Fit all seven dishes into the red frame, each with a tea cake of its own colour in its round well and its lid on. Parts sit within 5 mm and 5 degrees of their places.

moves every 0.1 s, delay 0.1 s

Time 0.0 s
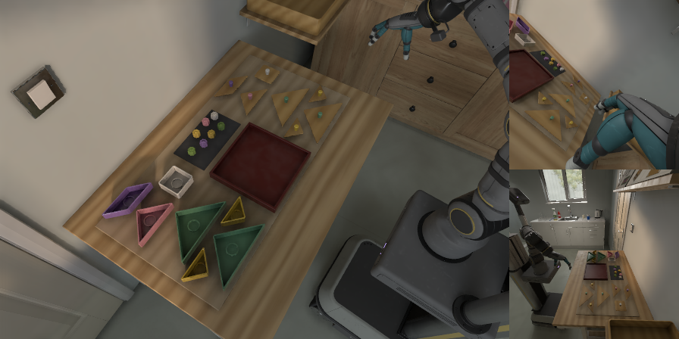C560 R588651430500600500419500559081t513490603i518589604m503589605e625617341

hold
R500497501
R500491501e500492500
R500483500e500483500
R500473500e500475500
R500468500e500472501
R499467501e500472501
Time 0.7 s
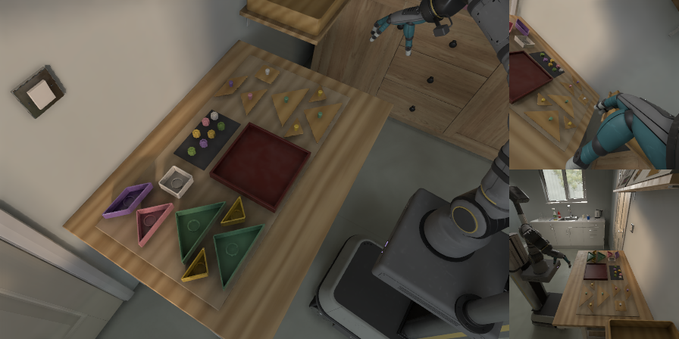C560 R588647430500600500419500559081t513490603i518589604m503589605e625613341

R499469501e500472501
R499471501e500472500
R500473500e500472500
R500474500e500472499
R500478500e500472499
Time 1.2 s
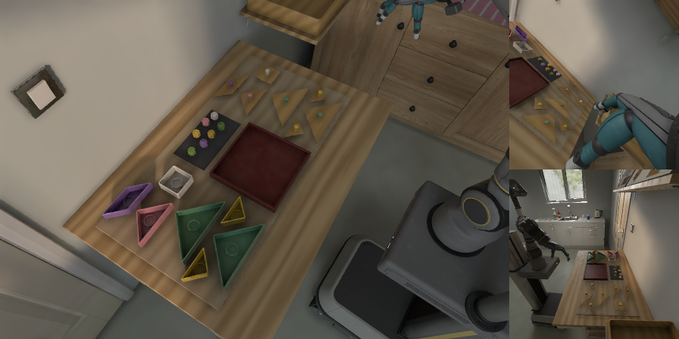C560 R588634430500600500419500559081t513490603i518589604m503589605e625602341

R500484500e500478499
hold
hold
R499499501
hold
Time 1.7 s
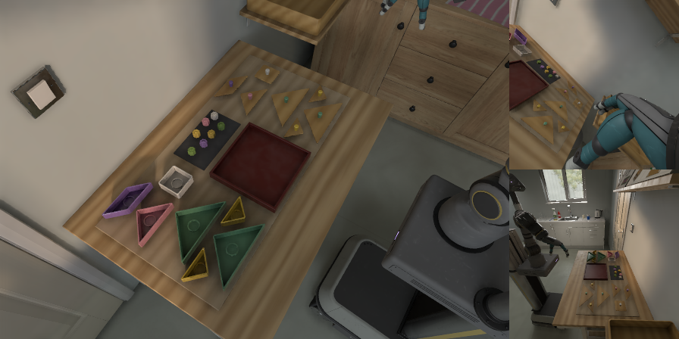C560 R588628430500600500419500559081t513490603i518589604m503589605e625594341

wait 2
Ri500501500
Rt500496499i500505498m500502499
Rt500489494i500512493m500509495
Rt499484490i500516490m500515491
Rt499484488i500517487m500517489
Rt499489490m500512491
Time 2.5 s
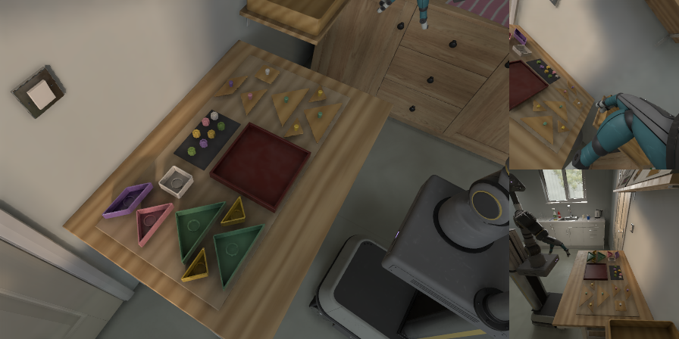C560 R588628430500600500419500559081t512480599i518597600m503597601e625594341

Rm500508493
Rt501497497
hold
B501501500
B505507502
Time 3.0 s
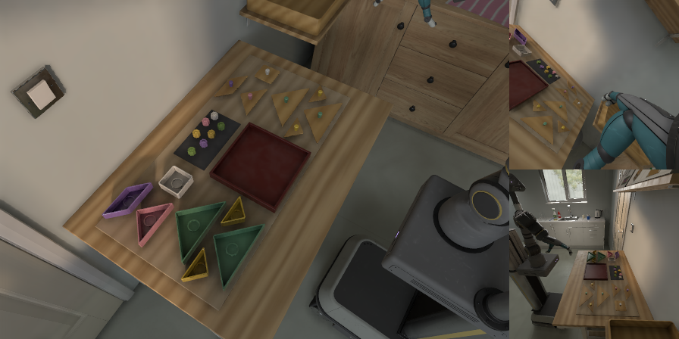C560 R588628430500600500419500559081t512469589i518610590m503610591e625594341

B513518504
B522530506
B529540508
B534547510
B538552511
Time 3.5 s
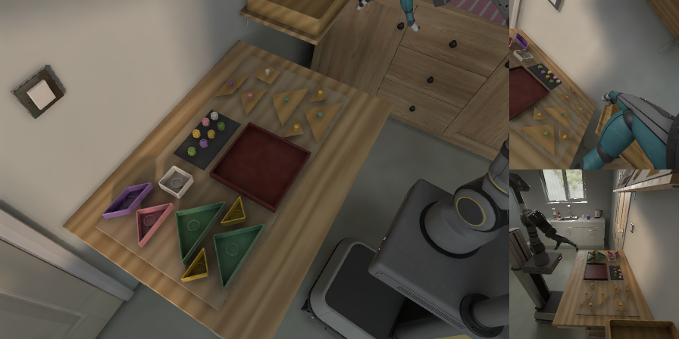C560 R574628425500600500418500557081t513469589i518610590m503611591e612594337

B539553511
B538552511
B535548510
B530542509
B524532507
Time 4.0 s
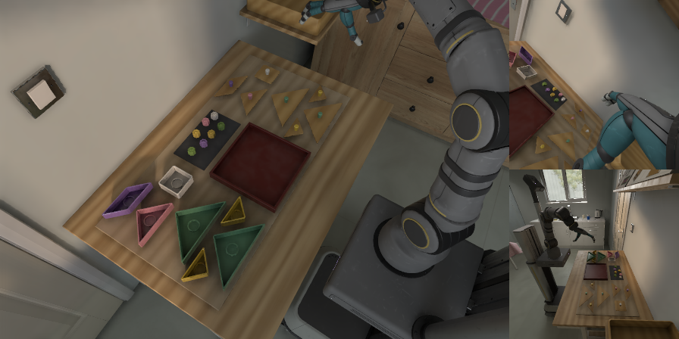C560 R539628412500600500416500554081t513469589i518610590m503611591e581594326

B516521505
R503500502
hold
hold
hold
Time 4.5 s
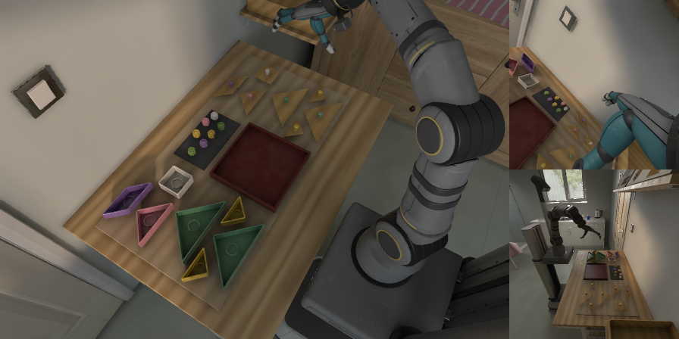C560 R527628407500600500415500553081t513469589i518610590m503611591e570594321

hold
hold
hold
R494505496t500502503i500497503m500497503
R487512491501500501500t500508507i500492507m500492507
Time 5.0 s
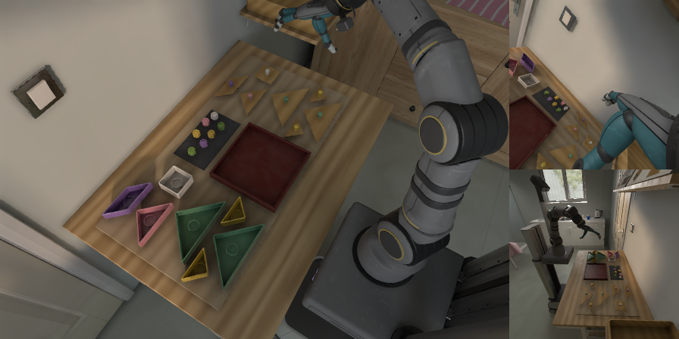C560 R527628407500600500415500553081t513469589i518610590m503611591e570594321

R478520484501500502500t500511509i500488509m500488509
R471527479502500503500t500510507i500486509m500487509
R464533474502500503500i500486509m500487508
R459538470502500503500t500504502i500488507m500488506
R455541468502500503500t500504502i500488504m500488503
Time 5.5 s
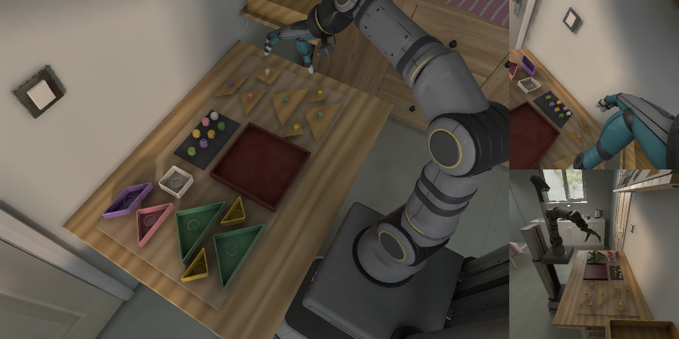C560 R517637400497600502415496553081t513481598i518594602m503594603e571593316

R454542467502500504500t500505503i500487503m500488502
R453543466502500504500t500507504i500488501m500489501
R453543466502500504500t500507503m500487500
R453543466502500504500t500510503i500497498m500488500
R453543466502500504500t500512502i500495499m500488500
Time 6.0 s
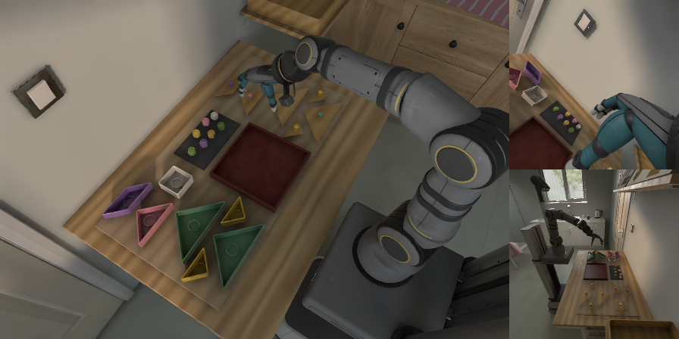C560 R498654387492600505416491553074t512489603i518575606m503576605e571593312

R453543466502500504500t500511501i500491499m500488500
R453543466503499504500t500513500i500489500m500488500
R453544466502499504500t500511500i500489500m500488500
R453544466502500504500t500511500i500488500m500495500
R453543466502500504500t500511500i500489500m500494500
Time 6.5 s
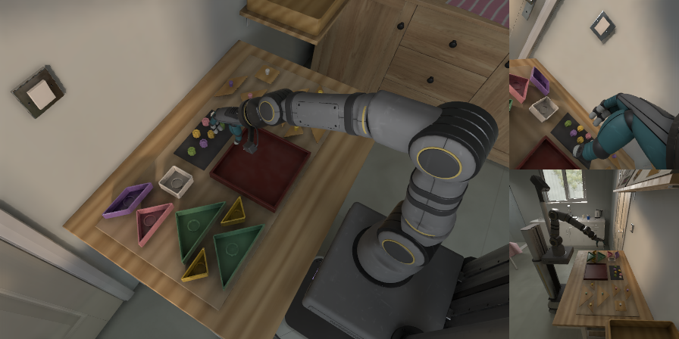C560 R479672373487599508416485552041t513507605i518563606m503558606e565594315

R453543465502500504500t500511500i500494500m500496500
R453543465503500504500t500511500i500496500
R454543466503500504500t500508500i500499500m500499500
R453543466503500504500t501508498i500493498m500496498
R454543467503500504500t500502500i500499500m500499500
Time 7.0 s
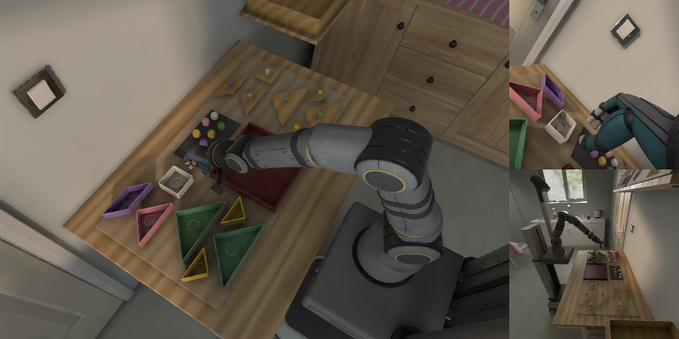C560 R460690360482598511417479552020t513521605i518554605m503554606e547599314

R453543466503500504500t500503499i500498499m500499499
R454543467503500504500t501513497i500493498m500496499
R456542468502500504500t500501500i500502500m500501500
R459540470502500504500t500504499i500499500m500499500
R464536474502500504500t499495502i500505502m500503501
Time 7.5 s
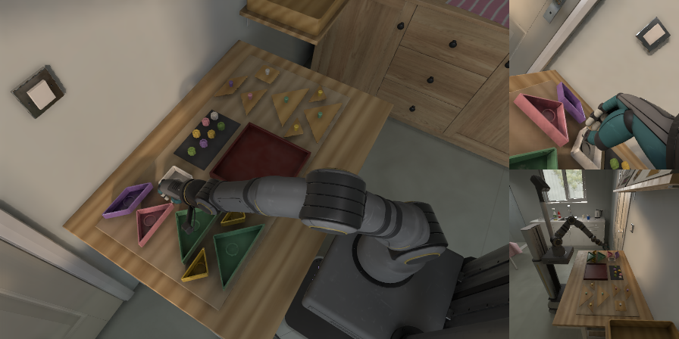C560 R441707346478596515418473551008t513529603i518549604m503551604e527614303

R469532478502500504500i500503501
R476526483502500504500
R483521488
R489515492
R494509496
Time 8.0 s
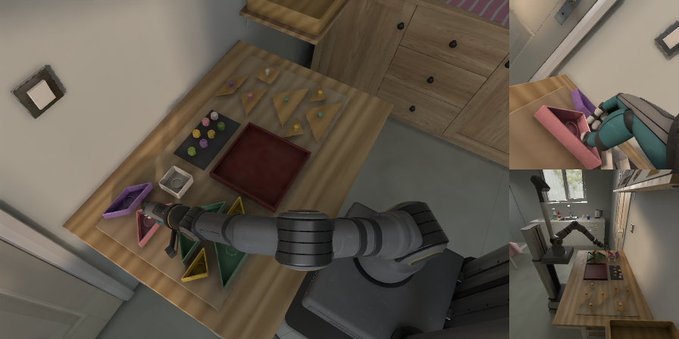C560 R430718338473595517420468550015t512525605i518553605m503553605e518629294

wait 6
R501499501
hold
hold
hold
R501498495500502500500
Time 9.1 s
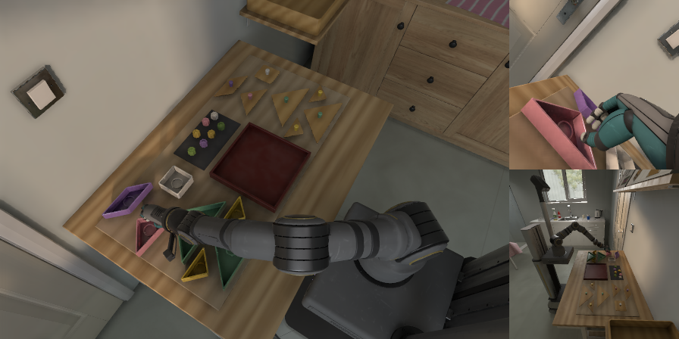C560 R429720337473595517420468550015t512525605i518553605m503553605e517632293

R502497489500504500500
R502498483500505500500
R502499481500506501500
R501500484500505501500
R500499489
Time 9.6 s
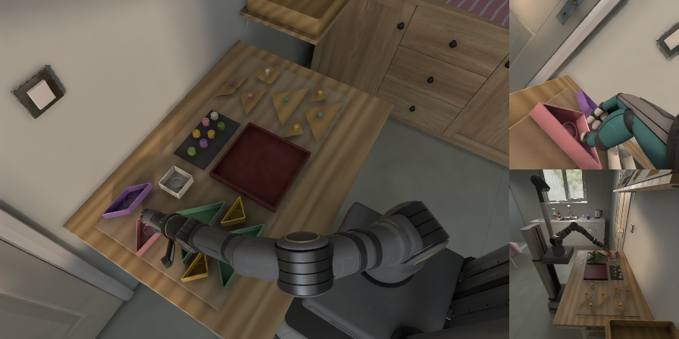C560 R429720333474595518422468554015t512525605i518553605m503553605e518635284

hold
R500499499500501500500
hold
hold
hold
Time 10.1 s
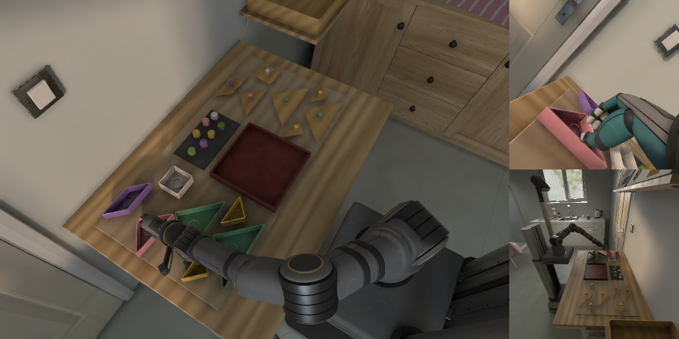C560 R429720330474595519424467557015t512525605i518553605m503553605e520640277

hold
R501506501
R501512501500501500500
R501517501
R500518501
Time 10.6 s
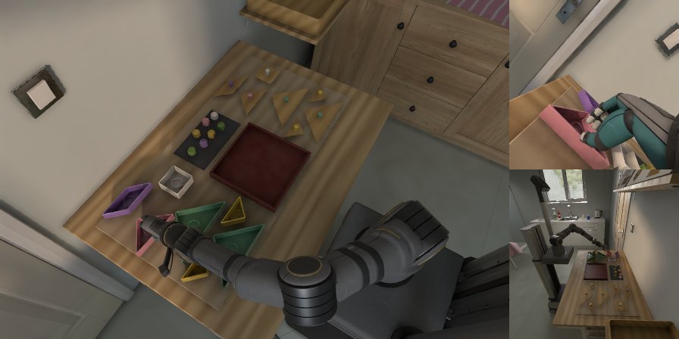C560 R429722330474595519425468557015t512525605i518553605m503553605e519641277

R501517501
R501515501
R501512500
R500509500
hold
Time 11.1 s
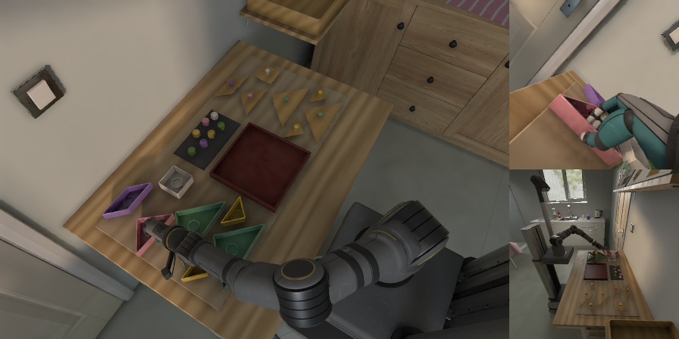C560 R430728330474595519425468557015t512525605i518553605m503553605e518646277

hold
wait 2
Rt501508500i500496500m500495501
hold
Rt501508499i500496500
Ri500495499m500496499
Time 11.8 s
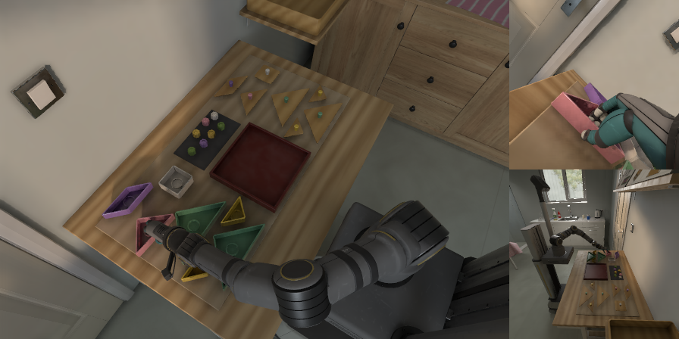C560 R429729330474595519425467557008t513530605i518551605m503550606e518647277

Rt500506498i500494499
Rt500508498
Rt500509498i500494499m500496499
Rt500510497i499493498m500495498
Ri499491497m500494498
Rt499509497m501493497
Rt499507497m501492496
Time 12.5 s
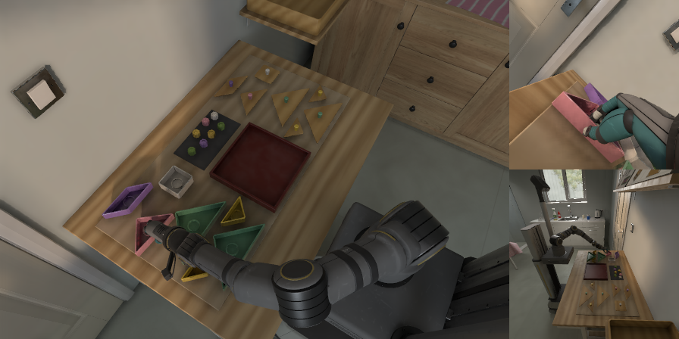C560 R429729330474595519425467557000t513534604i518546606m503547606e518647277

Rt499506497
hold
hold
R500493501
R501484501
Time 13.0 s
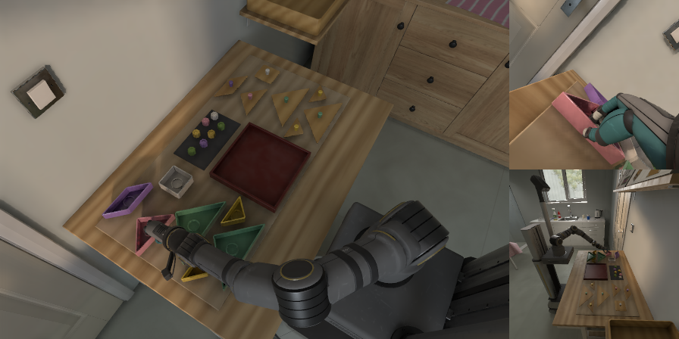C560 R429729330474595519425468557000t513532604i518544605m504544605e518647277

R502470503
R507462508501501500500
R519463522501503500500
R532472536501506500500
R543482548500509500500
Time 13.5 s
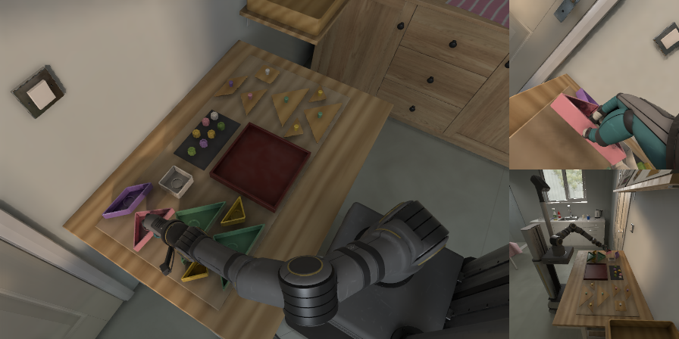C560 R431719332474594520425467558000t512532604i518544605m504544605e520639277

R548490553500512500500
R550494554500513501500
R551496555501514501500
R551497556501514501500
R551498556501514500500
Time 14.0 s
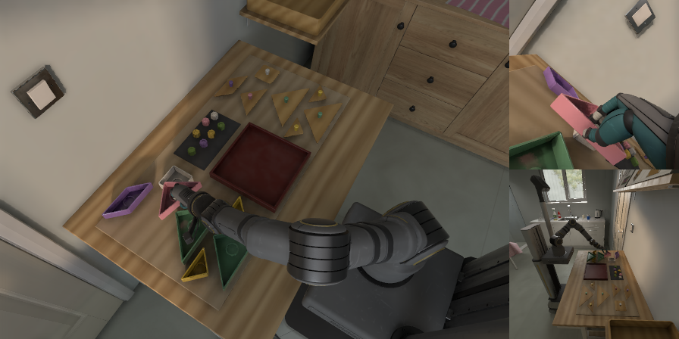C560 R450714352476594524435466568000t512532604i518544605m504544605e522624289

R551498556501515500500
R551497555501515500500
R550497555501515500500
R550497556501514500500
R550497556501514500500
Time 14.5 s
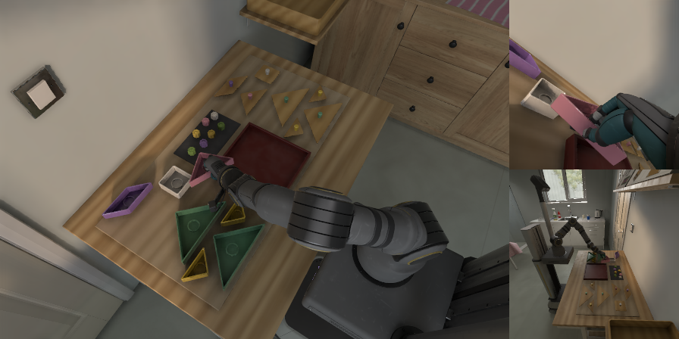C560 R470713374481594530450465579000t512532604i518544605m504544605e523619299

R550497556501514500500
R548498552501514500500
R544498549501515500500
R538500542501514500500
R532501535501514500500
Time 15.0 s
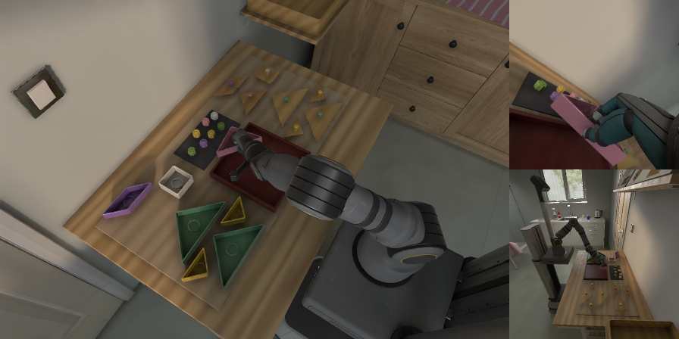C560 R490713396488593534467464587000t512532604i518544605m504544605e524618311

R524503526501511500500
R517504519501508500500
R510503511
hold
R502501502500501500500
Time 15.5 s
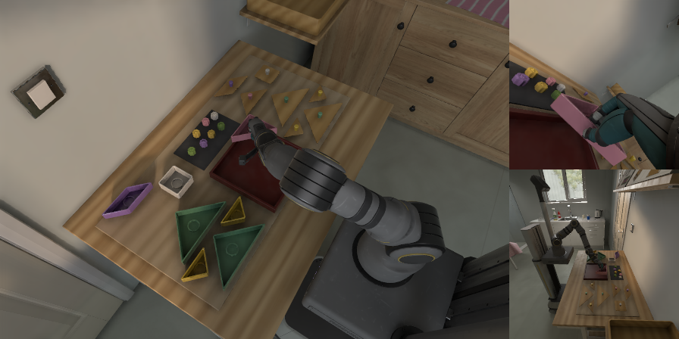C560 R499714407493593536480463591000t512532604i518544605m504544605e522621316

hold
hold
R500499500
hold
hold
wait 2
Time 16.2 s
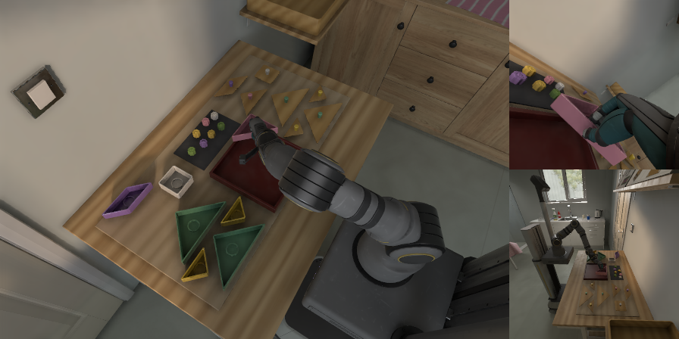C560 R500714407493593536480463591000t512532604i518544605m504544605e522622316

hold
R502504502498498503500
R502509503495496505500
R503514503495496506500
R501516502
R500517500498498502500
R500518500
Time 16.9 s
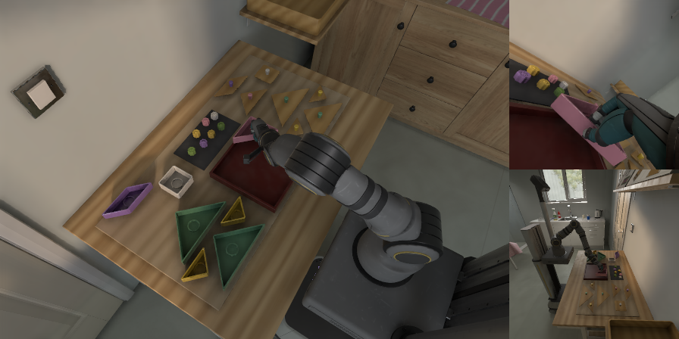C560 R500718408487594532479466592000t512532604i518544605m504544605e525621323

R500517501
R500515502
R500512503
R500509503
R500506502
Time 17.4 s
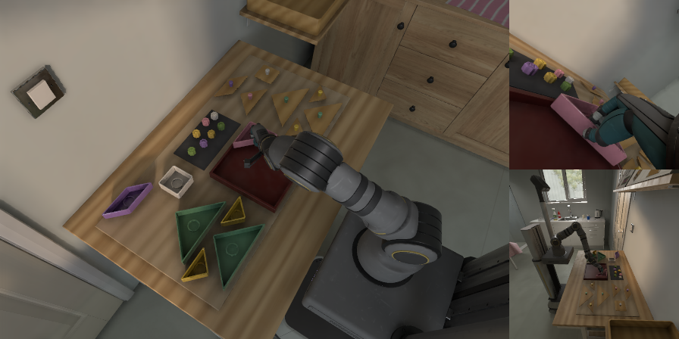C560 R500725408486594531478467592000t512532604i518544605m504544605e523625327

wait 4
Rt499503500i500500499m500502501
Rt500501500i500500499m500501500
Rt500499500i500501500
R500499501m500500499
Rt500498499i500501500m500501499
Rt500497500i500502500m500502500
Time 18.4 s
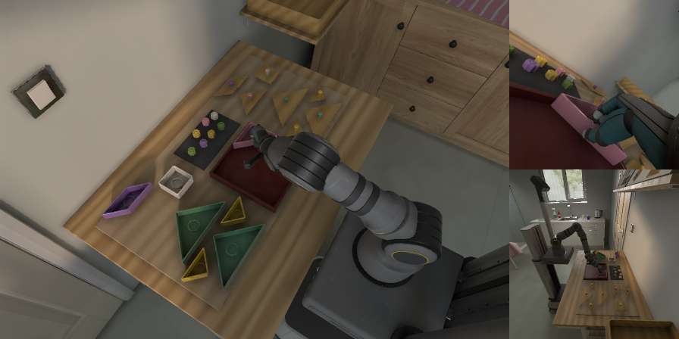C560 R500726408486594531478467592003t512530605i518546605m504546605e522626327

Rt500494500i500506500m500506500
Ri500506500m500506500
R500500500t501498500i500505500m500505500
Rm500503501
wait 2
R500500500
hold
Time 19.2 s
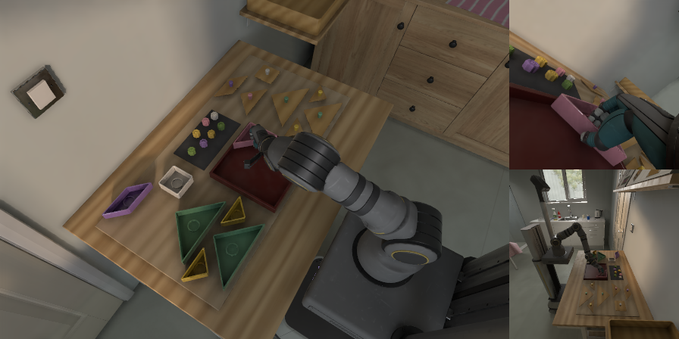C560 R500726408486594531478467592015t513526604i518553605m504553605e522626327

hold
R500493500
R500486500
R500476500
R500471500
R500471500
R500475500
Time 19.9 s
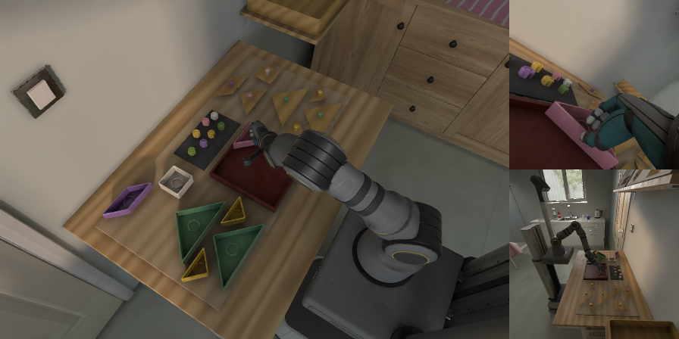C560 R500720408486594531478467592015t513526604i518553605m504553605e524622325

R500484500
hold
R500497500
hold
hold
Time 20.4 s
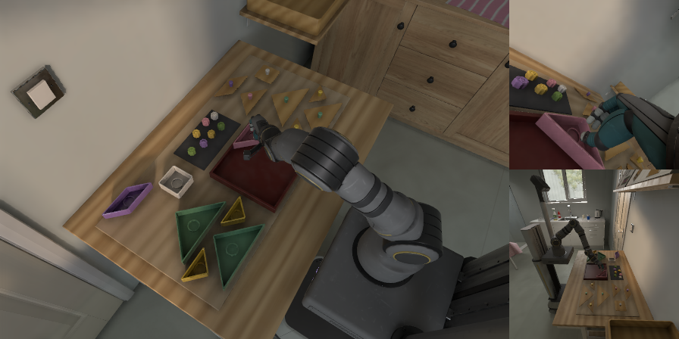C560 R500714408486594531478467592015t513526604i518553605m504553605e527617323

hold
B503503500
B513509500
B526519500
R497501501 B538527500
B544532500
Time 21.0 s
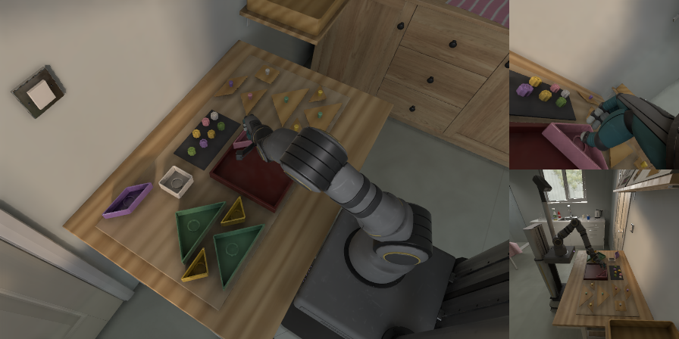C560 R492713408486594531478467592015t513526604i518553605m504553605e521617323

B543531500
B536526500
B525518500
hold
hold
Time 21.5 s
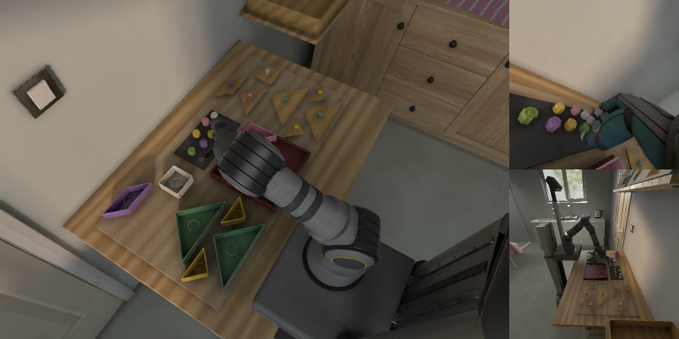C560 R469714406487594531478467592015t513526604i518553605m504553605e498617321

hold
hold
hold
hold
hold
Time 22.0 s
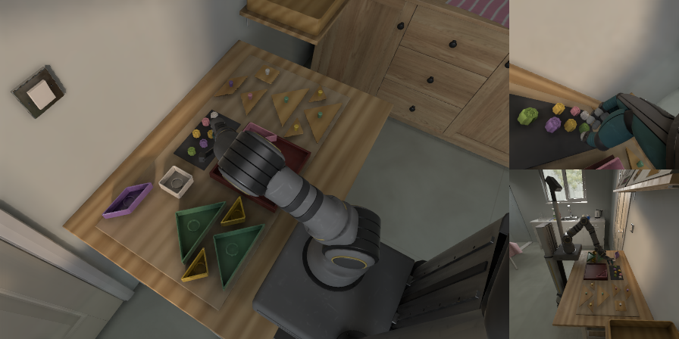C560 R470714406486594531478467592015t513526604i518553605m504553605e497617321

R496500496499502500500t500497500i500503500m500503500
R490501490498506499500t500491500i500509500m500509500
R483502483496511498500t500486500i500514500m500514500
R479503477493516497500t500482500i500517500m500517500
R473501474492518498500t500481500i500518500m500518500e461572411
R467498471492519499500t500481500i500519500m500518500e468591413
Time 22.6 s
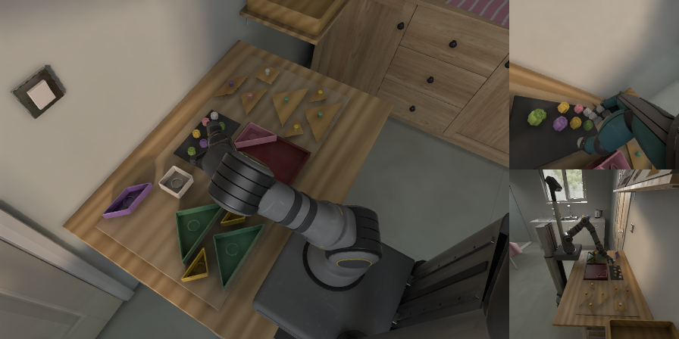C560 R467715402492596528487471595040t513514605i518566605m504566606e491622311

R464495470493519500500t500482499i500517499m500518500e482589430
R466496469493521499500i500511499
R470499470492522499500
R472501471491522499500m500502499
R473503471491522500500
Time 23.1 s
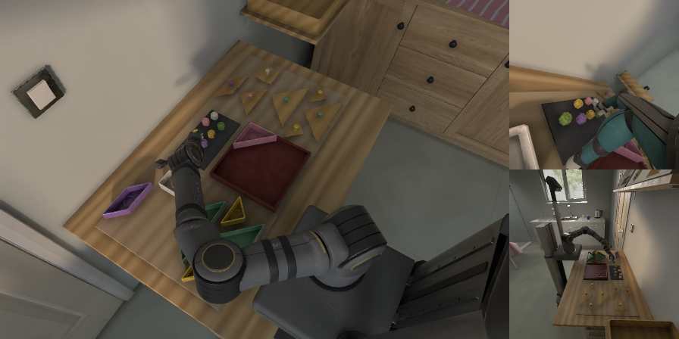C560 R454714390498598518513482598081t513491604i518589604m504589606e483653286

R473504472491521500500
R474506473491521501500
R476507476491520502500
R480509480492517502500
R485510485494514501500
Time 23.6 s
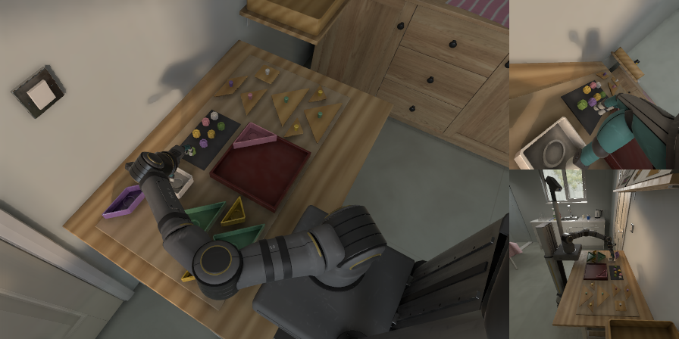C560 R443716378501600506541494591081t513490603i518589604m504589605e482658289

R491509491496509501500
R495506495
hold
hold
hold
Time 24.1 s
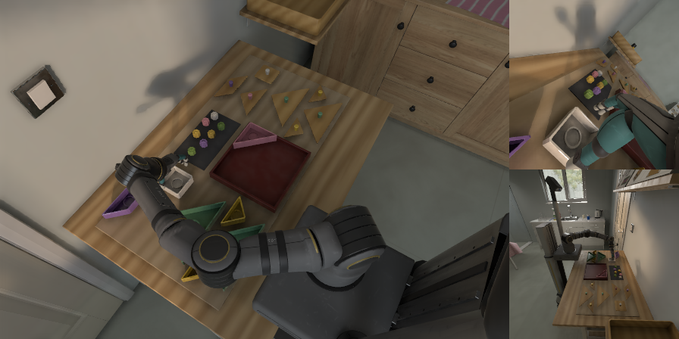C560 R439719374500600500553499585081t513490603i518589604m504589605e481660294

hold
hold
hold
hold
R501499502
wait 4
R501506499
R501511499499501500500
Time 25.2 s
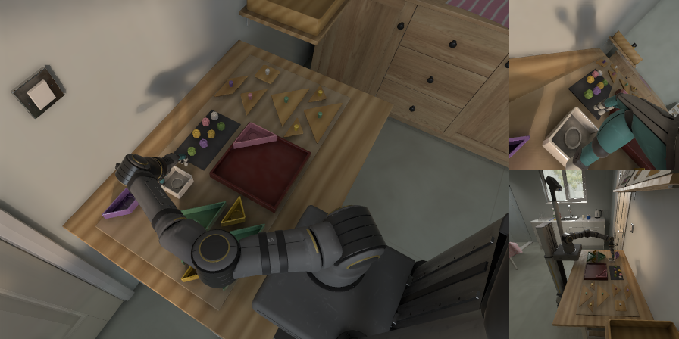C560 R439719374500600500553500585081t513490603i518589604m504589605e481659294

R501517498
R501518499
R501517500
R501515501e501511501
R500512501
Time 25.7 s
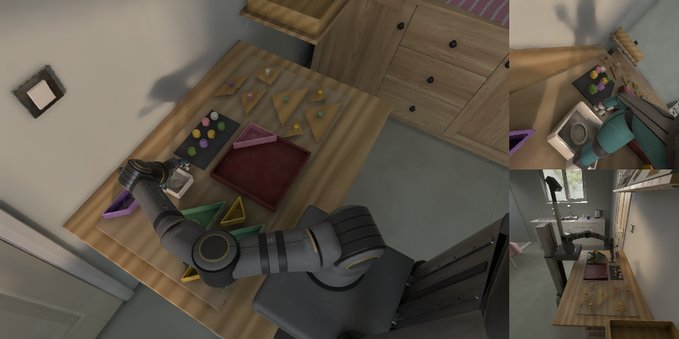C560 R439725373500600499554500584081t513490603i518589604m504589605e481662295

R500509501
R500505501
hold
hold
hold
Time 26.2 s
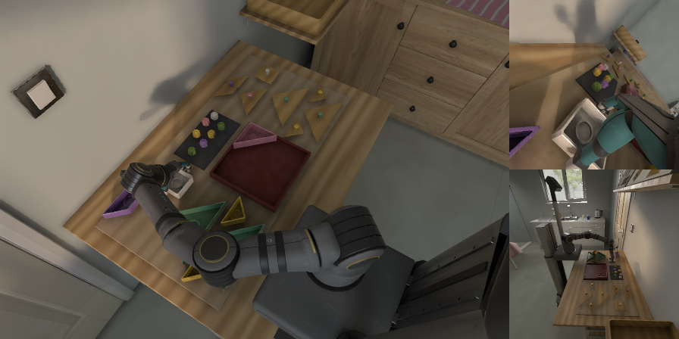C560 R439729373500600499554500584081t513490603i518589604m504589605e481665295

Rt502509501i500499500m500494500
Rt502513501i501500500m500486500
Rt502513501i501499500m500486500
Rt502513499i500496501m500489500
Rt502518499i500496501m500484499
Rt502520498i500494501
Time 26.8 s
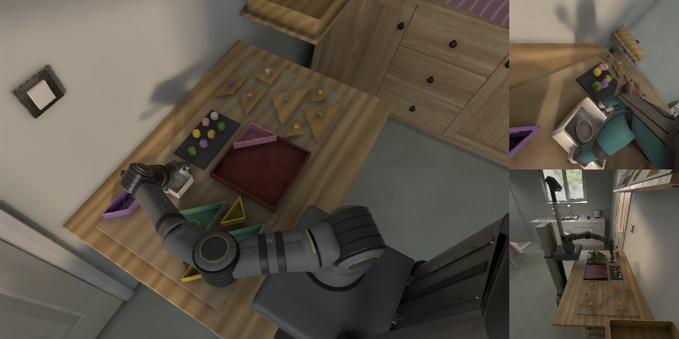C560 R439729373500600499554500584074t516499604i518588605m503583605e481665295

Rt500521498i500492501
Rt498522499i500492502
Rt496521500
Rt495519501
hold
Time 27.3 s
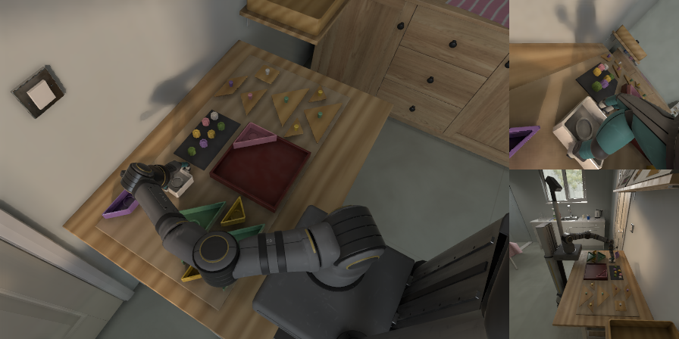C560 R439729373500600499554500584072t519501604i518587604m503583605e481665295

hold
hold
hold
R501493500
R502485501500501500500
R506472502500504500500
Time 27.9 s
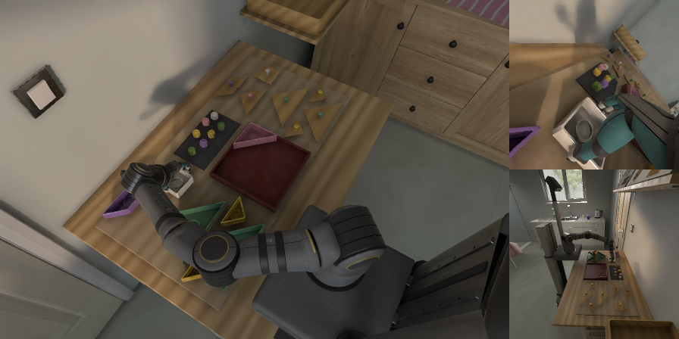C560 R439728373500600499554501584072t516499605i518585605m503583605e481664295

R513463505500508500500
R527460510500511500500
R542462516500514500500
R556473521500515500500e501486494
R564484524500516500500
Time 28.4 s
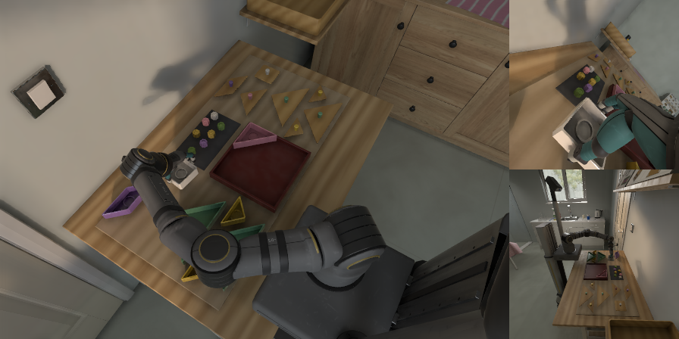C560 R446716376500600500562501578072t516499605i518585605m503583605e481657293

R568493525500516499500
R569497526500516499500
R569499526500516499500
R570500526500516499500e498499515
R569499526500516500500e498499519
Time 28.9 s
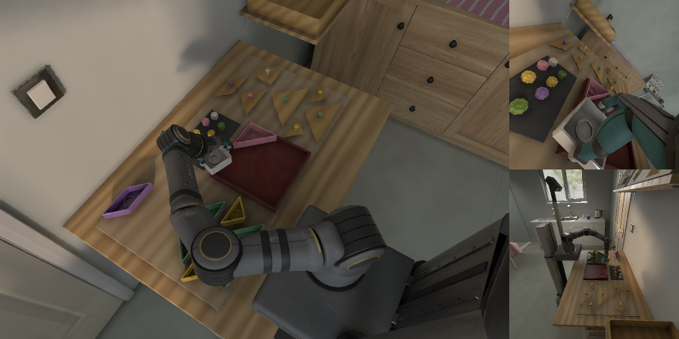C560 R472712385500600499578501563072t515499605i518585605m503583605e481654294

R569499525500516500500e498500523
R565500524500516500500e498500528
R560501522500516499500e499502529
R551502519500516499500
R543503516500515499500
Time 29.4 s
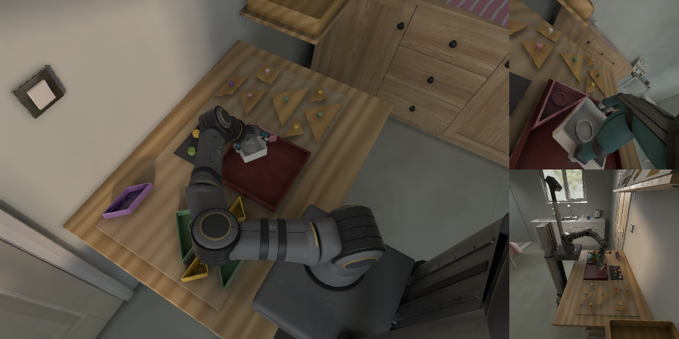C560 R499712395499600499590501544072t515499605i518585605m503583605e480653304

R532504512500512500500
R523505509500509500500
R513504505
R507502503
hold
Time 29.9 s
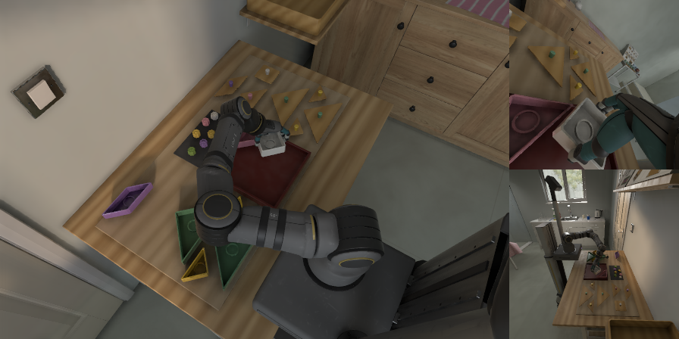C560 R512714400500600499596501529072t515499605i518585605m503583605e481655313

hold
hold
R500499500
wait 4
R499504500503502500500
R498510500505503501500
R498515500505503501500
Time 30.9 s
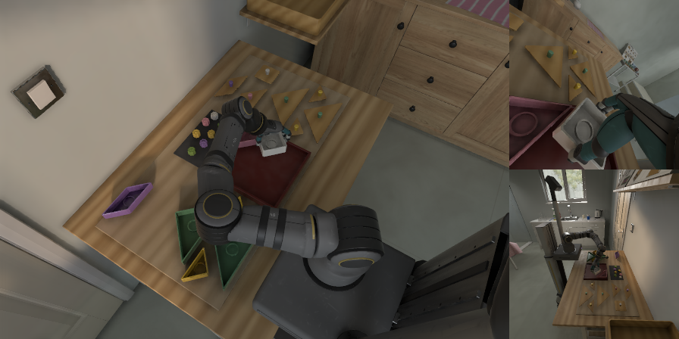C560 R512714400500600500596500528072t515499605i518585605m503583605e481655313

R499517500
R500518500
R500518500
R500516501
R500514501
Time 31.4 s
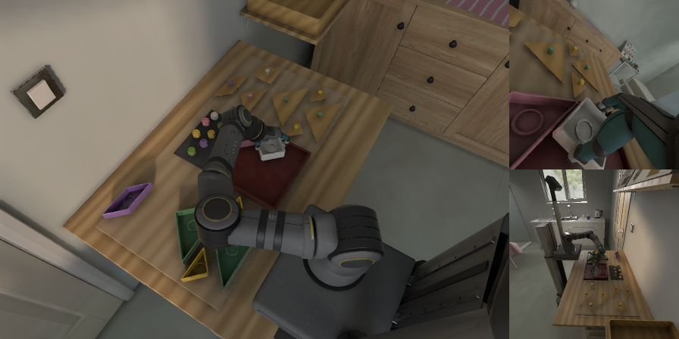C560 R512721400499600504597500526072t515499605i518585605m503583605e481658312

R500511502e501509502
R500509502
hold
hold
hold
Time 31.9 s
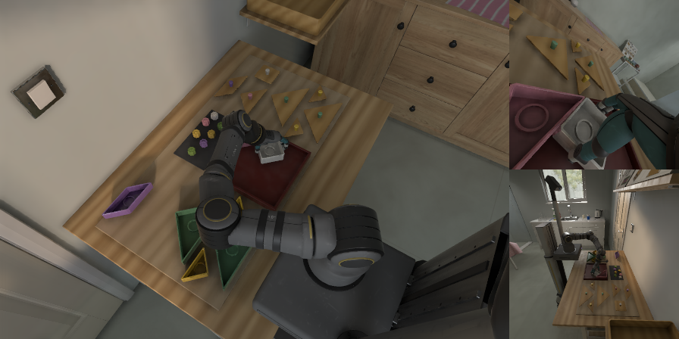C560 R512725401499600504597500526072t515499605i518585605m503583605e481661313

hold
R500498501t499511501i500497501m500492500
Rt499500500i500499500m500499500
Rt500499500i500501500m500501500
R501498500t500499500i500502500m500502500
Rt500499501i500503500m500502500
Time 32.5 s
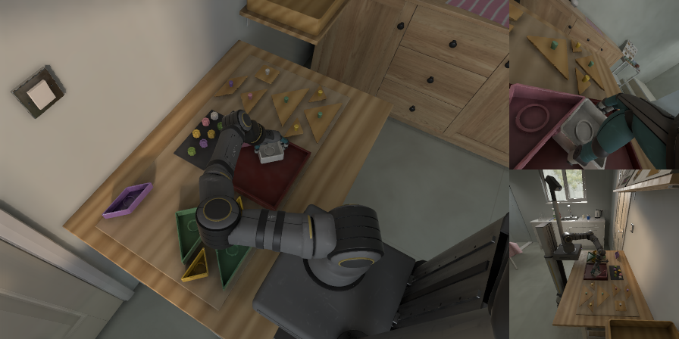C560 R512725401499600504597500526075t515497605i518586605m503584605e481661313

Rt500498500i500502499m500503500
Rt499494499i500504499m500506500
Rt498493498
Ri499505498m501503500
Rt499497499i499502499
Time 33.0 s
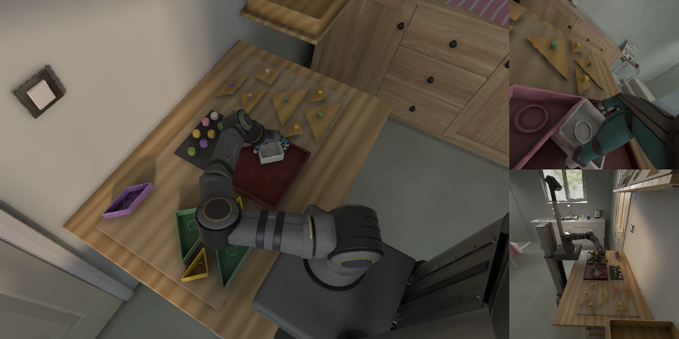C560 R512725401499600504597500526081t514491604i518589604m503589605e481661313

Rt499500500i499500500
Ri500499500
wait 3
Ri501503499
hold
Ri501504499
Ri500502499
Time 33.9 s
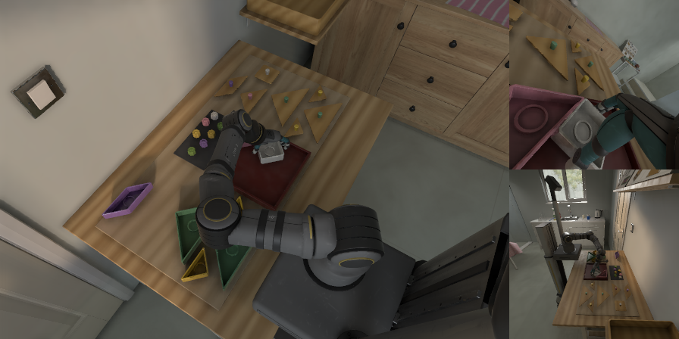C560 R512725401499600504597500526081t513489603i518588604m504590605e481661313

hold
Ri499499500
hold
R500501500
R500502500
hold
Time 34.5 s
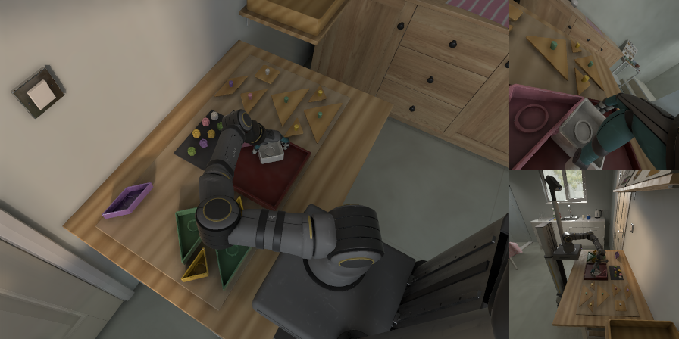C560 R512725401499600504597500526081t513489603i517589604m504590605e481661313

hold
hold
R500499500
R500493500
R499485500
R493477498500498500500
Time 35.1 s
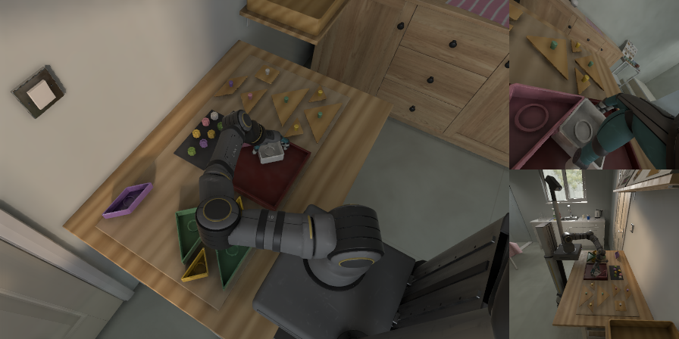C560 R512724400499600504597500526081t513489603i517589604m504590605e481661313

R486474495500495500500
R477477491500489500500
R470484488500484500500
R464490486500479499500e499494469
R462495484499477499500e501495467
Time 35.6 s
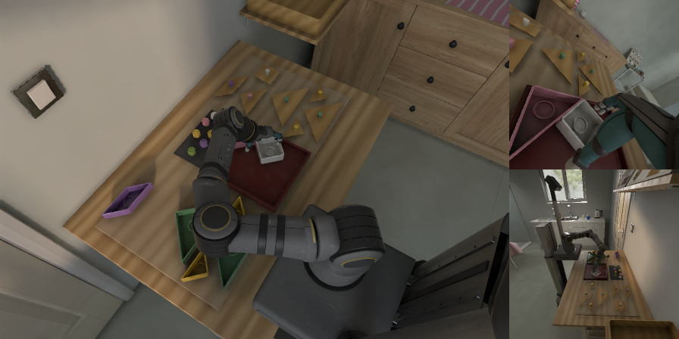C560 R504716398498600504593500537081t513489603i517589604m504590605e480656307

R461497484499476499500e501496469
R462499484499476500500e503493470
R461499485499475500500e503493473
R461501485499475500500
R461500485500475500500
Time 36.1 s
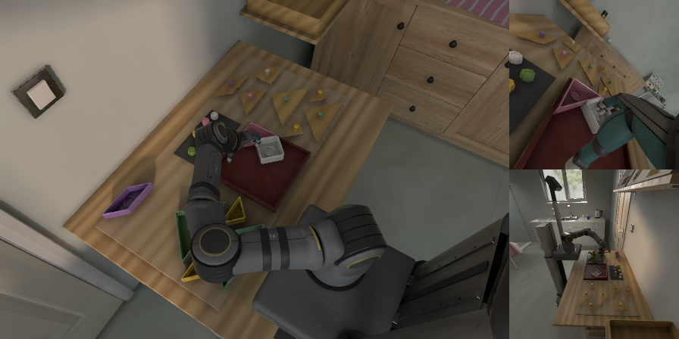C560 R489715391498600503575500566081t513489603i517589604m504590605e481654295

R461500484500475500500
R462500484500475500500
R461500484499475500500
R461500485499475500500
R461499485499475500500
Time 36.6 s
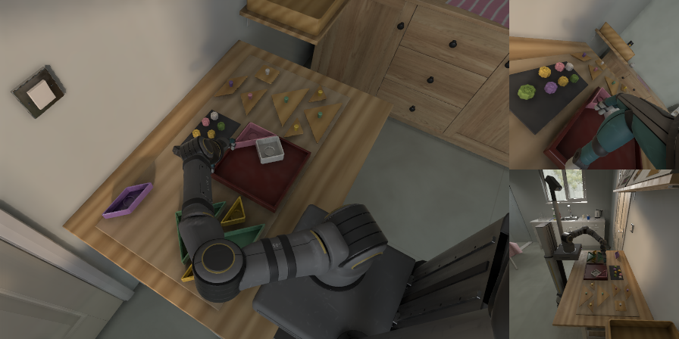C560 R473715385498600502548500588081t513489603i517589604m504590605e483650286

R461500484500475500500e505491489
R462499484500475500500e504491490
R461500484500475500500
R461499485500475500500
R461500485500475500500
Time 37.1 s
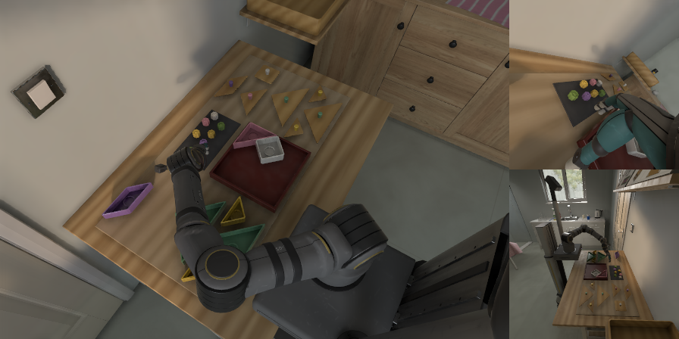C560 R457715378498600501515500599081t513489603i517589604m504590605e485646282

R461499485500475500500
R461500485500476500500
R461499485500476500500
R461500485500475500500
R462500484499475500500
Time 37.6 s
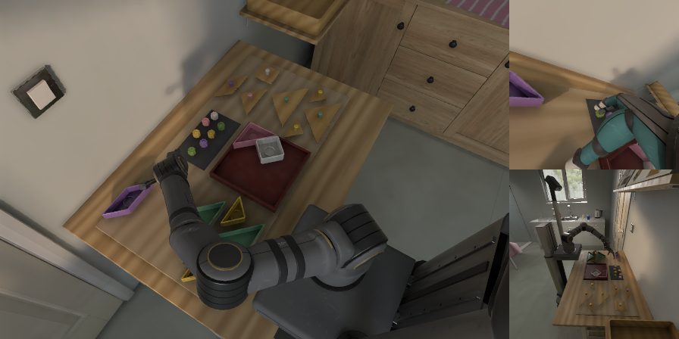C560 R441715372499600500481499598081t513489603i517589604m504590605e486641283

R462499485500475500500e500487513
R461499485500475500500e499490514
R461499485500475500500
R461500484500475500500
R461500485500475500500
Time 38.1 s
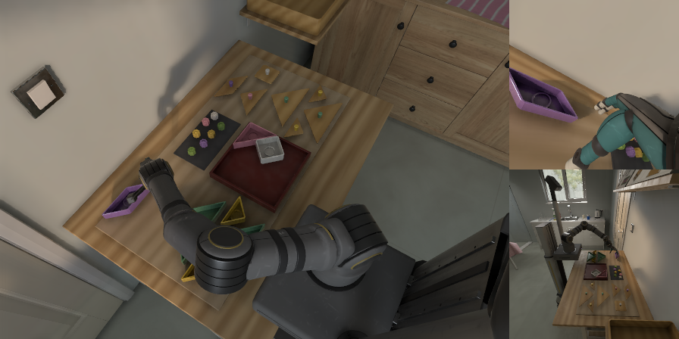C560 R426715365500600500448500585081t513489603i517589604m504590605e486636288

R462501485500475500500
R462502485500475500500
R464503486500477500500
R469506488500480501500
R476508491499484501500
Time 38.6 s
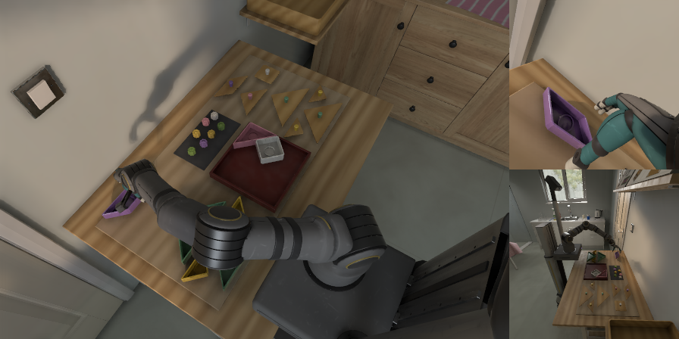C560 R410716359501600501423500563081t513489603i517589604m504590605e485635296

R485507494499489501500
R491504497
R496502498
R499501500500499500500
hold
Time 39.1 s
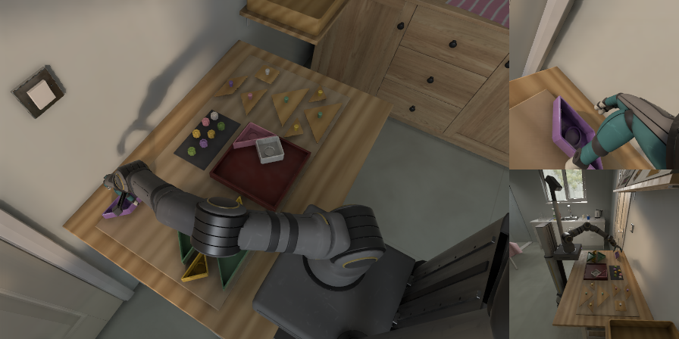C560 R405719357500600500415500553081t513489603i517589604m504590605e483637302

hold
R501502501t500503501m500497500
R501505501t500508501i500494501m500492500
R501508501t500510501i500491501m500489500
R501510501t500507500m500494500
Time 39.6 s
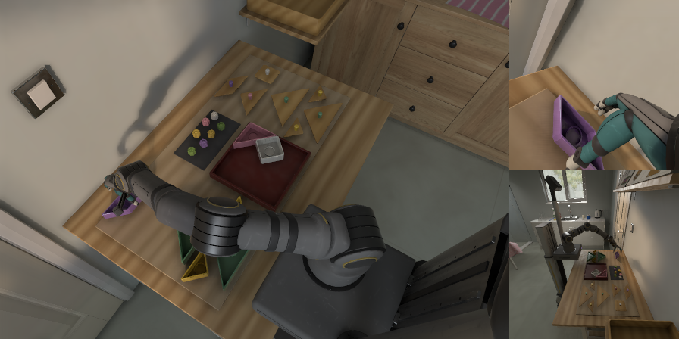C560 R405720357500600500415500553079t513494604i517586604m504585605e483637302

R501511501i500496501m500499500
R501512502t500508501i500493501m500497500
R501513502t499501500i500498500m500498500
R501513501
R501512501
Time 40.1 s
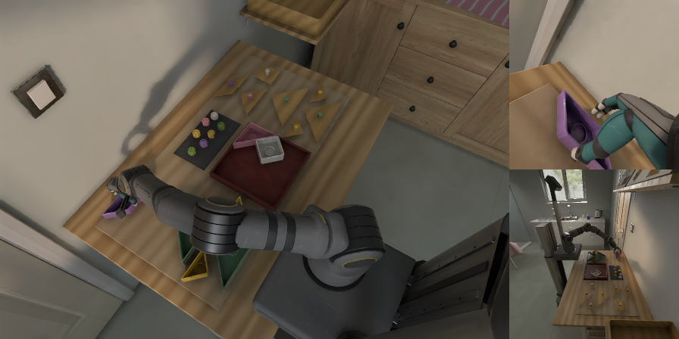C560 R405724357500600500415500553063t513502605i517577605m504579605e483639303

R501510500
Re499505499
hold
R500500501
hold
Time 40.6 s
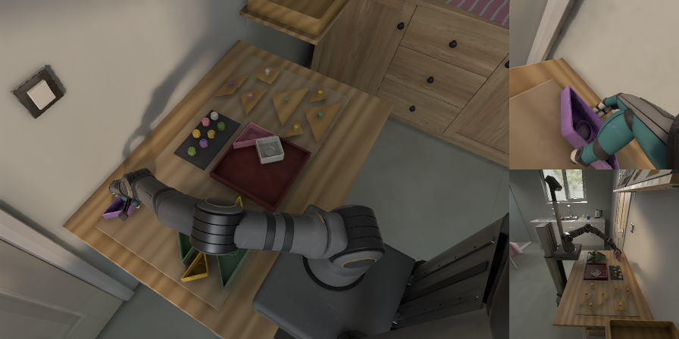C560 R405728357500600500415500553066t512500604i517578605m504579605e482641304

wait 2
Rt502514500i500490500m500490500
Rt503517500
hold
Rt502512500i501495500m500496500
Rt502519499i501493501m499493500
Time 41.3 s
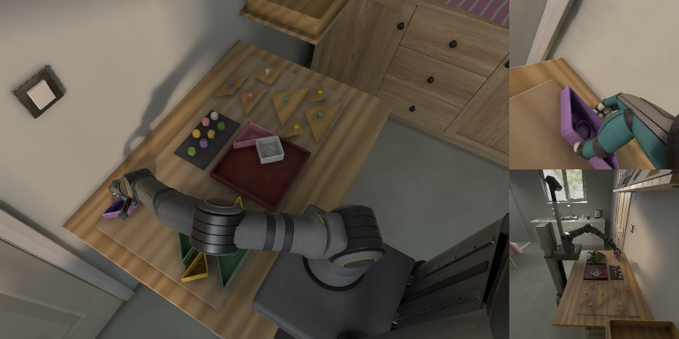C560 R405728357500600500415500553050t514509605i517572605m504572605e482642304

Rt502519498i501490500m499490499
Ri500487500m499487499
Ri500484499m500486498
Ri500485499m501485497
hold
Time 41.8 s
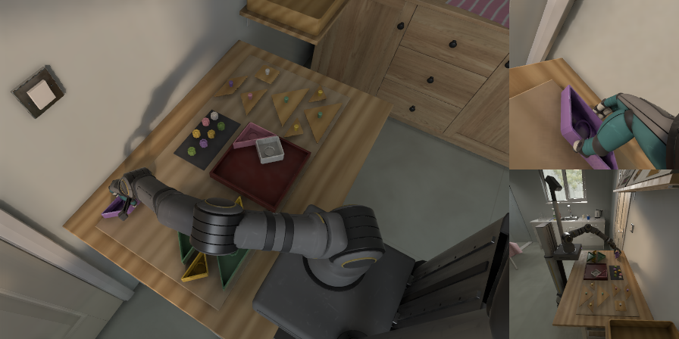C560 R405727357500600500415500553048t516510605i518571606m503571606e482642304

hold
R501493500
R502485501
R505473503
R512464506
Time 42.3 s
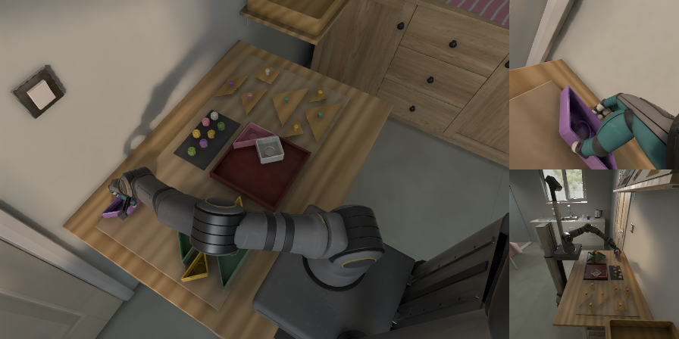C560 R405725357500600500415500553048t516508605i518569606m504569606e482641303

R526461512
R540463519500499500500e520453506
R552473524
R560484528
R564493529
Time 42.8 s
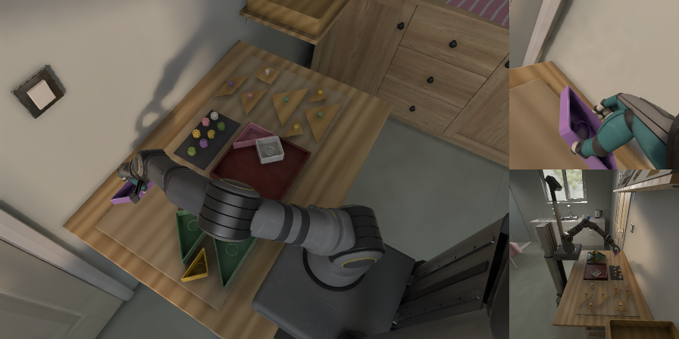C560 R418712363500600500415499552048t516508605i519569606m504568606e488625305

R566497530e530465531
R567499530e528472527
R567499530
R567500530499499499500
R566500529
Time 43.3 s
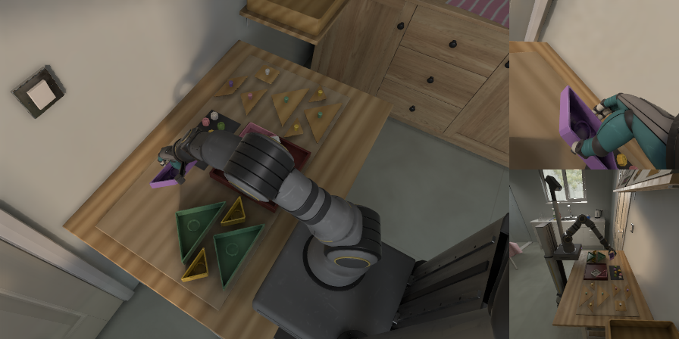C560 R444711375500600500415500552048t517508605i519569606m504568606e500611316

R566500529
R564500529500499500500
R561501528
R556501526
R548502522
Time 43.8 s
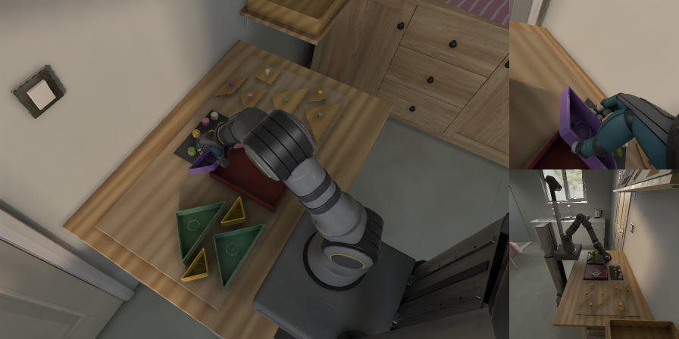C560 R470711386500600500414500551048t517508605i519569606m504568606e507607323

R540502518
R530504513
R521505509
R512504506
hold
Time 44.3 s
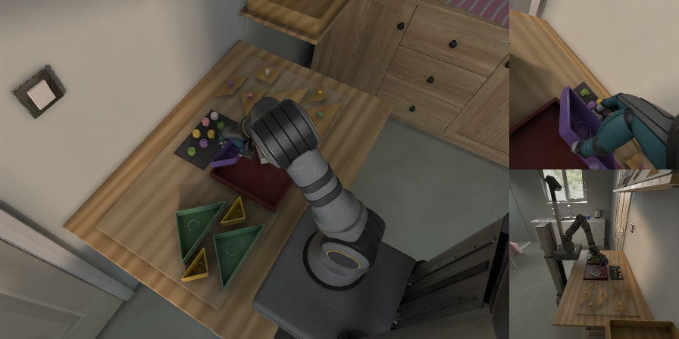C560 R484713392500600500414500551048t517508605i519569606m504568606e510608329

hold
R500500500
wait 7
R499504502499498500500
R499509504499497500500
R499514504
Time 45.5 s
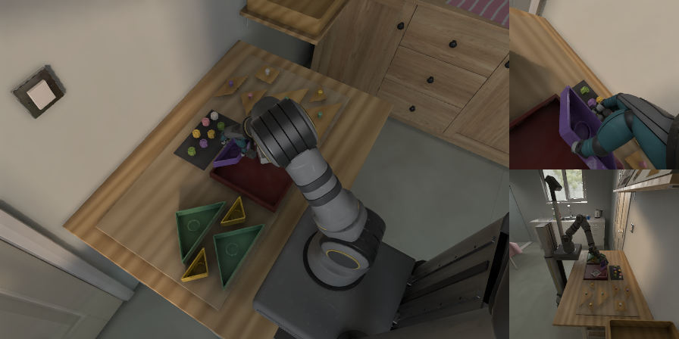C560 R485713393500600500414500551048t517508605i519569606m504568606e510608330

R500516503
R500517501
R500517500
R500516500
R499514501
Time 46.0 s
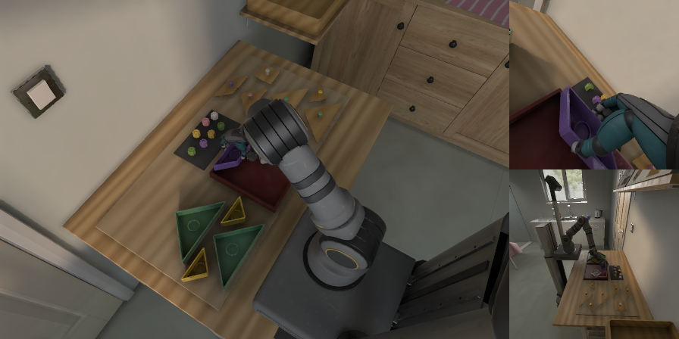C560 R484720394500600499413501549048t517508605i519569606m504568606e507613334

R499511502e492511505
R499509502
hold
hold
hold
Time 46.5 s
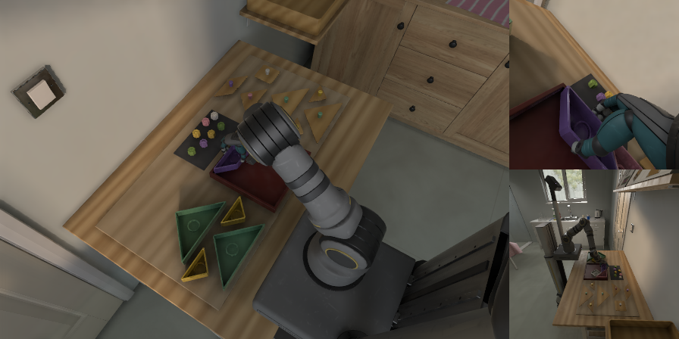C560 R484724394500600499413501549048t517508605i519569606m504568605e504617335

hold
Rt500516499i500491499m500501500
Rt500505500i500497500m500501500
Rt500499500i500501500
Rt500498500i500501500
Rt500498500i500502500m500501500
Rt500498500i500502500m500502500
Rt499494500i500506500m500507500
Rt498492500i499508500m500512500
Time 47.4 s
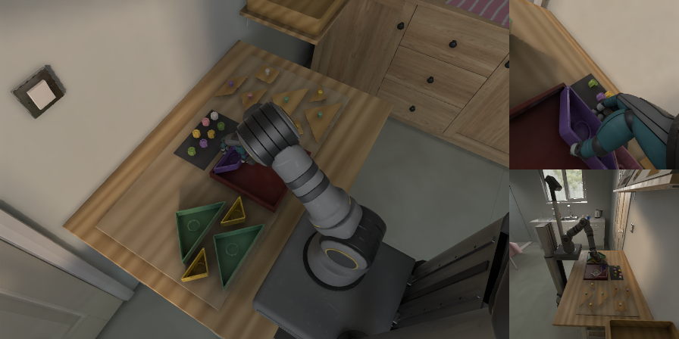C560 R484724394500600499413501549054t517505605i519572606m504571605e504617335

Rt497495499
hold
Rt498500499i500501499m500500499
Rm500498500
hold
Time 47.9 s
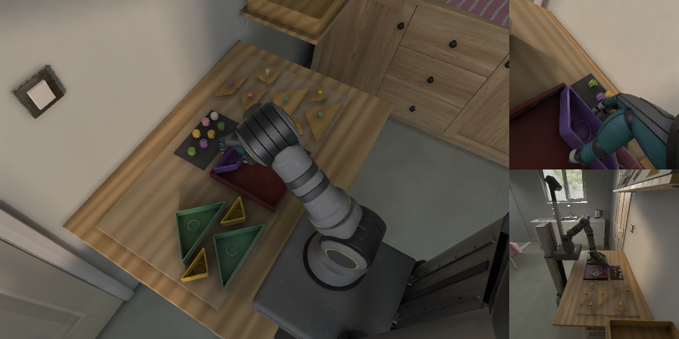C560 R484725394500600499413501549069t514499605i518579606m504582605e504617335

Ri500501500
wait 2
R500493501
R500486501
R500478500
R500474500
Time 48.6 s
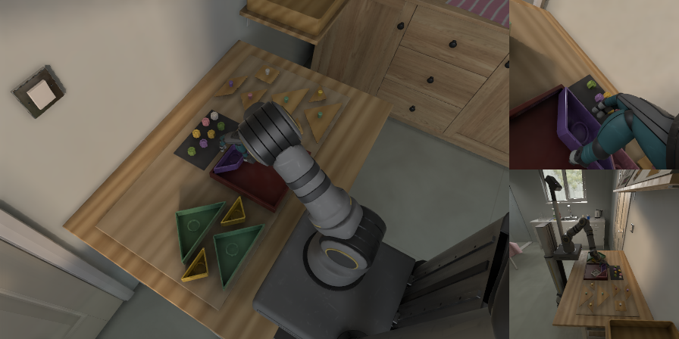C560 R484722395500600499413501549069t513499604i518580605m504580605e505616335

R500475500
R500478501
R500486500
hold
hold
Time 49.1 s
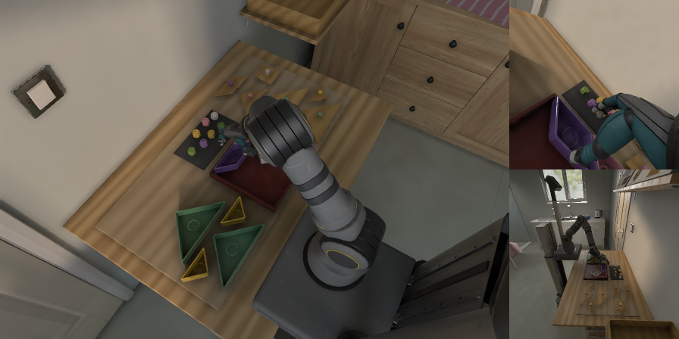C560 R484714394500600499413500549069t513499604i518580605m504580605e509610331

hold
hold
B497498500
B489490500
B476480500
R503499501499500501500 B465470500
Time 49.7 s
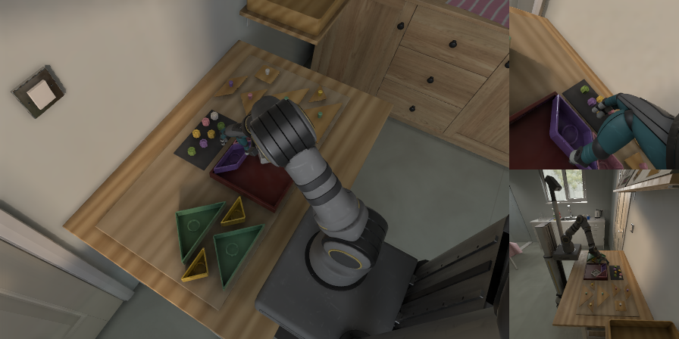C560 R487714395501600499413501549069t513499604i518580605m504580605e511610331

B457464500
B454462501
B456463501
B462468500
R499500501 B472476500
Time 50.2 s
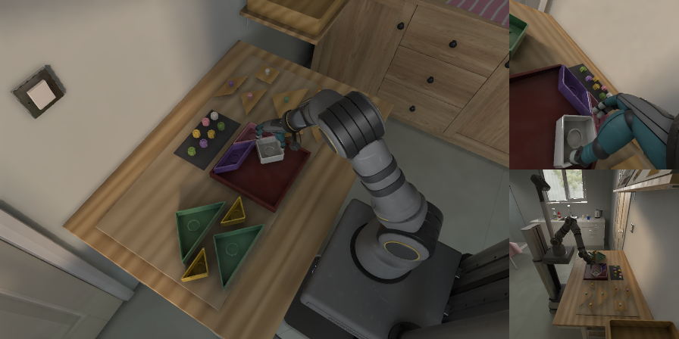C560 R515713398500600498412500548069t513499604i518580605m504580605e537610335

B484487500
hold
hold
hold
hold
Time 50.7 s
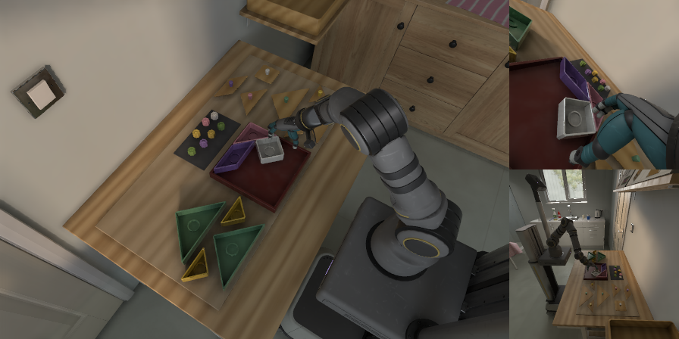C560 R522713400500600498412501548069t513499604i518580605m504580605e547610336

R500499499t500501500i500499500
R494498494500503501500t500507500i500494500m500494500
R487498488501506501500t500512500i500488500m500489500
R478498478502511502500t500512500i500488500m500488500
R470499469503515503500t500512500i500488500m500488500
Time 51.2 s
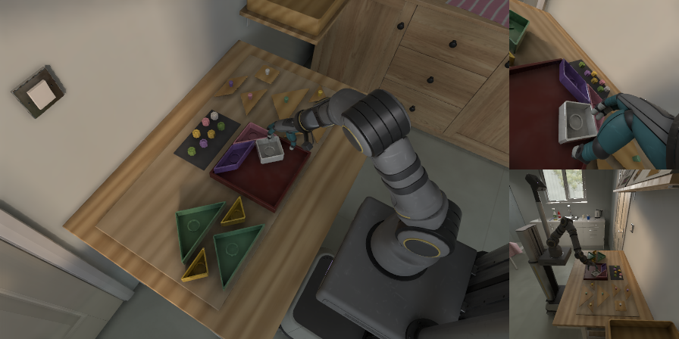C560 R520713398499600499414500552054t513506604i518572605m504573606e547609335

R463501457503519504500t500511500i500488500m500488500
R460502449503521503500t499510500i500488500m500487500
R460502442503522503500t499509500i500489500m500489500e480502434
R461502438503522502500t500508500i500494500m500494500e475513416
R463502436504522503500t500503500i500497500m500497500e478524402
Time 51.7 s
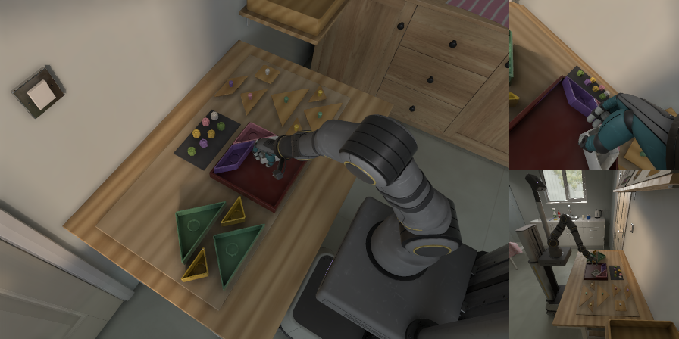C560 R505713380495600504431494572022t512521605i518555606m504555606e544606319

R464501435505522503500t500501500e488533397
R467501436505521503500t500505499i500495499m500497499
R471501438506521503500t500502500i500499500m500499500
R477504443506521503500
R482506450506521502500m500501500
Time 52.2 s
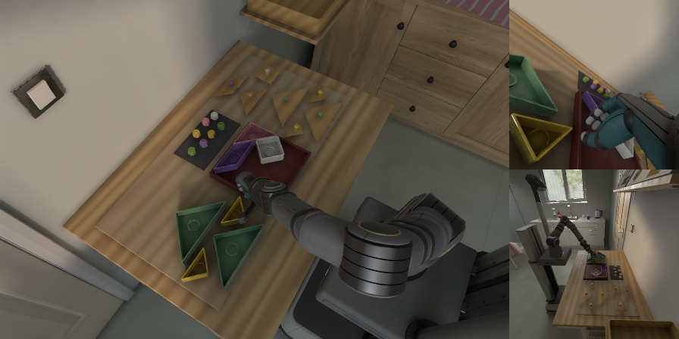C560 R491714354494599512456487589013t513526604i518551605m504552605e540616282

R487509461504518502500
R491510471503514501500e501511488
R494509483502509500500e498506497
R497506491501505500500e497502501
R498503497501503500500e498501501
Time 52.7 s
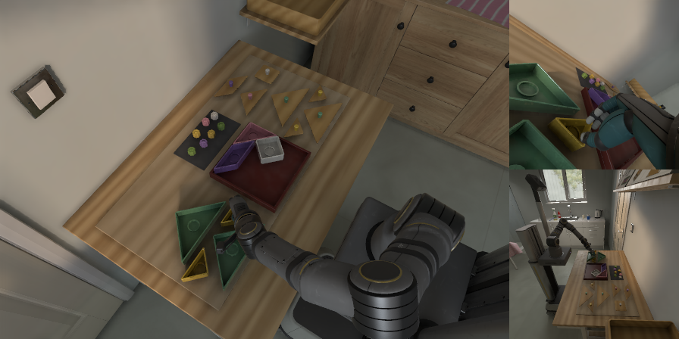C560 R487718341495598518476481595015t513525605i518552605m504553605e543624270

hold
hold
hold
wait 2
R500506502
R500512502499500500500e493504504
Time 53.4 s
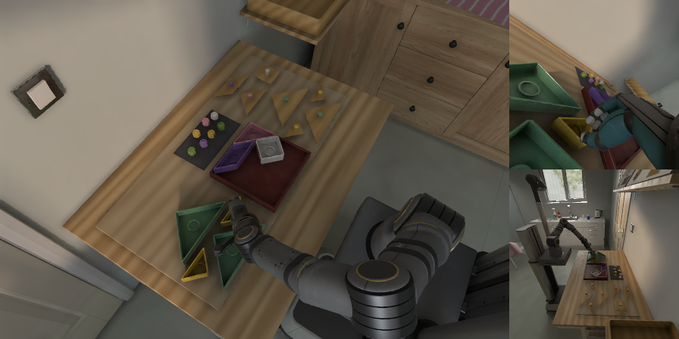C560 R487718340496598519478480596015t513525605i518552605m504553605e542624270

R500518502e490507505
R501519502e490507506
R501518502e491509504
R501516501e492509503
R500513501e494507502
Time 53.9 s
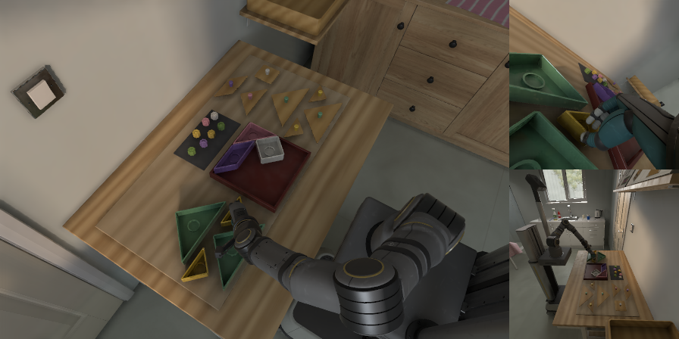C560 R487725341496598519478481596015t513525605i518552605m504553605e539627272

R500510501e495505502
hold
hold
hold
hold
Rt500504500i500496500m500496500
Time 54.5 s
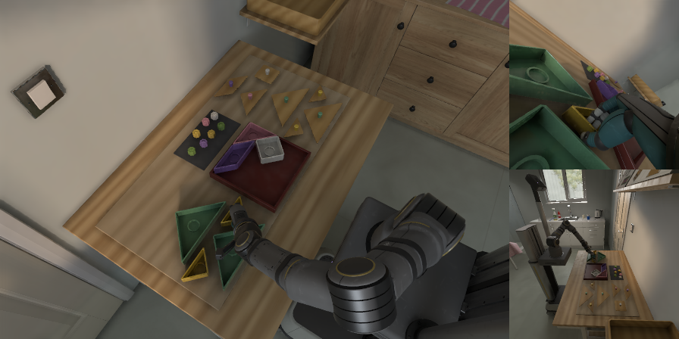C560 R487728341496598518478481596015t513526605i518552605m504553605e537629273

Rt500506500
Rt500505500i500496500m500496500
Ri500495499m500496500
Ri500495499m500496500
hold
Ri499497499
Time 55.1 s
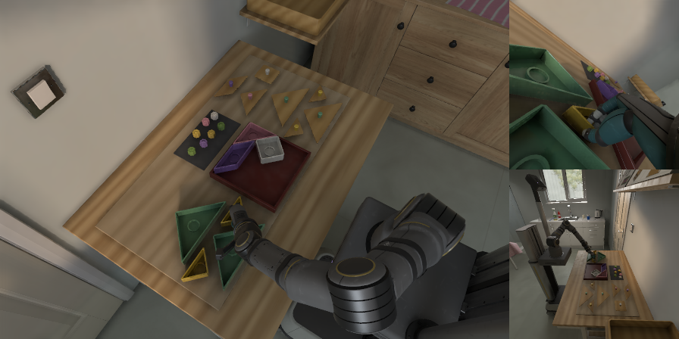C560 R487728341496598518478481596003t513531605i518546605m504547605e537629273

Rt500501500i499496498
Rt500502500i499494498
Ri499494498
Ri500494498
hold
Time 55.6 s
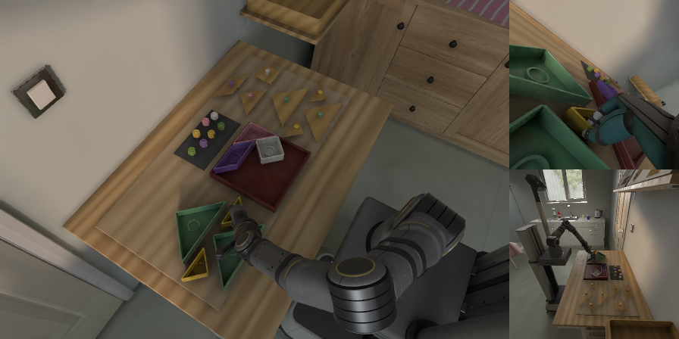C560 R487728341496598518478481596002t512530605i517543604m504546605e537629273

Ri501496498
Ri501498499
R500497501
R500490501
R500480501e506478511
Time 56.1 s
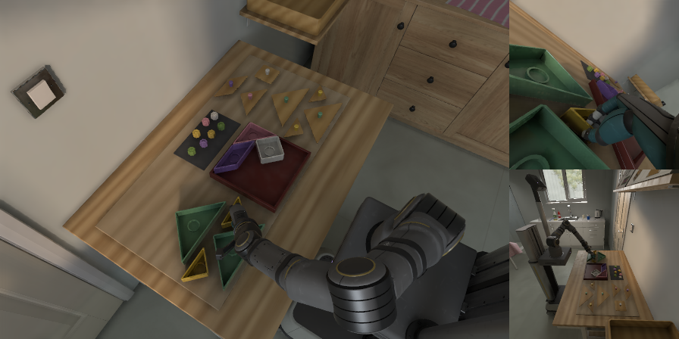C560 R487728340496598518478481596002t512530605i519543604m504546605e537629273

R501468501i499501500e511466518
R503462511
R506460526i499501500m500498499
R510467544i499499500
R514477557501501500500i498497499m500497498
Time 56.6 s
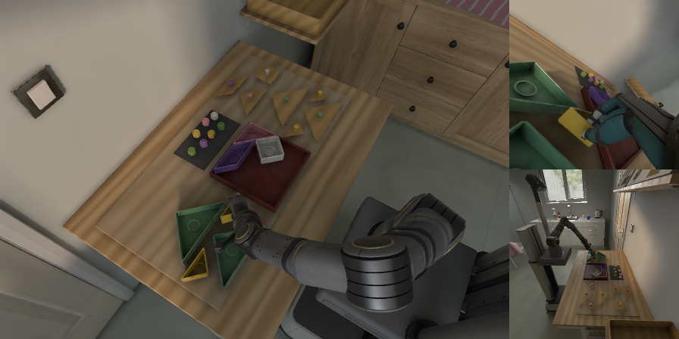C560 R487717343496598518478481596003t512530605i518545605m504546606e541618279

R516488565i499495499m500496498e488502517
R517495567502502501500e482511515
R516498566e479516515
R515500561502501501500
R513501554502501501500
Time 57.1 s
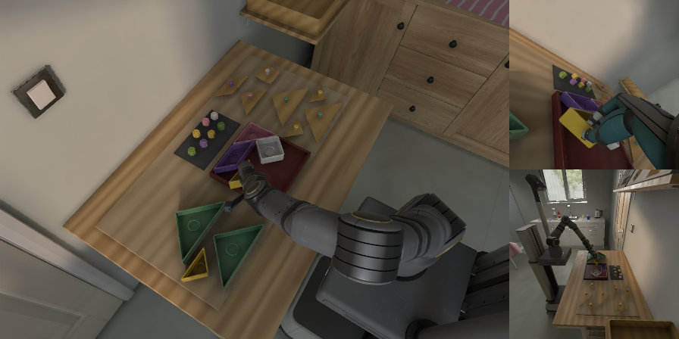C560 R493711367496598520480480596002t512529605i517544605m503544604e537617287

R511502546
R509503536
R507504527501501500500
R505504517
R503503510
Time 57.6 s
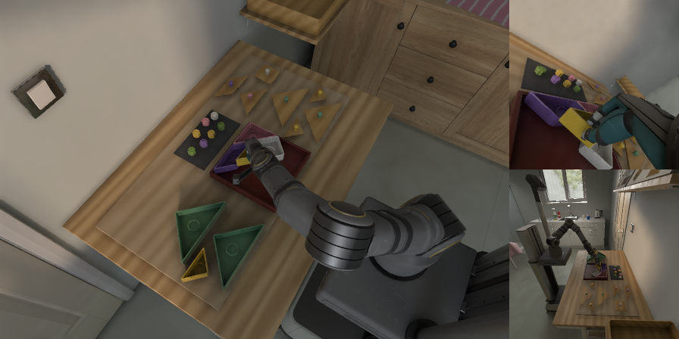C560 R497712385495598521481478596002t512529605i517544605m503544604e530623293

R501501504
hold
hold
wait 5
R501503500504499502500
R501505500508498504500
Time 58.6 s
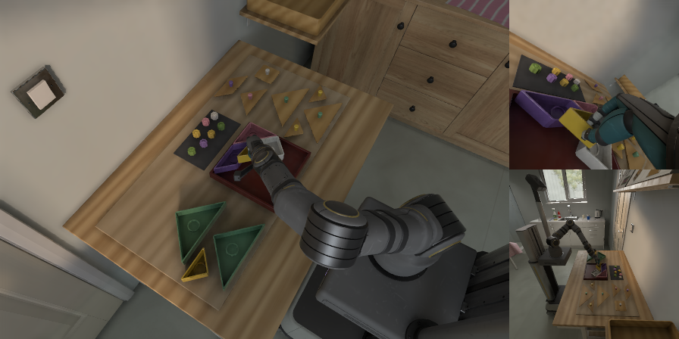C560 R498713387495597522482478596002t512529605i517544605m503544604e529625294

R501506499511497505500
R500505499512497506500
R499508499510497505500
R500512500507498503500
R500516501504499502500
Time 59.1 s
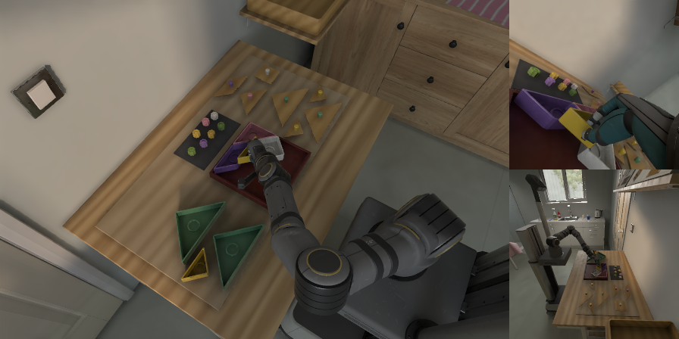C560 R498715387489594534480465592002t512529605i517544605m503544604e526646280

R501518501
R501518502e502529496
R501517502e502526498
R501514503e501522501
R501510503e501514501
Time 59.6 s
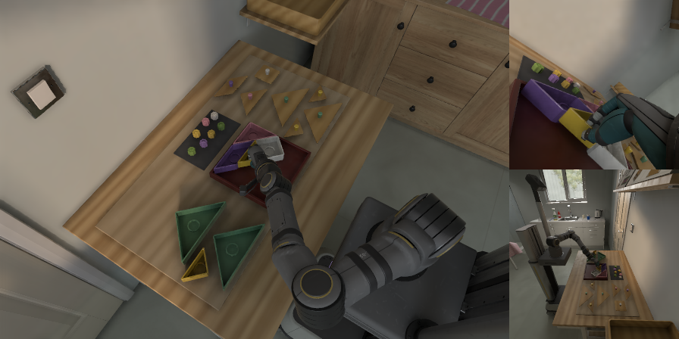C560 R498722387487592537480461590002t512529605i517544605m503544604e527659277

R501506503e500508501
Re500504501
hold
hold
hold
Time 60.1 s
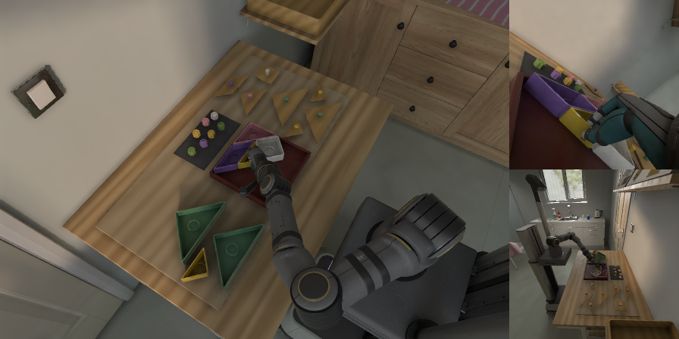C560 R498725388487592537480461590002t512529605i517543605m503544604e527663277

hold
Rt500502500i500501500m500501501
Rt500499500i500499500m500499500
Ri500501500m500501500
Rt500498500i500501500m500502500
R500499501t500498500i500503500m500503500
R500499501t500497500i500503500m500503500
Rt500496499i500507500m500506500
Rt500498499m500506500
Ri500505500
hold
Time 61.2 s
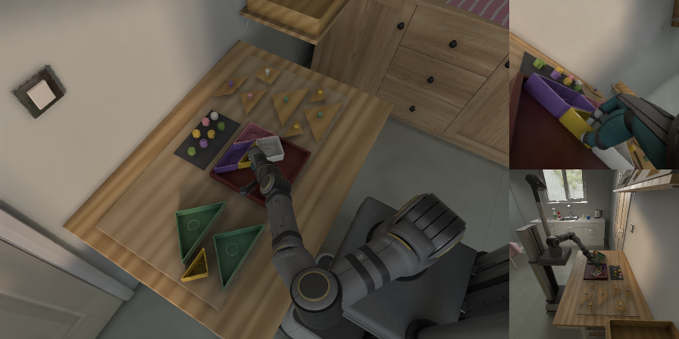C560 R498724388487592537480461590013t512525605i517550605m503550605e527663277

R500496501t501501500
R500490501
R497482497500499500500
R492476491499498499500
R482476480498494499500
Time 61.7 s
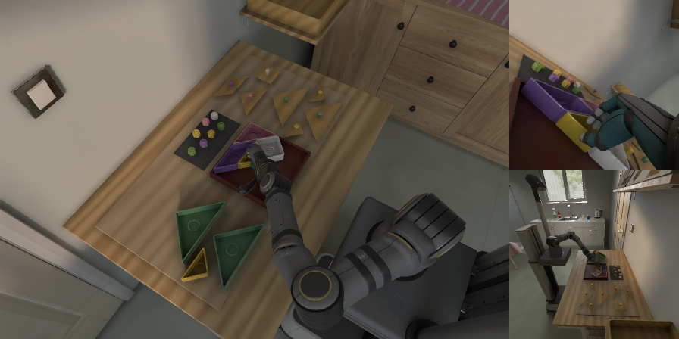C560 R498721388487592537480461590015t513525605i517553605m503553605e527661277

R472480469496489498500
R464487459495485497500
R459493453494482496500
R457497450493480496500
R456499449493479496500e509474495
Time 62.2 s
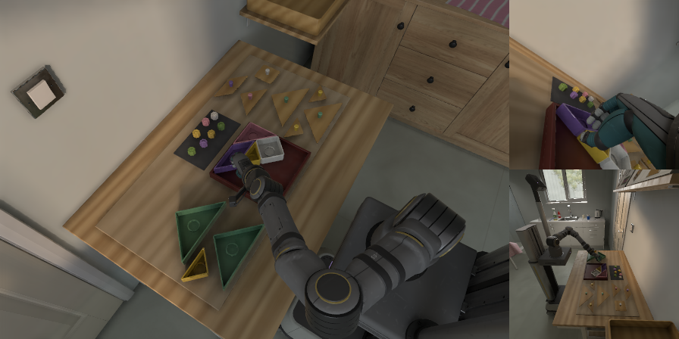C560 R485715373485594529463467587015t513525605i517553605m503553605e530648272

R456499449493479495500e507474500
R455499450494479495500e505472505
R456500452494479494500
R458501454494479494500
R463503459495479494500
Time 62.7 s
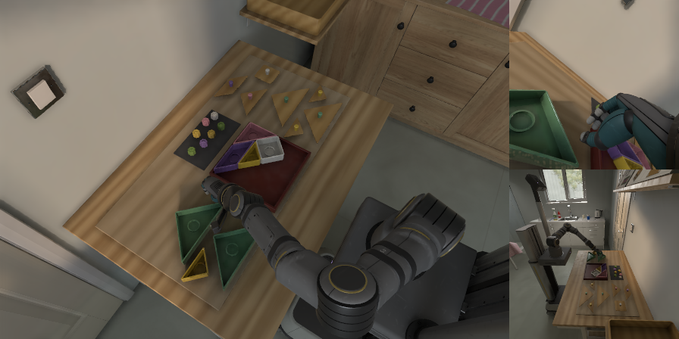C560 R467715353485598516438478575015t513525605i517553605m503553605e533637272

R468505464495479494500
R474508471496481494500
R480510479496484495500
R487510487497488497500
R493508493498493498500
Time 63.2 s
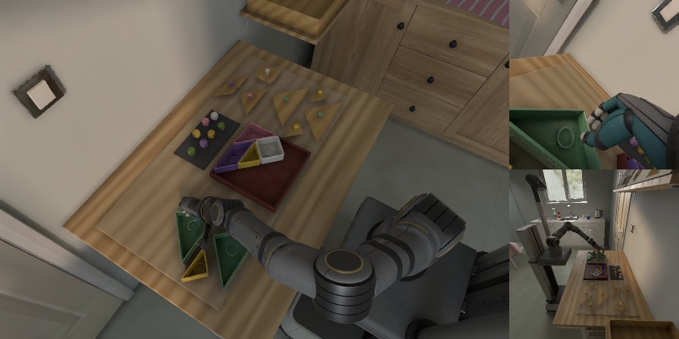C560 R456718339490599507419488557015t513525605i517553605m503553605e532634277

R497505497499496499500
hold
hold
hold
hold
hold
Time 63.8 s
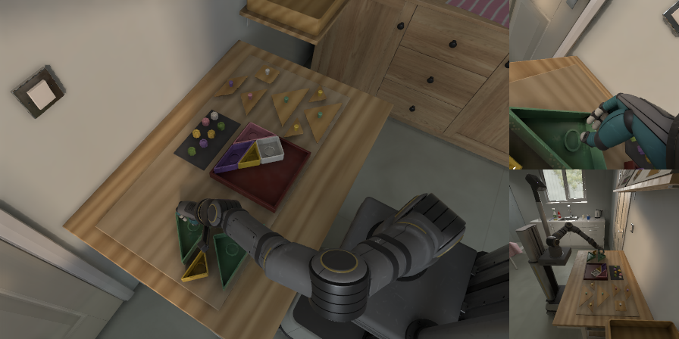C560 R454720338491599506416490553015t513525605i517553605m503553605e531635278

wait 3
R501501502t500495499i501506500m500506500
R501503502t500489499i501511500m500511500
R501505502t500486500i500514501m500514501
R500506501i500510500
R500506501
R500506501m500502500
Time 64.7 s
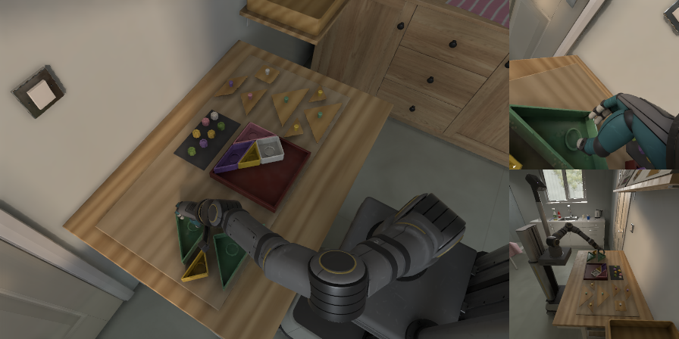C560 R454721338491599506416490553040t513513604i518566606m503566606e530636277

R501509501
R501512501
R501515501
R500514501
R500513501
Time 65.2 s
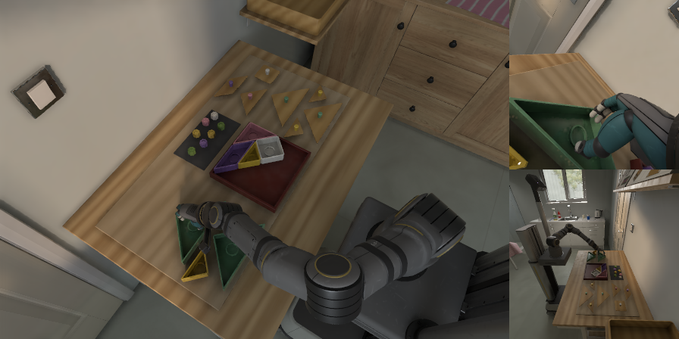C560 R455725338491599506416490553044t513511605i518567605m503568606e529640277

R500510500
hold
hold
hold
hold
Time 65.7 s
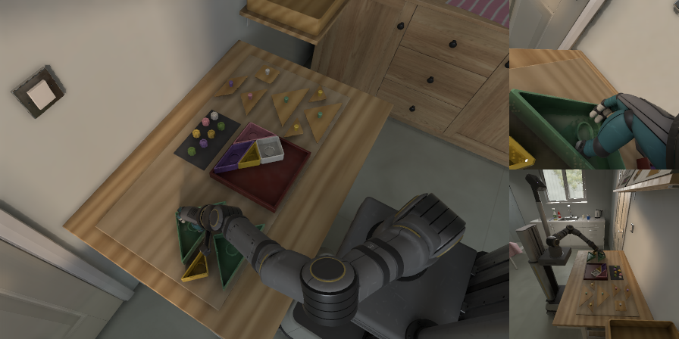C560 R454729338491599506416490553043t513512605i518567605m503568606e529643277

hold
Rt499492500i500507500m500508500
Rt497485500i500506501m500519500
Rt496481499i499506501m500519500
Rt497481498i500504501m500520499
Rt497476493i500506500m499520497
R501500502t497472489i502508500m497520496
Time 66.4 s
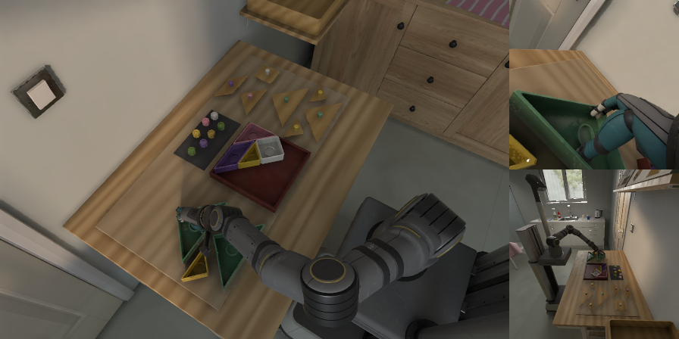C560 R454729338491599506416489553061t509502606i516573606m505579607e529643277

Rt498472490i503511499m495520496
Rt499471488i505514498m493520496
Rt498472487i506519495m491519495
hold
hold
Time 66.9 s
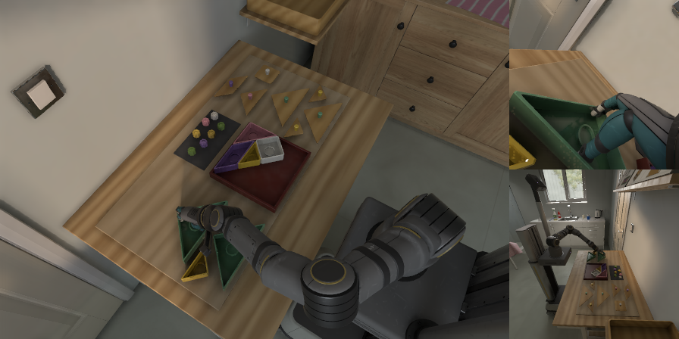C560 R454729338491599506416489553065t507501606i516574607m505583608e529644276

Rt500480493i502508499m499507497
Rt501477493i504507500m498511496
Rt502476492i505508500m497514495
R500497501t502476491i507511498m495518495
R500490501t503477492i509519495m493519495
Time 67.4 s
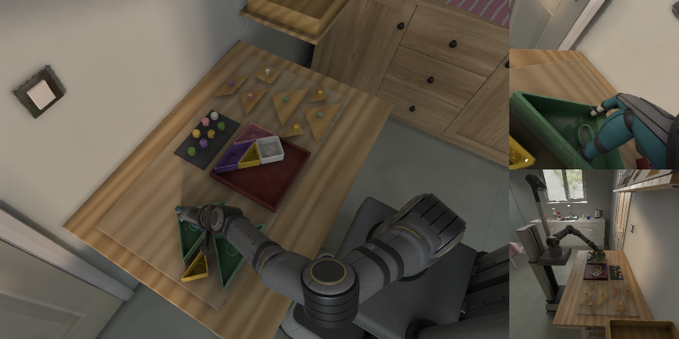C560 R454729338491599506416489553065t508501606i516574608m505583605e529644276

R501481501t503475491i509518495m492519495
R500471501
R502467502499501500500
R502465503500503500500
R507469507500507500500e510474503
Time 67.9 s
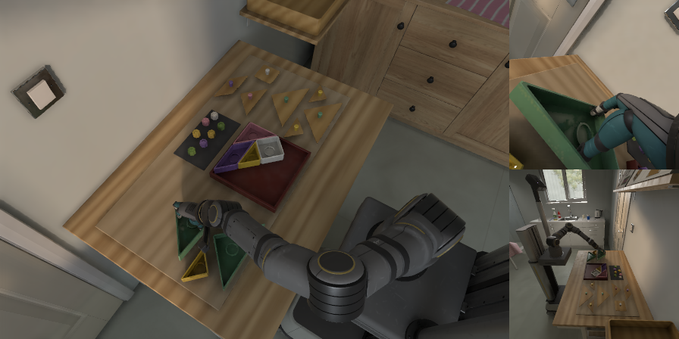C560 R455720338491599506416490553065t512502606i517575608m505583605e530637278

R511474511501512500500
R516480515501517500500
R519486518501521499500
R521490520501524499500
R522493521501525499500
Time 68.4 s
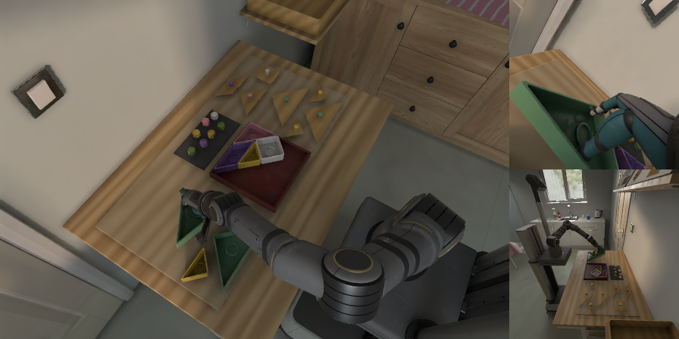C560 R460712343493599508428489568065t512502606i518575608m505583605e534630276

R523494522502526499500
R522496522502525499500
R522497522502525499500
R522498522502525499500
R523498522502525499500
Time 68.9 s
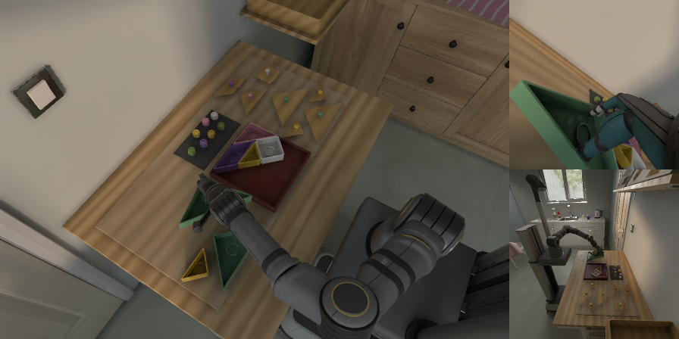C560 R469710351498599512455488589065t512502606i518575608m505583605e535644268

R523499522501525499500
R523499522501525499500
R522500522501525499500e491524508
R522499522501525498500
R522500522501525498500
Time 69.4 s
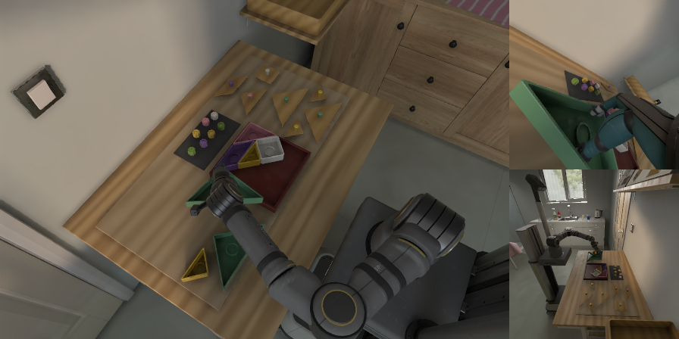C560 R478710360504599513488487598065t512501606i518575608m505583605e533654268

R522500522500525498500
R523500522501524498500
R523499522500524498500
R522500522500524498500
R522500522500524499500
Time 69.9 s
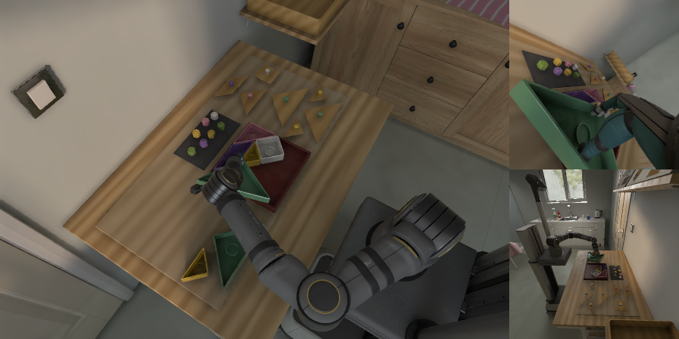C560 R487710368511599512522486597065t512501606i518575608m505583605e528660275

R522501522500524499500e488510525
R521503520500521499500e490509523
R517504517500517499500
R512504512500511499500
R507502507
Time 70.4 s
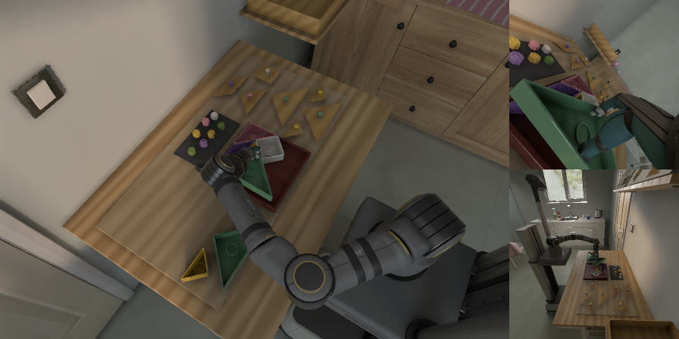C560 R495711376515599508549486586065t512501606i518575608m505583605e524663284

hold
hold
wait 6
R501504501498498498500
R501510501496497495500
R501515501495496494500
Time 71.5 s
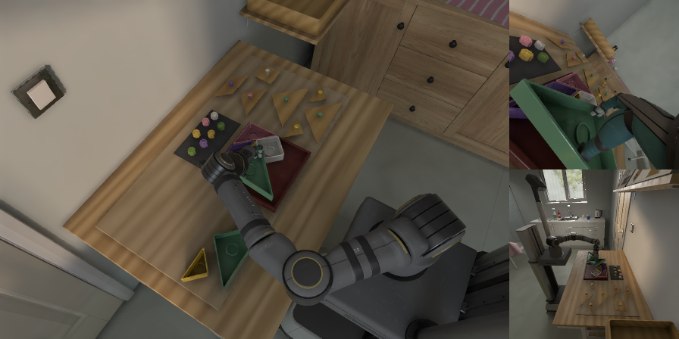C560 R496712377516598507551485585065t512501606i518575608m505583605e523664286

R501517501495497495500
R501517500
R501517500498499499500
R501517500
R500516501
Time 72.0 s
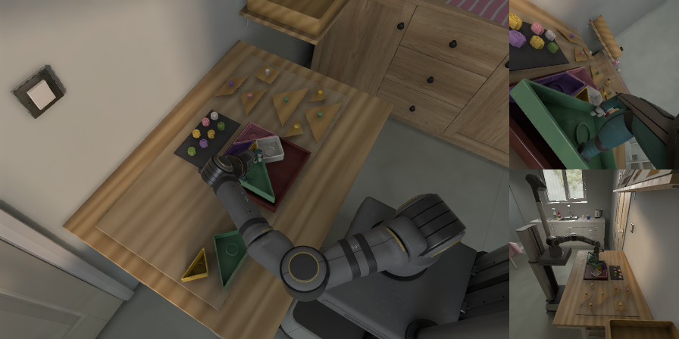C560 R497719376522598503547487587065t512501606i518575608m505583605e522665288

R499514501
R498513501
R498510501
R498507501
R498504501
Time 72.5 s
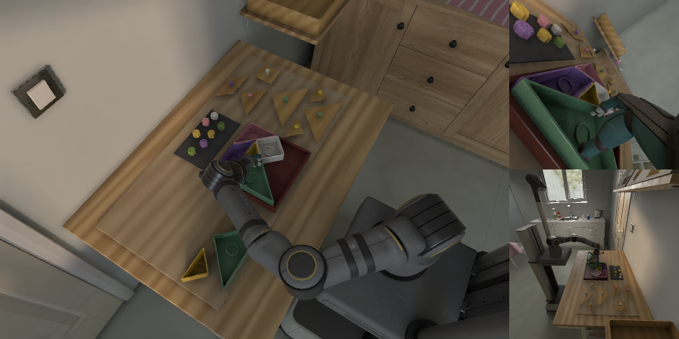C560 R496725377522598503547487587065t512501606i518575608m505583605e522668289

hold
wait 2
Rt501495498i500510497m498497500
Rt501501498i500504497m498491500
R500500501t501497498i500501497m499488500
Ri501500497m499488500
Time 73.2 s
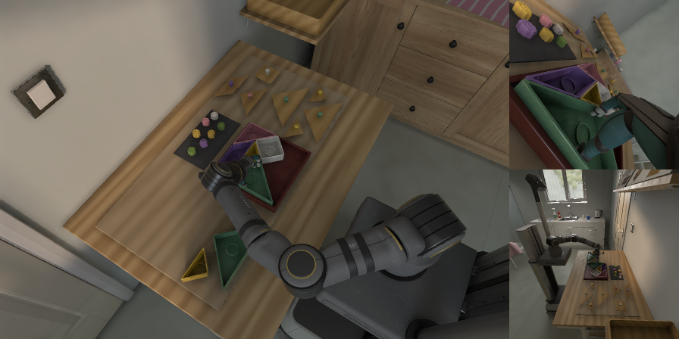C560 R496726377522598503547487587060t512505606i517575608m504581605e522668290

Rt500498499i501498498m500495500
Rt500501499i501497499m500495500
Rt500502499i501497500m500496500
Rt500504500
Rt500507500i500495500
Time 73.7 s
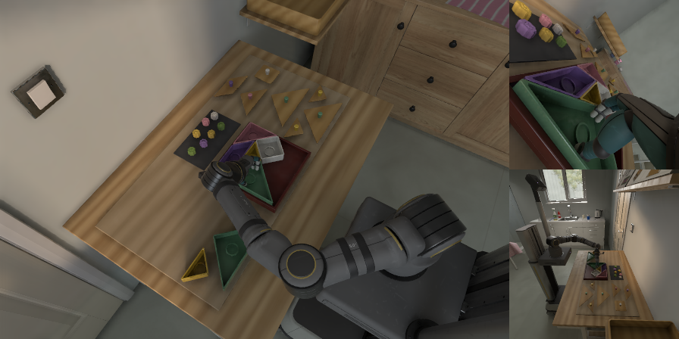C560 R496726377522598502547487587047t513508604i517568605m503568605e522668290

Rt501521497i500487498m500494499
Rt502531492i499480496m500489497
R501496501t500496500i500504500m500501500
R501490501t499486502i500511502
R500480501t499481504e500494497
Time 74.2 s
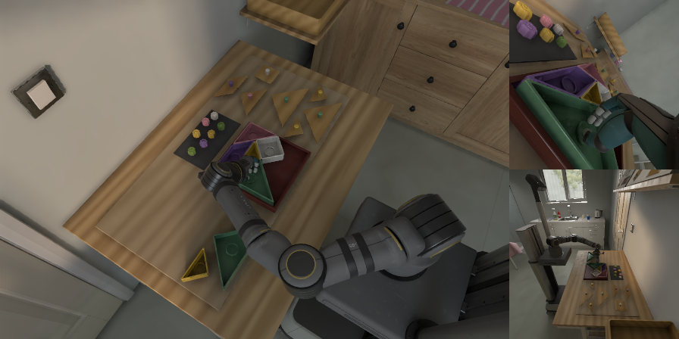C560 R496726377522598502547487587013t514531601i517553603m503560603e522668290

R500472500
R500469500t500498500
R500472500
R501479501
hold
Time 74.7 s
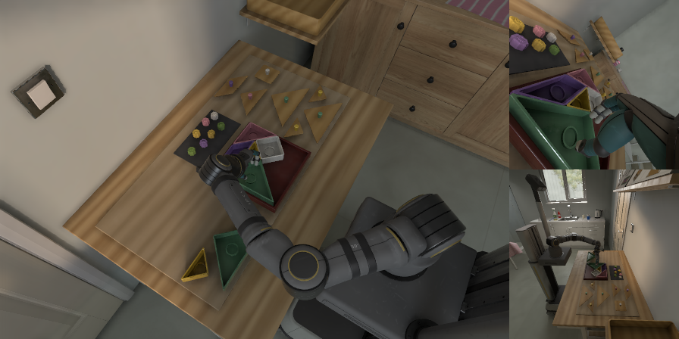C560 R495716377522598503547487587041t513512605i517567605m503566605e522664289

hold
hold
R500499501
hold
B500499500
B500493500
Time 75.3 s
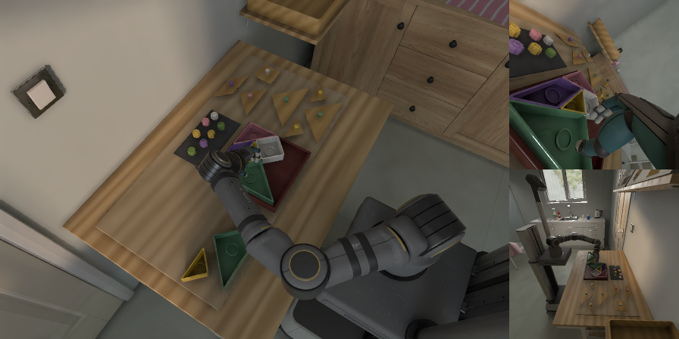C560 R496713377522598502547487587041t513512605i517567605m503566605e522663288

B500482500
B500469500
B500457500
B500446501
B500438501
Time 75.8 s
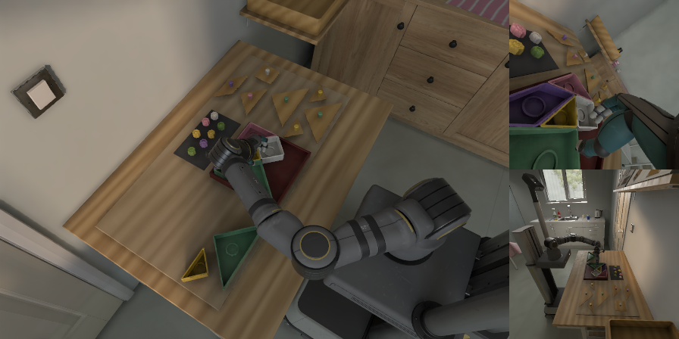C560 R503713388522598503547487587041t513512605i517567605m503566605e528663298

B500433501
B499431500
R500500500 B499432500
B500435500
B500442501
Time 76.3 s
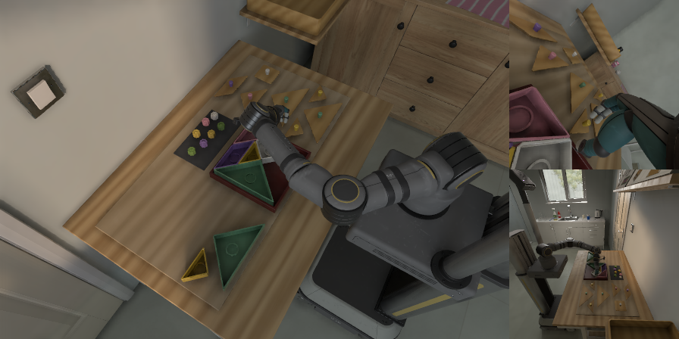C560 R521713416522598502547487587041t513512605i517567605m503566605e546663326

B500451501
B500462500
B500474500
B500488500
hold
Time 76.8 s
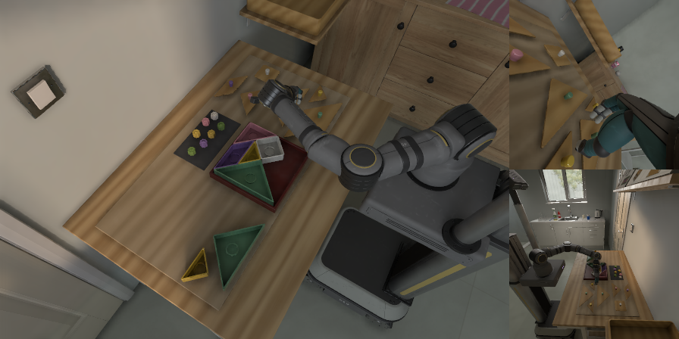C560 R532713434522598502547488588041t513512605i517567605m503566605e558663345

hold
hold
hold
R496498493500497500500t500503500i500498500m500498500
R491498482500493500500t500508500i500492500m500493500
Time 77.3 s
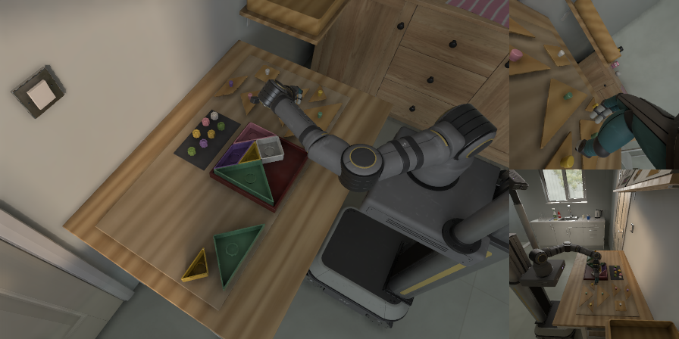C560 R531713433522598503547487588041t513512605i517567605m503566605e558663345

R485498470501486501500t500512500i500488500m500488500
R482499461501480501500t500511500i500489500m500489500
R479500455501476502500t501509498i500494498m500497499e523499457
R477500452501475502500t500501500i500498500m500499500
R476500451501474502500t500503499i500496499m500499500
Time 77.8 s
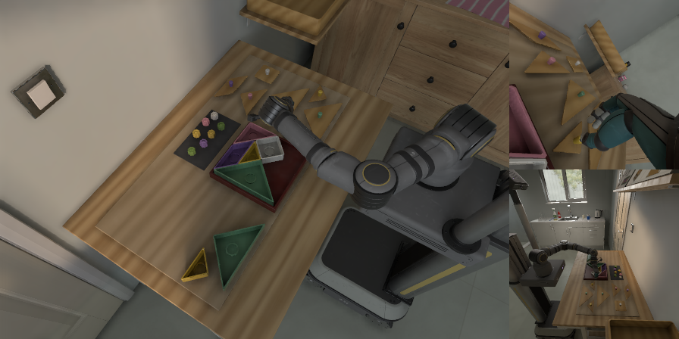C560 R525713420519598508526487596016t513526604i517554605m503556605e563661334

R476500450501474502500t501515495i500488497m500493498
R476500450501474502500t500500501i500499500m500498500
R476500451500474502500t501508497i500495498m500497499e526497472
R476501451500474502500t499492502i500506502m500502501
R476501451500474502500m500501501
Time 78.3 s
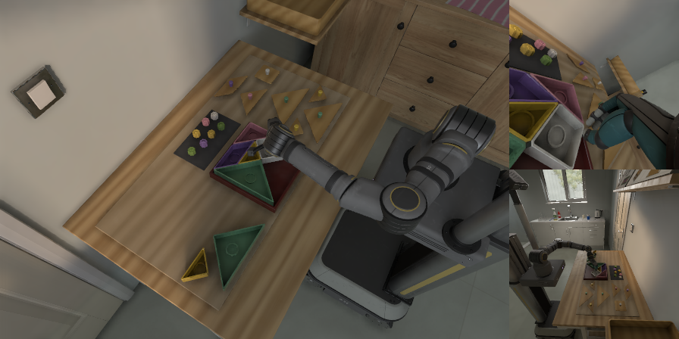C560 R514713400512598516491485598005t514532602i517548603m503552604e574660320

R476500451500474502500t499493502
R476500451500474502500
R476500451500474502500e520493485
R476500451499474502500e518493488
R477500451499474502500
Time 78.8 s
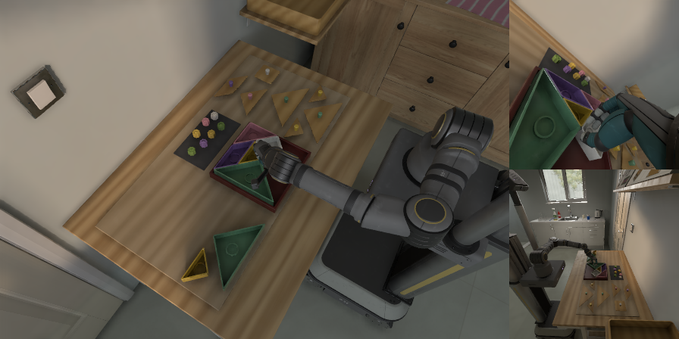C560 R504713380503598519457484589015t512525604i517552605m503553605e583658312

R477501452499475503500
R476500452499474503500
R476500451499474502500
R476500452498474502500
R476500451498474502500e502484500
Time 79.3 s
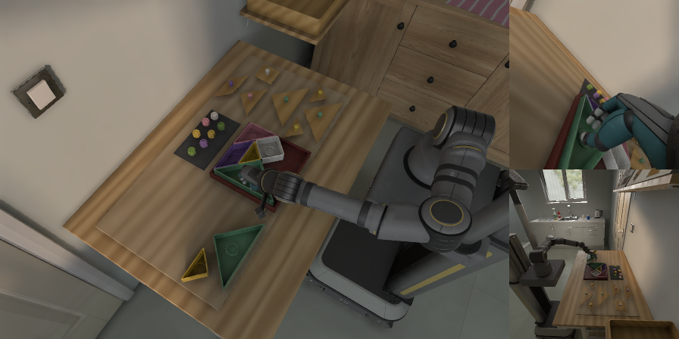C560 R494714360494598517428483568015t512525604i517552605m503553605e589653309

R475500452498474502500
R476500452498474502500
R476500452498474502500
R476500452498474502500
R475500452498474502500
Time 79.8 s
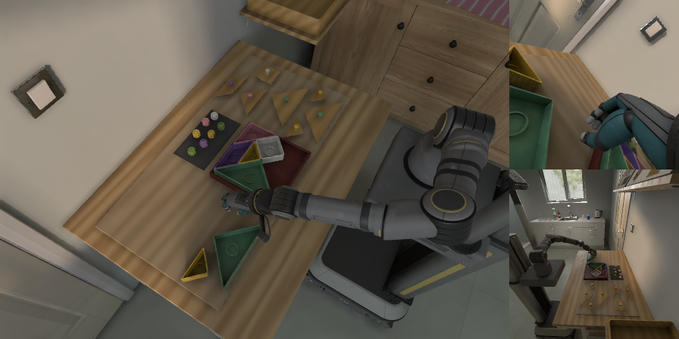C560 R484714340486598512409483538015t512525604i517552605m503553605e588646310

R475500452498474501500
R475500452497474501500
R475501453497474501500e472485528
R476502456497474501500e470489531
R478504459497475501500e470495532
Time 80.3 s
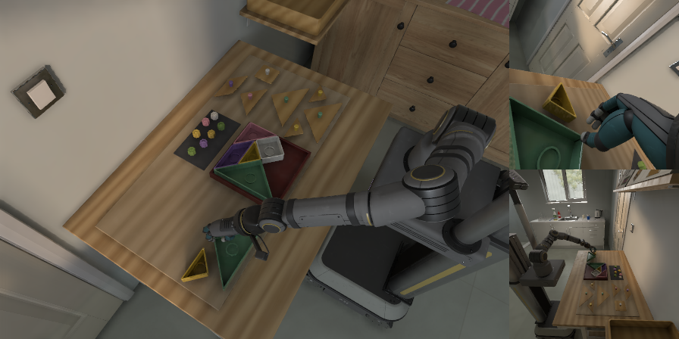C560 R474715321482598504402482504015t512525604i517552605m503553605e579638318

R482506467497478501500e472500531
R486507475497483501500
R491506485498488501500
R495505492
hold
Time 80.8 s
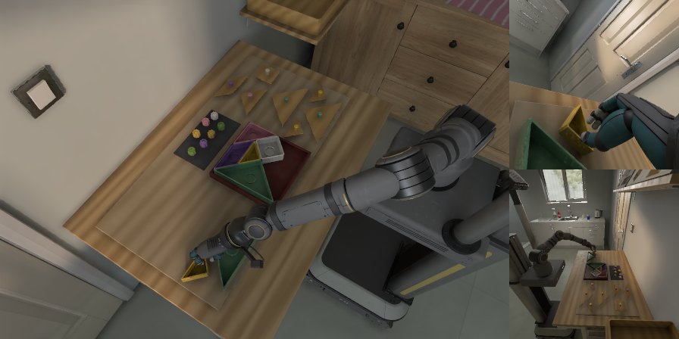C560 R468717309481598497404481480015t512525604i517552605m503553605e570638329

hold
hold
hold
R499506501499499499500
R499512501
R498518501
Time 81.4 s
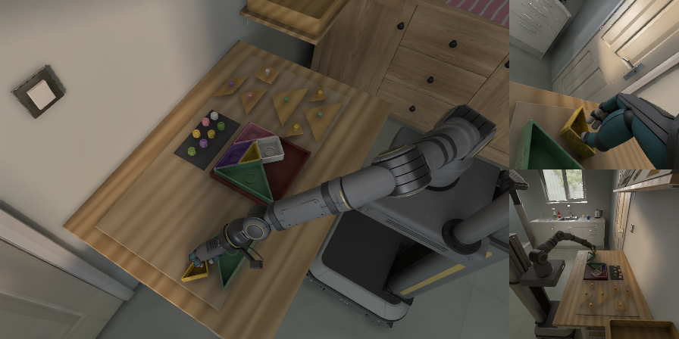C560 R467718308481598496404481478015t512525604i517552605m503553605e568639330

R499519501500499500500
R499518501
R500516502
R500513501
R500510501
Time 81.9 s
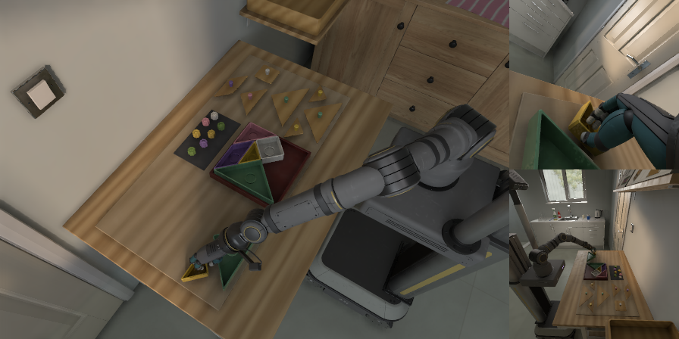C560 R467726308482598495405481477015t512525604i517552605m503553605e565643333

hold
R500502501
hold
hold
hold
Rt500504500i501496500m500496500
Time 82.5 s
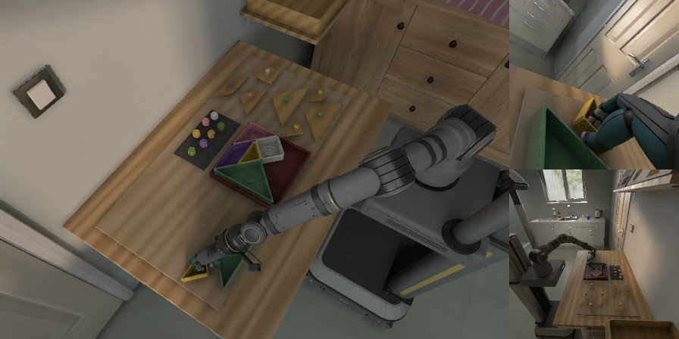C560 R467728308482598495405481477014t513526604i517552605m503553605e564645333

Rt500504501
Rm500496500
Ri500496500m500496500
Ri499495499m500496500
Ri499495499
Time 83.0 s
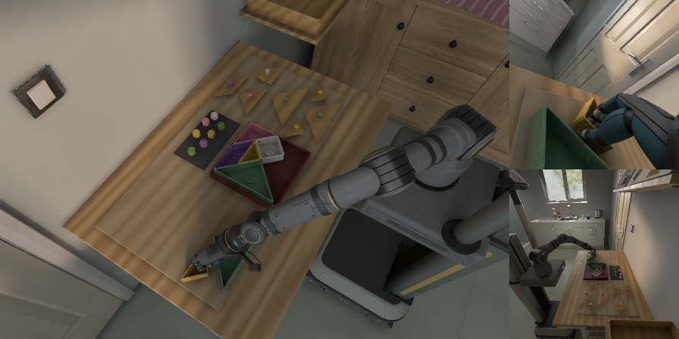C560 R467728308482598495405481477005t513530605i518548605m503548605e564645333

hold
Ri500497499
Ri500497499
Rt500502500i500496498
Ri500496498
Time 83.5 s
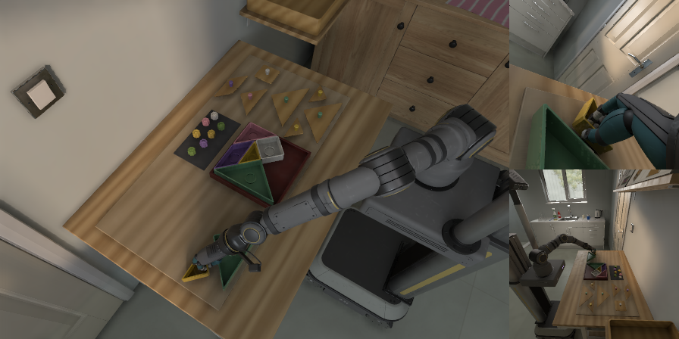C560 R467728308482598495405481477003t513529605i518544604m503546605e564645333

Rt500503500
Ri499497499
hold
R501495501i499498500
R500488501
R501477501
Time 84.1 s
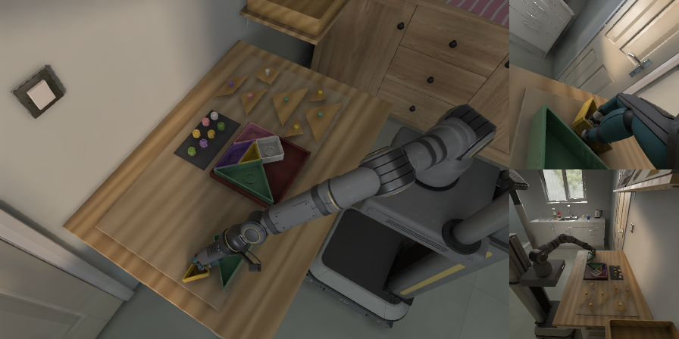C560 R467728308482598495405481477002t512530606i517544605m503546605e565645333

R502464502
R507458510500503500500
R516460523500508500500
R526470536500514500500
R532481545500520500500
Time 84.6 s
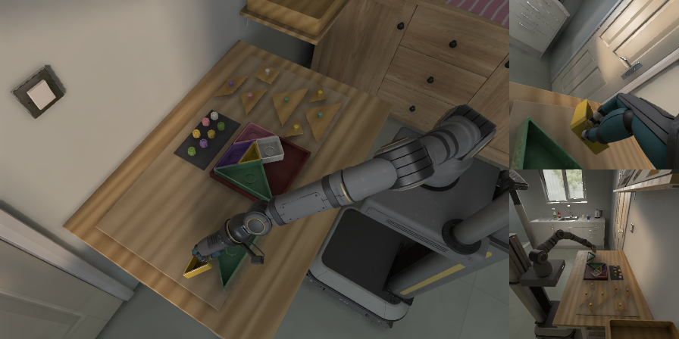C560 R469715312481598496404481481003t512530606i517544605m503546606e569635332

R536490549500523500500e522463503
R537496550500525500500e521470500
R538499552500526500500e520475500
R538501552501527500500e519480498
R538502552501527500500
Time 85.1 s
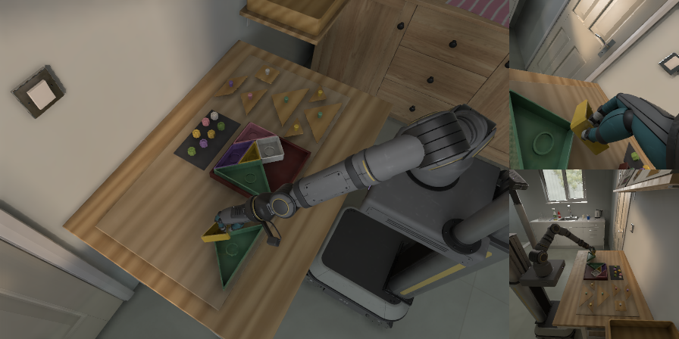C560 R483711330480598501403480512003t512530606i517544605m503546606e577620334

R538502552501527500500
R538501552501526500500
R537501552501527500500
R537500552501526500500
R537501552501527500500
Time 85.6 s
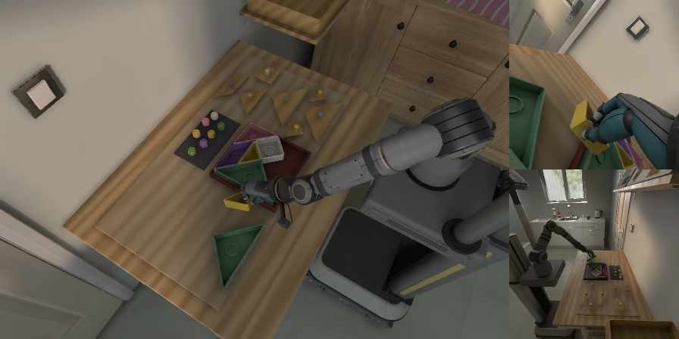C560 R498711350482598509414480546003t512530606i517544605m503546606e583613335

R537501552501527500500e506491507
R536500552501527500500e504493507
R536500551501527500500e503494507
R536500551501526499500e501494509
R536500551501526499500
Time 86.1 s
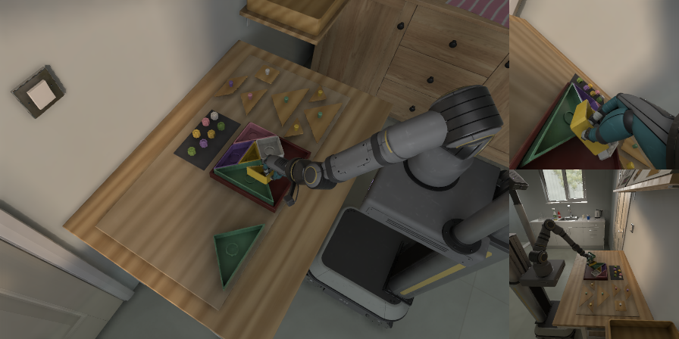C560 R512711370486598515436479574003t512529606i517544605m503546606e585609338

R535500551501526499500
R533501547501526500500
R530503542501526500500
R524504534501523500500
R518505526501518500500
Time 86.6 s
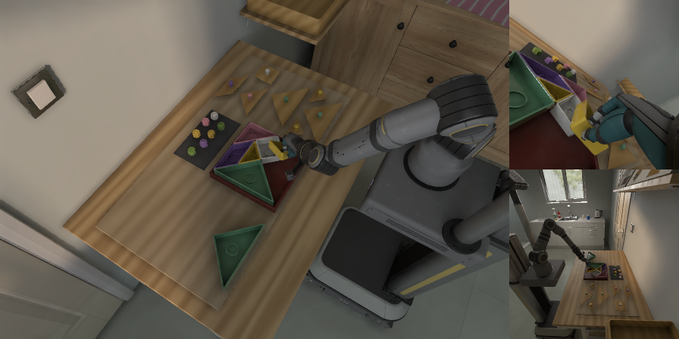C560 R526712389492598520466478591003t512529606i517544605m503546606e584607343

R512505517501512500500
hold
R503501504
hold
hold
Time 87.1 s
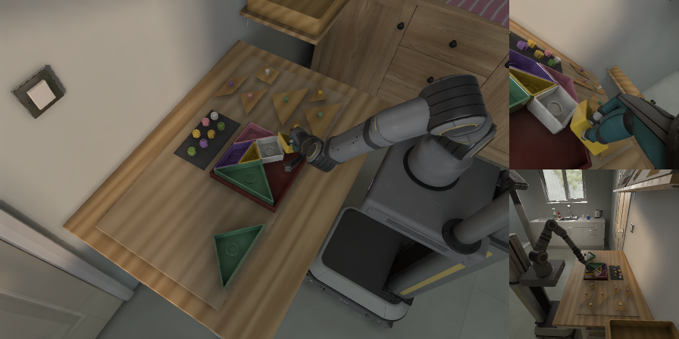C560 R530713395495597522479477595003t512529606i517544605m503546606e581609344

hold
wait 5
R500500501503501498500
R500501500507502497500
R499501500510503496500
R500502499512504496500
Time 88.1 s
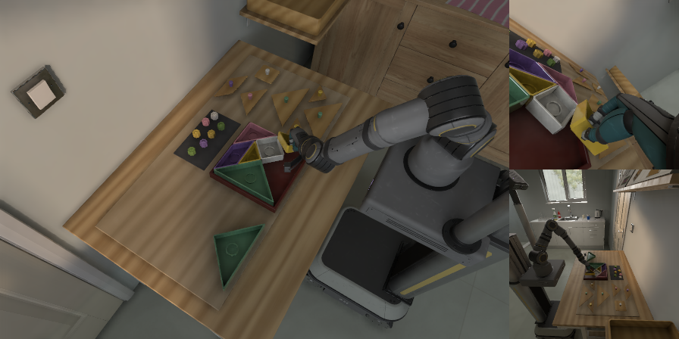C560 R530713395497597525479475595003t512529606i517544605m503546606e581609344

R499501500512504496500
R500502500512504496500e491518485
R500502500511503496500
R500502500510503496500
R500502500508503497500
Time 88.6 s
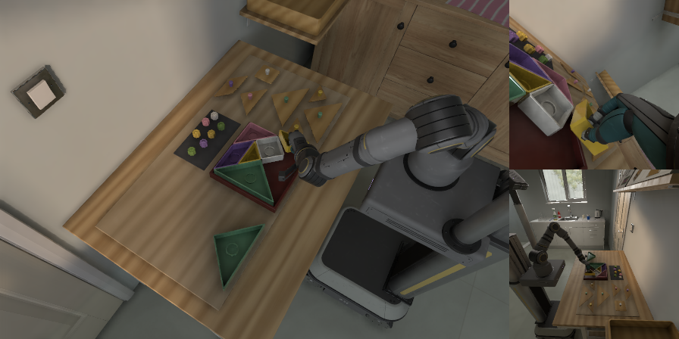C560 R530714395504592540482461590003t512529606i517544605m503546606e577616339

hold
hold
R501500501501500500500
hold
hold
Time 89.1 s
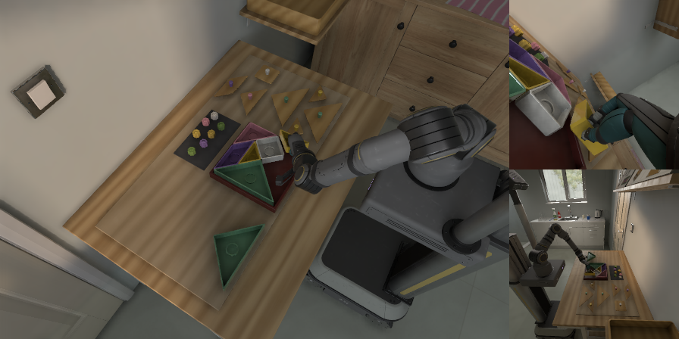C560 R530714395507588546483455588003t512529606i517544605m503546606e575619337

hold
R500503501502501498500
R500507501504502497500
R500512500
R500515500
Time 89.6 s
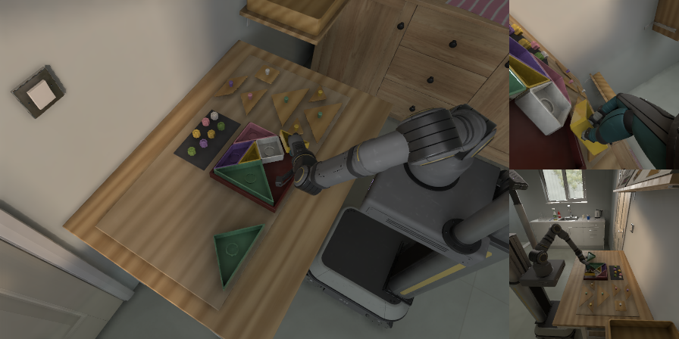C560 R530715395509587548483454587003t512529606i517544605m503546606e574621336

R500517501
R500517502
R500516502
R499514502
R499511503500500500500
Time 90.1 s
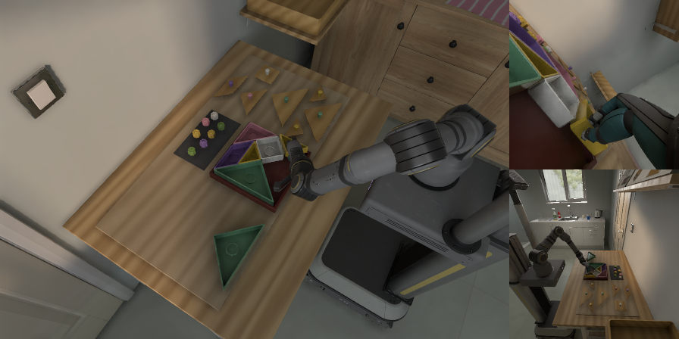C560 R530722395511586550483452586003t512529606i517544605m503546606e571627335

R499508503
R499505503
hold
hold
hold
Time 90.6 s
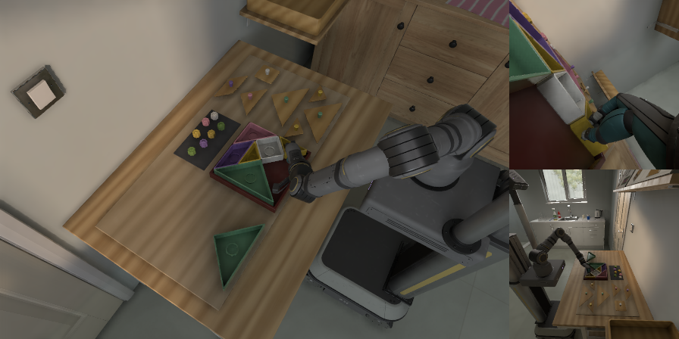C560 R529725396511586550483452586003t512529606i517544605m503546606e569630335

Rt500502500i501500500
Rt500501500i500500501m500500501
Rt500499500i500501500m500501500
Rt500498500i499501500m500502500
Rt500497499i500502499m500503499
R500499501t500497500i500504500m500504500
Rt501494499i500508500m500506500
Rt501497499m500504500
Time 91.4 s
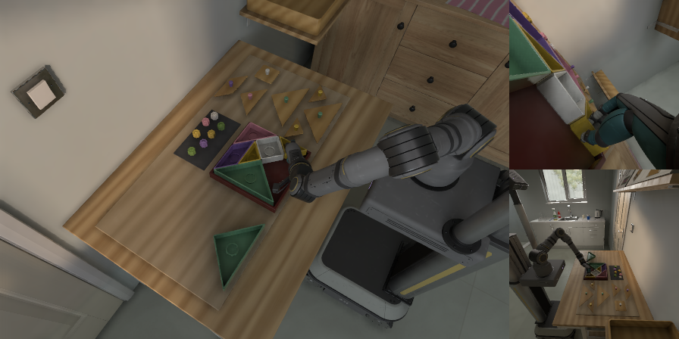C560 R529725396511586550483452586010t512526606i517547605m503550606e569630335

Rt501499499i500505500
Rt500501499i501502500
R500496501t500502500
R500489501t500501500
R498481497t500501500e508486499
R494474490499499500500e512481499
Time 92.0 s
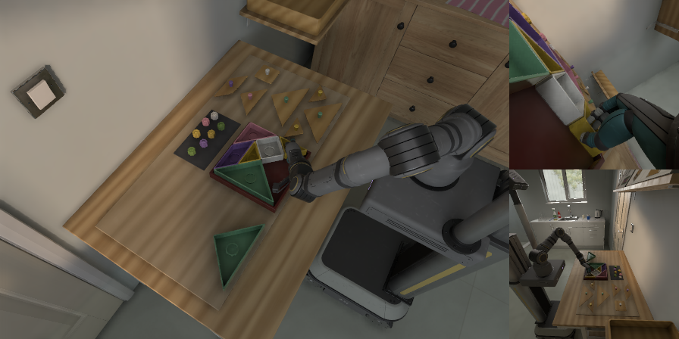C560 R529724396511586550483452586016t513525605i518553605m503553605e569629335

R487474478498495501500
R479479465496491501500
R472486454494487502500
R468492447492484501500
R466496444491483501500e509496493
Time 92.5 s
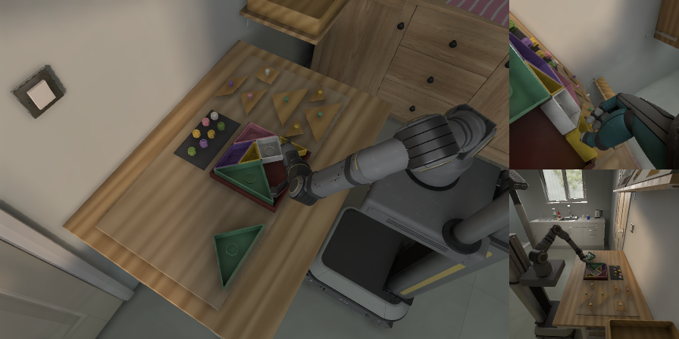C560 R523715386506588547477455586015t513525605i518553605m503553605e574622335

R466498443491482501500
R466499443491482501500
R465499443491481500500
R465499443490481500500
R464500443490481499500e498506497
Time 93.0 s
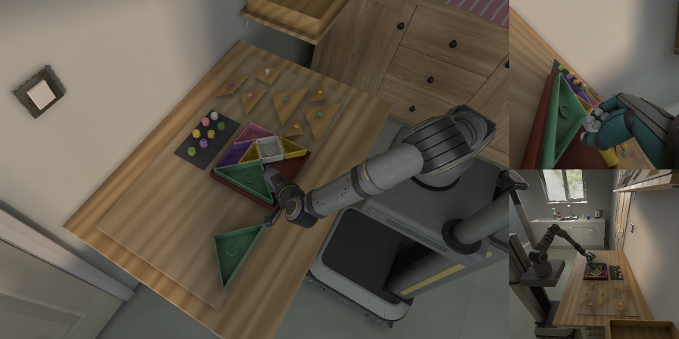C560 R509714363495593537457465583015t513525605i518553605m503553605e577621332

R464499444490481499500e496508497
R465499444491481498500e494511497
R466500445491481498500e491512499
R468501448491481498500e489513501
R470503453491482497500e489513503
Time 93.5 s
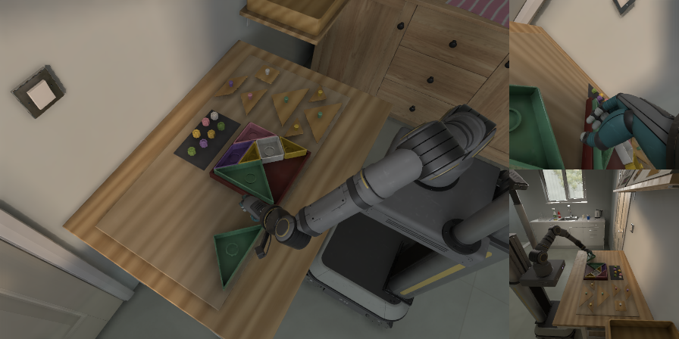C560 R495715339490597522435476573015t513525605i518553605m503553605e575624332

R474505460491482497500
R479508469492484497500
R484511477493486497500
R490511486495490498500
R494508493497494499500
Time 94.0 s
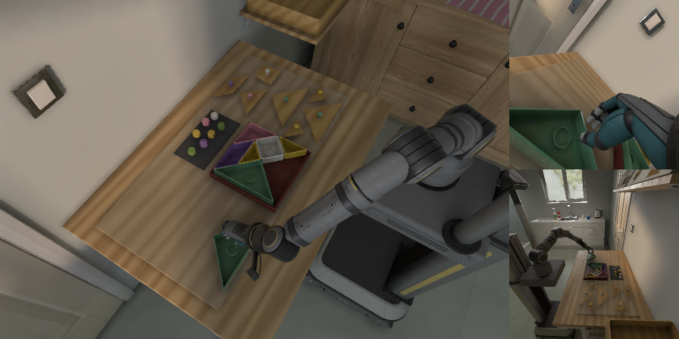C560 R484717322490599509419487557015t513525605i518553605m503553605e570629333

R497505497498496499500
hold
R499501501499499500500
R500500501
hold
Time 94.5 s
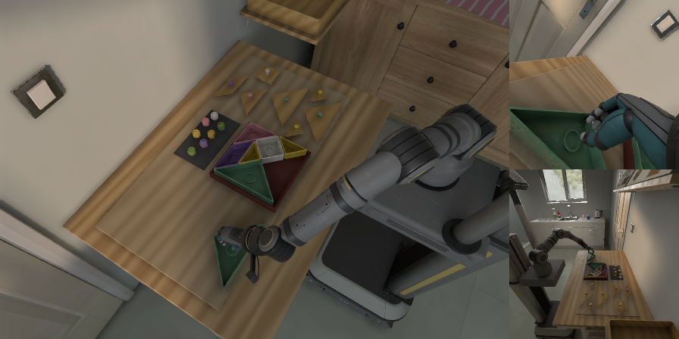C560 R483720320491599506416490553015t513525605i518553605m503553605e569631334

hold
R500501501t500498500i500503500m500503500
R501503501t500492500i500508500m500508500
R501505501500501500500t500487500i500513500m500513500
R501505501t500488500i500512500m500512500
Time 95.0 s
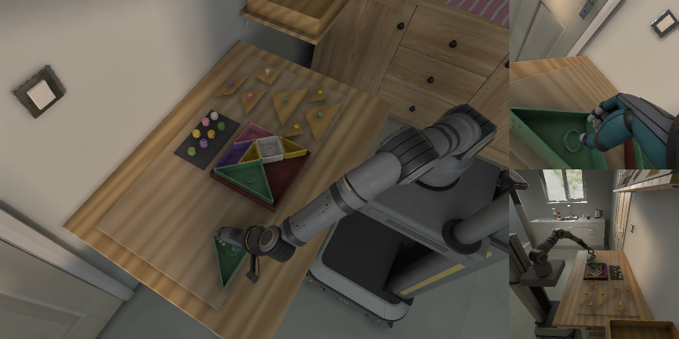C560 R483720320491599505416489553024t513521605i518558605m503558605e569631334

R500505501
R500506501
R500509501
R500512501
R500514501
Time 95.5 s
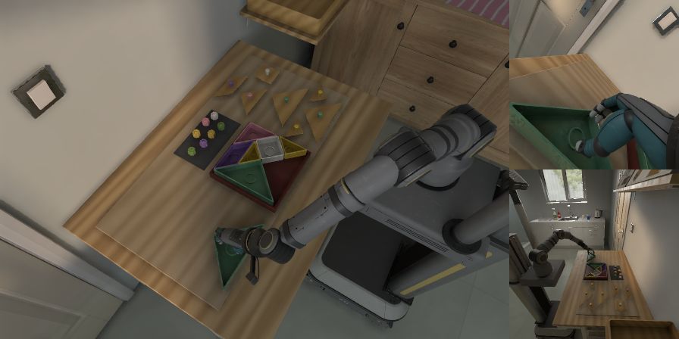C560 R483723320491599506416489553043t513512605i518568605m503568605e568633333

R500515501
R500513501
R500510501
hold
hold
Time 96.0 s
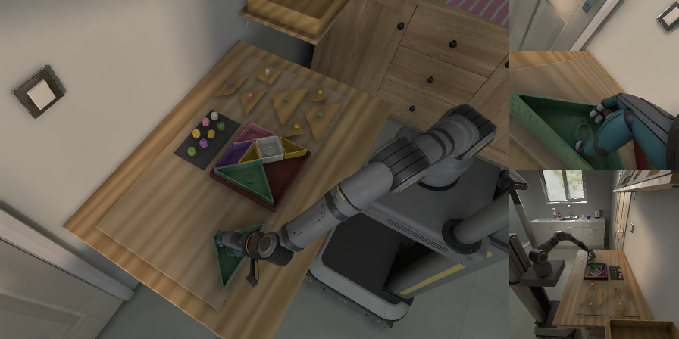C560 R483729320491599506416489553044t513511605i518568605m503568605e567637333

hold
R501500501
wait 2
Rt498487500i500511500m500514500
Rt497481499i499507501m500519500
Rt496480498i499506501m500519500
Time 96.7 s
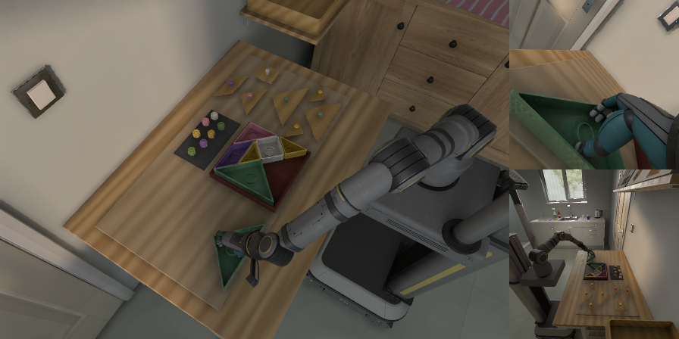C560 R483729320491599506416489553053t512507605i518573605m503573606e567637332

Rt496477495i500504501m500520498
Rt497473490i501505500m499520497
Rt498472487i502508499m497520496
Rt499471486i504512498m494520495
Ri505515498m492519495
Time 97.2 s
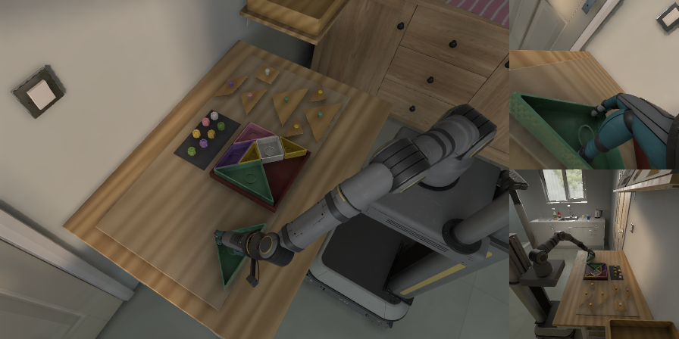C560 R483729320490599506416488553066t507500605i516574607m505583607e567637332

Rt501472488i507517497m490519495
hold
hold
Rt502480494i504519495m497508497
Rt502478493i505519494m496511495
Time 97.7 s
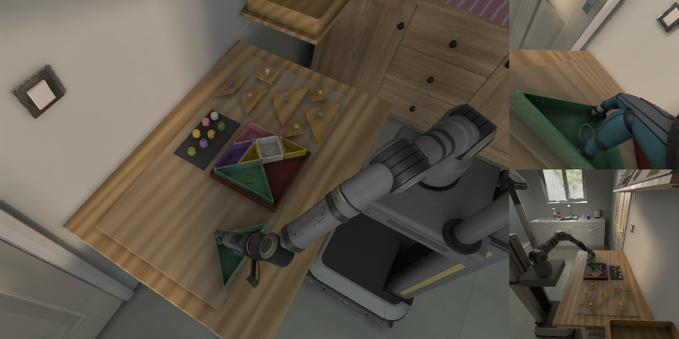C560 R483729320491599506416489553066t508502606i516577607m505586607e567637332

Rt502477492i507519494m494511494
Rt502474491i509517495m493513495
R500498501t499472491i510516495m491517495
R500492500t494470489i512518494m489517495
R500483501
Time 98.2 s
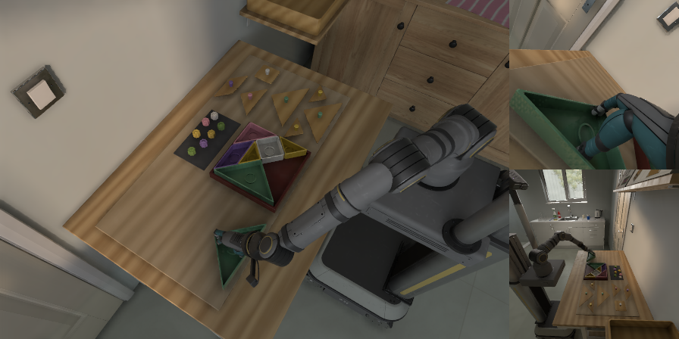C560 R483729320491599506416489553064t510504606i516577607m505585604e567637332

R502469504e507478504
R505458510500500500500e512468506
R513454523501500500500
R522455537502500500500
R530467551502500500500
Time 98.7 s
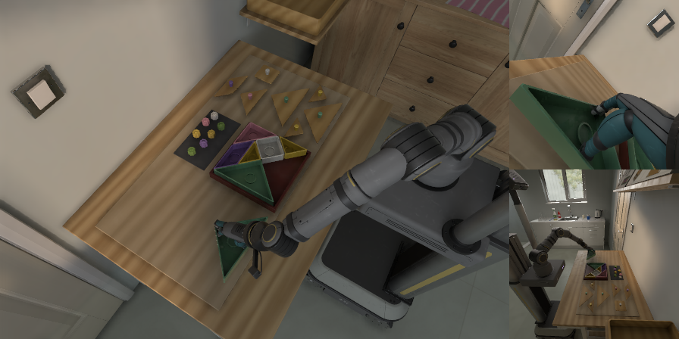C560 R485716324491599506416489553066t507503606i517577607m504585604e571628334

R535479560502500500500
R538491565502500499500e525465513
R540496567503500499500
R540499567
R540499567503500499500
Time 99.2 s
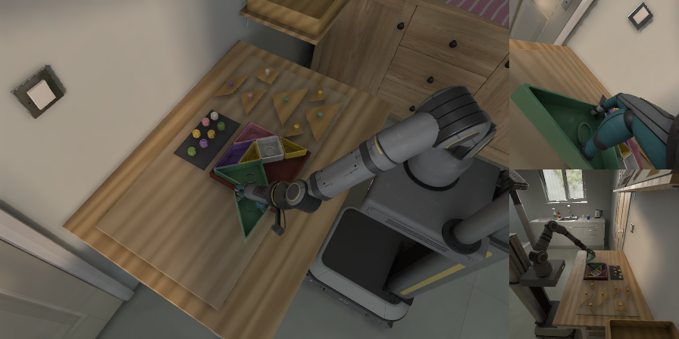C560 R499709348490599509416487552066t507503606i517577607m504585604e581611340

R538500564
R536501559502500499500
R531503551502500499500
R526504543
R520505533502500500500
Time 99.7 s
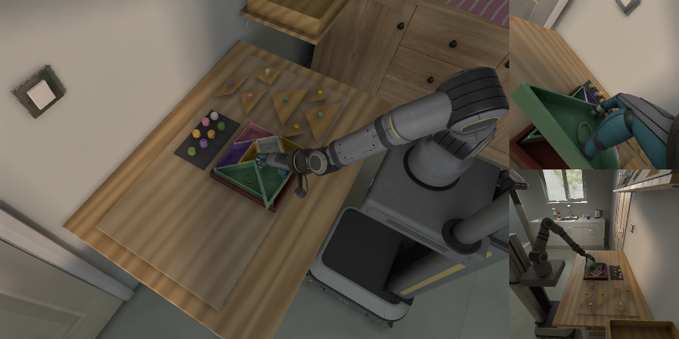C560 R513710371491599512415486551066t507503606i517577607m504585604e587605344

R514505524502500500500
R508504514
hold
hold
hold
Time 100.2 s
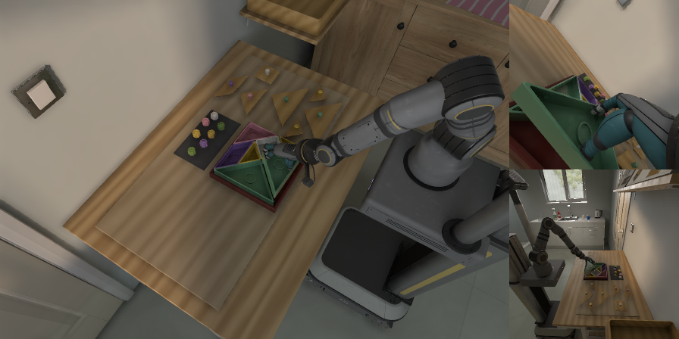C560 R517711379491599514415485551066t507503606i517577607m504585604e586603349

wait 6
R501503502501499498500
R501506502503499496500
R501508503505499494500
R500508502505499494500e494511482
R500506502e496509486
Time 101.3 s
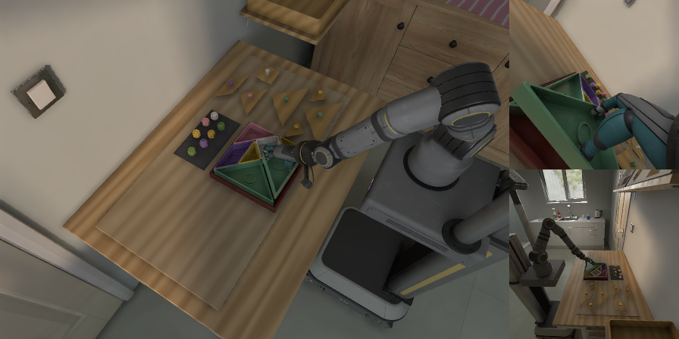C560 R518713379495598518414487550066t507503606i517577607m504585604e585605347

R501504502502499497500
hold
hold
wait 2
R500502501501500500500
R500506501
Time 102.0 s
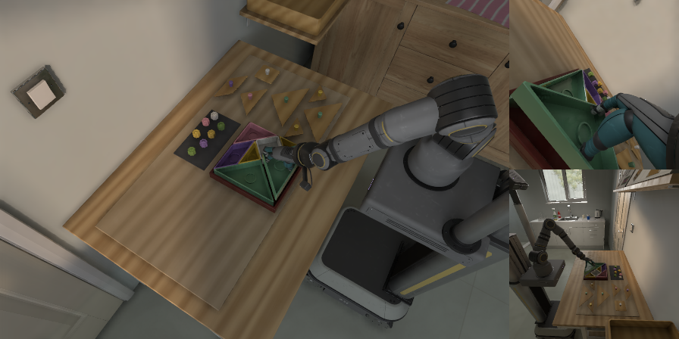C560 R518715380498598520413488549066t507503606i517577607m504585604e584607343

R500511502501501500500
R500515502
R500517502
R500518501500500500500
R500517500
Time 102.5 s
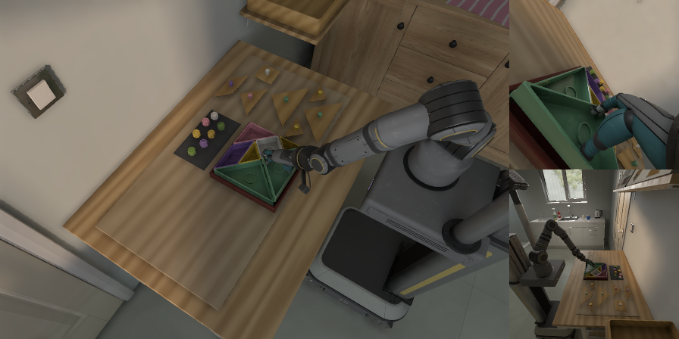C560 R518719380498598521414488549066t507503606i517577607m504585604e581610342

R501515500
R501512501
R501509501
hold
hold
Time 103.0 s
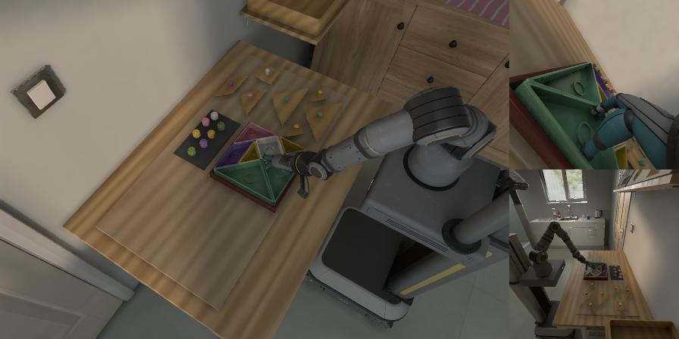C560 R518726380498598521414488549066t507503606i517577607m504585604e576614343

hold
Rt506493499i500506498m499495501
Rt506499499i500501498m499490501
Rt506502499i500498498m499486501
Rt503502499m500487501
Rt501503498i501496498m500493500
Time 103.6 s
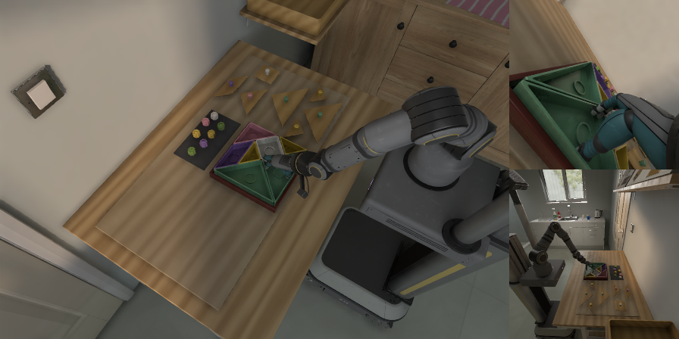C560 R518726380498598521414488549057t511506606i517574607m503577605e576614343

Rt501504499i501494499m500495500
Rt501500500i501497500m500496500
Rt501505500i500496500
Rt501519497i500488499m500493499
Rt503531491i499479496m500489497
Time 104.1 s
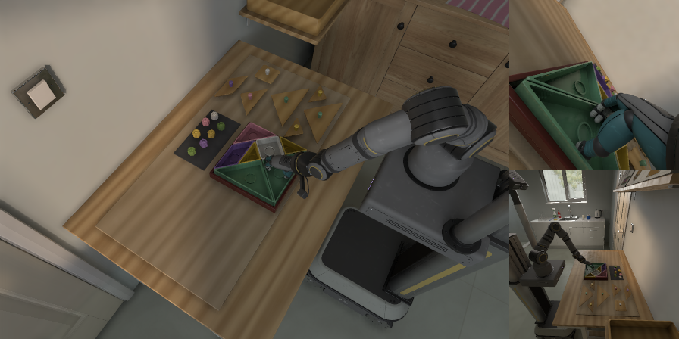C560 R518726380498598521414488549044t513511605i518568605m503567605e576614343

Rt500496500i500501500m500501500
R500496501t499485502
R500489501t499480504
R500480501t499491501
R500472501t500498500
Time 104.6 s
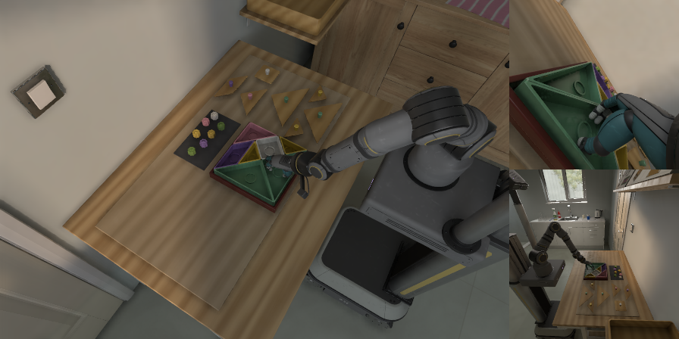C560 R518725380498598521414488549039t513514605i517565605m503566605e577613343

R500469501
R500471501
R500479501
hold
R500495501
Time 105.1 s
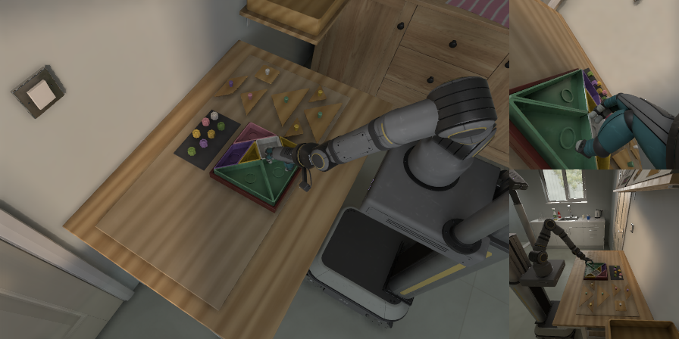C560 R518714380498598521414488549042t513512605i518566605m503566605e585607342

hold
hold
hold
hold
B500508500
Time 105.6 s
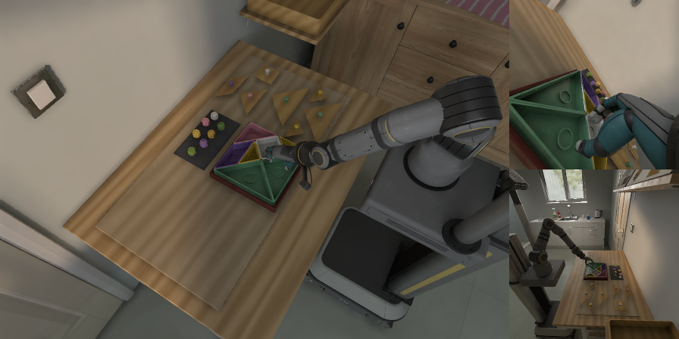C560 R518713380498598521414488549042t513512605i518566605m503566605e585607342

B500521500
B500537500
B501549500
B501558500
B501563500
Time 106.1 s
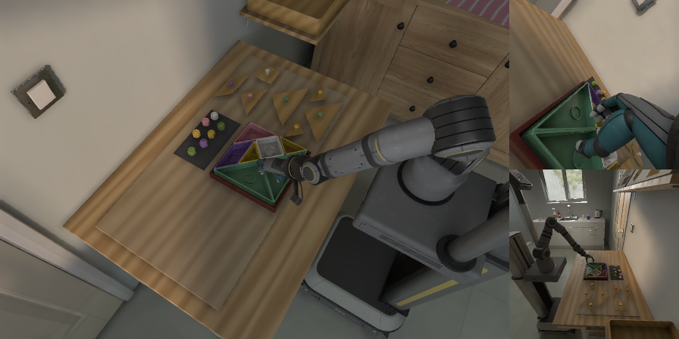C560 R510713367498598521414488549042t513512605i518566605m503566605e579607331

B500563500
B500558500
B500548499
B501535499
B501520500
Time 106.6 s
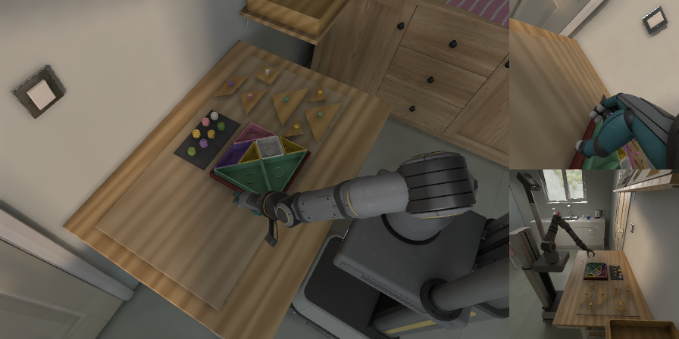C560 R494713342498598521414488549042t513512605i518566605m503566605e563607306

hold
hold
hold
hold
hold
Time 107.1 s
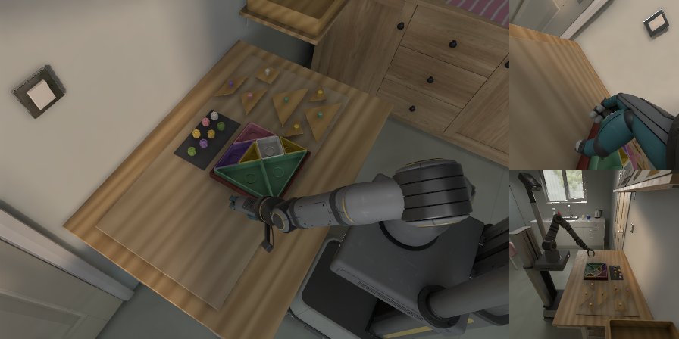C560 R493713340498598521414488549042t513512605i518566605m503566605e560607302

hold
hold
R498498508499502501500
R495498517497504501500
R491498529494507503500
R488500539492510504500
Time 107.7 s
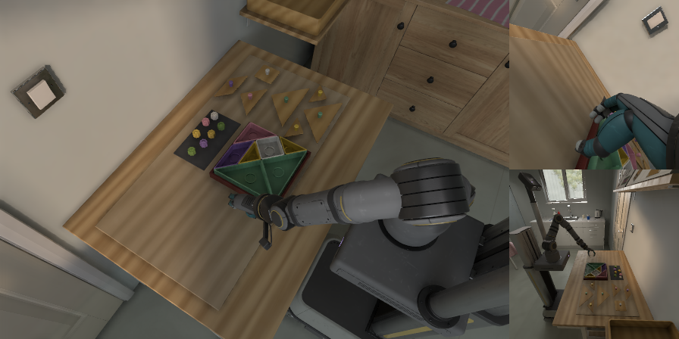C560 R492713343498598520415488551042t513512605i518566605m503566605e560607303

R484500549491513505500
R481500557490514506500
R479500562490515506500
R479501565490515507500
R479500566491515507500
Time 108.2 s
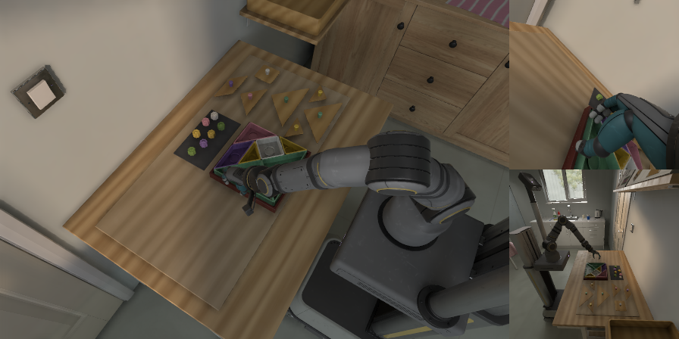C560 R485713363494599508427490567042t513512605i518566605m503566605e552608316

R479500567491514508500
R479500567492514509500
R479501567492515509500
R479501566492515509500
R479501565492515509500
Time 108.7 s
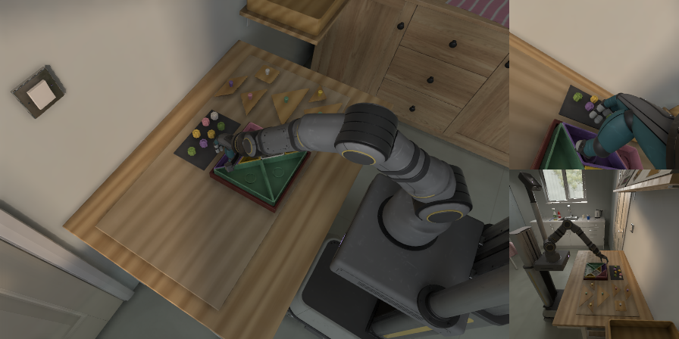C560 R476714389483599498443492582042t513512605i518566605m503566605e545614333

R480502561493515510500
R482504557494515511500
R484506550494514511500
R486508542495514510500
R489510532496512509500
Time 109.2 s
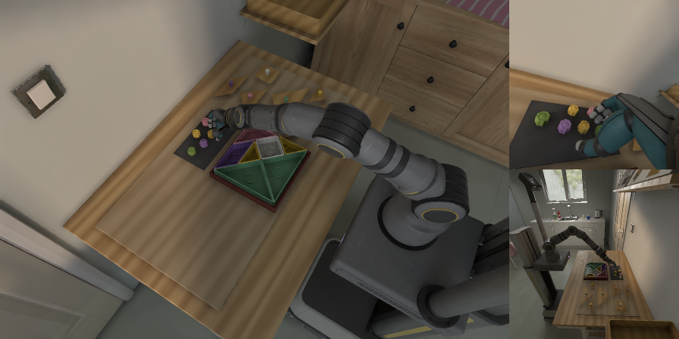C560 R468715412470595493462495592042t513512605i518566605m503566605e539627345

R492511522497509507500
R495510514498506505500
hold
R499503503500502502500
R500501501
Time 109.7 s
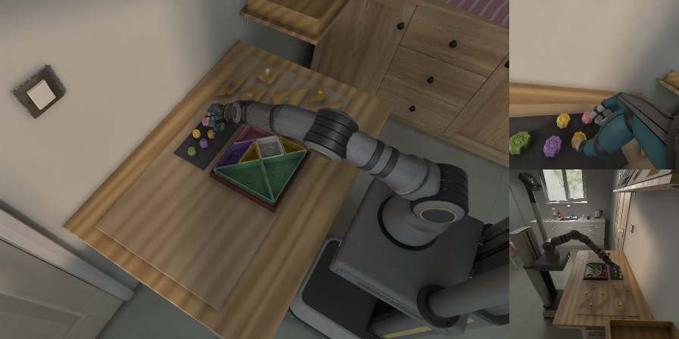C560 R465719420462592493472496596042t513512605i518566605m503566605e537636349

hold
hold
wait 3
R500499499
hold
hold
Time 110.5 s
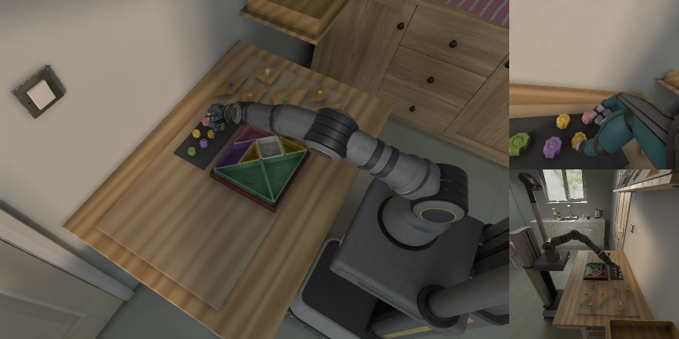C560 R465719420461592494473495596042t513512605i518566605m503566605e537636350

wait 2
Rt500498500i500504501m500496498
Rt500491501i498511501m500483490
Rt500483500i496518500m501472474
Rt500480499i496518498m502475466
Rt500485498i497512497m501486471
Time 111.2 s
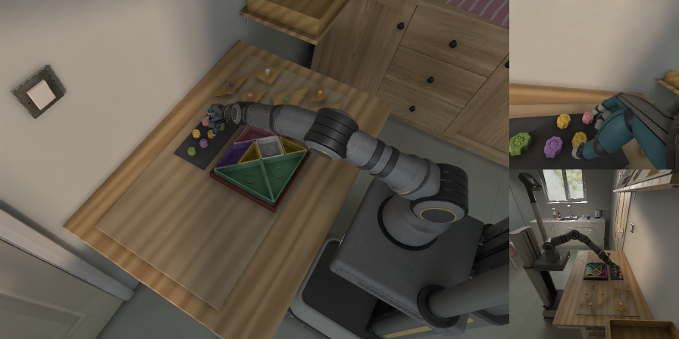C560 R465719420461592494473495596049t513501605i515581606m504544589e537636349

Rm501497482
Rm500500491
hold
Rt500502501i500497501
R500502500t500508501i500492500
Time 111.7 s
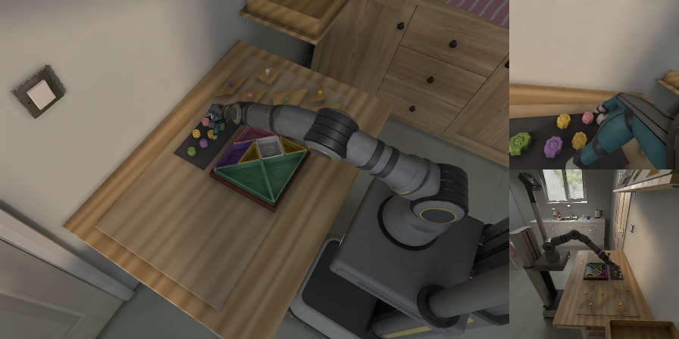C560 R465719420461592494473495596059t513489603i513585605m505537563e537636349

R500504500t500511501i500489500
R500506500500501500500t500512501i500491500
R500507500t500510500i499490500
R500507500t500507499i500489500
R500507500500501500500t500508499
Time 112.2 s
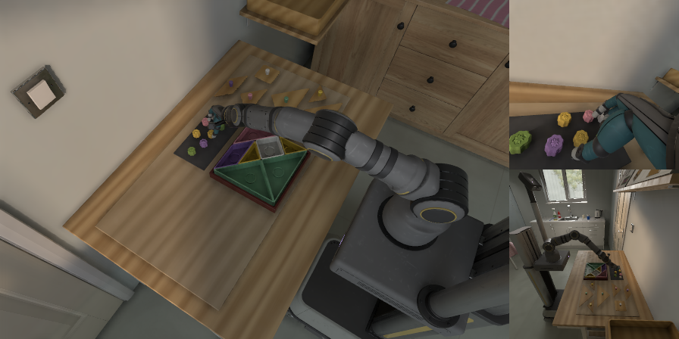C560 R465721420461592494474495596037t513504605i513571606m505537563e536637349

R501507500t500509500i500497500
R500507500t500501500i500497500m500500499
R500507500500501500500t500504500i500493499m500500497
R500508500i500499500m501500500
R501510500t500504500m500500501
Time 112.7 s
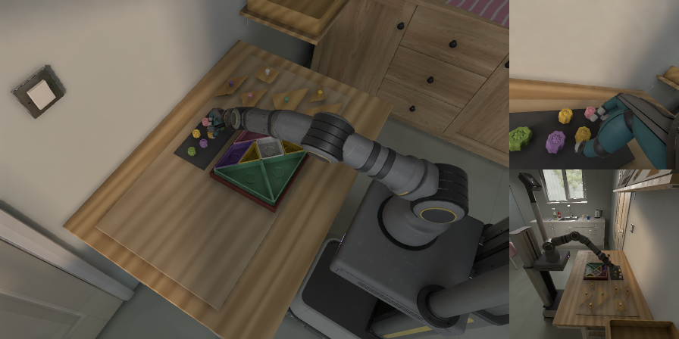C560 R465724419461592494474495597025t513511605i513561605m505537561e536639349

R501511500
R501511501
R500509500
R500506500
hold
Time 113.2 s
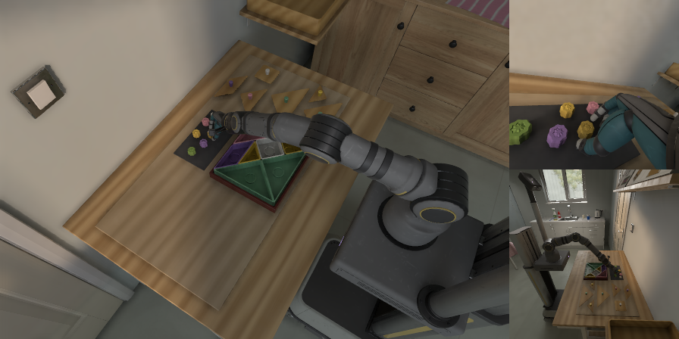C560 R465728419461592495475495597024t513514605i513564606m505537563e535642350

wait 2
Rt500503500i500496500
Rt500505500i500494500
Ri500494500
Rt500505500i500493500
Rt500505500i500493500
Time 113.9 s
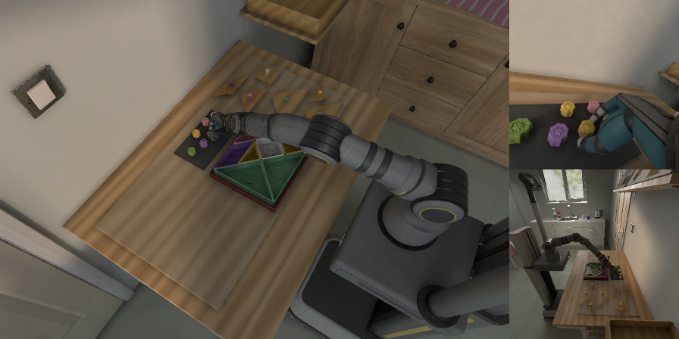C560 R465729419461592495475495597018t513518605i513559606m505537563e535642351

Rt500505500i500493500
Rt500502499i500496499
Rt500506498i501493497m500500498
Rt500508498i501492497m500500497
Rt500510498i501492498
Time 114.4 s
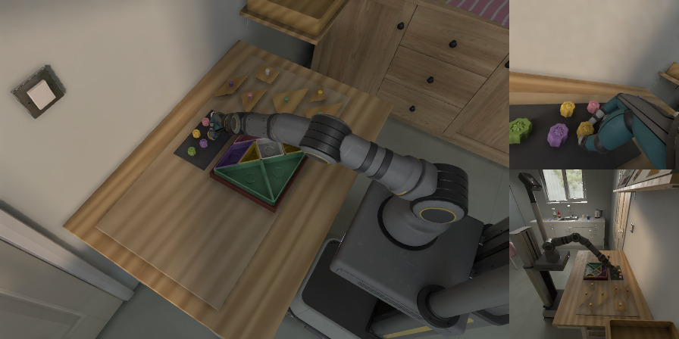C560 R465729419461592495475495597013t513519605i513554606m505537562e535642351

Rm500500497
Rt501509498m500500497
hold
hold
R501493501m500500497
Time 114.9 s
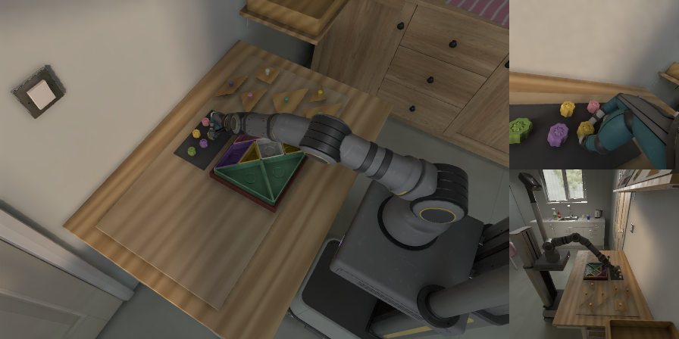C560 R465729419461592495475495597012t513521604i513554606m505537558e535642351

R501484501
R505472499500499500500
R511465498500497500500
R525467495499493500500
R537473492499490499500
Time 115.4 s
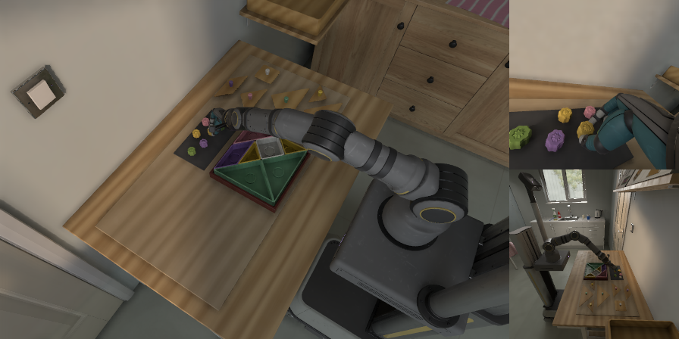C560 R466722419461592494474495596012t513521604i513555606m505537555e537636350

R548479488499486499500
R556484484500482500500
R562489482501480501500
R566492482501478501500
R568494481500478501500
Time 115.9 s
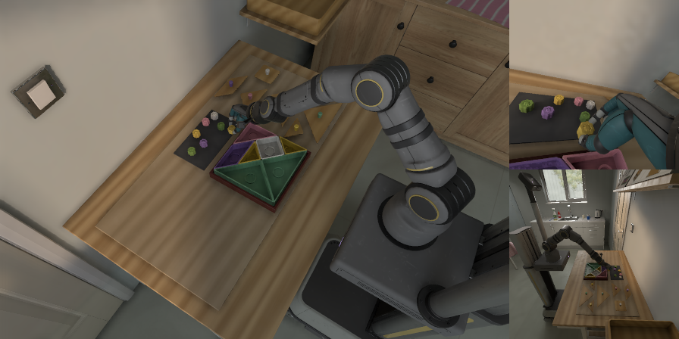C560 R485715414464592487458496590012t513521604i513555606m505537555e563618370

R569496481499478501500
R568498482499478501500
R564499483499478501500
R557501485499479501500
R549503487499479500500
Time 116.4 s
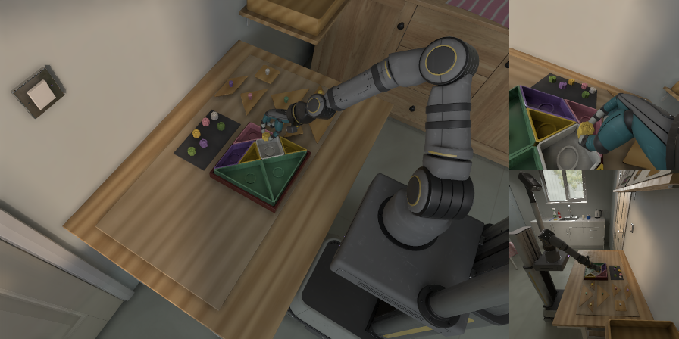C560 R512714406468592478433495574012t513521604i513555606m505537555e598618379

R539505491499482500500
R528508493499485500500
R518508496499490500500
hold
hold
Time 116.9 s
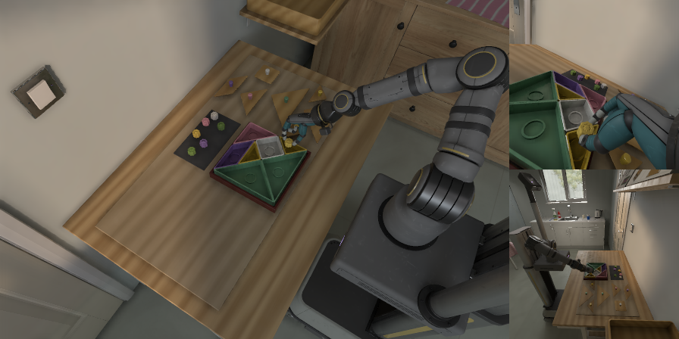C560 R528716402474592471417495556012t513521604i513555606m505537555e618625379

R500501500500499500500
hold
hold
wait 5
R500503500
R500508500
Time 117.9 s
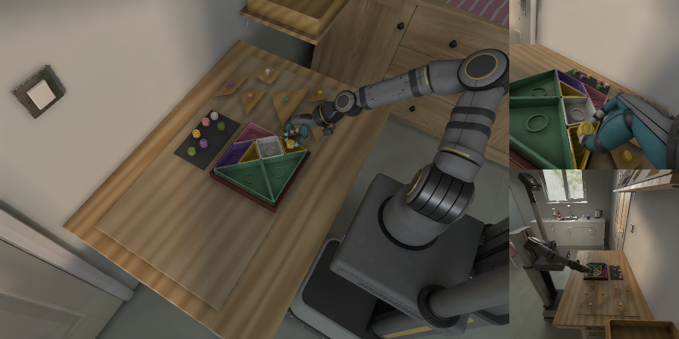C560 R529717402475592470416495554012t513521604i513555606m505537555e619626379

R500513501
R500516501
R500517500
R500516500
R500514500
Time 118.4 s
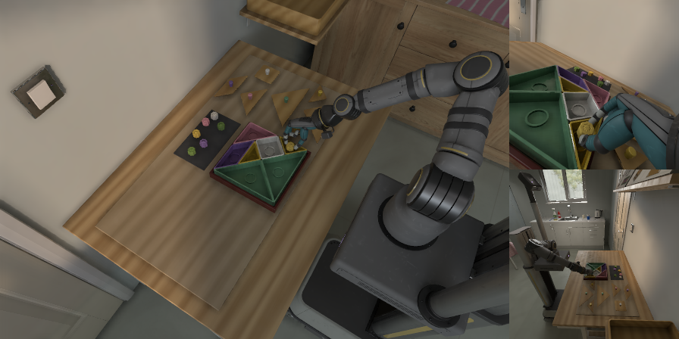C560 R529721402475592470416495554012t513521604i513555606m505537555e619630381

R500511501
R500508501
hold
hold
hold
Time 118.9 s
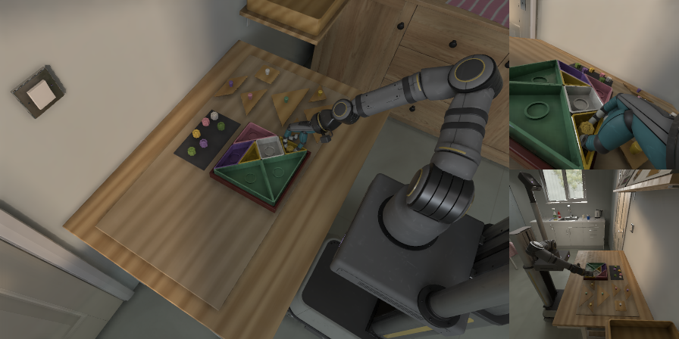C560 R529726402475592470416495554012t513521604i513555606m505537555e619633383

hold
Rt500504499i500496499
Rt500499500i500499500
Ri500501500
Rt500499500i500502500
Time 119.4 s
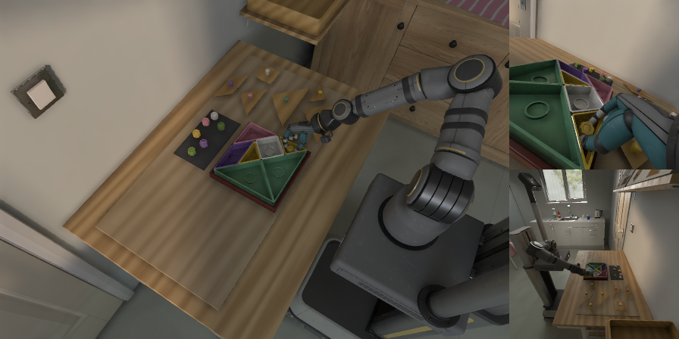C560 R529726402475592470416495554014t513519604i512555606m505537555e619633383

Rt500498500i500502500
Rt500497500i500503500
Rt500496500
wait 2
Rt501497500
Ri500501500
hold
R500499499t501497500i500502500
Rt501496500
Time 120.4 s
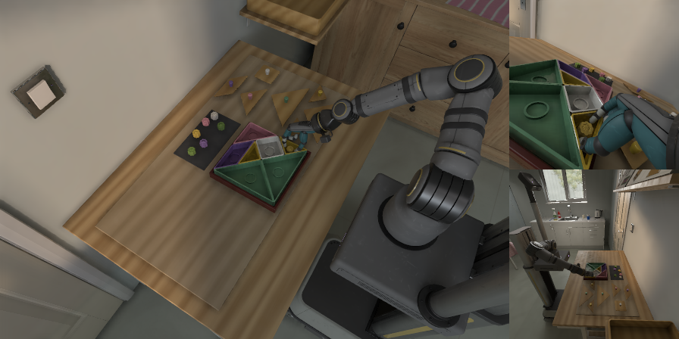C560 R529726402475592470416495554018t513517604i513558606m505537555e619633383

R500498499
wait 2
R499500500
Ri500501499
hold
Rt501498501i500501500
R500498500t500500501m500500508
R500496500t501504500i501497500m500500507
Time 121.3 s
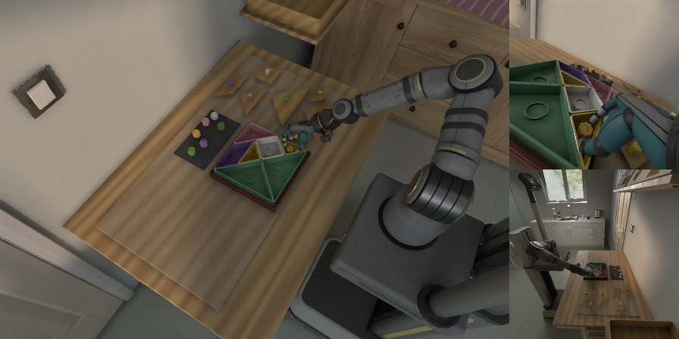C560 R529725402475592470416495554020t513515604i513559605m505537555e619633383

R500493501t501508499i501493499m500500503
R500491501t500503500i500501500m500500502
R501490502
R501491501i499504500m500500502
R500494501
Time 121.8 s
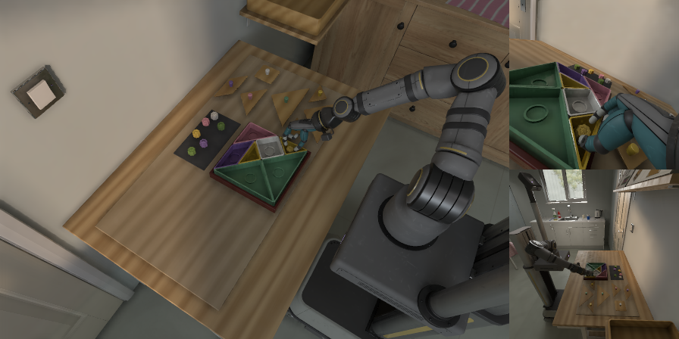C560 R529723402475592470416495554015t513519604i513558605m505536561e619631382

hold
hold
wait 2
R500495500
R500491500
R500485500
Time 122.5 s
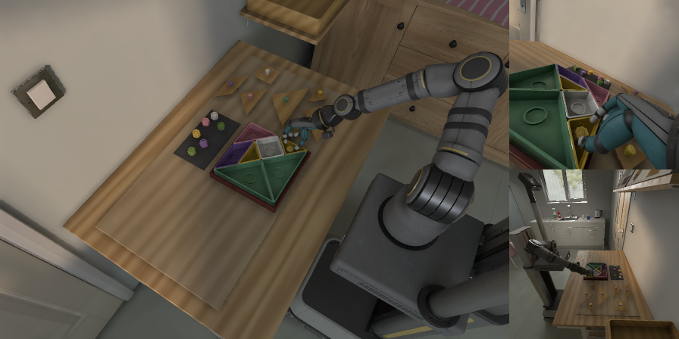C560 R529721403475592470416495554017t513519605i513559605m505537562e619630381

R499482500
R499482500499500500500
R499485500
R500490500
hold
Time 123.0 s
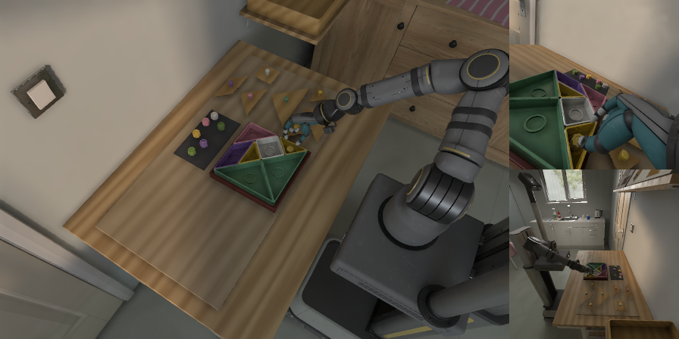C560 R529715402475592470416495554017t513519605i513559605m505537562e620626379

hold
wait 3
R499500501
hold
R498500501
hold
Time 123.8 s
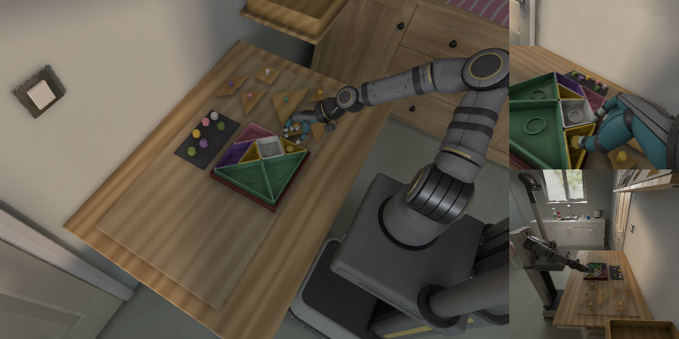C560 R529714403475592469416495554017t513519605i513559605m505537562e620625378

hold
hold
B501501500
B509504500
B522510500
B533515500
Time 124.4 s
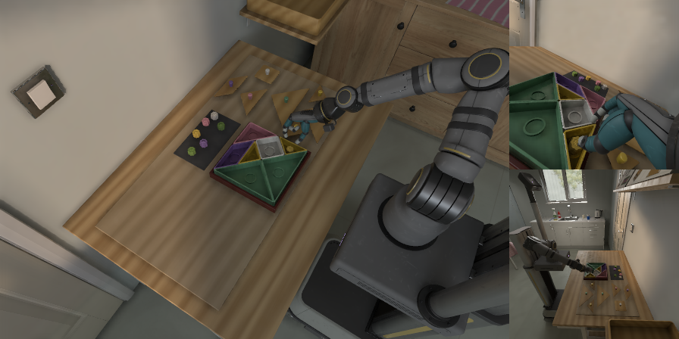C560 R528713403475592469416495554017t513519605i513559605m505537562e618625378

B536517500
B529514500
B515507500
hold
hold
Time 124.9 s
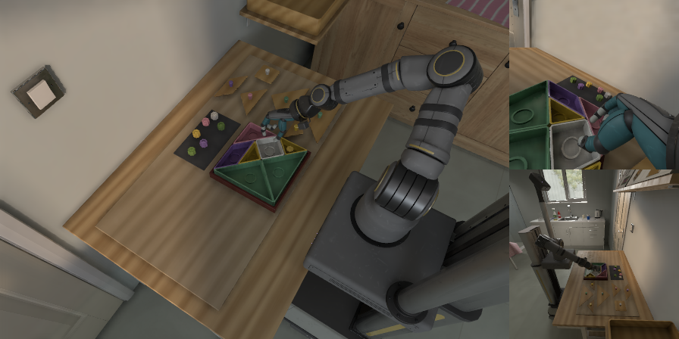C560 R512714405475592469416496554017t513519605i513559605m505537562e603625380

hold
hold
R492498502502500499500t500497500i500503501
R484498503505499497500t500496500i500505501
R471499506509499494500i500504500
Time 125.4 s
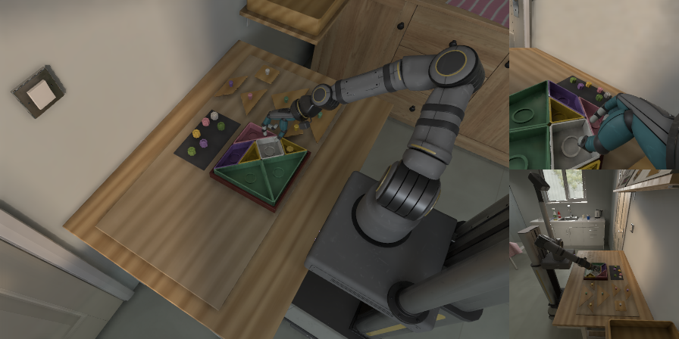C560 R512714405475592470416495554017t513518605i513560605m505537562e603625380

R460500507513498492500
R448500510516498490500
R440500511518497490500
R434500512519497490500
R431499513519497490500
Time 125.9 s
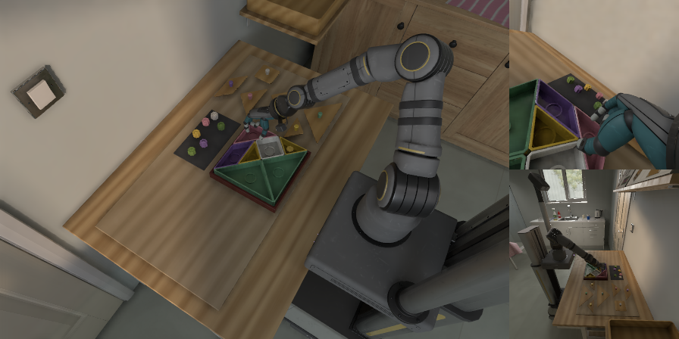C560 R497714408486598484414496551023t513515605i513564605m505537562e579616380

R430499514519498490500
R429499514520498490500
R432500513520498490500
R437501511521497490500
R445503510520497491500
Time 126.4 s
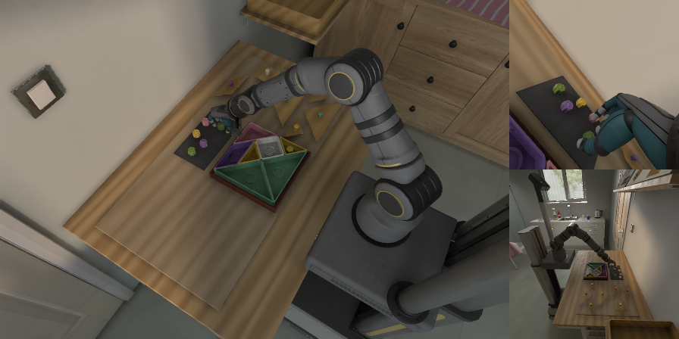C560 R470715415500600509412496547023t513515605i513564605m505537562e543617367

R453506508520497491500
R463509506517498492500
R473512504514498494500
R484510502510499496500
R493508502
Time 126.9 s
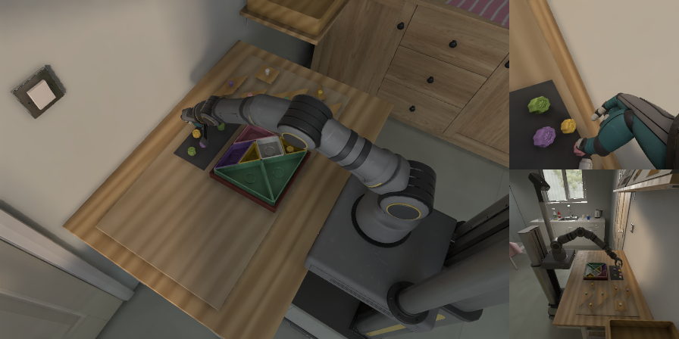C560 R452717418511594532410496543023t513515605i513564605m505537562e522632352

R498504501
hold
hold
hold
hold
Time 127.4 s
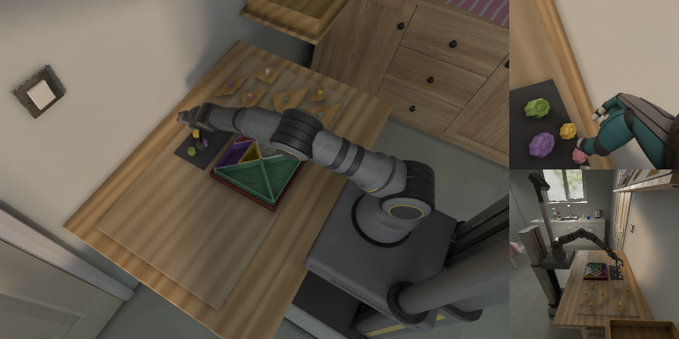C560 R450719419513592537409495542023t513515605i513564605m505537562e520635349

hold
R501500501
R502500501
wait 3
R501505501500501500500
R501511501
R502517502500502500500
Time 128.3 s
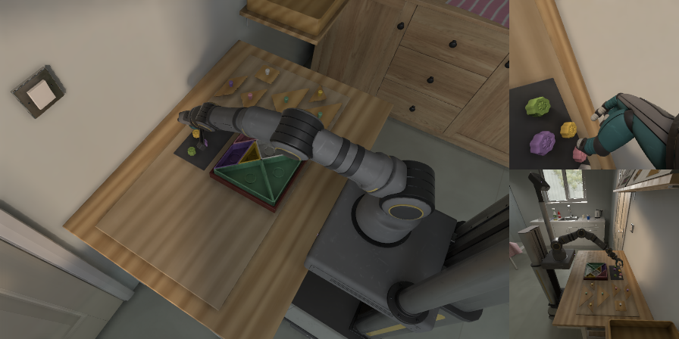C560 R451719419513592537410495542023t513515605i513564605m505537562e520636349

R502518502500502500500
R502517502500502500500
R501515501
R500512500
R500509500
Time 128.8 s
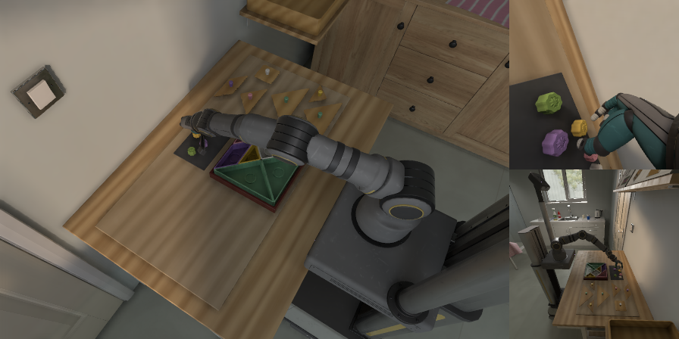C560 R451726420514592537411496545023t513515605i513564605m505537562e518641349

R500505500
hold
hold
hold
Rt500507500i500496500
hold
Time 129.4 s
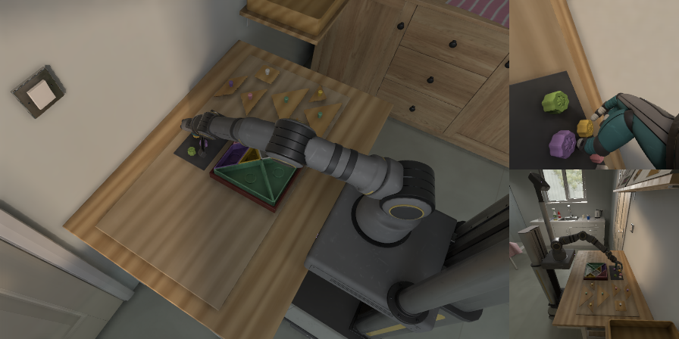C560 R451729419514592537411495545023t513515605i513564605m505537562e517643349

Ri500496500
Rt500506500i500496500
Rt500505500i500496500
Ri500496500
Rt500503499
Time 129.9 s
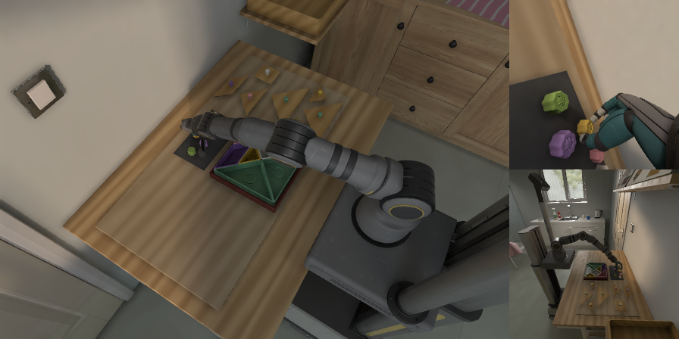C560 R451729419514592537411495545013t513523605i513559605m505537562e518643349

Rt501506498i501494499m500500497
hold
Rt501508498i501491498
Rm500500497
hold
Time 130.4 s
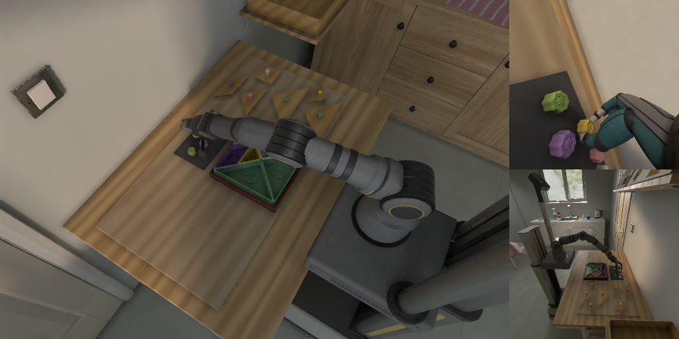C560 R451729419514592537411495545011t513524604i513559605m505537559e518643349

Rt500507498m500500497
hold
R500499501m500500497
R500492501
R501485500
R502477499500502500500
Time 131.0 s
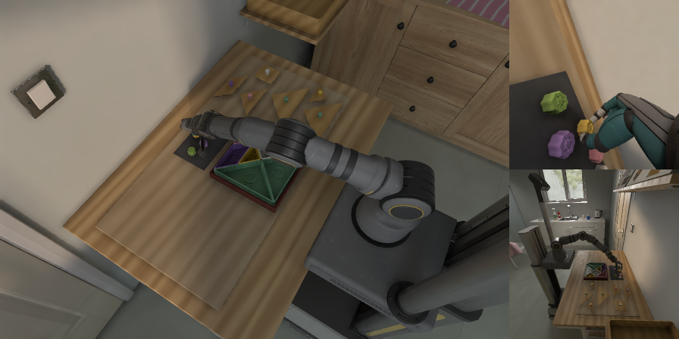C560 R451728420514592537411495545011t513524604i513558605m505537554e518642349

R504473498500505500500
R508473496500511500500
R512476494500517500500
R517480491500522500500
R520484489500525500500
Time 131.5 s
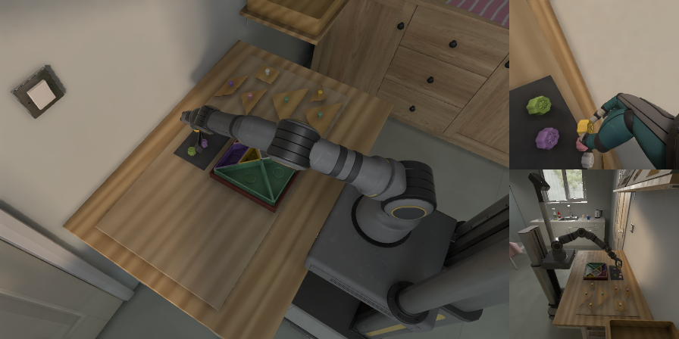C560 R454718418518592535417495555011t513524604i513558605m505537554e518636343

R522487488501526500500
R524491487501526500500
R525494487501526500500
R525496487500526500500
R526498488500526499500
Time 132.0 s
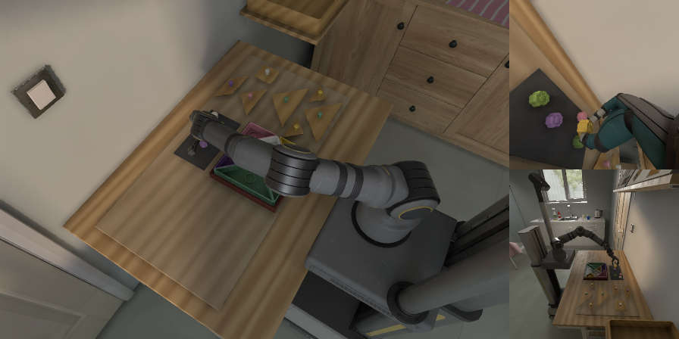C560 R463714413528592527441495581011t513524604i513558605m505537554e516637330

R525498488500526499500
R526499487500526499500
R526500487500526500500
R526500487500525500500
R526500488500525500500
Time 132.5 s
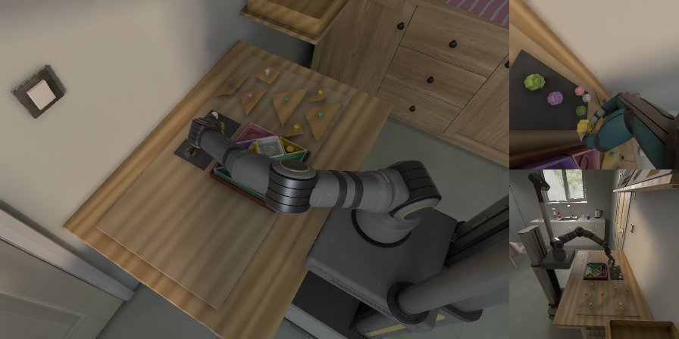C560 R473714407536592515473495596011t513524604i513558605m505537554e515640323

R526500487500525499500
R526499487500526500500
R526500487500526500500
R526500488500526500500
R526501488500525499500
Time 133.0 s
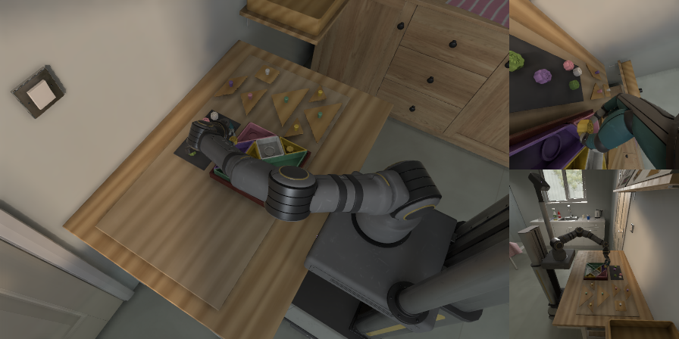C560 R484714401538592502509495599011t513524604i513558605m505537554e515642320

R526501488500525499500
R526503488499525499500
R526504488499524500500e498505502
R522506489499520500500
R518507492500515500500
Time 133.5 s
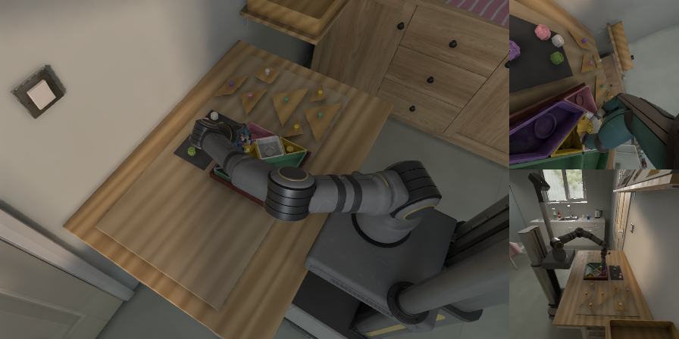C560 R494715395537592488542495591011t513524604i513558605m505537554e515643320

R511506495
hold
hold
hold
hold
hold
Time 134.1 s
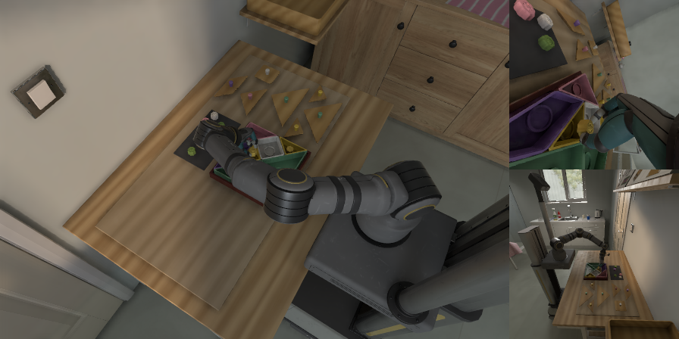C560 R498717393536592485551495586011t513524604i513558605m505537554e515644320

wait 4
R500503501500501500500
R499507501
R499512501
R500515501
R500516501499500500500
R501516501t499507499m500501500
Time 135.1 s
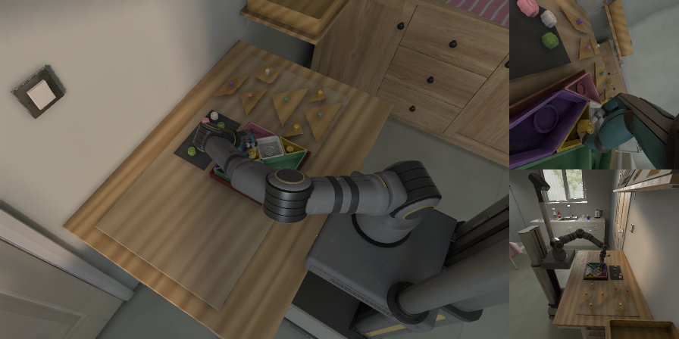C560 R497721393536592484551495586011t513524604i513558605m505537554e514646321

R500514501
R500511500
R500508500
hold
R500502500
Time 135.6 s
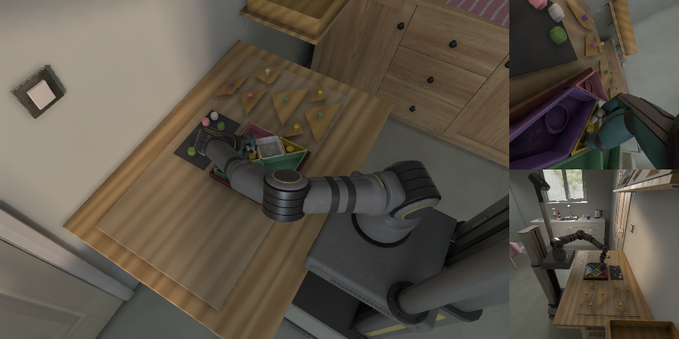C560 R497725394536592484551495586011t513524605i513558605m505538554e514649322

hold
hold
Rt500503499i501496499
Rt501500500i500499500
Rt500499500i500501500
Rt500498500i500501500
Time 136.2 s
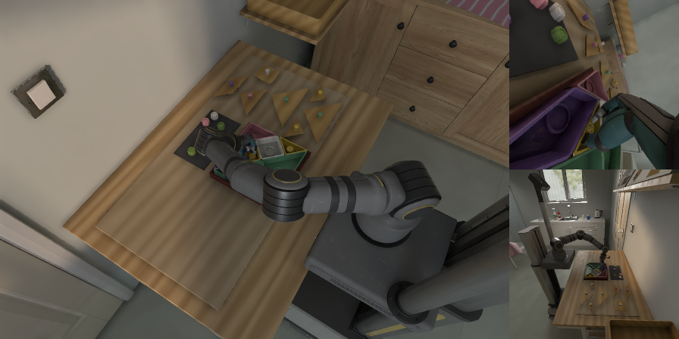C560 R497726394536592483551496586012t512524605i513559605m505538554e514649322

Rt500497500i500502500
Rt500496500i500502500
Ri500503500
Rt500496500
Rt500495500
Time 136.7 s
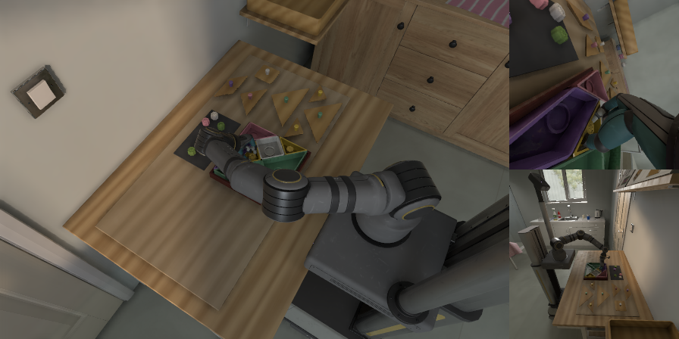C560 R497726394536592483551496586013t512523604i513560605m505538554e514649322

hold
Rt499495500i499503500
hold
R501499500t499495501
Ri500504500
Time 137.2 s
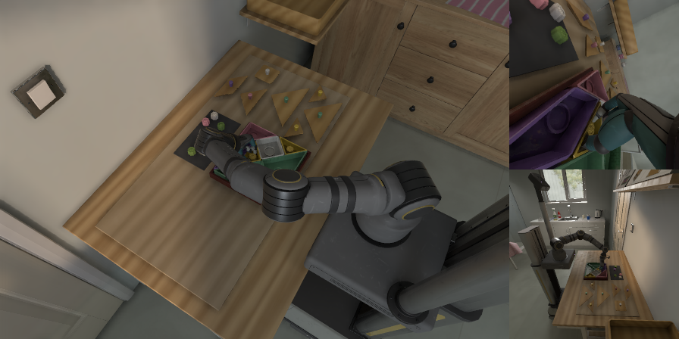C560 R497726394536592483551496586015t513521604i513561605m505538554e514649322

R501498501
hold
R500499501
Ri500501501m500499508
Rt500502499i500499500
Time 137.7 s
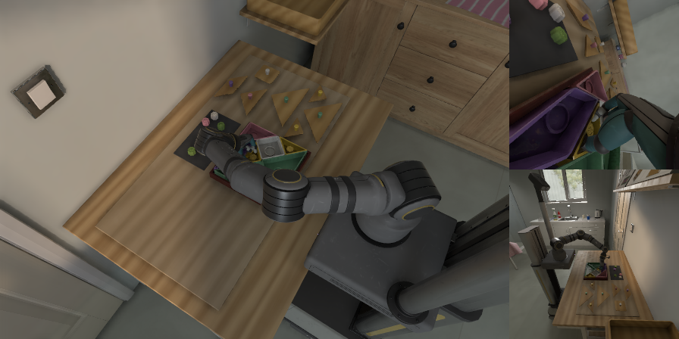C560 R497725394536592484551495586019t512519605i513563605m505538554e514649322

Rt501507498i501494499m500499505
Rt500505499i500496499m500500499
R500498501
R500495501m500500498
R499492501m500500498
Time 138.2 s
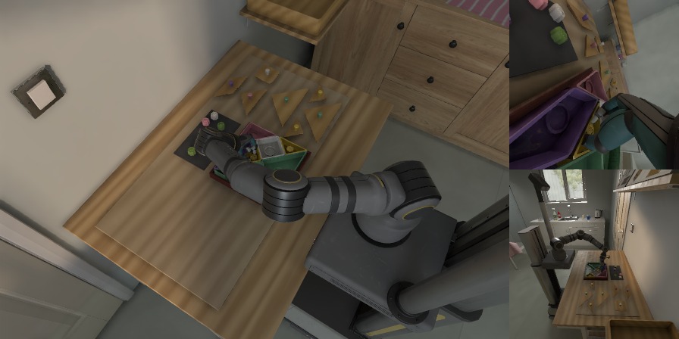C560 R497725394536592484551495586012t513523604i513559605m505536559e514649322

R499491501t500498500i500501500m500500499
R499491501t500495501i500501501m500500504
R499491501
hold
Rt500499500
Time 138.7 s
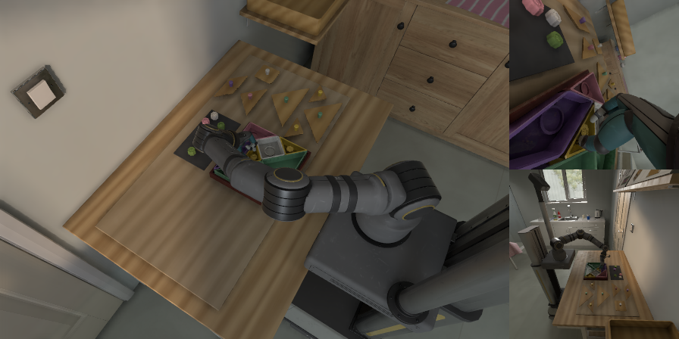C560 R496722394536592484551495586016t512519605i513560605m505536562e514647322

hold
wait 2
R499493501
R495486503501498501500
R483481508502495504500
R470482513503491507500
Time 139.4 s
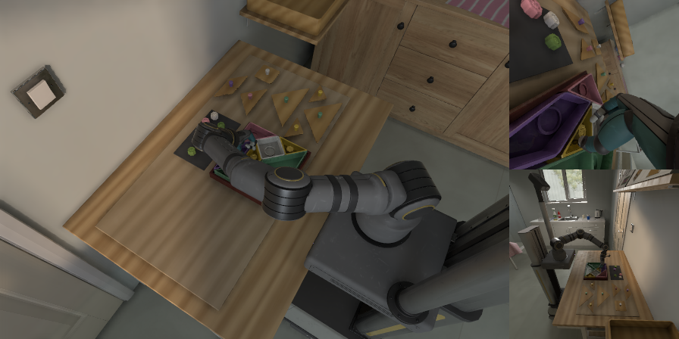C560 R496720394536592484551495586017t512519605i513560606m505536562e514646322

R455487519504487511500
R445492523504484514500
R441497525504482516500
R442500525504481516500
R447503522503481517500
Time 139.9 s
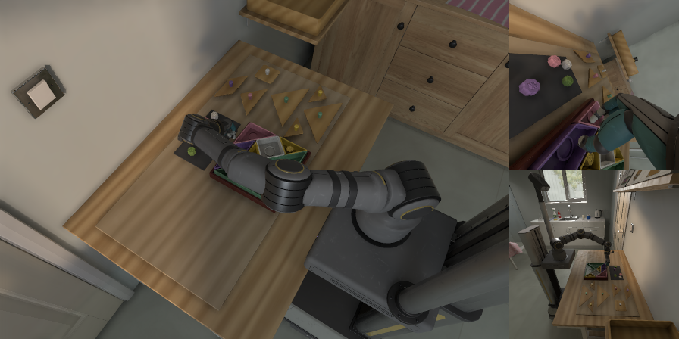C560 R479715401524597494536497593017t512519605i513560606m505536562e514645327

R455506520502482516500
R465509515501484515500
R475512512501487512500
R485510508501491509500
R492508505
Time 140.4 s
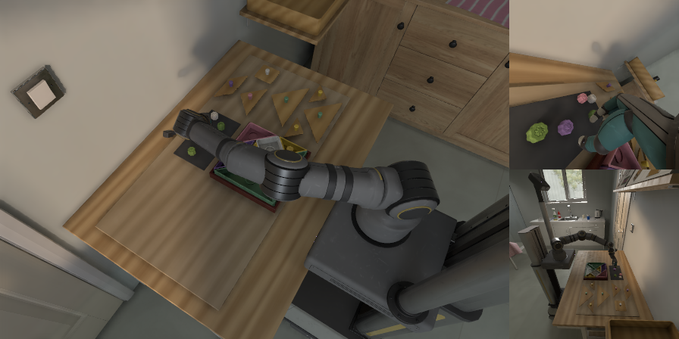C560 R461717409505600500514499599017t512519605i513560606m505536562e514648333

R497504502500498503500
hold
hold
hold
R500505500t500497500i500502500
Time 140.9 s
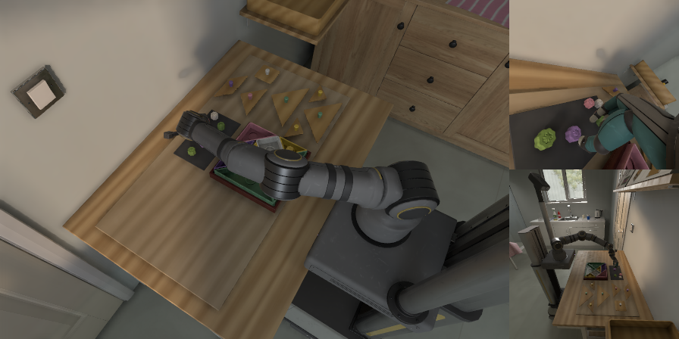C560 R458720410500600500510500600017t512519605i513560606m505536562e514648333

R500511500t500496500i500504500
R500517500
R500519500500500501500
R500517500
R501515500
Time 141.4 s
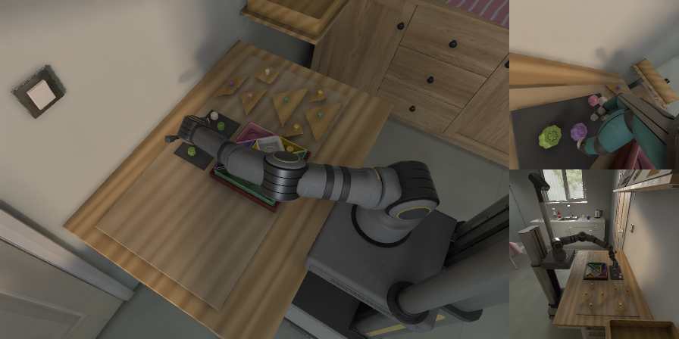C560 R458725410500600500510500600022t512515605i513564606m505536562e513650334

R501512500
R500509501
R500506501
hold
hold
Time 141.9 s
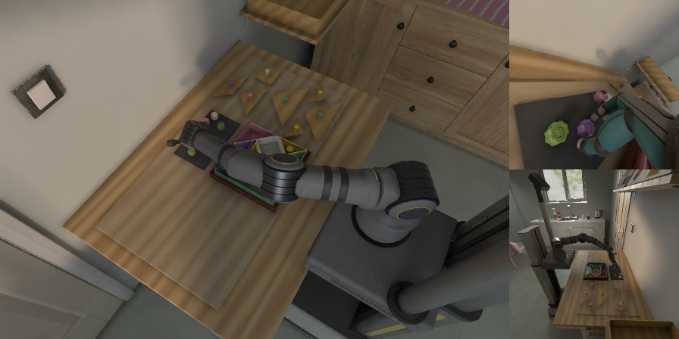C560 R458729410500600500510500600023t512515605i513564606m505536562e513653334

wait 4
R500499500
hold
hold
Rt501507500i502496500
hold
Rt501507500i502496500
Rt501505500i502496500
Ri502496500
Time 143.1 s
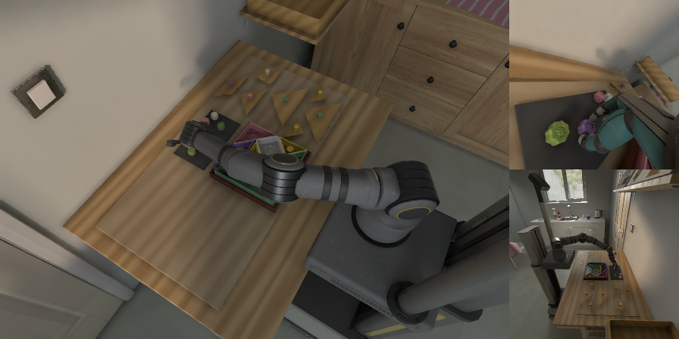C560 R458729410500600500510500600015t513521605i515561606m505536562e513654334

Ri502496500
Rt500504500i501495500
Rt500505499i501495499
Ri501494499
Rt500503499
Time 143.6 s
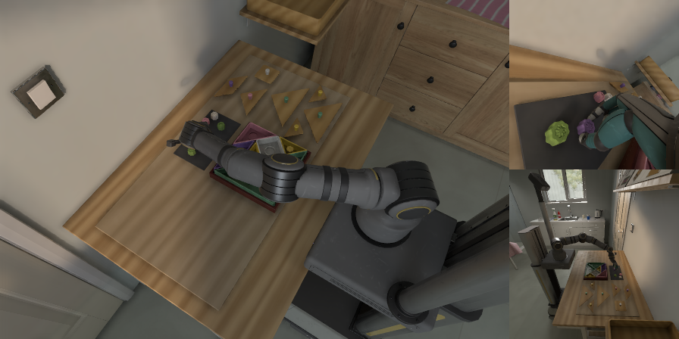C560 R458729410500600501510500600012t513523605i517558606m505536562e513654334

hold
Rt499504499
hold
hold
R501492501e500497497
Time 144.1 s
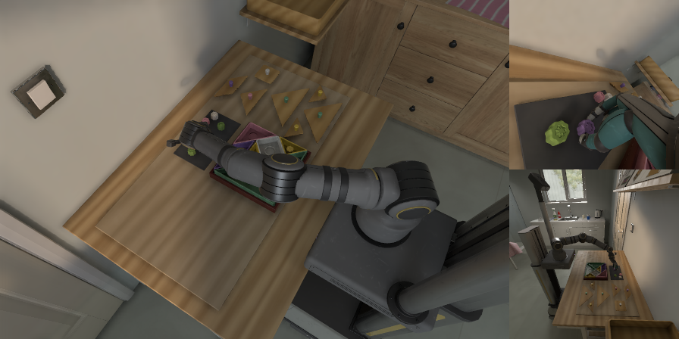C560 R458729410500600500510500600012t512522605i518557606m505536562e513654334

R501484500e500492495
R504471499e501482490
R510463495499501500500e502473484
R524462487499504500500e505464471
R540468478499507500500e509460461
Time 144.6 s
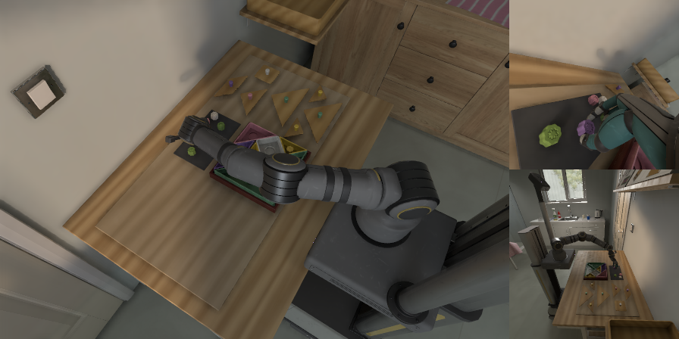C560 R459722409499600500510500600012t512522605i518557606m505536562e513649332

R550480472500509499500
R554491470500510499500
R549499473500510499500
R542504477500510499500
R531507483499508499500
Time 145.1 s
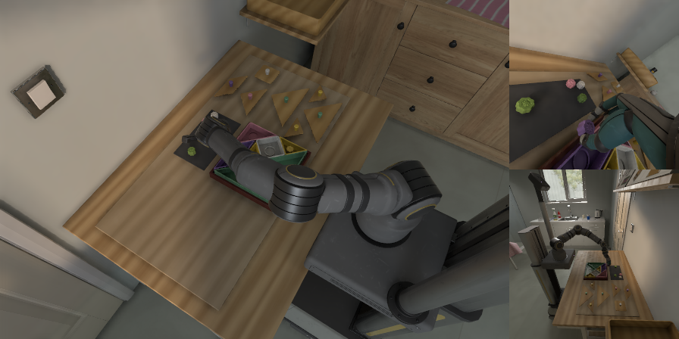C560 R476714399499600500521500598012t512522605i518557606m505536562e518635316

R521508489499506499500
R512507495
R505504498500502499500
hold
hold
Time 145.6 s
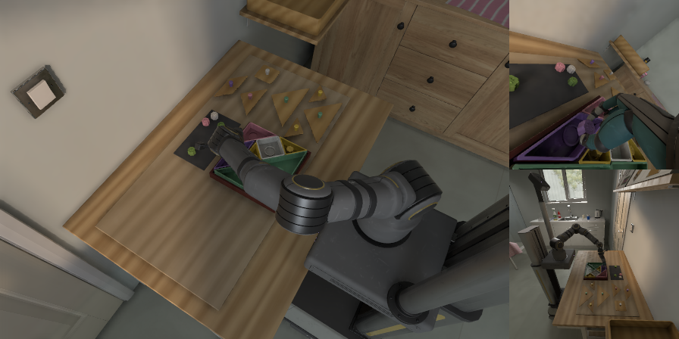C560 R485716394500600499528501596012t512522605i518557606m505536562e520634311

hold
hold
R501500501
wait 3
R499504500
R499508500
R499514500
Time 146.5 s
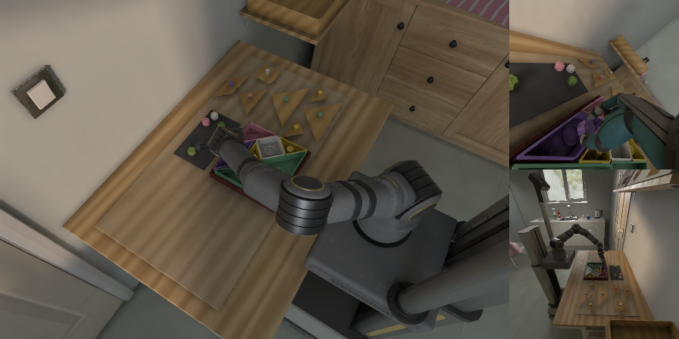C560 R485717394500600500529500596012t512522605i518557606m505536562e519634310

R499516501
R500517501
R500516501
R501514501
R501512501
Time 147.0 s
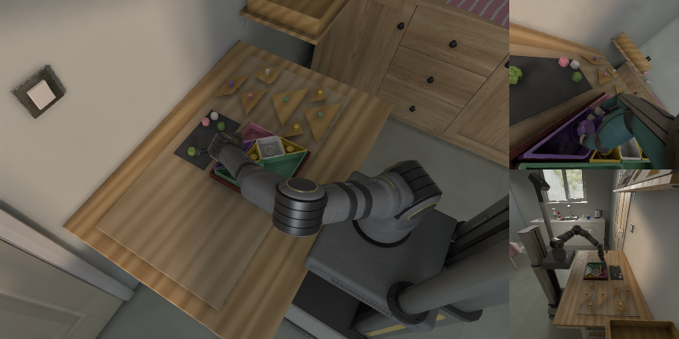C560 R484723394500600500529500596012t512522605i518557606m505536562e518638311

R500508501
hold
hold
hold
R501500500t501502500i500497500
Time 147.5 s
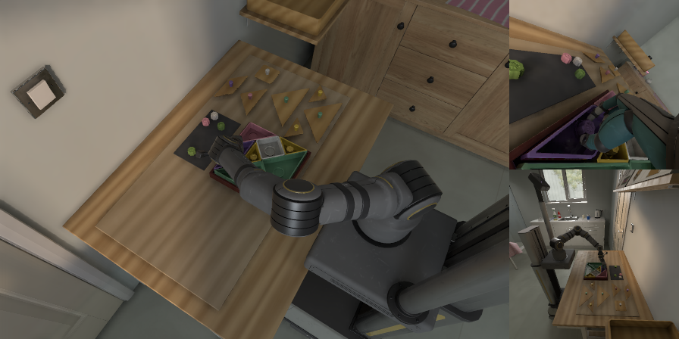C560 R484726394500600500529500596012t512522605i518557606m505536562e517640312

R501500500500501500500t500501500i500499500
Rt500499500i500501500
Rt500499500i500501500
R500500501500500500500t500498500i500502500
Rt500497500i500502500
Rt500498500
Rt501497500i498501500
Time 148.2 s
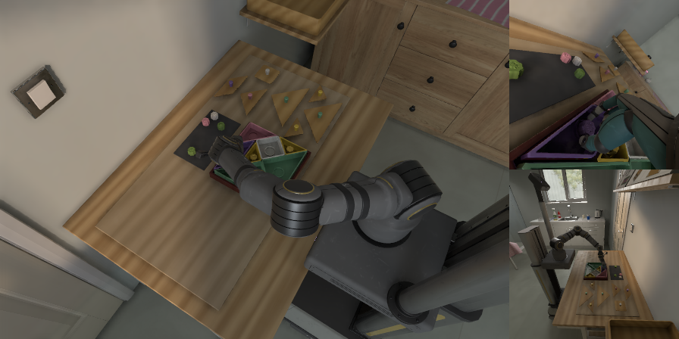C560 R484726394500600500529500596016t511519605i519560606m505536562e517640312

Rt501499500i497500500
Ri496500499
Ri497500499
Ri497500499
Ri498501500
hold
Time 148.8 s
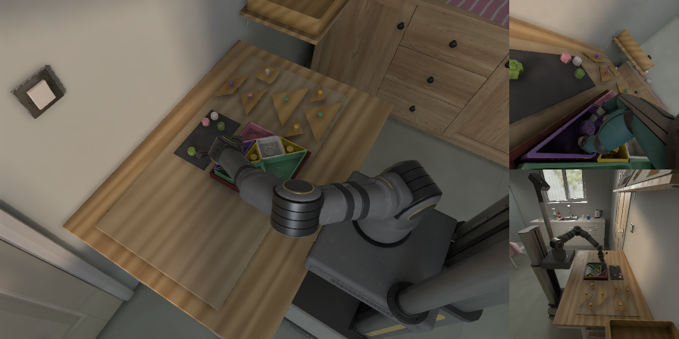C560 R484726394500600500529500596018t512518605i513560605m505536562e517640312

hold
R500492501
R499483501
R492474502500499500500
R481470505500497500500
R464474509500493500500
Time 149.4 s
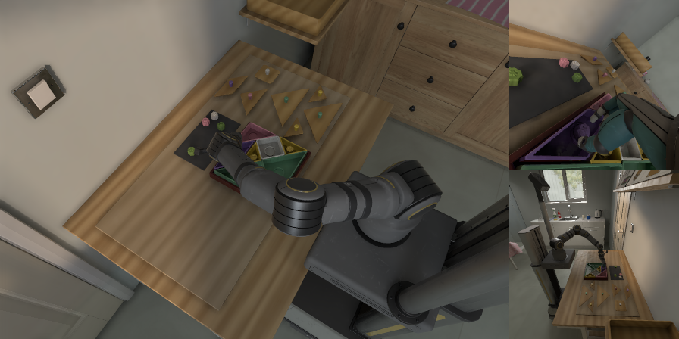C560 R483721394500600500529500596018t512518605i513561606m505536562e518638311

R450481513500489500500
R441490514500485500500
R439497514500483500500
R444502513500482501500
R451506511500482501500
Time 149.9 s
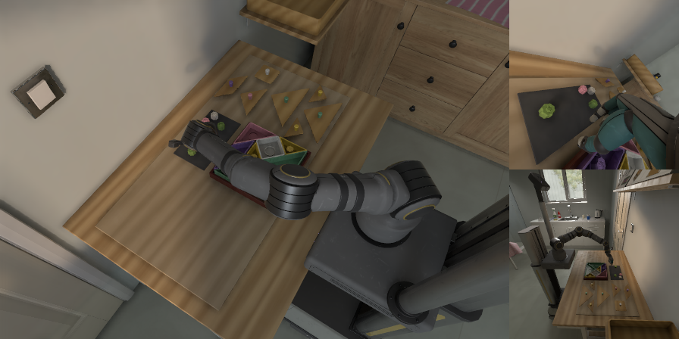C560 R463715399501600500512500599018t512518605i513561605m505536562e516640320

R462510509500484501500
R472512507500487501500
R483511505500491501500
R491508503
hold
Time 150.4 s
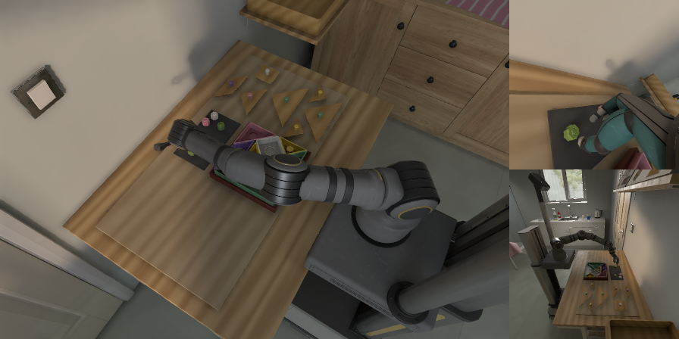C560 R449719402501600500493500600018t512518605i513561605m505536562e513648330

hold
R500500500
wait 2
R501505500t501496500i500503500
R501511500
R501517500
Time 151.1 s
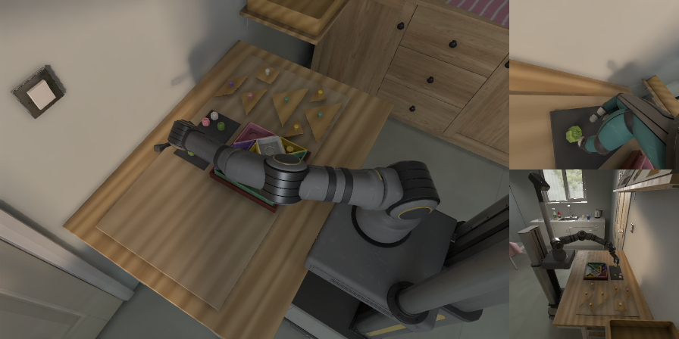C560 R449720402500600500492500600019t512518605i513561606m505536562e513648331

R501518501499500500500
R501517501
R501515501
R500512500
R500509500
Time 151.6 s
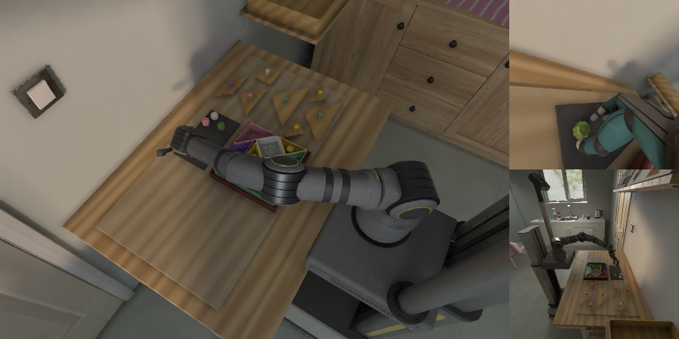C560 R449726402500600500492500600023t513514605i513564606m505536562e513652332

hold
R501503501
hold
hold
hold
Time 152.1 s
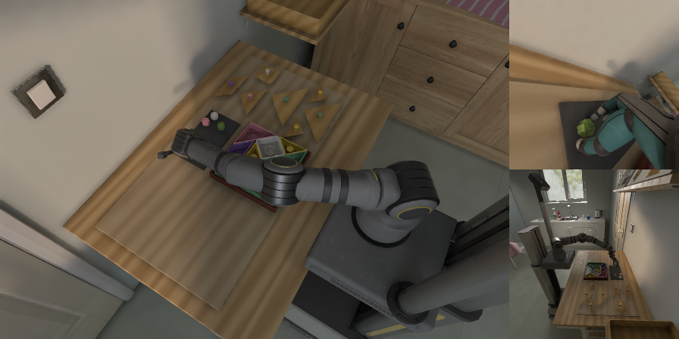C560 R449729402500600500492500600023t513514605i513564606m505536562e513654333

Rt500508500i502495500
R500499500i502496500
Rt500508500i502496500
Rt501505500i502496500
Ri502496500
Rt501503499i502496500
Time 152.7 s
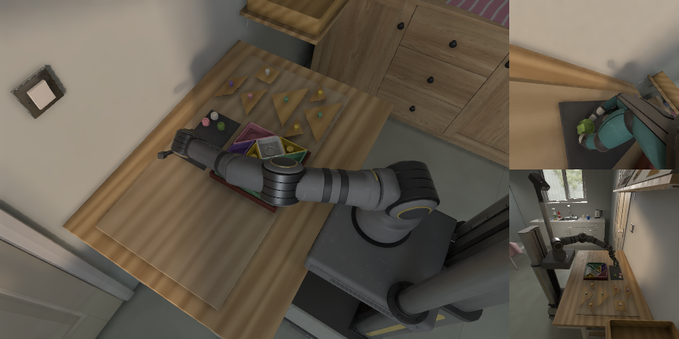C560 R449729402500600500492500600013t513522605i515560606m505536562e513654333

Rt500502499i502495499
Rt499501499i501494499
Rt499502500i501494499
Rt500505499i501494499
Rt501508499i501494499
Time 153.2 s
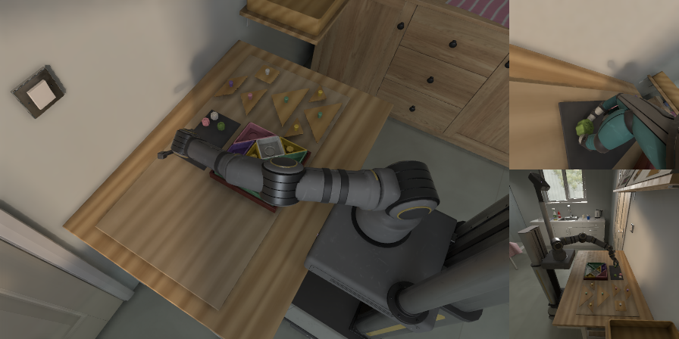C560 R449729402500600500492500600013t513521605i518556606m505536562e513654333

hold
hold
R501492501
R503484500
R508472497500501500500t500503499i498496499
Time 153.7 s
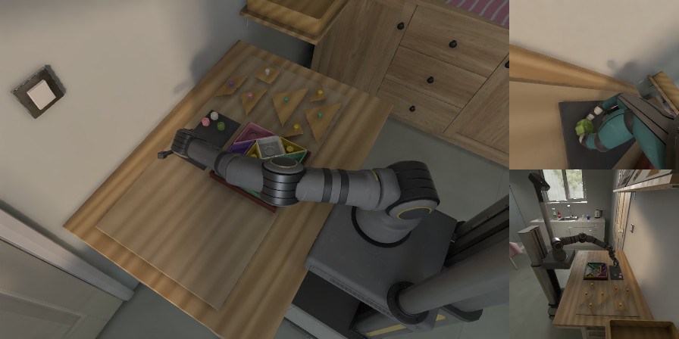C560 R449729402500600500492500600011t513522605i520557606m505536562e513654333

R516466492500502500500t501505499i498495499
R529464484500503500500i498494498e508461464
R543469477500503500500t501506498
R555478471500503500500t501507498i498494498
R562488467500503499500t501508498
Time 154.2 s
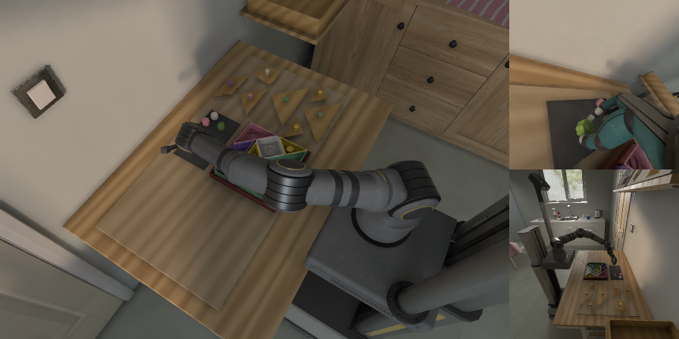C560 R456717398499600500495500600012t512522605i518556606m505536562e515641323

R565495466500504499500
R565499466
R562501468500504499500
R557502471
R550504475500504499500
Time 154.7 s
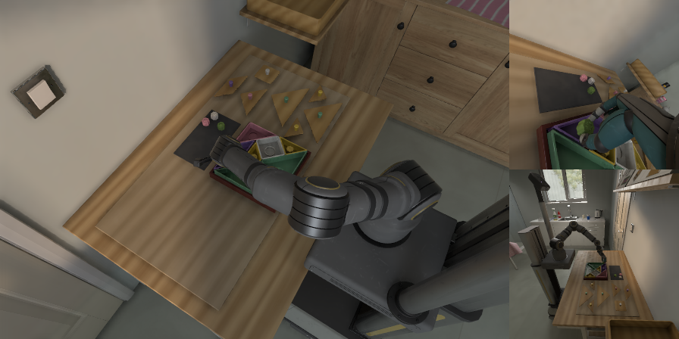C560 R481714384499600500499500600011t512523604i516557605m505536562e525626305

R541505480
R530507485500503499500
R521508490
hold
hold
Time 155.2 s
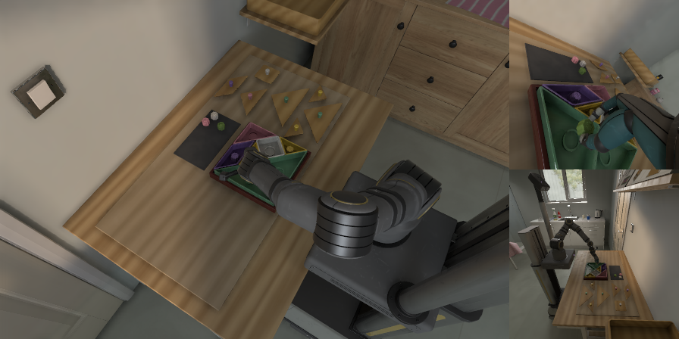C560 R497716376499600500503500600011t512523604i516557605m505536562e533622297

R502501500
hold
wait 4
R499500501
R499501501
hold
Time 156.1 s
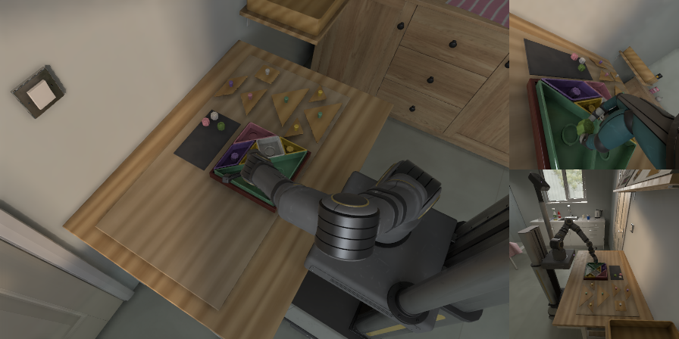C560 R498717375500600500503500600011t512523604i516557605m505536562e533622296

hold
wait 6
R499503500500501500500
R499507500
R499512500
R500515500
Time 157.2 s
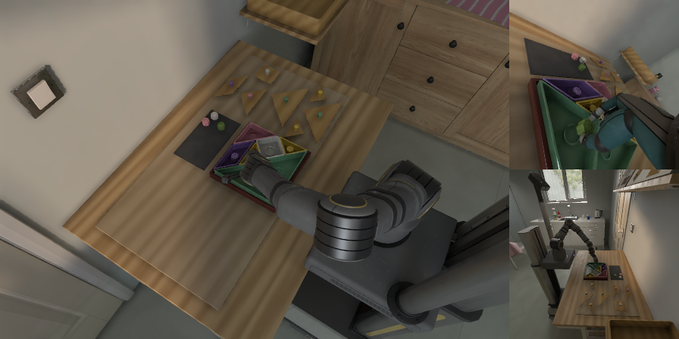C560 R498718375500600500504500600011t512523604i516557605m505536562e533623296

R500516501
R500516501
R500514501
R500511501
R500507501
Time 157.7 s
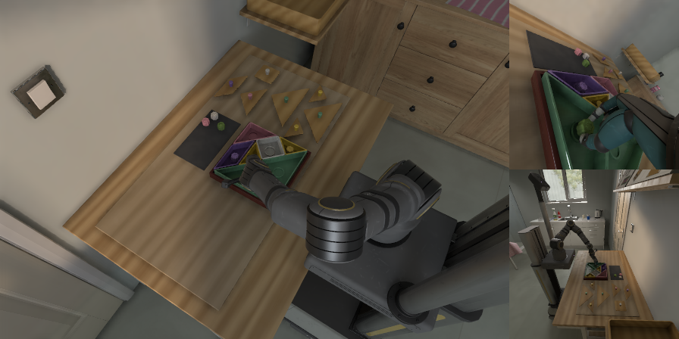C560 R497724375500600500504500600011t512523604i516557605m505536562e530627297

R500504500
hold
hold
hold
Rt500501500i501498500
Ri500499500
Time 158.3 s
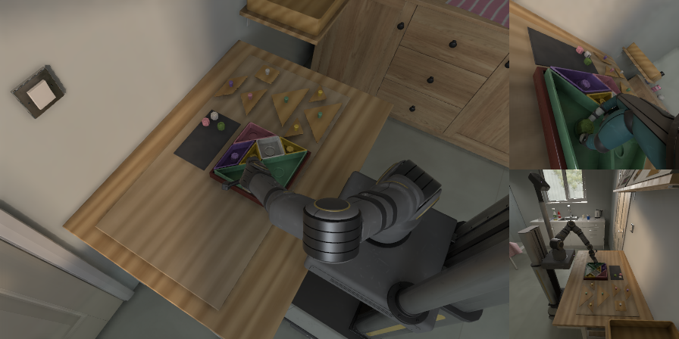C560 R497726375500600500504500600011t512523604i516557605m505536562e529628297

Rt500499500i500501500
Rt500499500
Rt500498500i500502500
hold
hold
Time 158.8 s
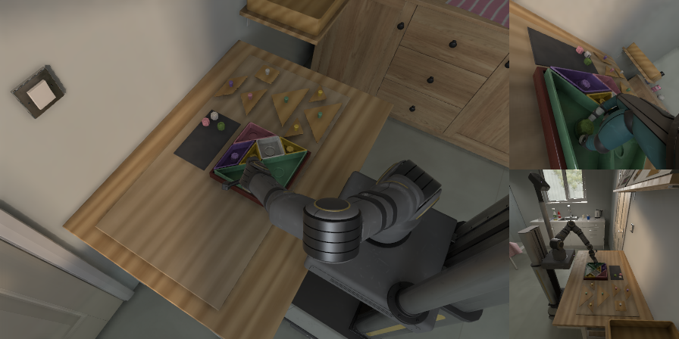C560 R497726375500600500504500600014t512521605i516559606m505536562e529628297

Rt500498500i498501500
hold
Ri497501500
R501499501
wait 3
R500493501
R500485501
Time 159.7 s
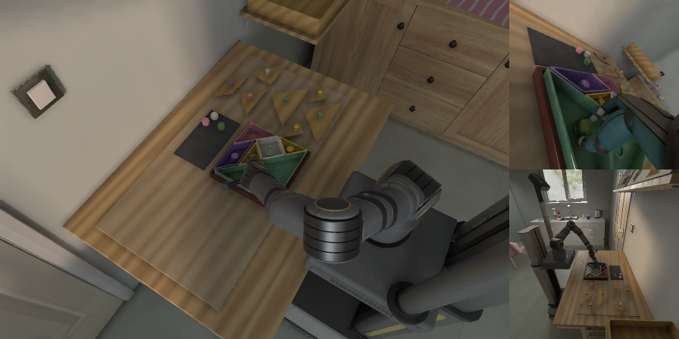C560 R498726375500600500504500600017t512518605i513560606m505536562e529628297

R500475501
R500470501
R500471501
R501475501
R501484501
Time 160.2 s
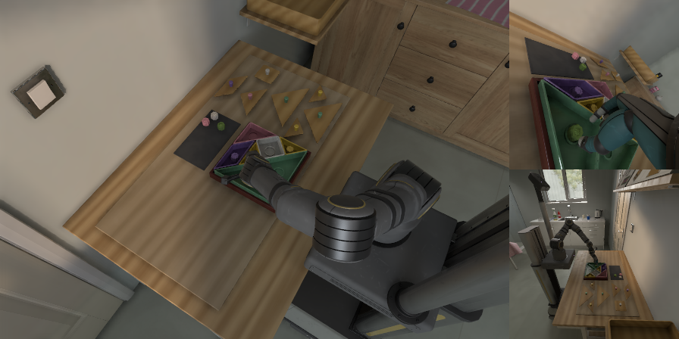C560 R497717375500600500504500600017t512518605i513560606m505536562e533623296

hold
hold
hold
hold
B500498500
B502491500
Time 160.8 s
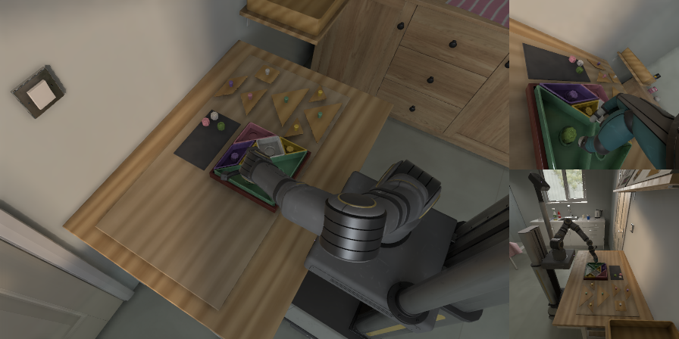C560 R498713375500600500504500600017t512518605i513560606m505536562e535621295

B503480500
B505469500
B506459500
B508451500
B510443500
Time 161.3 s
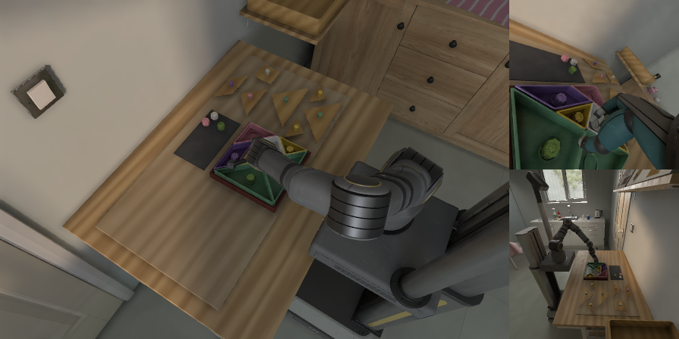C560 R502713385500600500504500600017t512518605i513560606m505536562e539621306

B511436500
B511431501
B511429501
B512428500
B512429500
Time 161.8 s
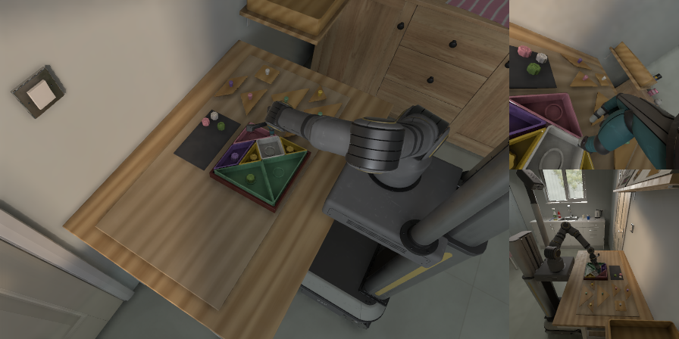C560 R515713415500600500504500600017t512518605i513560606m505536562e552621336

R499500501 B511431500
B510435500
B510440500
B509448501
B507457501
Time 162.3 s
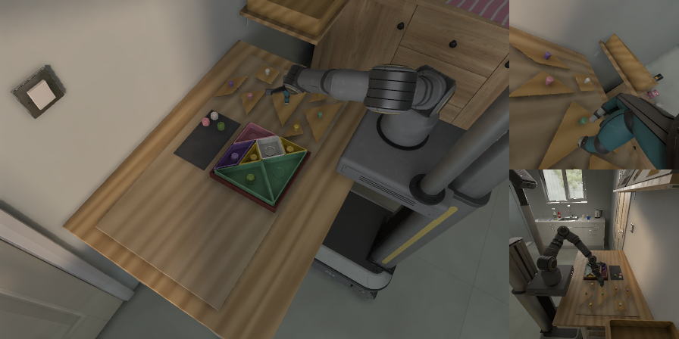C560 R528713447500600500504500600017t512518605i513560606m505536562e565621368

B505466500
B504476500
B502487500
hold
hold
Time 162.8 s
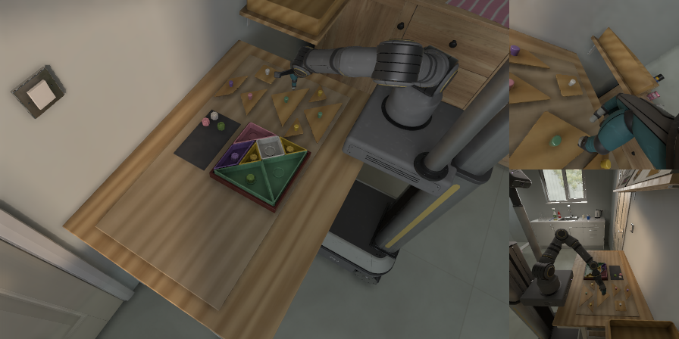C560 R534713462500600500504500600017t512518605i513560606m505536562e571621382

hold
hold
R499500501t501501500i500499500
R493499497500498500500t501496500i500504500
R485498492500496500500
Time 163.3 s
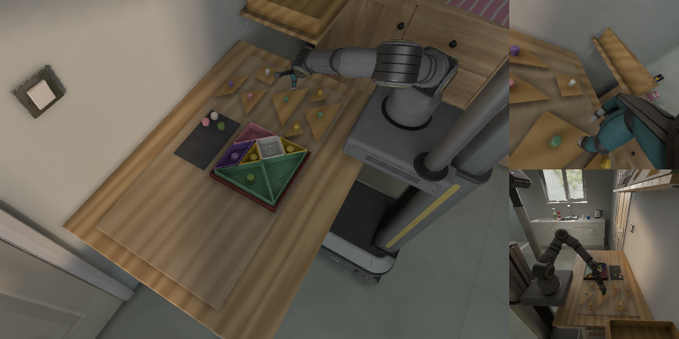C560 R534713461500600500504500600017t512519605i513560606m505536562e571621382

R473499485500492500500t500496500
R462500480500489500500
R451501474500487500500
R443501470500486500500
R439501467499485500500
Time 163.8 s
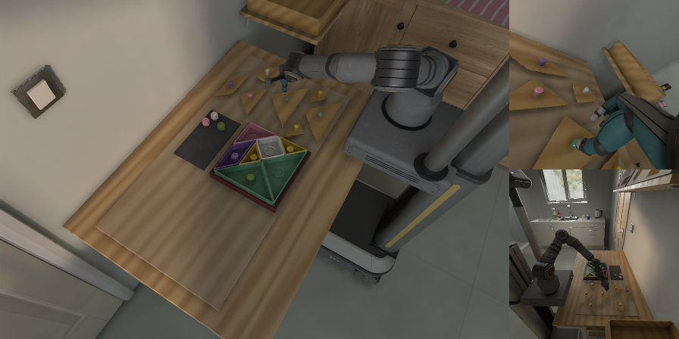C560 R522713455500600501493499600023t513515605i513564606m505536562e571623381

R436501466499485500500
R436501465499485501500
R436502465500485501500
R438502466500485501500
R441504468500485501500
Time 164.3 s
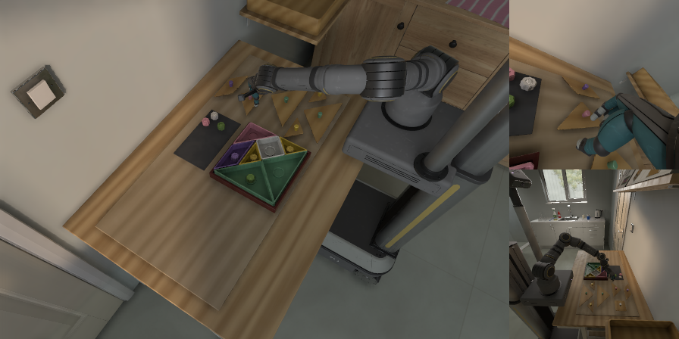C560 R497713441500600500473500596023t513515605i513564606m505536562e566630381

R447506472499485501500
R455508476499485501500
R466510482499487501500
R475511488499490501500
R485510493499493501500
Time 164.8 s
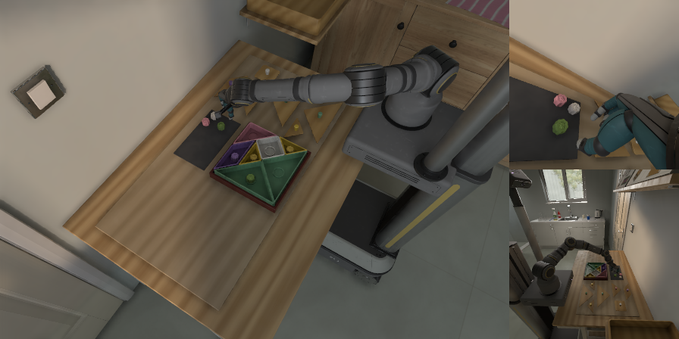C560 R476716430500600500454500589023t513515605i513564606m505536562e559639385

R492507496
R497504499500498500500
hold
R500500501
hold
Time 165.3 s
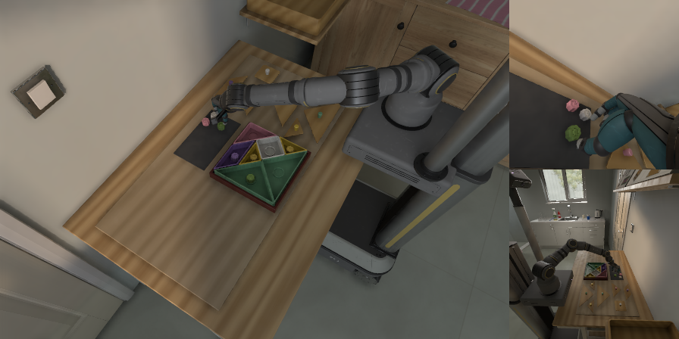C560 R472719428500600500449500586023t513515605i513564606m505536562e558641387

hold
hold
hold
hold
R501498501
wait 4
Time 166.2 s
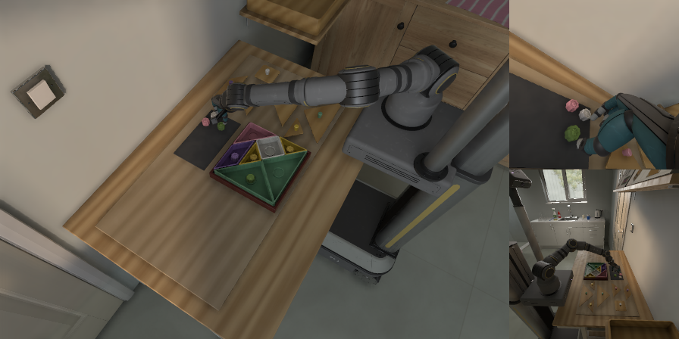C560 R472719428500600500449500586023t513515605i513564606m505536562e558641387

R500506500
R499512500
R499518500500499500500
R498519501
R499518501
R500516501
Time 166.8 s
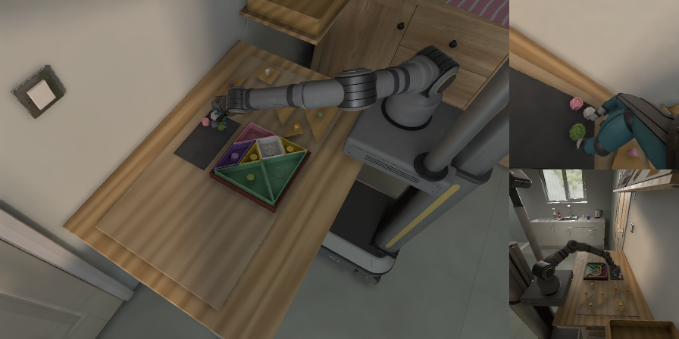C560 R472723428500600500448500585023t513515605i513564606m505536562e557644387

R500513501
R500510501
hold
hold
hold
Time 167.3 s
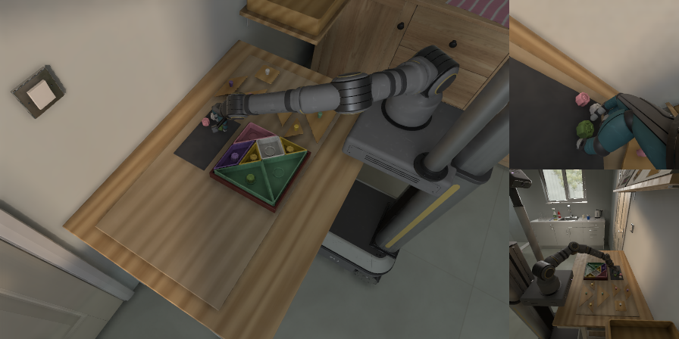C560 R472729428500600500448500585023t513515605i513564606m505536562e556648388

hold
Rt501507500i502495500
hold
Rt501507500i502495500
Rt501505500i502495500
Rt500503500i502495500
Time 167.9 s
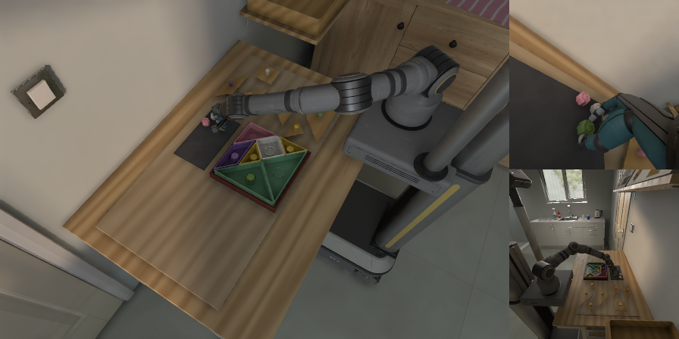C560 R472729428500600500448500585014t514521605i515560606m505536562e556648388

Rt500504499i502495499
Rt500506499i501494499
Ri501494499
Rt500508499i501494499
Rt500509499
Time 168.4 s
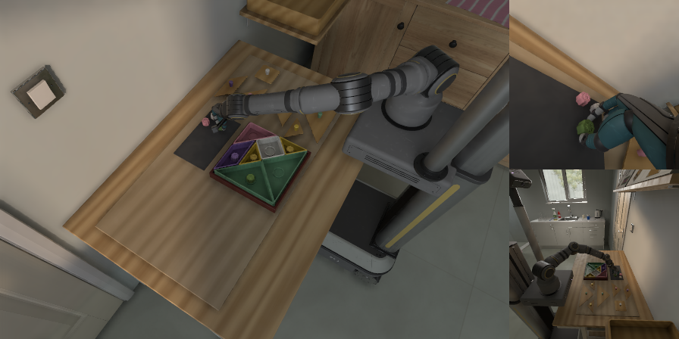C560 R472729428500600500448500585012t513522605i518557606m505536562e556648388

hold
hold
hold
hold
R501500501e499496503
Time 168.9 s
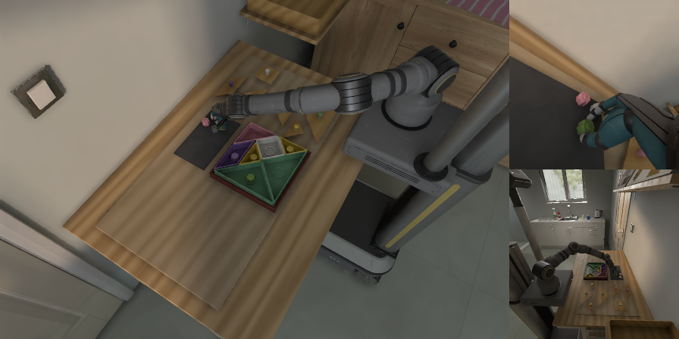C560 R472729428500600500448500585011t512524605i519558606m505536562e556648388

Re498491508
Re497486513
Re496485517
Re496486518
R500497500e497486516
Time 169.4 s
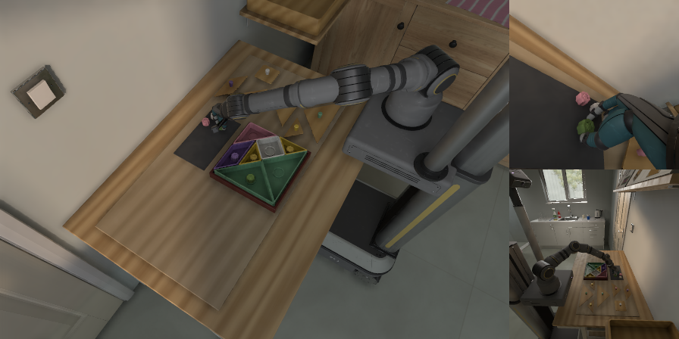C560 R472729428500600500448500585011t512524605i519558606m505536562e555644391

R500490500500499501500
R503480498500498501500
R508469493500497501500
R517464484500496500500
R529465473500496500500
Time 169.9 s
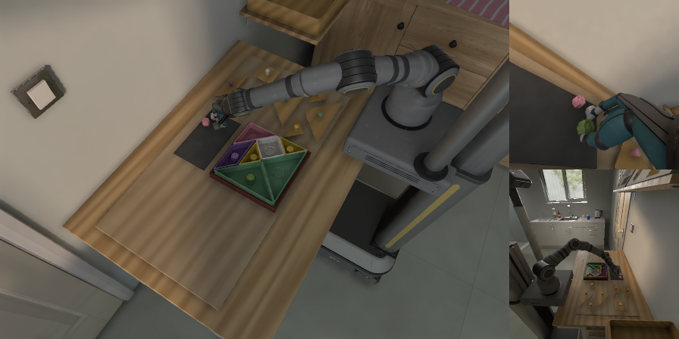C560 R473723427499600500446499584011t512524605i519558606m505536562e556637394

R539472463500495499500
R547482456500495499500
R551491452500495499500
R553497451500496499500
R553499450500496500500
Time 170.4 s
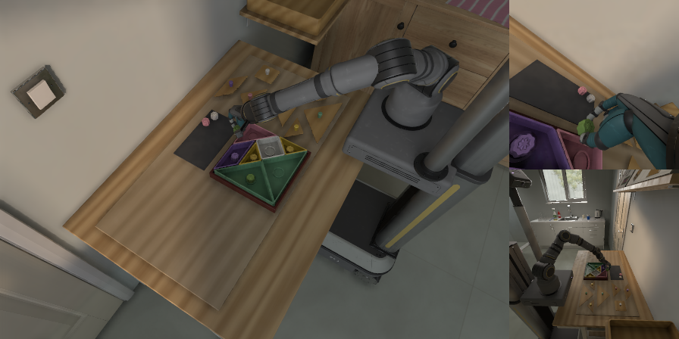C560 R489714411499600500440499580010t512524605i519558606m505536562e569622384

R553500451500496500500
R551501452500495500500
R548501456500495499500
R542502460500495499500
R536504467500496499500
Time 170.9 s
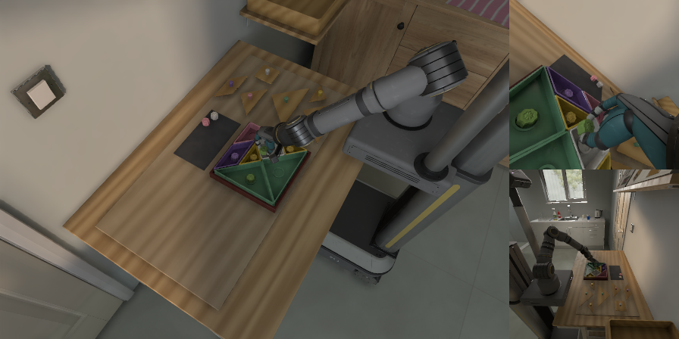C560 R509714391499600500435499576010t512524605i519558606m505536562e586616373

R528506474500496499500
R521508481
R513507488500498500500
hold
R503502499
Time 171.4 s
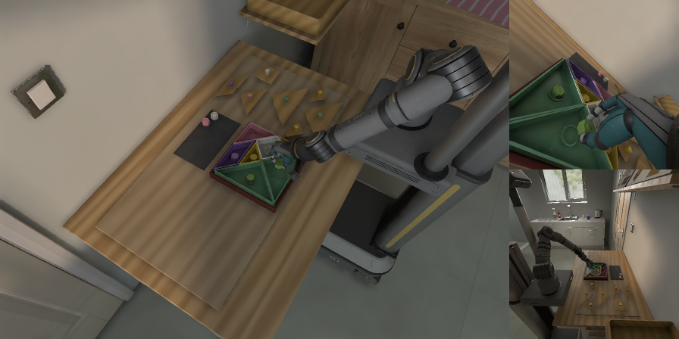C560 R519717382499600500432499573010t512524605i519558606m505536562e595615369

hold
R500500501
hold
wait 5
R499503501499500499500
R498507500
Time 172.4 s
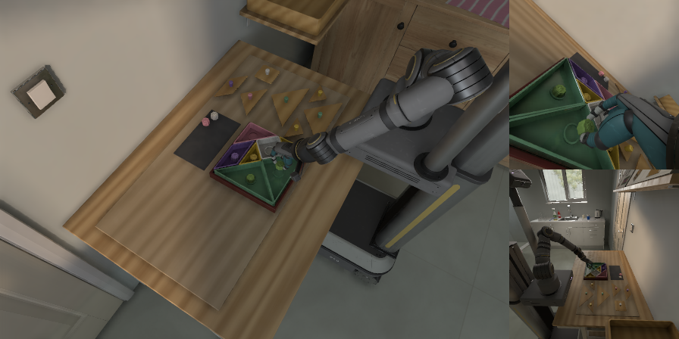C560 R520717381499600500432499573010t512524605i519558606m505536562e596615368

R498512500
R499515500
R500516500
R500516501
R500514501
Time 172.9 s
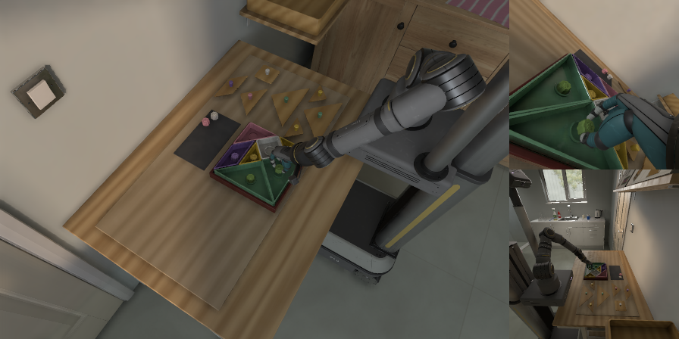C560 R519722381500600500432500573010t512524605i519558606m505536562e594618367

R500511501
R500507501
hold
hold
hold
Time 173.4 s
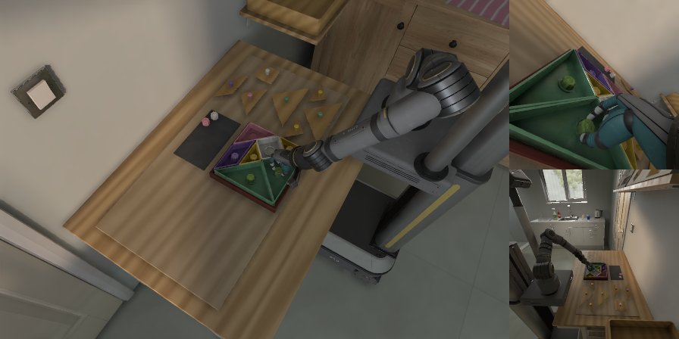C560 R519726381500600500432500573010t512524605i519558606m505536562e592621365

Rt500500499i499495499
Rt500500499i500498500
Rt500499500i500501500
R500500501
Rt500499500i500503500
Rt501498500i501503500
Rt500496500i501504500
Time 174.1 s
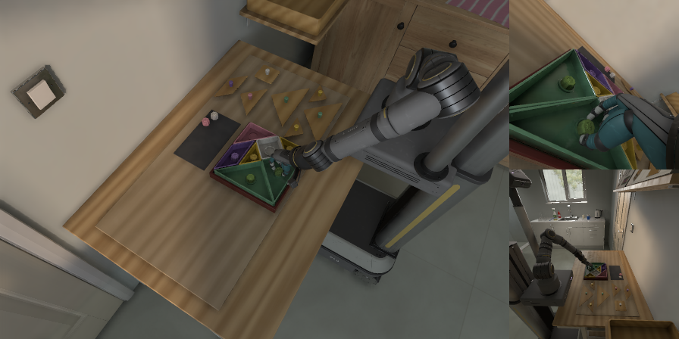C560 R519726381500600500432500573013t512522605i519559606m505536562e592621365

Rt500495500i498502500
Rt500497500i496500500
Ri495498499
Ri496498499
Ri497499499
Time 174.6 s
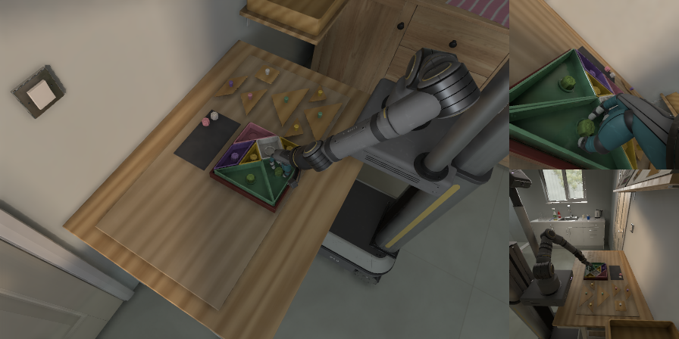C560 R519726381500600500432500573019t512518605i516562606m505536562e592621365

hold
hold
R500492501t501501499i499500500
R499484502
R495475507
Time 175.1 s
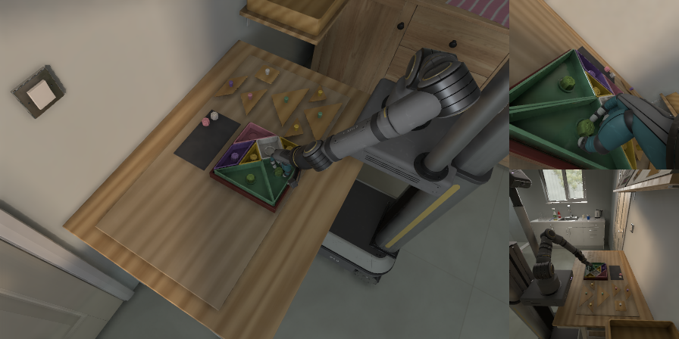C560 R519725381500600500432500573018t512518605i513561605m505536562e592621365

R488471514
R476474527
R465481538
R458489547500499500500
R454495551
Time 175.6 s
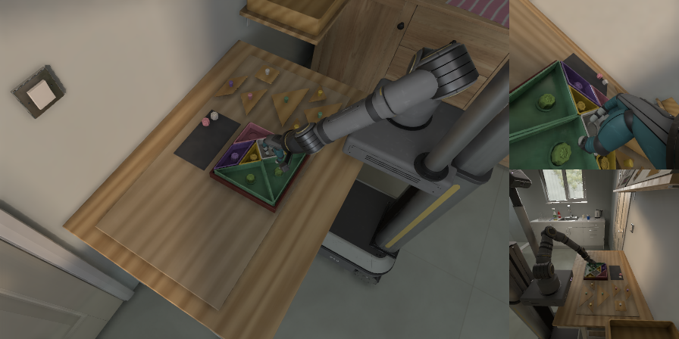C560 R512716389500600500432500573018t513518604i513561605m505536562e590615371

R453497553
R452499553
R452499553
R452500553
R452499553500499500500
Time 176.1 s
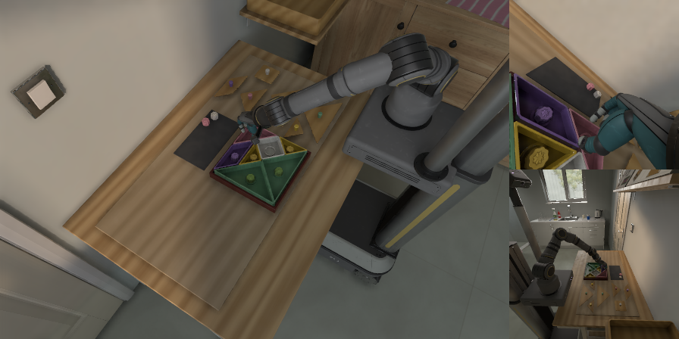C560 R492715410501600500431501572018t513518604i513561605m505536562e574618382

R453500553
R455500551
R457502547500499501500
R462504541
R468507535
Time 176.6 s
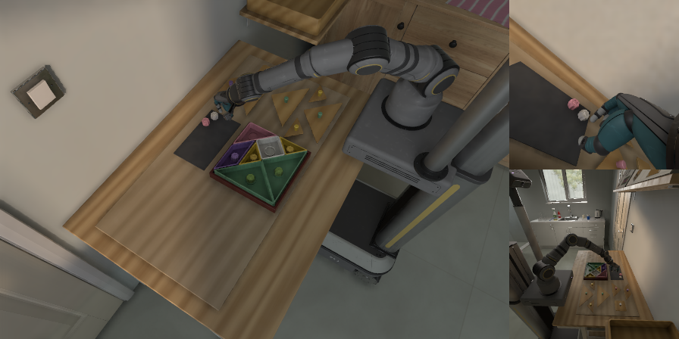C560 R474715430501600500430501572018t513518604i513561605m505536562e560625397

R476510527
R483511520
R490510512
hold
R498503502
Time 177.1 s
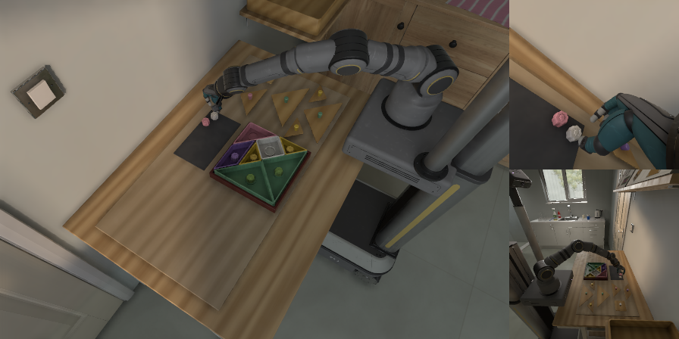C560 R465719439501600500430500572018t513518604i513561605m505536562e553635407

R500501501
hold
hold
R501505501t500496500i500503500
R501511500
R501516500
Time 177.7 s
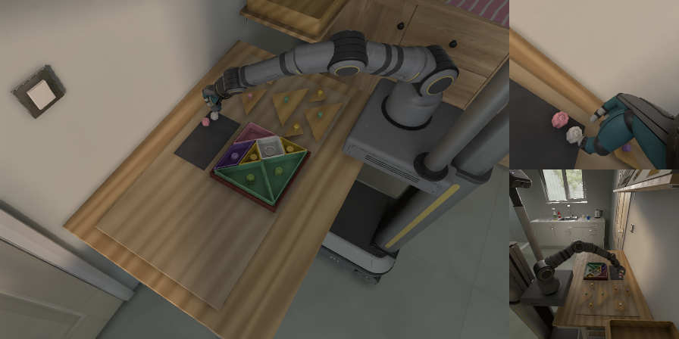C560 R465720439500600500430500571020t513517604i513562605m505536562e553636407

R501518500499500501500
R501517500
R501515501
R501512501
R500509501
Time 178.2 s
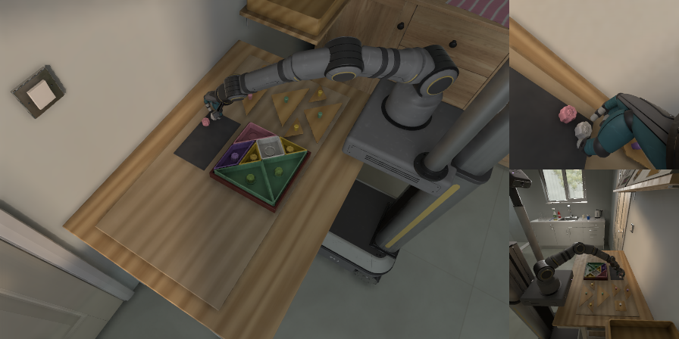C560 R465727439500600499430500572023t513515604i513564605m505536562e552640407

hold
hold
hold
R501500501
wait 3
Rt500505501i502495500
Ri502496500
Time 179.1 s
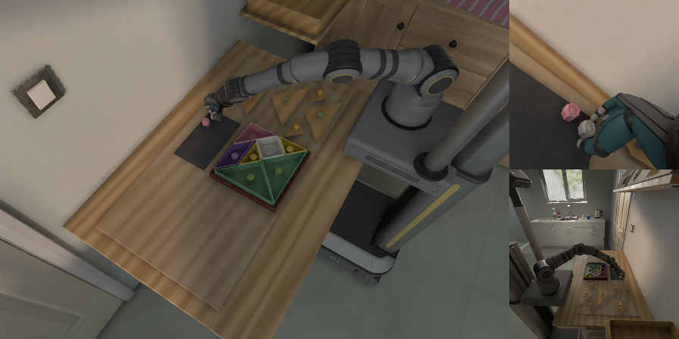C560 R465729439499600499430500571023t513515604i513564605m505536562e551641407

Rt500506500i502496500
Rt501506500i502496500
Rt501505500
Ri502496500
Rt501505500i502496500
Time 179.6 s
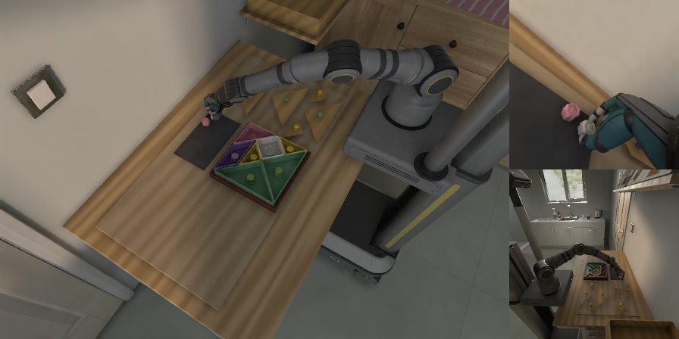C560 R465729439500600499430500571013t513522605i516558606m505536562e551641407

Rt501505499
Rt500505499i501495499
Rt500504499i501494499
hold
Rt499503499
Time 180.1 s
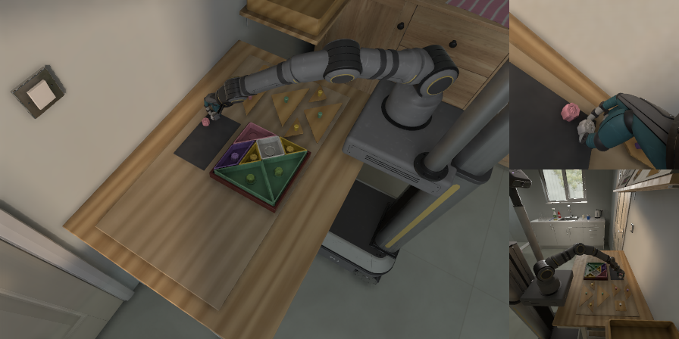C560 R465729439499600499430500571012t513523605i518558606m505536562e551641407

hold
hold
R501493501
R501485500
R503474498
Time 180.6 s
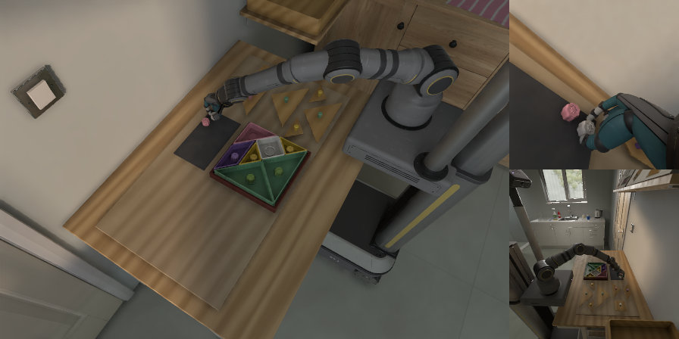C560 R465729439500600499430500572012t512522605i519556606m505536562e551641407

R507466494
R519464485
R532467475
R545477466
R552486460501499499500
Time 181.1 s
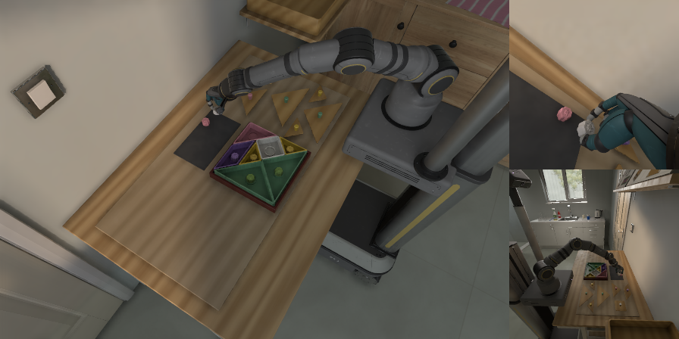C560 R470717435499600499430500571012t512522605i519556606m505536562e556630403

R555494458
R555498458
R555499458
R554500458
R551501461500499499500
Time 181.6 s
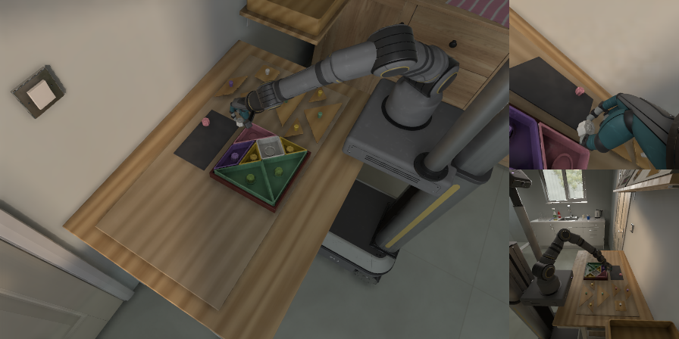C560 R491714419499600500429499571012t512522605i519556606m505536562e570617387

R547502465e536489476
R540503470e531492481
R533505475e526496484
R524506482e518500487
R516508488e511503490
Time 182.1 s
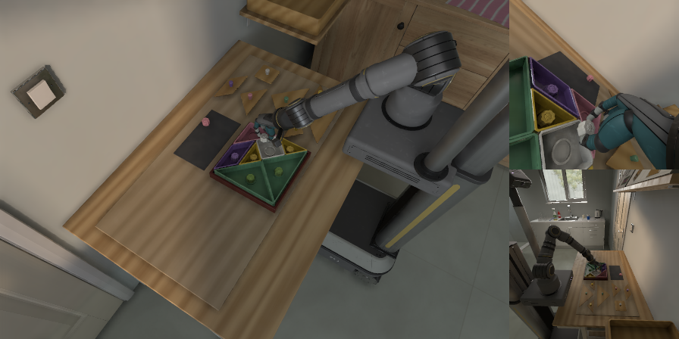C560 R509715404500600500429500570012t512522605i519556606m505536562e585613377

R509506494e505502494
hold
hold
hold
hold
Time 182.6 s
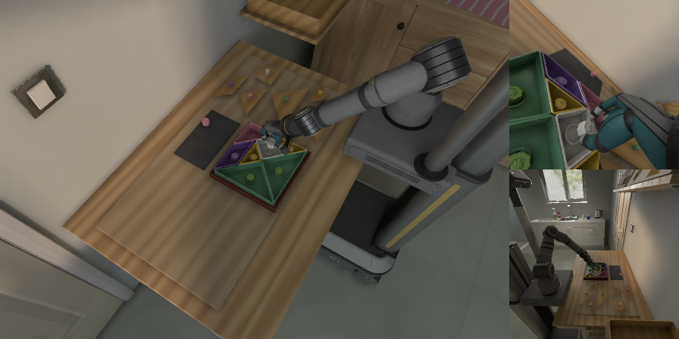C560 R513717401500600500429500570012t512522605i519556606m505536562e587614374

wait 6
R499503501
R498507502500499501500
R498513502
R499516502
R500517501
R501516501
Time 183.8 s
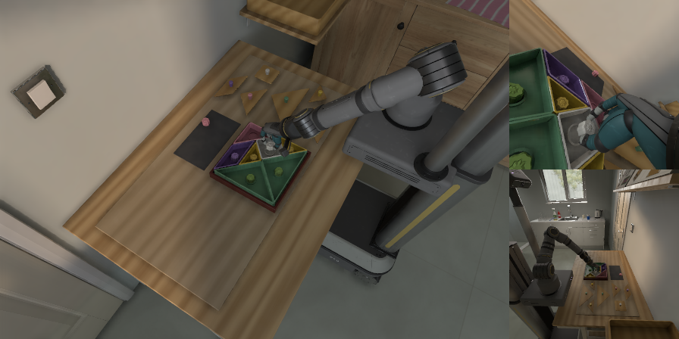C560 R512720401499600500428499569012t512522605i519556606m505536562e586616372

R501514501
R500511501
hold
R499504501
hold
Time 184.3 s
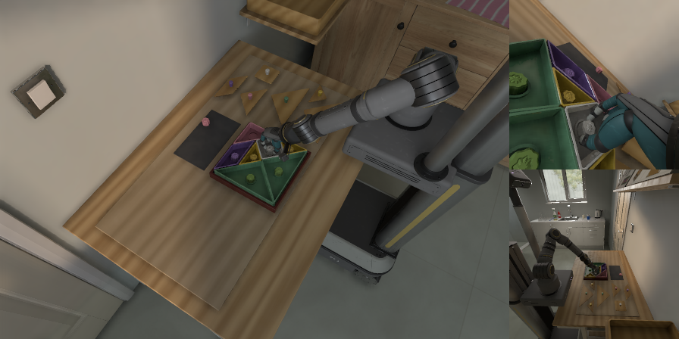C560 R513726401499600500428499569012t512522605i519556606m505536562e584621370

hold
hold
Rt501502500i499499500
Rt500501500
R500499501t500499500i500501500
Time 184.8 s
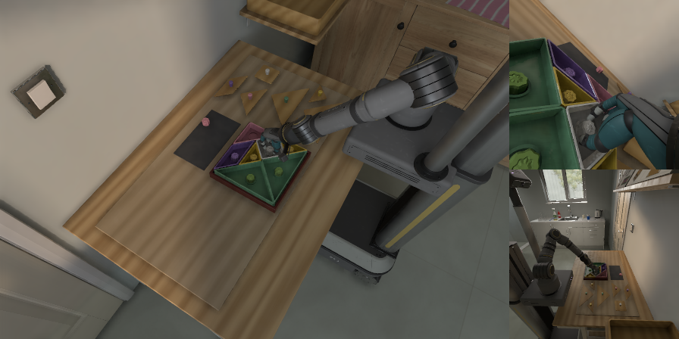C560 R512726401499600500428499569012t512521605i519557606m505536562e584621370

Rt500499500i501501500
Rt500498500i501502500
Rt500497500i501502500
hold
Rt501498500i497501500
hold
Ri495501499
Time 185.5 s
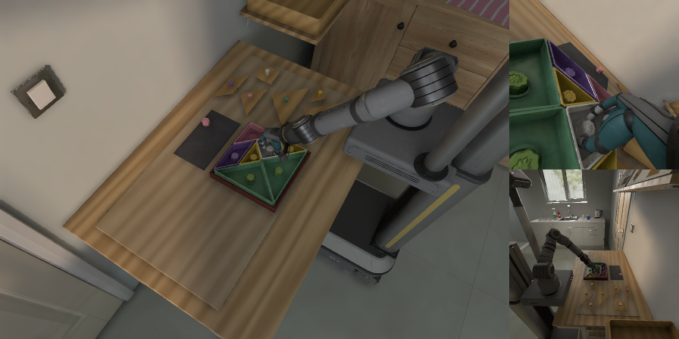C560 R512726401499600500428499569017t511518605i519559606m505536562e584621370

hold
Ri497501499
hold
hold
R500493501i499500500
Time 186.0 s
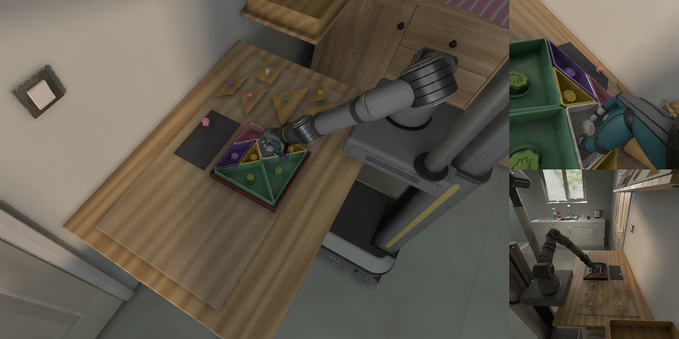C560 R512726401499600500428499569018t512518605i514561605m505536562e584621370

R500485501
R495476504
R488471508500499499500
R474474516501496499500
R461480523503492498500
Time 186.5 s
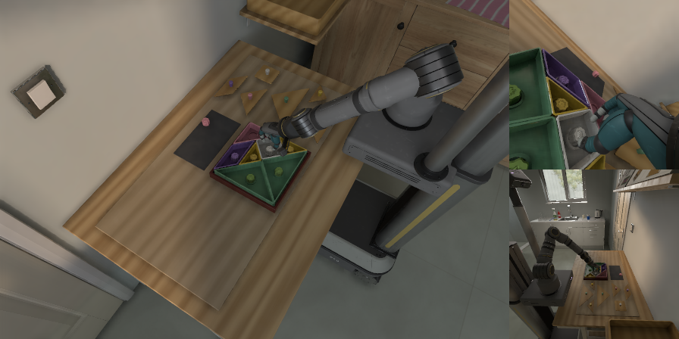C560 R510719402500600500428499569018t512518605i513561605m505536562e585617373

R450488529504489498500
R445494532505487497500
R443497534506486497500
R442499534506485498500
R442499534506485498500
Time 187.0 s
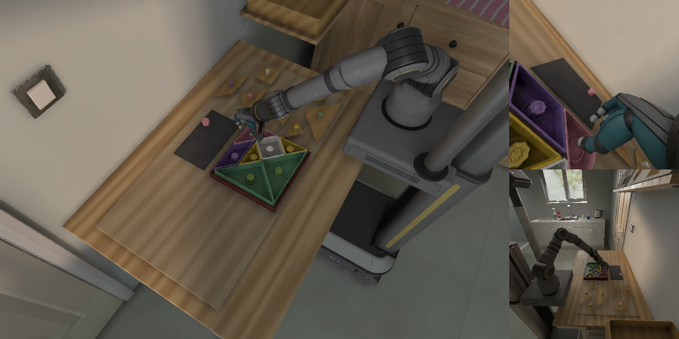C560 R491715413503600507418499557018t512518605i513561605m505536562e573617385

R442500533506485498500
R445501531506485499500
R449503529506485499500
R456505525506485500500
R463507522506486500500
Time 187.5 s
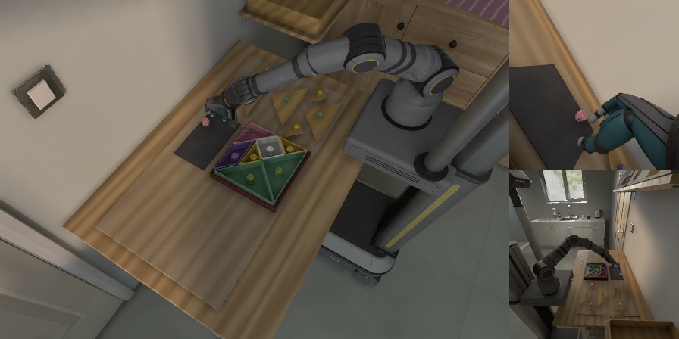C560 R468715426504598517408497538018t512518605i513561605m505536562e559626401

R473510516506488500500
R481511511504490500500
R489510506503493500500
R494506504
R498504502
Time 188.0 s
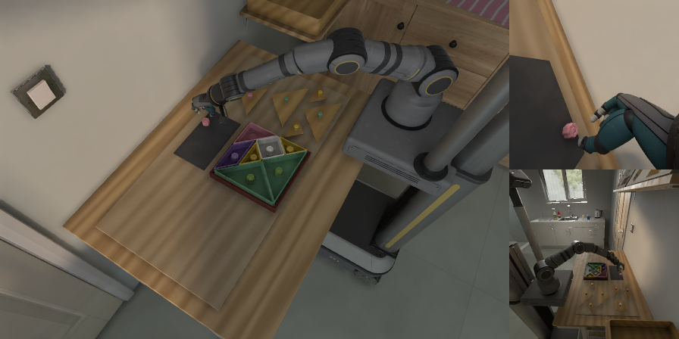C560 R459719432502597524403496524018t512518605i513561605m505536562e553636409

R499501501
hold
hold
hold
R501505501t501497499i500503500
R501510501500500501500
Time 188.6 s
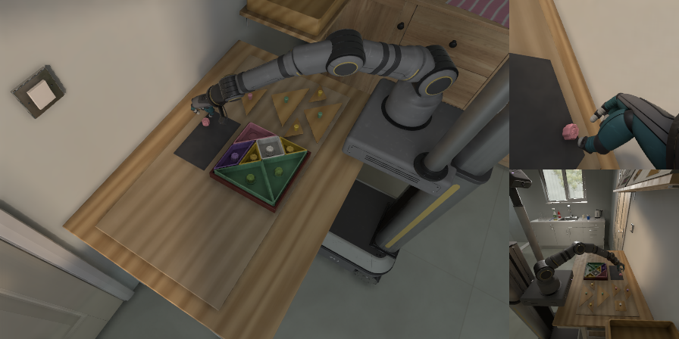C560 R458720432501597524403495524018t512518605i513561605m505536562e552637410

R501515500i500503500
R500517500
R500516500
R500515501
R500512501
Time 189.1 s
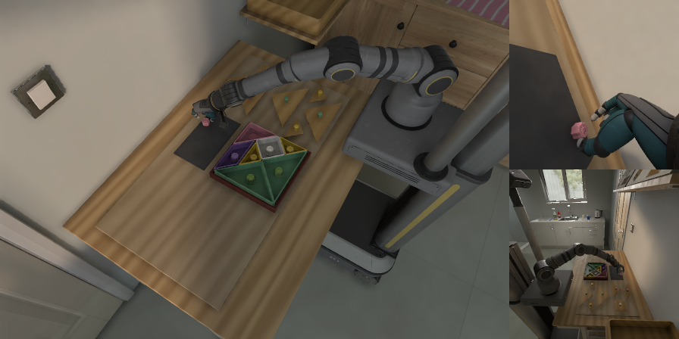C560 R458726432501597525403495523023t513515604i513564605m505536562e551641409

R501509501
hold
R501502501
hold
hold
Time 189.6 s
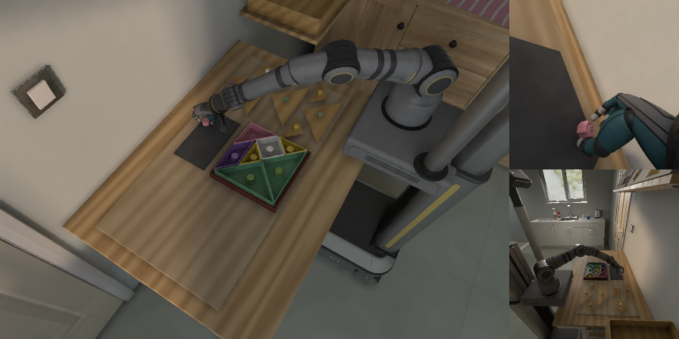C560 R458729432501597525403495524023t513515604i513564605m505536562e551643409

hold
Rt500504500i502496500
Rt500505501i502497501
Ri502497501
Rt501505500i502496500
Rt501505500i502495500
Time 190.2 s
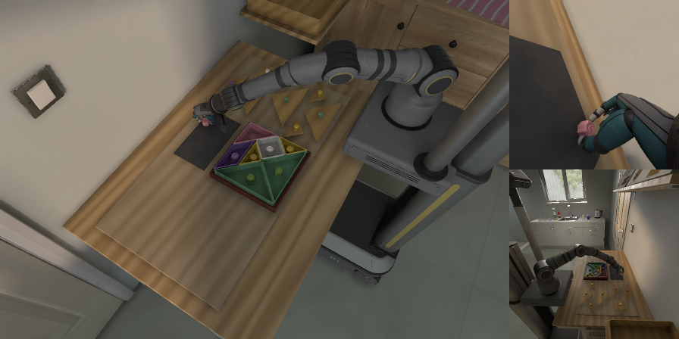C560 R458729432501597525403495523017t513519605i515561606m505536562e551644409

Ri502495500
Rt500503500i501495499
Rt500506500i501494499
Rt500508499
hold
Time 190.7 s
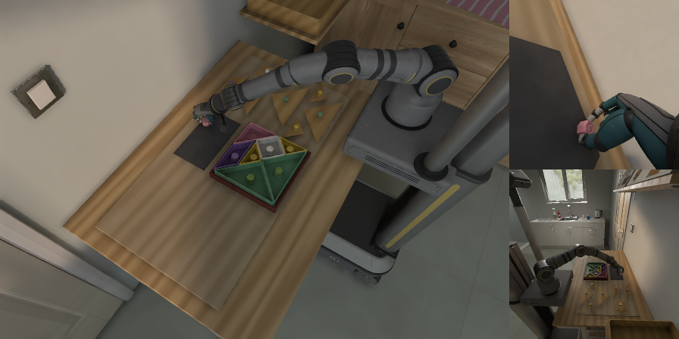C560 R458729432501597525403495523012t513522605i517557606m505536562e551644409

Rt500507499
Rt500505499
Rt500504499
hold
R501496500
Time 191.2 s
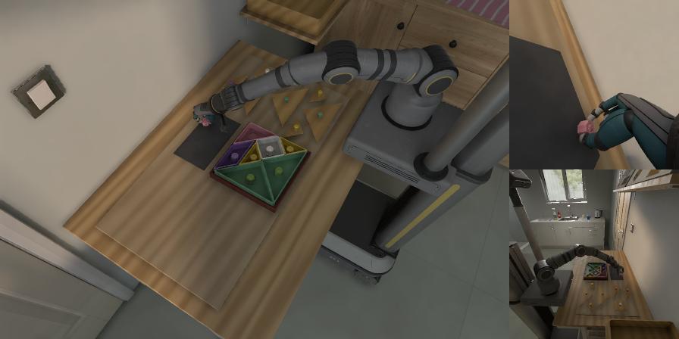C560 R458729432501597525403495523011t513523605i518557606m505536562e551644409

R501489500500498500500
R505478499500495500500
R512468497500491500500
R524463492500488500500
R540465485500486500500
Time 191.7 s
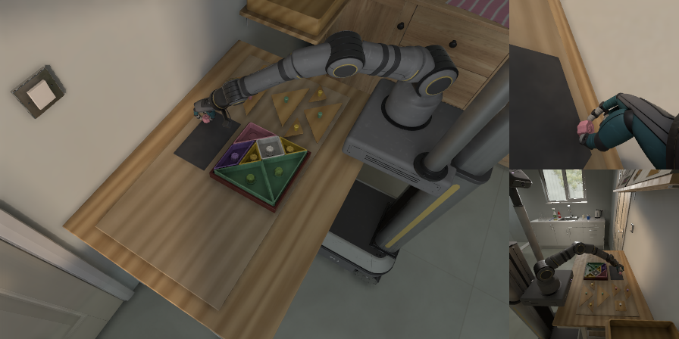C560 R460722431499597525402494518012t512522605i518557606m505536562e552638409

R553473478500485500500
R563483475500485499500
R566492475500485499500
R564498476500485499500
R557502479499485499500
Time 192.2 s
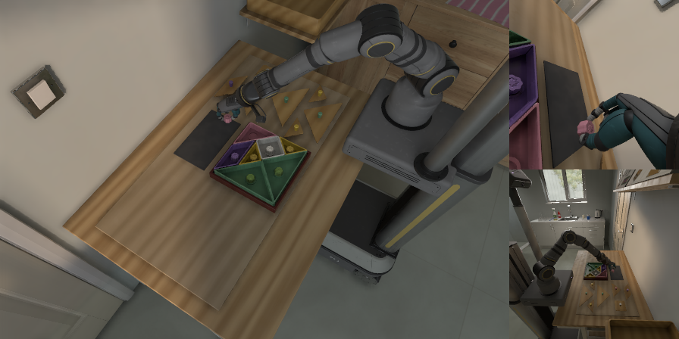C560 R481713423493597525400494497012t512522605i518557606m505536562e564617402

R549504482499486499500
R538506486499487499500
R527508490500490499500e509496491
R517508495500493499500
hold
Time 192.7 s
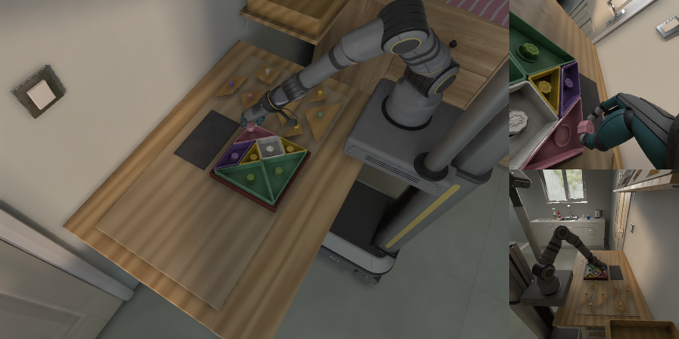C560 R498715416490597523402494479012t512522605i518557606m505536562e573610397

R504502500
R501500501500500500500
hold
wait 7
R500503501
R500508501
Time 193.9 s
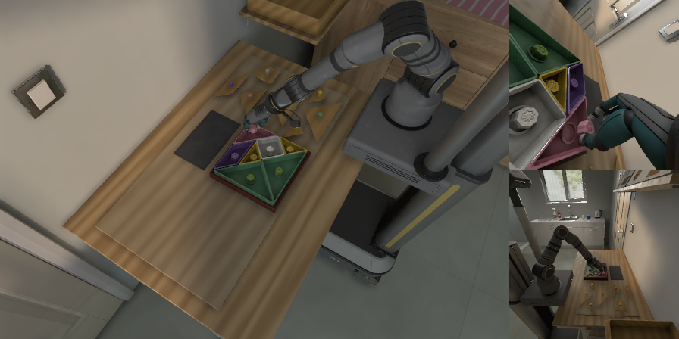C560 R499717415490597522403495477012t512522605i518557606m505536562e573610395

R500513501500499500500
R501516501
R501516501
R501516501
R500514500
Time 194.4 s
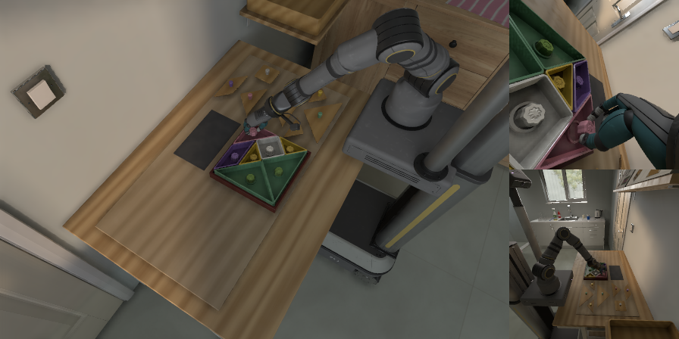C560 R499721415490597523403495476012t512522605i518557606m505536562e571614393

R500511500
R500507501
R500504501
hold
hold
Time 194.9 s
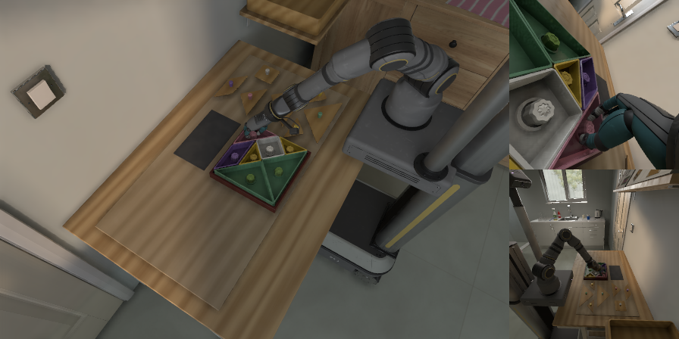C560 R499726415489597522403495476012t512522605i518557606m505536562e568617392

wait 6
Rt500501500i500498500
Rt501500500i500499500
Rt500499500i500501500
Rt500498500i500502500
Rt500498500i500503500
Rt500497500i501503500
Rt500496500i499502500
Rt501498499i497500499
Ri496499499
hold
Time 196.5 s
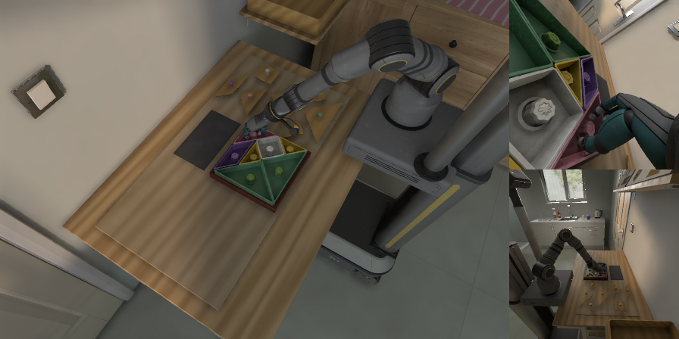C560 R499726415489597522403495476018t512518605i516560606m505536562e568617392

Rt500501500i498500500
Ri498500500
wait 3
R500493501
R500485502
R499476507499501500500
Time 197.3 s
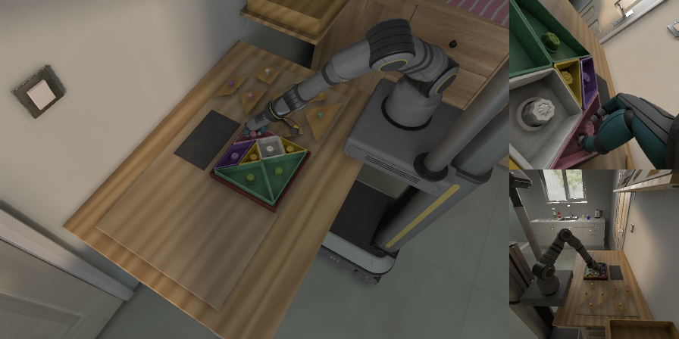C560 R499725415489597523403495476017t513519605i513560605m505536562e568617392

R496471514499502500500
R491474529498505499500
R485480543497507499500
R481487555495510498500
R479493562494513498500e489502554
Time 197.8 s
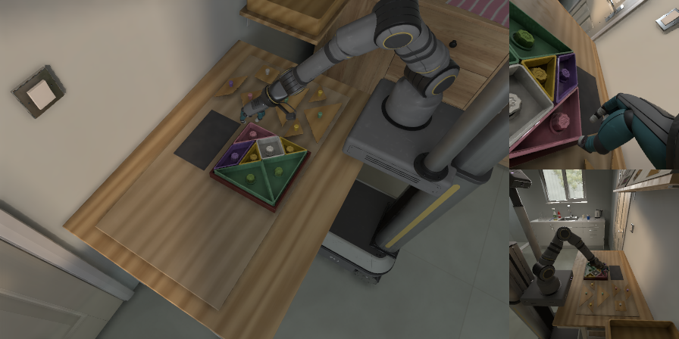C560 R496716424491597521402495482017t513519605i513560605m505536562e571610401

R478496565493514498500e490507559
R479499564493515498500e493511566
R479498561494514499500e496513561
R481498557494513500500e492515537
R482498554495512501500
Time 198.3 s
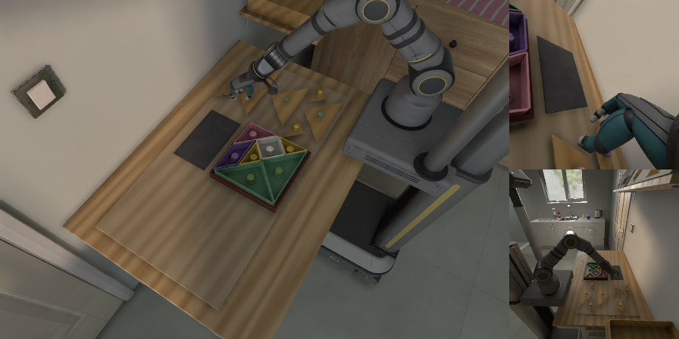C560 R488715448498599513400498501017t513519605i513560605m505536562e567613425

R483500551494513500500
R483502549494514499500
R485503546493514500500
R487505539494514500500
R491508530495512501500
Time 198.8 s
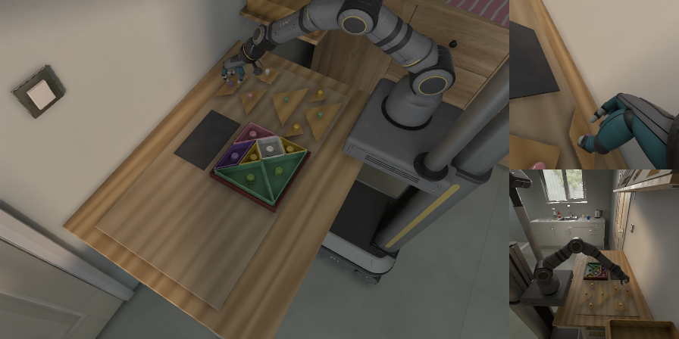C560 R481716468500600504402499519017t513519605i513560605m505536562e560622428

R493509521496509500500
R496508513
R498504508499503501500
R499502503
hold
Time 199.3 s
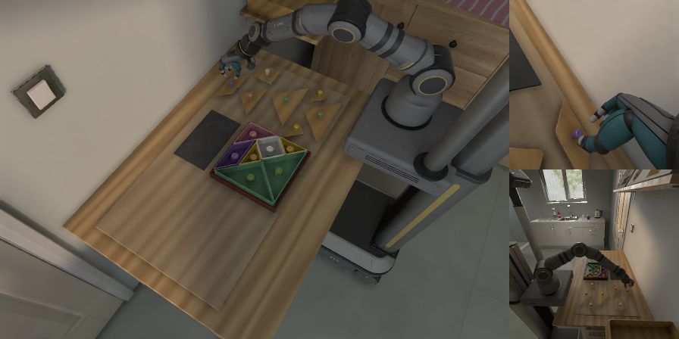C560 R479719475500600500404500529017t513519605i513560605m505536562e557629430

R500500500500500500500
hold
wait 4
Rt500499500i500501500
Rt500495501i500507501m499500507
Rt500485501i500515501m499507523
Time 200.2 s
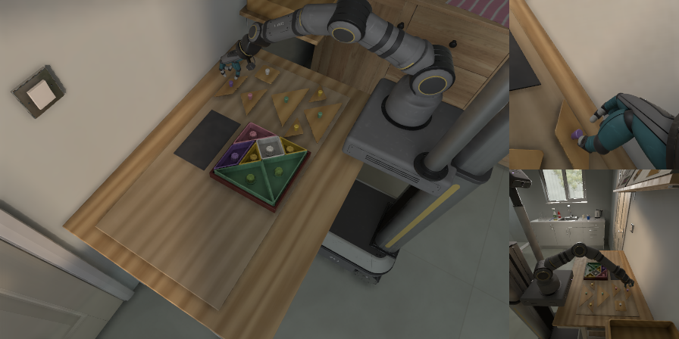C560 R479719475500600500404500529017t513519605i513560605m505536562e557630430

Rt500476500i503524500m498529539
Rt500476498i503522498m499548535
Ri503514497m499547520
Rt500492498i503506498m499527504
Rm500513499
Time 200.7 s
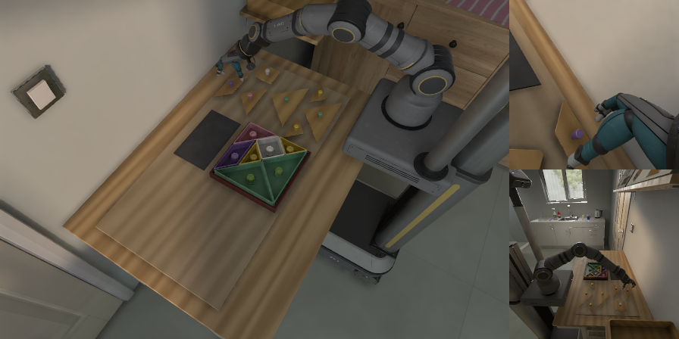C560 R479719475500600500404500529076t513493604i516587605m504577606e557630430

hold
Rt500504501i501497500m500495500
R501501500t500510501i500491500m500487500
R501503500t500512501i500491500
R501504500t500513500m500488500
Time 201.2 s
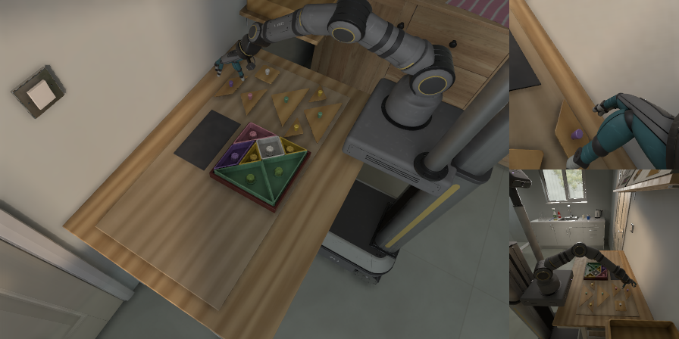C560 R479719475500600500404500529076t513494604i518582607m503583605e557630430

R500504501t500511500i500493499m500488500
R500504501t500511500i500490500m500488501
R500504501t500513500i500489500m500488500
R500504500t500511500i500489500m500495500
R500504500t500503500i500495500m500495500
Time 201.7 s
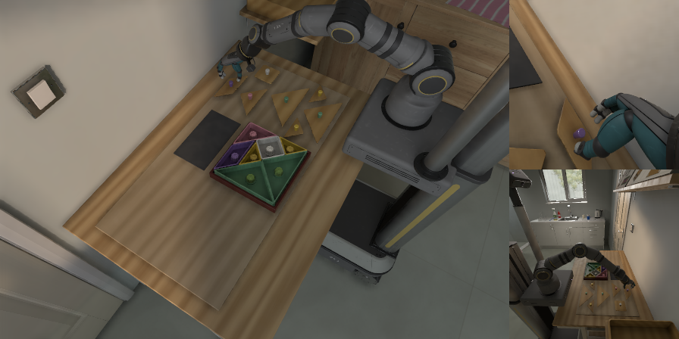C560 R479721475500600500404500529042t513511605i518567606m503564606e556630430

R501504500t500503500i500495500
R501505500t500502499i500497499
R501507500t500501500i500498500
R501510500t500503499i500497499m500499499
R500512500t500501500i501500500m500500499
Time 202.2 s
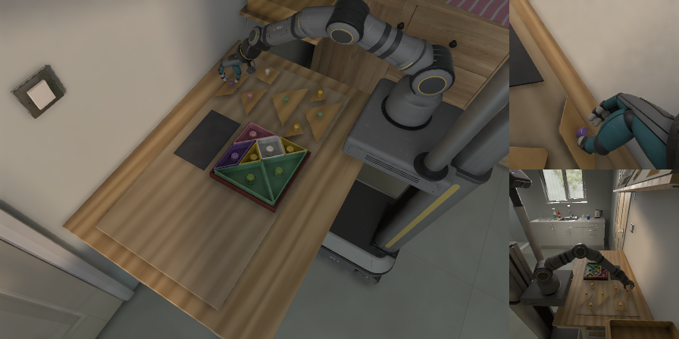C560 R479723475500600500404500529029t513518604i517560605m504559606e556631431

R500512501
R500511501i500501500m500501500
R500508501
R501505500
hold
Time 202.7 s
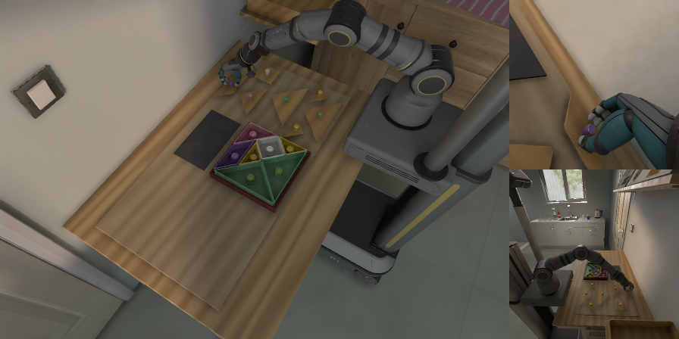C560 R479728475500600500404500529028t513519604i518559605m504560605e555634432

hold
hold
Rt500502500i500496500m500496500
Rt501508501m500495501
Ri500495501
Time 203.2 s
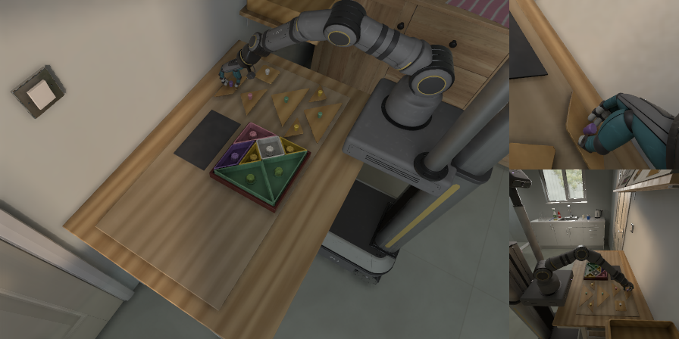C560 R479728475500600500404500529025t513520604i518558605m504558605e555634432

Rt501507500i500495500m500495500
Rm500494499
Ri500496500m500496500
Ri500497500
Rt499502500m500497500
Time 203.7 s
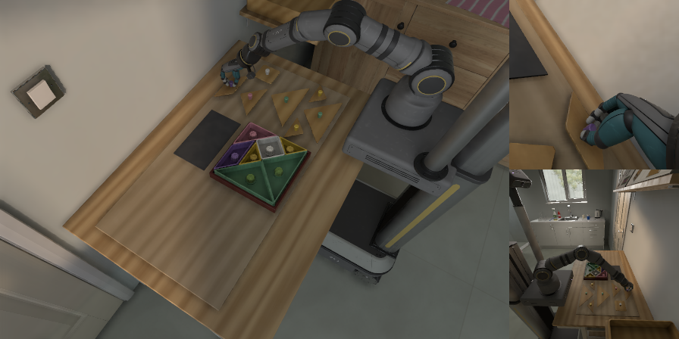C560 R479728475500600500404500529012t514527605i518552605m503552606e555634432

Rt499503500m500495499
Rt499504500m500494499
Rt499505499m500494498
Rt499506498
Rt498504498m500496497
hold
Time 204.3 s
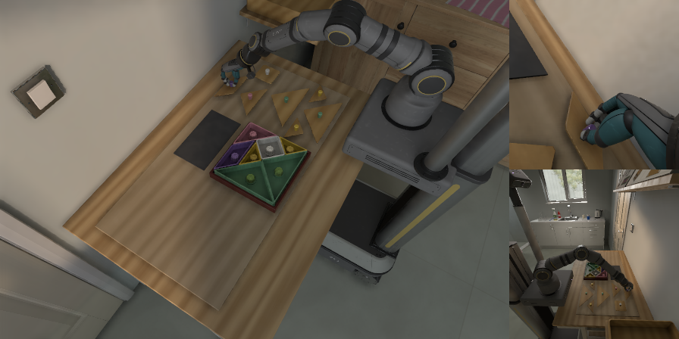C560 R479728475500600500404500529010t514528605i518550605m503550606e555634432

R500496501
R500488501
R500477499
R501465495
R502460483
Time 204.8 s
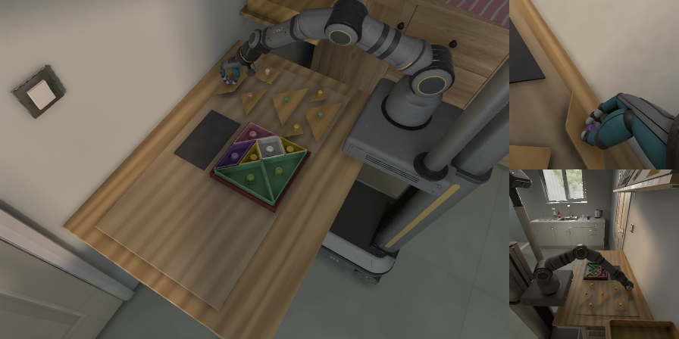C560 R479724475500600500404500529010t513527605i518550605m503550605e556633432

R503462463
R504472444e513468465
R505483432
R505492427500499499500
R505497425
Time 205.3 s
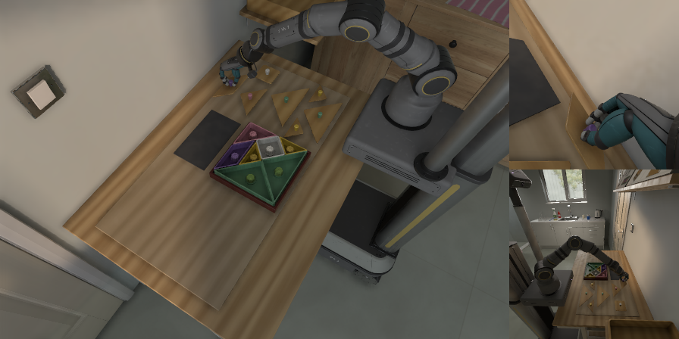C560 R480712457499600500404499530010t513527605i518550605m503550605e560621420

R505499424
R506500425500499500500
R506500425
R506500425
R506500427
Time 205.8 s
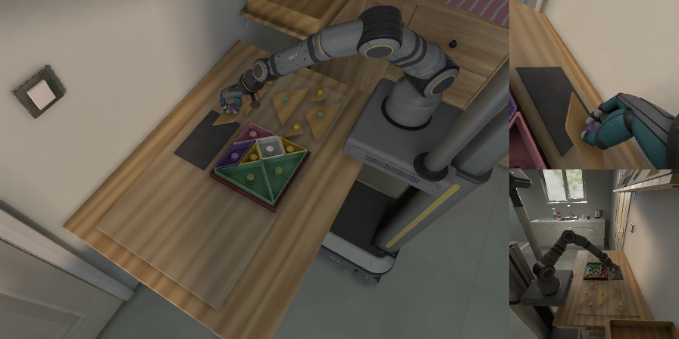C560 R482712426500600500404500528010t513527605i518550605m503550605e565617402

R505500430
R505501438e521521444
R504502447501499501500e520524451
R503503458e517523461
R502505470e512520472
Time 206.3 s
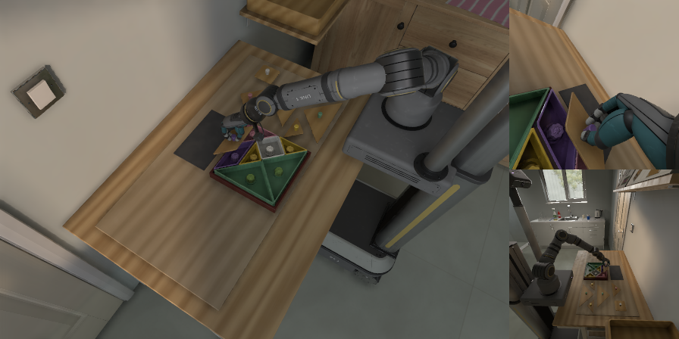C560 R483712400500600500404499528010t513527605i518550605m503550605e572623379

R501505481
R501504491
hold
hold
hold
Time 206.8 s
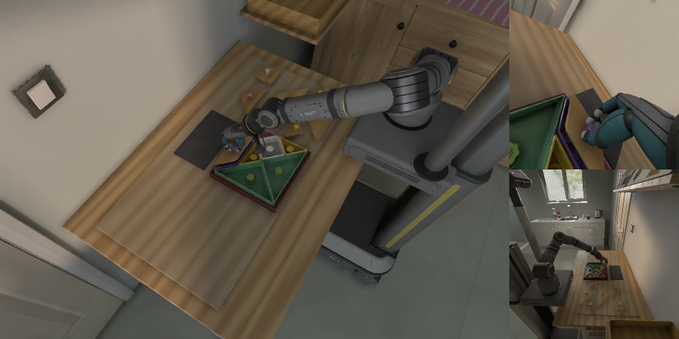C560 R484714394499600501404499527010t513527605i518550605m503550605e576628371

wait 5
R500503501498500500500
R499507501496500500500
R499510501
R499511501
R500510501
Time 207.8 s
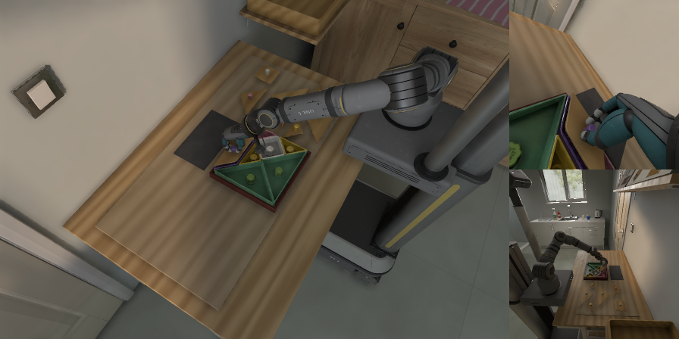C560 R484716393499600498404499527010t513527605i518550605m503550605e574627373

R501508501
R500505501
hold
R500501501
hold
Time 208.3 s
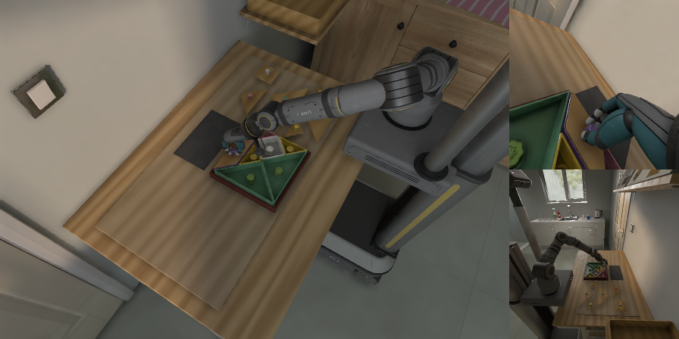C560 R484719393499600498404500527010t513527605i518550605m503550605e573628374

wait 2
Rt499501500m501500500
Rt500499500m500499500
Ri500501500m500501500
Rt500498500i500502500m500501500
Rt500498500i500503500m500502500
Rt500497500i500504500m500503500
Rt500496500i500506500m500506500
hold
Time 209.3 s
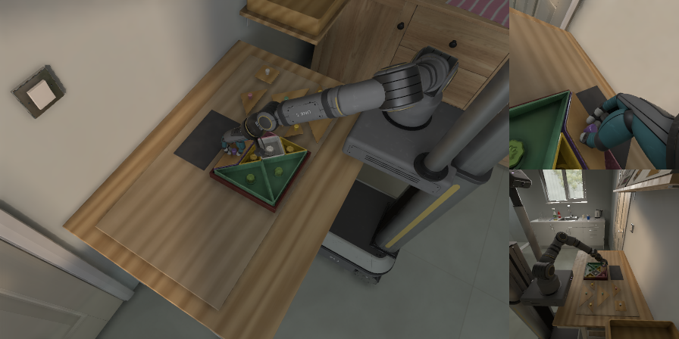C560 R484719393499600498404500527017t513524605i518553605m503553605e573628374

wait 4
R500499501
hold
hold
hold
R501492501
R501484502
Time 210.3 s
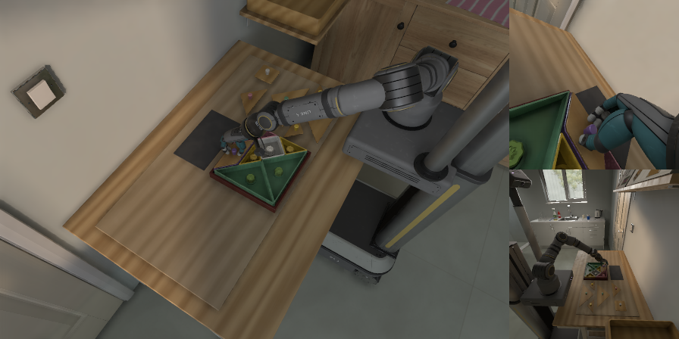C560 R483719393499600498404500527024t513521605i518557605m503557605e573628374

R502475510499501500500
R504473521500502500500
R507476538500503499500
R510483553500505499500
R513491564500506499500
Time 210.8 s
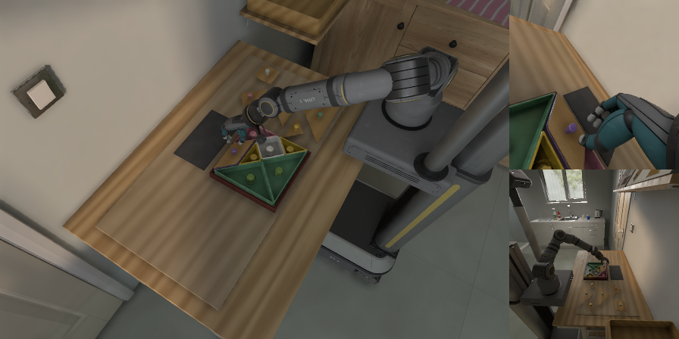C560 R485710400499600497404500529024t513521605i518557605m503557605e575623375

R514496570500507500500e490478538
R514499571501508500500e489481540
R514500571501508500500
R514500571501508499500
R514501571501508499500
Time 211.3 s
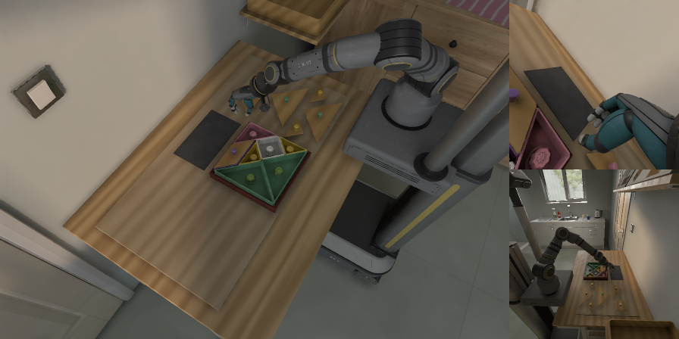C560 R490709428499600498408500539024t513521605i518557605m503557605e571615390

R514504568501508499500
R513508563501508500500
R511514554501507500500
R509519543501507500500
R506521530500506499500
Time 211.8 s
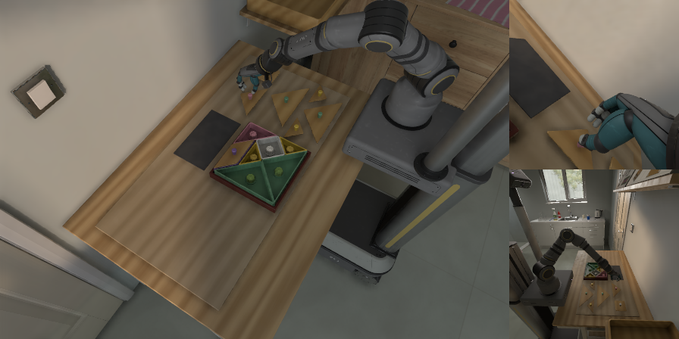C560 R495712453500600499412500548024t513521605i518557605m503557605e566614403

R504521519500505500500
R502516510500504500500
R501510505
hold
R500501501
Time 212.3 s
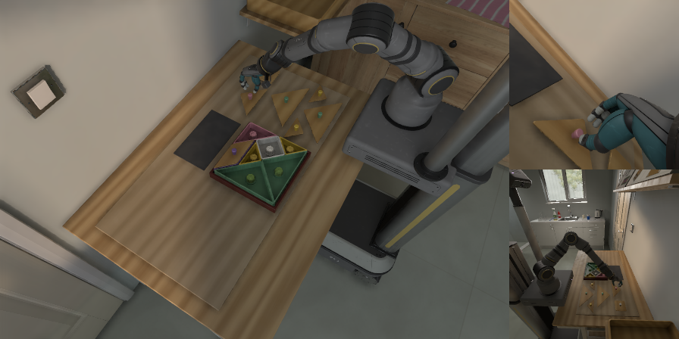C560 R497719459500600499416500554024t513521605i518557605m503557605e562619407

hold
hold
R500505501t500498500i500502500m500502500
R500511501
R499516501501499500500
R499517501
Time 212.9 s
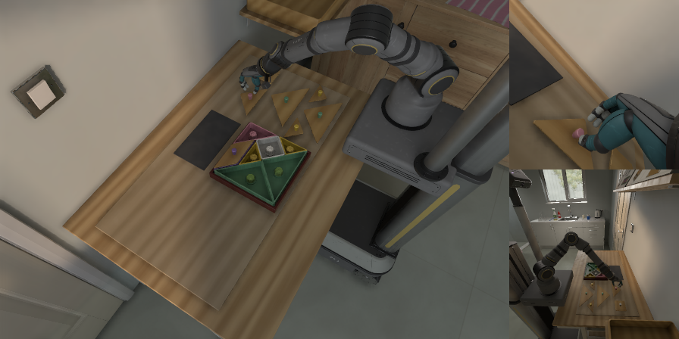C560 R496720459500600499416500554026t513520605i518559605m503559605e561620407

R500517501
R500515501500500500500
R500512501
R500509501
hold
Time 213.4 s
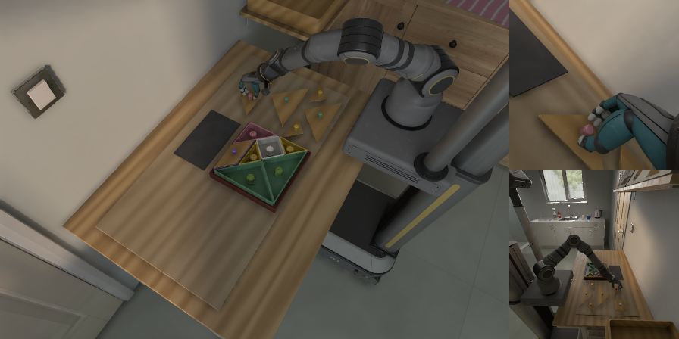C560 R496727459500600500415500553027t512519605i518559605m503559605e558626405

hold
hold
hold
Rt501509500i500495501m500495501
hold
R500500500m500495501
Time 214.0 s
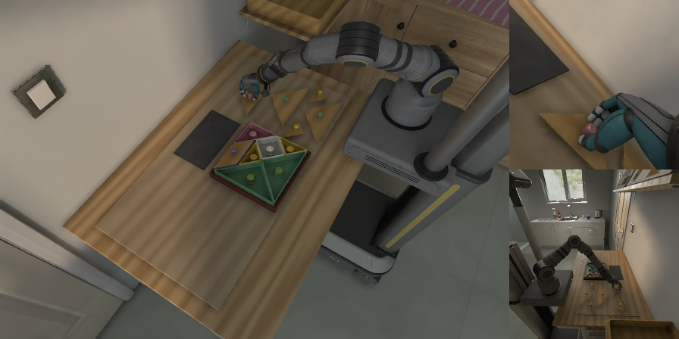C560 R496728459500600500415500553022t513523605i518558606m503557606e557627405

Ri500494499m500494499
Ri500495499
hold
R501500501m501496499
Rt500502499i500498500m501495499
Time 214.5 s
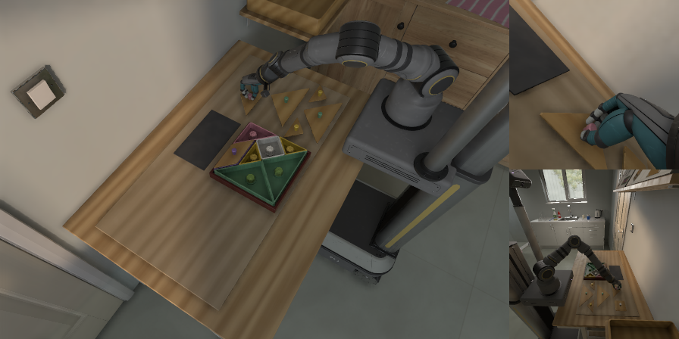C560 R496728459500600500415500553011t514527605i518551606m503552606e557627405

Rt500503499i500497500m501494499
Rt500505498i500497499m501494498
Rt499506498i500497499
Rt499508498i500499499m500496497
hold
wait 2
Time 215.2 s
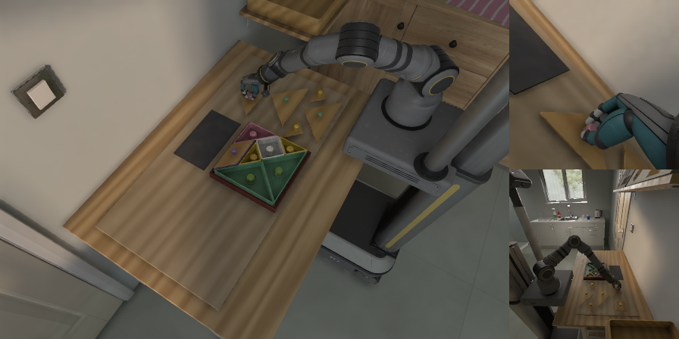C560 R496728459500600500415500553009t514528605i518550605m504550605e557627405

Re502492513
Re504487522
Re505485527
R500497501e506486524
R500491500e508485519
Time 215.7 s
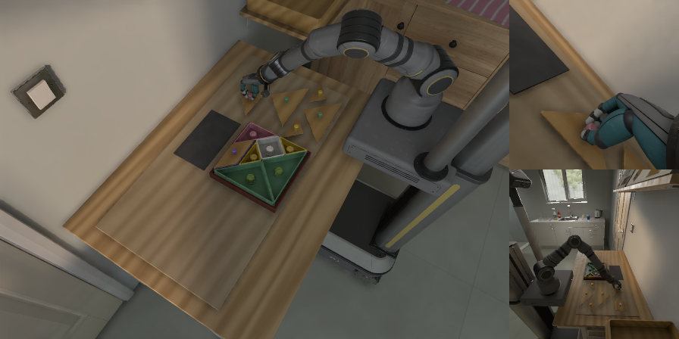C560 R496728459500600500415500553009t514528605i518550605m504550605e558624410

R500483500
R500471500
R501463498500502500500
R501457493500506500500
R502458485500511500500
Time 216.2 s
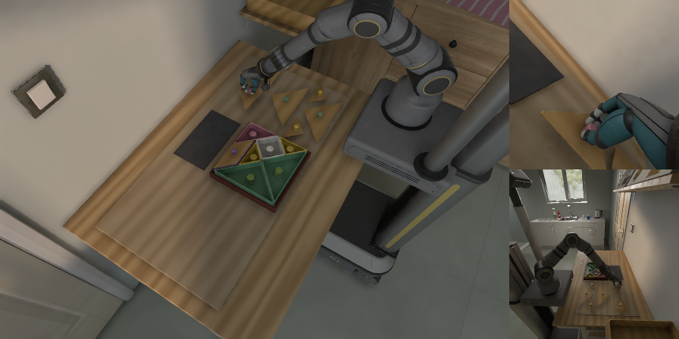C560 R496719459500600500416500554009t514528605i518550605m504550605e563616418

R502464475500517500500e524477497
R502472466499521500500e517484485
R502481460499523500500e511491478
R502487456500524500500e505496474
R503494454500524500500
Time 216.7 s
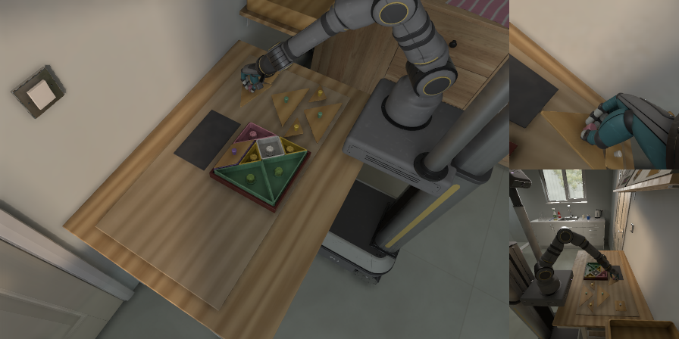C560 R497707448500600500432500573009t514528605i518550605m504550605e572607416

R503497453500525500500
R503500453500525500500
R503501453500524499500
R503503454500522499500
R503506457500520499500
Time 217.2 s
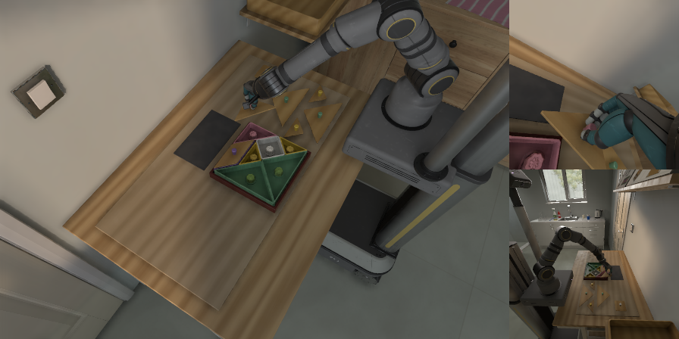C560 R498706428500600500460500592009t514528605i518550605m504550605e571608406

R502513464500514500500
R502518473500509500500
R501520485
R501518493
hold
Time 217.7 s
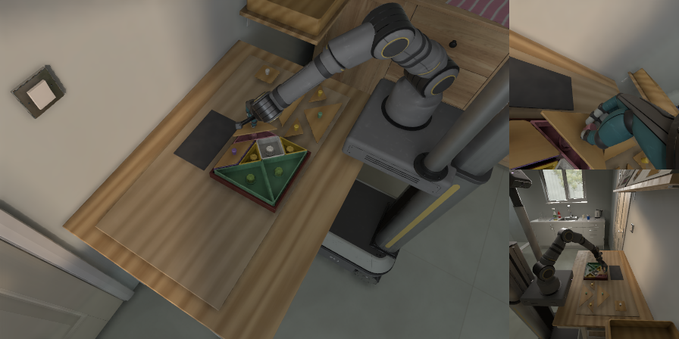C560 R498712416500600500476500597009t514528605i518550605m504550605e568614399

hold
hold
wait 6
R501504502500499501500
R501508501500498501500
R501511501501497501500
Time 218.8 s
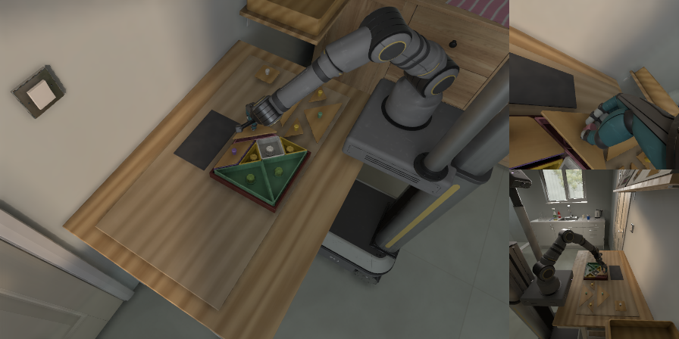C560 R498715416499600500476500597009t514528605i518550605m504550605e566616398

R500511501
R500510501
R500508501
R500506501
hold
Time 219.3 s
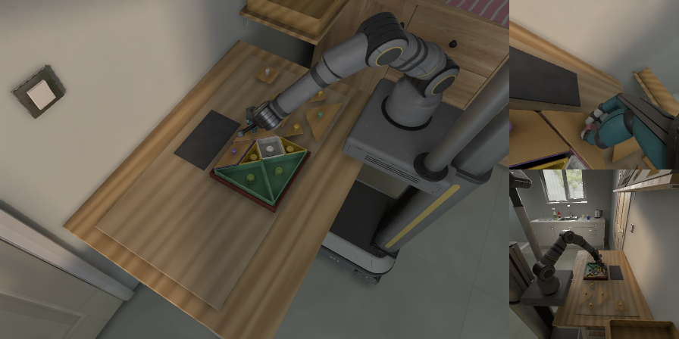C560 R498719416499600501473499596009t514528605i518550605m504550605e565618397

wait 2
Rt499500500i499500500m500500501
Rt499500500i500499500m500499500
Rt500499500i500501500m500501500
Rt500499500i500502500m500501499
Rt500498500i500503500m500502500
Rt500497500i500503500m500503500
Rt500495500i500505500m500506500
Rm500505500
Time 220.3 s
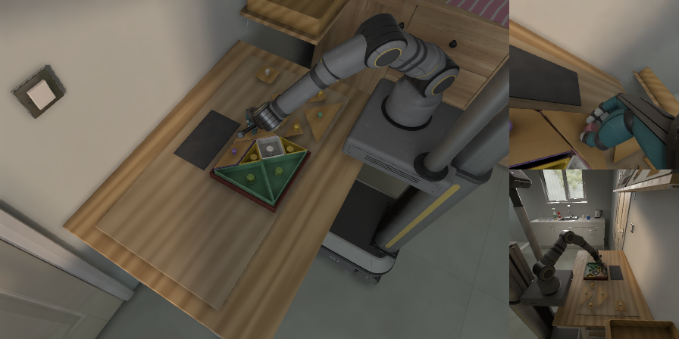C560 R498720416499600501473499596016t513524605i518553605m504553605e565619397

Ri500504500
Ri500502500
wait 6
R501492501
R501484502
R502475509
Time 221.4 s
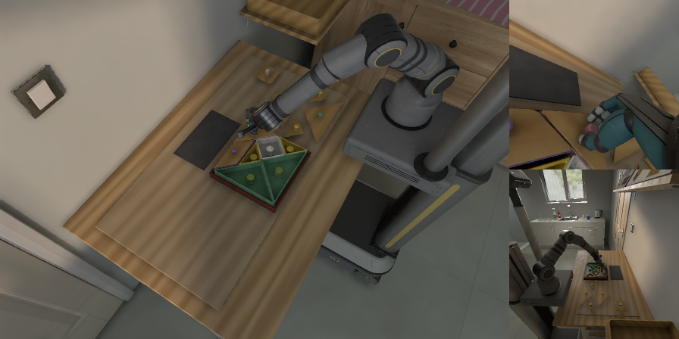C560 R498719416499600501473499596024t513521605i518558605m504557605e565618397

R504472520500501500500
R507476536499503500500
R509482551499505500500
R512490562499506499500
R513495568500507499500
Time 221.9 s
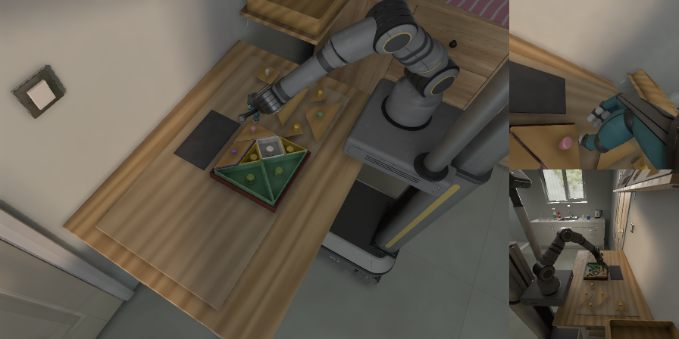C560 R500710425499600500475499597024t513521605i518558605m504557605e569612402

R513498569500507499500
R513499570500507500500
R513500570500507500500
R514500571500507500500
R514500570500507500500
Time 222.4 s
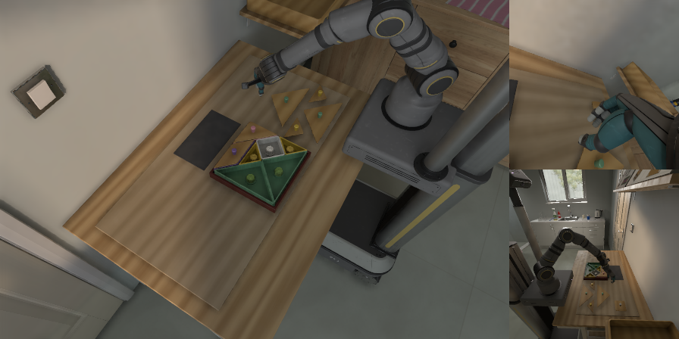C560 R505709452499600500485500599024t513521605i518558605m504557605e569610411

R514501570500508500500
R513504566500508500500
R512508561500507500500
R510514551500507500500
R508519541500507500500
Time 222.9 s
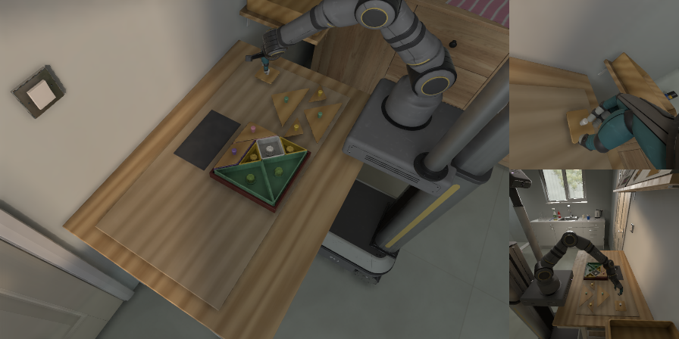C560 R510710479500600500495500600024t513521605i518558605m504557605e566613422

R506521528500506500500
R504520518500505500500
R502515510e494511509
R500510505
R500505502
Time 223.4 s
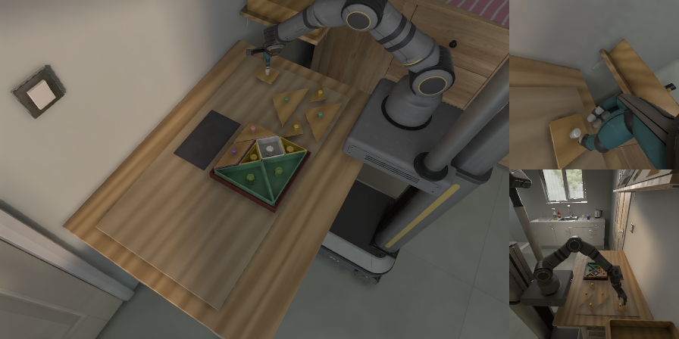C560 R513718490500600500503500600024t513521605i518558605m504557605e562620428

hold
hold
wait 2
R500505500t500498500i500502500m500502500
R500511500
R500516500
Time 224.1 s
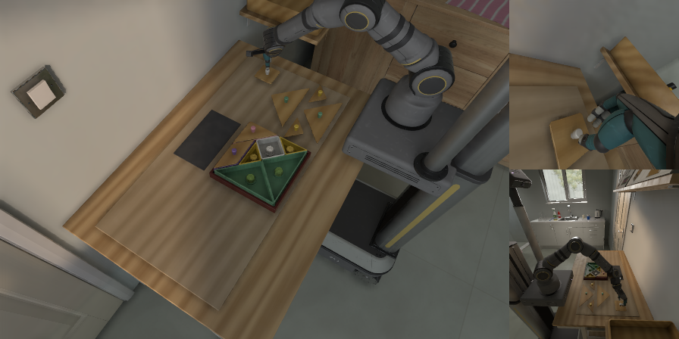C560 R513719491500600500503500600024t513521605i518558605m504558605e562621429

R500518500
R500516501500501501500
R500515501
R500512501
R500510500500500500500
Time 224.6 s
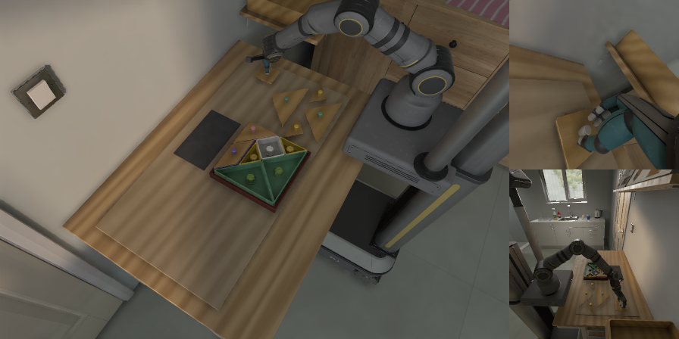C560 R512726491500600500504500600027t513519605i518559605m504559605e559625429

hold
hold
hold
hold
Rt501509500i500496501m500495501
hold
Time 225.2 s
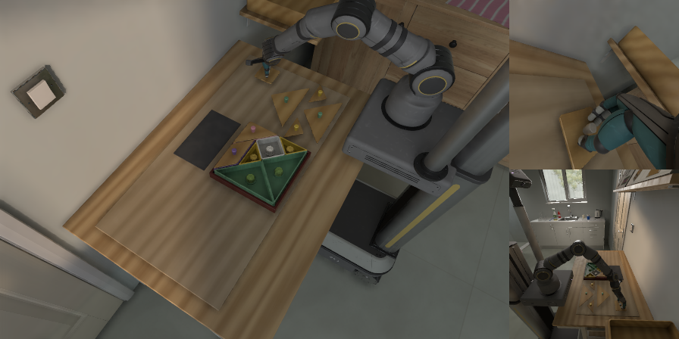C560 R512728491500600500504500600027t513519605i518559605m504559605e558627429

Ri500495501m500495501
Ri500494499m500494499
Ri500494499
hold
Rm500496499
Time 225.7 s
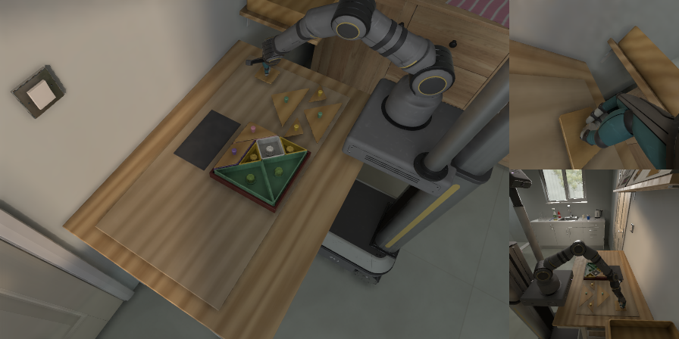C560 R512728491500600500504500600011t514527605i518551606m504552606e558627429

Rt499502499i500497500m500495499
Rt499504498i500497499m499494498
Ri499496499
Rt499506498
Rt499507498i499498499m501497498
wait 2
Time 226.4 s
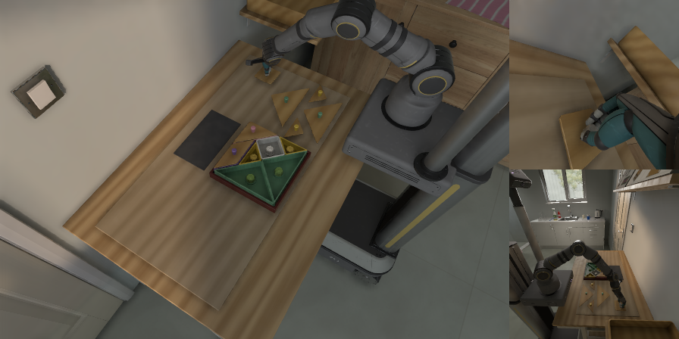C560 R512728491500600500504500600009t513527604i517549605m502549605e558627429

R501493501500499500500
R501485500500497500500
R501472497500494500500
R500462492500490500500
R500454481500487500500
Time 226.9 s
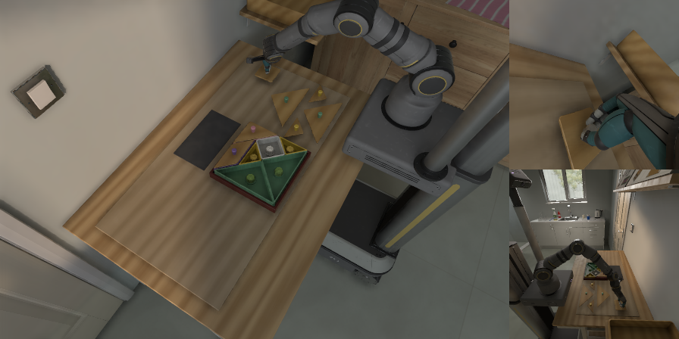C560 R512725491500600500501500600009t513527604i517549605m503549605e560624429

R500451469500485500500
R501459454500484500500
R501471442500484500500
R500484433500484500500
R500493429500484500500
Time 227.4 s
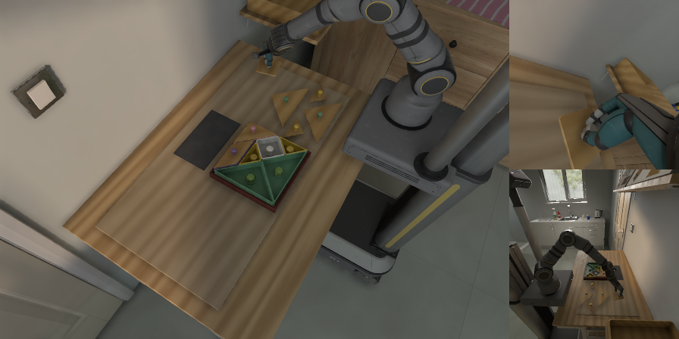C560 R512708477499600500481500598009t513527604i517549605m503549605e570609421

R500498428500484499500
R500500428500484499500
R500500429499484499500
R500500429499484500500e515492483
R501500429499484500500e514493485
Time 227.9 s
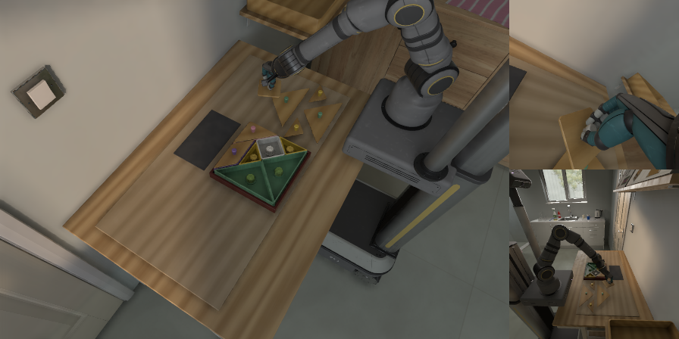C560 R512706449500600501460499592009t513527604i517549605m503549605e578603410

R501500429500484500500
R500500429500484500500
R500501430500484500500
R500503434500485500500
R501506441499487500500
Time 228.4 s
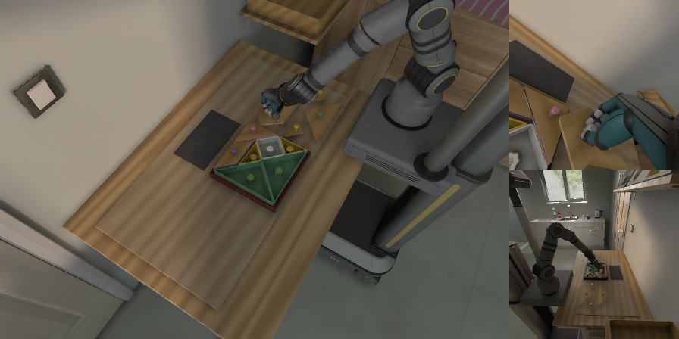C560 R512706420499600501441499580009t513527604i517549605m503549605e582601403

R501512453499490500500
R500517467
R500520482500497500500
R500518492
R500513499
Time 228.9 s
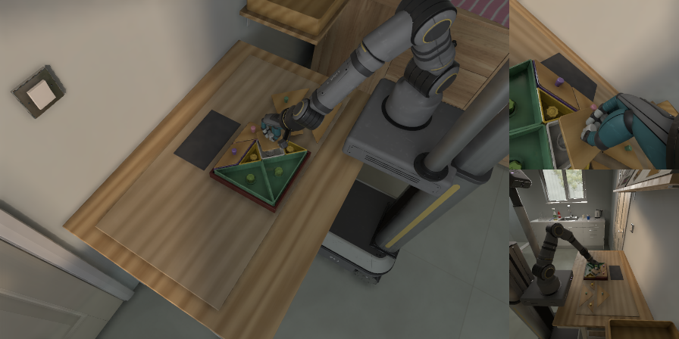C560 R512711401499600500431499572009t513527604i517549605m503549605e581604396

R500506501
hold
hold
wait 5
R501504501500502500500
R501507502500504501500
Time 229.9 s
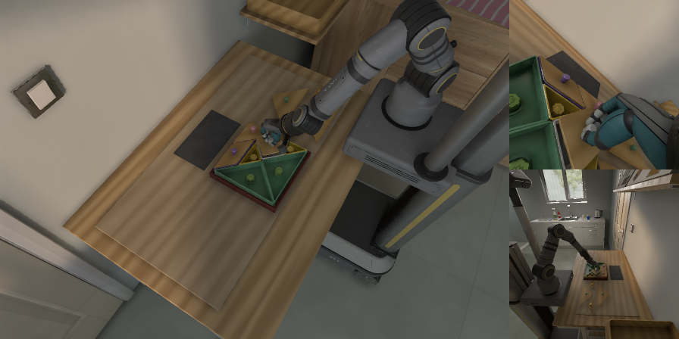C560 R512714400499600501430499572009t513527604i517549605m503549605e579606395

R500510502
R500510502500503501500
R500510501
R500509501
hold
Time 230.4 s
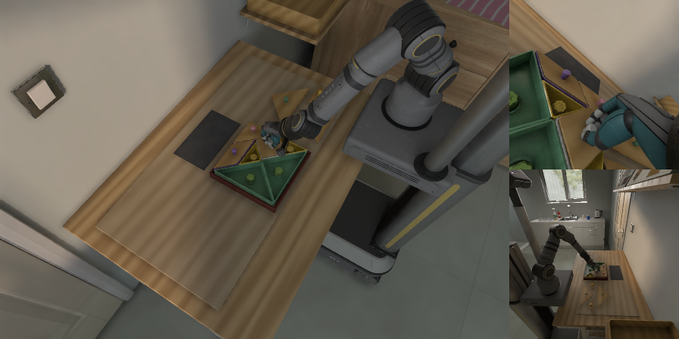C560 R512718401498600501433498575009t513527604i517549605m503549605e577608392

R500503501
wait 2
Rt499501500i500501500m500501500
Rt500499500i500499500m500499500
Ri500501500m500501500
Rt500498500i500501500m500501500
Rt500498500i500503500m500502500
Rt500497500i500503500m500503500
Rt500496500i500506500m500506500
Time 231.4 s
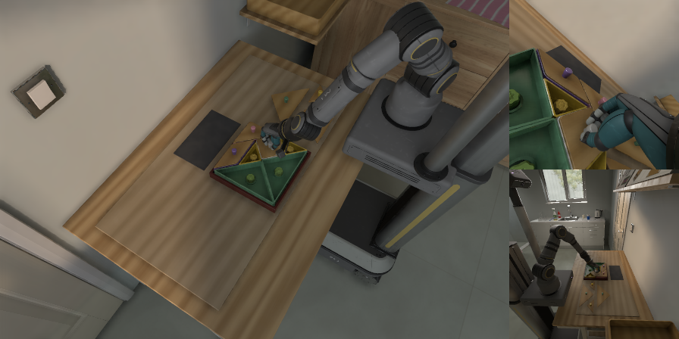C560 R512720401498600501433498575014t513525604i517551605m503551605e577609392

hold
hold
Ri501502500
hold
hold
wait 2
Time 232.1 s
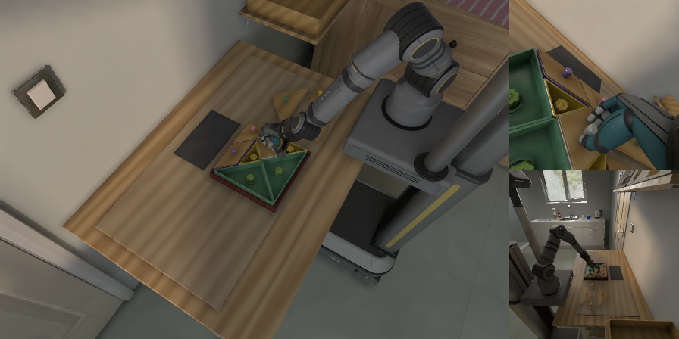C560 R512720401498600501433498575024t513521604i518557605m503557605e577609392

R500492501
R500485501
R500476501
R501472501
R500472501
R500476502
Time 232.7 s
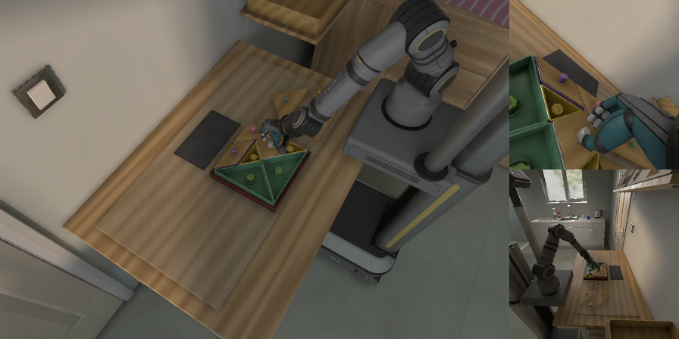C560 R512714400498600501433498574024t513521604i518557605m503557605e580606394

R500484502
hold
hold
hold
hold
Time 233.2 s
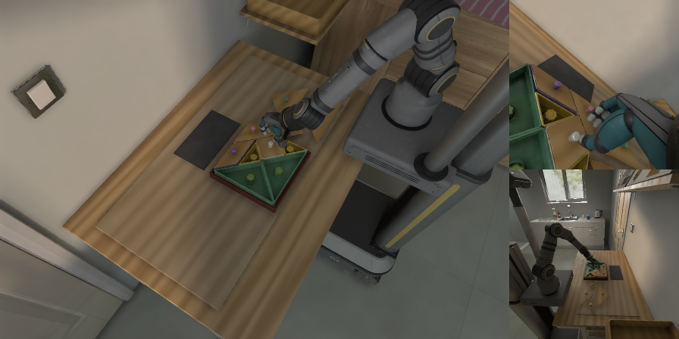C560 R512707401498600501433498575024t513521604i518557605m503557605e583603397

B499502500
B496510500
B491521500
B486533500
B481543499
B478551499
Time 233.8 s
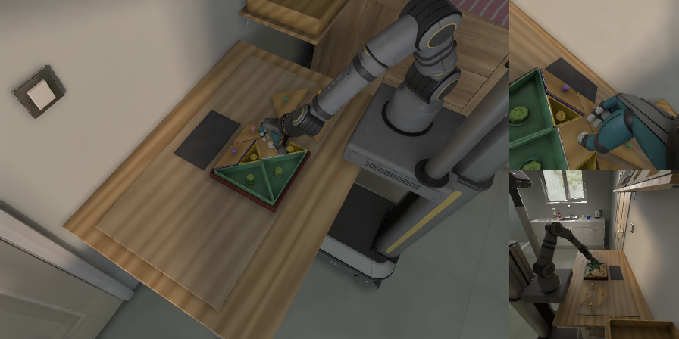C560 R511707393498600500433499575024t513521604i518557605m503557605e582603389

B475558499
B473562500
B472564499
B472564499
B473562499
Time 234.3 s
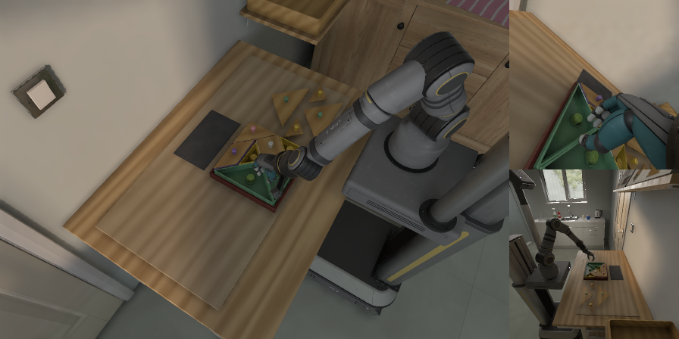C560 R506707362498600501434498575024t513521604i518557605m503557605e577603358

B475557500
B479550500
B483541499
B487531499
B491520500
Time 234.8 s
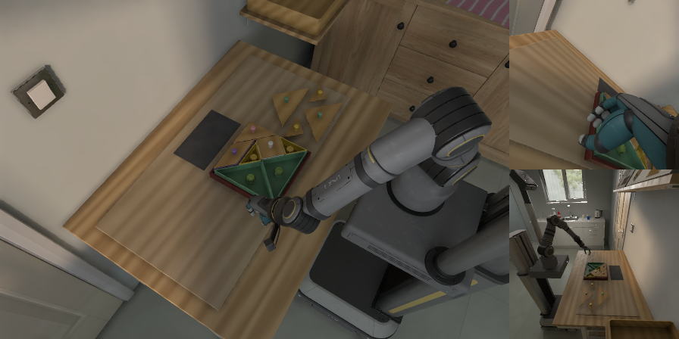C560 R502707333498600501434498575024t513521604i518557605m503557605e573602329

hold
hold
hold
hold
hold
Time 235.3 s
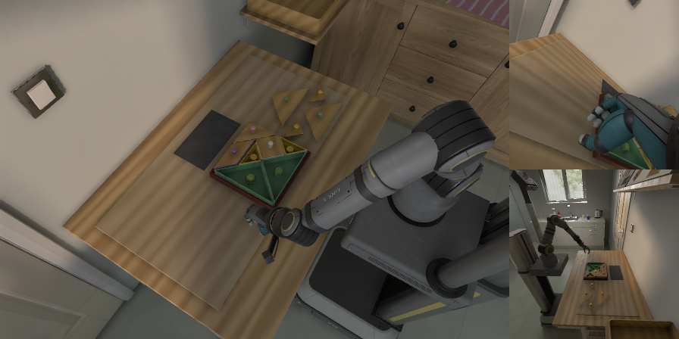C560 R501707328498600501434498575024t513521604i518557605m503557605e572602324

hold
hold
R501498511t500498500i500502500m500502500
R501498521
R502498536
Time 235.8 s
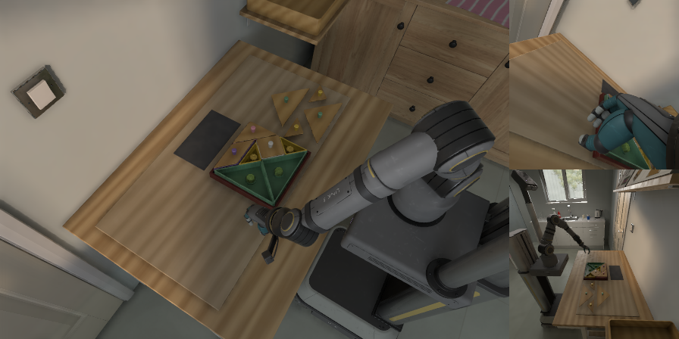C560 R501707329498600501434498575025t513521604i518558605m503558605e572602324

R503499548
R504500559
R506500567
R509501572500499499500
R512500574
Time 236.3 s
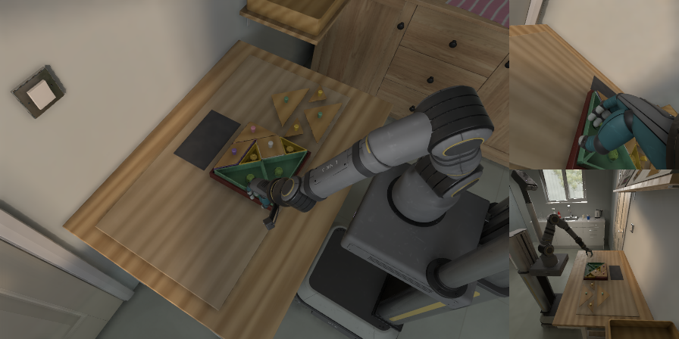C560 R502707349498600501434498575027t513519604i518559605m503559605e573600329

R514500574
R516500574
R518500573
R520501573
R523501571
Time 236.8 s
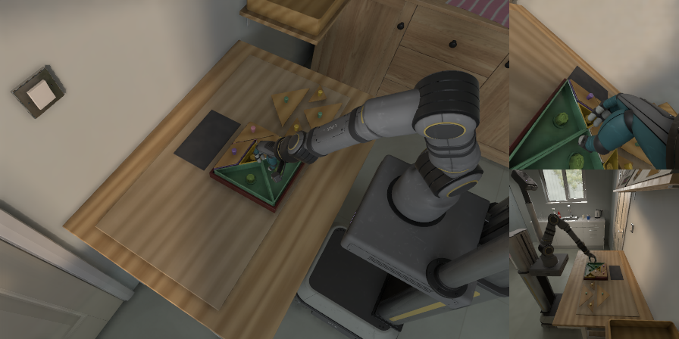C560 R508707379499600501433499574027t513519604i518559605m503559605e572600336

R525501571500500500500
R527500570500499500500
R529499570
R532499569
R535499568
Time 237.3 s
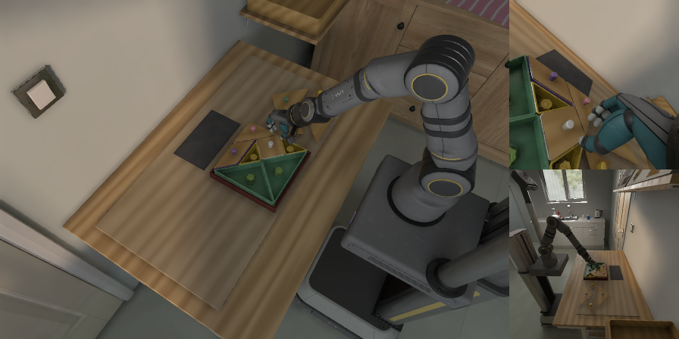C560 R518708406500600500432500574027t513519604i518559605m503559605e575600356

R537500567e537508552
R539500566500500500500
R541499566
R543500564
R544501562
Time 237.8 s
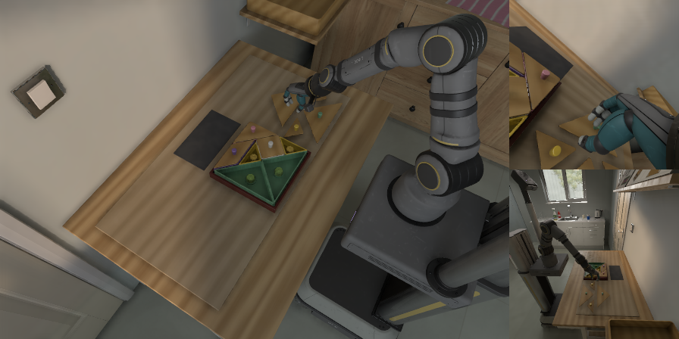C560 R533708432500600500432500573027t513519604i518559605m503559605e588603375

R546502559500500500500e526516527
R545505556500499500500e521517525
R544508551e516519523
R538514543e514521523
R532519534e514522522
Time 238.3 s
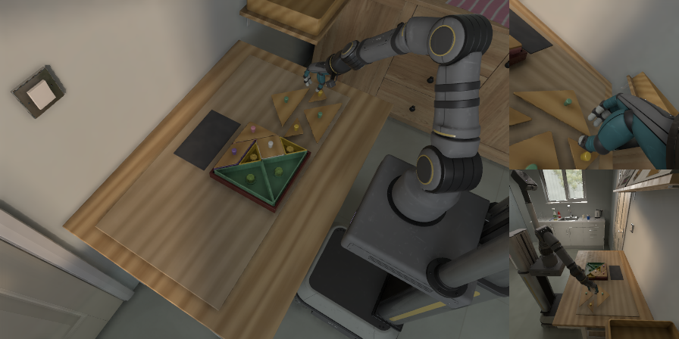C560 R551710455500600500431500573027t513519604i518559605m503559605e598609386

R523521524e513521520
R514521515
R507516508
R503511504
hold
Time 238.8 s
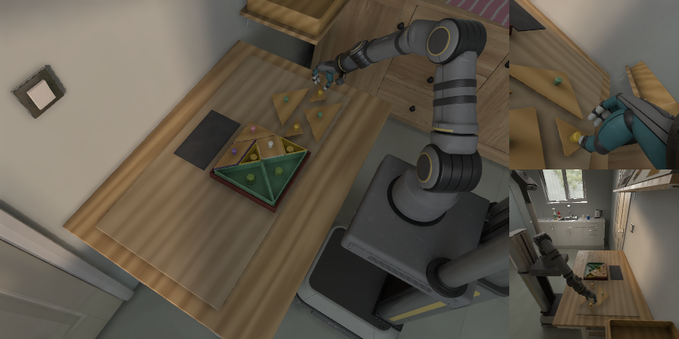C560 R559718463500600500431500573027t513519604i518559605m503559605e602617394

hold
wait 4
R499500499
hold
hold
R500499499
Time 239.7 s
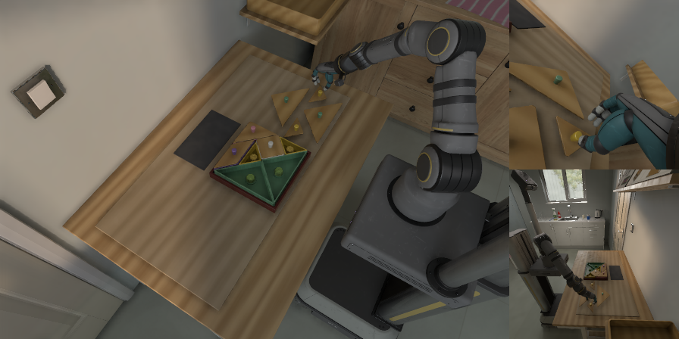C560 R559719463500600500431500573027t513519604i518559605m503559605e603618395

hold
hold
R500500500
R500503500
R501509500
R502514500
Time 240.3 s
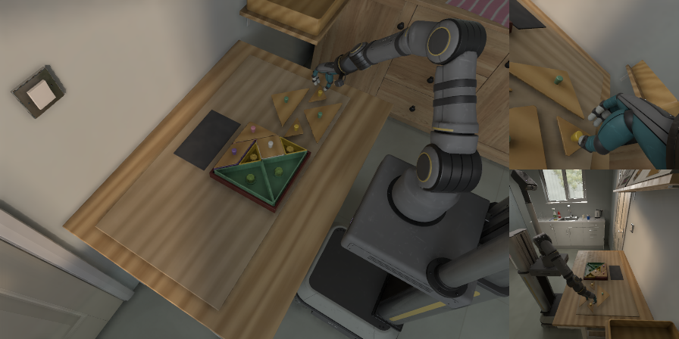C560 R559719463500600500431500573027t513519604i518559605m503559605e603618395

R502518500
R501518500
R500517500
R500514500
R500511500
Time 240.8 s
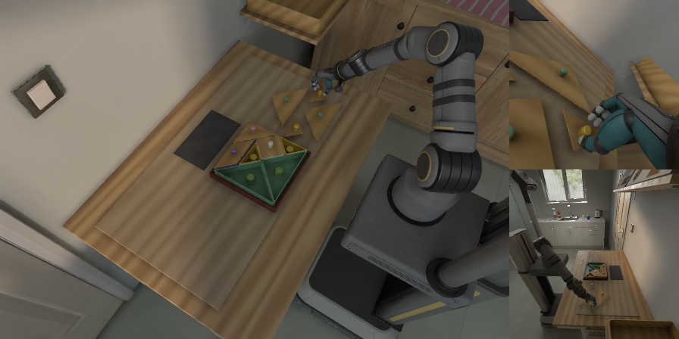C560 R560726463500600500432500573027t513519604i518559605m503559605e605622397

R500508500
hold
hold
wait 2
Rt501509500i500496500m500495501
hold
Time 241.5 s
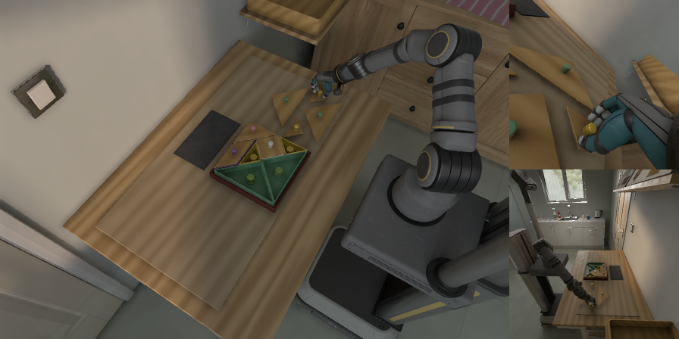C560 R560728463500600500431500573027t513519604i518559605m503559605e607625399

Ri500496501m500495501
Ri500496500m500494499
Ri500496500
Ri500495500
Rm501497500
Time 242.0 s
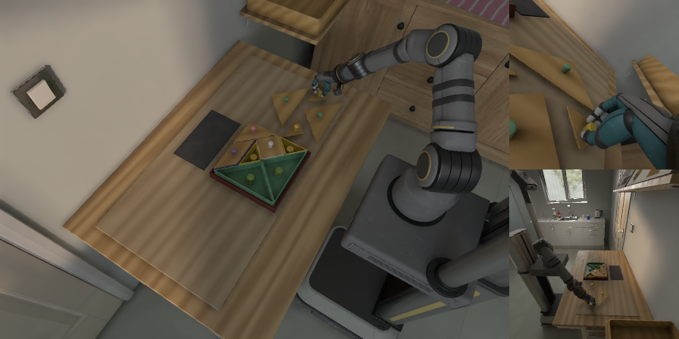C560 R560728463500600500432500573012t514528605i518553605m503552606e607625399

Rt499502500m501496499
Ri499497499m501495499
Rt499504500i499497499
Rt499506499i499496499
Rt499507498i500497499m500497498
hold
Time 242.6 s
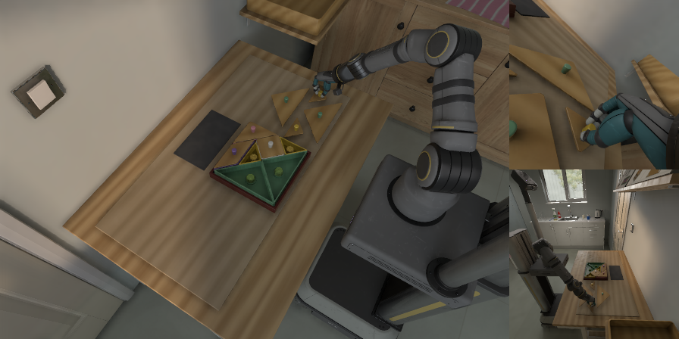C560 R560728463500600500431500573010t513527605i517550605m504549606e607625399

hold
R500493500
R499484500
R499472500
R499463499e486474482
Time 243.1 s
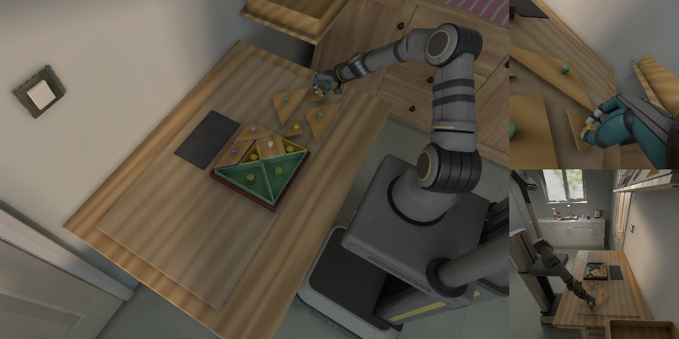C560 R560727463500600500432500573010t513528605i518550605m504550605e606623398

R499455499e485470478
R500451500e485470476
R500453500499500499500e486474476
R500458500
R499465500
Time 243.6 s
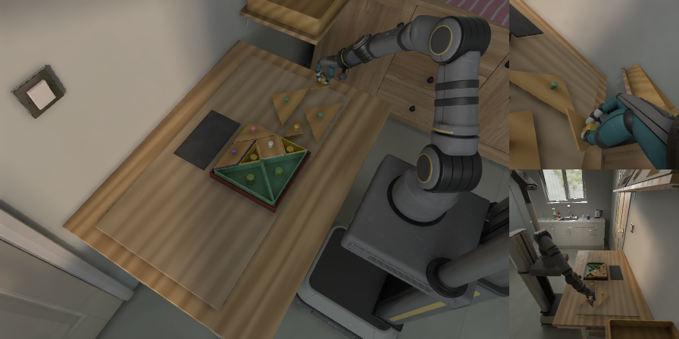C560 R560710463500600500432500573010t513528605i518550605m504550605e601612390

R499472500
R500482500500500500500
hold
hold
hold
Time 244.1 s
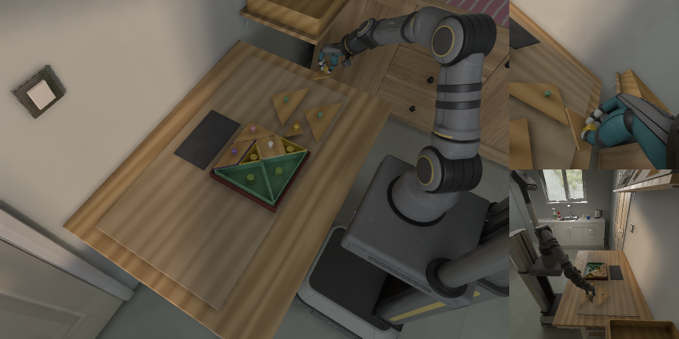C560 R560699463500600500432500573010t513528605i518550605m504550605e598608385

hold
R494501495
R488501488
R479502478
R473503469
R465504460
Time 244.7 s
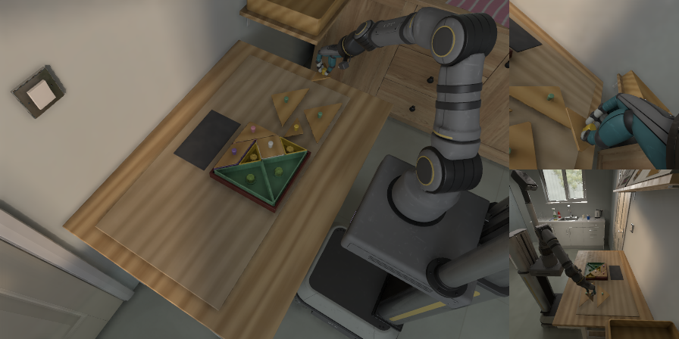C560 R557700460500600500432500573010t513528605i518550605m504550605e597606383

R460505453
R455505448
R454505446
R453505445500499500500
R453505445
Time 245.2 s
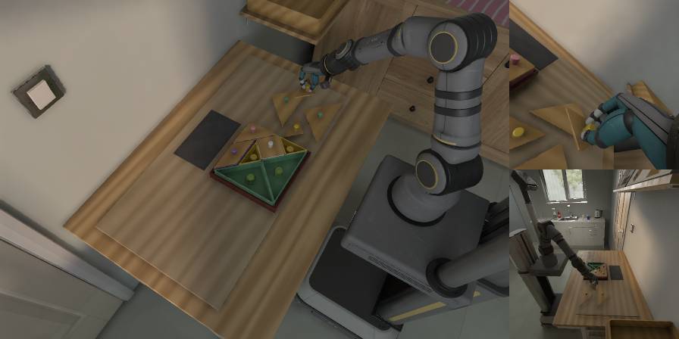C560 R541701442500600500432500573009t513528605i518550605m504550605e591602375

R453505445
R453505446
R453505446
R453505446
R453506445
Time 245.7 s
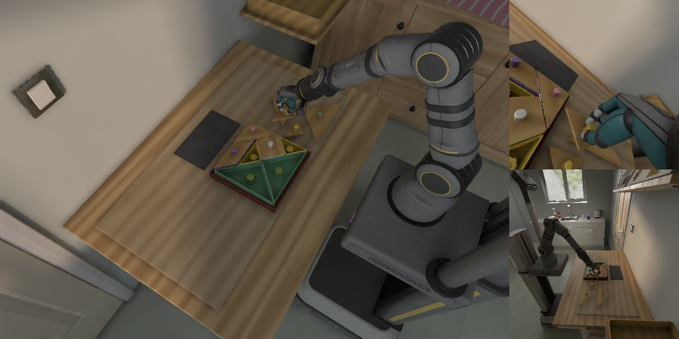C560 R522704420500600500431500572009t513528605i518550605m504550605e579600364

R453506445
R456507448e465515445
R459508454e469518448
R468514464e476518465
R477519474e481516481
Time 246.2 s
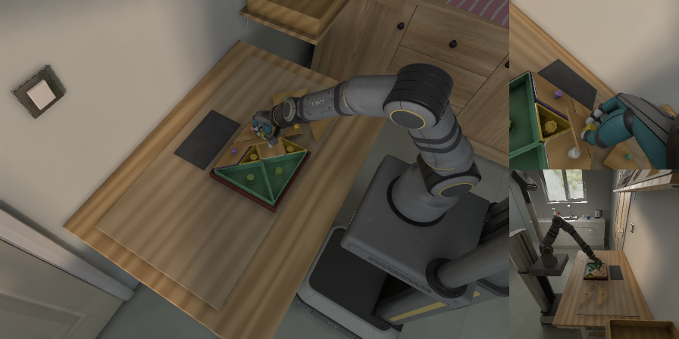C560 R504707399500600499431501573009t513528605i518550605m504550605e564605343

R488521485
R494519493
R499512499
hold
R500502501
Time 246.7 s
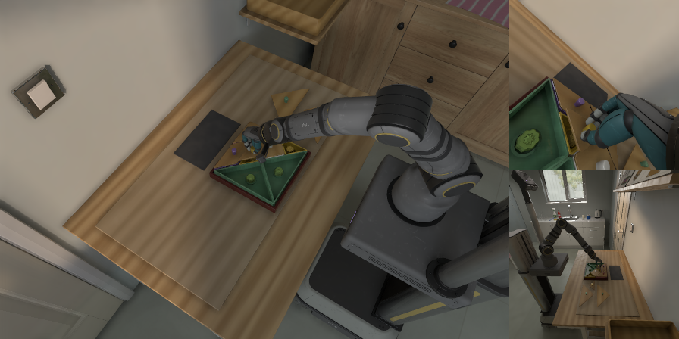C560 R498714392500600500431500572009t513528605i518550605m504550605e558610340

hold
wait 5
R501499501
hold
hold
hold
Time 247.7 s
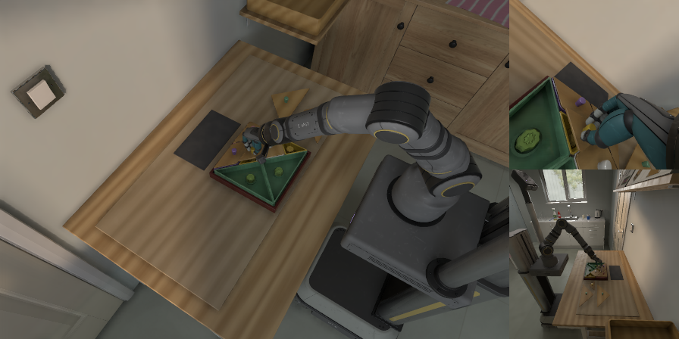C560 R498714392500600500431500572009t513528605i518550605m504550605e558609341

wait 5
R500504501
R500507500499501501500
R500510501
R500510500
R500510501
R500508500e499502513
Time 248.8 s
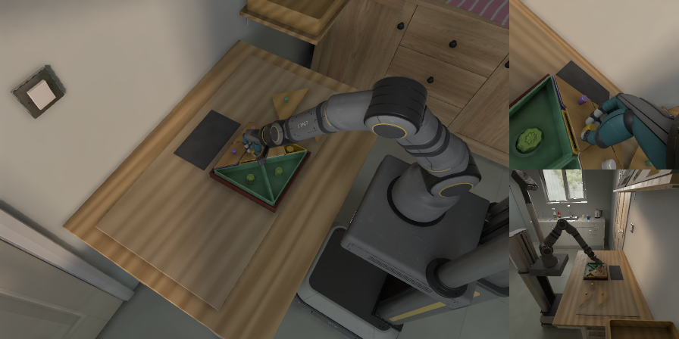C560 R498717392499600499432500573009t513528605i518550605m504550605e558610344

R500505501e500501511
R501503501e501500509
Re501500505
hold
hold
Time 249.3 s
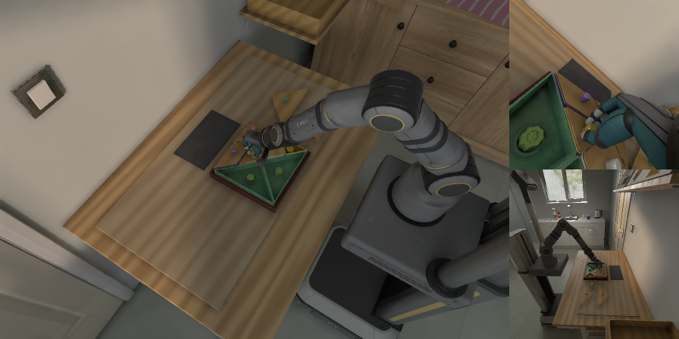C560 R498719392499600499432500573009t513528605i518549605m504550605e558610348

hold
Rt499501500i500501500m500500501
Rt500499500i500499500m500499500
Ri500501500m500501500
Rt500499500i500501500m500501499
Rt500498500i500503500m500503500
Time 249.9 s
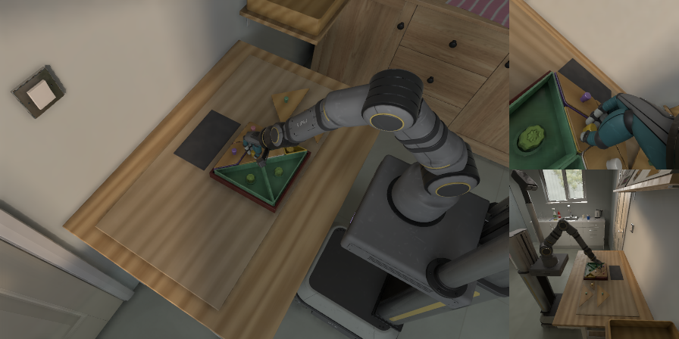C560 R498719392499600499432500573012t513526605i518550605m504551605e558610348

Rt500497500i500503500m500503500
Rt500494499i500506500m500506500
Rt500496499
hold
hold
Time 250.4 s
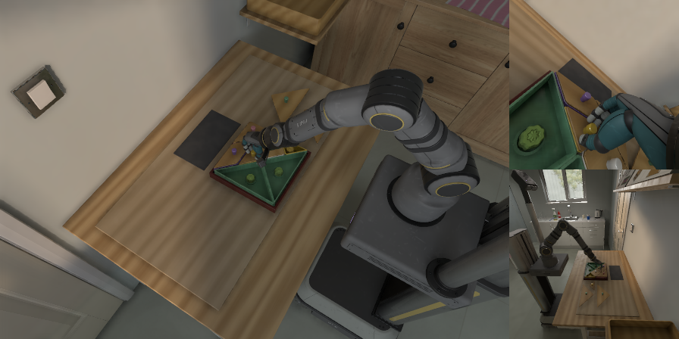C560 R498719392499600499432500573023t513521604i518556605m504557605e558610348

R500499500
hold
hold
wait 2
Re502499506
Re504498512
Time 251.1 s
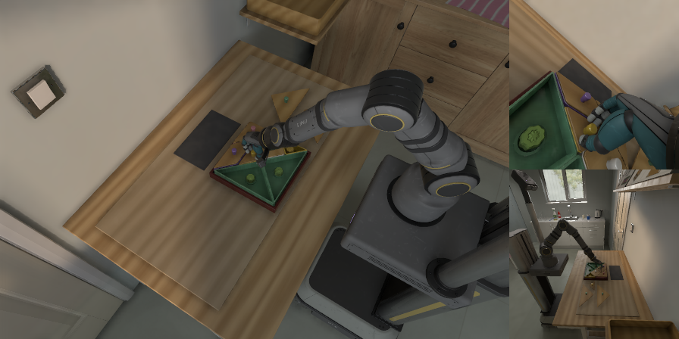C560 R498719392499600499432500573024t513521604i518557605m504558605e558610348

Re506497518
Re508497521
R500498501e509497521
R500491501e510494512
R502483502
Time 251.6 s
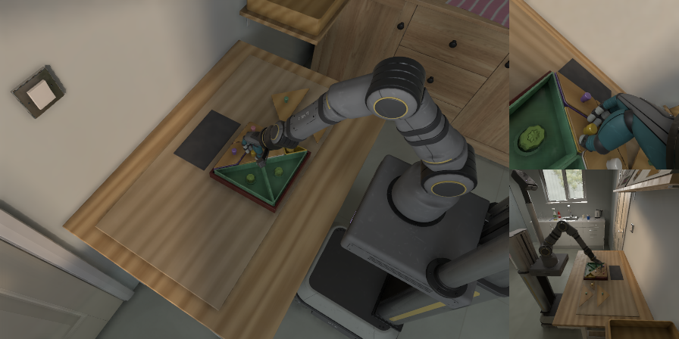C560 R498719392499600499432500573024t513521604i518557605m504558605e560609354

R508475507500502500500
R517473514500505500500
R530477524500510500500
R541484532500515500500
R548491538500520499500
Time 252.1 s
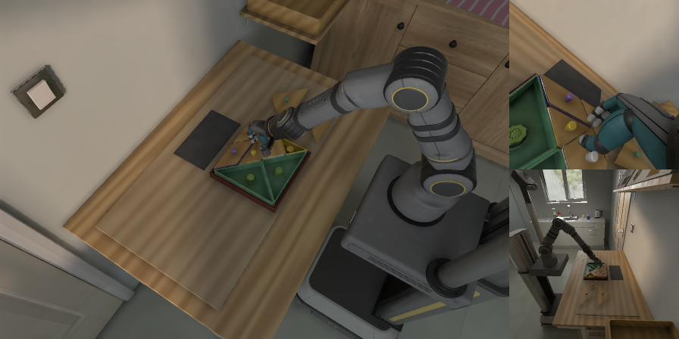C560 R504710397499600499436500577024t513521604i518557605m504558605e567604354

R551496541500523499500
R552499541500524499500
R553500542500525500500
R553500541500525500500
R552500541500525500500
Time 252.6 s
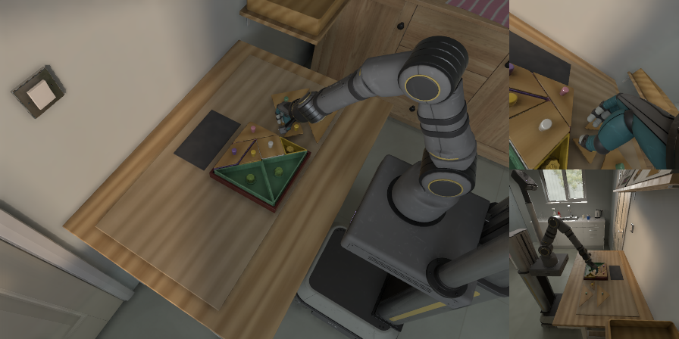C560 R524709413499600499464500593024t513521604i518557605m504558605e573601356

R552500541500525499500
R551502541500525499500
R550505540500525499500
R547509538500524499500
R541514533501524499500
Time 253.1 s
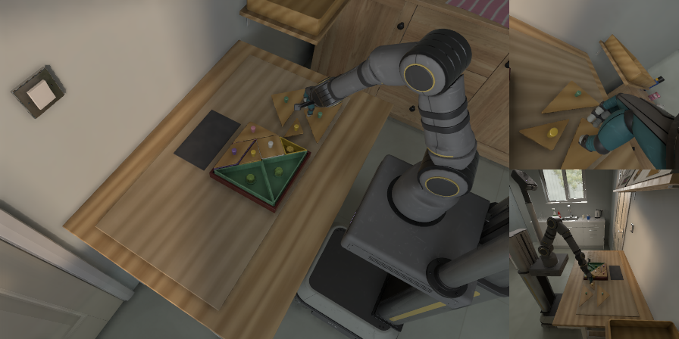C560 R545709429499600499498501600024t513521604i518557605m504558605e575601361

R533519526501523499500
R522521518501520500500
R514520512500516500500
R507515506500510500500
R503510503500506500500
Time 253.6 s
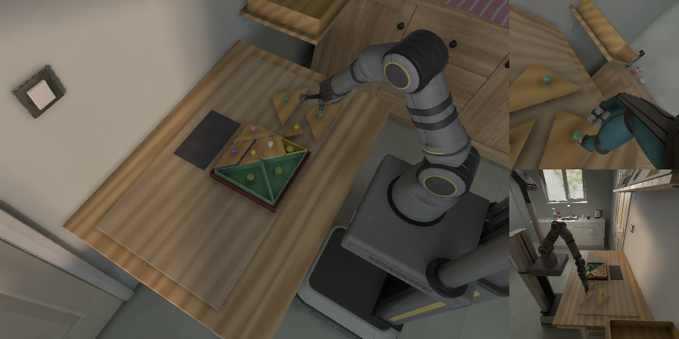C560 R556717438500600500526500597024t513521604i518557605m504558605e571607368

hold
hold
hold
R500501500i500501500m500501500
R500505500t500498500i500502500m500502500
R500511500
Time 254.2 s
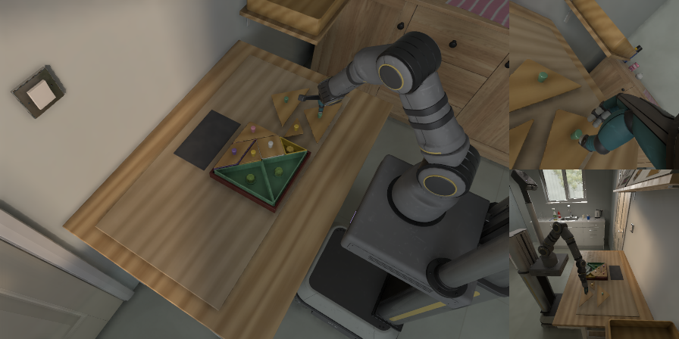C560 R557719438500600500529500596024t513521604i518557605m504558605e569609369

R499516500
R499518500500501500500
R500517500
R500516500
R500513500
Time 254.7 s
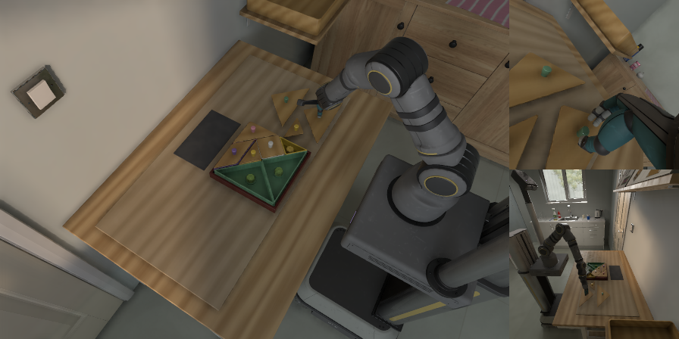C560 R557724438500600500530500595028t513519604i518559605m504559605e564613370

R500510501
hold
hold
hold
R500500500
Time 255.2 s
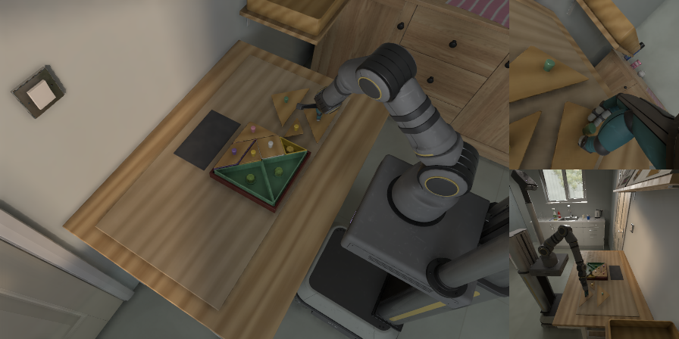C560 R557728438500600500530500595028t513519604i518559605m504559605e561616371

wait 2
Rt501508501i500496501m500495501
hold
Rt501508500i500495500m500495500
Ri500493499m500494499
hold
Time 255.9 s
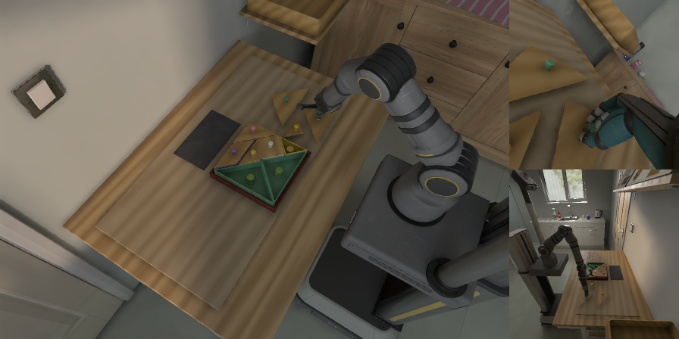C560 R557728438500600500530500595017t513526605i518556606m504555606e561616371

Rt500502500
Rt500502500i500497500m500498500
Rt500504500i500496500m500497500
Rt500505499m500496500
Rt499506498i499495498
Ri499497499m500496499
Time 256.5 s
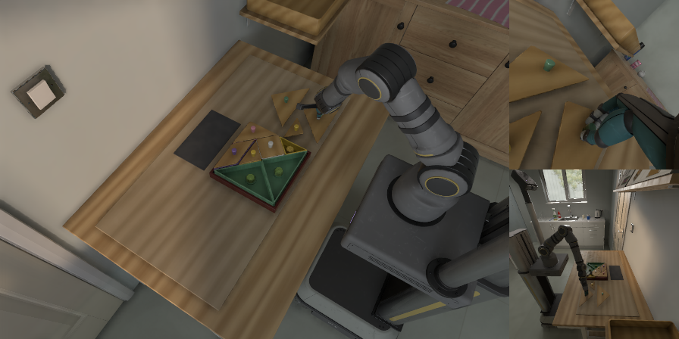C560 R557728438500600500530500595010t514528605i518550606m503550606e561616371

Rt499505498i499500499m500497498
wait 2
R500492500t499502500i501499500m500501500
R500484500t499503500i501497500m501501499
R500470500
R498460497t499505499i501495499
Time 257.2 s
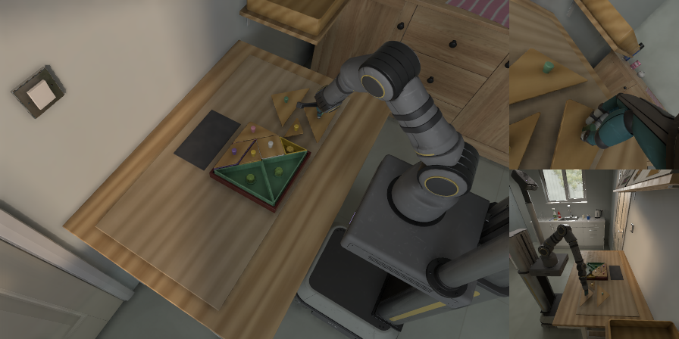C560 R557726438500600500530500595011t512527605i518551606m504551605e562614370

R491452487t500506498i500496498m500497499
R482451474i500498499m500496499
R473460459
R466473448
R461486441t500501500i498501500m499497500
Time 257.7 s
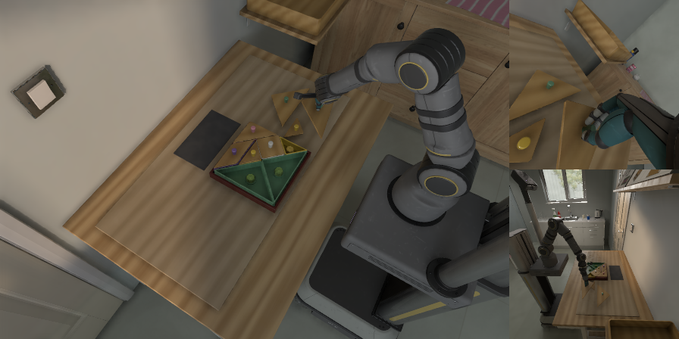C560 R551708430500600501530500595009t512528605i519549605m504552605e574602364

R459495439m499496500
R458499438i498502500m499494499
R459500438t501503499i498501500m500494498
R459500438t501505498i500500501m501494497
R460501439t501507497i501499500m501496497
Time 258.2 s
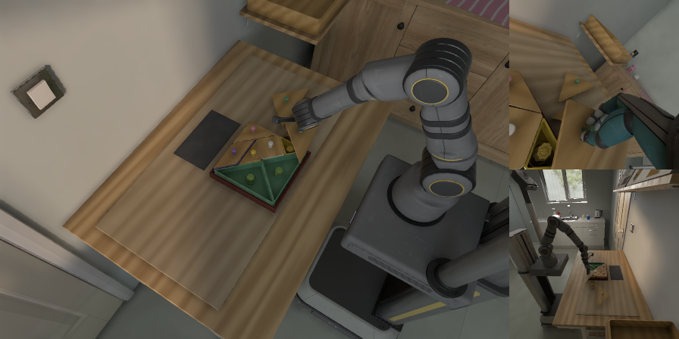C560 R534706405500600500530500595011t513527605i516551605m502549606e574600354

R462503442
R465505447
R472511458
R480517469
R488521482t499501501m501501501
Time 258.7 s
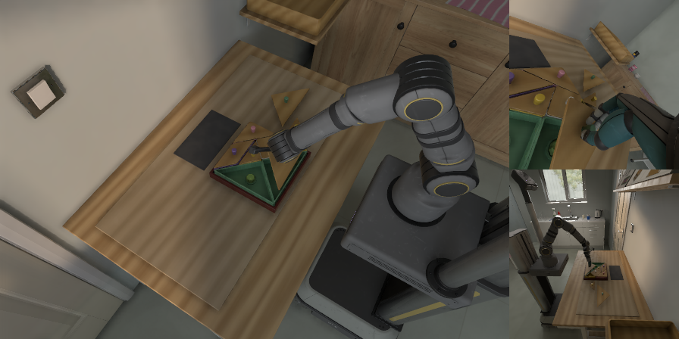C560 R520708384500600500530500595010t514528604i518551606m503550605e567603348

R495519492t498501501i500497499
R498513498t498502501
Rt498503501i501496499
Rt499505499m500498498
Rt500506499m500496498
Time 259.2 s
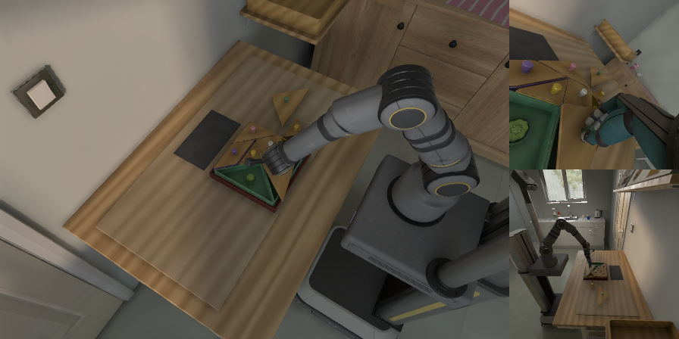C560 R518714380500600500530500595010t511527606i518549605m504552606e562607347

R501500501
hold
hold
Rt500501498i499503500m499498499
Rt500497498i498504501m499497499
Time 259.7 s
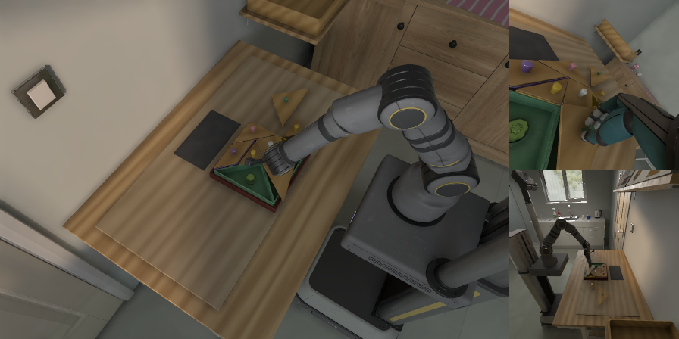C560 R518714380500600500530500595009t511528606i519548605m504551606e562607347

Ri498506501m499496498
Rt500499498i499502501m500495498
R500499501500501499500t500502499i500499500m500498499
R499498501499504498500t500503500i501497500m501501501
R498497501498507497500m501503501
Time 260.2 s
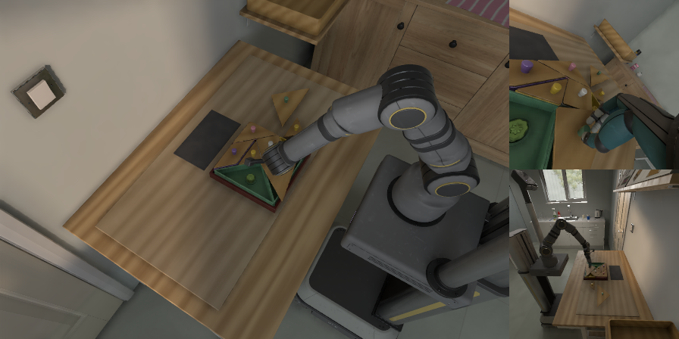C560 R518714381500600500531500595010t512527603i517552606m503547604e562607347

R498497501498509496500
R498497501498509496500t500501501
R499497501497509496500
R499497501497509496500
R499497501497509496500
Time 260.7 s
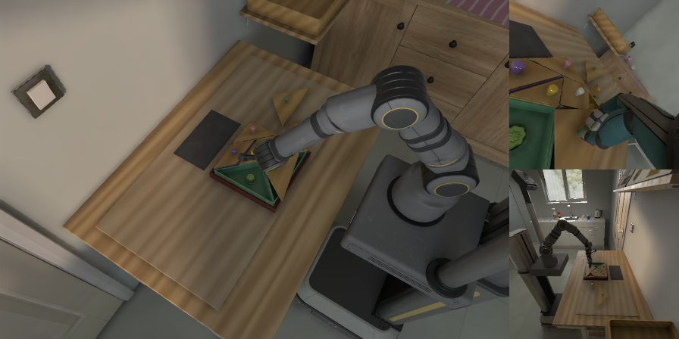C560 R518713381505600497542501591009t512529604i518550606m504550605e560608348

R499498500498507496500
R499498500499505497500
hold
hold
hold
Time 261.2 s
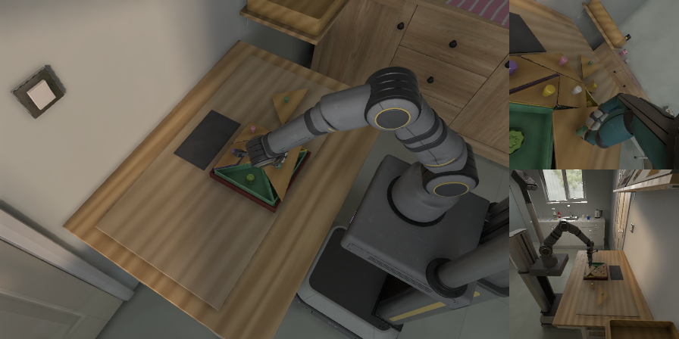C560 R517712380509599494549501587009t512529605i518550606m504550605e558610349

R501500501499504501500
R501501502499507501500
R501501502499511501500
R501501502500511501500
R501501502500512501500
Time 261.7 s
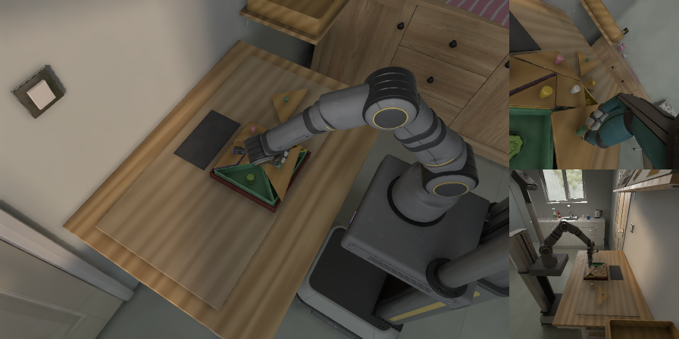C560 R517713381508599493556502583009t512529605i518550606m504550605e557611350

R502501502500510501500
R502502502499508501500
R501503501500505500500
R500504501
R500503500500501500500
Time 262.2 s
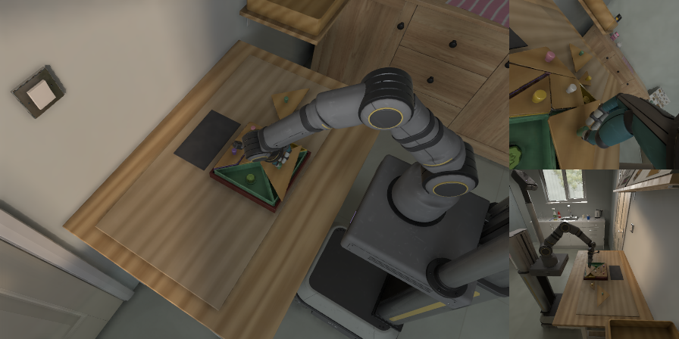C560 R518714381506599492565502576009t512529605i518550606m504550605e556612351

hold
hold
hold
R500498501500499500500t501495500i500505499m500505500
R501497501501498501500t501490500i500509499m500510500
R501496500503496502500i500509500e505495499
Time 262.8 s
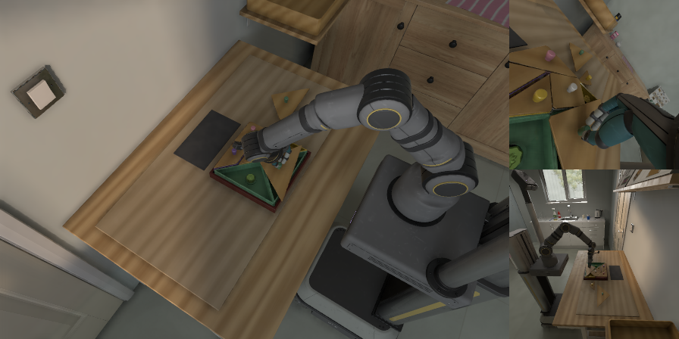C560 R518714381506599492565503576012t512527605i518552605m504552605e556613351

R501497499504495504500
R501497498505494505500
R501498498505494505500
R501499499504495503500
hold
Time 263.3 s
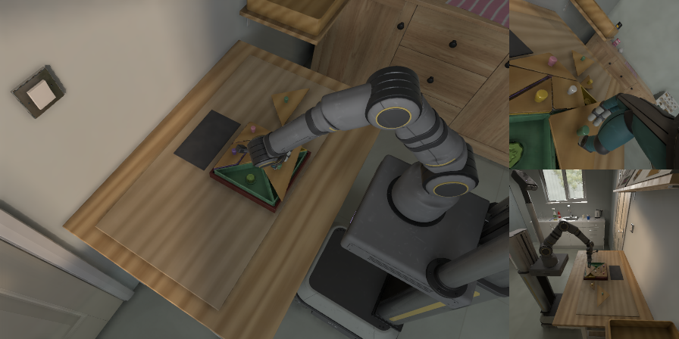C560 R518713380501600498559501580028t513519605i518559606m504560605e558610350

hold
hold
R500502501501499500500
R501504502502498501500
R501507502
R501509501
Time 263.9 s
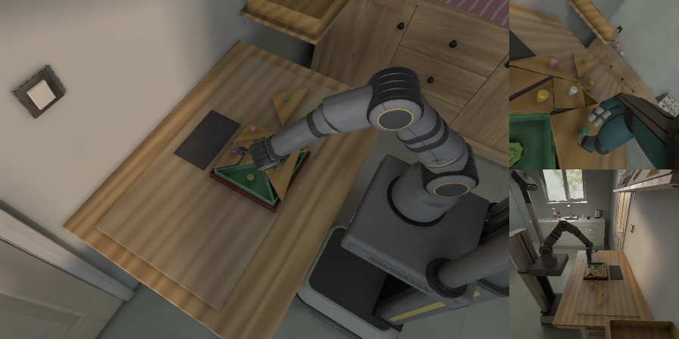C560 R518714381500600500557500582028t513519605i518559606m504560605e558610349

R500509501
R500508501
R500505501
hold
hold
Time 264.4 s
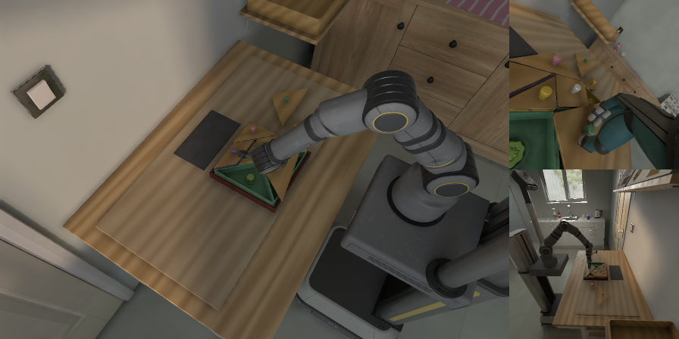C560 R518717381499600501557500582028t513519605i518559606m504560605e557611348

hold
Rt501507500i500494500m500495501
Rt501509500i500496500
Ri500495500
Ri500495500m500494500
Rt500503500i500495500m500494500
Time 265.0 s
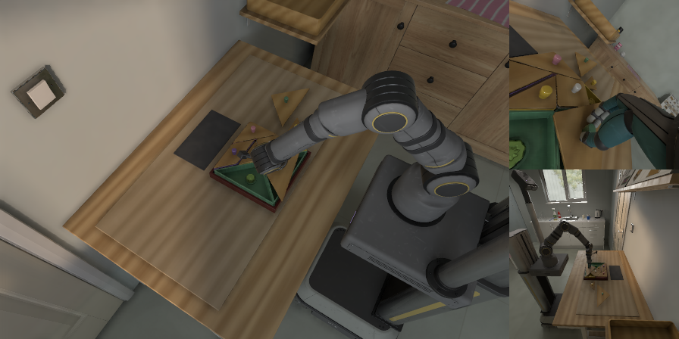C560 R518717381499600501557500582017t514526605i518555606m504556606e557612348

Rt500503500
Rt500504499m500498499
Rt500505499i500497499m499497498
Rt499505498i500496498
Rt499505498i499495498m499495497
hold
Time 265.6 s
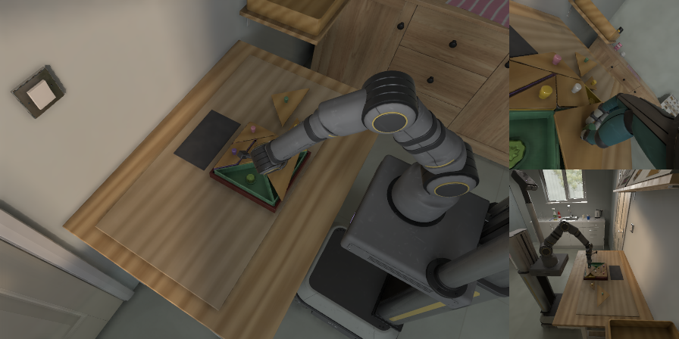C560 R518717381499600501557500582010t513528605i518550605m503551605e557612348

Ri499496499m501495498
hold
hold
R500493501
R500487501
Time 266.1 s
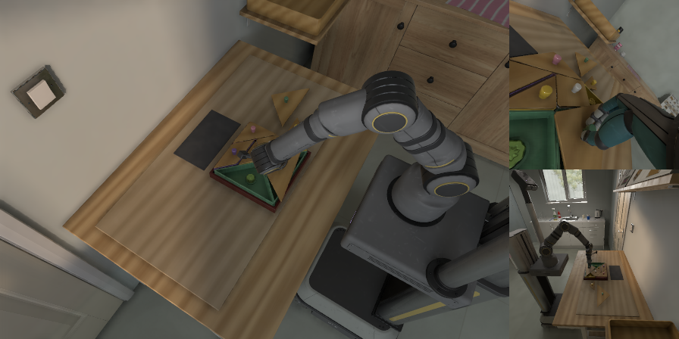C560 R518717381499600501557500582009t513527604i517549605m503549605e557612348

R500480501
R500476501500501500500
R500476501500505499500
R500479501500509499500
R500488501499513499500
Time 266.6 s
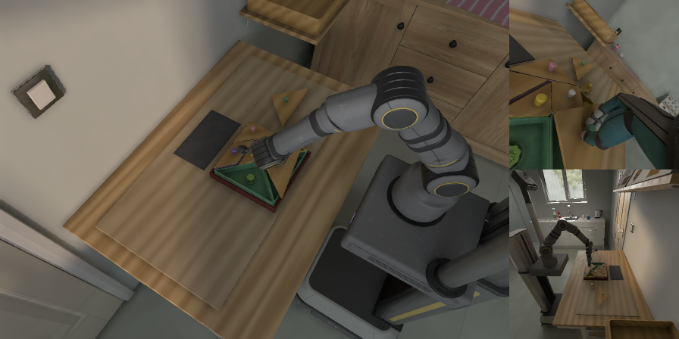C560 R518710381499600501558499582009t513527604i517549605m503549605e560608348

R500497501499514500500
R501508502500511500500
R501515501500507500500
R501518501
R500516501
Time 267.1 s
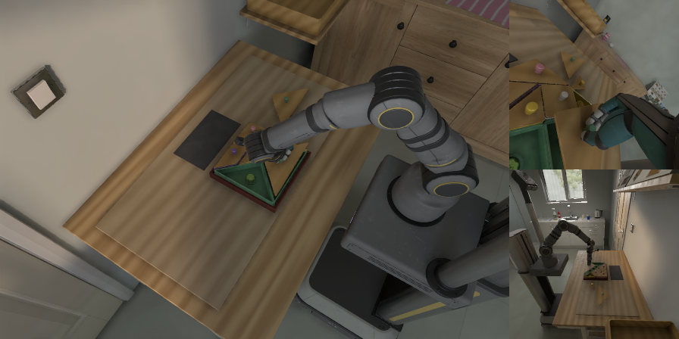C560 R518710381500600501570499572009t513527604i517549605m503549605e558610349

R500511501
hold
hold
hold
hold
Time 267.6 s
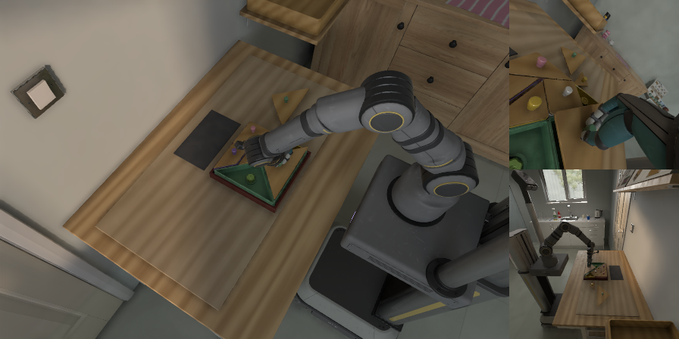C560 R518714381500600501570499571009t513527604i517549605m503549605e556612349

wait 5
R500503501499500500500
R500507501498500500500
R500510501
R501510501
R501509501499500500500
R501508501
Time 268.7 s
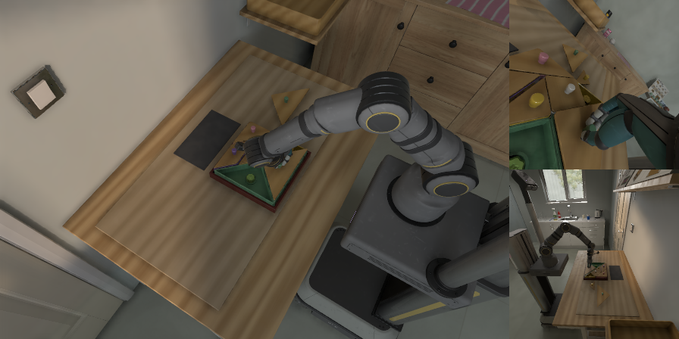C560 R518717381500600499570500571009t513527604i517549605m503549605e555614350

hold
R500503501
hold
hold
Rt499501500i500501500m500501500
Rt500501500m500500501
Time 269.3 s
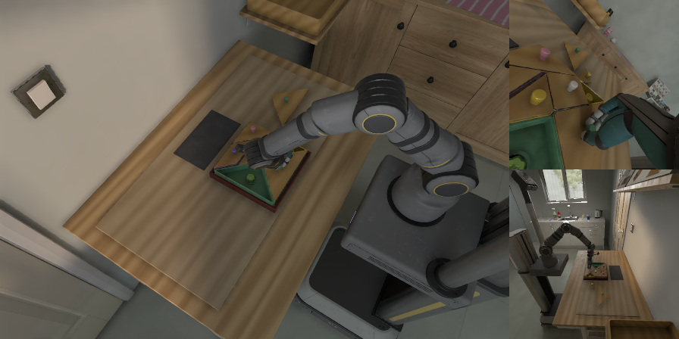C560 R518719381500600499571501571010t513527605i517549605m503550605e554615350

Rt500499500m500501500
Rt500499500i500501500
Rt500498500i500502500m500501499
Rt500497500i500503500m500502500
Rt500495500i500506500m500506500
Rt500496500
Ri500504500
hold
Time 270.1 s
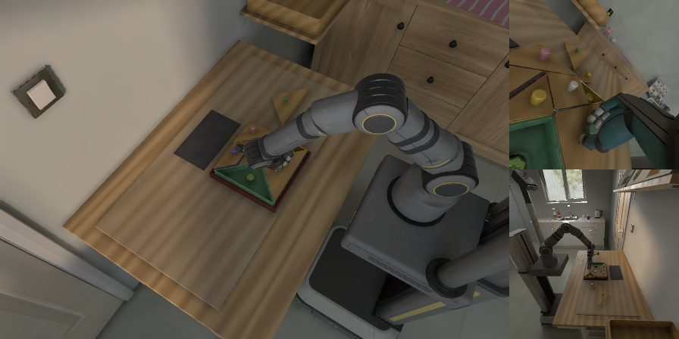C560 R518719381500600499571501571022t512521605i517556605m503556605e554615350

Ri500501500
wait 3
R500492500
R501484502
R502476509500498500500
R503473518500495500500
R504478528500489500500
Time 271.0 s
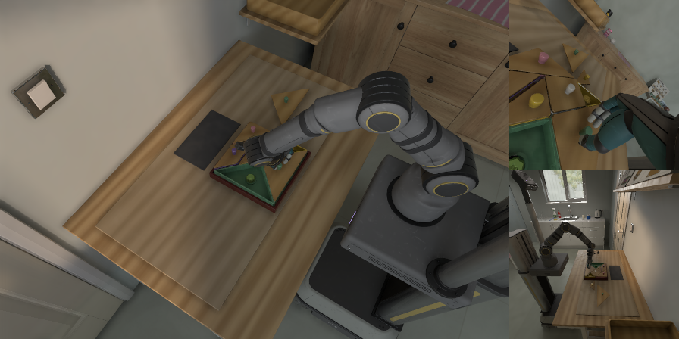C560 R518715382500600499570501571023t512521605i517557605m503557605e556613350

R505484536500483500500
R506491541500479500500
R506495544500476500500
R507498544501475500500
R507498545501474500500
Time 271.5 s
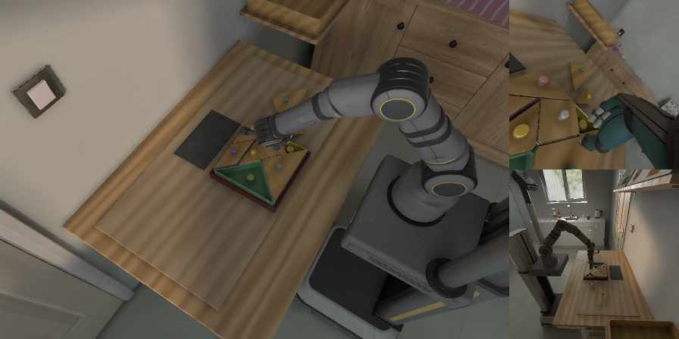C560 R520709395500600498553501585023t512521605i517557605m503557605e562608353

R507499544501474500500e513494514
R507499544500475500500
R506500544500475501500
R506500544500475501500
R506499544501474501500
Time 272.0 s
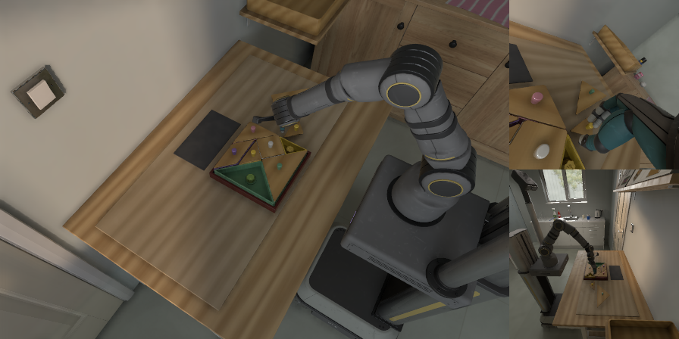C560 R523709413501600499520501598023t512521605i517557605m503557605e566606358

R507499544501474500500
R507499544500474500500
R507500545500475501500
R507500545500475501500
R506501545500475501500
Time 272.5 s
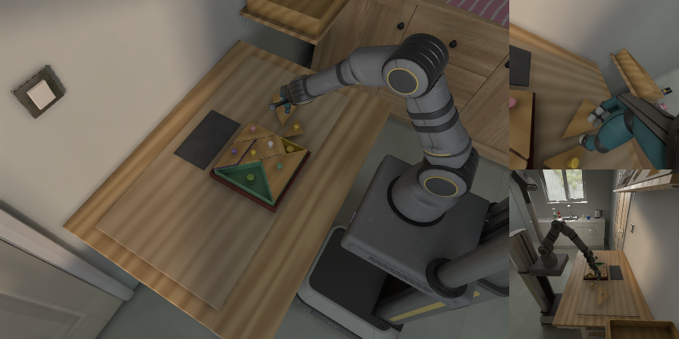C560 R525709430501600499484501599023t512521605i517557605m503557605e570606366

R506504544500474500500
R506507543500474501500
R506513540500475501500
R506517536500476501500
R504519528501479501500
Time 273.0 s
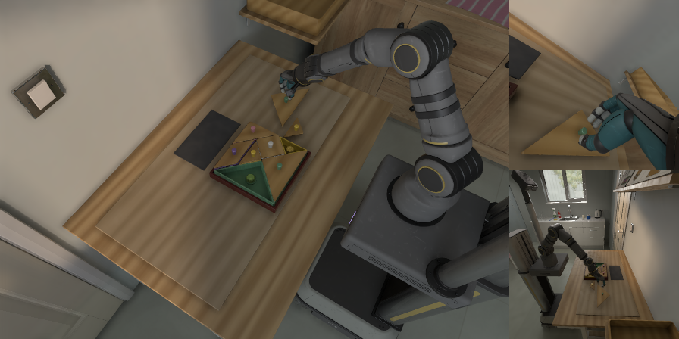C560 R527711448501600499451501587023t512521605i517557605m503557605e580611382

R503519519501483502500
R501515510500489502500
R500510505500494501500
hold
hold
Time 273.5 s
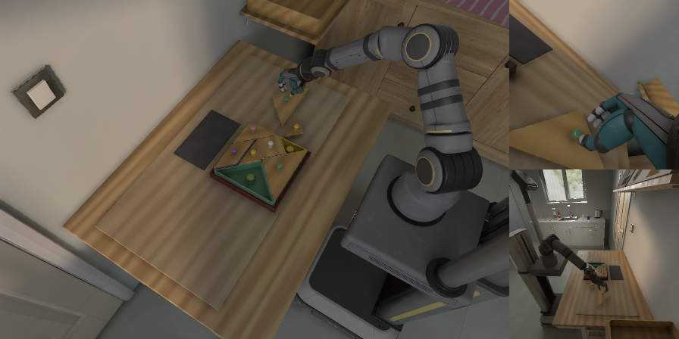C560 R529718455500600500433500574023t512521605i517557605m503557605e592621396

hold
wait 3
R500501499
hold
hold
hold
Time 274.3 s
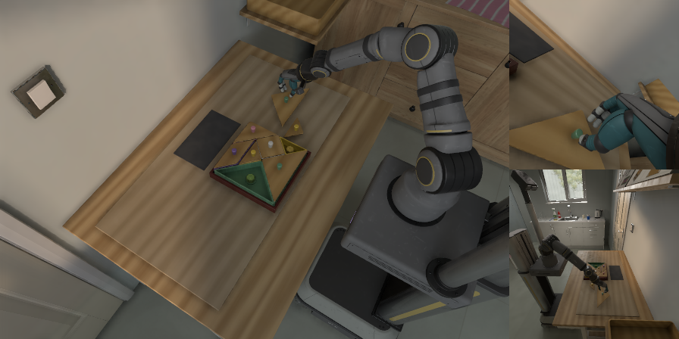C560 R529719455500600500432500573023t512521605i517557605m503557605e592622396

hold
R499505500500499500500t500498500i500503501m500503501
R499510499
R499516499i500502500m500502500
R499518499
R499517500
R500515501
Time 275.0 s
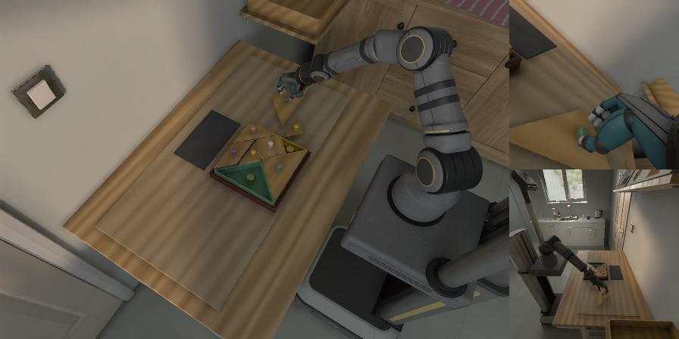C560 R528723455500600500431500573027t512519605i517559605m503559605e590624397

R500512501
R500509500
R500506500
hold
hold
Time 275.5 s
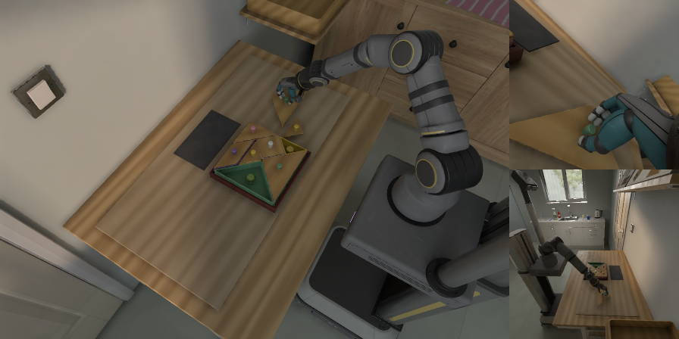C560 R528728455500600500432500573028t512519605i517559605m503559605e586626397

hold
hold
Rt501509500i501495501m500495501
hold
Rm500495501
Ri500494499m500494499
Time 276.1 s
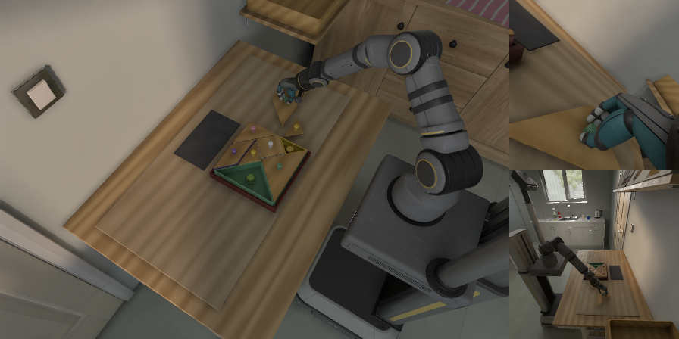C560 R528728455500600500432500573017t513526605i518556606m503556606e586626397

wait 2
Rt500501500m501496499
Rt500502499m501495498
Rt500503499m501493498
Rt500504498m501493498
Rt500506498
Rt499507498m500495498
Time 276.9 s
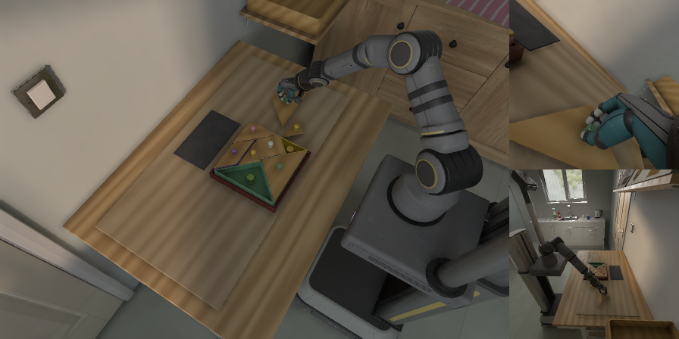C560 R528728455500600500432500573011t514527605i518551605m504549605e586626397

Rt499509498m499496498
hold
R500495500
R500489500
R500478500
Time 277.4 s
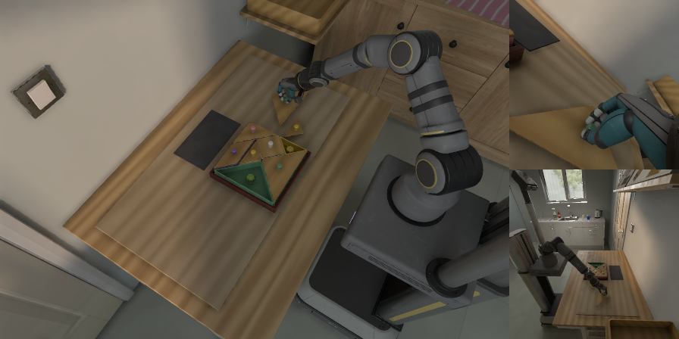C560 R528728455500600500432500573009t514529604i518551605m503550606e586626397

R500467499500501500500
R498459496499504500500
R496456489499509500500e502470480
R492461479499515500500e484465467
R488467470500520500500e467464455
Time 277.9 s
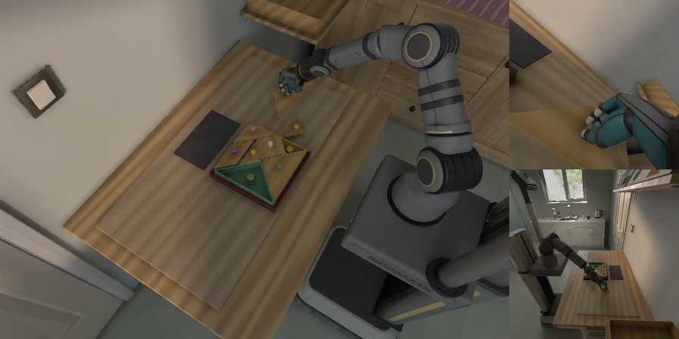C560 R528714453500600500436500577009t514529604i518551605m503551606e591619394

R485476463500524500500e460469450
R483483459500526500500
R483489457500527500500
R482494456501527500500
R482497455501527499500
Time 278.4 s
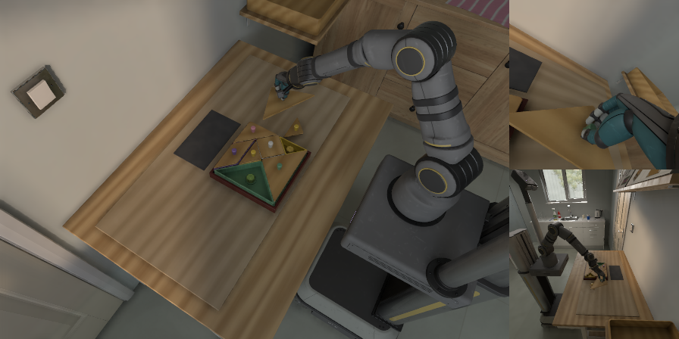C560 R522706438499600499464500593009t514529604i518551605m503551606e577607376

R482499455500526499500
R482499455500526499500
R482500454500526500500
R482500454500526500500
R482500454500526500500
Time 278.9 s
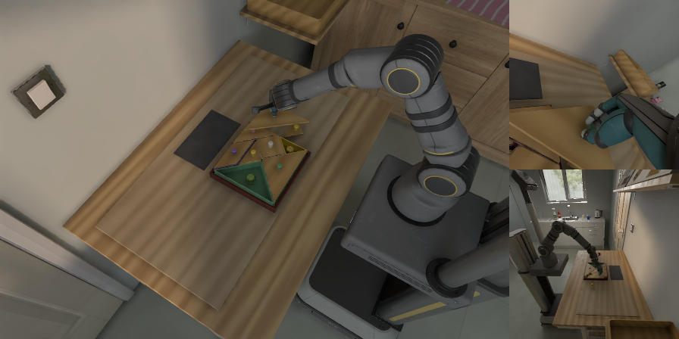C560 R514706420500600500500500600009t514529604i518551605m503550606e569606365

R482499455500526499500
R483499455499526499500
R482499454499525499500e481514491
R483500454499526500500
R482500455500525500500
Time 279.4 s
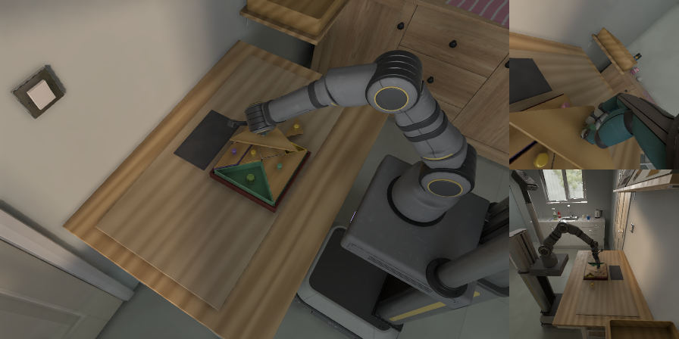C560 R507705402500600500536500593009t514529604i518551605m503550606e561610359

R483500455500526500500
R482501455500525500500
R483503455499524499500
R484508459499520499500
R487514466499514500500
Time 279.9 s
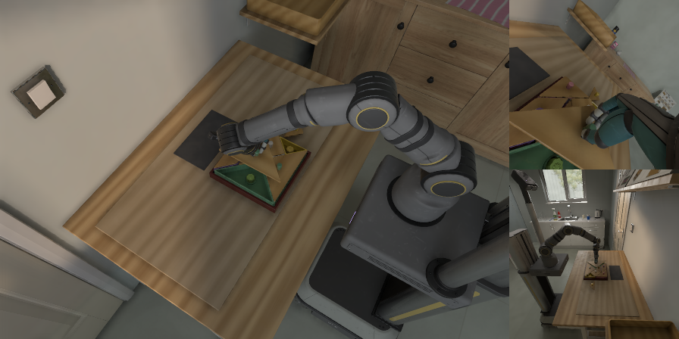C560 R500706383500600500566500575009t514529604i518551605m503550606e552618355

R491519476500508500500
R495520487
R498516495
hold
R500504501
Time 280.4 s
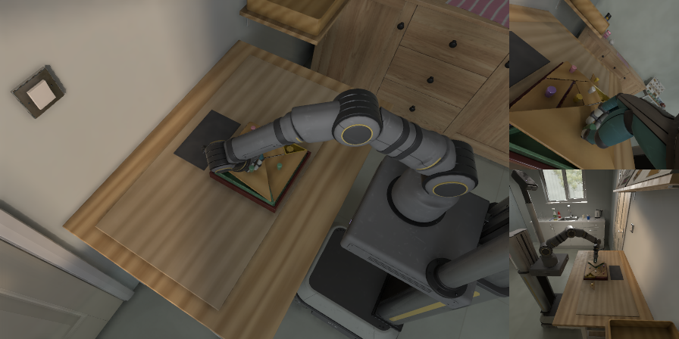C560 R497713375500600500573500569009t514529604i518551605m503550606e547626352

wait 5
R501499501
hold
R501498502
hold
hold
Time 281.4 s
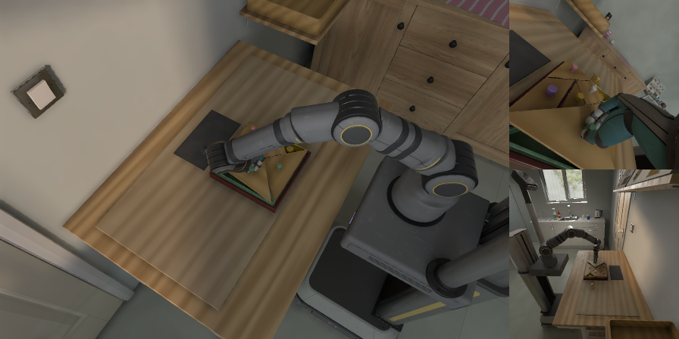C560 R497714375500600500573500569009t514529604i518551605m503550606e546626352

hold
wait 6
R500503500499497499500
R499505499498495498500
R499508499497492498500
R498509499497492498500
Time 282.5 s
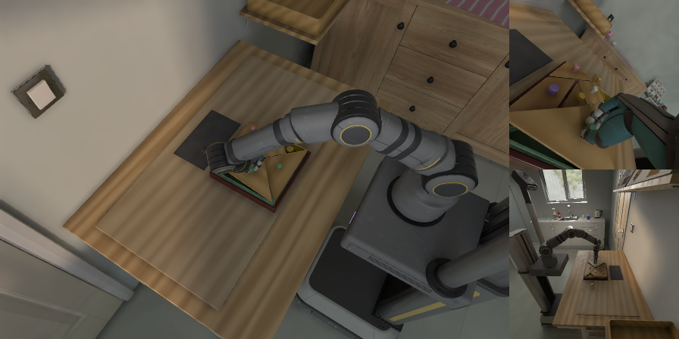C560 R496714375501600499570500571009t514529604i518551605m503550606e546627352

R499509500498494498500
R500509500
R500508500
R501507500
hold
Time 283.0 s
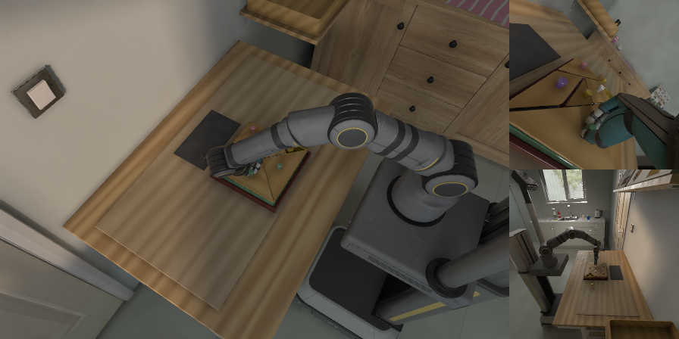C560 R496718375504600497566500575009t514529604i518551605m503550606e545629352

R500502501
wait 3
Rt499500500m501500500
Rt501500500m500499500
Rt500499500i500501500m500501500
Rt500499500i500502500m500501500
Rt500498500i500503500m500502500
Rt500497500i500504500m500503500
Rt499494500i500505500m500507499
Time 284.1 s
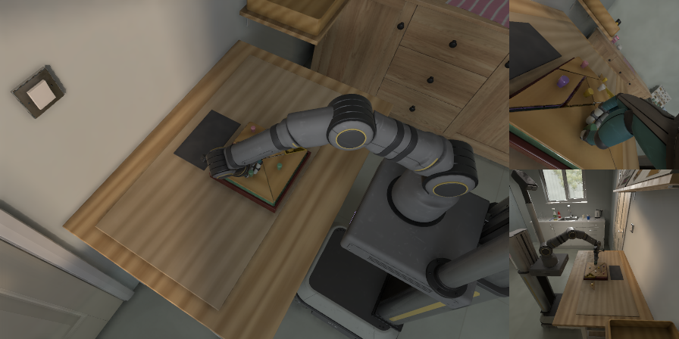C560 R496719375504600497566500575013t514527605i518553605m503553606e545629352

Rm500505499
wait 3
Rm500499500
hold
hold
R501491500
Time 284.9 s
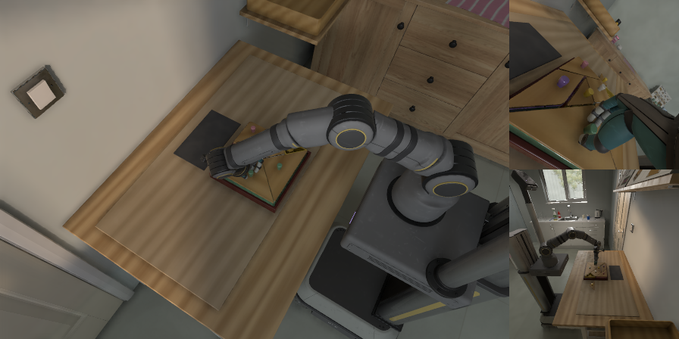C560 R496719375504600497566500575024t513521605i518557605m503558605e545629352

R502483502
R507475509500498500500
R514473518500495500500e517473509
R523476530500489501500
R531483540500484501500
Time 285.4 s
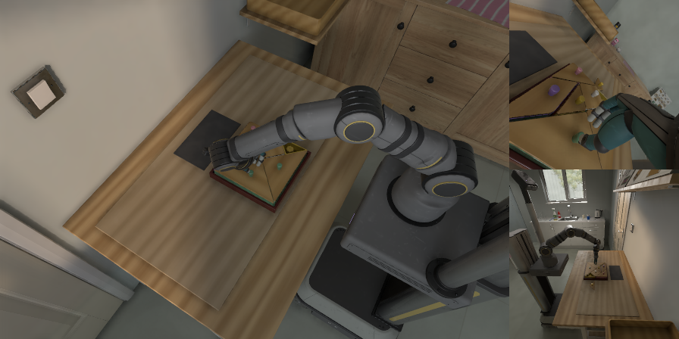C560 R498712378503600497564500577023t513521605i518557605m503557605e548624352

R537490546501479501500
R540495549501477500500
R540498549501475501500
R540499550500475501500
R540500550500475501500
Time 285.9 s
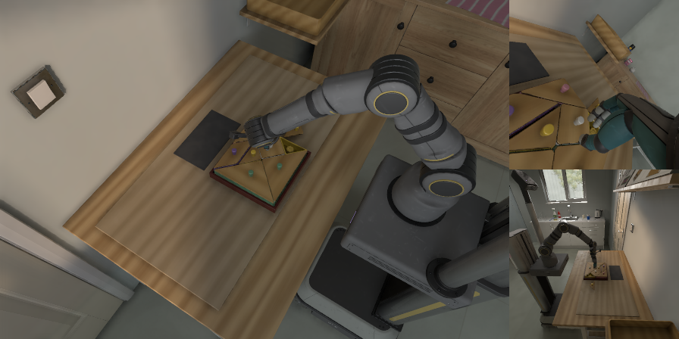C560 R513709396503600499538500592023t513521605i518557605m503557605e560610357

R540500550501475501500
R539503549501475501500
R538507547501475501500
R533513542500475501500e514497514
R528519534500476501500
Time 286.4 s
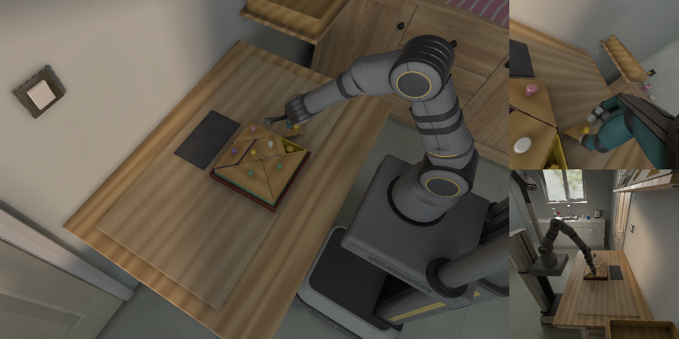C560 R528710416501600500504500600023t513521605i518558605m503557605e570603360

R520522524500479501500
R514522514499483501500
R507517507499489501500
R504511503
R501505502500497500500
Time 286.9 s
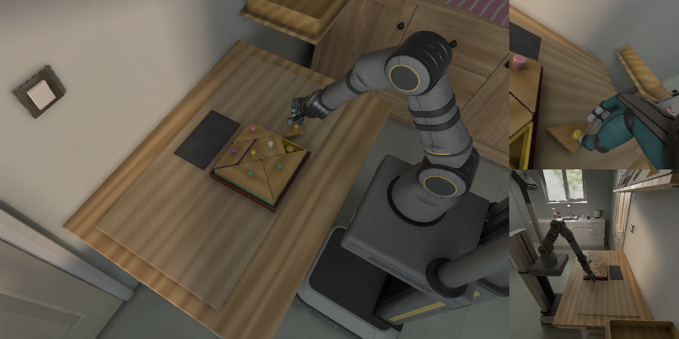C560 R535718424500600500479500598023t513521605i518558605m503557605e571605365

hold
hold
hold
R500505501t500498500i500502500m500502500
R500511501500500501500
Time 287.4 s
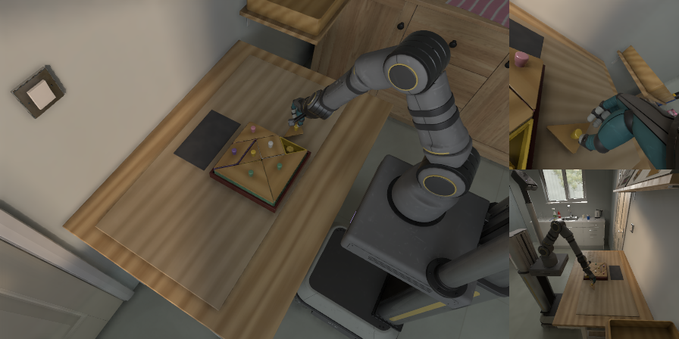C560 R535719424500600500477500597024t513521605i518558605m503557605e571606367

R499517501
R499518501
R499517500
R499515500
R500512500
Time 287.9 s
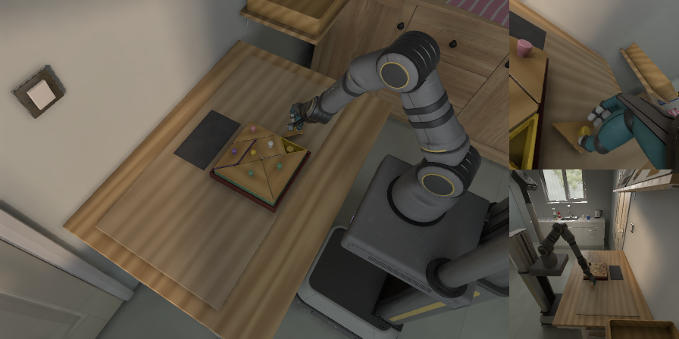C560 R535725425500600500477500597027t513519605i518559605m503559605e569609371

R500510500
hold
hold
hold
hold
Rt501507500i500495500m500494500
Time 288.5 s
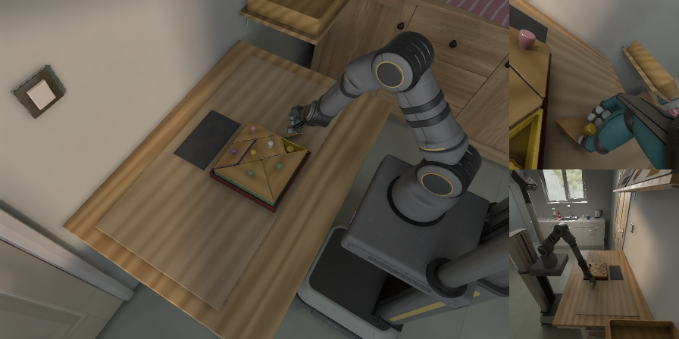C560 R535728425499600500477500597027t513519605i518559605m503559605e568611373

Rt501509500m500495501
Rm500495501
Ri500496500m500495500
Ri500496500
Ri500496500
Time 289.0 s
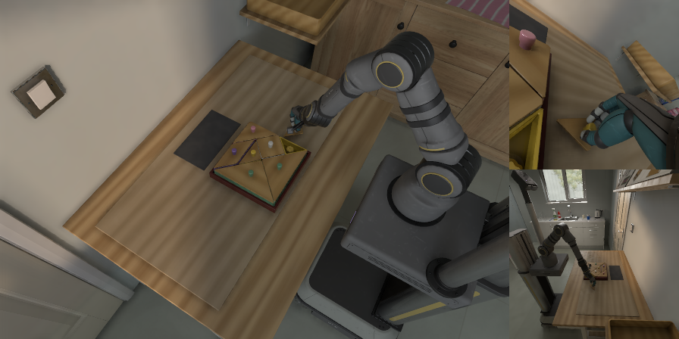C560 R535728424500600500477500597013t514528605i518554605m503553606e568611373

Rm501497499
Rt499502500m501496499
Rt499503499i499498500m501495498
Rt499504499i499497500m501495498
Rt499505498i499497500
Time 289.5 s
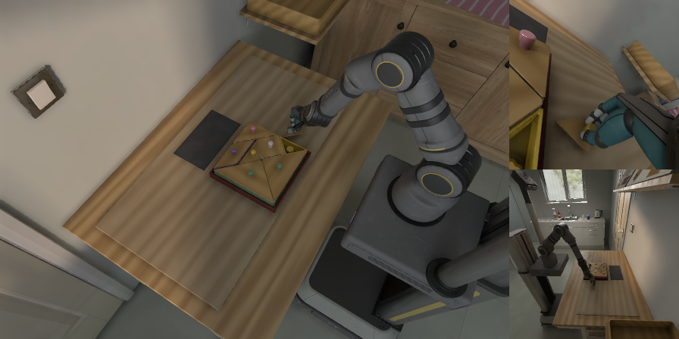C560 R535728424500600500477500597010t514527605i518551605m504550605e568611373

Rt498506498i499497500m500496498
Rt498507498i500497499m499496498
Rt498508498i500498499m499497498
R500497501
R500491500501502500500
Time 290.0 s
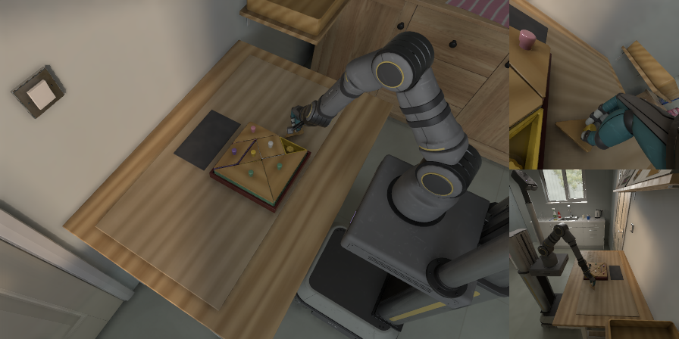C560 R535728424500600500477500597009t512528605i517550606m503550605e568611373

R500485500501507500500
R500481500501513500500e494491478
R499480500500519500500
R499479499500522500500
R499479497500524500500
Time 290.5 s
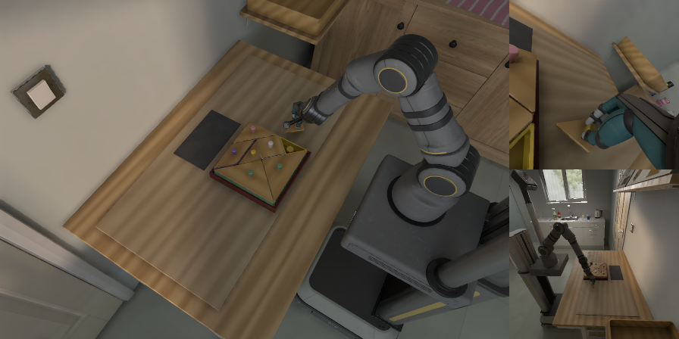C560 R535722425499600501491499600009t512528604i517550606m503551605e567609368

R500479496500525500500
R499480495499526500500
R499481493499526500500
R498481492499526500500
R497482490500525500500
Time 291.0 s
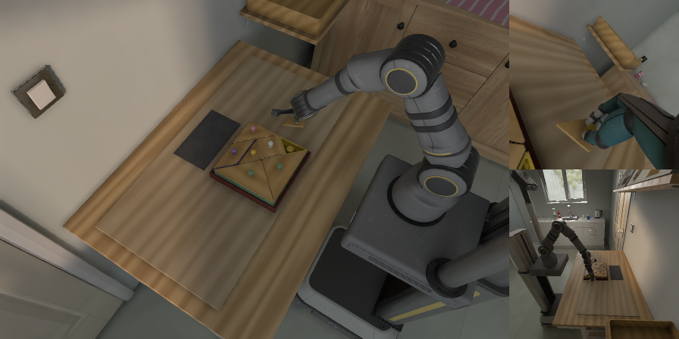C560 R535714423499600501526499597009t512528604i517550606m503551605e569606365

R497483488500525500500
R496485487500525500500
R496487485499525500500
R496490484499525500500
R495493482499525499500
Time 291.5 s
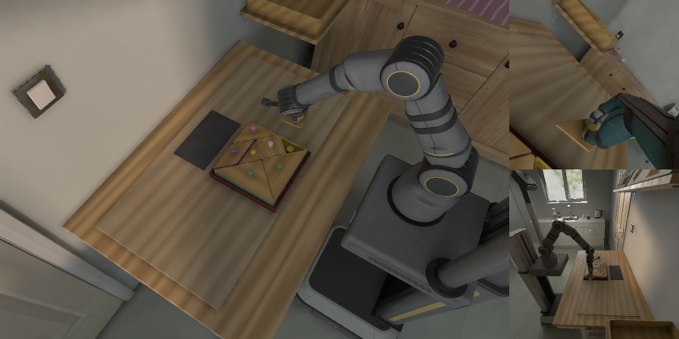C560 R533707418499600501558500582009t512529604i517550606m503551605e568606363

R495495481500525499500
R494498480500525500500
R495500480500525500500
R495501480500526500500
R495502481500526500500
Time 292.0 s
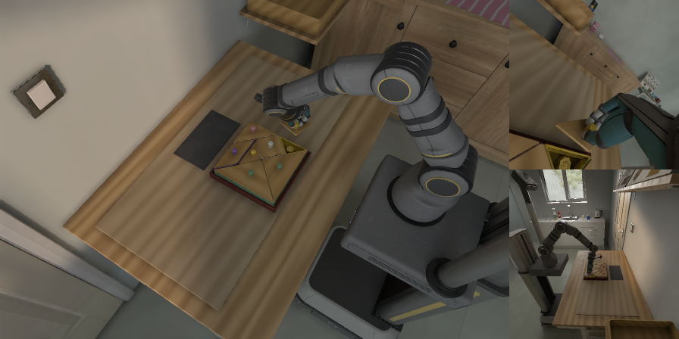C560 R531706410499600501582500557009t512529604i517550606m503551605e564609363

R495503481500525500500
R495504481500523500500
R495508483499519500500
R497513487499514500500
R498517492499508500500e493511507
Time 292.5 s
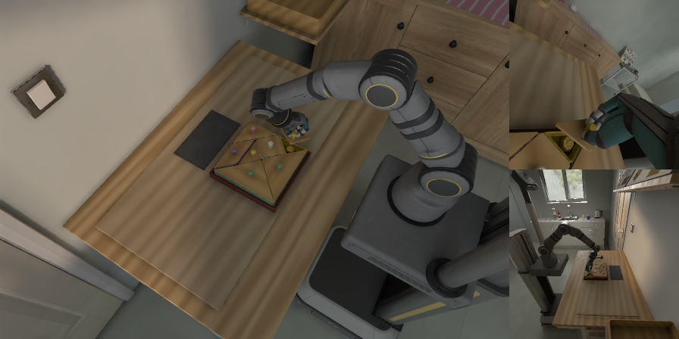C560 R529708402500600501596500528009t512529604i517550606m503551605e560613363

R499519496
R500516499
hold
hold
hold
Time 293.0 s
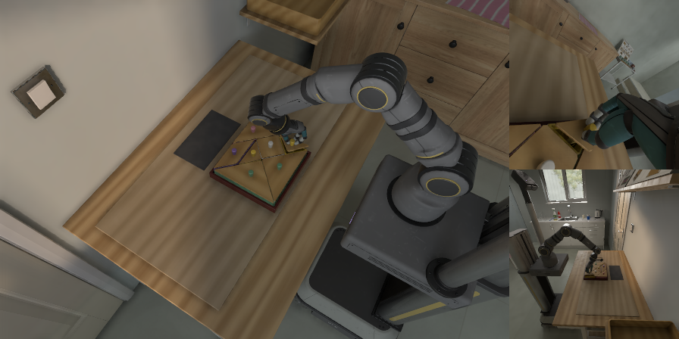C560 R529714400500600501597500523009t512529604i517550606m503551605e557617365

hold
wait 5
R499503501502503501500
R499506501504506502500
R499509501504507502500
R499510501503505501500
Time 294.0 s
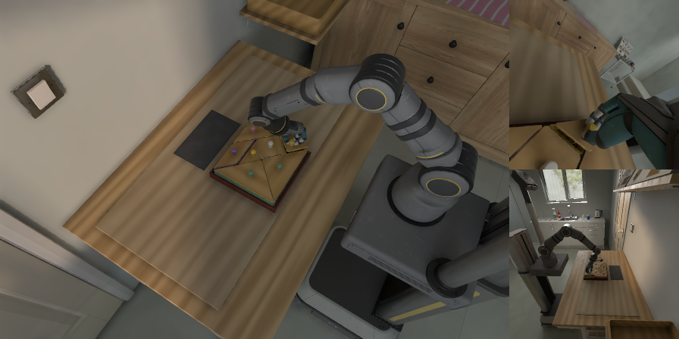C560 R528715401499600503598500520009t512529604i517550606m503551605e557617365

R500510501
R500509501501501500500
R500506501
hold
hold
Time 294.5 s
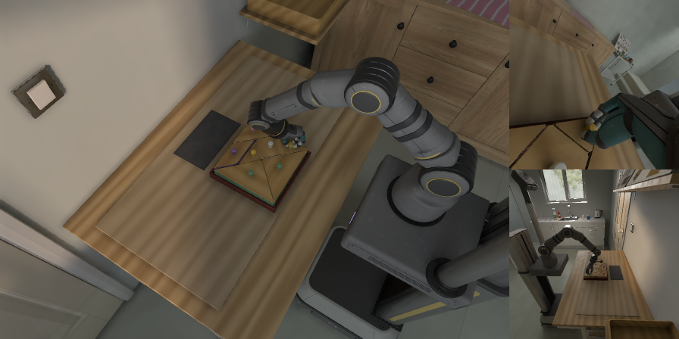C560 R528719401499600505599500516009t512528604i517550606m503551605e555619365

hold
Rt499500500i501500500m500499500
Rt499500500i501500500m500499500
Rt500499500i500501500m500501500
Ri499501500m500501500
Rt500499500i499502500m500502500
Rt500498500i500503500m500503500
Rt500494500i500507500m500506500
hold
Rt501496500i500504500m500503500
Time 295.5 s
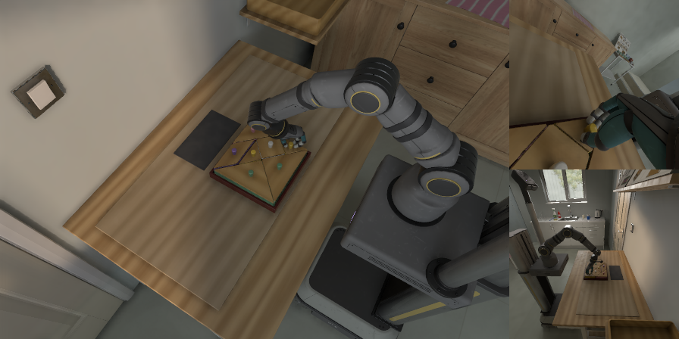C560 R528719401499600505599501516019t512524605i518555606m503556605e555620365

hold
Rm501500500
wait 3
R500492500
R501483501
R501470502
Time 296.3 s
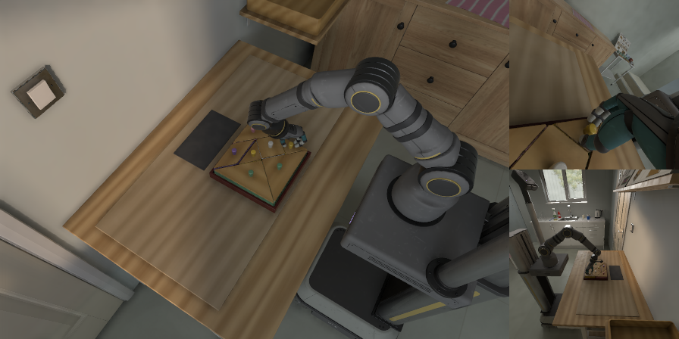C560 R528718401498600505599501516024t512521605i518558606m504558605e555619365

R503460504
R508452512
R514447522
R521448533
R525453540
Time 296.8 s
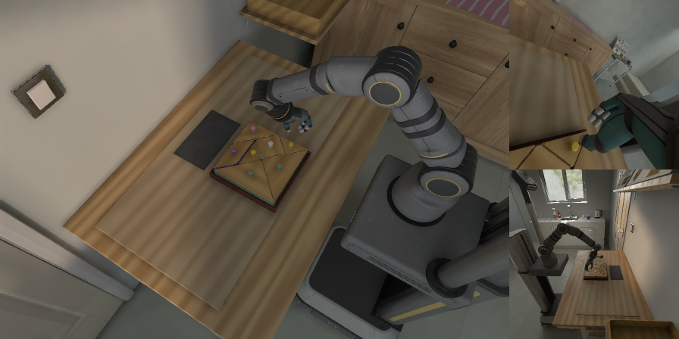C560 R531701405498600506599501516024t512521605i518558606m504558605e561611363

R527460542
R525466540
R522472536
R518476530
R515482524
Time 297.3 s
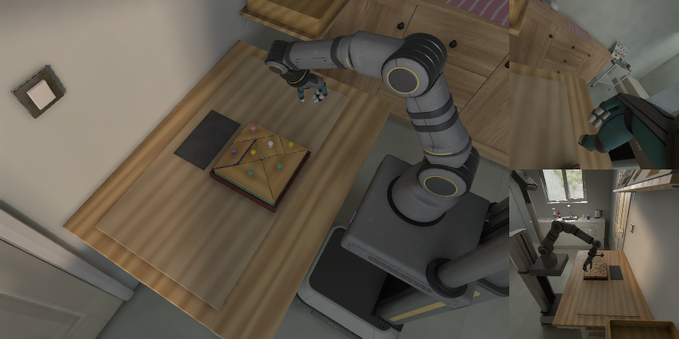C560 R540686420498600505599501516024t512521605i518558606m504558605e569606365

R511486518
R507491511
R504495506
hold
hold
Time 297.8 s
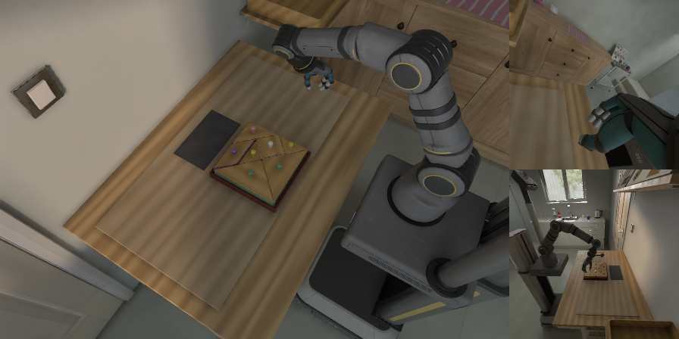C560 R544682426498600505599501516024t512521605i518558606m504558605e572605366

hold
Rt500498500i500502500m500502500
Rt500492500i500508500m500508500
Rt500487500i500513500m500513500
Rt500483500i500516500m500516500
Rt500482500i500518500m500518500
Rt500481499i500518499m500518500
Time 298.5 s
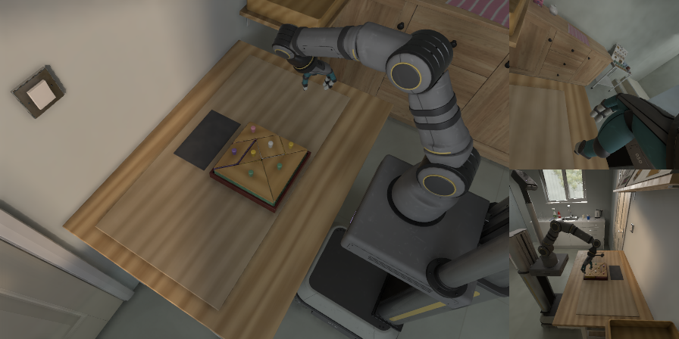C560 R544681426498600505599501516052t512507605i518572606m504572605e572605366

Rt500485498i500514498m500515500
hold
hold
hold
hold
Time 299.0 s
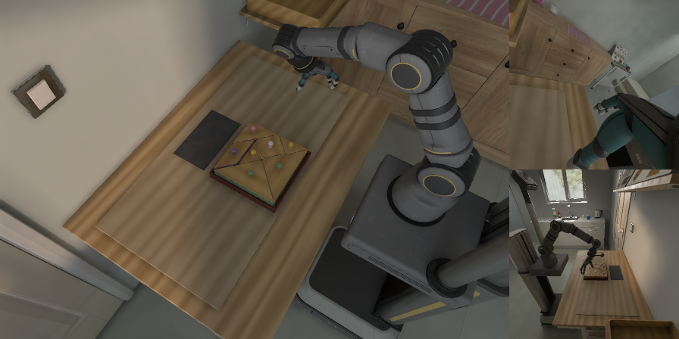C560 R544681426498600505599501516081t512490603i518587605m504590606e572605366

hold
hold
hold
hold
hold
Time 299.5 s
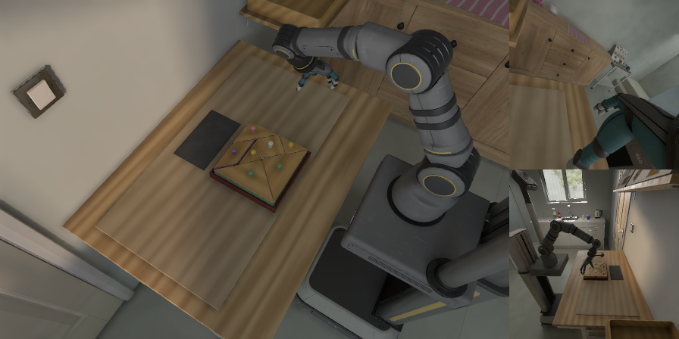C560 R544681426498600505599501516081t512489603i518587605m504590606e572605366

hold
hold
hold
hold
hold
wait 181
done
